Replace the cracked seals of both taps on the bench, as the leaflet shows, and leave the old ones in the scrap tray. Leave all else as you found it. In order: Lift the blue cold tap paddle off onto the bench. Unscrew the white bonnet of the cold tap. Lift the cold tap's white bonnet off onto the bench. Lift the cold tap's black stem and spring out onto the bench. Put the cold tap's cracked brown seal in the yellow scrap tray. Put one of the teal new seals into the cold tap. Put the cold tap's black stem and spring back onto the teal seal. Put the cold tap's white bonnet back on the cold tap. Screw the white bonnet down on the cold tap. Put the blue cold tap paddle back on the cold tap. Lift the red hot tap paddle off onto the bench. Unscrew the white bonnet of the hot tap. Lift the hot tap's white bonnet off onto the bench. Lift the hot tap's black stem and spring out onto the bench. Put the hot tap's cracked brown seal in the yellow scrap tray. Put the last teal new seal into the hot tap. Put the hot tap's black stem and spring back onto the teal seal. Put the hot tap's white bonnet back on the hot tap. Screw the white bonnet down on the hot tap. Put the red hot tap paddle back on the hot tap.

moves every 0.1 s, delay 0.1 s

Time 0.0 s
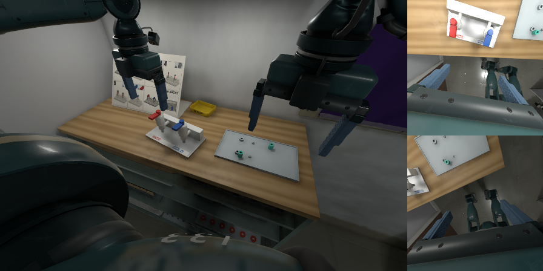C542 R535549301500600500585500448110e595520263 L459556345499600499585500447110e397507304 E532542

hold
B501501503
B503504511
B506509523
B509514535
B511519545
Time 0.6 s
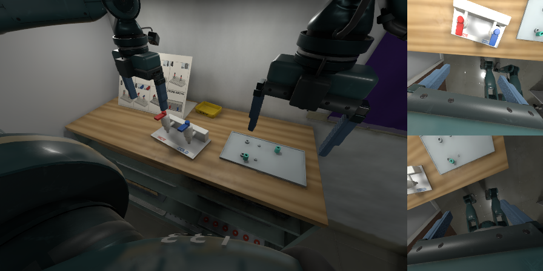C542 R535549301500600501585500448110e596520261 L459556345499600500585501447110e398507305 E532542

B513522553
B515525561
B517528569
B518531574
B519531576
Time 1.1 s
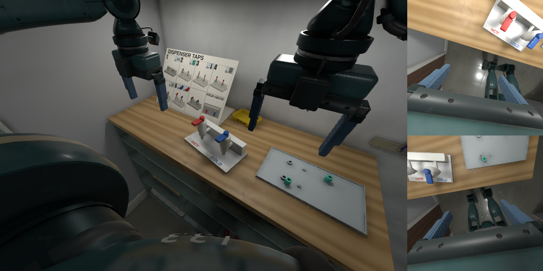C542 R535549301500600500585500448110e597520258 L459556345499600500585500447110e399507305 E532542

B519532578
B519532579
B518532576
B517530574
B516528568
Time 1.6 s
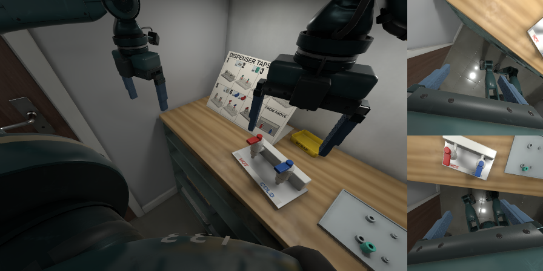C542 R535549301500600500585500448110e597520258 L459556345499600499585500447110e400507305 E532542

B515524560
B513521552
B511518544
B508513533
B506509523
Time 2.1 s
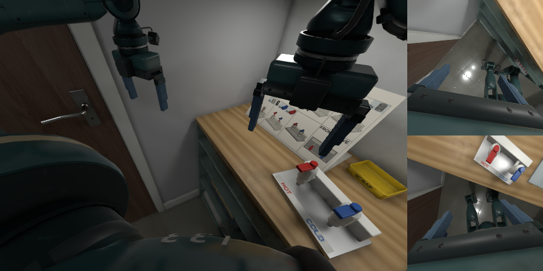C542 R535549301501600500585500448110e596520260 L459556345499600499585500447110e398507304 E532542

B503504511
hold
hold
hold
hold
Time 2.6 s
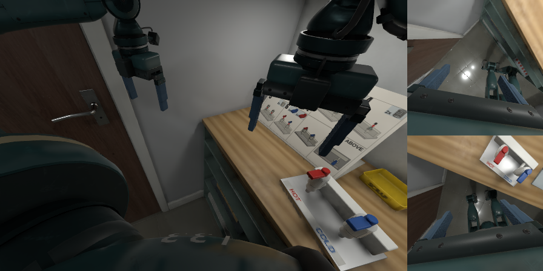C542 R535549301500600500585500448110e595520263 L459556345499600500585501447110e396507304 E532542

hold
E488502
E462507
E428513
E398519
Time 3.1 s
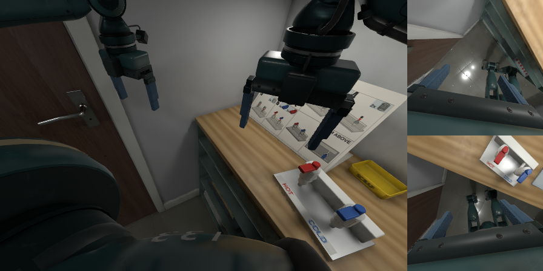C543 R529549304500600500589500455110e592520271 L450556341499600499589500455110e390507295 E527543

E380522
E379522
E396519
E429513
hold
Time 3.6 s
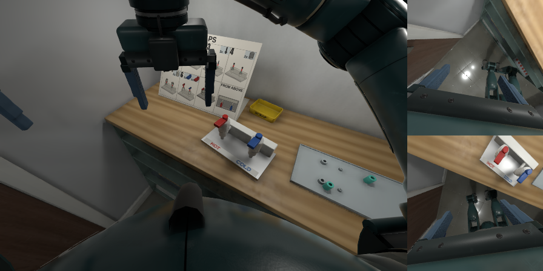C550 R481546309500600501599500513110e552517317 L395554296500600499599500513110e372504224 E493549

hold
hold
hold
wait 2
R501501501500502500462
R507509503500514500500e513489498
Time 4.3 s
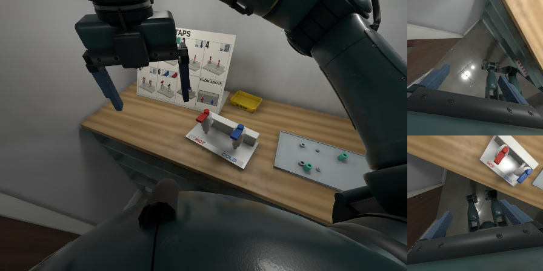C550 R475546307500600501598500522110e544517321 L389553287500600499598500521110e373504213 E488550

R515518507500527500500e527481496
R525518513500537500500e535487497
R532515518500544500500e538499499
R535509521500546500500e540500497
R537504521500547500500
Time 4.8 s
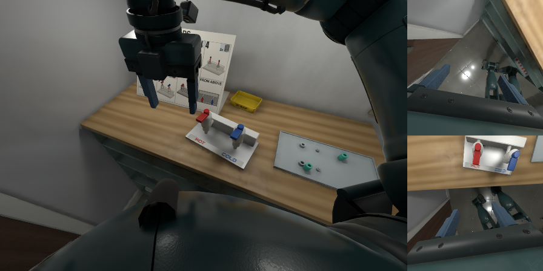C550 R484553313501600501595500470072e558513320 L389553287500600499598500521110e373504213 E488550

R537503519500546500500
R537507516500547500500
R536513512500547500500
R536518507500547500500
R534523503500547500500e534506487
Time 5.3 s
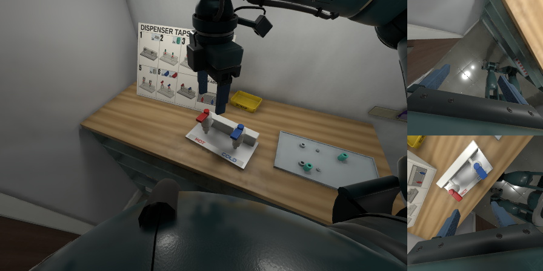C550 R505557322500600500538500407072e579514316 L389553287500600499598500521110e373504213 E488550

R531525501500546500500e530506487
R527526500500543499500e527507488
R522525499500537499500
R514520499500527500500
R506513500500517500500
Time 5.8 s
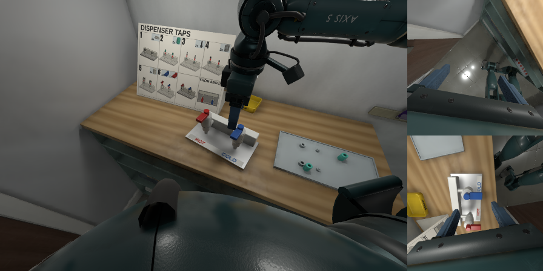C550 R521571323501600500459500409072e594518310 L389553286500600499598500521110e373504213 E488550

R502506501500509500500
R500502500
hold
hold
hold
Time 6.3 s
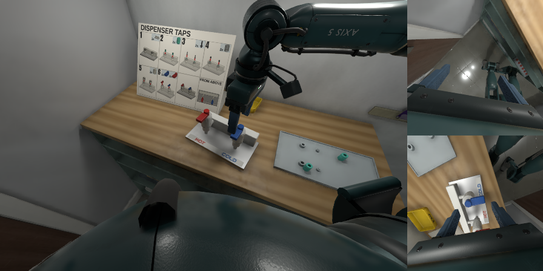C550 R523574323500600500444500417072e596520310 L389553287500600499598500521110e373504213 E488550

R501507500
R502514499
R502517498
R502515499
R501513499
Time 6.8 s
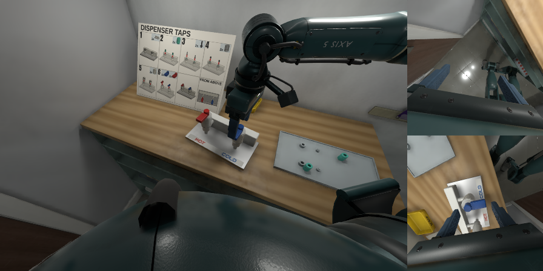C550 R523580322500600500444500417072e597522310 L389553287500600499598500521110e373504213 E488550

R500510500
R499508500
R500505500
R500503500
hold
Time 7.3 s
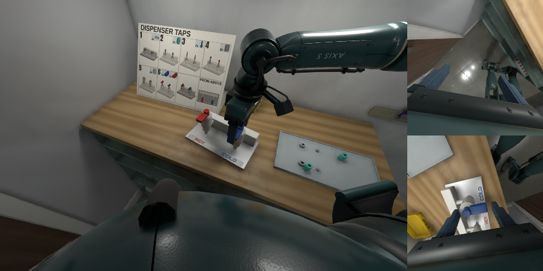C550 R523584322500600500444500417072e597524310 L389553287500600499598500521110e373504213 E488550

hold
R500499501500500500460
R500499500500500500460
R500500500500500500460
R500500500500500500460
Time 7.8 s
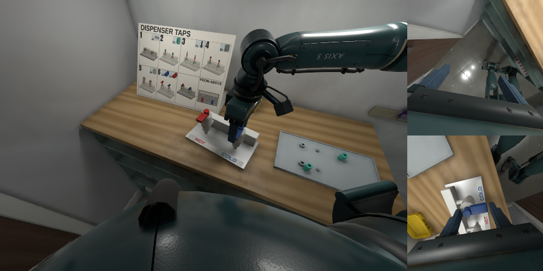C550 R523585322500600500444500417058e597524310 L389553287500600499598500521110e373504213 E488550

R500500500500500500460
R500500500500500500490
R500500500500500500490
R500500500500500500490
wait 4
R499489501500501500500
R500480503500503500500
R503481512500508499500
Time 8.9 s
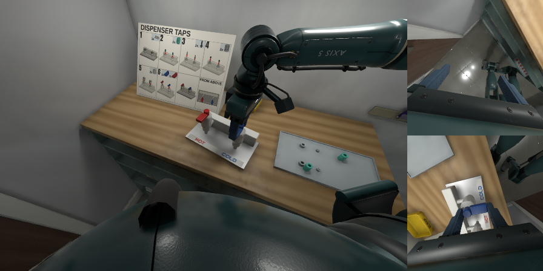C550 R523582323500600500443500418053e597524310 L389553286500600499598500521110e373504213 E488550

R508490523500512499500
R513498531500515500500
R517505535500517500500e505502497
R520512534500518500500e505503497
R521515532501518500500
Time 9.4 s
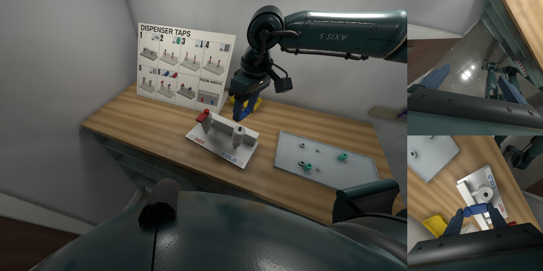C550 R529579337501600499424500435053e598523309 L389553287500600499598501521110e373504213 E488550

R520519529501518500500
R519521527501518500500
R518524527500518500500
R516526526500518500500
R513528523501518500500
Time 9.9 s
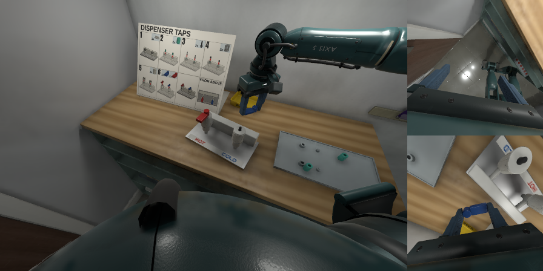C550 R540591352500600499407500464053e600527309 L389553287500600499598500521110e373504213 E488550

R510530520501518500500
R505533515500517500500
R502535510500515500500
R500529505501510500500
R500520501
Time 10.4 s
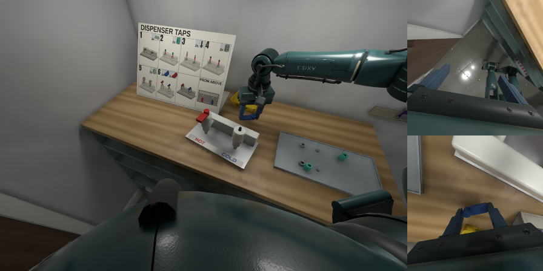C550 R543608360500600499400500494053e597534312 L389553286500600499598500521110e373504213 E488550

R500513500
R500508500
hold
R500501499
hold
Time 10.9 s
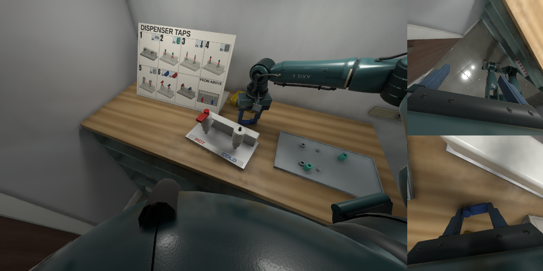C550 R543613361500600500400500496053e596537312 L389553287500600499598500521110e373504213 E488550

hold
hold
R500500500500500500514
R500500500500500500513
hold
hold
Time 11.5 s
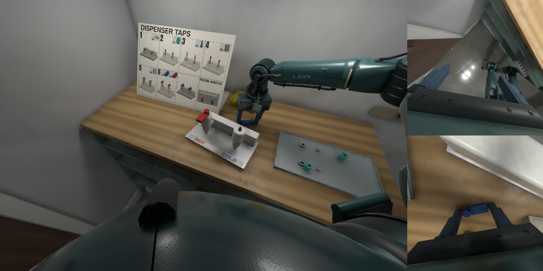C550 R543613360500600500400500496067e596537312 L389553287500600499598500521110e373504213 E488550

R500492500500501500500
R500479499500503500500e501488499
R499465498500510500500
R497455496500520500500
R495458491500525500488
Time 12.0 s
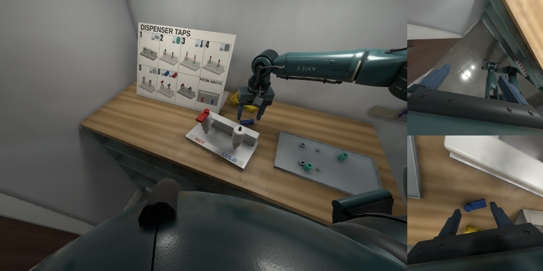C550 R543605360500600500400500503066e597533311 L389553287500600499598500521110e373504213 E488550

R493470484499523500500
R489480474499522500500
R484483463500525499500
R480482456500529499500
R480483455500530500500
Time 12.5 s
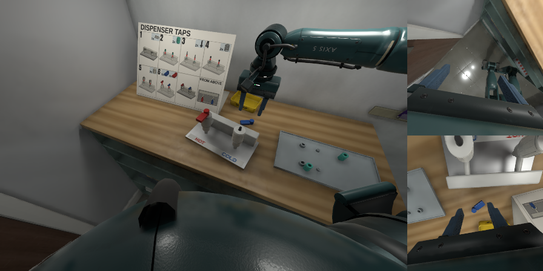C550 R538589348500600500411500546054e600526308 L389553286500600499598501521110e373504213 E488550

R480486457499529501500e499488498
R481488463499525501500
R483491472499519500500
R487494482499512500500
R492497490499506500500
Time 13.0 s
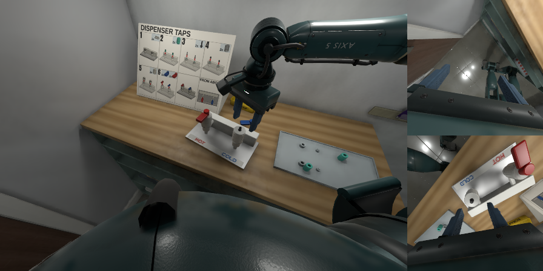C550 R528582327500600500443500582054e599521308 L389553287500600499598500521110e373504213 E488550

hold
R499499500
hold
hold
hold
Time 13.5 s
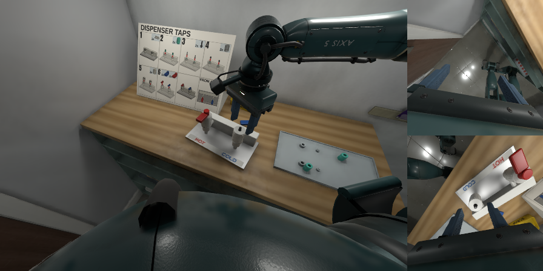C550 R525580325500600500447500585054e598520308 L389553287500600499598500521110e373504213 E488550

R500509500
R500518500
R500520501
R500518501
R500514500
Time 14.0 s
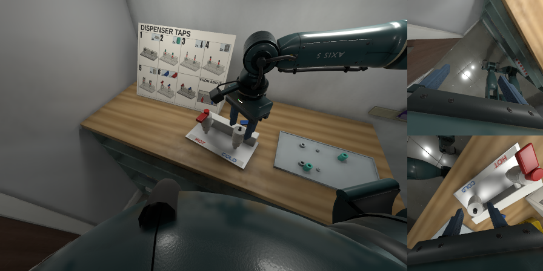C550 R525587325500600499447500585054e598523309 L389553287500600499598500521110e373504213 E488550

R500511500
R500509499
R500506499
R500503500
hold
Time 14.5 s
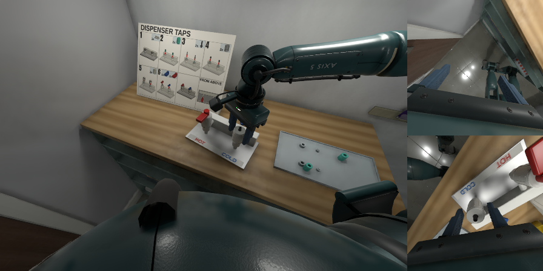C550 R525592325500600500447500585054e598525310 L389553287500600499598500521110e373504213 E488550

hold
R500500500500500500460
R500500500500500500460
R500500500500500500460
R500500500500500500460
R500500500500500500464
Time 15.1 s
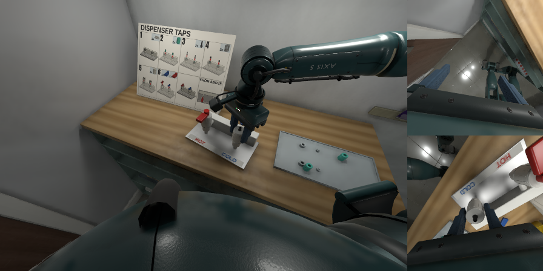C550 R525592325500600500447500585036e598525310 L389553287500600499598500521110e373504213 E488550

hold
hold
hold
R500500500500477500500e499498500
R500499500500454500500
R500499500500446500500
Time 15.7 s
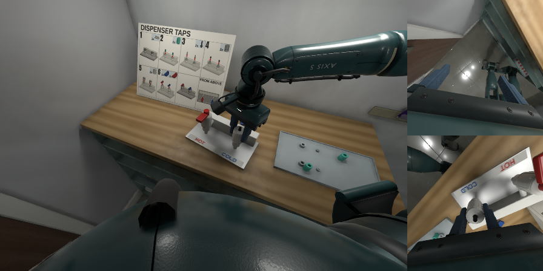C550 R525592325500600500429500571035e597525310 L389553287500600499598500521110e373504213 E488550

R500499500500445500500
R499499500500444500500e501500500
R499499500500445500500
R499499500500446500500
R499500500500445500500
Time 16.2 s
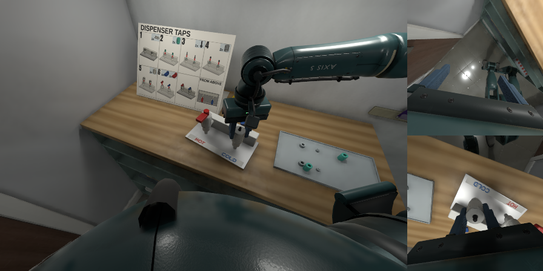C550 R526592325500600500403500476035e598526310 L389553287500600499598501521110e372504213 E488550

R499499500499445500500e501500500
R499499500499445500500
R499499500500445500500
R499499500500445500500e500500500
R499499500499445500500
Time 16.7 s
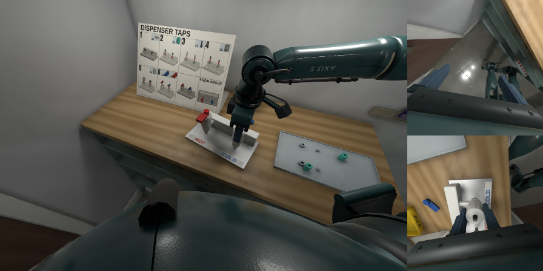C550 R526592326501600500470500405035e598527310 L389553286500600499598501521110e372504213 E488550

R499499500499446500500
R499499500500445500500
R499499500500444500500e500500500
R499499499499445500500
R499499499499445500500
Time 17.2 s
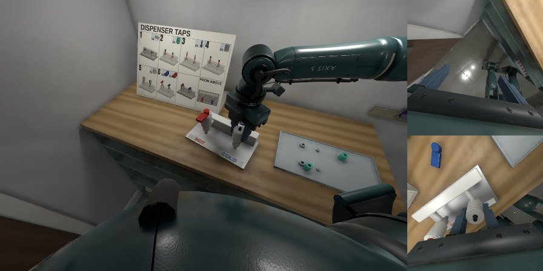C550 R525592326501600501566500425035e598528310 L389553287500600499598501521110e373504213 E488550

R499499499500446500500
R499499499500445500500e500499500
R499499499499445500500
R499499499500445499500
R500499499500445500500
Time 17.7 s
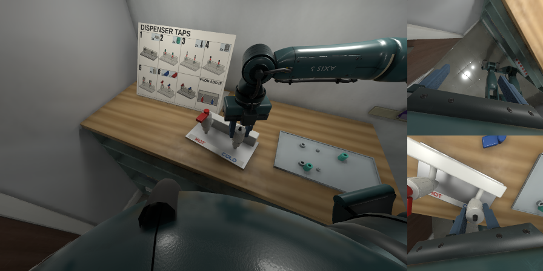C550 R525592326500600501599500517035e598529310 L389553287500600499598501521110e373504213 E488550

R500499499500449500514e499498500
R500499499500468499510
R500500499500488499500
hold
R500500500500504500500
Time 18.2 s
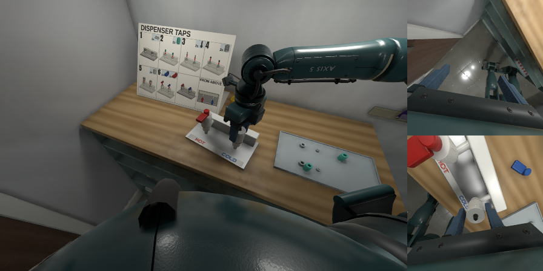C550 R525592326500600501572499569045e598529310 L389553287500600499598500521110e373504213 E488550

R500500500500523500500
R500500500500543500500
R500500500500553500500
R500500500500556500500
R500500501500555500500e499497500
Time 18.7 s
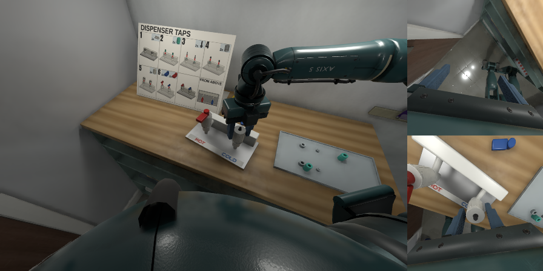C550 R525592326501600500599499513045e598529310 L389553287500600499598500521110e373504213 E488550

R500500501500554500500
R500500500501555500500
R500500500501556500500
R500500500500555500500e499496500
R500500500500555501500
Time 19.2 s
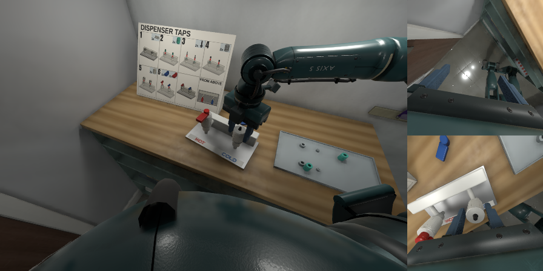C550 R525592327501600500562500422045e598528310 L389553287500600499598500521110e373504213 E488550

R500499500500555500500
R500499499500555500500
R500500500500554500500e501495499
R500500500500555500500
R500499500500555500500
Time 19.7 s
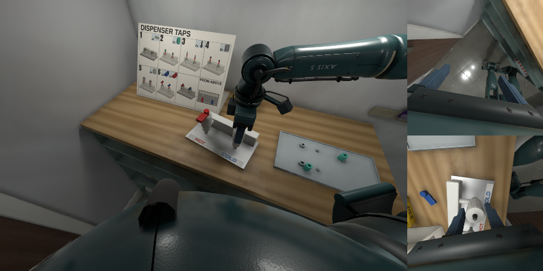C550 R526592326500600499466500406045e598527310 L389553287500600499598500521110e373504213 E488550

R500500500500555500500
R501501500500556500500
R501501500500555500500e500496499
R500500499500554499500
R500499499500555499500
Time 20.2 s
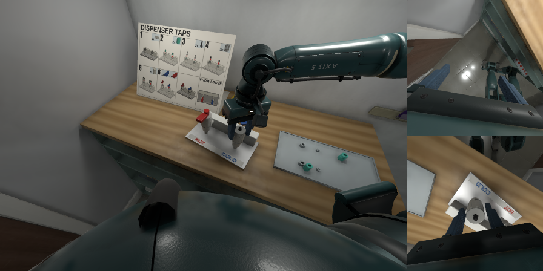C550 R526592326500600499402500480045e598526310 L389553287500600499598500521110e373504213 E488550

R500500500500555500500
R500500501501556500500
R500500500500555500500e498496500
R500500500500551500500
R501500500500531500500
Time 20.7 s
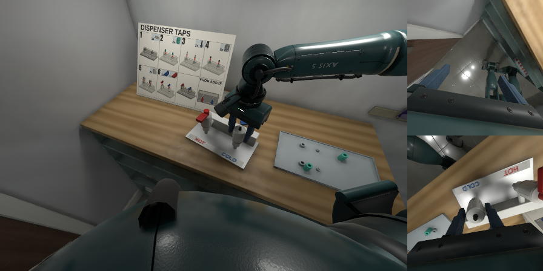C550 R526592325500600500432500573045e598525310 L389553287500600499598500521110e373504213 E488550

R501500500500512500500
R500500500
R499500500500500500460
R500500500500499500460
R500500500500499500461
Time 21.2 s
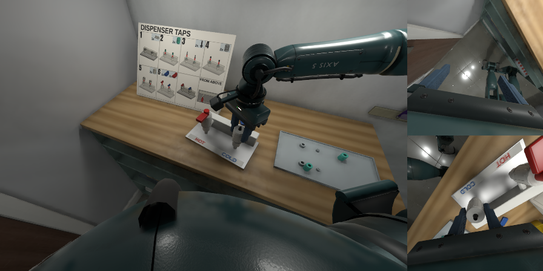C550 R526592325499600500447500585036e598524310 L389553287500600499598500521110e373504213 E488550

hold
R501500500500496500500
R500500500500478500500
R500500500500457500500
R500500500500447500500e500500500
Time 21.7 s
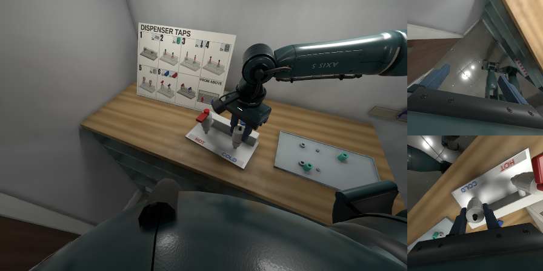C550 R526592325500600500429500571035e598525310 L389553287500600499598500521110e373504213 E488550

R500500499500445500500
R500500499500445500500
R500500499500445500500
R500500499500446500500e500500500
R500501499500445500500
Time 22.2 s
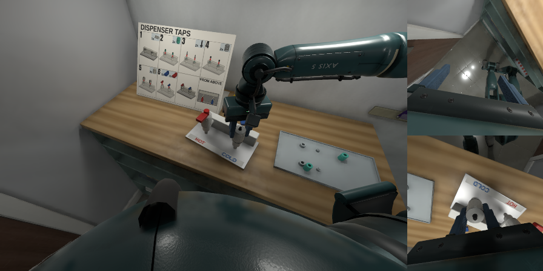C550 R526591326500600500403500476035e598526310 L389553286500600499598500521110e373504213 E488550

R500501499500445500500
R500501499500446500500
R500501500500445500500e500500500
R500500500500445500500
R500500500500445500500
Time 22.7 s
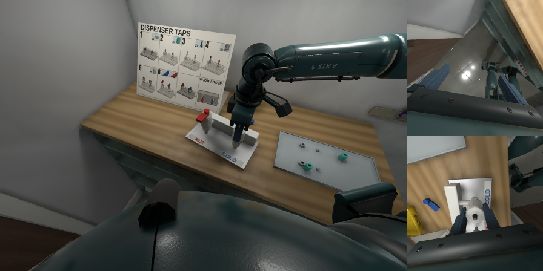C550 R526591326500600500470500405035e598527310 L389553287500600499598500521110e373504213 E488550

R500500500500445500500
R500500500500444500500e500500500
R500500500500445500500
R500500500500445500500
R500500500500445500500
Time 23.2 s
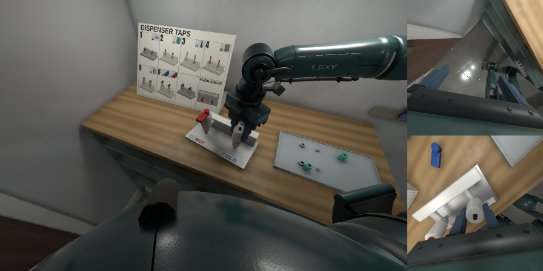C550 R525591326501600500565500424035e598528310 L389553287500600499598500521110e373504213 E488550

R500500500500445500500e500500500
R500500500500445500500
R500499500500445500500
R500499500500445500500
R500499500500444500500e500501500
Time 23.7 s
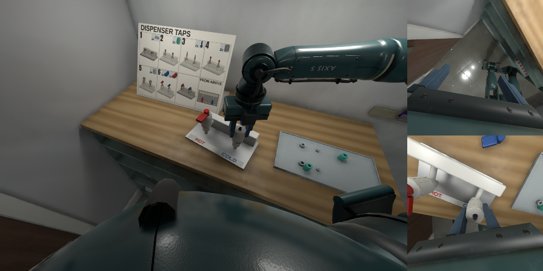C550 R525591326500600500599500516035e599529310 L389553286500600499598500521110e373504213 E488550

R500499500500449500515
R500499500500468500509
hold
hold
hold
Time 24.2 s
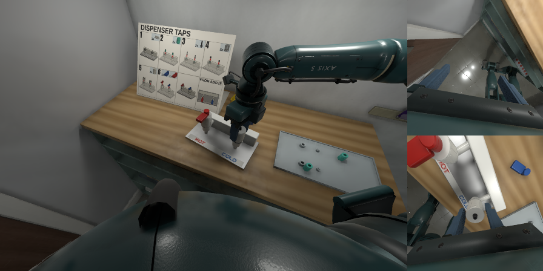C550 R525591326500600500572500569044e599530310 L389553287500600499598500521110e373504213 E488550

hold
R500501500500523500500
R500501500500545500500e499496500
R500500500500554500500
R499500500500555500500
R499501500500555500500
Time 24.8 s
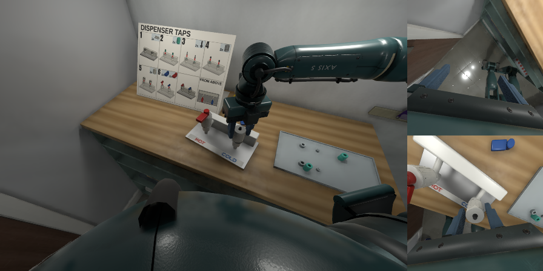C550 R525591326500600501599500513044e599529310 L389553287500600499598501521110e373504213 E488550

R500501500500555500500e499497500
R500500500500554500500
R499499500500555500500
R499500500500555500500
R500500500500555500500e499497500
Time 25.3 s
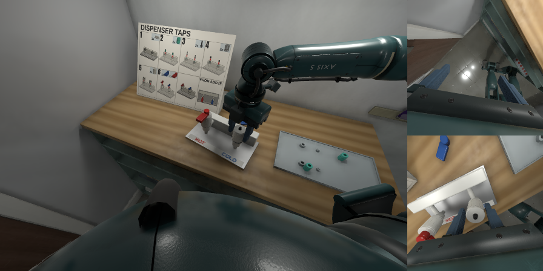C550 R525591326501600500562500422044e598528310 L389553287500600499598500521110e373504213 E488550

R500500500500554500500
R500500500500554500500
R500500500500555500500e499498500
R500499500500555500500
R500499500500555500500
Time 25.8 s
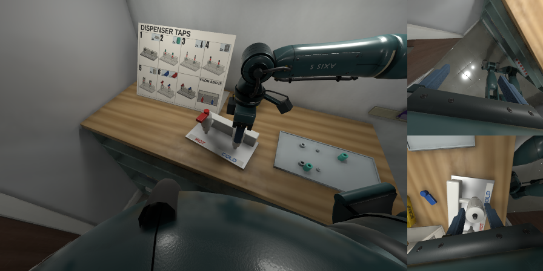C550 R526591326501600499466500406044e598527310 L389553287500600499598501521110e373504213 E488550

R500500500500555500500e498496500
R500501500500555500500
R500500500501555500500
R500500500500555499500
R500500500500555500500e499496500
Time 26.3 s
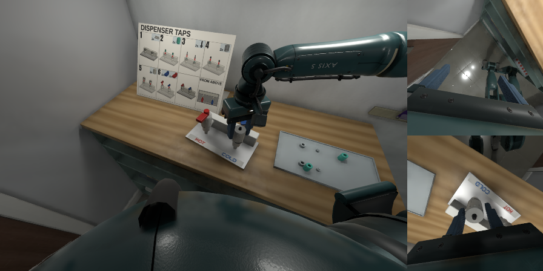C550 R526591326500600500402500480044e598526310 L389553287500600499598500521110e373504213 E488550

R500500500500554500500
R500500500500554500500
R500500500500555500500
R500500500500552500500e498497500
R501500500500532500500
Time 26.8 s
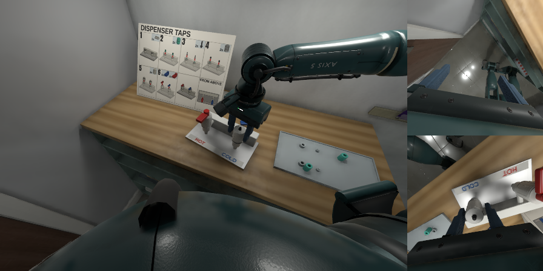C550 R525591325499600500432500573044e598525310 L389554286500600499598500521110e373504213 E488550

R500500500500511500500
R500500500
R500500500500500500460
R500500500500500500460
R500500500500500500460
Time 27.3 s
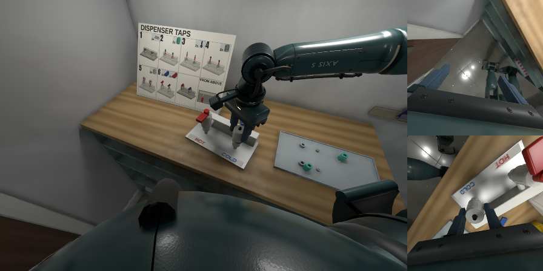C550 R525591325499600500447500585037e598524310 L389553287500600499598500521110e373504213 E488550

hold
R500500501500496500500
R500500501500477500500
R500500501500457500500
R500500501500446500500e500501500
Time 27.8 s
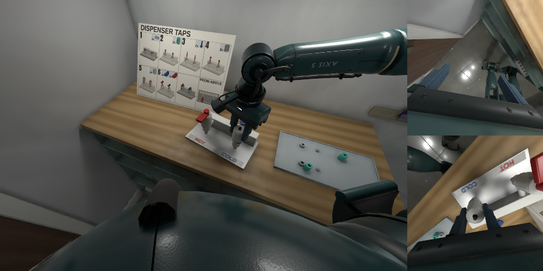C550 R525591325500600500429500571035e598525310 L389553287500600499598500521110e373504213 E488550

R500500502500444500500
R499500502500445500500
R499500501500445500500e499501501
R499500501500444500500
R499500501500444500500
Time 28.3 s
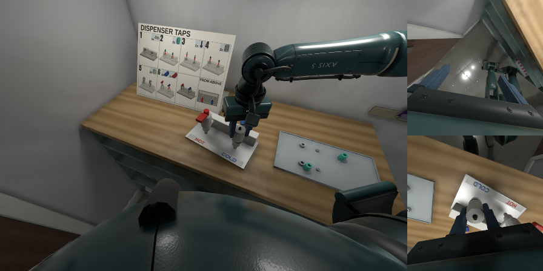C550 R526591325500600499403500477035e598526310 L389553287500600499598501521110e373504213 E488550

R499500501500445500500
R499500501500444500500e501501500
R499500501500444500500
R499500501500445500500
R499500500500444500500e498501501
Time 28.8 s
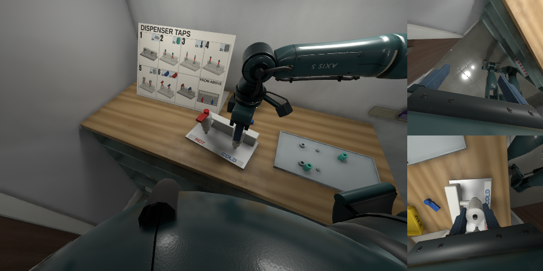C550 R526591326501600500468500405035e598527310 L389553287500600499598500521110e372504213 E488550

R499500500500443500500
R499500500500444500500
R499500500500445500500e500500500
R499500500500445500500
R499500500500445500500
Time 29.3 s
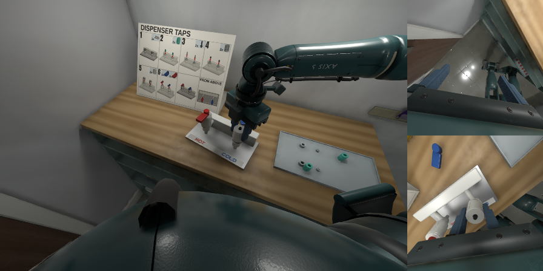C550 R525591327501600500565500424035e598527310 L389553287500600499598500521110e373504213 E488550

R499500500500444500500
R499500500500444500500e498500501
R500501499500445500500
R500501499500445500500
R500501499500444500500
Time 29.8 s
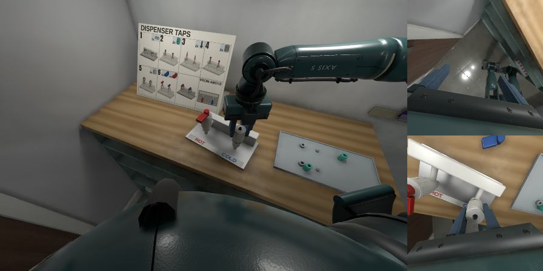C550 R525591326500600501599500516035e599529310 L389554287500600499598500521110e373504213 E488550

R500501499500449500515e499500500
R500501499500468500509
R500500500500488500500
hold
R500500500500504500500
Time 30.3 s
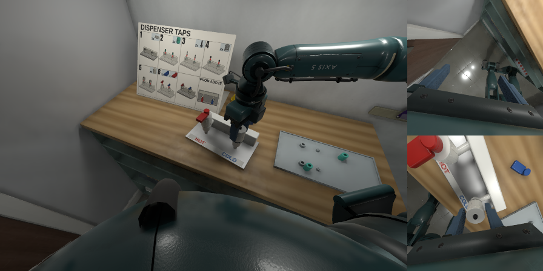C550 R525591326500600500572500569044e599529310 L389553287500600499598500521110e373504213 E488550

R500500500500523500500
R500500500500543500500
R500500500500553500500
R500500500500554500500e499496500
R500500500500554500500
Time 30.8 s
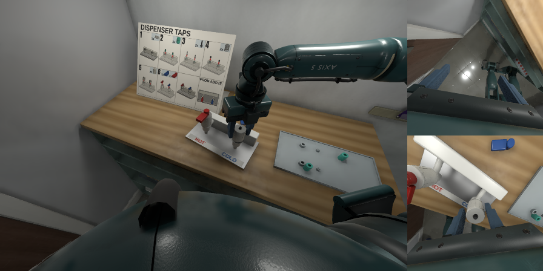C550 R525591326500600501599500512044e598529310 L389553287500600499598501521110e373504213 E488550

R500499500500555500500
R500500501500555500500
R500500501500555500500e500498500
R500500500500554500500
R500500500500555500500
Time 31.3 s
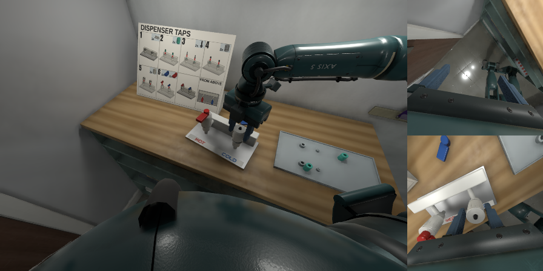C550 R525591327501600500562500422044e598528310 L389553287500600499598500521110e373504213 E488550

R500500500500554500500e499497500
R500500500500556500500
R500500500500555500500
R500500500500555500500e498496500
R500500500500555500500
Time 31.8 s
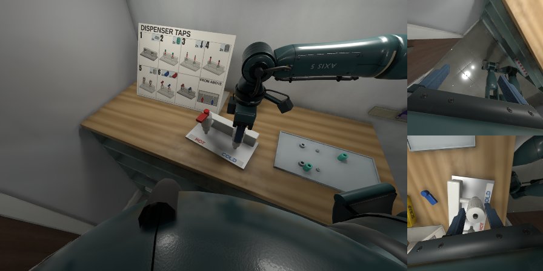C550 R526591326501600499466500406044e598527310 L389554287500600499598500521110e373504213 E488550

R499500499500555500500
R500500499500554500500
R500500500500554500500e498496500
R500500501500554499500
R500499500500555499500
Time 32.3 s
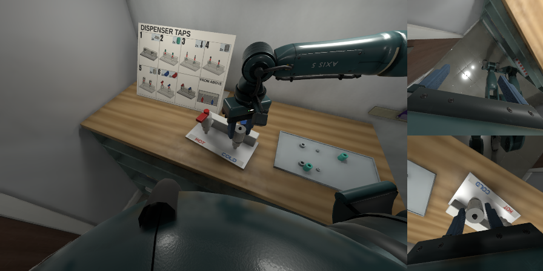C550 R526591326500600499402500480044e598526310 L389553287500600499598500521110e373504213 E488550

R500500500500555500500
R500500500501555500500e501496499
R500500500501555500500
R500500500500551500500
R501500500500532500500
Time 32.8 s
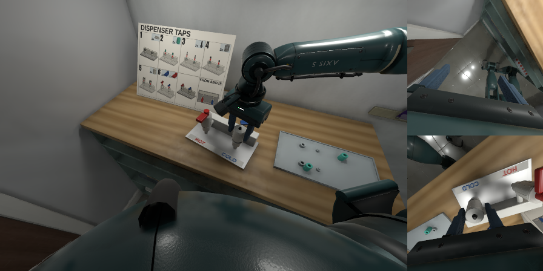C550 R525591325500600500432500573044e598524310 L389553287500600499598500521110e373504213 E488550

R501500500500512500500
hold
R500500500500500500460
R500500500500499500460
R500500500500499500461
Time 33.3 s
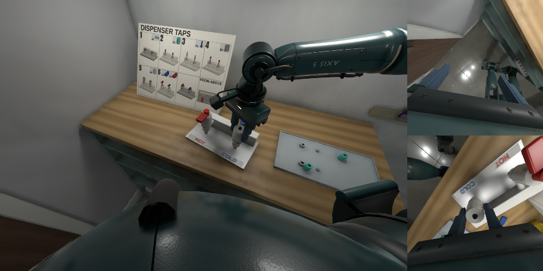C550 R526591325500600500447500585036e598524310 L389553287500600499598500521110e373504213 E488550

R500500501500500500500
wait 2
R500500500500477500500
R500500500500454500500e499499500
R500500499500446500500
R500500499500445500500
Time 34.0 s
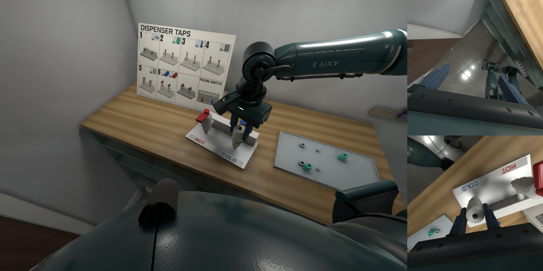C550 R526591325500600500422500563035e598524310 L389553287500600499598500521110e373504213 E488550

R500500500499445500500
R500500500500445500500
R500500500500445500500e500500500
R500500500500445500500
R500500500500446500500
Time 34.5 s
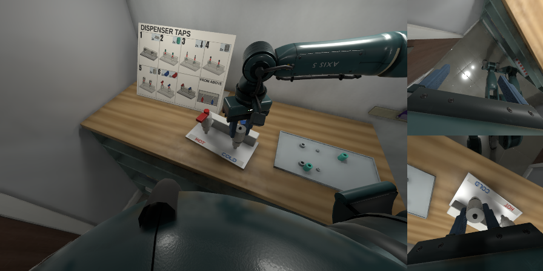C550 R526590326500600499406500466035e598526310 L389553287500600499598500521110e373504213 E488550

R500501500500446500500
R500501500500444500500e498501501
R499501500500444500500
R499501500500446500500
R499501500500446500500
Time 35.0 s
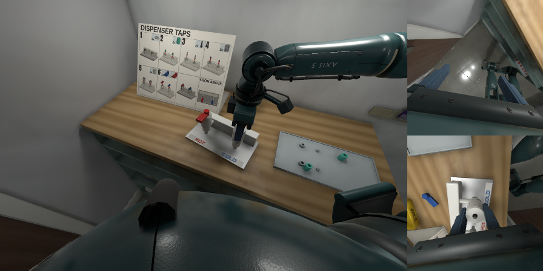C550 R526591326500600500480500402035e598527310 L389553287500600499598501521110e373504213 E488550

R499501500500444500500e501500500
R499501500500445500500
R500501500500445500500
R500501500500445500500
R500501500500445500500e500500500
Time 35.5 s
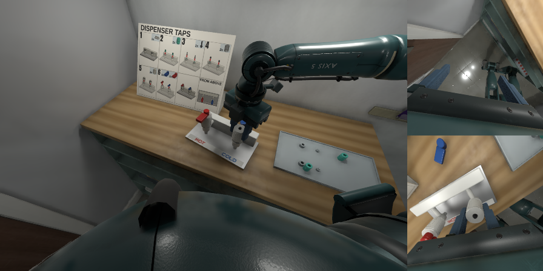C550 R525590326501600500573500431035e598528310 L389553287500600499598501521110e373504213 E488550

R500501500500445500500
R500501500500444500500
R500501500500445500500
R500501500500444500500e500501500
R500500500500449500500
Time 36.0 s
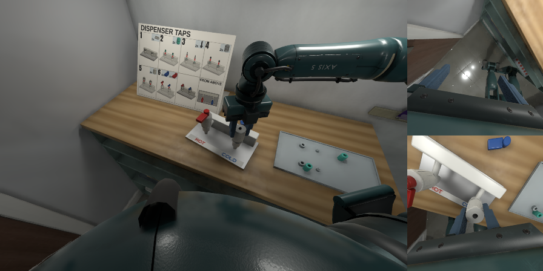C550 R525590326500600501596500527035e599529310 L389554287500600499598500521110e373504213 E488550

R500500500500468500500
R500499500500488500500
R500497500
R499496500
hold
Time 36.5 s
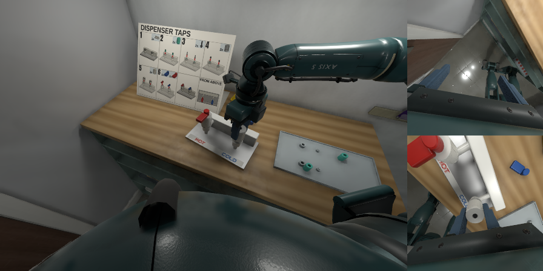C550 R525590325500600501572500569035e599529310 L389553287500600499598500521110e373504213 E488550

hold
hold
R500486500
R500472500
R502464501500502500500
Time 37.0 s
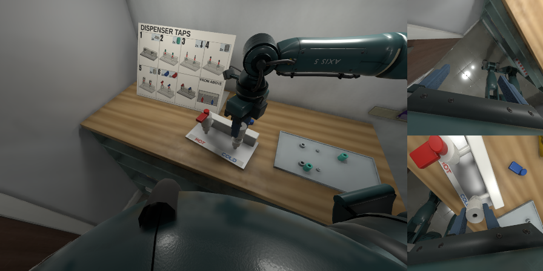C550 R525585325500600501572500569035e598528310 L389553286500600499598501521110e373504213 E488550

R505467504500505500500e502485495
R514478511500509500500e509490491
R523495517499513500500
R531510520499516500500
R536520521500518499500
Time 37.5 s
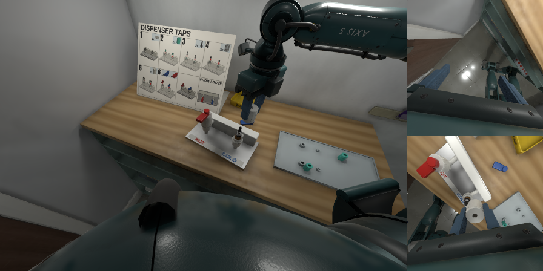C550 R532575331499600500582500557035e602523306 L389553287500600499598500521110e373504213 E488550

R537527519501519499500
R536531517501519500500
R532535517500519500500
R527538515500519500500
R519541512501518500500e504510496
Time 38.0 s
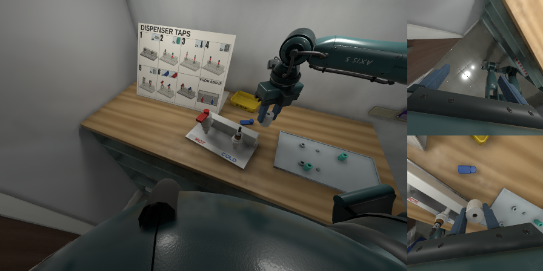C550 R550591341500600500597500525035e612531298 L389553287500600499598500521110e372504213 E488550

R512542508501517500500
R506534504500511500500
R502524501500505500500
R500514501
R499508500
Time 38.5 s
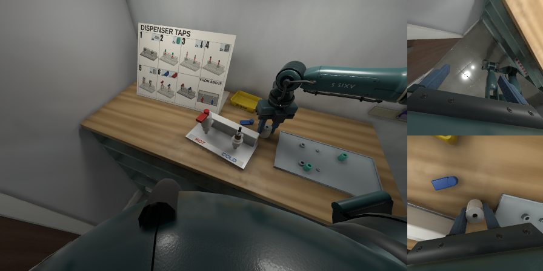C550 R555609344500600500600500504035e613537298 L389553287500600499598500521110e373504213 E488550

hold
hold
R500501500500500500500
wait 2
R500501500500500500514
R500501500500500500513
hold
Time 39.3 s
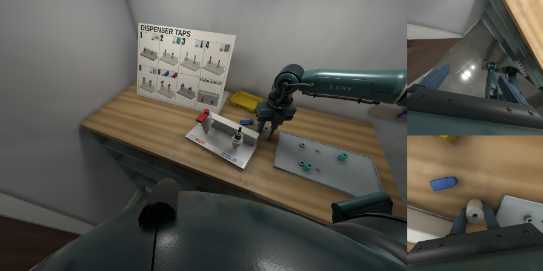C550 R555610344500600501600500504036e612537298 L389553287500600499598500521110e373504213 E488550

hold
R499492500
R499479499
R498466499500504500500
R496457499500511500500
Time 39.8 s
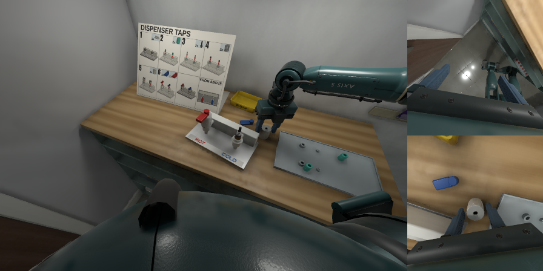C550 R555606344500600501600500504048e613536298 L389553286500600499598500521110e373504213 E488550

R490460497500515500500
R481471495500516500500e493487507
R473481490499516500478
R469482485499518500500
R467483480500519500500
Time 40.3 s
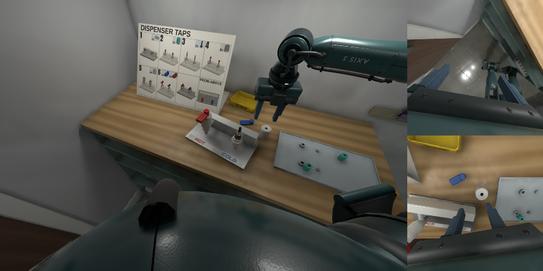C550 R547588342500600500598500479045e610530300 L389553287500600499598501521110e373504213 E488550

R466486474500519500500
R467488474500518500500
R469488477500517500500e481487513
R475491483500514500500
R482494489500510501500
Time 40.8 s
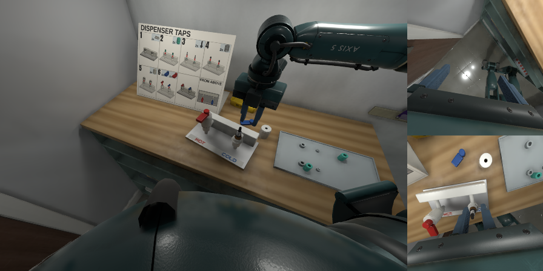C550 R530580329501600501585499447026e602525307 L389553287500600499598501521110e373504213 E488550

R489496494499506501500
hold
R499499500500501500500
hold
hold
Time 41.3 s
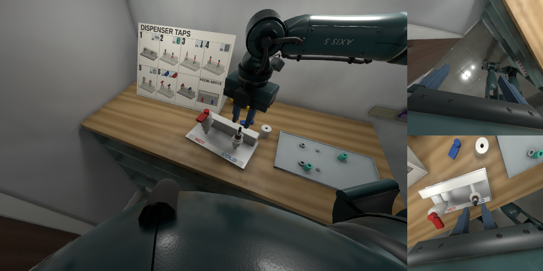C550 R525578326501600500579500438026e598523309 L389553287500600499598501521110e373504213 E488550

hold
R500509500
R500517500
R501517500
R501512500
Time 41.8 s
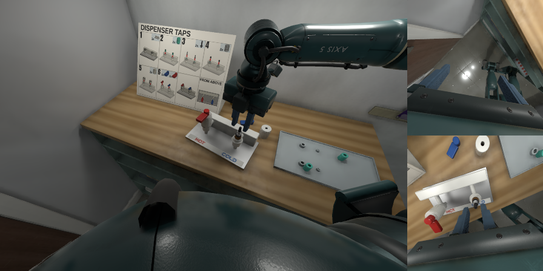C550 R525583326501600500579500438026e598524309 L389553287500600499598500521110e373504213 E488550

R500508500
R500505500
R500503500
hold
hold
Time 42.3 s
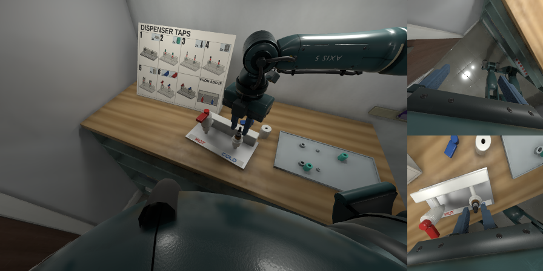C550 R525586326501600500579500438026e598526310 L389553287500600499598500521110e373504213 E488550

R500499500500500500474
hold
R500500500
hold
hold
hold
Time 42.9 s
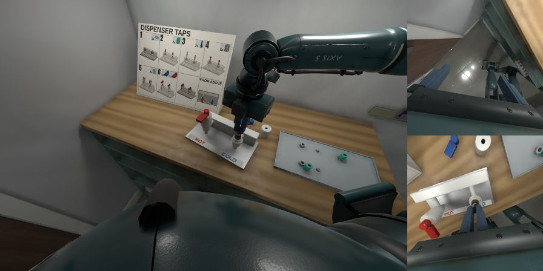C550 R525586326501600500579500438007e598526310 L389553287500600499598500521110e373504213 E488550

hold
hold
R501489501
R503478503
R509480509500502500500
R517488514500505500500
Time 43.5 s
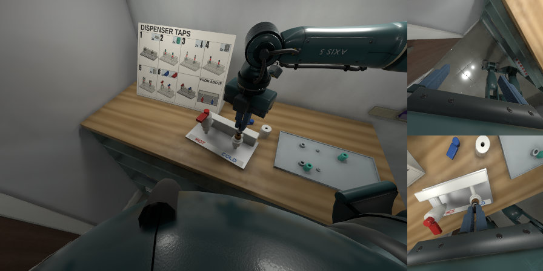C550 R525581327501600500579500438007e599525309 L389553287500600499598500521110e373504213 E488550

R523495518500511500500
R527500520500515500500e514500488
R529504518500517500500
R530507515500518500500
R530510514500518499500
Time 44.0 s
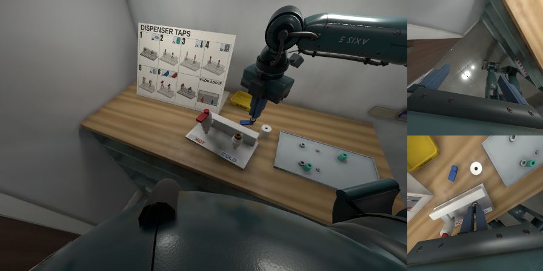C550 R538579336500600500564500423007e606525303 L389553287500600499598500521110e373504213 E488550

R528512514500517499500
R525514513500517500500
R523515512501516500500
R517511509501512500500
R511507505500508500500
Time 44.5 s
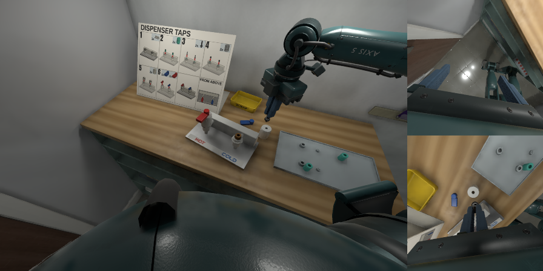C550 R552586343500600500536500407007e612529297 L389553287500600499598500521110e373504213 E488550

R506504503
R503503502
hold
hold
hold
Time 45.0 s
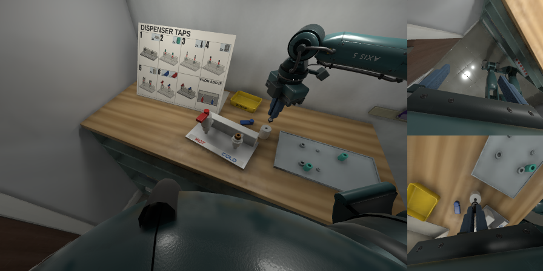C550 R556588345500600500530500405007e613530296 L389553287500600499598500521110e373504213 E488550

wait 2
R499507499
R499513498
R499515499
R500511500
R500508500
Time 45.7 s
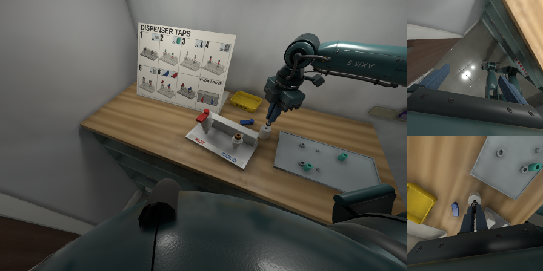C550 R555593345501600500530500405007e613532297 L389553287500600499598500521110e373504213 E488550

R500506500
R500505500
R500504500
R500505500
R500506499
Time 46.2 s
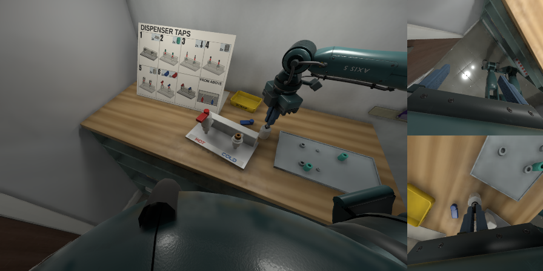C550 R555596345500600500530500405007e613533297 L389553287500600499598500521110e373504213 E488550

hold
R500502500
hold
hold
hold
R500500500500500500516
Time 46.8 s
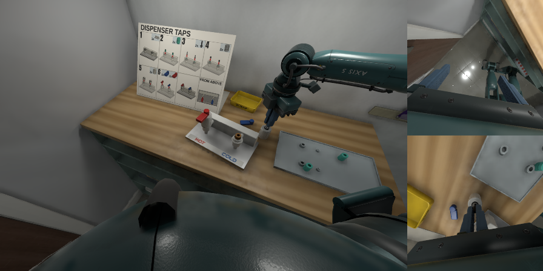C550 R555598344500600500530500405007e613533297 L389553287500600499598500521110e373504213 E488550

hold
hold
hold
R500493499500501500500
R499482498500502500500e501491498
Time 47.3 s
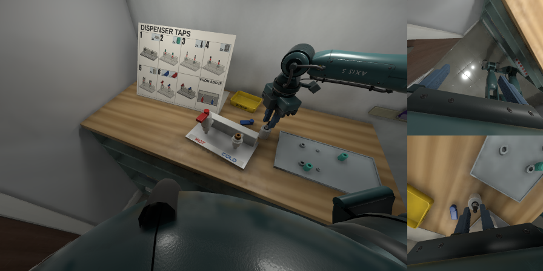C550 R555598344500600500530500405023e613533297 L389553287500600499598500521110e373504213 E488550

R493477496500506500512
R482480493500511500500
R471485489500516500500
R466489485500518499500
R464492481500519500500
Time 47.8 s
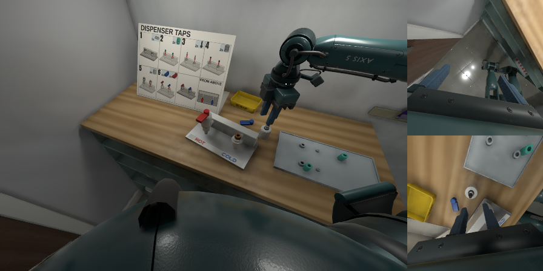C550 R548588341500600500514500401035e611529299 L389554286500600499598501521110e373504213 E488550

R466495479500519500500
R468496478500519500500
R469497478500518500500e483491513
R474498481500515501500e483491511
R482499487500511501500
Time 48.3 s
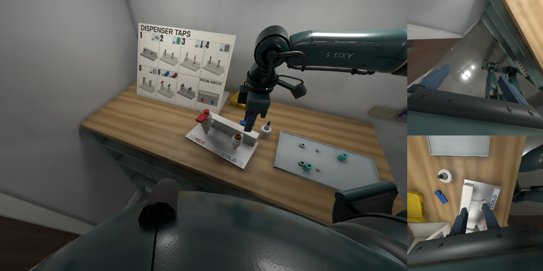C550 R531585330501600500480500402035e602525307 L389553287500600499598501521110e373504213 E488550

R490500494500506500500
R496501497499502500500
hold
hold
hold
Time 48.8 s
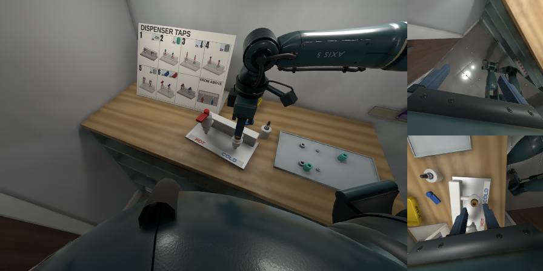C550 R525585326501600499469500405035e598524310 L389553287500600499598501521110e373504213 E488550

hold
R501503501
R501507500
R501511500
R501514499
R501513499
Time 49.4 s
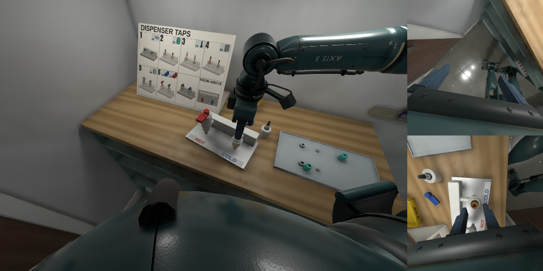C550 R526588326501600499470500405035e598525310 L389553287500600499598500521110e373504213 E488550

R501511500
R500508501
R500506501
hold
R500501500
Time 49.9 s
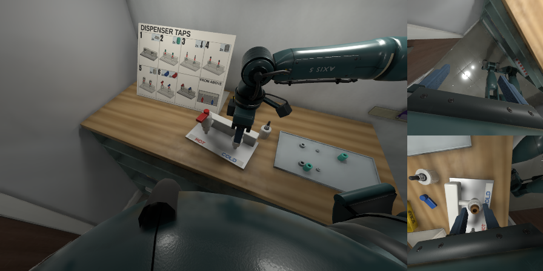C550 R526593326501600499470500405035e598528310 L389553287500600499598500521110e373504213 E488550

R499500500501500500466
hold
R500500500500500500500
hold
hold
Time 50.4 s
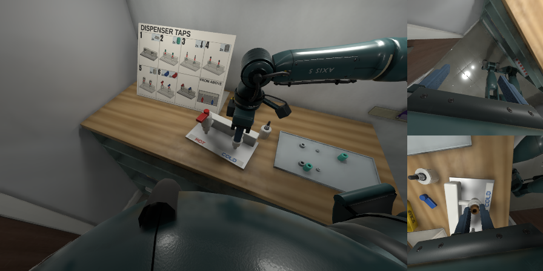C550 R526593326501600500470500405018e598528310 L389553287500600499598500521110e373504213 E488550

hold
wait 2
R501489500
R502479502500501500500
R504479508500503500500
R506485518500505500500
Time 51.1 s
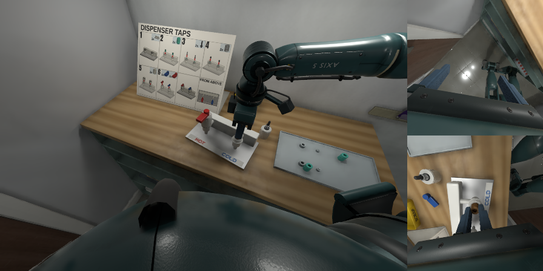C550 R526589326501600500469500405017e599526309 L389553287500600499598500521110e373504213 E488550

R511493532500507500500
R514498543500509500500e498499501
R517501547500511500500e497499502
R518502545501511500500
R520505544501511500500
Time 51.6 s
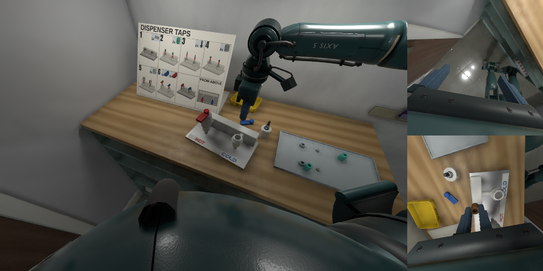C550 R532585344500600499456499410017e598525309 L389553286500600499598500521110e373504213 E488550

R522507543500510500500
R524510545500511500500
R525512546501511499500
R523513545501511499500
R520514543501510500500
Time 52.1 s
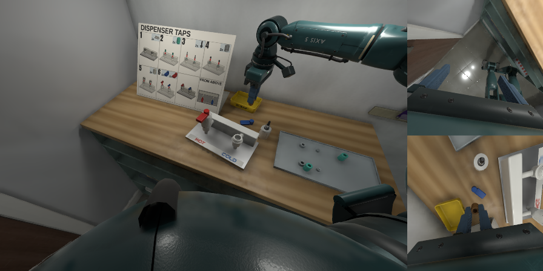C550 R545589368500600499438499421017e594529313 L389553287500600499598501521110e373504213 E488550

R516515538501509500500
R512515530501508500500
R508511520501505499500
R504507512501503499500
R501504507
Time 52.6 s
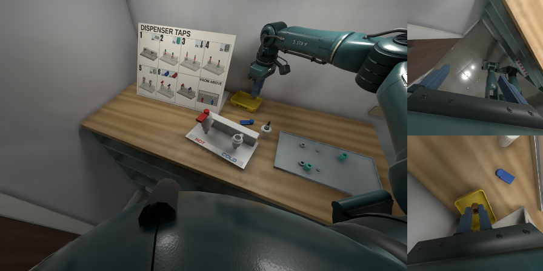C550 R553597386500600499427499432017e584534318 L389553286500600499598501521110e373504213 E488550

R501502503
hold
hold
hold
R500508500
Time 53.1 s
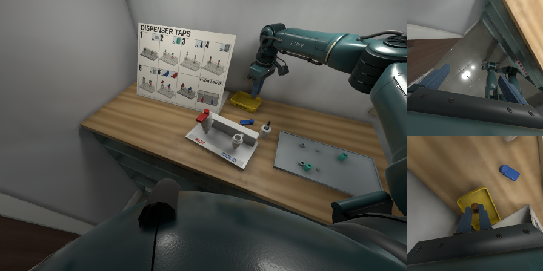C550 R553598388501600500426500433017e583534319 L389553287500600499598500521110e373504213 E488550

R501516501
R501520500
R501518500
R501514500
R501510500
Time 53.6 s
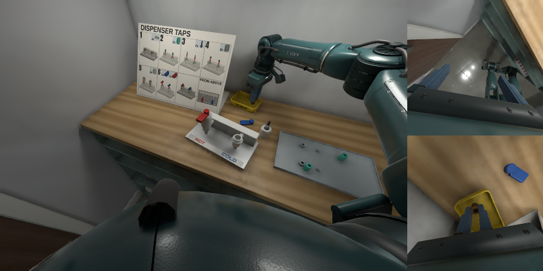C550 R554606388501600499426500433017e582538319 L389553287500600499598500521110e373504213 E488550

R500507500
R500505500
hold
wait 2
R500501501500500501515
R500501501500500501510
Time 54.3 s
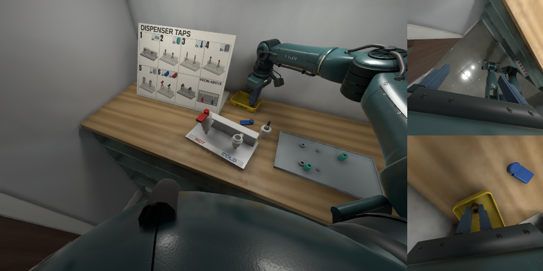C550 R554608388501600500426500433017e582540320 L389553287500600499598500521110e373504213 E488550

R500501500500500500500
hold
R500494499
R500486499
R503482492500499500509
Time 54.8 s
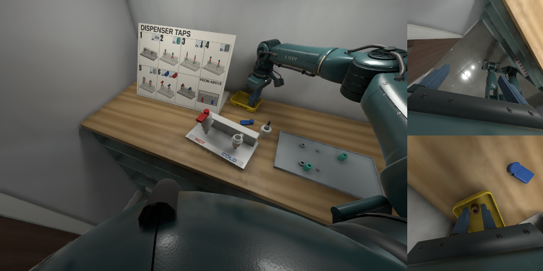C550 R554608388500600500426500433027e582539319 L389553287500600499598500521110e373504213 E488550

R507484479500497500500e525485489
R512486466500494500500
R514489458500491500500
R515493454499490500500
R515494452499489500500
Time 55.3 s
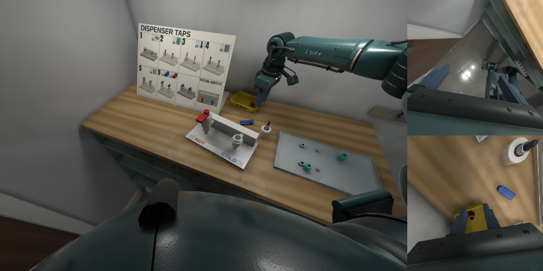C550 R558600375501600500432501427036e597533312 L389554287500600499598500521110e373504213 E488550

R516496452499489500500
R517497451499489500500
R517499451499489500500
R517499452499489500500
R516499452499489500500
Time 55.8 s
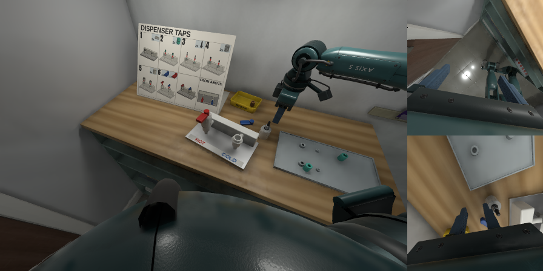C550 R567598349501600500448501415036e616534293 L389554287500600499598500521110e373504213 E488550

R515499451499488500500
R516501451499489500500
R518502451499489500500
R517503454499490500500
R514502461499491500500e508512456
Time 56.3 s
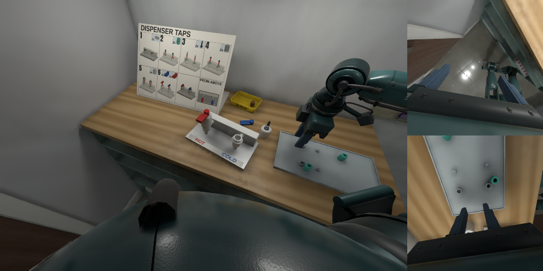C550 R576598323501600500467500406036e628538269 L389554287500600499598500521110e373504213 E488550

R509502471499493500500
R506502481500495500500
R504501489
R502500495
R500500498499500500500
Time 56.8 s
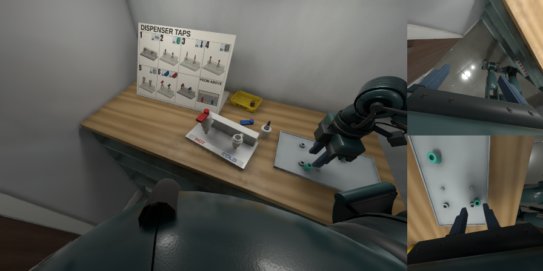C550 R581598309501600500478501403036e631542253 L389553287500600499598500521110e373504213 E488550

hold
hold
hold
R500504500
R499509499
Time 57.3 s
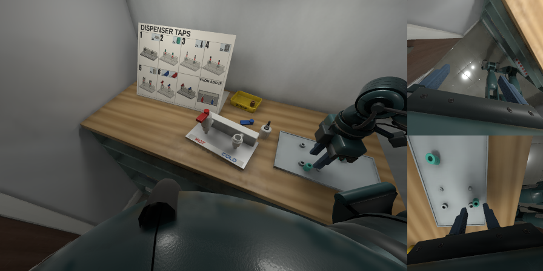C550 R581598308500600500478500403036e631542253 L389553287500600499598500521110e373504213 E488550

R499513498
R500514498
R500513499
R499511500
R499508500
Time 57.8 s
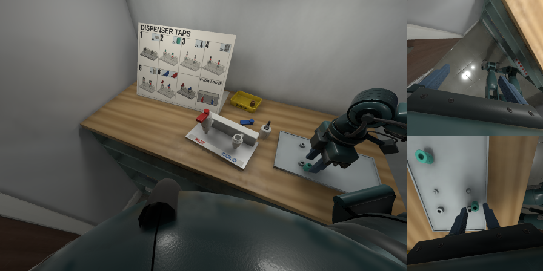C550 R580605308501600500478500403036e631541253 L389553287500600499598500521110e373504213 E488550

R499505500
R500502500
hold
R500500500500500500464
hold
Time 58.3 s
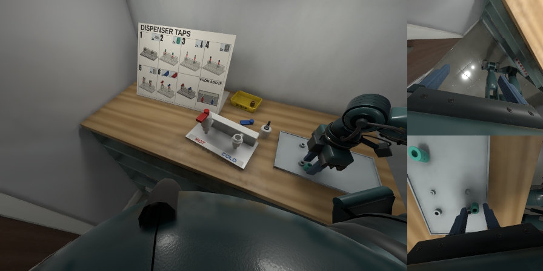C550 R580607308501600500478500403036e631541254 L389553287500600499598500521110e373504213 E488550

hold
hold
hold
hold
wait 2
R500487501
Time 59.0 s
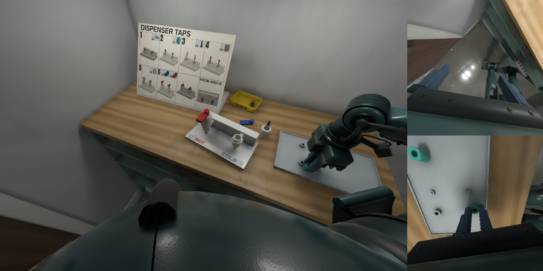C550 R580607308501600500478500403018e631541254 L389553287500600499598500521110e373504213 E488550

R499475503
R493468507500499500500
R486469513500498500500
R473475520500498500500
R462482524500498500500
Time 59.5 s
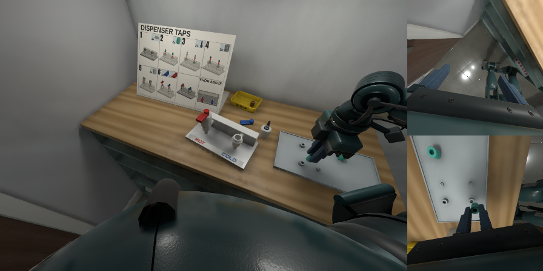C550 R577595311500600500479500402018e631540258 L389553287500600499598500521110e373504213 E488550

R456487522500498500500
R453488519500498500500e476481555
R450490513500498500500
R449491509
R450492508500498501500
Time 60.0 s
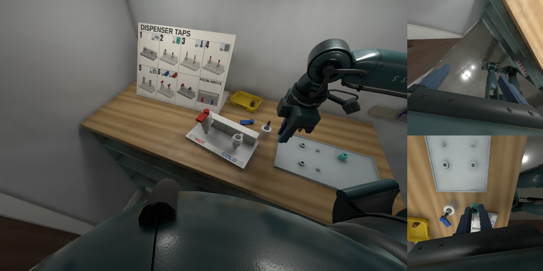C550 R553587321501600500483500402018e620531288 L389553286500600499598501521110e373504213 E488550

R452490510
R459490508500498501500
R467491506e473488522
R478493504
R487496503501499500500
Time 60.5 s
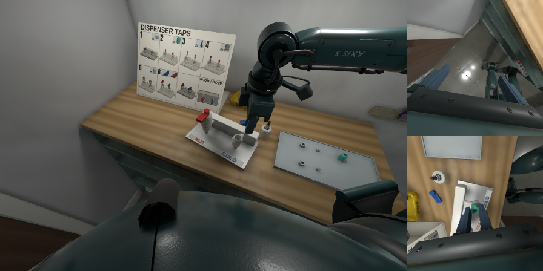C550 R530582325501600499486499401018e602524306 L389553287500600499598501521110e373504213 E488550

R494498501
R497499501
hold
hold
hold
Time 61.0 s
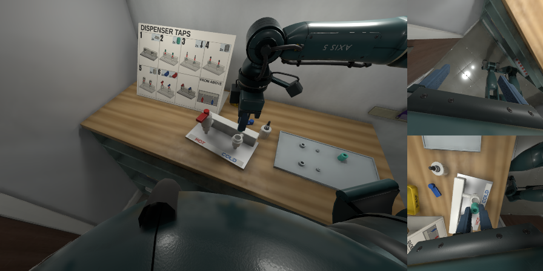C550 R526581326501600500486500401018e599523309 L389553287500600499598500521110e373504213 E488550

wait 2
R500509500
R499517500
R499517499
R499512499
R500508500
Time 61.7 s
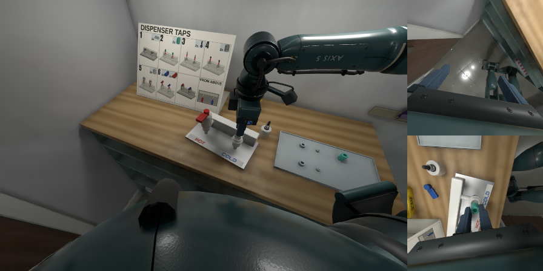C550 R526587326501600500486500401018e598525309 L389553286500600499598500521110e373504213 E488550

R501506500
R501505501500503500500
R500504500500505500500
R500505500500506500500
R500506500500506500500
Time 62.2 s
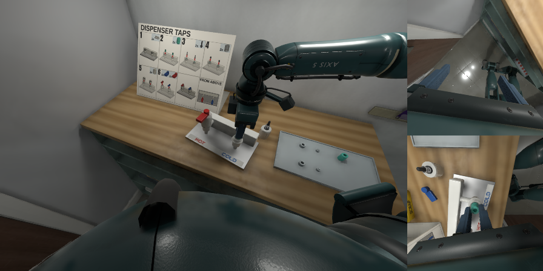C550 R526590326501600500482500402018e598527310 L389553287500600499598500521110e373504213 E488550

R500507501500506500500
R500507501500505500500
R500506500500505501500
R501505499500506501500
hold
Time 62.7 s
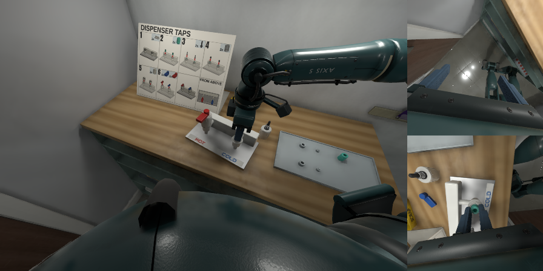C550 R526593326500600500471500404018e598528310 L389553287500600499598500521110e373504213 E488550

hold
hold
R500502500499500499514
R500502500499500499511
R500502500
hold
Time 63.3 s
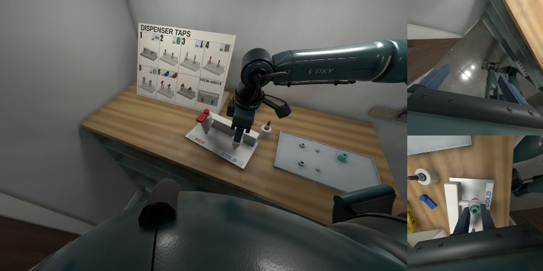C550 R526594326501600500469500405029e598529310 L389553286500600499598500521110e373504213 E488550

R501494499500499500500
R502484500500497500500
R506481504500494500500
R512487511500490500500
R519495516500486500503
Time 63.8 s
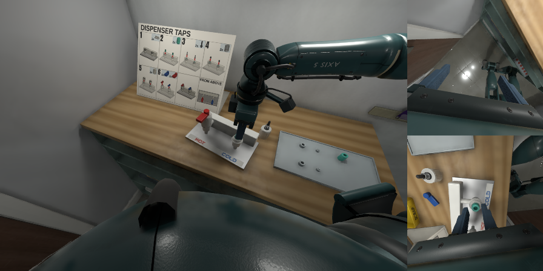C550 R527589327501600500474500404029e599527309 L389553287500600499598500521110e373504213 E488550

R523499518500484500500e513499489
R525502518500483500494
R526503517500483500500
R528504516500482500500
R529503517500482500500
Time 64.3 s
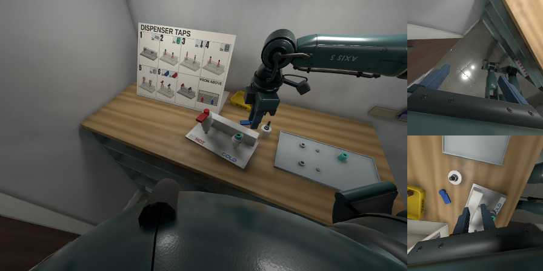C550 R539588336501600500503500400026e606528303 L389553287500600499598500521110e373504213 E488550

R528503516500483500500
R526505514500484500500
R522505511500487500500
R516503507501490500500
R510500504501494499500
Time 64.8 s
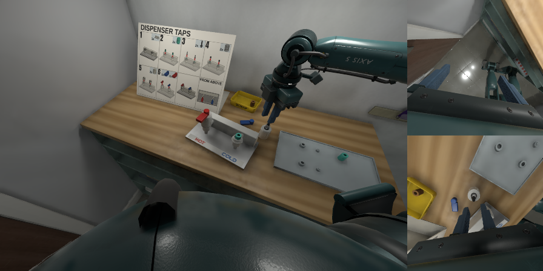C550 R553590344500600499532499405026e612531298 L389553287500600499598500521110e373504213 E488550

R504499501500497499500
R501499500
hold
hold
hold
R499508499
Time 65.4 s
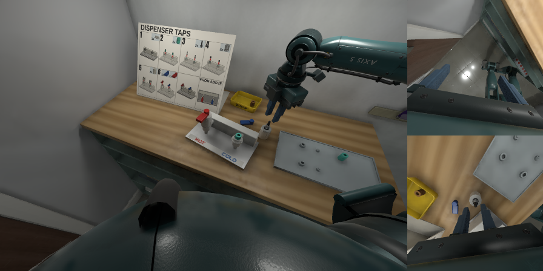C550 R556590345501600500538500407026e613531297 L389553287500600499598500521110e373504213 E488550

R499515499
R500515499
R500511500
R500508500
R500505499
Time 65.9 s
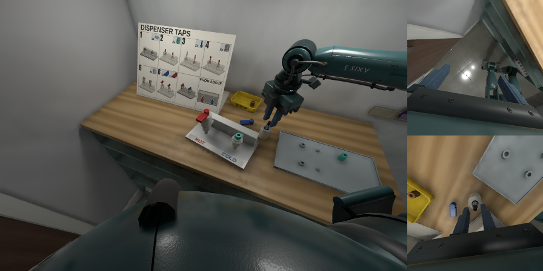C550 R555596344501600500538499407026e613533297 L389553287500600499598500521110e373504213 E488550

hold
R500501500
R500500500500500500474
R500500500
hold
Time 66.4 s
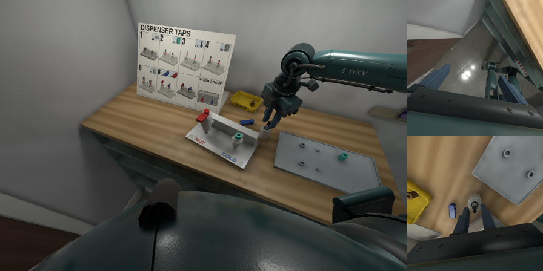C550 R555597344501600500538500407022e613533297 L389553287500600499598500521110e373504213 E488550

hold
hold
hold
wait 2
R499487500500498500500
R498474499500495500500e501490498
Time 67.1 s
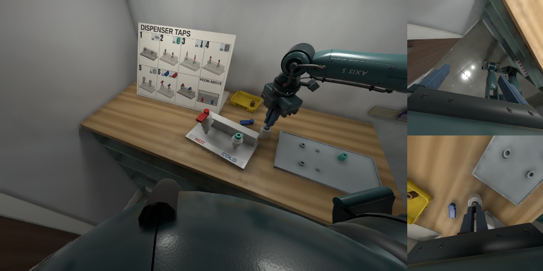C550 R555597344501600500538500407007e613533297 L389553287500600499598500521110e373504213 E488550

R492469496500492500500e498488501
R483473493500489500500e495490505
R472479488500486500500e489491511
R464485483500484500500e484489515
R461488478500483500500
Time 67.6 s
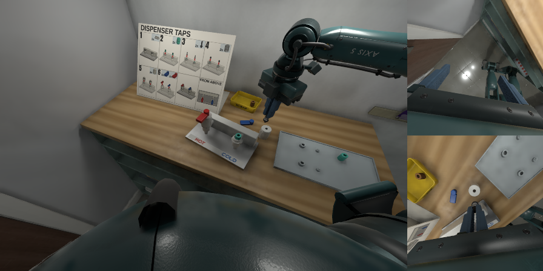C550 R548584341501600500553500415007e611528299 L389553287500600499598501521110e373504213 E488550

R462488475500483500500
R466490476499485500500
R470492479499487501500
R479495486500490501500
R487497492500494500500
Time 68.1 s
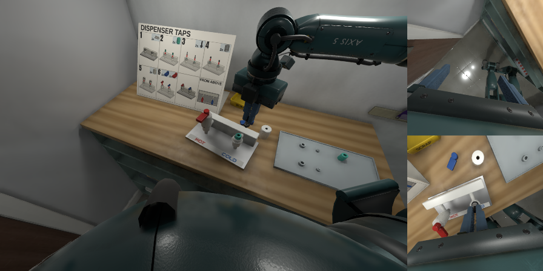C550 R529578329501600500575500434007e601524307 L389553287500600499598501521110e373504213 E488550

R493499496500497500500
R497500498
hold
hold
hold
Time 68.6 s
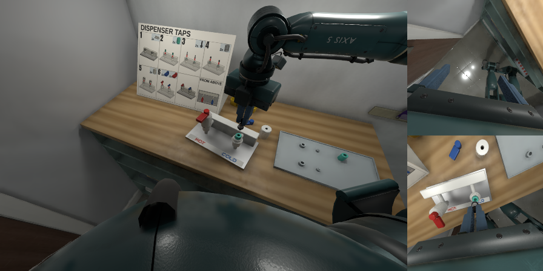C550 R525577326500600501579500439007e599523309 L389553287500600499598500521110e373504213 E488550

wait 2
R500505501
R500510501
R501511500
R501510500
R500508500
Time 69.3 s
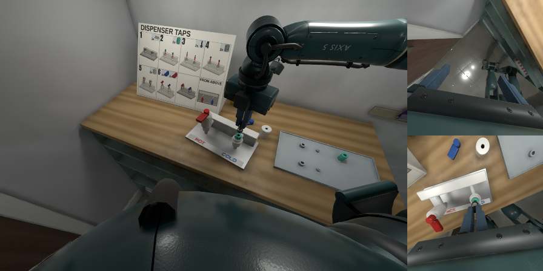C550 R525581327500600500579500439007e599524309 L389553287500600499598500521110e373504213 E488550

R500506500
R500505500
R500505500
R501505500
R501505500
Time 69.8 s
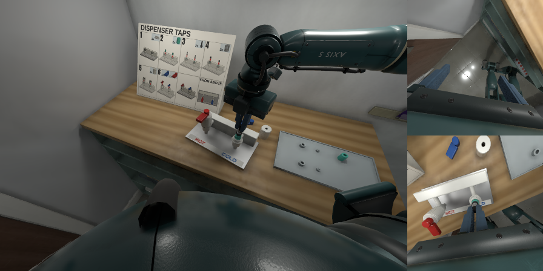C550 R525584327500600500579500439007e599526309 L389553287500600499598500521110e373504213 E488550

R500505500
R500504500
hold
hold
hold
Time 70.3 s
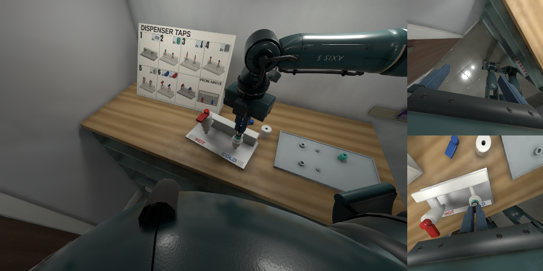C550 R525586327500600500579500439007e599527310 L389553287500600499598500521110e373504213 E488550

R501502501500500500515
hold
hold
hold
R499494500
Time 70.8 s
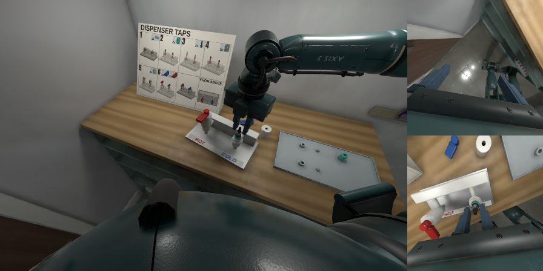C550 R525586327500600500579500439022e599527309 L389553287500600499598500521110e373504213 E488550

R499484500e498490499
R499479500500500500519
R499482500
R500489500
R500495500
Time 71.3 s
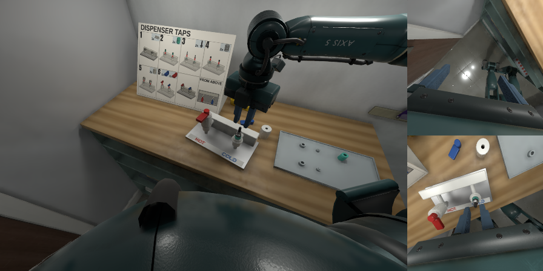C550 R525578327500600500579500439022e599523309 L389553287500600499598500521110e373504213 E488550

R500498500
hold
hold
hold
R511500507500494500514
R521502516500488500500
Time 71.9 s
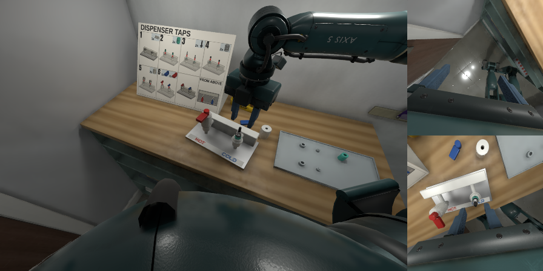C550 R525577327500600500579500439041e599523309 L389553287500600499598501521110e373504213 E488550

R527507522500484500500
R529513524500482499500
R529518525500482499500
R527521526500482500500
R526524522500481500500e510508492
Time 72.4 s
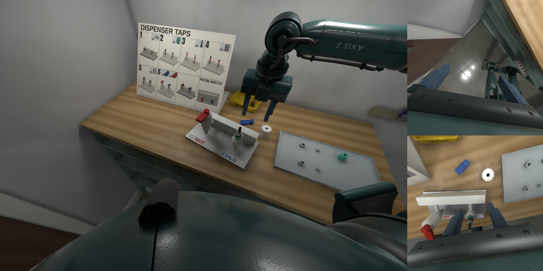C550 R539582338500600500593500464055e606528304 L389553287500600499598500521110e373504213 E488550

R526526516500481500500
R525525508501482500500
R525525501501484500500
R518520498501488500500
R510514498500492500500
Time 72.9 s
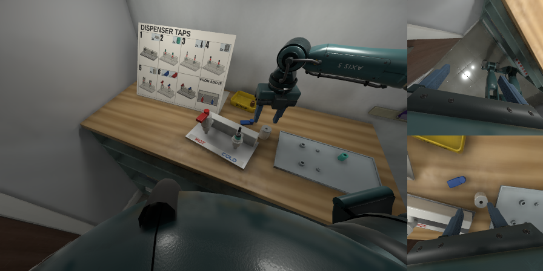C550 R552596345500600500600500496055e612533298 L389553287500600499598500521110e373504213 E488550

R504507500
R502503500500499499500
hold
R500499500500500500500
R500499500
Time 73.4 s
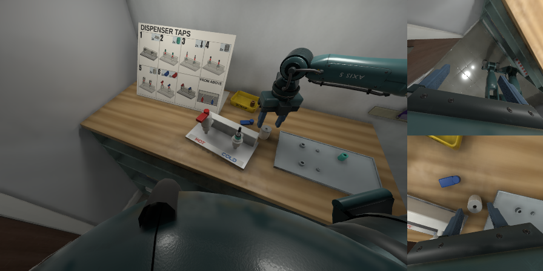C550 R555600344500600500600500504055e613535297 L389553287500600499598500521110e373504213 E488550

hold
hold
R499507500
R499513501
R500516501
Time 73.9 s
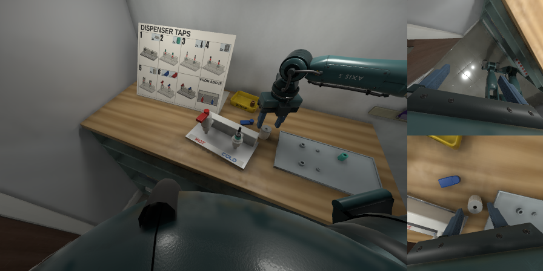C550 R555602344500600500600500504055e613535297 L389553287500600499598500521110e373504213 E488550

R500516500
R500514500
R500511500
R500508500
R500506500
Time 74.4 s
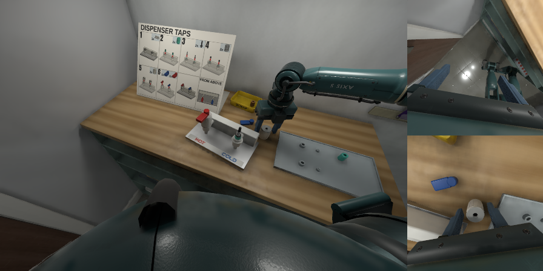C550 R555609344500600500600500504055e613537298 L389553287500600499598500521110e373504213 E488550

hold
hold
R500500500500500500460
R500500500500500500460
R500500500500500500460
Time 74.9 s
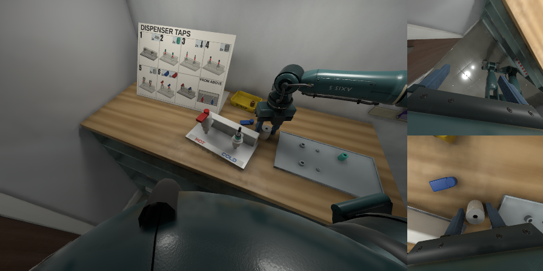C550 R555610344500600500600500504045e612538298 L389553287500600499598500521110e373504213 E488550

R500500500500500500460
hold
hold
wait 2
R499485499500497500500
R498469498500494500500
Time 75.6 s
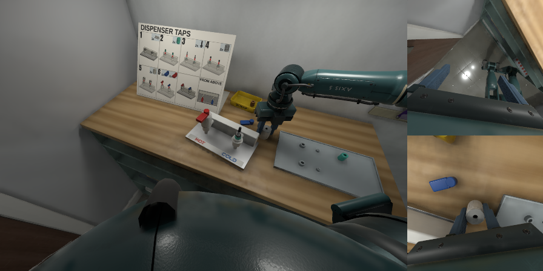C550 R555610344500600500600500504035e612538298 L389553287500600499598500521110e373504213 E488550

R497458499500489500500e502485497
R494457499500485500500
R487462497500484500500
R479470492499485500500
R472474486499484500500
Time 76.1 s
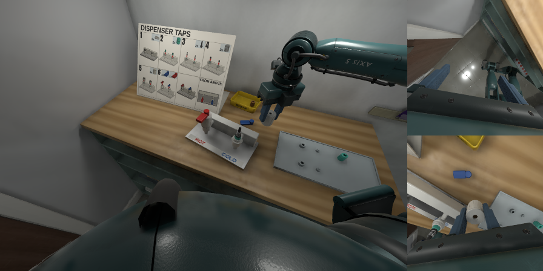C550 R551589343500600501596500527035e612532298 L389554287500600499598501521110e373504213 E488550

R469475480500483500500
R468476476500482500500
R467478474500482500500e485486512
R468484477500484500500e482486513
R470490482500486500500
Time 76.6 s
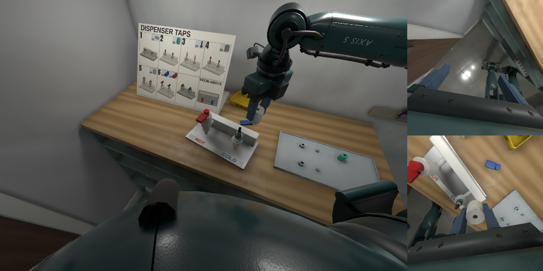C550 R534576331500600501583499556035e606526304 L389554287500600499598501521110e373504213 E488550

R478496488499490500500
R487499494499494500500
R493502497500497501500
R496502499
hold
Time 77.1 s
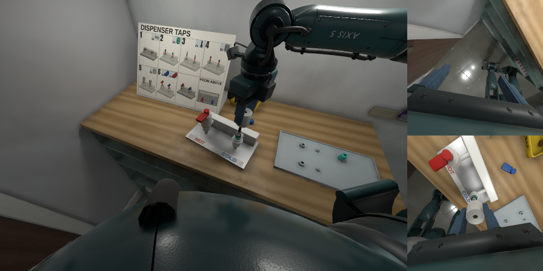C550 R525575326500600501574500567035e599523309 L389553287500600499598501521110e373504213 E488550

hold
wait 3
R499503500
R499507500
R498514500
R498519500
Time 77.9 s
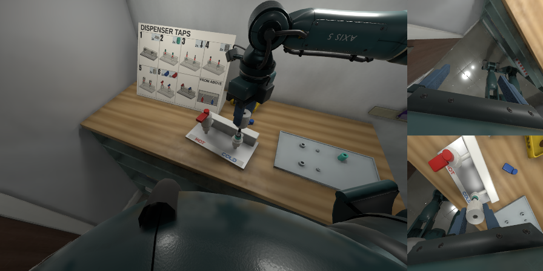C550 R525576326500600501574500567035e598524309 L389553287500600499598500521110e373504213 E488550

R499520500
R500519500
R500515499
R500511499
R500507500
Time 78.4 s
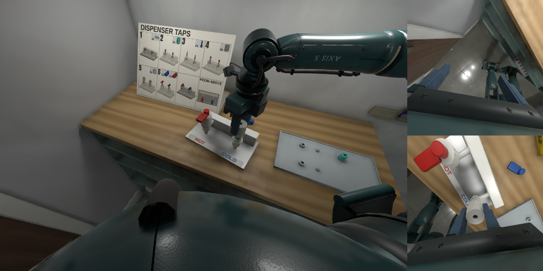C550 R524586326500600501574500567035e598528310 L389553287500600499598500521110e373504213 E488550

R500505501
R500504501
R500504500
R500505499
R500506499
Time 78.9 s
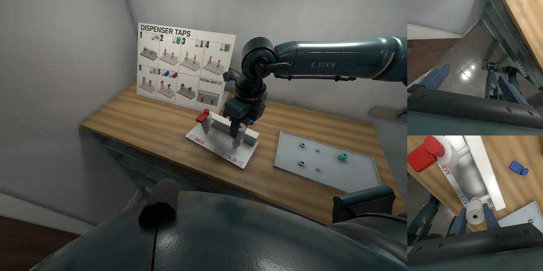C550 R524589326499600501574500567035e598529310 L389553287500600499598500521110e373504213 E488550

R500505500
hold
hold
hold
R499501500500523500500e500496500
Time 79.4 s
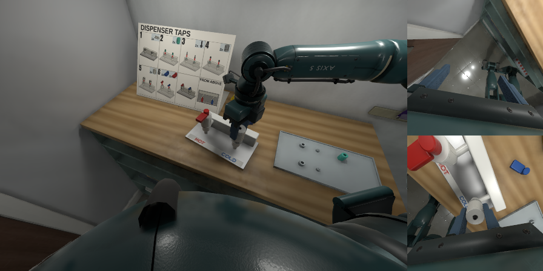C550 R524591326500600501574500567035e598530310 L389553287500600499598501521110e373504213 E488550

R500501500500545500500
R500501500500553500500
R499502499500556500500e500497500
R499502499500555500500
R499502499500555500500
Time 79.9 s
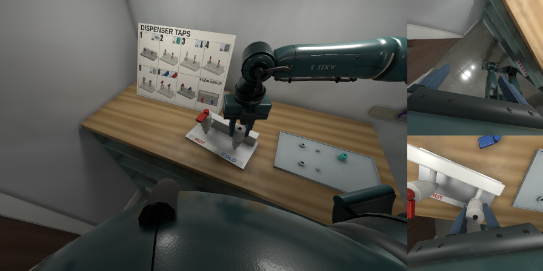C550 R525591326500600501600500490035e598529310 L389553287500600499598501521110e372504213 E488550

R499502499500555501500
R499502499500555501500
R499502500500555500500e500496500
R498501500500555501500
R498501500500555501500
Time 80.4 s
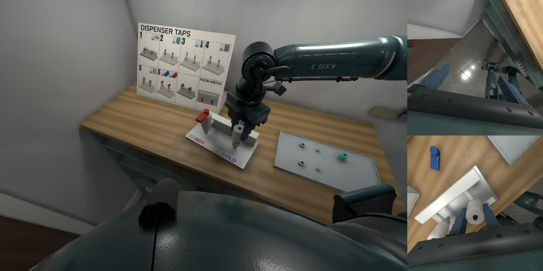C550 R526591327501600500544500410035e598528310 L389553287500600499598501521110e372504213 E488550

R498501500500554500500
R498501500500556501500e499497500
R498501501500555501500
R498501501500555500500
R498501501500555500500
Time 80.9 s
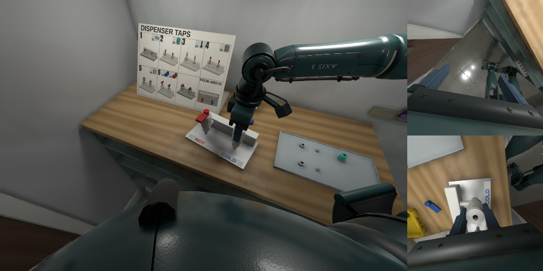C550 R526591326501600499447500415035e598527310 L389553287500600499598501521110e373504214 E488550

R498501501500556500500e500497500
R499501501500555500500
R499501502501555500500
R500501502500555500500
R501501502500555500500e501497499
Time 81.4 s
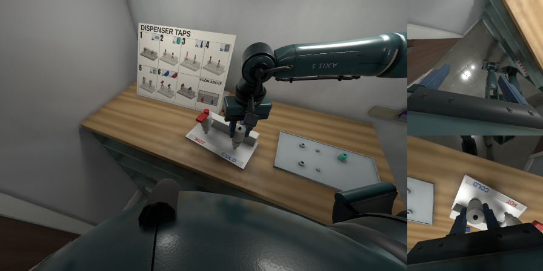C550 R526591325500600499400500500035e598526310 L389553287500600499598500521110e373504213 E488550

R501501502501556500500
R501501502500555500500
R501501502500551500515
R502501502500533500509
R502501502500513500500e500495499
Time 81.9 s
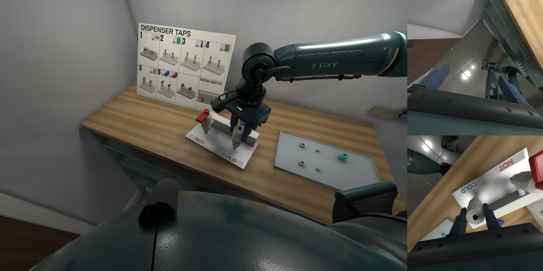C550 R525591325499600500443500582040e598526310 L389553287500600499598500521110e373504213 E488550

hold
R499499500500496499500
R500500500500477500500
R500500500500457500500
R501500500500447500500
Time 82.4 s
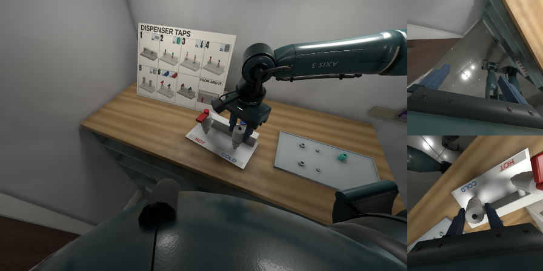C550 R526591325499600499429500571044e598525310 L389553287500600499598500521110e373504213 E488550

R500500500500446500500
R500500500500446500500
R499500500500446500500e501499500
R500500499500446500500
R500500499500445500500
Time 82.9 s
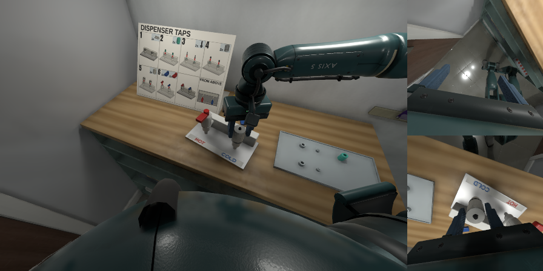C550 R526591326500600499403500477044e598526310 L389553287500600499598500521110e373504213 E488550

R500500500500446500500
R500500500500445500500e500500500
R500500500500446500500
R499500500500445500500
R500500500500445500500
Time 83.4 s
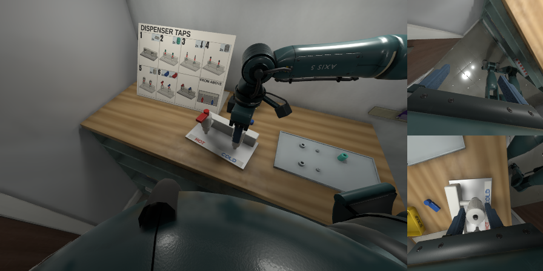C550 R526591326501600500468500405044e598527310 L389553287500600499598500521110e373504213 E488550

R500500501500446500500e500501500
R500500501500445500500
R499500501500445500500
R500500500499446500500e500500500
R500500500499446500500
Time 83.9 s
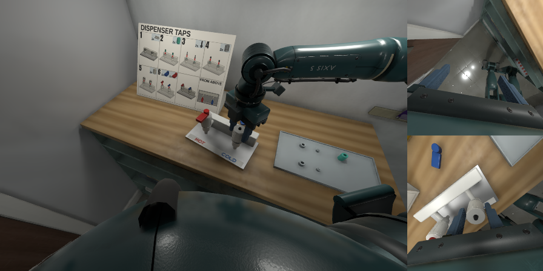C550 R525591327501600501564500423044e598529310 L389553287500600499598500521110e373504213 E488550

R500500500500446500500
R500501500500446500500
R500501499500445500500e500500500
R500500499500445500500
R500499499500446500500
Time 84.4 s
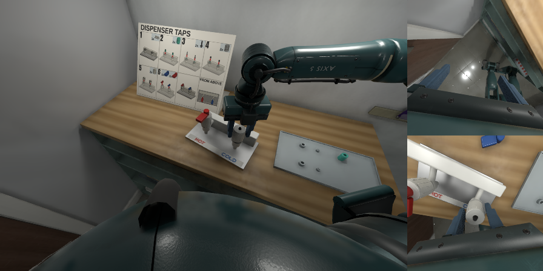C550 R525591326500600501599500515044e598529310 L389553287500600499598501521110e373504213 E488550

R500500500500450500500
R500500500500467500500
R500500500
hold
R500500500500500500460
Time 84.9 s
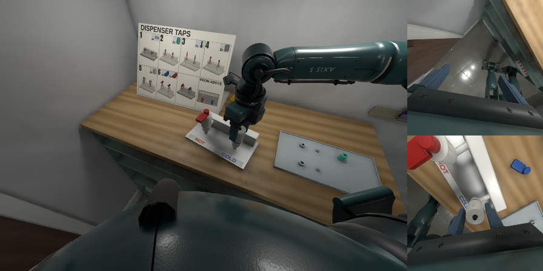C550 R525591326500600501574500567044e599530310 L389553287500600499598500521110e373504213 E488550

R500500500500500500460
R500500500500500500461
hold
R500500500500504500500
R500500500500523500500e499496500
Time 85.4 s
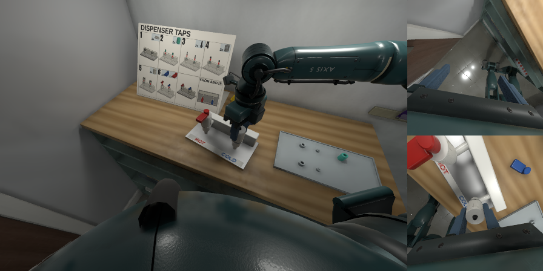C550 R525591326500600501574500567035e598530310 L389553287500600499598500521110e373504213 E488550

R500501500500543500500
R500501500500552500500
R500501500500555500500
R500501500500555500500e499497500
R500501500500554500500
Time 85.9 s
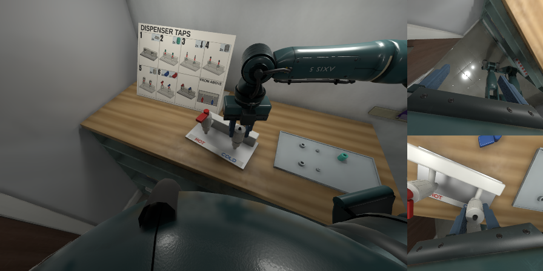C550 R525591326500600501600500490035e598530310 L389553287500600499598501521110e373504213 E488550

R500501500500555500500
R501501500500556500500
R501501500500555500500e501497499
R501501500500554500500
R500501501500555500500
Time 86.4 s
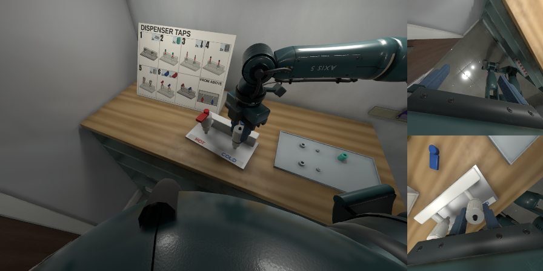C550 R525591326500600500544500410035e599528310 L389553287500600499598500521110e373504213 E488550

R500501501500555500500
R500501501500555500500e499497500
R500501501500555500500
R501501501500556500500
R501501501500555500500
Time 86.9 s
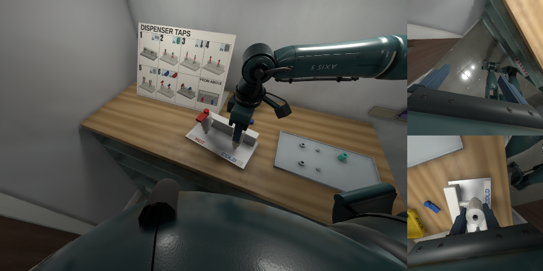C550 R526591326500600499446500416035e598527310 L389553287500600499598500521110e373504213 E488550

R501501501500555500500e498496500
R500501501500554500500
R500501501500555500500
R500501501500554500500
R501500501500555500500e501497499
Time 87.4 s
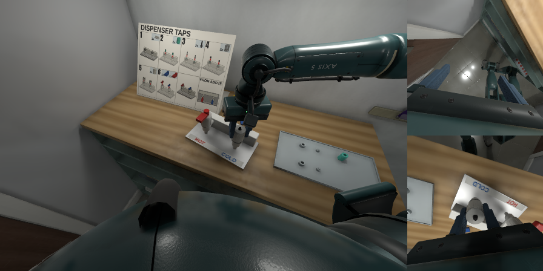C550 R526592325500600499400500502035e598527310 L389553287500600499598500521110e373504213 E488550

R501500501500554500500
R501500501500555500500
R501500501500551500514
R501500501500532500509e499497500
R500500501500511500500
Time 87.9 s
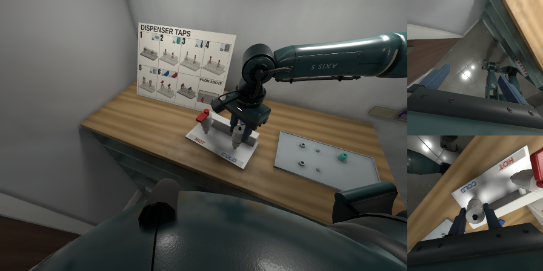C550 R526592325499600500444500583043e598526310 L389553287500600499598500521110e373504213 E488550

hold
hold
hold
R500500500500477500500
R500500499500455500500
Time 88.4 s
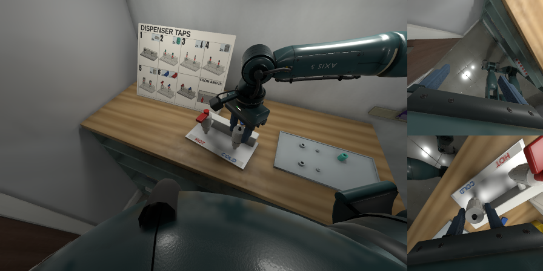C550 R525592325499600500444500583044e598525310 L389554286500600499598500521110e373504213 E488550

R500501500500446500500
R500501500500446500500e500500500
R500500500500445500500
R500499500500444500500
R500500500500446500500
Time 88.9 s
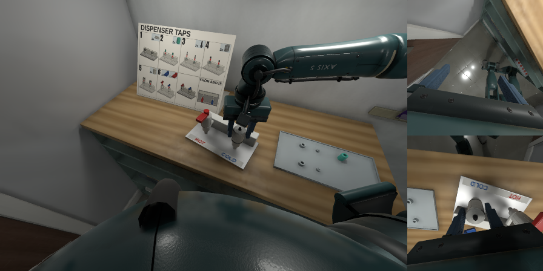C550 R526592325500600499400500498044e598526310 L389553287500600499598500521110e373504213 E488550

R500500500500445500500e500500500
R500500500500445500500
R500500500500445500500
R500501500500445500500
R500500501500446500500e500500500
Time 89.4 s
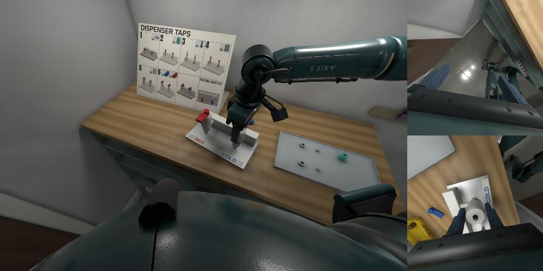C550 R526592326501600500449500414044e598528310 L389553287500600499598500521110e373504213 E488550

R500500500500445500500
R500500500500445500500
R500500499500445500500
R500500500500446500500e500500500
R500500500500445500500
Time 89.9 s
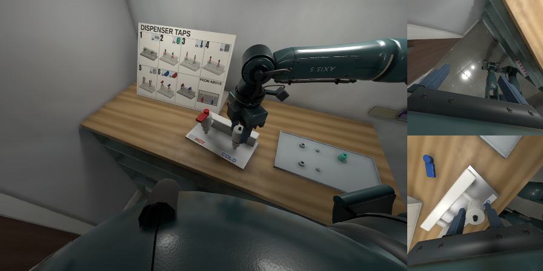C550 R525592326501600500547500412044e598529310 L389553287500600499598500521110e373504213 E488550

R500500500500445500500
R500500499499446500500
R500500500499446500500e500499500
R500500500500445500500
R499500500500445500500
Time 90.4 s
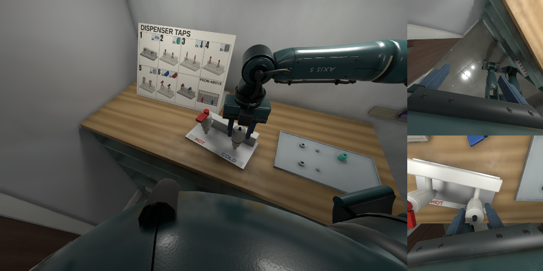C550 R525592326500600500600500493044e598529310 L389553286500600499598500521110e373504213 E488550

R500500500500445500500
R500500501500449500500e500499500
R500500500500468500500
R500500500500488500500
R500500500
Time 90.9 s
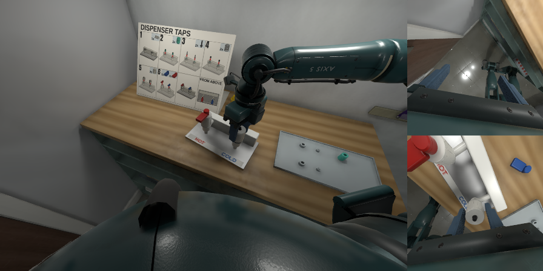C550 R525592326500600500575500567044e598529310 L389553287500600499598500521110e373504213 E488550

R500500500500500500460
R500500500500501500460
R500500500500501500461
hold
R500500500500504500500
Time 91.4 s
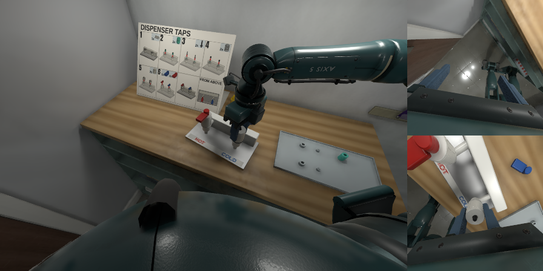C550 R525592326500600500574500567035e598529310 L389553287500600499598500521110e373504213 E488550

R500500500500522500500
R500499500500543500500
R500500500500553500500
R501500500500554500500e501497499
R501500500500554500500
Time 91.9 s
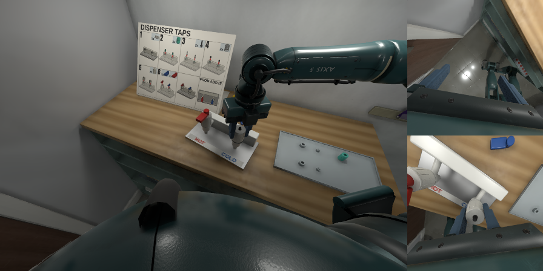C550 R525592326500600500599500510035e598530310 L389553287500600499598500521110e373504213 E488550

R501500499500555499500
R501500500500555500500
R500500500500555500500e500498500
R500500499500555499500
R500500499500554500500e499496500
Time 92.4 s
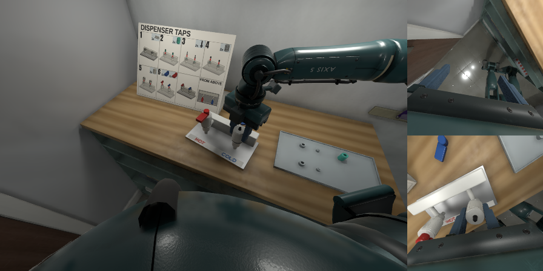C550 R525592326500600500561500421035e599529310 L389553287500600499598500521110e373504213 E488550

R500500500500554500500
R500500500500555500500
R500500500500555500500
R500500500500555500500e499496500
R500500500500555500500
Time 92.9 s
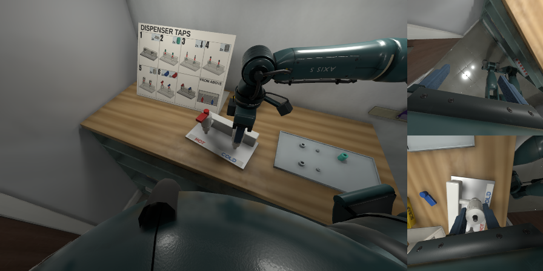C550 R526592326500600500465500406035e598529310 L389553286500600499598500521110e373504213 E488550

R500500501500554500500
R500500501500554500500
R500500501500555500500e499496500
R500500500500555500500
R500500500500555500500
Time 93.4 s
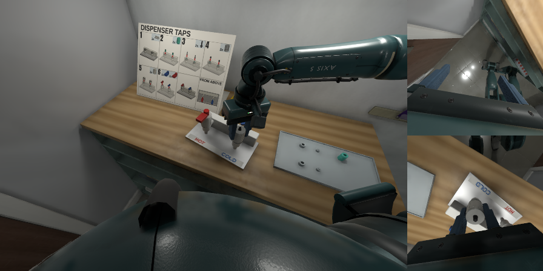C550 R526592325500600500402500481035e598527310 L389553287500600499598500521110e373504213 E488550

R501500500500556500500
R501500500500555500500e501497499
R501500500500555500500
R501500501500551500515
R501500501500532500509
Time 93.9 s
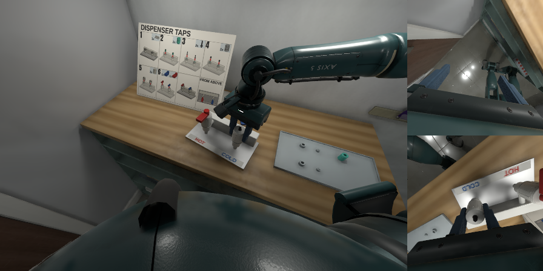C550 R525592325500600500432500573035e598526310 L389553287500600499598500521110e373504213 E488550

R501500501500511500500
hold
R499500499500496500500
R499500499500477500500
R500500500500457500500e500499500
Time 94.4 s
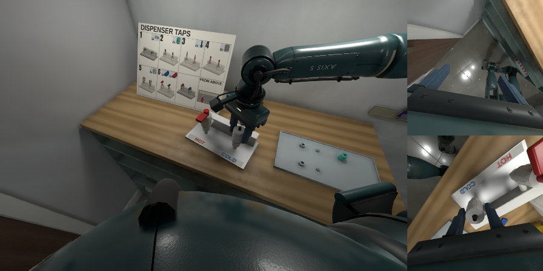C550 R525592325500600500442500581044e598526310 L389553287500600499598500521110e373504213 E488550

R500500500500448500500
R500500500500445500500
R500500500500445500500
R500500500500445501500e501500499
R500501500500446500500
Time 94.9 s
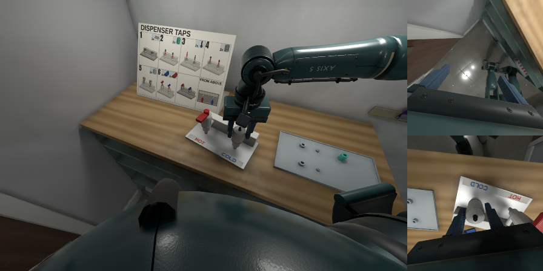C550 R526592325500600499400500497044e598527310 L389553287500600499598500521110e373504213 E488550

R500501500500446500500
R500501501500446500500
R501500501500445500500e500501500
R500500501500445500500
R500500501500446500500
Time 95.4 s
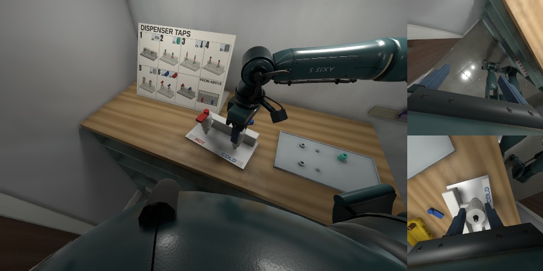C550 R526593326501600500450500414044e598528310 L389553287500600499598501521110e373504213 E488550

R500500500500445500500e499499500
R500500500500446500500
R500500500500445500500
R500500500500445500500
R500499500500446500500
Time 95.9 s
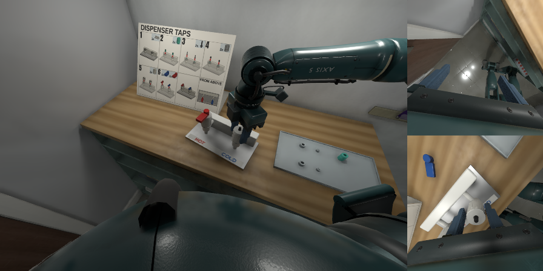C550 R525593327501600500547500412044e598529310 L389553287500600499598500521110e373504213 E488550

R500499499500446500500e499499500
R500499500500446500500
R500499500500445500500
R500500500499446500500
R500501500500445500500e500501500
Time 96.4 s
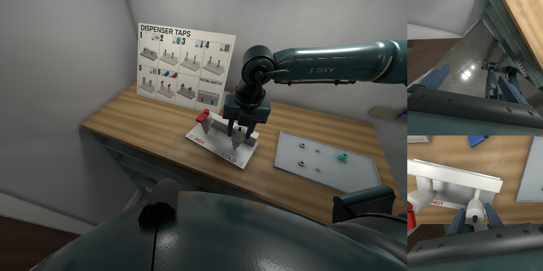C550 R525592326500600501600500494044e599529310 L389553287500600499598501521110e373504213 E488550

R500501500500445500500
R500500499500449500500
R500500500500468500500
hold
R500500500500498500500
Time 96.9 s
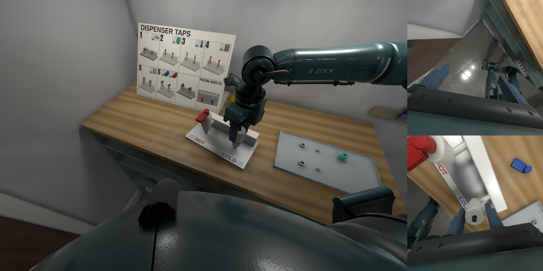C550 R525592326499600500574500567044e599530310 L389553287500600499598500521110e373504213 E488550

R500500500500500500460
R500500500500500500460
R500500500500500500460
R501500500500500499464
hold
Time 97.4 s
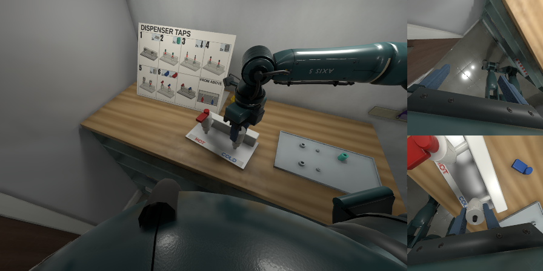C550 R525592326500600500574500567035e599531310 L389553287500600499598500521110e373504213 E488550

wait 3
R501500501500523500500e499497500
R501500501500546500500
R500500501500554499500
R500500501500556499500e498497501
R500500500500555500500
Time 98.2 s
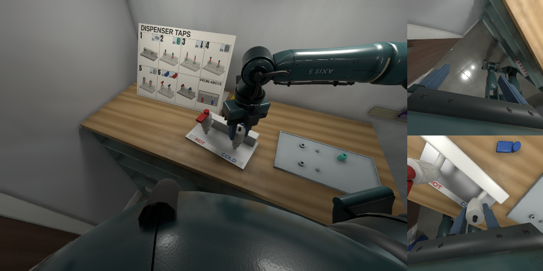C550 R525593326500600500598500521035e598530310 L389554287500600499598500521110e373504213 E488550

R500500500500555500500
R500500500500555500500e499497500
R500500500500555500500
R500500500500554500500
R500500500500554500500
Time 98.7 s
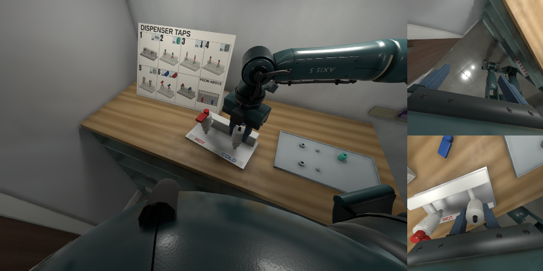C550 R525593326500600500568500427035e598529310 L389553287500600499598500521110e373504213 E488550

R499500500500554500500e500497500
R499500500500554500500
R500500500500554500500
R500500500500555500500e500498500
R500500501500555500500
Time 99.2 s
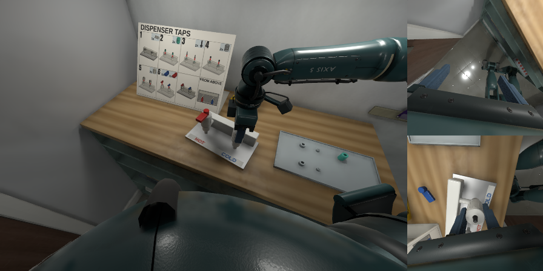C550 R526593326500600500474500403035e598528310 L389553287500600499598501521110e373504213 E488550

R500500501500555500500
R500500501500554500500e499497500
R500500501500555500500
R500500501500555500500
R500500501500554500500
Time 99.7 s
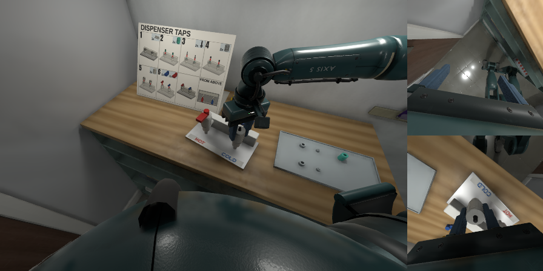C550 R526593325500600500404500471035e598527310 L389553287500600499598500521110e373504213 E488550

R500500501500554500500e500497500
R500500501500554500500
R500500501500555500500
R500500501500551500500e499497500
R500500501500534500500
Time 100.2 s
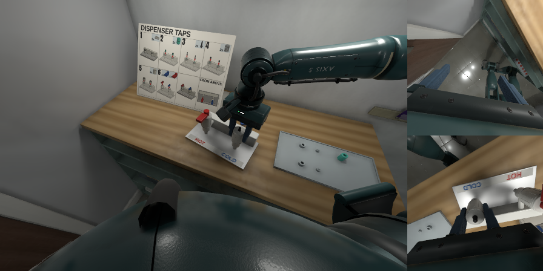C550 R525593325500600500424500565035e598527310 L389554287500600499598500521110e373504213 E488550

hold
R500500500500503500500
hold
R500500500500503500500
R500500500500514500500
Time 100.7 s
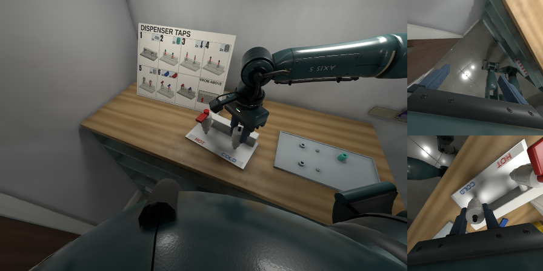C550 R525593325500600500447500584035e598526310 L389554286500600499598500521110e373504213 E488550

R500500501500524500500
R501500501500520500500
hold
hold
R500500500500503500514
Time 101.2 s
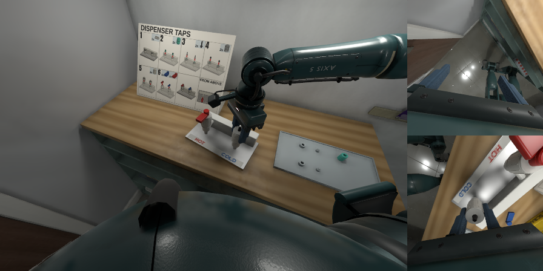C550 R525593325499600500467500594035e598526310 L389554287500600499598500521110e373504213 E488550

R500500500500503500513
hold
hold
R500498500500500500500
R500487500
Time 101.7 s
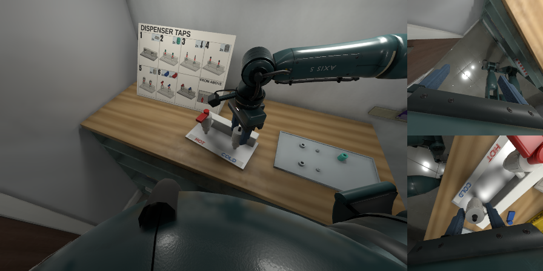C550 R525593325499600500469500595048e598526310 L389554287500600499598500521110e373504213 E488550

R500475500500500500524
R500469500
R500471503500499500500
R503484512500494500500
R506498521499487500500
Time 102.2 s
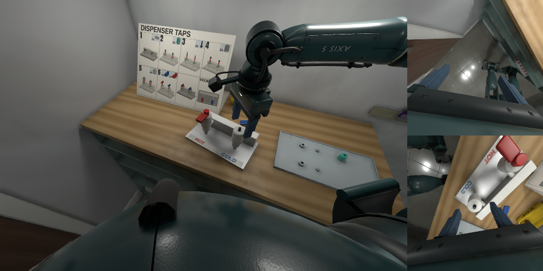C550 R525581326499600500469499595070e599522309 L389554287500600499598500521110e373504213 E488550

R509508528500479500500e499503501
R510513532500473500500
R511515531500471500500
R511517530500470500500
R511517529501469500500
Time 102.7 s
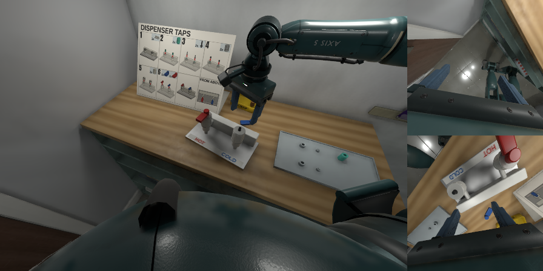C550 R530584340499600499435500576072e598524309 L389553287500600499598500521110e373504213 E488550

R511518527501469500500
R514522525501470500500
R516525523501470500500
R516524520501471500500
R514522516500474500500
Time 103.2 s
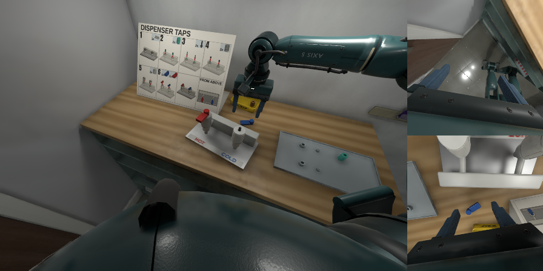C550 R537595354500600499404500529072e597531311 L389553287500600499598500521110e373504213 E488550

R511517512500480500500
R508512508501486500500
R505506504501493500500
hold
hold
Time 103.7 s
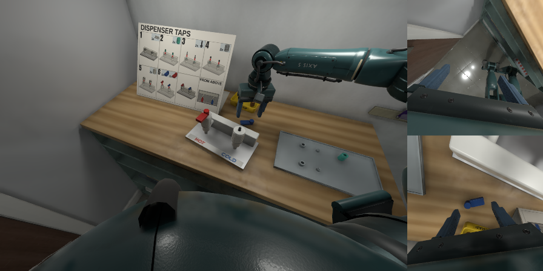C550 R543604360500600499400500496072e597535311 L389553287500600499598500521110e373504213 E488550

hold
hold
R501506499e500499500
R501512498e500501500
R500515499
R500515500
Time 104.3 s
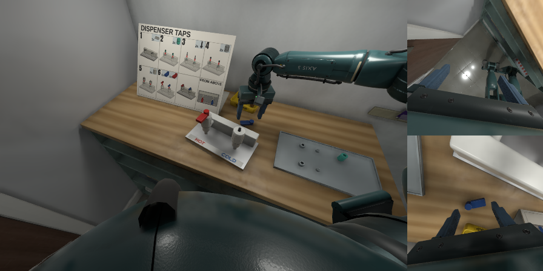C550 R543606360500600500400500496072e597535311 L389554287500600499598500521110e373504213 E488550

R501513501
R501511500
R500508500
R500505500
R500502500
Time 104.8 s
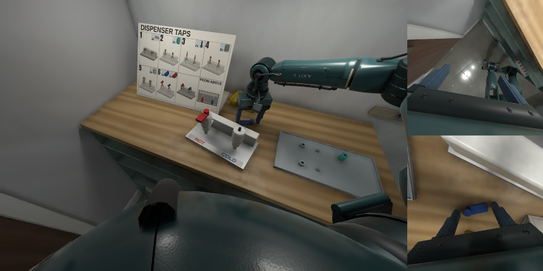C550 R543613360500600500400500496072e597537312 L389553287500600499598500521110e373504213 E488550

R500501500
R500500500500500500460
R500500500500500500460
R500500500500500500460
R500500500500500500460
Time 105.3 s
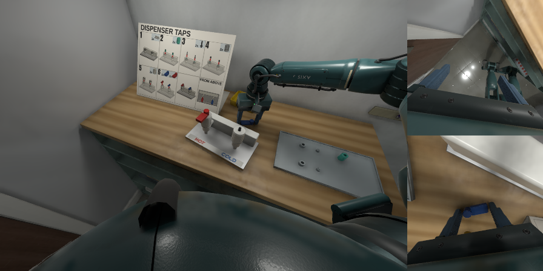C550 R543613360500600500400500496058e597538312 L389553287500600499598500521110e373504213 E488550

R500500500500500500490
R500500500500500500490
R500500500500500500490
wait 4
R500488500500497500500
R501475499500493500500
R500464498500489500500
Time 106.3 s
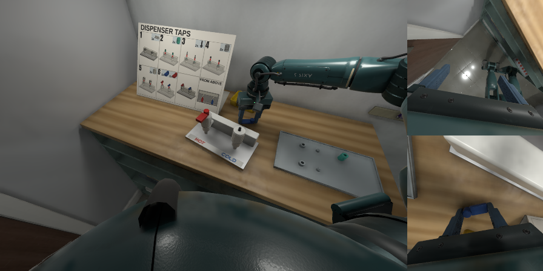C550 R543610360500600500400500493053e597537312 L389553286500600499598500521110e373504213 E488550

R499462496500485500500
R496461494500483500500
R492465489499484500500
R487470483499484500500
R484478477500484500500e500487498
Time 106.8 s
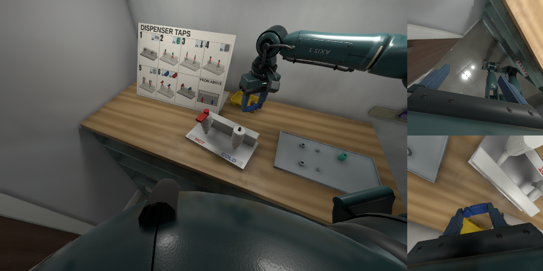C550 R541590356500600500406500466053e599530310 L389553287500600499598500521110e373504213 E488550

R482482474500484500500
R482484471499484500500
R483486469499483500500
R483487467500482500500
R485488467500482500500
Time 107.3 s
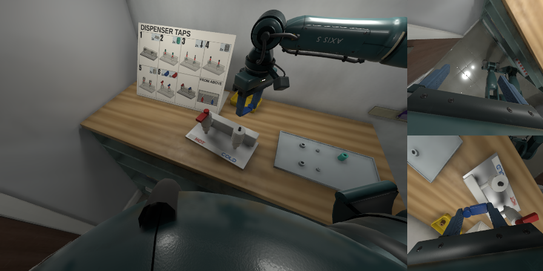C550 R532581341500600500421500438053e599525309 L389553287500600499598500521110e373504213 E488550

R486488469500484500500
R487489470499485500500
R489490472499486500500
R492493480500491500500
R494496488500495500500
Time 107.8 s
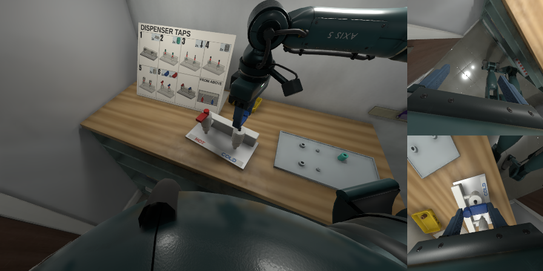C550 R525575325500600500442500419053e598522309 L389553287500600499598500521110e373504213 E488550

R496498494
R498499497
R499500499
hold
hold
hold
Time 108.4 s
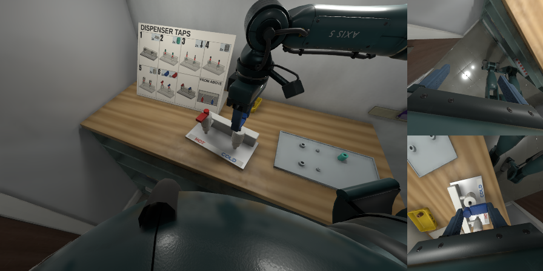C550 R524574323500600500444500417053e597521309 L389553287500600499598500521110e373504213 E488550

R500500499
hold
R500500500
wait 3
R500507500
R501513499
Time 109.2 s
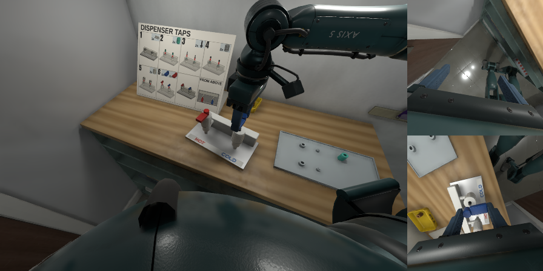C550 R524575323500600500444500417053e597521310 L389553287500600499598500521110e373504213 E488550

R501514499
R500511500
R499509501e499500501
R499506501
R499504501
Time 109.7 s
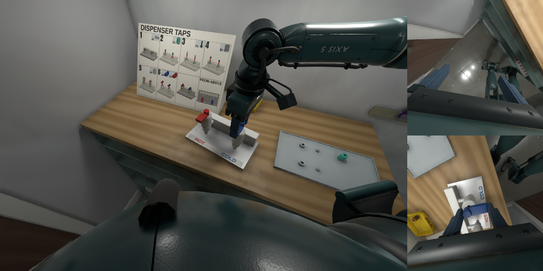C550 R524581323501600500444500417053e597524310 L389553287500600499598500521110e373504213 E488550

R499505500
R499506500
R500508500
R500511499
R501514499
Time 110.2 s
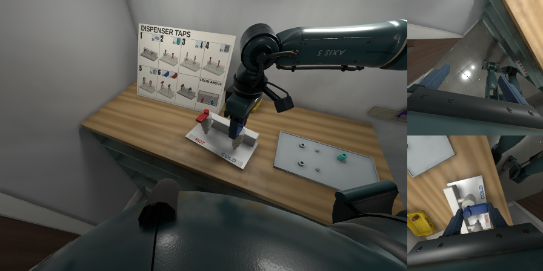C550 R523583323501600501444501417054e597524311 L389554287500600499598500521110e373504214 E488550

hold
hold
hold
hold
R501509500498500500500
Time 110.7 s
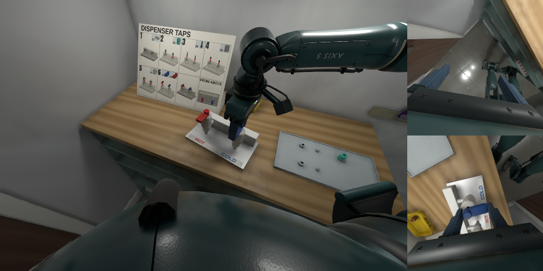C550 R523584323500600501444501417054e597525311 L389554287500600499598500521110e373504214 E488550

hold
R501507499
R501499499
R501489499
R500482500
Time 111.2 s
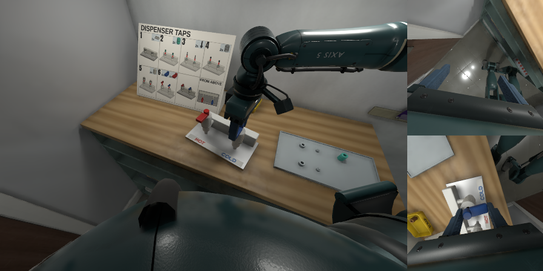C550 R523583323501600500444500417054e597525310 L389554286500600499598500521110e373504213 E488550

R500480500
R500484500
R500490500
R500495500
R500498500
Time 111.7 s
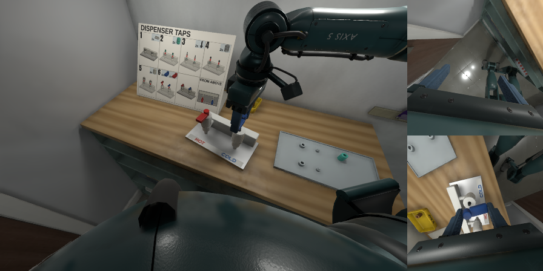C550 R523575323500600500444500417054e597522310 L389553287500600499598501521110e373504213 E488550

hold
hold
R500500499
hold
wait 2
R500502501497500502500
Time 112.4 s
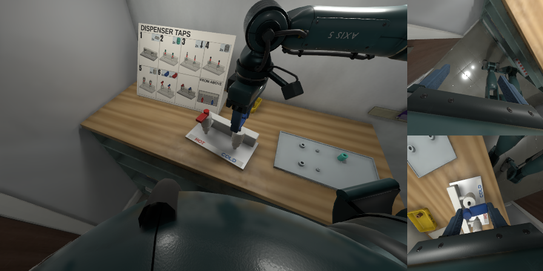C550 R523575322500600500444500417054e597521310 L389554287500600499598500521110e373504213 E488550

R500506501494499504500
R500510500493499505500
R499513499493499505500
R499513499
R500511499
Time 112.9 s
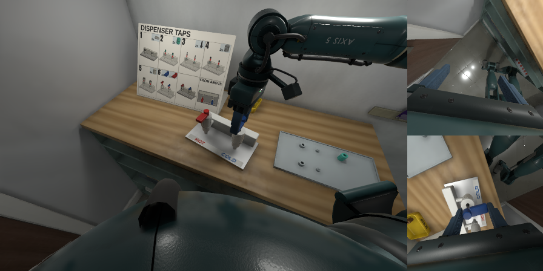C550 R523579322494599490445488417054e599525309 L389554287500600499598500521110e373504213 E488550

R500508499
R500506500
R500505501
R500505501
R499506500
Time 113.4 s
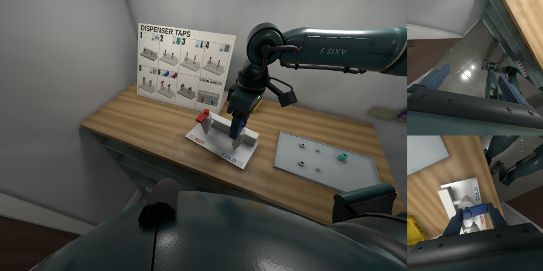C550 R523583322493599489446487417054e599527309 L389554287500600499598500521110e373504213 E488550

R499507500
R500507500e500501500
R501508500e501499499
R501508500499500501500
hold
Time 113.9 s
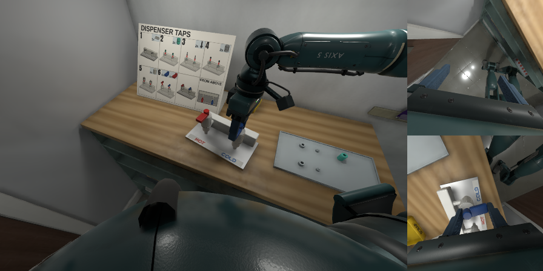C550 R523585323494599490446488417054e599527310 L389554287500600499598500521110e373504214 E488550

hold
R501497500501500499500
R502487501503501497500
R501478502505501496500
R500477501506501496500
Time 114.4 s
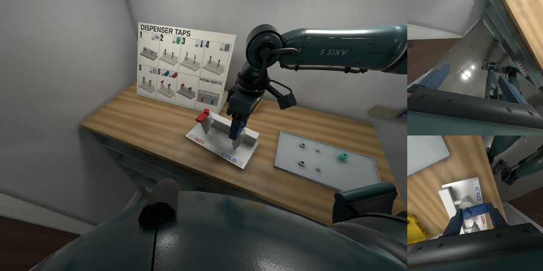C550 R523582322495600493445491417054e599525309 L389553286500600499598501521110e373504213 E488550

R500482500505500497500
R500489500503500498500
R500494501
hold
hold
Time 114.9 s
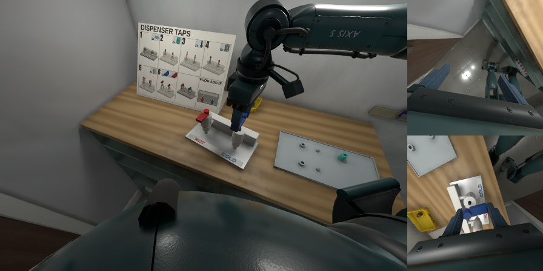C550 R523574323500600500444500417054e597521309 L389553287500600499598501521110e373504213 E488550

hold
hold
R499503499497500502500
R498506498494500504500
R499510498493499505500
R499513499493499504500
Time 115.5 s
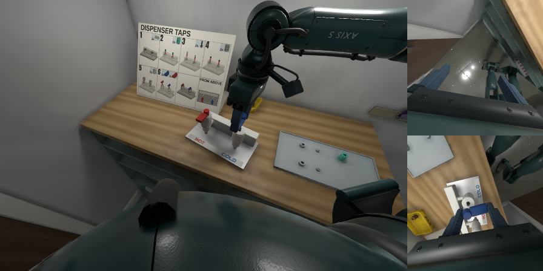C550 R523576322496600494444493417054e598522309 L389553287500600499598500521110e373504213 E488550

R499513499
R499511500499500501500
R499509500
R500507500
R500505500
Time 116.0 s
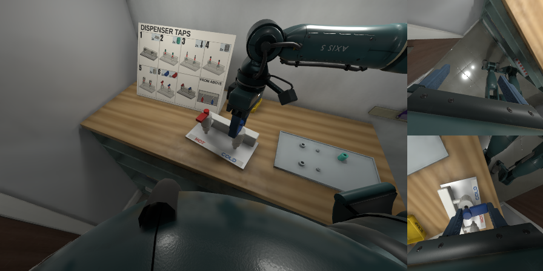C550 R523582322493599489445487417054e599526309 L389553287500600499598500521110e373504213 E488550

R500505500
R500506500
R500507500
R500508500
R500508500
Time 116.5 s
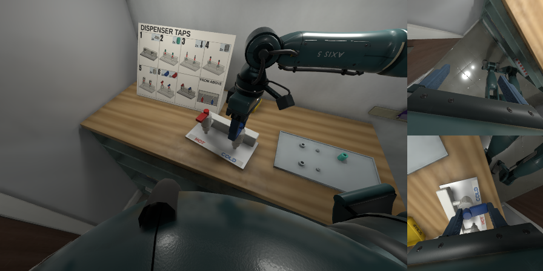C550 R523584322493599489445487417054e599528310 L389553287500600499598501521110e373504213 E488550

hold
hold
hold
R500498501500500499500
R501488502503500498500
R501479502505501497500e497484499
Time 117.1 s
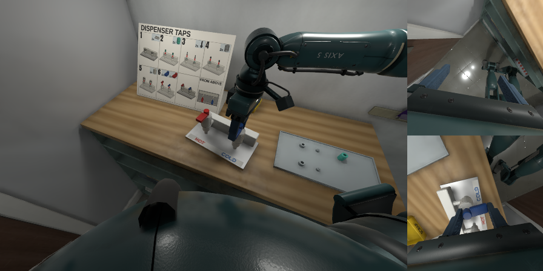C550 R523584322495599491445489417054e599527310 L389553287500600499598500521110e373504213 E488550

R500477501506501496500
R499482501504500496500
R500489502503500497500
R501494501
R501497500
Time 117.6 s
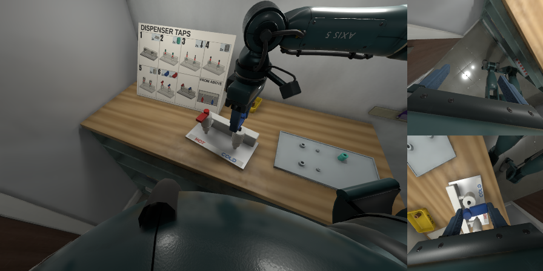C550 R523575323500600499444499417054e596521310 L389553287500600499598501521110e373504213 E488550

hold
hold
hold
R500502498497500502500
R500505497494499505500
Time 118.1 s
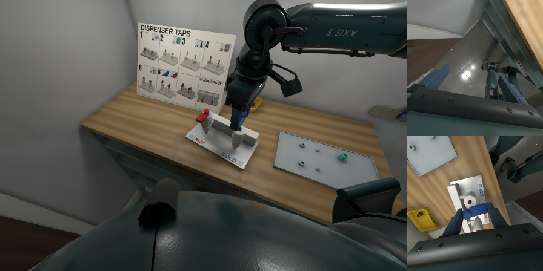C550 R523574323500600499444500417054e596521310 L389553287500600499598500521110e373504213 E488550

R501510498493499505500
R501513499493500505500
R500512499
R500511499
R499509499500499500500
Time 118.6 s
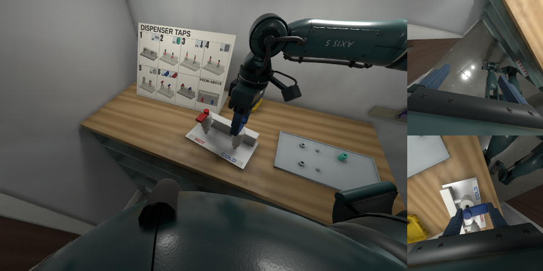C550 R523580322493599489445487417054e600525309 L389553287500600499598500521110e373504213 E488550

R500507499
R500505500500500500500
R501505499
R501506499
R500507500
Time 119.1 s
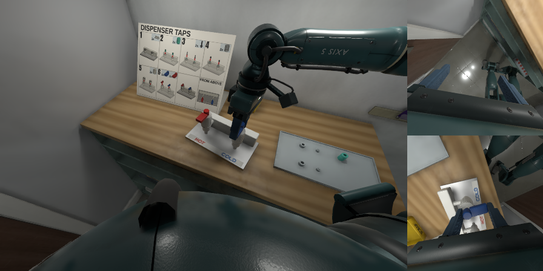C550 R523583322493599489446487417054e600527309 L389553287500600499598500521110e373504213 E488550

R499508500
R499507500
hold
R500507500
hold
hold
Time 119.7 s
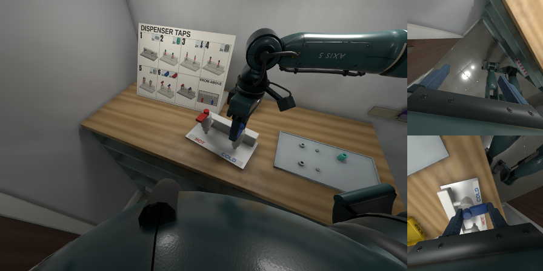C550 R523585322494599491445489417054e599528310 L389553287500600499598500521110e373504214 E488550

R500498501501500499500
R501488501503500497500
R501479502505501497500
R500477501505501496500
R500482501504500497500
R500488501503500498500
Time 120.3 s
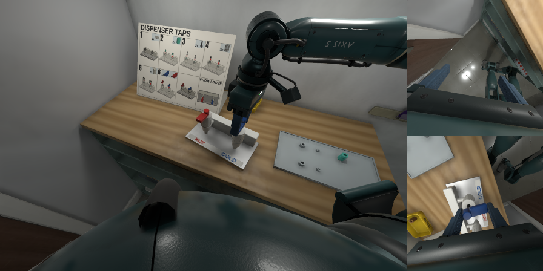C550 R524578322498600497444496417054e598524310 L389553287500600499598500521110e373504213 E488550

R501494500e498492499
R501497500
hold
hold
hold
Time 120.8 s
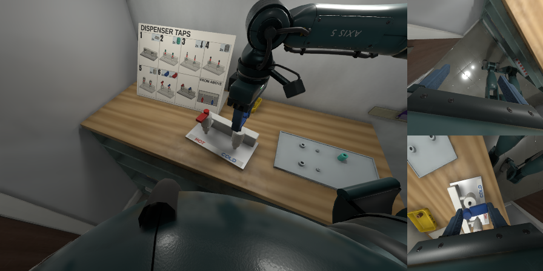C550 R524574323500600499444499417054e597521309 L389553287500600499598500521110e373504213 E488550

R499503500497500502500
R498506500495500504500
R499510500493500505500
R499513500493499505500
R499514500
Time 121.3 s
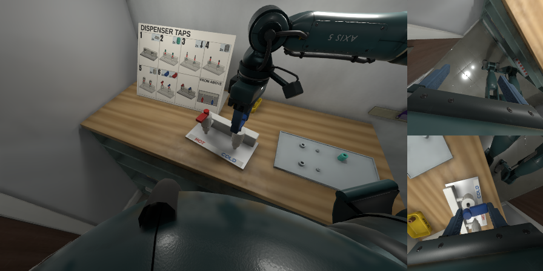C550 R523577323494599491444489418054e599523309 L389553287500600499598500521110e373504213 E488550

R500512499
R500508499500500500500
R500505500
R500505501
R500505500
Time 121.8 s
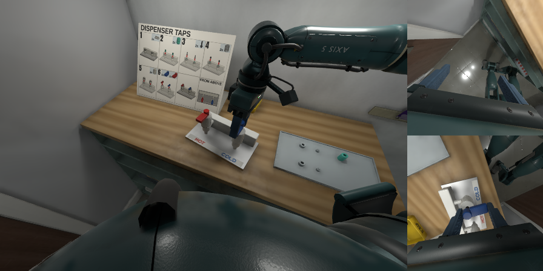C550 R523582323493599489445487417054e599526309 L389553287500600499598500521110e373504213 E488550

R500506500
R500508500
R500509500
R500508501
R500509501
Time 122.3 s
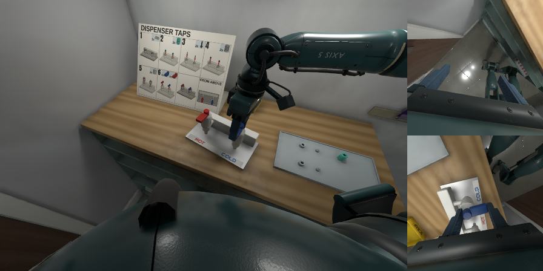C550 R523585323493599490445488417054e599528310 L389553287500600499598500521110e373504214 E488550

hold
hold
R501498501501500499500
R502488501503501498500
R501479502505501497500
R501477501505500496500
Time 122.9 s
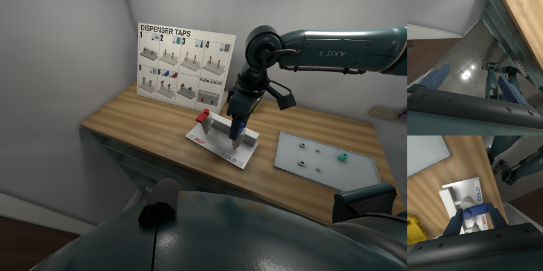C551 R524583323495600493445491417054e599526309 L389554286500600499598500521110e373504213 E488550

R501481501504500496500
R501487501503500498500
R500494500502500499500
R500498499
hold
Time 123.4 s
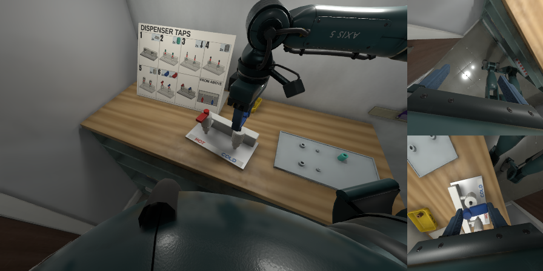C550 R524574323500600500444500417054e597522309 L389553287500600499598501521110e373504213 E488550

hold
hold
R499503499497500502500
R498506498494500504500
R498510497493499505500
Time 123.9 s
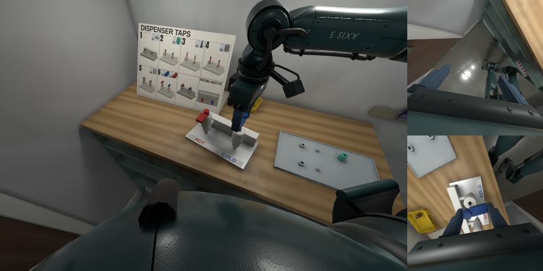C550 R524575323499600497444497417054e598522309 L389553287500600499598500521110e373504213 E488550

R498513497493499505500
R499513498
R500511499498500501500e502502499
R500508500
R500505500
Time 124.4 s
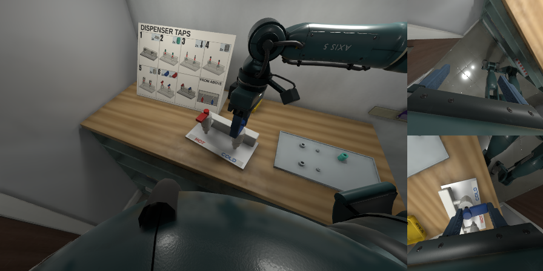C550 R523581322493599488445486417054e599526309 L389553287500600499598500521110e373504213 E488550

R501505500
R501505501
R500505501
R499505501
hold
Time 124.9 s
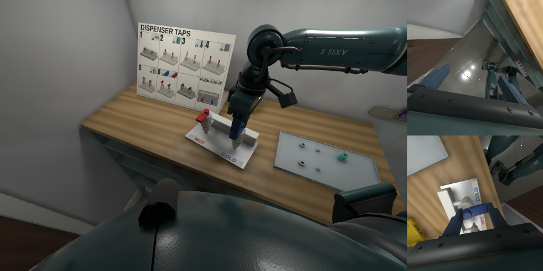C550 R523584322493599488445487417054e600527309 L389553287500600499598500521110e373504213 E488550

hold
hold
R500500500500500500514
R500500500500500500512
hold
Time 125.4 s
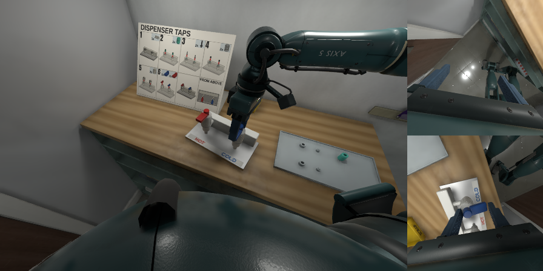C550 R523584322493599489445487417063e599527309 L389553287500600499598500521110e373504213 E488550

hold
R501494501502500499500
R501484502506500496500
R501479502508500495500
R501482502507500495500
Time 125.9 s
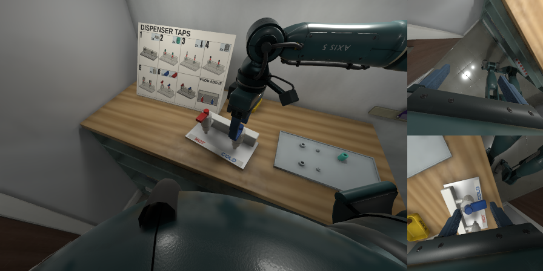C550 R523580323497600494445493417066e599525309 L389553287500600499598501521110e373504213 E488550

R501488501504500497500
hold
R500499500
R499500500
hold
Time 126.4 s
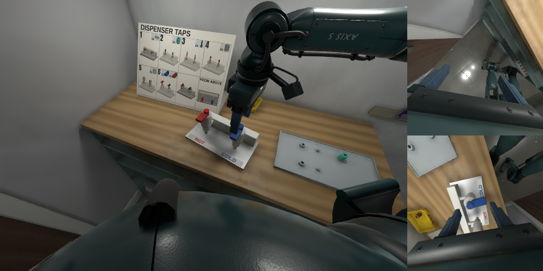C550 R524575323500600499445499417066e597522309 L389553287500600499598501521110e373504213 E488550

R500500500
hold
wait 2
R502501503500500500460
R505502505500500500460
R505503506500500500460
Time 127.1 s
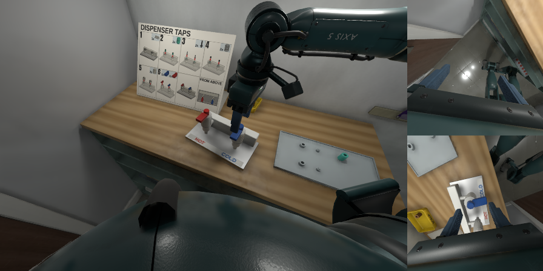C550 R524576324500600499445499417056e597522309 L389553287500600499598500521110e373504213 E488550

R504504506501500500460
R503505505500500499460
R502505503500500499466
R501503501500500500500
R500502500
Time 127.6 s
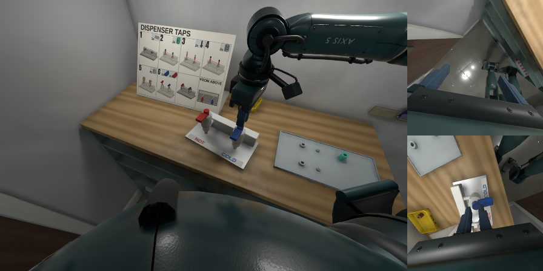C550 R526578326501600499445500417011e598523309 L389553287500600499598500521110e373504213 E488550

R500503500
R500505500
R500505500
R500505500
R500504499
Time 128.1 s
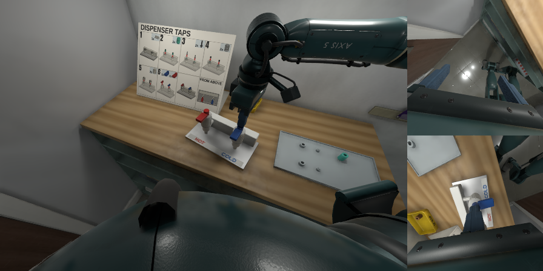C550 R526580326500600499445500417000e599524309 L389553287500600499598500521110e373504213 E488550

R500504499
R499503499
R499504499
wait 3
R499500499
R498496499500500500540
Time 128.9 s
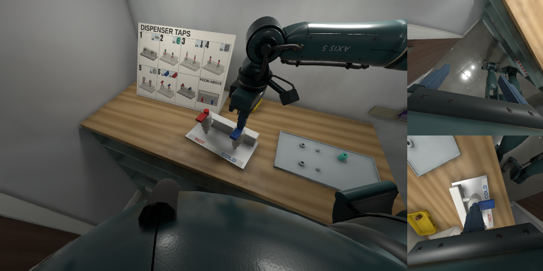C550 R526581326501600500445500417000e599525309 L389553287500600499598501521110e373504213 E488550

R496490496500500500540
R494486492500500500540
R494487492500500500540
R495491494500500500540e498491500
R497495497500500500536
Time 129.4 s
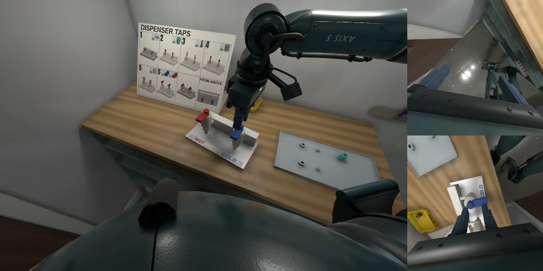C550 R524576323501600500445500417035e597522310 L389553287500600499598500521110e373504213 E488550

R499498499
hold
hold
hold
R489498506500500500506
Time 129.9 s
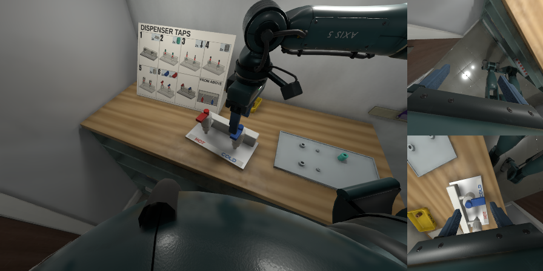C550 R523575322501600500445500417066e597521310 L389553287500600499598500521110e373504213 E488550

R477497515
R466500524
R462505529
R463505528
R467502524500501501500
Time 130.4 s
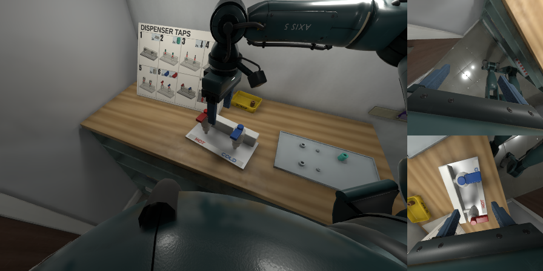C550 R508575333501600499444500417072e583520317 L389553287500600499598501521110e373504213 E488550

R476498516
R486496509
R493497504
R498498501
hold
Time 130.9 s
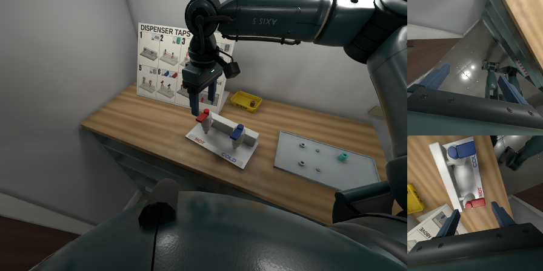C550 R499574339500600499444499417072e571520321 L389553287500600499598501521110e373504213 E488550

hold
hold
R499507501
R499514502
R499518501
R499517500
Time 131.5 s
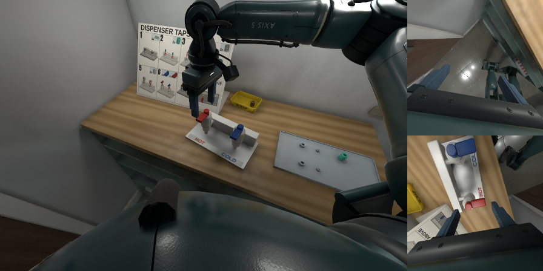C550 R499577339500600499444500417072e571521321 L389553287500600499598500521110e373504213 E488550

R500514500
R500512500
R500508500
R500505500
hold
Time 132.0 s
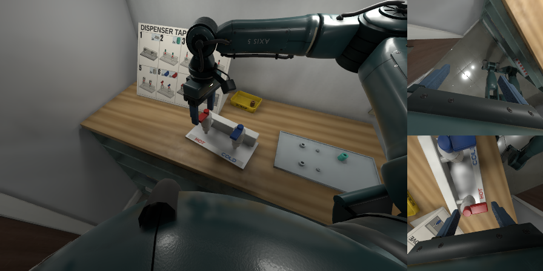C550 R499584340500600499444500417072e571525322 L389553287500600499598500521110e373504213 E488550

hold
R499500500500500500460
R499500500500500500460
R500500500500500500460
R500500500500500500460
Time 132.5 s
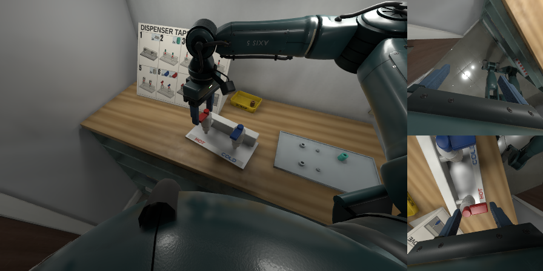C550 R498585340500600499444500417061e571525322 L389553287500600499598500521110e373504213 E488550

R500500500500500500490
R500500500500500500490
R500500500500500500490
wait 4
R500487500500502500500
R498476500500505500500e497485498
R490478504500508500500
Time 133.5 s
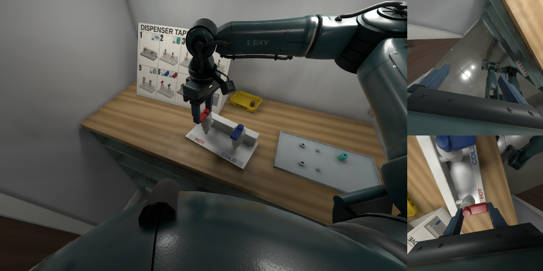C550 R498583339500600499443499418053e571524322 L389553286500600499598500521110e373504213 E488550

R481493509500511499500
R473506517500515499500
R469514521500518500500
R467518520501519501500
R467521519501519501500
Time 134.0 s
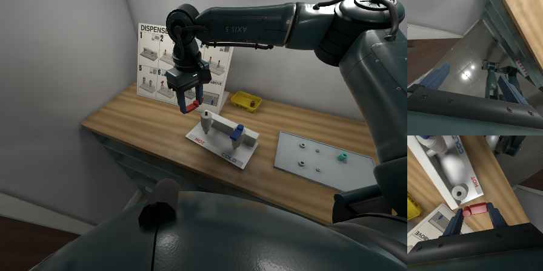C550 R488581346501600499425500434053e558523323 L389554286500600499598501521110e373504213 E488550

R469524519501519500500
R471527519501519500500
R474530519501519500500
R479534518501519500500
R486537513501519501500
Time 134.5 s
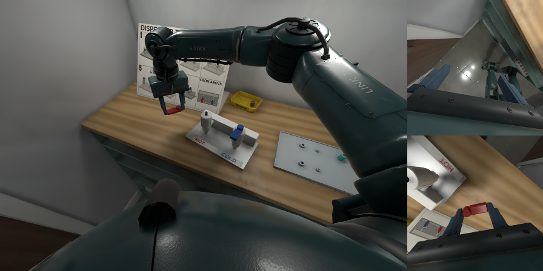C550 R471594355501600499407500464053e537531323 L389554287500600499598501521110e373504213 E488550

R492539507501518501500
R497533504500511500500
R499523502500504500500
R500514501
R500509500
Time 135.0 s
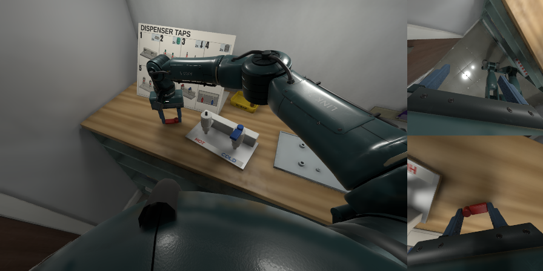C550 R467611359500600499401500487053e529542321 L389554286500600499598501521110e373504213 E488550

R500504500
hold
hold
hold
hold
R500500500500500500514
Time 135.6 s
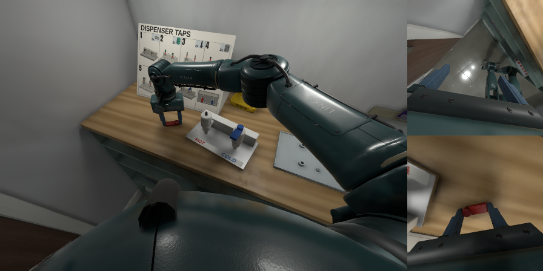C550 R467614359500600499401500487053e529543320 L389554287500600499598500521110e373504213 E488550

R500500500500500500513
hold
hold
R500493500500502500500
R501480499500504500500
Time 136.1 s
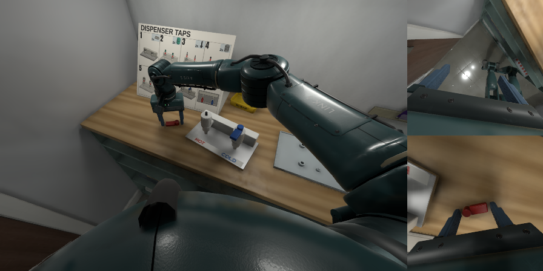C550 R467613359500600499401500488066e529543320 L389554287500600499598500521110e373504213 E488550

R502466499500511500500
R504456499500522500500
R509454496500528500488
R519458493500530500500
R528464488499530500500
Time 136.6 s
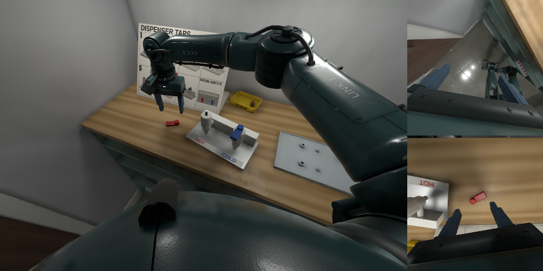C550 R470593358500600500402500522061e534532322 L389554287500600499598500521110e373504213 E488550

R534470484499531500500
R537477479500532500500e545476499
R538485475500532500500e545479496
R538493475499530500500
R536499480499527500500
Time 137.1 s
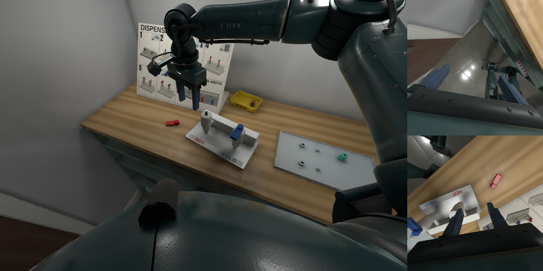C550 R489580347499600501431499572054e557519322 L389553287500600499598500521110e373504213 E488550

R529503487499522500500
R520504493499514499500
R511503497499507499500
R504501500
R502500501
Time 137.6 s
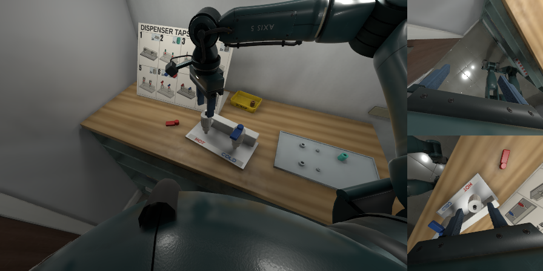C550 R500581342499600500454499589054e571517320 L389553287500600499598500521110e373504213 E488550

hold
hold
hold
R500509500
R501517500
R501520499
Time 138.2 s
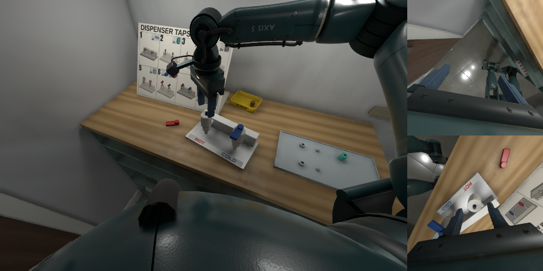C550 R500582342500600500454500589054e571518320 L389553287500600499598500521110e373504213 E488550

R501517499
R501515499
R500511499
R500509500
R499506500
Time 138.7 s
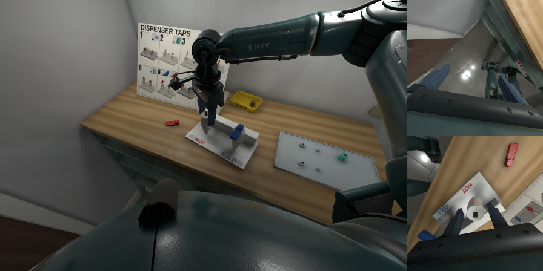C550 R501591342500600500454500589054e571522321 L389553287500600499598500521110e373504213 E488550

hold
hold
R500500500500500500460
R500500500500500500460
R500500500500500500460
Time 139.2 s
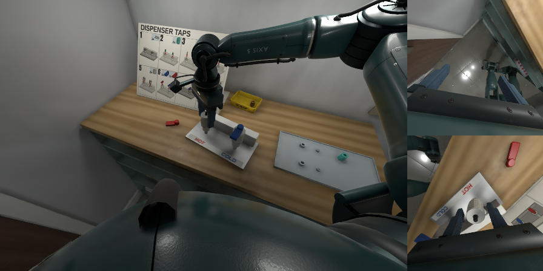C550 R500592342500600500454500589048e571522321 L389553287500600499598500521110e373504213 E488550

R500500500500500500460
R501500500500500500464
hold
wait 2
R500500500500478500500
R500499500500455500500
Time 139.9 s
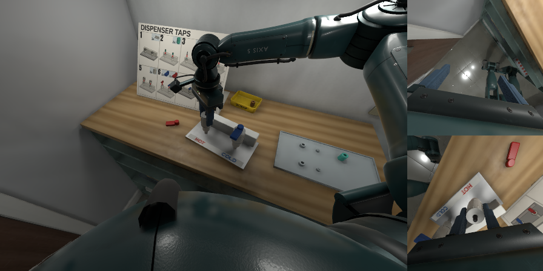C550 R500592342499600500454500589035e571522321 L389553287500600499598500521110e373504213 E488550

R501499500500444500500
R501499500500445500500e501502500
R501499500500445500500
R500499501500445500500
R500499501500445500500
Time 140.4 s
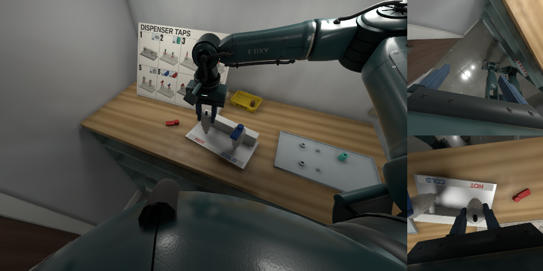C550 R501592342500600500401500515035e572524321 L389553287500600499598500521110e373504213 E488550

R500499501500445500500
R500499501500446500500e501501500
R500500501500445500500
R500500500500445500500
R500500500500445500500
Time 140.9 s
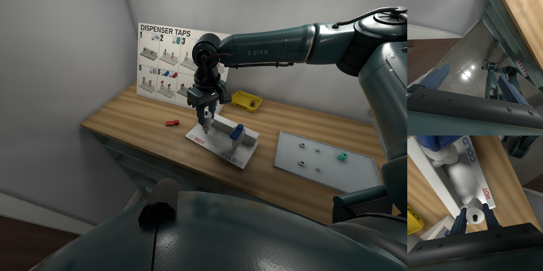C550 R501592343500600499435500424035e572527322 L389553287500600499598501521110e373504213 E488550

R500500499500446500500
R500499499500445500500
R499499500500445500500e500500500
R499499500500445500500
R499500500500445500500
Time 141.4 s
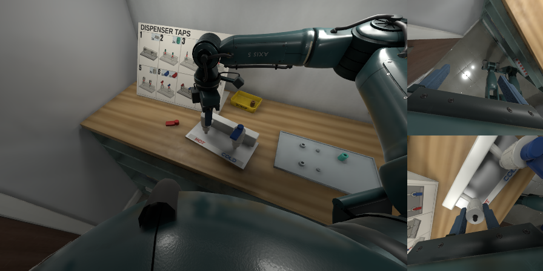C550 R501592343500600500531500405035e572529322 L389553286500600499598500521110e373504213 E488550

R499500499500445500500
R499500499500444500500
R499500499500445500500
R499500499500445500500e500500500
R500500499500445500500
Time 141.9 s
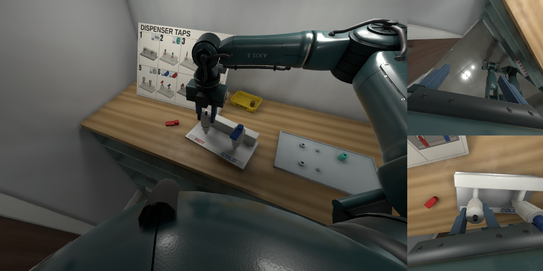C550 R500592343500600500597500477035e572531322 L389553286500600499598501521110e373504213 E488550

R500500499500445500500
R500500499500449500514
R500500499500468500509
R500500499500487500500
hold
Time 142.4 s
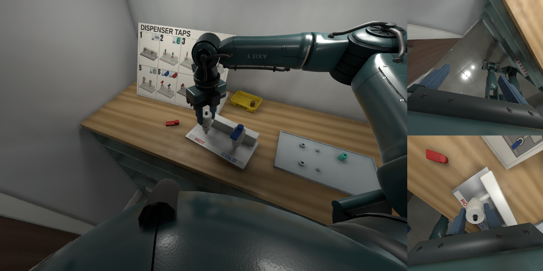C550 R500592343500600500579500561044e573531322 L389553287500600499598500521110e373504213 E488550

R500500500500504500500
R500500501500523500500
R500500501500544500500e499497500
R500500500500554500500
R500500500500554500500
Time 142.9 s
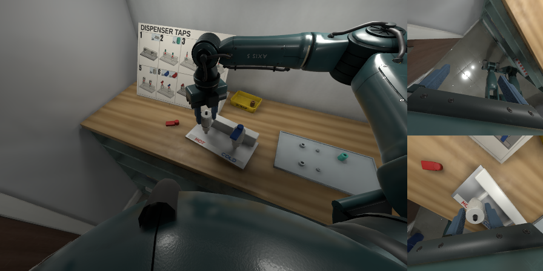C550 R500592343500600501594500533044e572531322 L389553287500600499598500521110e373504213 E488550

R500500500500555500500e499496500
R500500500500555500500
R500499500500554500500
R500500500500555500500
R500500500500555500500e501495499
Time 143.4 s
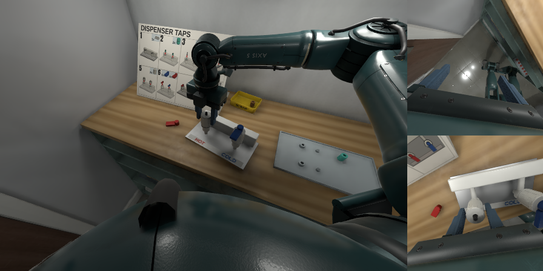C550 R500592343501600500578500438044e572530322 L389554287500600499598500521110e373504213 E488550

R500500499500554500500
R500500499500555500500
R500501499500555500500
R500501500500555500500
R500500500500554500500
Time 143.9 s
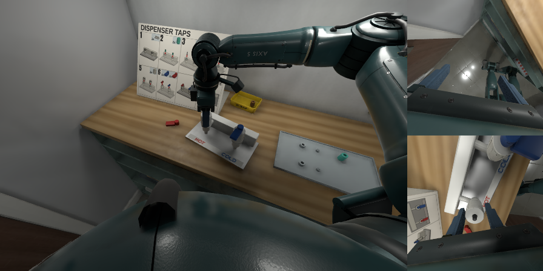C550 R501592343501600499487500401044e572528322 L389553287500600499598500521110e373504213 E488550

R500499500500554500500e499492499
R500500500500556500500
R500500501500555500500
R500500500500555500500
R500500500500555500500
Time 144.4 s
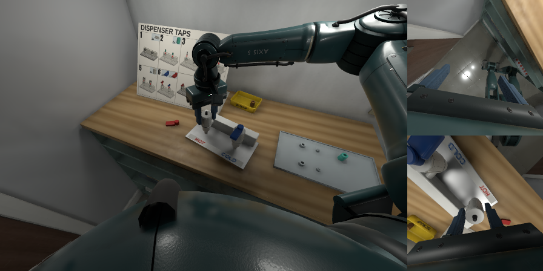C550 R501592343500600499409499459044e572526322 L389553287500600499598500521110e373504213 E488550

R500500500500554500500
R500500500500555499500
R500499500500556499500e498493499
R500499500500555500500
R500500500500551500500
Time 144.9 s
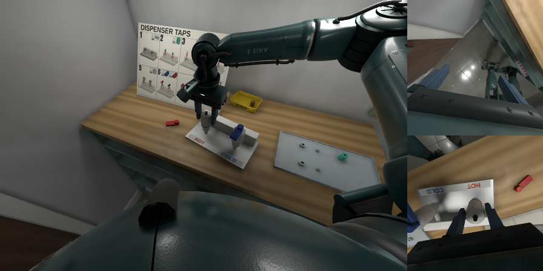C550 R501592342500600500418500557044e571523321 L389553286500600499598501521110e373504213 E488550

R500501500500532500500
R500500501500512500500
hold
R500500500500500500460
R500500500500500500460
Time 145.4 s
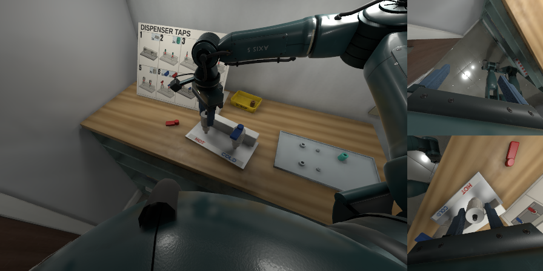C550 R501592342500600500455500589044e571522321 L389553287500600499598500521110e373504213 E488550

R500500500500500500460
R500500500500500500464
R500500500500496500500
R500500500500477500500
R500500500500457500500
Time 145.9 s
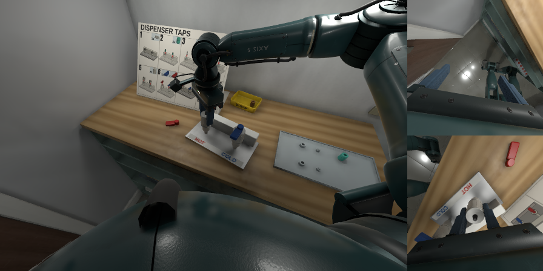C550 R501592342500600500453500588035e571522321 L389553287500600499598500521110e373504213 E488550

R500499500500447500500e502502500
R500499500500445500500
R500499500500445500500
R500499500500446500500
R500499500500444500500
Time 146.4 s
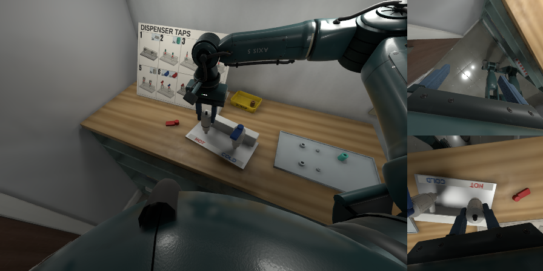C550 R501592342500600500401500516035e572525322 L389553287500600499598500521110e373504213 E488550

R500499500500445500500e501501500
R500499500500445500500
R500499500500445500500
R500499500500445500500
R499500499500445500500
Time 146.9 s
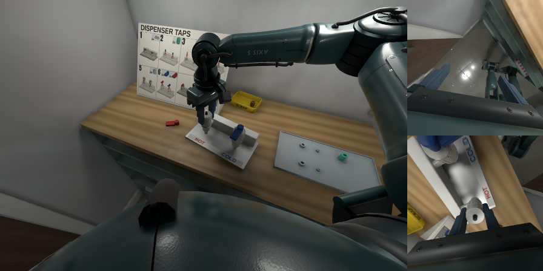C550 R501592343500600500435500424035e572527322 L389553287500600499598500521110e373504213 E488550

R499500500500445500500
R500500500500445500500e500501500
R500500500500446500500
R500500500500445500500
R500500500500445500500
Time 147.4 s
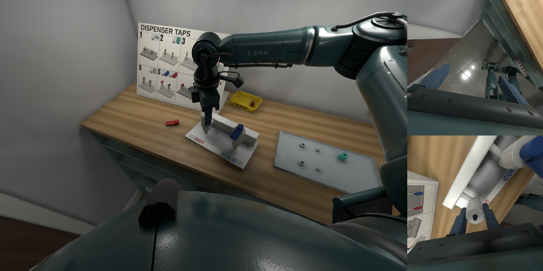C550 R501591343501600500531500405035e572528322 L389553287500600499598500521110e373504213 E488550

R499500500500444500500
R499500500500445500500
R499500500500445500500e500499500
R499500500500445500500
R500500500500444500500
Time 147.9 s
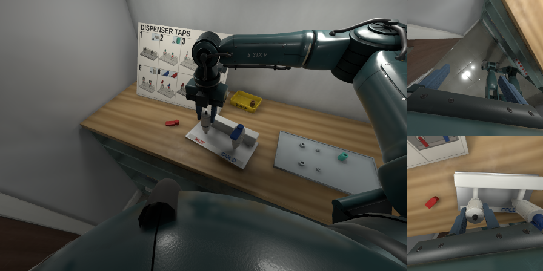C550 R500592343500600500597500477035e572530322 L389553287500600499598501521110e373504213 E488550

R500500500500446500500
R500500500500449500514
R500500500500468500509
R500500500500488500500
hold
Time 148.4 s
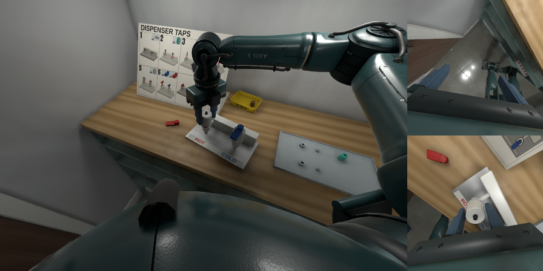C550 R500592343500600500579500561046e573532322 L389553287500600499598500521110e373504213 E488550

hold
hold
R500500500500523500500
R500500500500546500500e499497500
R500500500500554500500
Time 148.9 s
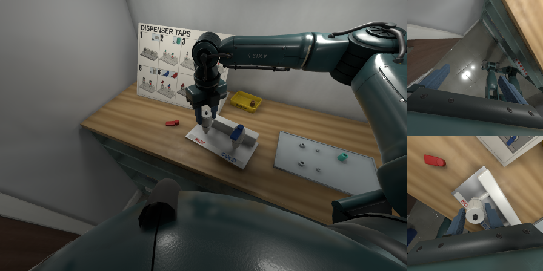C550 R500592343500600500590500543044e573532322 L389553287500600499598500521110e373504213 E488550

R500500500500554500500
R500500500500555500500
R500500500500555500500e498495500
R500500500500555500500
R501499500500555500500
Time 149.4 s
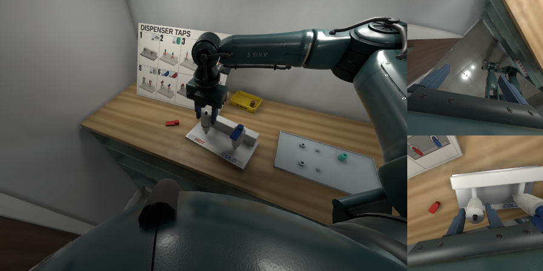C550 R500592343501600500584500446044e572530322 L389553287500600499598501521110e373504213 E488550

R501500500500555500500
R500500500500554500500
R499500500500554500500e498495500
R499500501500555500500
R500500500500556500500
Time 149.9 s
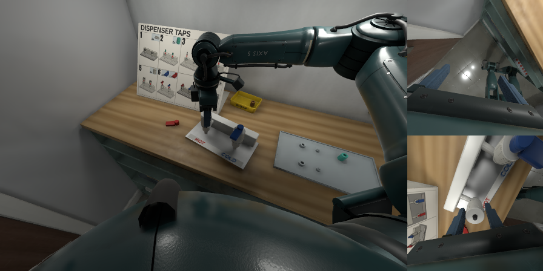C550 R501592343501600500497500400044e572528322 L389553287500600499598501521110e373504213 E488550

R501500500500555500500
R501500500500555500500e500494499
R500500500500555500500
R499500500500555500500
R500500500500555500500
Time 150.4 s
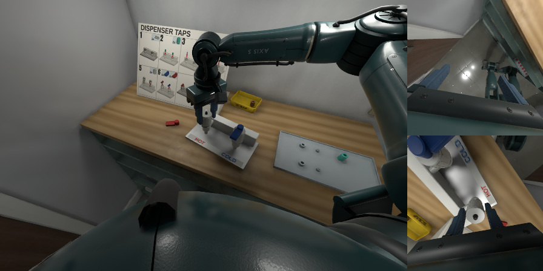C550 R501591343500600499413500450044e572526322 L389553287500600499598500521110e373504213 E488550

R500500500500555500500
R500499499500555500500
R499500499500555500500e498493499
R499500499500555500500
R500500500500555500500
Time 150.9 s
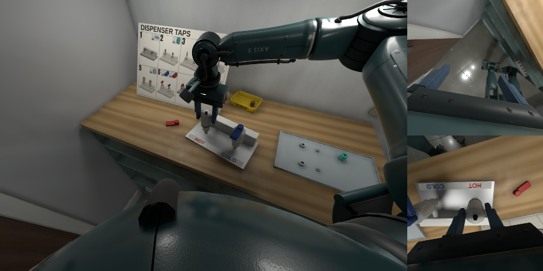C550 R501591342499600500413499548044e572524321 L389553287500600499598501521110e373504213 E488550

R500500500500551500500
R500500500500532500500
R500499500500512500500
hold
R500500500500500500460
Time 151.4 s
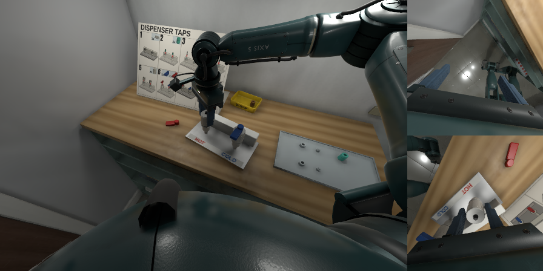C550 R500591342499600500455499589044e571522321 L389553287500600499598500521110e373504213 E488550

R500500500500499500460
R500500500500500500461
hold
R500500499499496500500
R500500500499477500500
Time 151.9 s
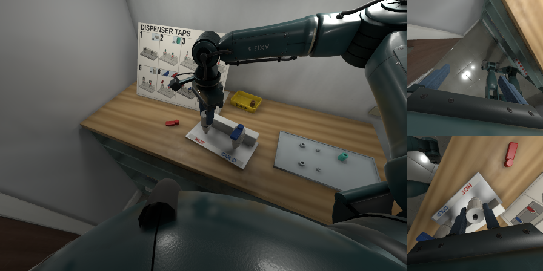C550 R500591342499600500454499589035e571522321 L389553287500600499598500521110e373504213 E488550

R500500500500457500500
R500500500500447500500e501501500
R500500500500445500500
R500500500500444500500
R500500500500445500500
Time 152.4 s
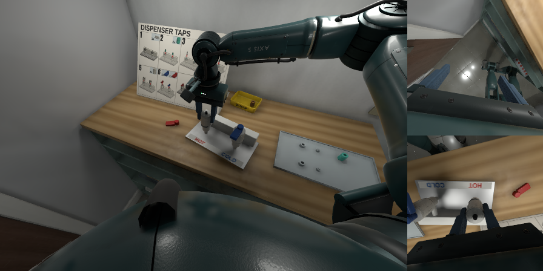C550 R501591342499600499403500526035e572523321 L389553287500600499598500521110e373504213 E488550

R500500500500445500500
R500500500500445500500
R500500500500445500500
R500501500500445500500e501501500
R500501500500446500500
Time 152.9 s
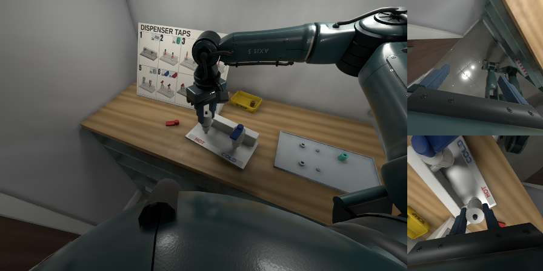C550 R501591343500600499428500431035e572527322 L389553287500600499598500521110e373504213 E488550

R500501500500445500500
R500501500500444500500
R499500500500445500500
R499501500500445500500
R499501500500444500500
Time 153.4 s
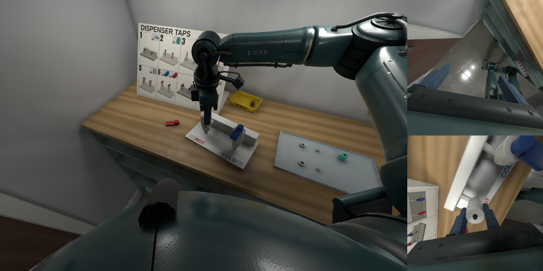C550 R501591343501600500521500402035e572528322 L389553287500600499598500521110e373504213 E488550

R499501500500445500500e500501500
R499501500500446501500
R499500500500446500500
R499500501500445500500
R499500500500444501500
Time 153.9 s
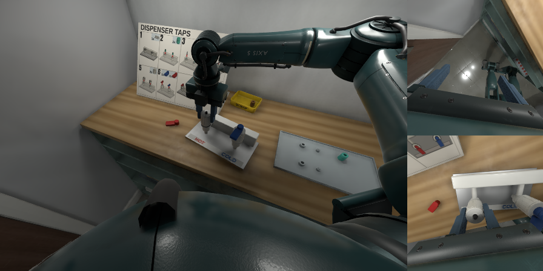C550 R500591343501600500594499467035e572529322 L389553287500600499598500521110e373504213 E488550

R499500500500445500500e500500500
R499500500500445500500
R500500500500449501514
R500500500500468500509
R500500500500488500500
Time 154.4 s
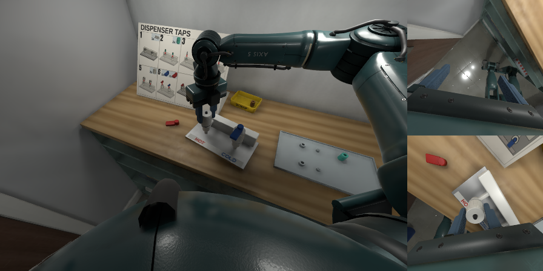C550 R500591343500600501581500559044e573531322 L389553287500600499598500521110e373504213 E488550

hold
R500500500500504500500
R500500500500523500500
R500500500500544500500
R500500500500554500500e498494500
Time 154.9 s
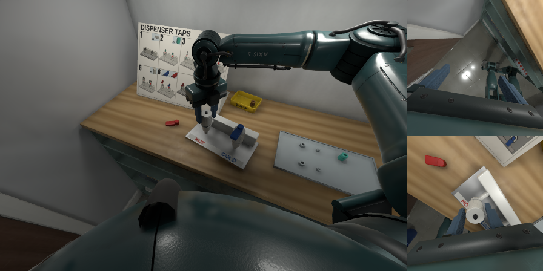C550 R500591343500600501590500544044e573531322 L389553287500600499598500521110e373504213 E488550

R500500500500555500500
R500500500500555500500
R500501500500556500500
R500500500500555500500
R500499500500554500500
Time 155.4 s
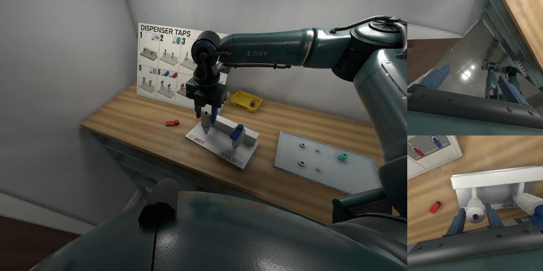C550 R500591343501600501584500445044e572529322 L389553286500600499598500521110e373504213 E488550

R500499500500554500500
R501500500500555500500e501495499
R500500500500555500500
R500500500500554500500
R499500500500555500500
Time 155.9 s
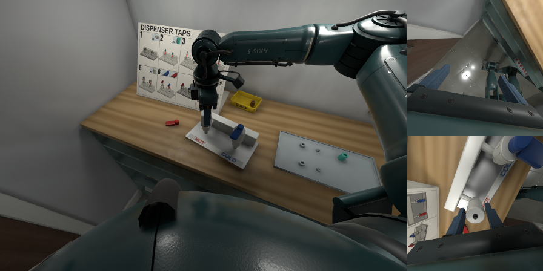C550 R501590343501600500497500400044e572528322 L389553287500600499598500521110e373504213 E488550

R500500500500555500500
R500500500501554500500e500493499
R500501500501555500500
R500500500500555500500
R500500500500554500500
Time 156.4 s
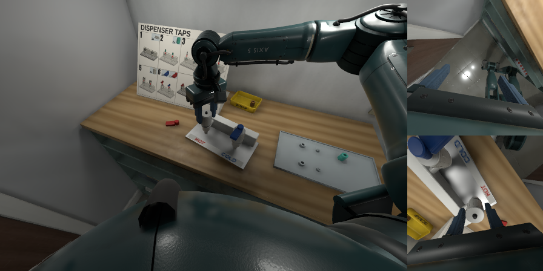C550 R501591343500600500413500450044e572526322 L389553287500600499598501521110e373504213 E488550

R500500500500555500500
R500500499500555500500e499493499
R500500500500555500500
R500500500500555500500
R500500500500555500500
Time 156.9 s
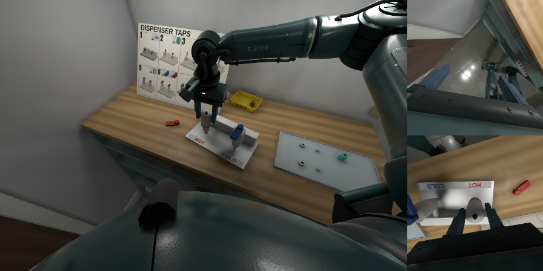C550 R501591342500600500412500548044e571523321 L389553287500600499598500521110e373504213 E488550

R500500500500552500500
R500500500500532500500
R500500500500512500500
hold
R500500500500500500460
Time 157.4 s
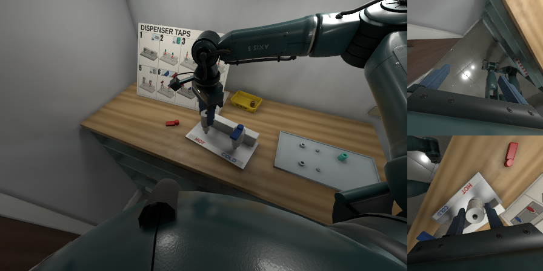C550 R500591342500600500455500589044e571522321 L389553287500600499598500521110e373504213 E488550

R500500500500499500460
R500500500500499500460
R500500500500500500464
hold
hold
R500500500500477500500
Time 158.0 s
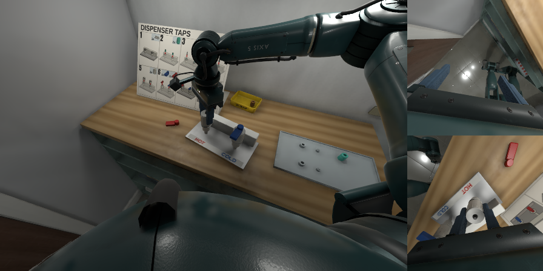C550 R500591342500600500455500589035e571522321 L389553287500600499598500521110e373504213 E488550

R500500500500454500500
R501500500500446500500e501502500
R501500500500446500500
R500500500500445500500
R500499500500445500500
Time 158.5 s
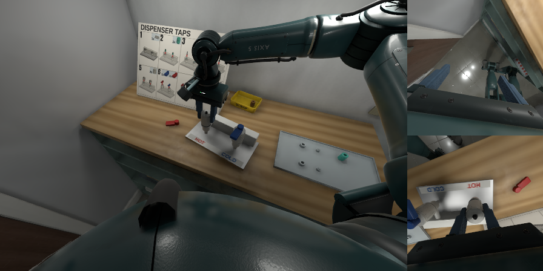C550 R501591342500600500407500536035e572523321 L389553287500600499598500521110e373504213 E488550

R500499500500445500500
R500499500500444500500
R500499500500445500500e501501500
R500499500500445500500
R499499500500446500500
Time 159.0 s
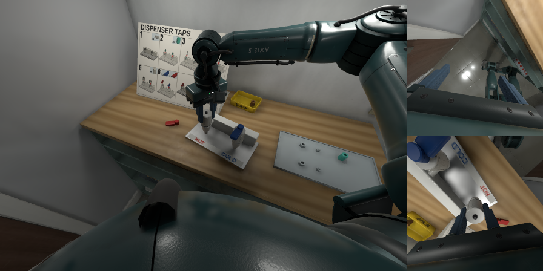C550 R501591343500600500421500438035e572526322 L389553287500600499598501521110e373504213 E488550

R499500500500444500500
R499500500500444500500
R499500500500445500500
R499500500500445500500e500500500
R499500501500445500500
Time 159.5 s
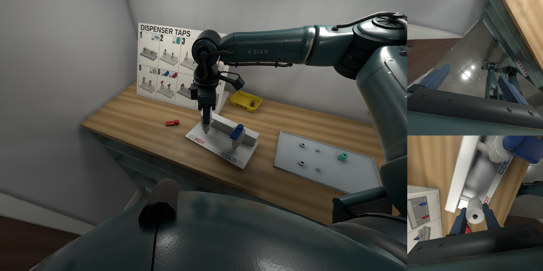C550 R501591343501600500511500401035e572528322 L389553287500600499598501521110e373504213 E488550

R500500501500445500500
R500500501500444500500
R500500501500445500500
R500500501500445500500
R500500501500445500500
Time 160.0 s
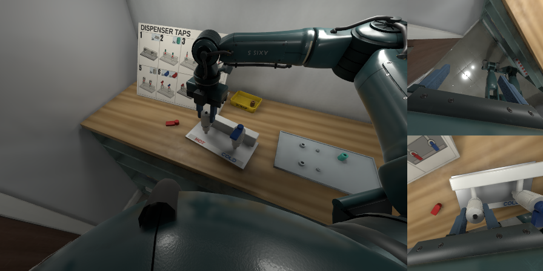C550 R500590343500600500591500458035e573530322 L389553287500600499598500521110e373504213 E488550

R500500501500445500500e500500500
R500500501500445500500
R499499500500449500500
R499499500500468500500
R500498500
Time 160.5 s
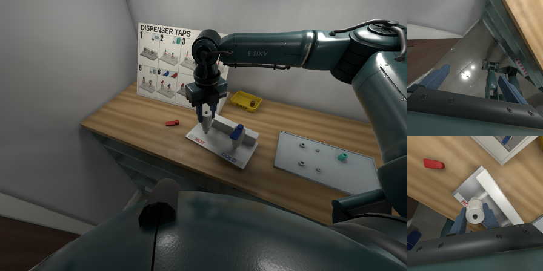C550 R500590343500600500584500554035e572531322 L389553287500600499598500521110e373504213 E488550

R500497500
hold
R501499500500500500500
hold
hold
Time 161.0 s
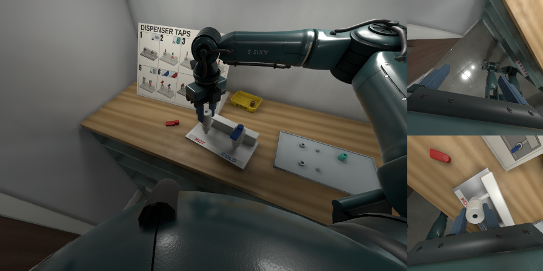C550 R500589343500600501578500562035e573531322 L389553287500600499598500521110e373504213 E488550

hold
R500486500
R500472500
R499464500
R495467500500501500500
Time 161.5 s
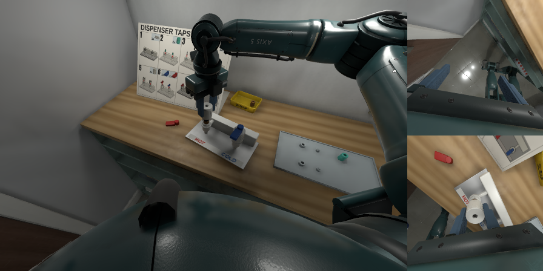C550 R500582343500600501578500562035e573528322 L389553287500600499598500521110e373504213 E488550

R484480499500502500500
R472495498500503500500e474493504
R462511495500504500500
R458522493500506500500
R458530495500506500500
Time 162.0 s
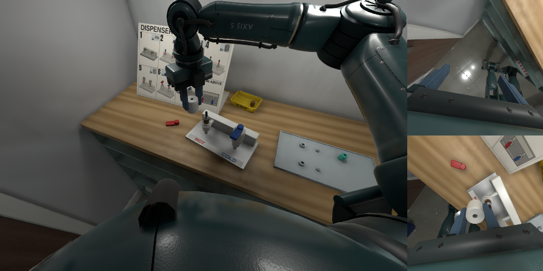C550 R487577341500600500582500558035e562524323 L389553287500600499598501521110e373504213 E488550

R459533498500506500500
R465535501500506501500
R472537503501505501500
R482540503501505501500
R490541501501504500500
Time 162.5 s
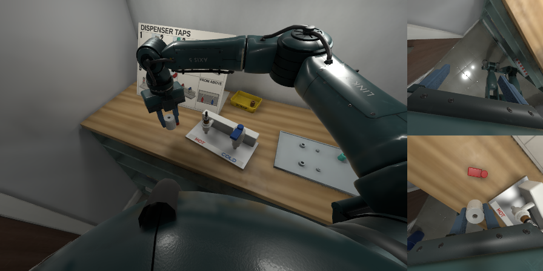C550 R468596341500600500587500549035e543533324 L389553287500600499598501521110e373504213 E488550

R497533499500503500500
R499522497
R501513499
R501508499
R500504500
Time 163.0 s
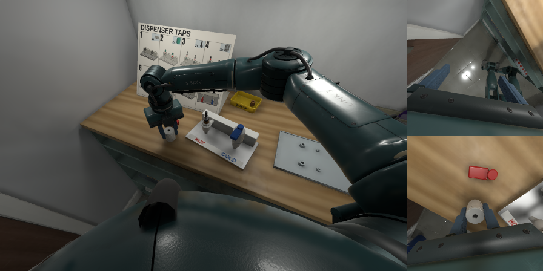C550 R467610340500600500589500545035e539541323 L389553287500600499598500521110e373504213 E488550

hold
hold
R500501500500500500514
R500501500500500500513
hold
R500500500
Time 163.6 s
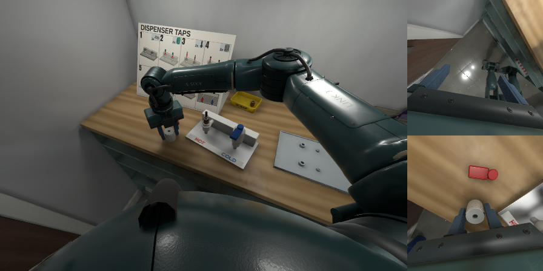C550 R467610340500600500589500545046e539541323 L389553287500600499598500521110e373504213 E488550

R500498500
R499487500
R499474500
R502464501
R506459503500501500500
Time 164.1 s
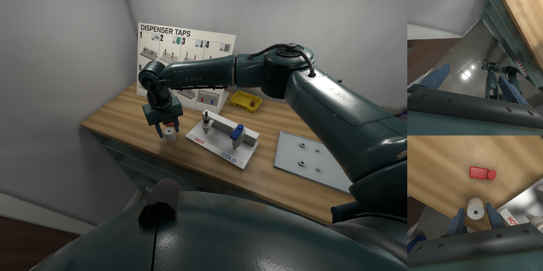C550 R466605340500600500589500545048e539539323 L389553287500600499598500521110e373504213 E488550

R514461505500507500500
R523467506500514500478
R531472506500517500500e529482501
R536477505500517500500e535482499
R540482502499517500500e537487498
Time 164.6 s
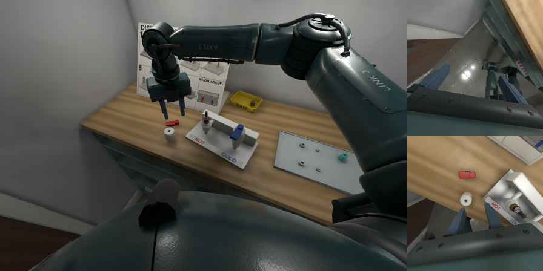C550 R476586343500600501596500530038e549528324 L389553287500600499598500521110e373504213 E488550

R540486499499517500500
R537491497500516500500
R532495496500514499500
R523498497500509499500
R514499500500505500500
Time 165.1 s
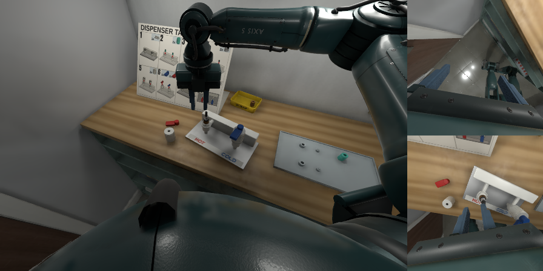C550 R496579343500600501600500500026e569524322 L389553287500600499598500521110e372504213 E488550

R507500501499503500500
hold
hold
R500500501
hold
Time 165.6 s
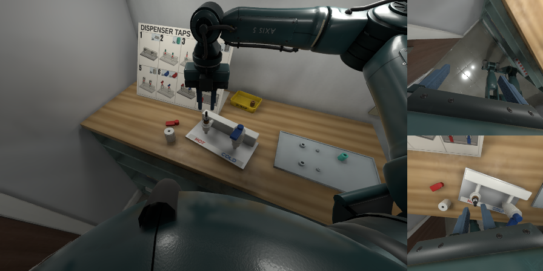C550 R500579343500600500600500495026e573524321 L389553287500600499598500521110e373504213 E488550

R501500500
hold
hold
R500508499
R500516499
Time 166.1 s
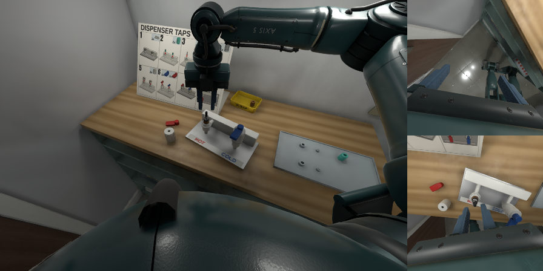C550 R500579343500600500600500495026e573524321 L389553287500600499598500521110e373504213 E488550

R501517499
R500513500
R500508500
R500505501
hold
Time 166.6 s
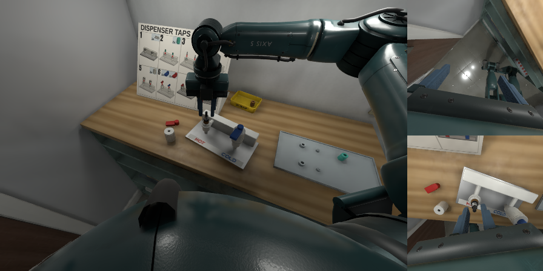C550 R500586343500600500600500495026e573527322 L389553287500600499598500521110e373504213 E488550

hold
R499500499500500500474
hold
R500500500
hold
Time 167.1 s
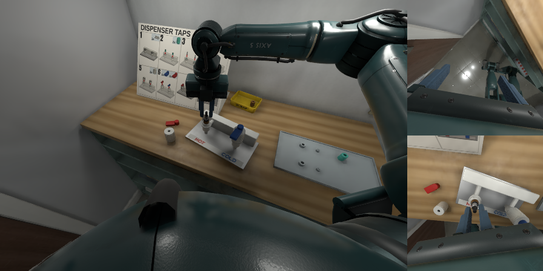C550 R500586343500600500600500495013e573527322 L389553287500600499598500521110e373504213 E488550

hold
hold
R500500500
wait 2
R500489501501501500500
R497480502501503500500
R486481502500507500500
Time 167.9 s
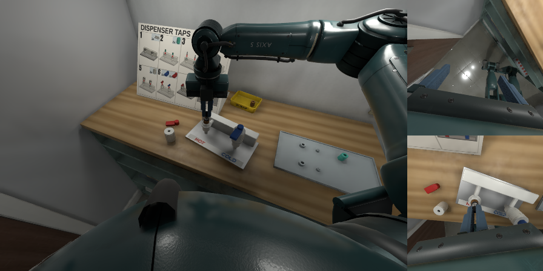C550 R500585343500600501600500494007e573527321 L389553286500600499598500521110e373504213 E488550

R474489502499511500500
R463497503500514500500
R458503503500516500500
R458509500500518500500
R461514497501518500500e463501500
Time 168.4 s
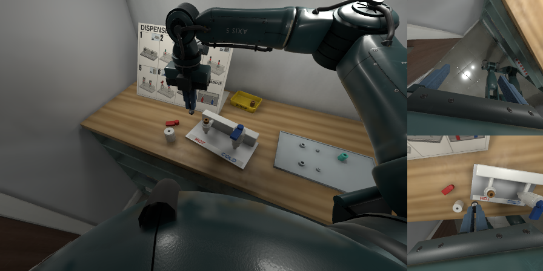C550 R485580344500600500596500473007e558524323 L389553287500600499598501521110e373504213 E488550

R466516494501516500500e468504499
R473515492500513501500e475506499
R481512493500510501500e483506499
R488507496500506500500
R493503498500503500500
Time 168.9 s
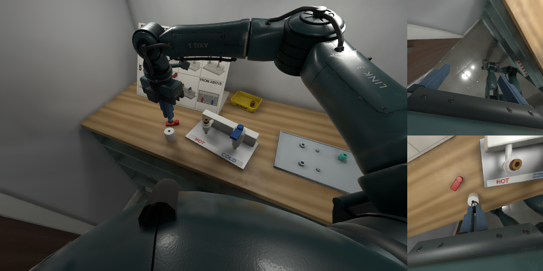C550 R469587341501600500585499448007e542527323 L389553286500600499598501521110e373504213 E488550

hold
hold
R500500500
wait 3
R499507500499500501500
R499513499498500502500
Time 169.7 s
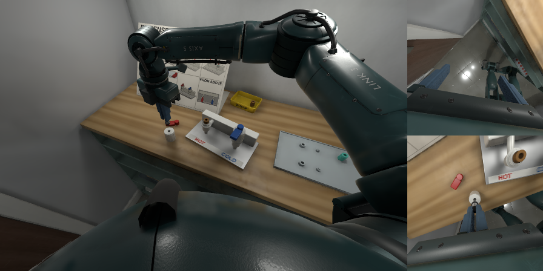C550 R467588341501600500584499445007e540527323 L389553287500600499598500521110e373504213 E488550

R499514500498500502500
R499511500498500501500
R500507500
R501505499
R501505500
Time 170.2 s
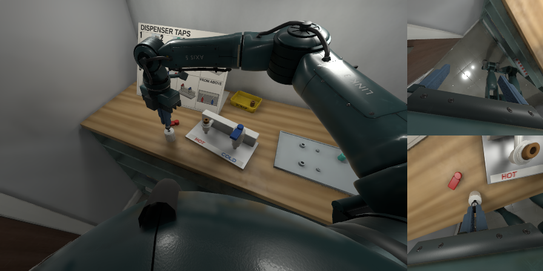C550 R467594341498600497584500445007e541531323 L389553287500600499598500521110e373504213 E488550

R500505500
R500505500
R500505501
R500505501
R500504500
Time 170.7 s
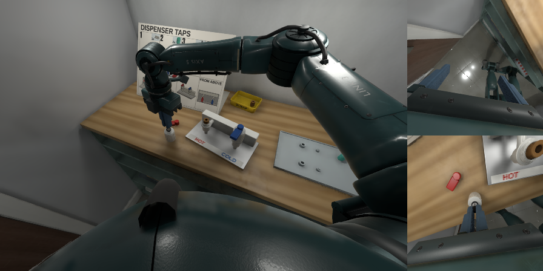C550 R467597341499600497584500445007e541533323 L389553287500600499598500521110e373504213 E488550

R500502500
hold
hold
hold
R500500500500500500516
hold
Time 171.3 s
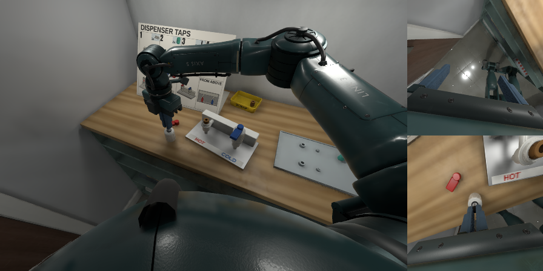C550 R467598341498600497584500445007e541533323 L389553287500600499598500521110e373504213 E488550

hold
hold
R500494500
R499484501
R504478502500501500511
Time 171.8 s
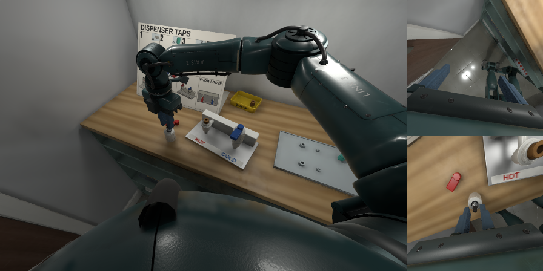C550 R467596341498600497584500445023e541533323 L389553287500600499598500521110e373504213 E488550

R513478502501503500500
R525481503501504500500
R538484503501506499500
R545488503501507499500
R546493502501506499500
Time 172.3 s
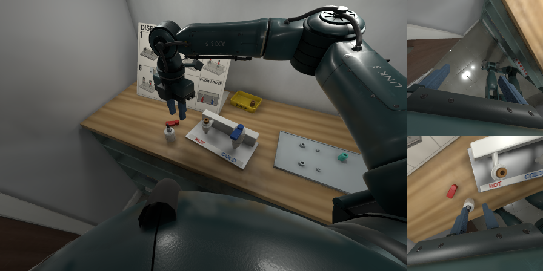C550 R480585342499600499580500439034e551527324 L389553287500600499598500521110e373504213 E488550

R543497502501505499500
R536499502500505499500
R527500501500504499500e523496495
R518502500500503499500
R510502501
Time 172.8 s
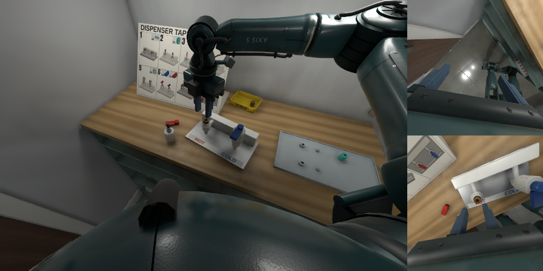C550 R499584343500600500574500433034e570525322 L389553287500600499598500521110e373504213 E488550

hold
hold
R500500500
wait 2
R500504500
R500508499
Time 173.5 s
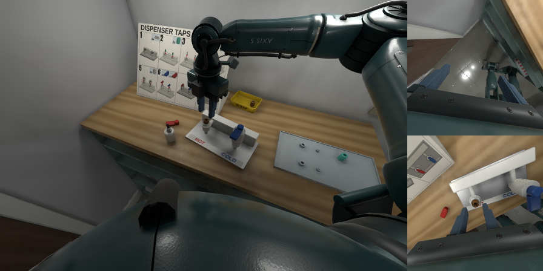C550 R500585344500600500573500432034e573525321 L389553287500600499598500521110e373504213 E488550

R500512500
R500514501
R500513501
R499511500
R499508499
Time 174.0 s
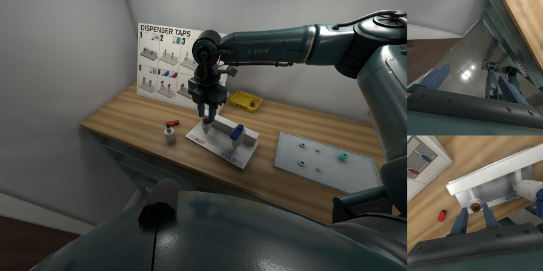C550 R500591344500600500573500432034e572528322 L389553287500600499598500521110e373504213 E488550

R500505499
R500503500
R500501500
hold
R500499500500500500467
hold
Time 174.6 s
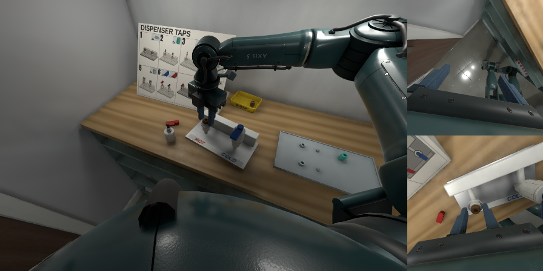C550 R500593343500600500573500432034e572529322 L389553287500600499598500521110e373504213 E488550

hold
hold
hold
hold
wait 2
R500490500
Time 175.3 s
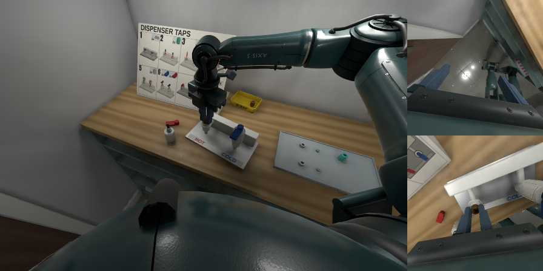C550 R500593344500600500573500432018e572529322 L389553287500600499598500521110e373504213 E488550

R502480501
R509479503500501500500
R519485506500502500500
R532492511500503500500
R542499516500503500500
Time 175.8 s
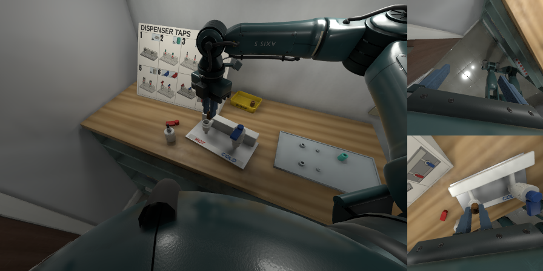C550 R504586345500600500572500431018e576526321 L389553287500600499598500521110e373504213 E488550

R545505521500503499500
R545509525500504499500e525504489
R545512527500504499500e522503489
R545513527500504500500
R541514530500504500500
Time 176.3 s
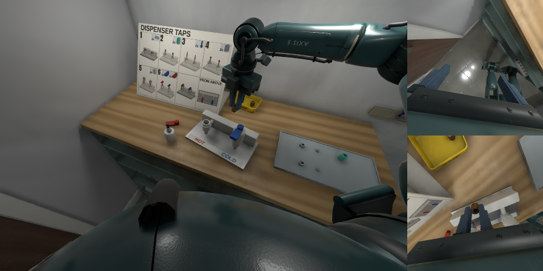C550 R528588357501600500568500426018e591528315 L389553287500600499598500521110e373504213 E488550

R536514534500504500500
R524513539500503500500
R514512542501503499500
R505510539501503499500
R500508534501503500500
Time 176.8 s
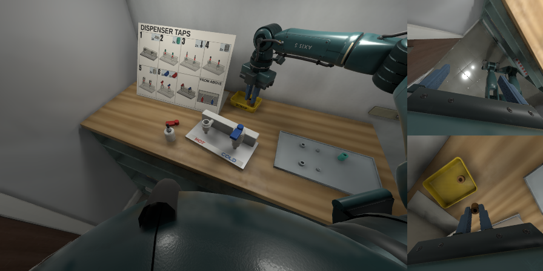C550 R544595376500600499562499422018e589533316 L389553287500600499598501521110e373504213 E488550

R498505525
R497502517
R497500509
R498500504
hold
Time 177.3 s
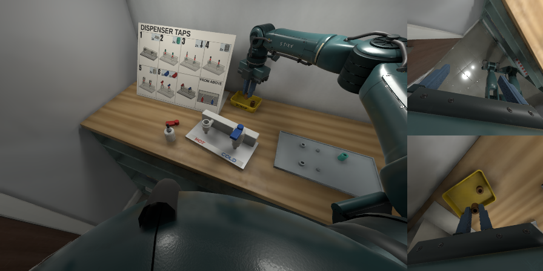C550 R544598388500600500560500420018e578535321 L389553287500600499598501521110e373504213 E488550

hold
hold
R499507501
R498515502
R498519501
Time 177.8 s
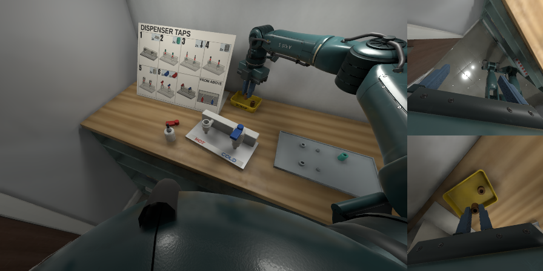C550 R544600389500600500560500420018e578536321 L389553287500600499598500521110e373504213 E488550

R499517500
R499514500
R499511500
R500508500
R501505501
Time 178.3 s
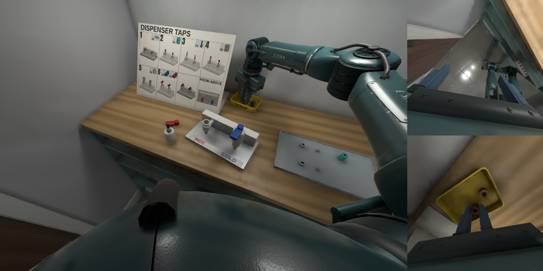C550 R543608389500600500560500420018e576540322 L389553287500600499598500521110e373504213 E488550

hold
R500502500
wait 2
R500502500500500500514
R500502500500500500509
hold
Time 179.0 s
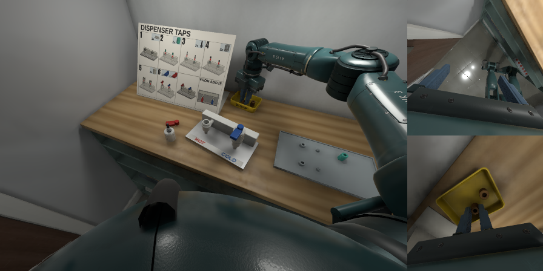C550 R543608389501600500560500420018e576541322 L389553287500600499598500521110e373504213 E488550

hold
R501495499
R502486498
R508483492500500500509
R518487483
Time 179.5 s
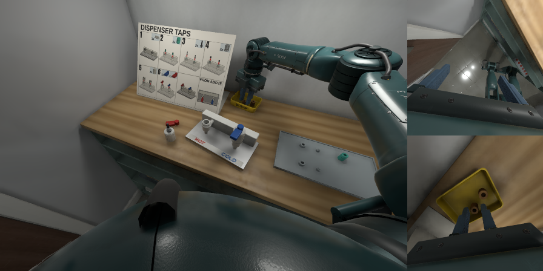C550 R544606388501600500560500420027e577539321 L389553287500600499598500521110e373504213 E488550

R528493473
R534496466
R536497461e548493470
R535496460e543493469
R535497460
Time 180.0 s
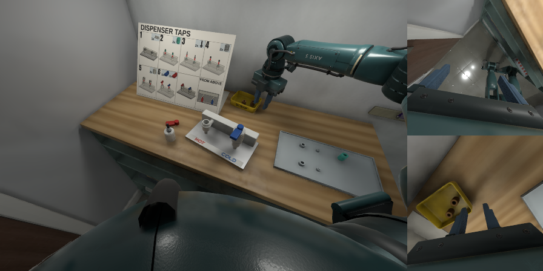C550 R558602374501600501560500420036e599535310 L389553287500600499598500521110e373504213 E488550

R534498460
R534499459
R533497460
R534496460
R534495461
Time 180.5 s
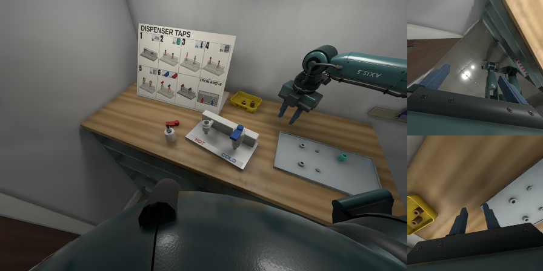C550 R577601352501600501560500420036e619536289 L389554286500600499598500521110e372504213 E488550

R534495462
R536496463
R538499464e512509451
R540501465e509511451
R538502468e506510455
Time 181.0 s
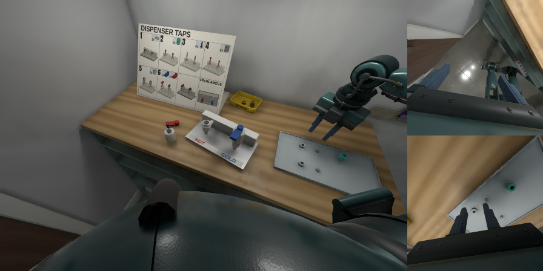C550 R596599332500600501560500420036e630539264 L389554287500600499598500521110e373504213 E488550

R534502473e503507461
R525501479e500506474
R516499487
R508499493
R503499497
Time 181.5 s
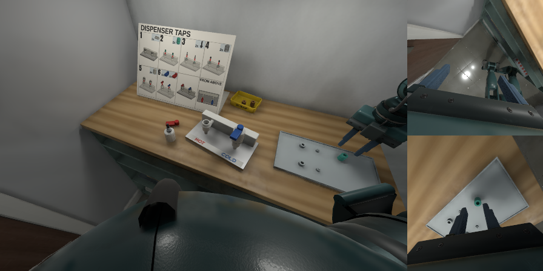C550 R612599319500600500561500420036e631543245 L389553287500600499598500521110e373504213 E488550

R500499500
hold
hold
hold
R499504500
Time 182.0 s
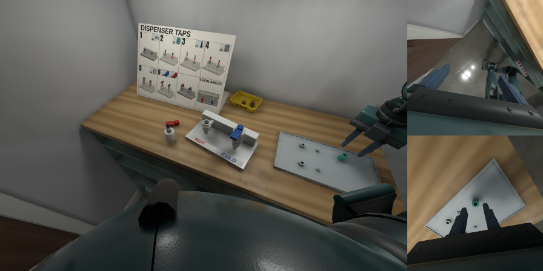C550 R613599318501600500560500420036e631543245 L389554287500600499598500521110e373504213 E488550

R498509500
R499512500
R500514500
R500514500
R499511500
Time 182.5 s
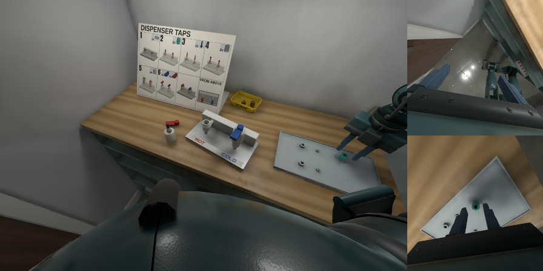C550 R612604318501600500560500420036e631543245 L389554287500600499598500521110e373504213 E488550

R499509499
R500506499
hold
hold
R500500500500500500464
hold
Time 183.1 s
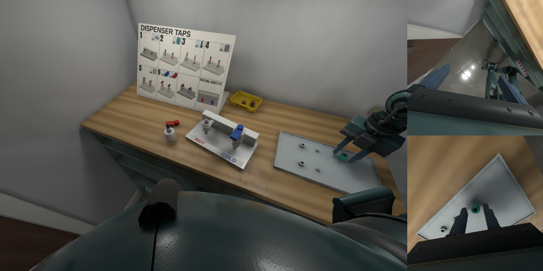C550 R612608318501600500560500420036e631542245 L389554287500600499598500521110e373504213 E488550

hold
hold
hold
hold
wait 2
R499486500
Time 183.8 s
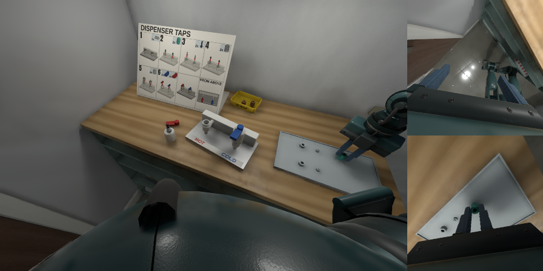C550 R612608318501600500560500420018e631542245 L389554287500600499598500521110e373504213 E488550

R497472501
R491466502
R482467503e500502509
R470472505e500501517
R461480507500499500500
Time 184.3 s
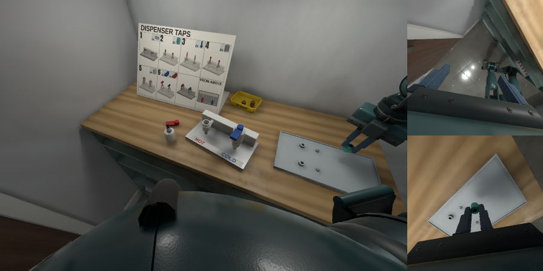C550 R608594319501600501560500420018e631542246 L389554287500600499598500521110e373504213 E488550

R454487509
R453491509499499500500
R450493510500498501500
R450493510
R449492511500499501500
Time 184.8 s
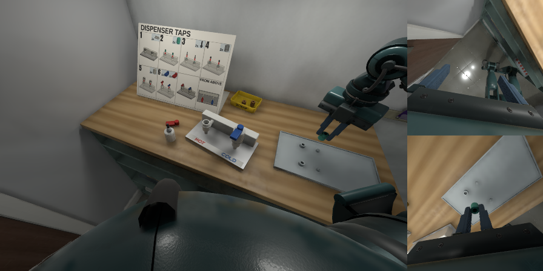C550 R584587323501600500562500422018e630539263 L389553287500600499598501521110e373504213 E488550

R449491512500499500500
R450490514500499500500
R450489515500499501500e475484545
R450489517500499501500
R451491518500499500500
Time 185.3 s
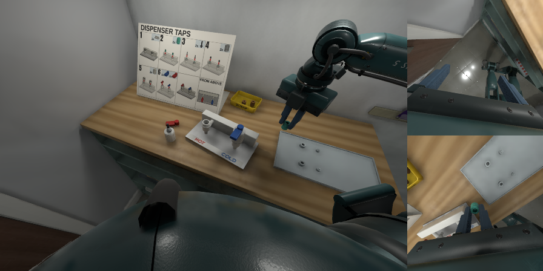C550 R556582330501600500564499423018e619532288 L389553287500600499598501521110e373504213 E488550

R452495517500498500500
R452498517
R449500514501499501500
R447501511e458492529
R448503510500499500500
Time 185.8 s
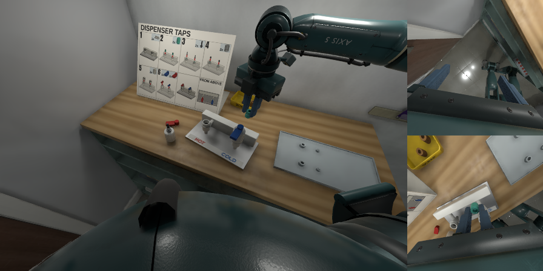C550 R529579338501600500565499424018e599527309 L389553287500600499598501521110e373504213 E488550

R450504509500498500500
R456504507
R464501505501499501500
R476500504
R486501503
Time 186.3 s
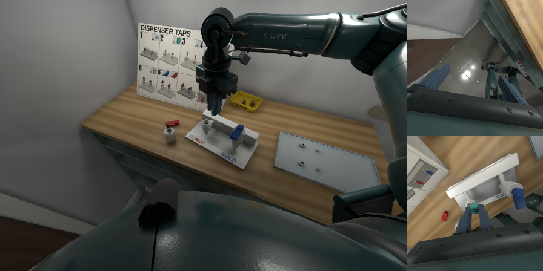C550 R505581342501600500567499426018e576525320 L389554287500600499598501521110e373504213 E488550

R493501502
hold
R499500501
hold
hold
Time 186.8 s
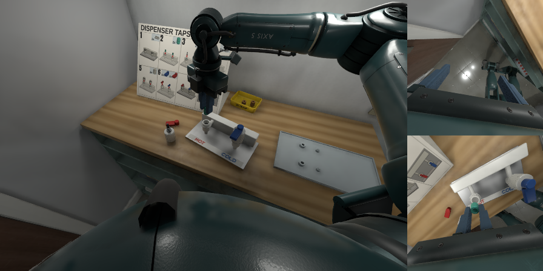C550 R500581344500600500567500426018e572526322 L389553287500600499598500521110e373504213 E488550

R500499500
hold
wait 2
R500503500
R500507499
R500512499
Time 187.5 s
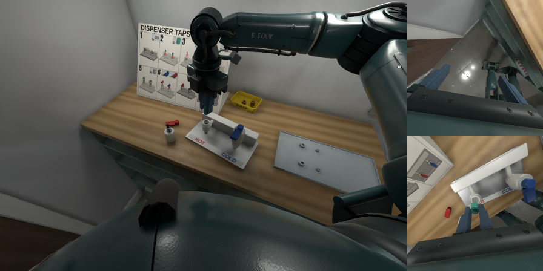C550 R500581344500600500567500426018e572526322 L389553287500600499598500521110e373504213 E488550

R500515500
R500514500
R499511499
R500507500
R500506500
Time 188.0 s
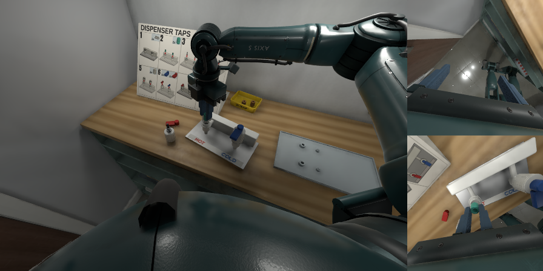C550 R500588343500600500567500426018e572529322 L389553287500600499598500521110e373504213 E488550

R500505500500502500500
R500505500500505500500
R500505500500506500500
R501506500500506500500
R500506500500506500500
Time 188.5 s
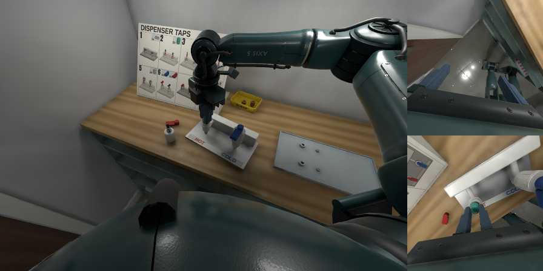C550 R500591343501600500563500422018e572530322 L389553287500600499598500521110e373504213 E488550

R500508500500506500500
R500506500500505500500e499498500
R500505500500505500500
hold
hold
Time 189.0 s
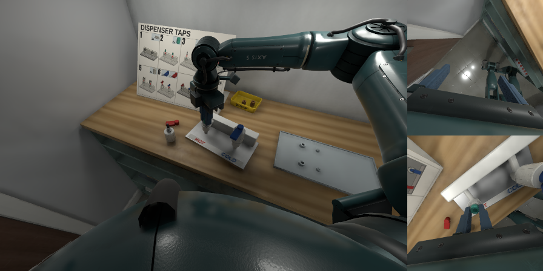C550 R500594343501600500554500416018e572530322 L389553287500600499598500521110e373504213 E488550

hold
R500502500500500500514
R500502500500500500510
hold
hold
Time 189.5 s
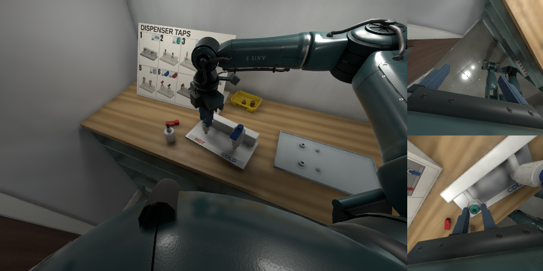C550 R500594343501600500553500415028e572530322 L389553287500600499598500521110e373504213 E488550

R500494500
R500485501500499500500
R495482501500497500500
R488488501500495500500
R475495501500493500500
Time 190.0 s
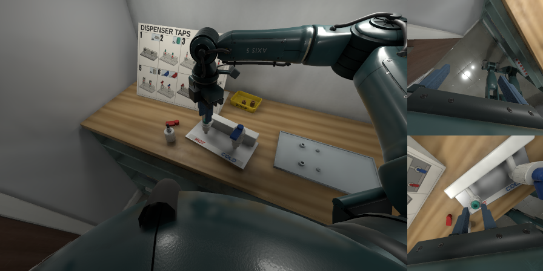C550 R499589343501600500556500417028e571528322 L389553287500600499598501521110e373504213 E488550

R463500500500490500500
R455503498500487500503
R452504497500486500500
R457504496500487500496
R463503495500488501500
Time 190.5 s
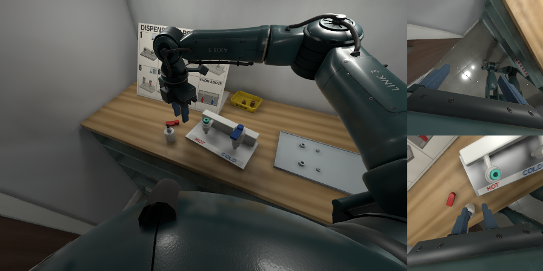C550 R477589343501600500572499431031e553529324 L389553287500600499598501521110e373504213 E488550

R473502496501492501500
R484502498501496500500
R491501499
hold
R499500499
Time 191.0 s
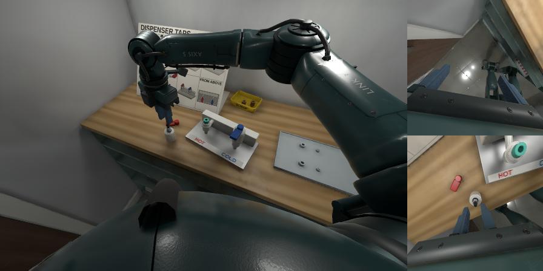C550 R467590341501600501579499438026e540531323 L389553287500600499598501521110e373504213 E488550

hold
hold
hold
R500509500
R501517500
R501517500
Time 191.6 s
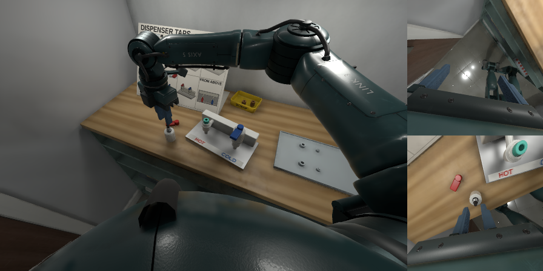C550 R467591341501600501579500438026e540531323 L389553287500600499598500521110e373504213 E488550

R501511501
R501508500
R501506500
hold
hold
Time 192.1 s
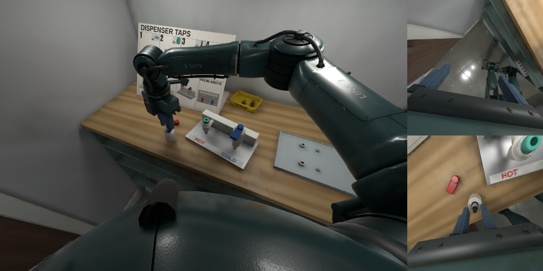C550 R467598341501600501579500438026e540535323 L389553287500600499598500521110e373504213 E488550

R500500500500500501474
hold
hold
hold
hold
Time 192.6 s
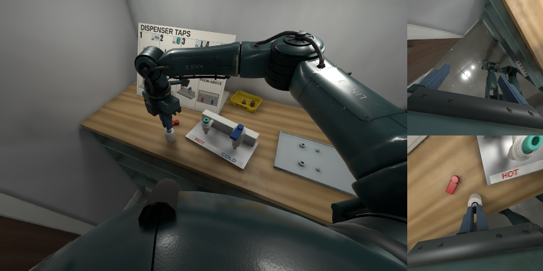C550 R467598341500600501579500438007e540535324 L389553287500600499598500521110e373504213 E488550

hold
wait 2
R501487500
R504474500500499500500
R514469502500495500500
R524470503500490499500
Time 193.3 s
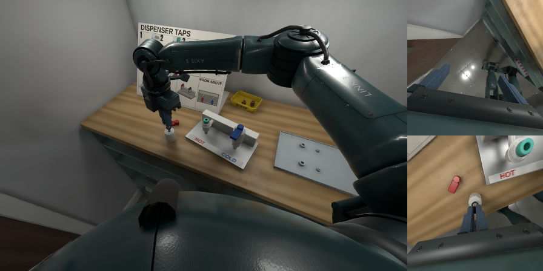C550 R468593341500600501579501439007e542532324 L389553287500600499598500521110e373504213 E488550

R532471503499486499500
R534473501499483500500
R537479500500482500500
R539486500500482499500
R538494501499483499500e535496495
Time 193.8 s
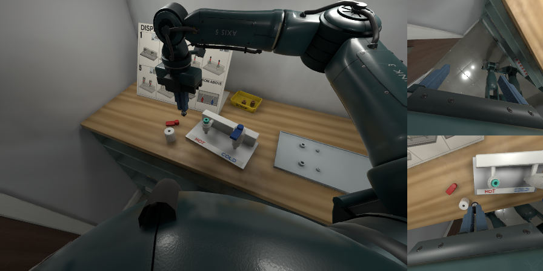C550 R484578342500600501592501462007e558525324 L389553287500600499598500521110e373504213 E488550

R535499502499485500500
R525501502500489500500
R515501502500493499500
R506501502500496499500
R502502501
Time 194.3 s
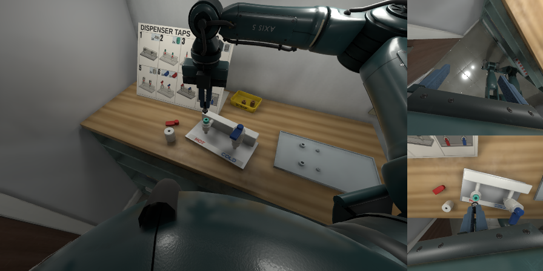C550 R499576343500600501599500485007e572525321 L389553287500600499598500521110e372504213 E488550

R501501501
hold
hold
R499500500
hold
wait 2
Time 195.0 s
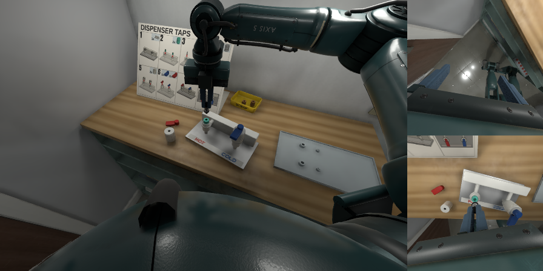C550 R500577343500600501599500486007e573525321 L389553287500600499598500521110e373504213 E488550

R500506499
R500511499
R500513500
R500511500
R500509500
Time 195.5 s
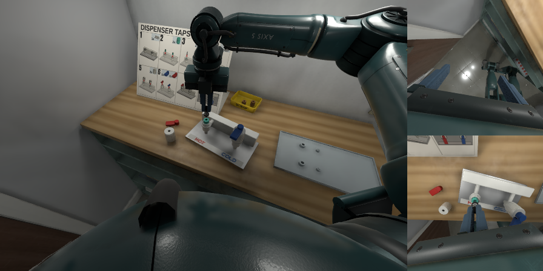C550 R500581343500600500599500486007e573527322 L389553287500600499598500521110e373504213 E488550

R500507500
R500506500
R500504500
R500504500
R501504500
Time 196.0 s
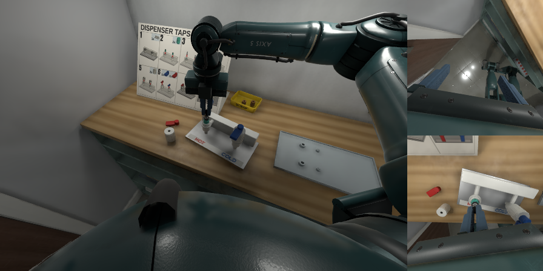C550 R500584343500600501599500486007e573529322 L389553287500600499598500521110e373504213 E488550

R501504500
R501504500
R500503500
hold
hold
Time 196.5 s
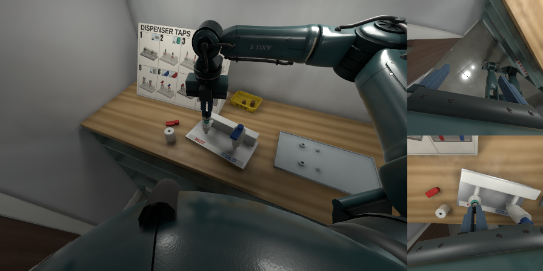C550 R500586343500600501599500486007e573530322 L389553287500600499598500521110e373504213 E488550

hold
R500501500500500500516
hold
hold
hold
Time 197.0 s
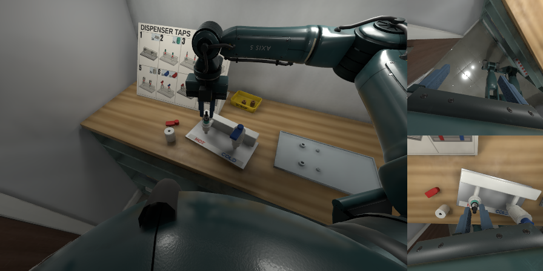C550 R500586343500600501599500486023e573530322 L389553287500600499598500521110e373504213 E488550

R500494500
R500483500
R500478500500500500518
R499481500
R499488500
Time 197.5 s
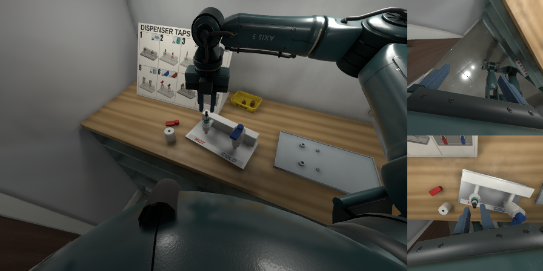C550 R500580343500600501599500486028e573527322 L389553287500600499598500521110e373504213 E488550

R500494500
hold
hold
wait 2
R488503501500495500514
R475506502500490500500
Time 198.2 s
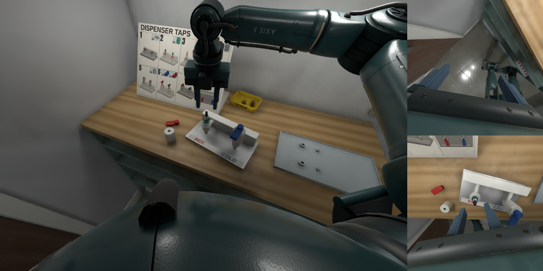C550 R500577343500600501599500486041e573526321 L389553287500600499598500521110e373504213 E488550

R464509503500486500500
R460511504500484500500
R460514504500483500500
R462517503500483500500
R466523499500483500500
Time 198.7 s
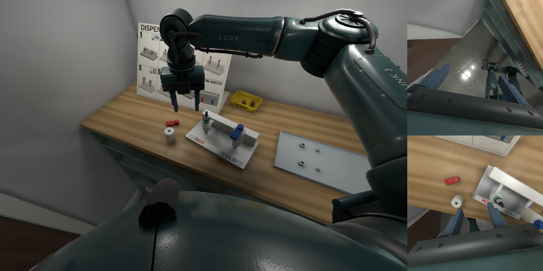C550 R482582344500600500599500512055e555529324 L389553287500600499598501521110e373504213 E488550

R471526495501483501500
R478527492501484501500e479510499
R484524492500487500500
R490518494500491500500
R495513496500494501500
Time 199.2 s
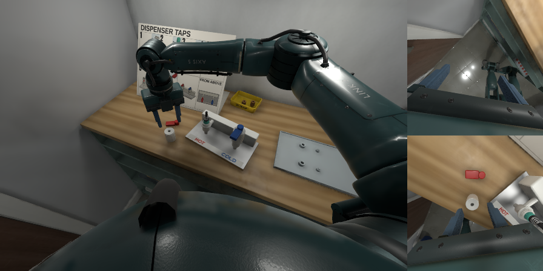C550 R468596342500600500591500541055e541535324 L389553287500600499598501521110e373504213 E488550

R498507498
R500503500500499500500
hold
hold
hold
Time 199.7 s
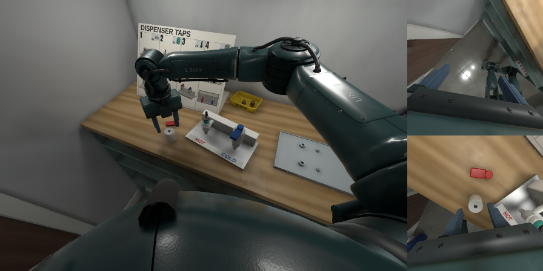C550 R467600341500600500589500546055e540537324 L389554287500600499598500521110e373504213 E488550

R500506501
R500513502
R500517501
R500517499
R501514499
R501511500
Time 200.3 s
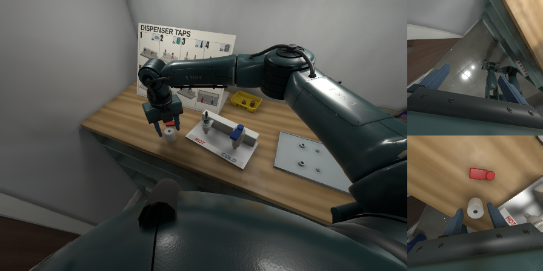C550 R467606341500600500589500546055e539540323 L389553287500600499598500521110e373504213 E488550

R500508500
R499505500
hold
R500501500
R501501500500500500460
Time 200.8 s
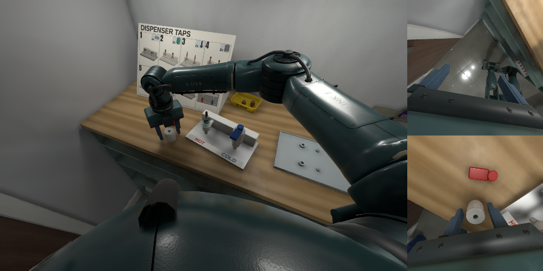C550 R467610341500600500589500546055e539542323 L389553287500600499598500521110e373504213 E488550

R501500500500500500460
R500500500500500500460
R499500500500500500461
hold
hold
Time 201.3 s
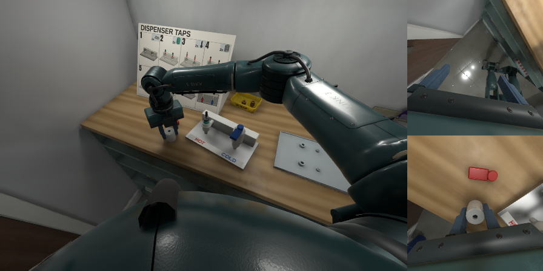C550 R467610341500600500589500546035e539543323 L389553287500600499598500521110e373504213 E488550

hold
hold
R501486499
R502472499
R506460501500498500500
R512456502500495500500
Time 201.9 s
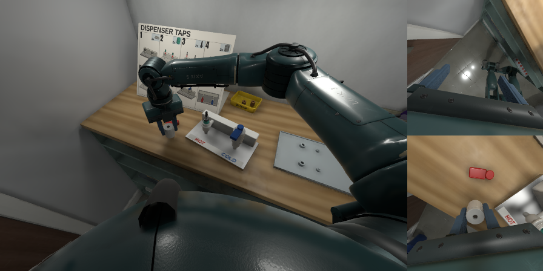C550 R467602341500600500589500546035e540540324 L389553287500600499598500521110e373504213 E488550

R522455503500494500500
R532457502500494500500
R540462500500495500500
R545467497499495499500
R544479498499495499500
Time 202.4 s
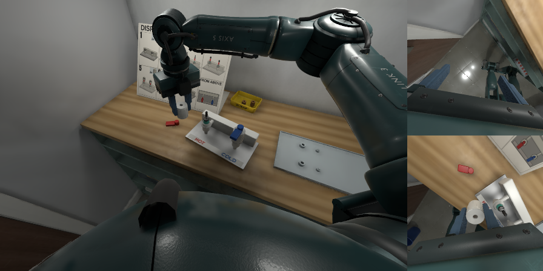C550 R483579341499600501584500555035e555528324 L389554287500600499598500521110e373504213 E488550

R539489502500495500500
R527498503
R517501503499498499500
R509501502
R504500502
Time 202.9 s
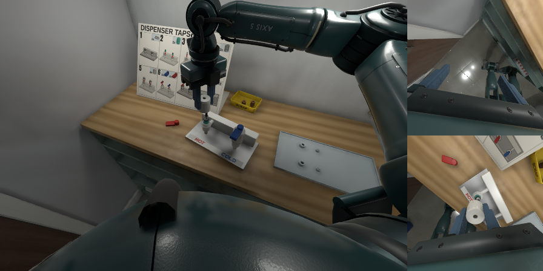C550 R499575342500600500580500560035e571526322 L389553287500600499598500521110e373504213 E488550

R502500501
hold
hold
R501500500
hold
hold
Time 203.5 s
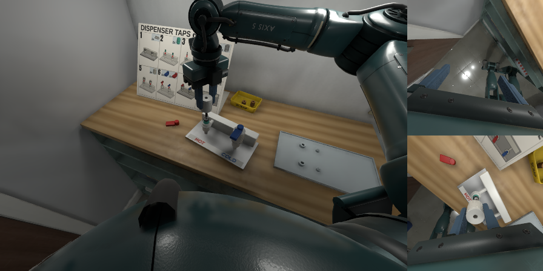C550 R500575342500600500580500560035e572526322 L389553287500600499598500521110e373504213 E488550

hold
R500512501
R500523501
R500524501
R500519500
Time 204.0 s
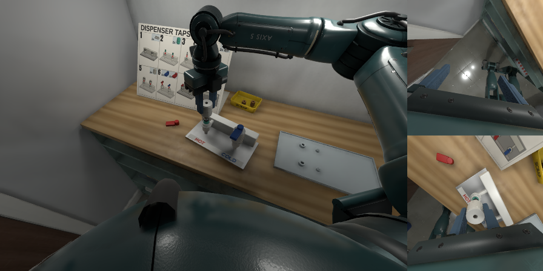C550 R500581343500600500580500560035e572529322 L389553286500600499598501521110e373504213 E488550

R501514500
R502511501
R501508501
R500505501
R499504501
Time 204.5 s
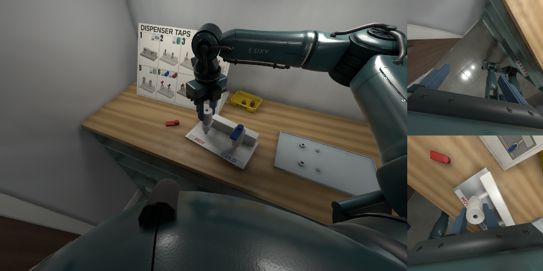C550 R500588343500600500580500560035e573532322 L389553287500600499598501521110e373504213 E488550

R499505500
R500506500
R501505500e500500500
R501503500e500498500
R501501500
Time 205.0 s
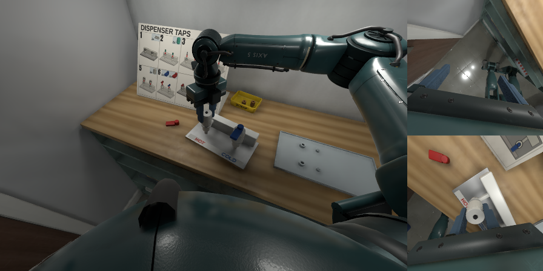C550 R500590343500600500580500560035e573533322 L389553287500600499598500521110e373504213 E488550

hold
hold
hold
R501501500500523500500
R501501500500545500500
R501501500500554500500
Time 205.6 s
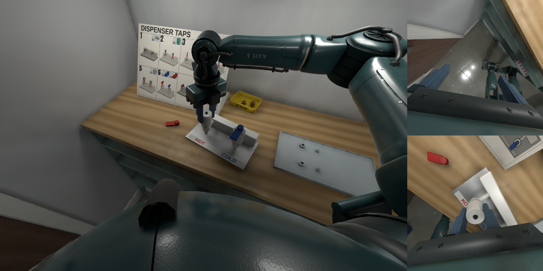C550 R500591343500600500587500550035e573533322 L389554287500600499598500521110e373504213 E488550

R501501500500555500500
R501501500500555500500e499497500
R500501500500555500500
R500501500500554500500
R499501500500555500500
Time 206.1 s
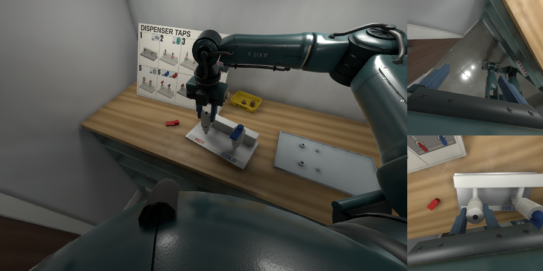C550 R500591344500600500588500453035e573532322 L389554287500600499598500521110e373504213 E488550

R499501500500555500500
R499501500500555500500e498494500
R499501500500554500500
R499500501500555500500
R498500501500555500500
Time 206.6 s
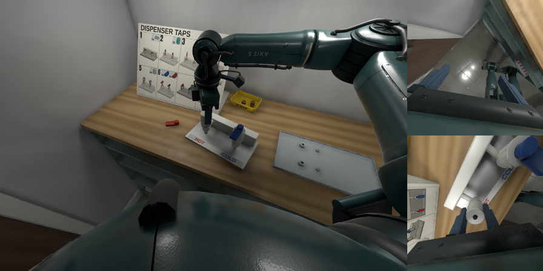C550 R501591344500600500506500400035e573530322 L389553287500600499598500521110e373504213 E488550

R498500501500554500500
R498501501500554500500
R499501501500554500500
R499501502500555500500
R499501502500555500500e498495500
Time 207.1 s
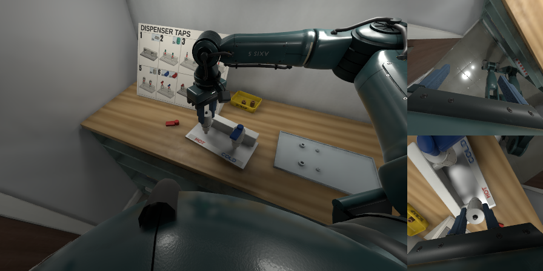C550 R501591343500600500418500442035e573530322 L389553287500600499598500521110e373504213 E488550

R499501502500556500500
R499501502500555500500
R500501502500555500500
R500501501500555500500
R501501501500555500500
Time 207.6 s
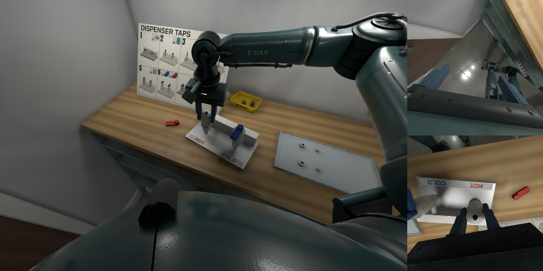C550 R501591342500600500408500539035e572528322 L389554287500600499598500521110e373504213 E488550

R501501501500552500514e500494499
R501501501500533500510
R500500500
hold
R500500500500496500500
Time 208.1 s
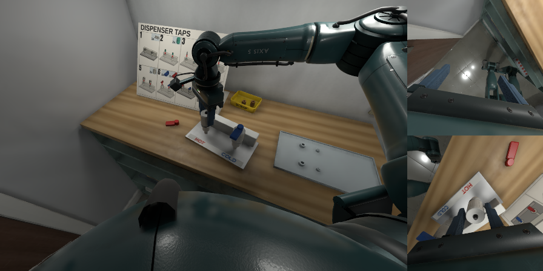C550 R501591342500600500455500589045e572526322 L389553287500600499598500521110e373504213 E488550

R500500500500477500500
R500500500500457500500
R500500500500447500500
R500500500500445500500
R500500500500445500500
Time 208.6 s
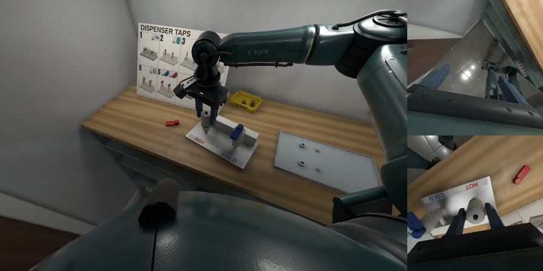C550 R501591342500600500416500554045e572528322 L389553287500600499598500521110e373504213 E488550

R500500500500445500500
R500500500500446500500e500500500
R500500500500446500500
R500500500500446500500
R500500500500446500500
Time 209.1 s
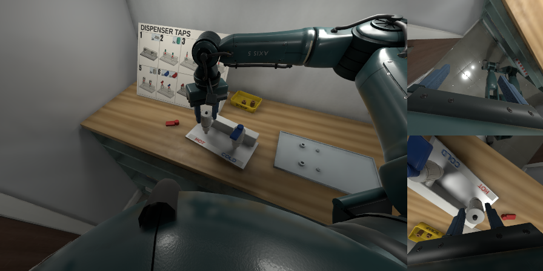C550 R501591342500600500410500456045e572529322 L389553287500600499598500521110e373504213 E488550

R500500500500445500500
R500500500500446500500
R500500500500445500500
R500499501500445500500e500500500
R501500501500445500500
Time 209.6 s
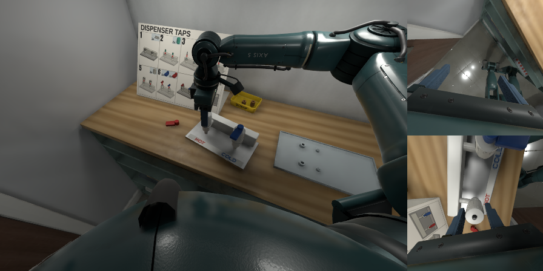C550 R501591343501600500489500401045e573531322 L389553287500600499598500521110e373504213 E488550

R501500501500445500500
R500500500500446500500
R499500500500446500500
R499500500500446500500
R500500500500445500500e499498500
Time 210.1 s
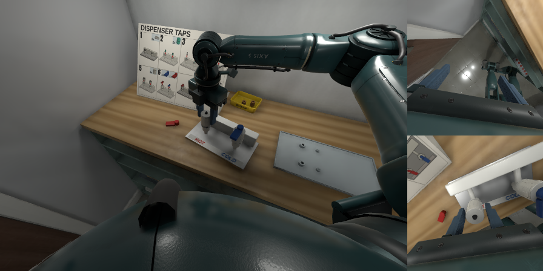C550 R501591343500600501579500439045e573533322 L389554287500600499598500521110e373504213 E488550

R500500500500445500500
R499500500500446500500
R500500500500445499500
R500500500500449499500
R500500500500468500500
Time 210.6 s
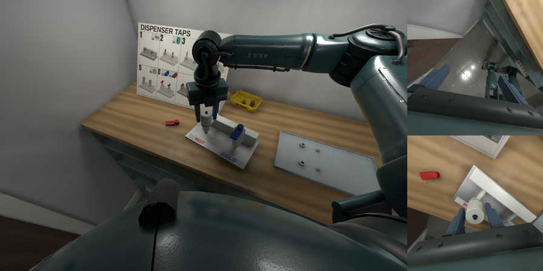C550 R500591343500600501594500535045e573533322 L389553287500600499598500521110e373504213 E488550

hold
R501500500500498500500
R500500500500500500460
R500500500500500500460
R500500500500500500460
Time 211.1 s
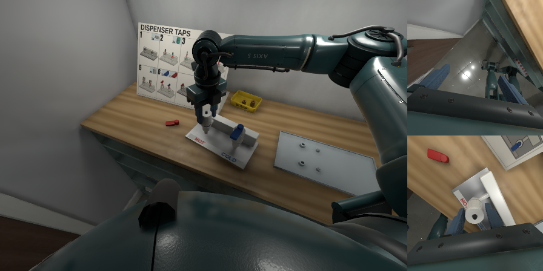C550 R500591343500600501580500561042e573533322 L389553287500600499598500521110e373504213 E488550

R501500501500501500465
R501500501500504500500
R501500501500523500500
R501501500500543500500
R501501500500553500500e499495500
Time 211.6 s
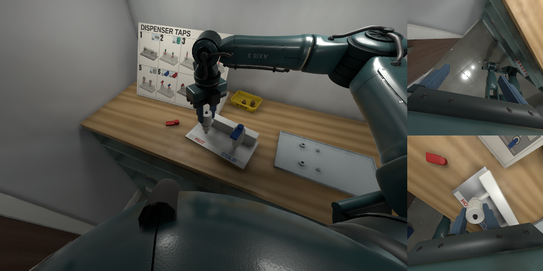C550 R500591343500600501587500549035e573533322 L389553287500600499598500521110e373504213 E488550

R501501500500556500500
R500501500500555500500
R500501500500554500500
R500500500500554500500
R500500500500555500500
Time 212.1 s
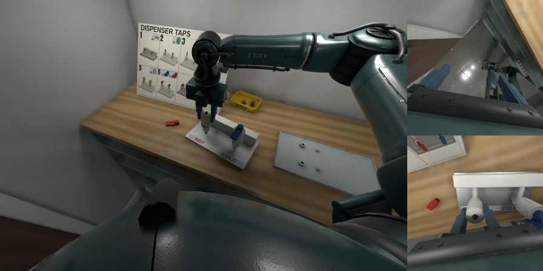C550 R500591343500600501588500453035e573532322 L389553287500600499598500521110e373504213 E488550

R500500500500555500500
R500500500500554500500
R500500500500555500500e499496500
R500500499500555500500
R500500499500555500500
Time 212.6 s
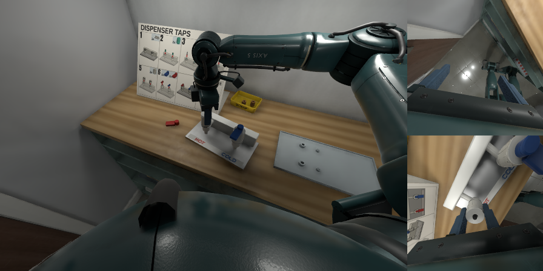C550 R501591343501600500506500400035e573531322 L389553287500600499598500521110e373504213 E488550

R500500499500555500500
R500500499500554500500
R500500500500555500500e498495500
R499500500500555500500
R499501500500554500500
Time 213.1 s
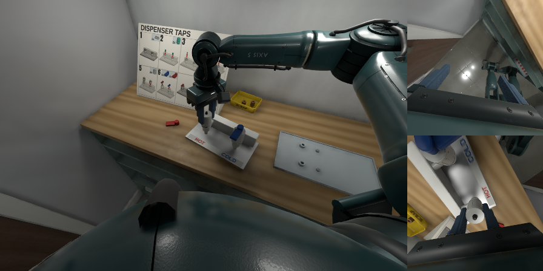C550 R501591343500600499418500443035e573530322 L389554286500600499598500521110e373504213 E488550

R500500500500555500500
R500500500500555500500
R500500500500555500500e501495499
R500500500500555500500
R500500500500554500500
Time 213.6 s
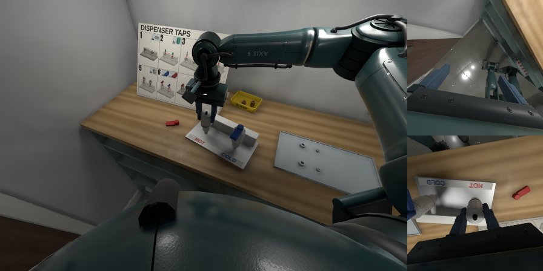C550 R501591342499600499408500540035e572528322 L389553287500600499598500521110e373504213 E488550

R500500500500550500514
R500500500500532500510
R500500500500512500500
hold
hold
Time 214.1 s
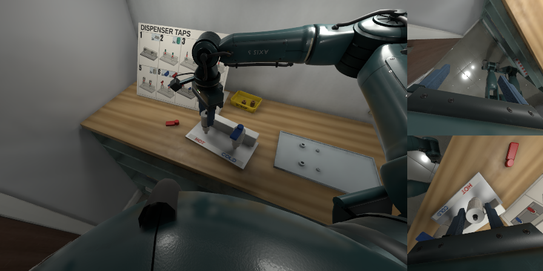C550 R501591342499600500455500589045e572527322 L389553287500600499598500521110e373504213 E488550

hold
R500500500500477500500
R500501500500455500500
R500501500500446500500
R500500500500446500500e500500500
R500499500500445500500
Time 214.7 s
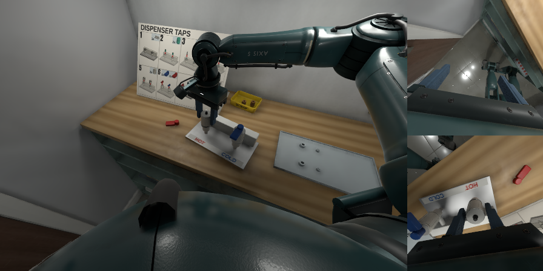C550 R501592342500600499416500555045e572529322 L389553287500600499598501521110e373504213 E488550

R500500500500444500500
R500501500500444500500
R500500501500446500500
R500500501500446500500
R500500500500445500500
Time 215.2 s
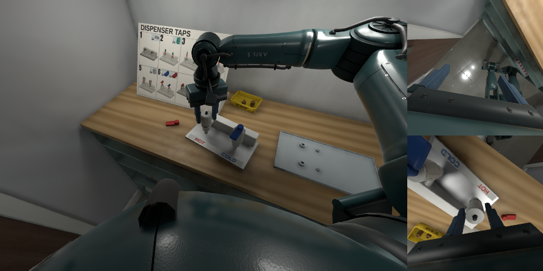C550 R501592343500600499410500457045e572530322 L389553287500600499598500521110e373504213 E488550

R500500500500446500500e500500500
R499500500500445500500
R499500500500445501500
R500500499500446500500
R501500499500446500500
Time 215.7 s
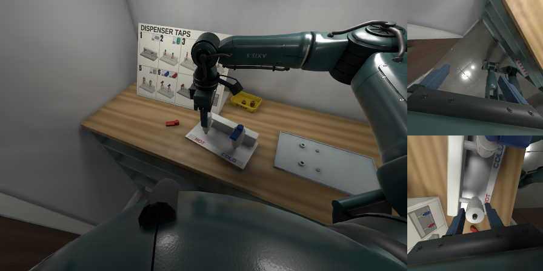C550 R501592343500600500490500400045e572531322 L389554287500600499598500521110e373504213 E488550

R501500500500445500500
R501500500500445500500e500500500
R500500500500445500500
R499500500500445500500
R499500500500445500500
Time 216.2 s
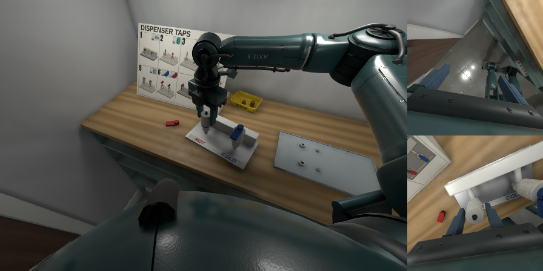C550 R500592343500600501579500439045e573532322 L389554287500600499598500521110e373504213 E488550

R500500500500445500500
R500500500500445500500
R500500500500445500500e499498500
R500500500500449500500
R500500500500469500500
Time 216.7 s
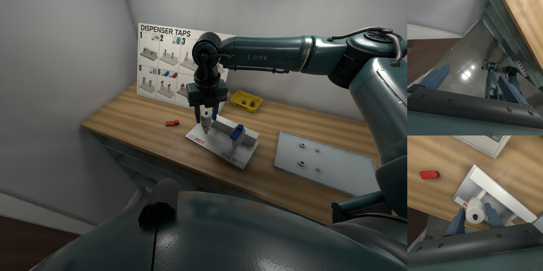C550 R500591343500600501593500536045e573533322 L389553287500600499598501521110e373504213 E488550

R500500500500488500500
hold
R500500500500500500460
R500500500500501500460
R500500500500501500460
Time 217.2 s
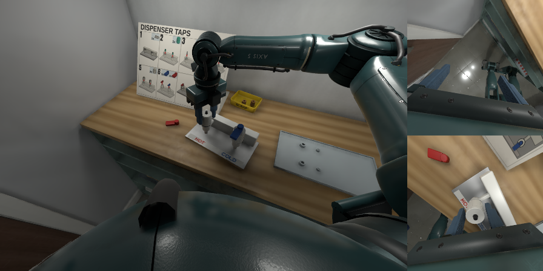C550 R500591343499600500579500561042e573533322 L389553287500600499598501521110e373504213 E488550

R500500500500500500465
R500500500500503500500
R500500500500523500500
R500500500500543500500
R500500500500553500500
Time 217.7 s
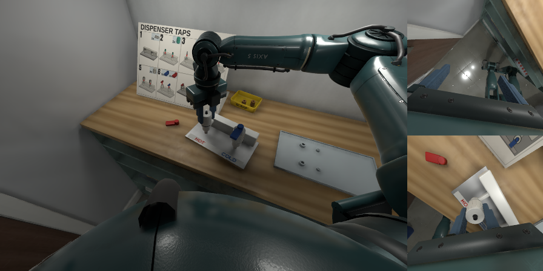C550 R500591343500600501587500549035e573533322 L389553287500600499598500521110e373504213 E488550

R500500500500555500500
R500500500500555500500
R500500500500555500500e499495500
R501500500500555500500
R501499499500554500500
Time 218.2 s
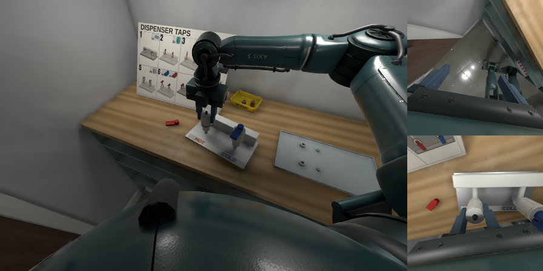C550 R500591343500600501588500452035e573532322 L389553287500600499598500521110e373504213 E488550

R501500499500555500500
R500500499500555500500
R500500499500555500500
R500500500500554500500
R500500500500555500500e498494500
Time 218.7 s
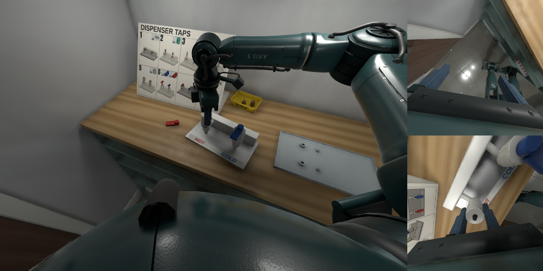C550 R501592343501600500506500400035e573532322 L389553286500600499598500521110e373504213 E488550

R500500500500554500500
R500500499500554500500
R500500499500555500500
R500500499500554500500
R500500500500555500500
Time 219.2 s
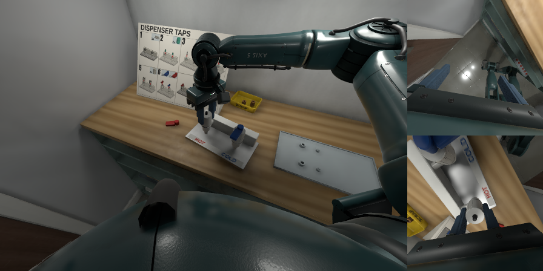C550 R501592343500600500418500442035e572530322 L389553286500600499598501521110e373504213 E488550

R500500499500554500500
R500499499500554500500
R500500500500555500500e501494499
R500500500500555500500
R500500500500554500500
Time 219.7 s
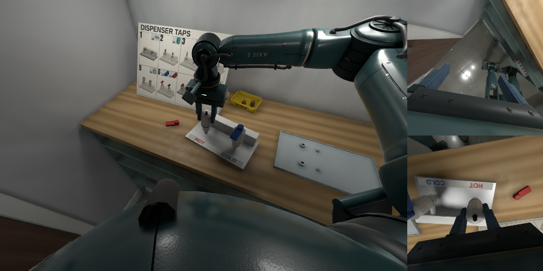C550 R501592342500600499408500540035e572529322 L389553286500600499598500521110e373504213 E488550

R500500500500551500514
R500500500500533500510
R500500500500513500500
hold
R500500500500496500500
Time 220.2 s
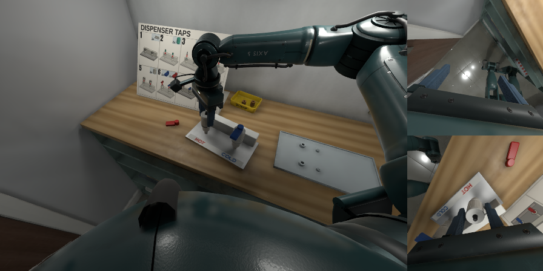C550 R501592342499600500455500589045e572528322 L389553287500600499598500521110e373504213 E488550

R500500500500477500500
R500500500500457500500
R501500501500447500500
R500500501500445500500
R499500500500445500500e500500500
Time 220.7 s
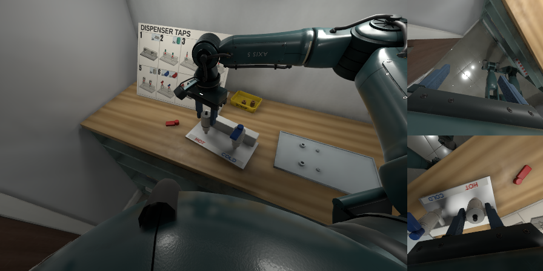C550 R501592342500600499416500554045e572529322 L389553287500600499598500521110e373504213 E488550

R499500500500445500500
R500500500500445500500
R500501500500445500500
R501501500500445500500
R500499500500445501500
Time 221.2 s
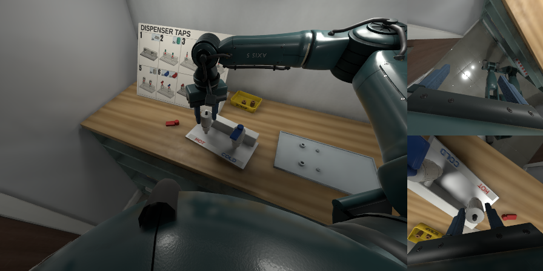C550 R501592343501600499410500457045e572530322 L389553287500600499598500521110e373504213 E488550

R500499500500446501500e500500500
R500500500500446500500
R500500500500445500500
R500499500500445500500
R500500500500445500500
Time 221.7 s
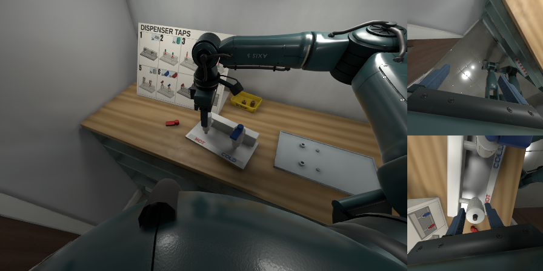C550 R501592343501600500489500401045e573531322 L389553287500600499598500521110e373504213 E488550

R500500500500446500500
R500500500500446500500e500500500
R500500500500445500500
R500500500500445500500
R500501500500446500500
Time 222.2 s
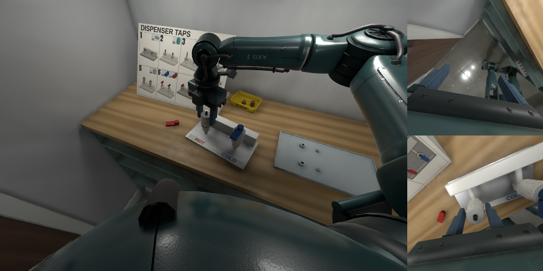C550 R500592344500600500580500439045e573533322 L389554287500600499598501521110e373504213 E488550

R500500500500446500500
R500500499500445500500
R500500499500445500500e500500500
R500501500500449500500
R499500500500468500500
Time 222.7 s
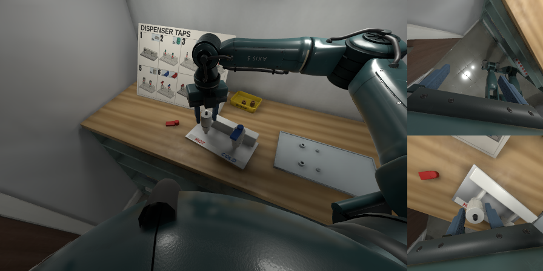C550 R500592343500600501594500535045e573534322 L389554287500600499598500521110e373504213 E488550

R499500500500488500500
hold
R500500500500500500460
R500500500500501500460
R500500500500501500460
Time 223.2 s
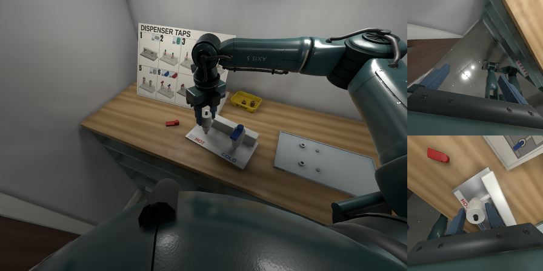C550 R500592343500600501579500561044e573534322 L389554287500600499598500521110e373504213 E488550

R500500500500500500464
hold
hold
R500500500500523500500
R499500500500545500500
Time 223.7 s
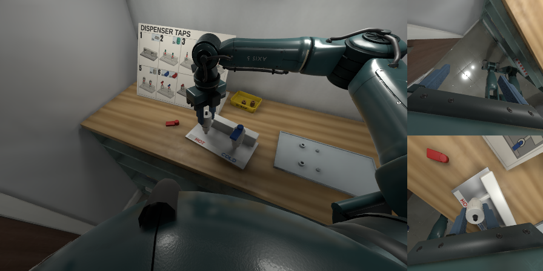C550 R500592343500600501582500558035e573534322 L389554287500600499598500521110e373504213 E488550

R499500499500554500500e499497500
R500500499500555500500
R500500499500555500500
R500500499500555500500
R500500499500555500500e499497500
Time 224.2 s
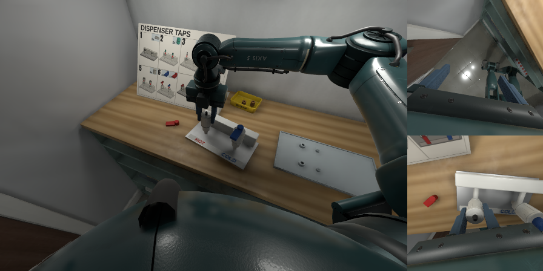C550 R500592343500600501592500462035e573533322 L389554286500600499598501521110e373504213 E488550

R500500500500554500500
R500500500500554500500
R500500500500555500500
R500500500500555500500
R500500500500554500500e499496500
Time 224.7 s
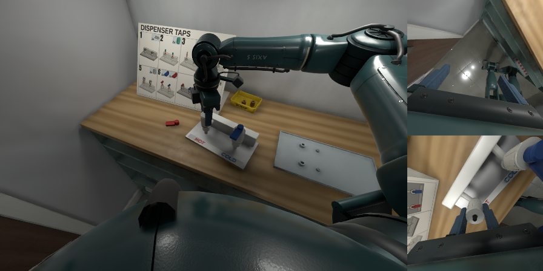C550 R501592343501600500516500401035e573532322 L389553287500600499598500521110e373504213 E488550

R499501500500554500500
R499501500500555500500
R499501500500555500500
R499501500500555500500
R499500500500555500500e501495499
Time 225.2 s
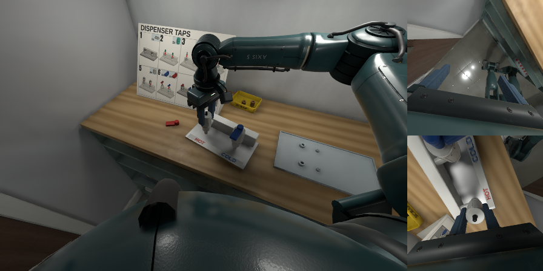C550 R501593343500600499425500434035e572531322 L389553287500600499598501521110e372504213 E488550

R500500500500555500500
R500500500500554500500
R500500500500555500500
R500500500500555500500
R500501500500555500500
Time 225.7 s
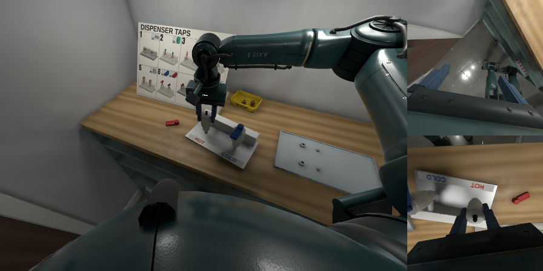C550 R501592342500600499405500530035e572529322 L389553287500600499598500521110e373504213 E488550

R500501500500554500500e499496500
R500501500500551500500
R500501500500533500500
R501501500500513500500
hold
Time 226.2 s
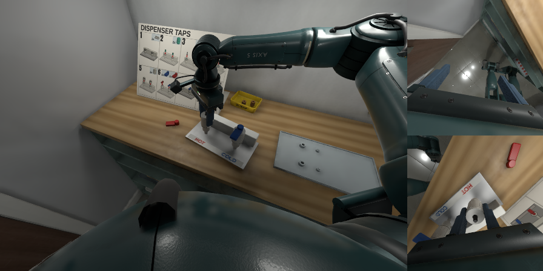C550 R500593342499600500453500588035e572528322 L389553287500600499598500521110e373504213 E488550

hold
R501501500500502500514
hold
R500500500500501500500
hold
R499497500
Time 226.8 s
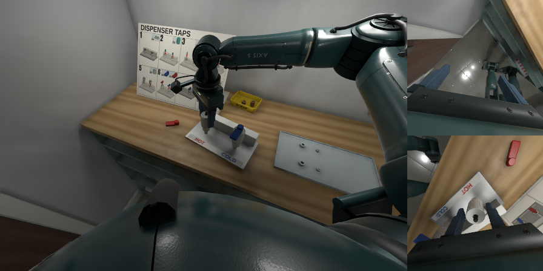C550 R501593342499600500455500589048e572528322 L389553287500600499598500521110e373504213 E488550

R500485501
R500472502500499500524
R498466502500496500500
R494468503500492500500
R482480507500484500500
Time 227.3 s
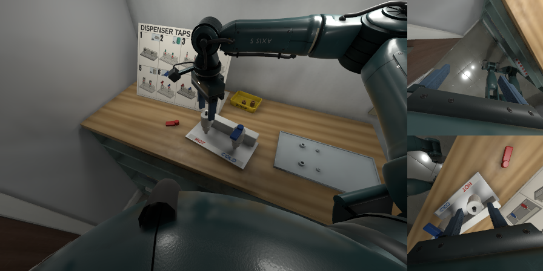C550 R500583343499600500452500588059e572524321 L389553287500600499598500521110e373504213 E488550

R469494512500477500500
R462507517500472500500
R462514520500469500500
R463520519500468500500
R465523518501468500500
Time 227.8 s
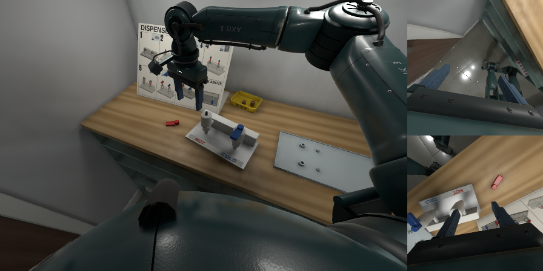C550 R485580350500600499420500560072e555525324 L389553287500600499598501521110e373504213 E488550

R467527518501468501500
R469530518501469501500
R477532514501472500500
R485532508501475500500
R493526503501482501500
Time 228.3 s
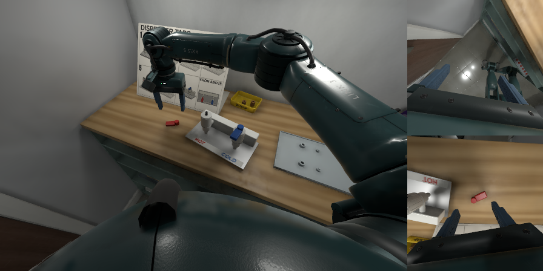C550 R469595358500600499400500507072e533535322 L389553286500600499598501521110e373504213 E488550

R498517500501490501500
R500510500501495500500
R500504500
R500501500500500500500
hold
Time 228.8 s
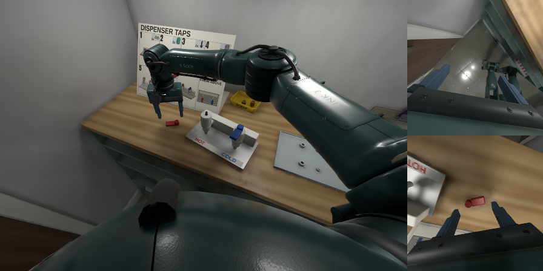C550 R467603359500600500401500487072e531540321 L389553287500600499598500521110e373504213 E488550

hold
hold
R501506499
R501512499
R501516499500501500500
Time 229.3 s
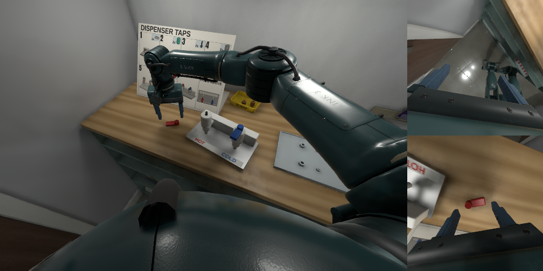C550 R467605359500600500401500488072e531540321 L389553287500600499598500521110e373504213 E488550

R500515500
R500513501
R500512501
R500509500
R500506500
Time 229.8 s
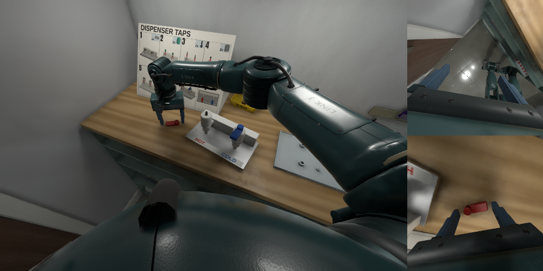C550 R467612359500600499401500488072e530544321 L389553287500600499598500521110e373504213 E488550

hold
R500501500
R500500500500500500460
R500500500500500500460
R500500500500500500460
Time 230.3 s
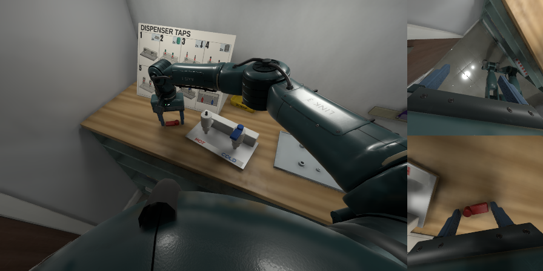C550 R467613359500600499401500488064e530545321 L389553287500600499598500521110e373504213 E488550

R500500500500500500460
R500500500500500500490
R500500500500500500490
R500500500500500500490
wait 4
R500488500500497500500
R500476499500494500500
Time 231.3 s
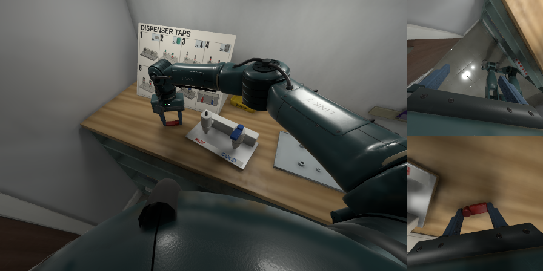C550 R467613359500600499401500488053e530545321 L389553287500600499598500521110e373504213 E488550

R502469497500490500500
R507469494500486500500
R515472490500485500500
R522476486499484500500
R527478484499483500500
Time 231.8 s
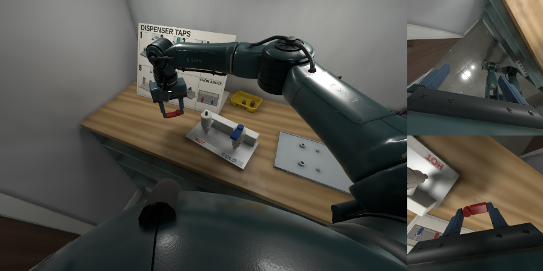C550 R472598356500600500406500466053e537537323 L389553287500600499598500521110e373504213 E488550

R529477483499482500500
R529476482500482500500
R528477483499483499500
R528477482499482499500e530486497
R527478481499482500500e531485495
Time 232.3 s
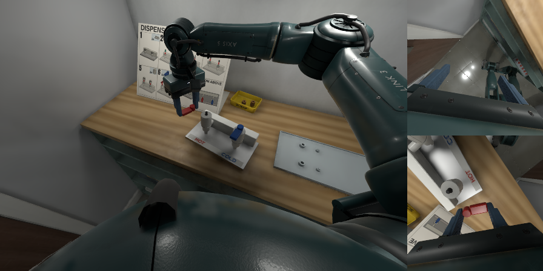C550 R487585347500600500422500437053e557529324 L389553287500600499598500521110e373504213 E488550

R525479481500483500500
R522480484500485500500
R515486489499489499500
R509492495499493499500
R505496498
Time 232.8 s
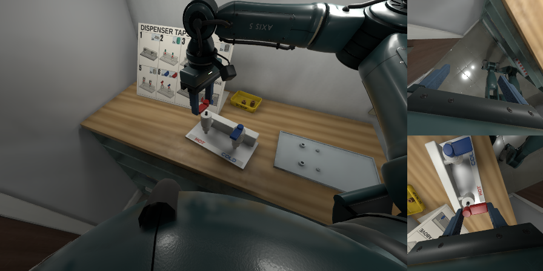C550 R498575339500600500442500419053e570523322 L389553287500600499598500521110e373504213 E488550

R503498499500499500500
R501499500
hold
R499500501
hold
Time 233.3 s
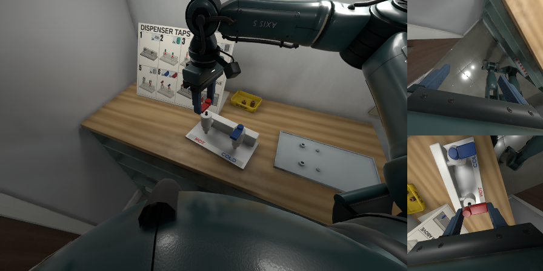C550 R499574339500600500443500418053e572523321 L389553287500600499598500521110e373504213 E488550

hold
hold
R498507500
R498514500
R498514501
R499511501
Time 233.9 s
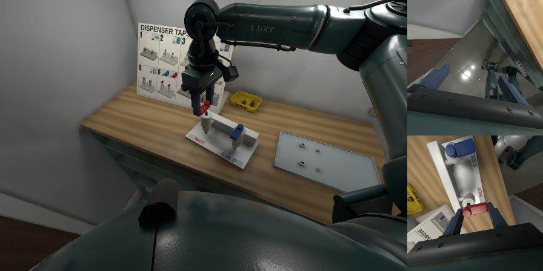C550 R499577339501600500443500418053e571524322 L389553287500600499598500521110e373504213 E488550

R500507501
R501506501
R500505500
R500505500
R499506500
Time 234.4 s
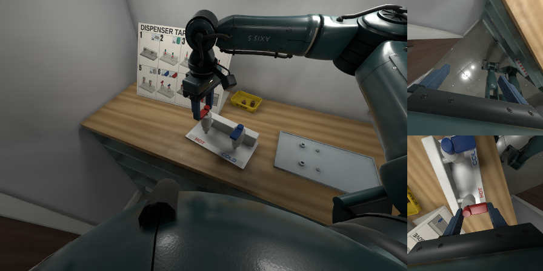C550 R499581340500600500443500418053e571526322 L389553287500600499598501521110e373504213 E488550

R499508500
R500508500
R500507500
R500504500
hold
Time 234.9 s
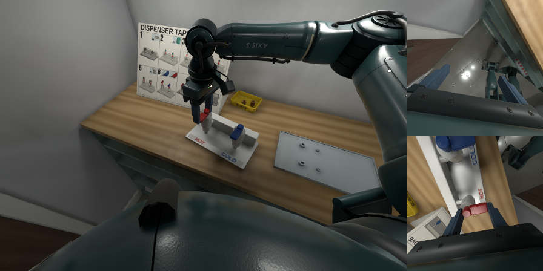C550 R498585340500600500443500418053e571528322 L389553287500600499598500521110e373504213 E488550

hold
R500503500500499500514
R500503500500499500513
R500503500500500500500
hold
R500496501
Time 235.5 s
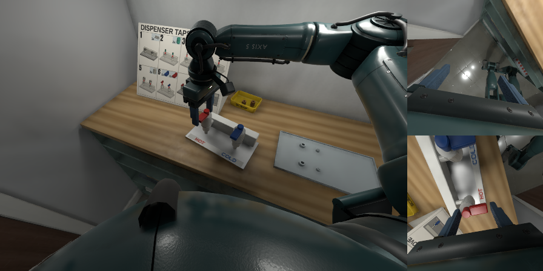C550 R498585340500600500444500417066e571528322 L389553287500600499598500521110e373504213 E488550

R500486501
R500479500
R499478499
R500483500
R499487500
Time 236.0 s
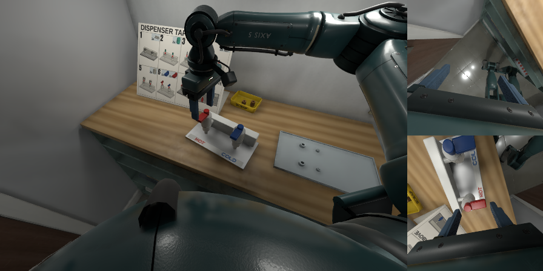C550 R498578340500600500444500417066e571525322 L389553287500600499598500521110e373504213 E488550

R500493500
hold
hold
hold
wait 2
R500487499500500500524
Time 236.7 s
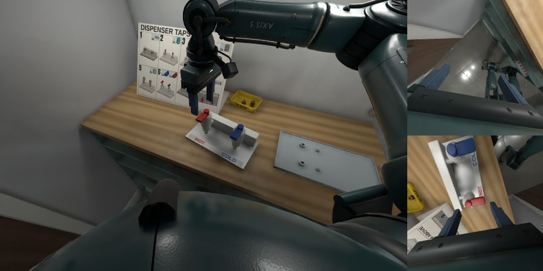C550 R498575340500600500444500417066e571524322 L389553287500600499598500521110e373504213 E488550

R499475497
R500475490
R502483481
R502486468
R500487457
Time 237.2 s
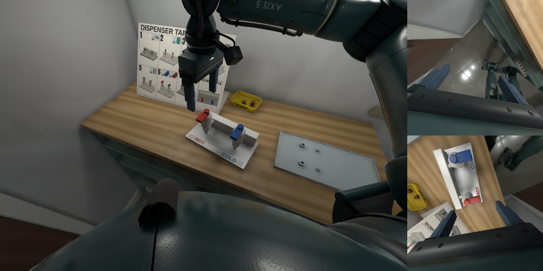C550 R498565335500600500444500417090e571519320 L389553287500600499598500521110e373504213 E488550

R499489456e502487496
R500492460
R501495471
R501497482
R500498491
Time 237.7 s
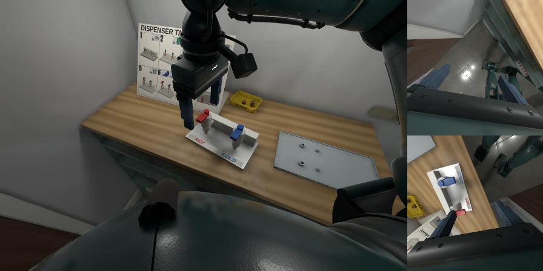C550 R499561315500600500444501417090e573514319 L389554287500600499598500521110e373504213 E488550

hold
R500500500
hold
hold
hold
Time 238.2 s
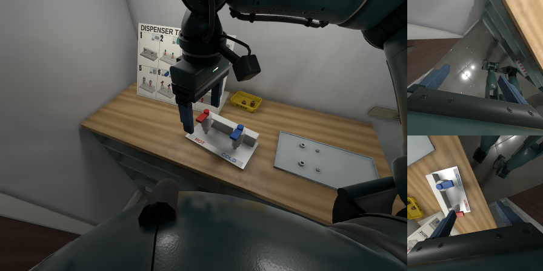C550 R499560312500600500444500417090e573514318 L389554287500600499598500521110e373504213 E488550

hold
hold
hold
hold
hold
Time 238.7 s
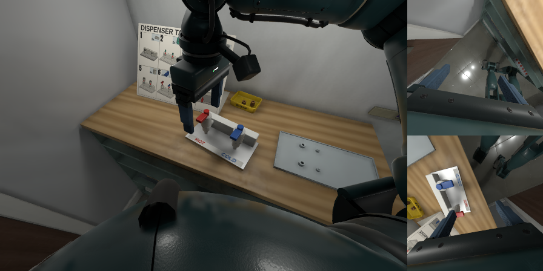C550 R499560312500600500444500417090e573514319 L389554287500600499598500521110e373504213 E488550

done
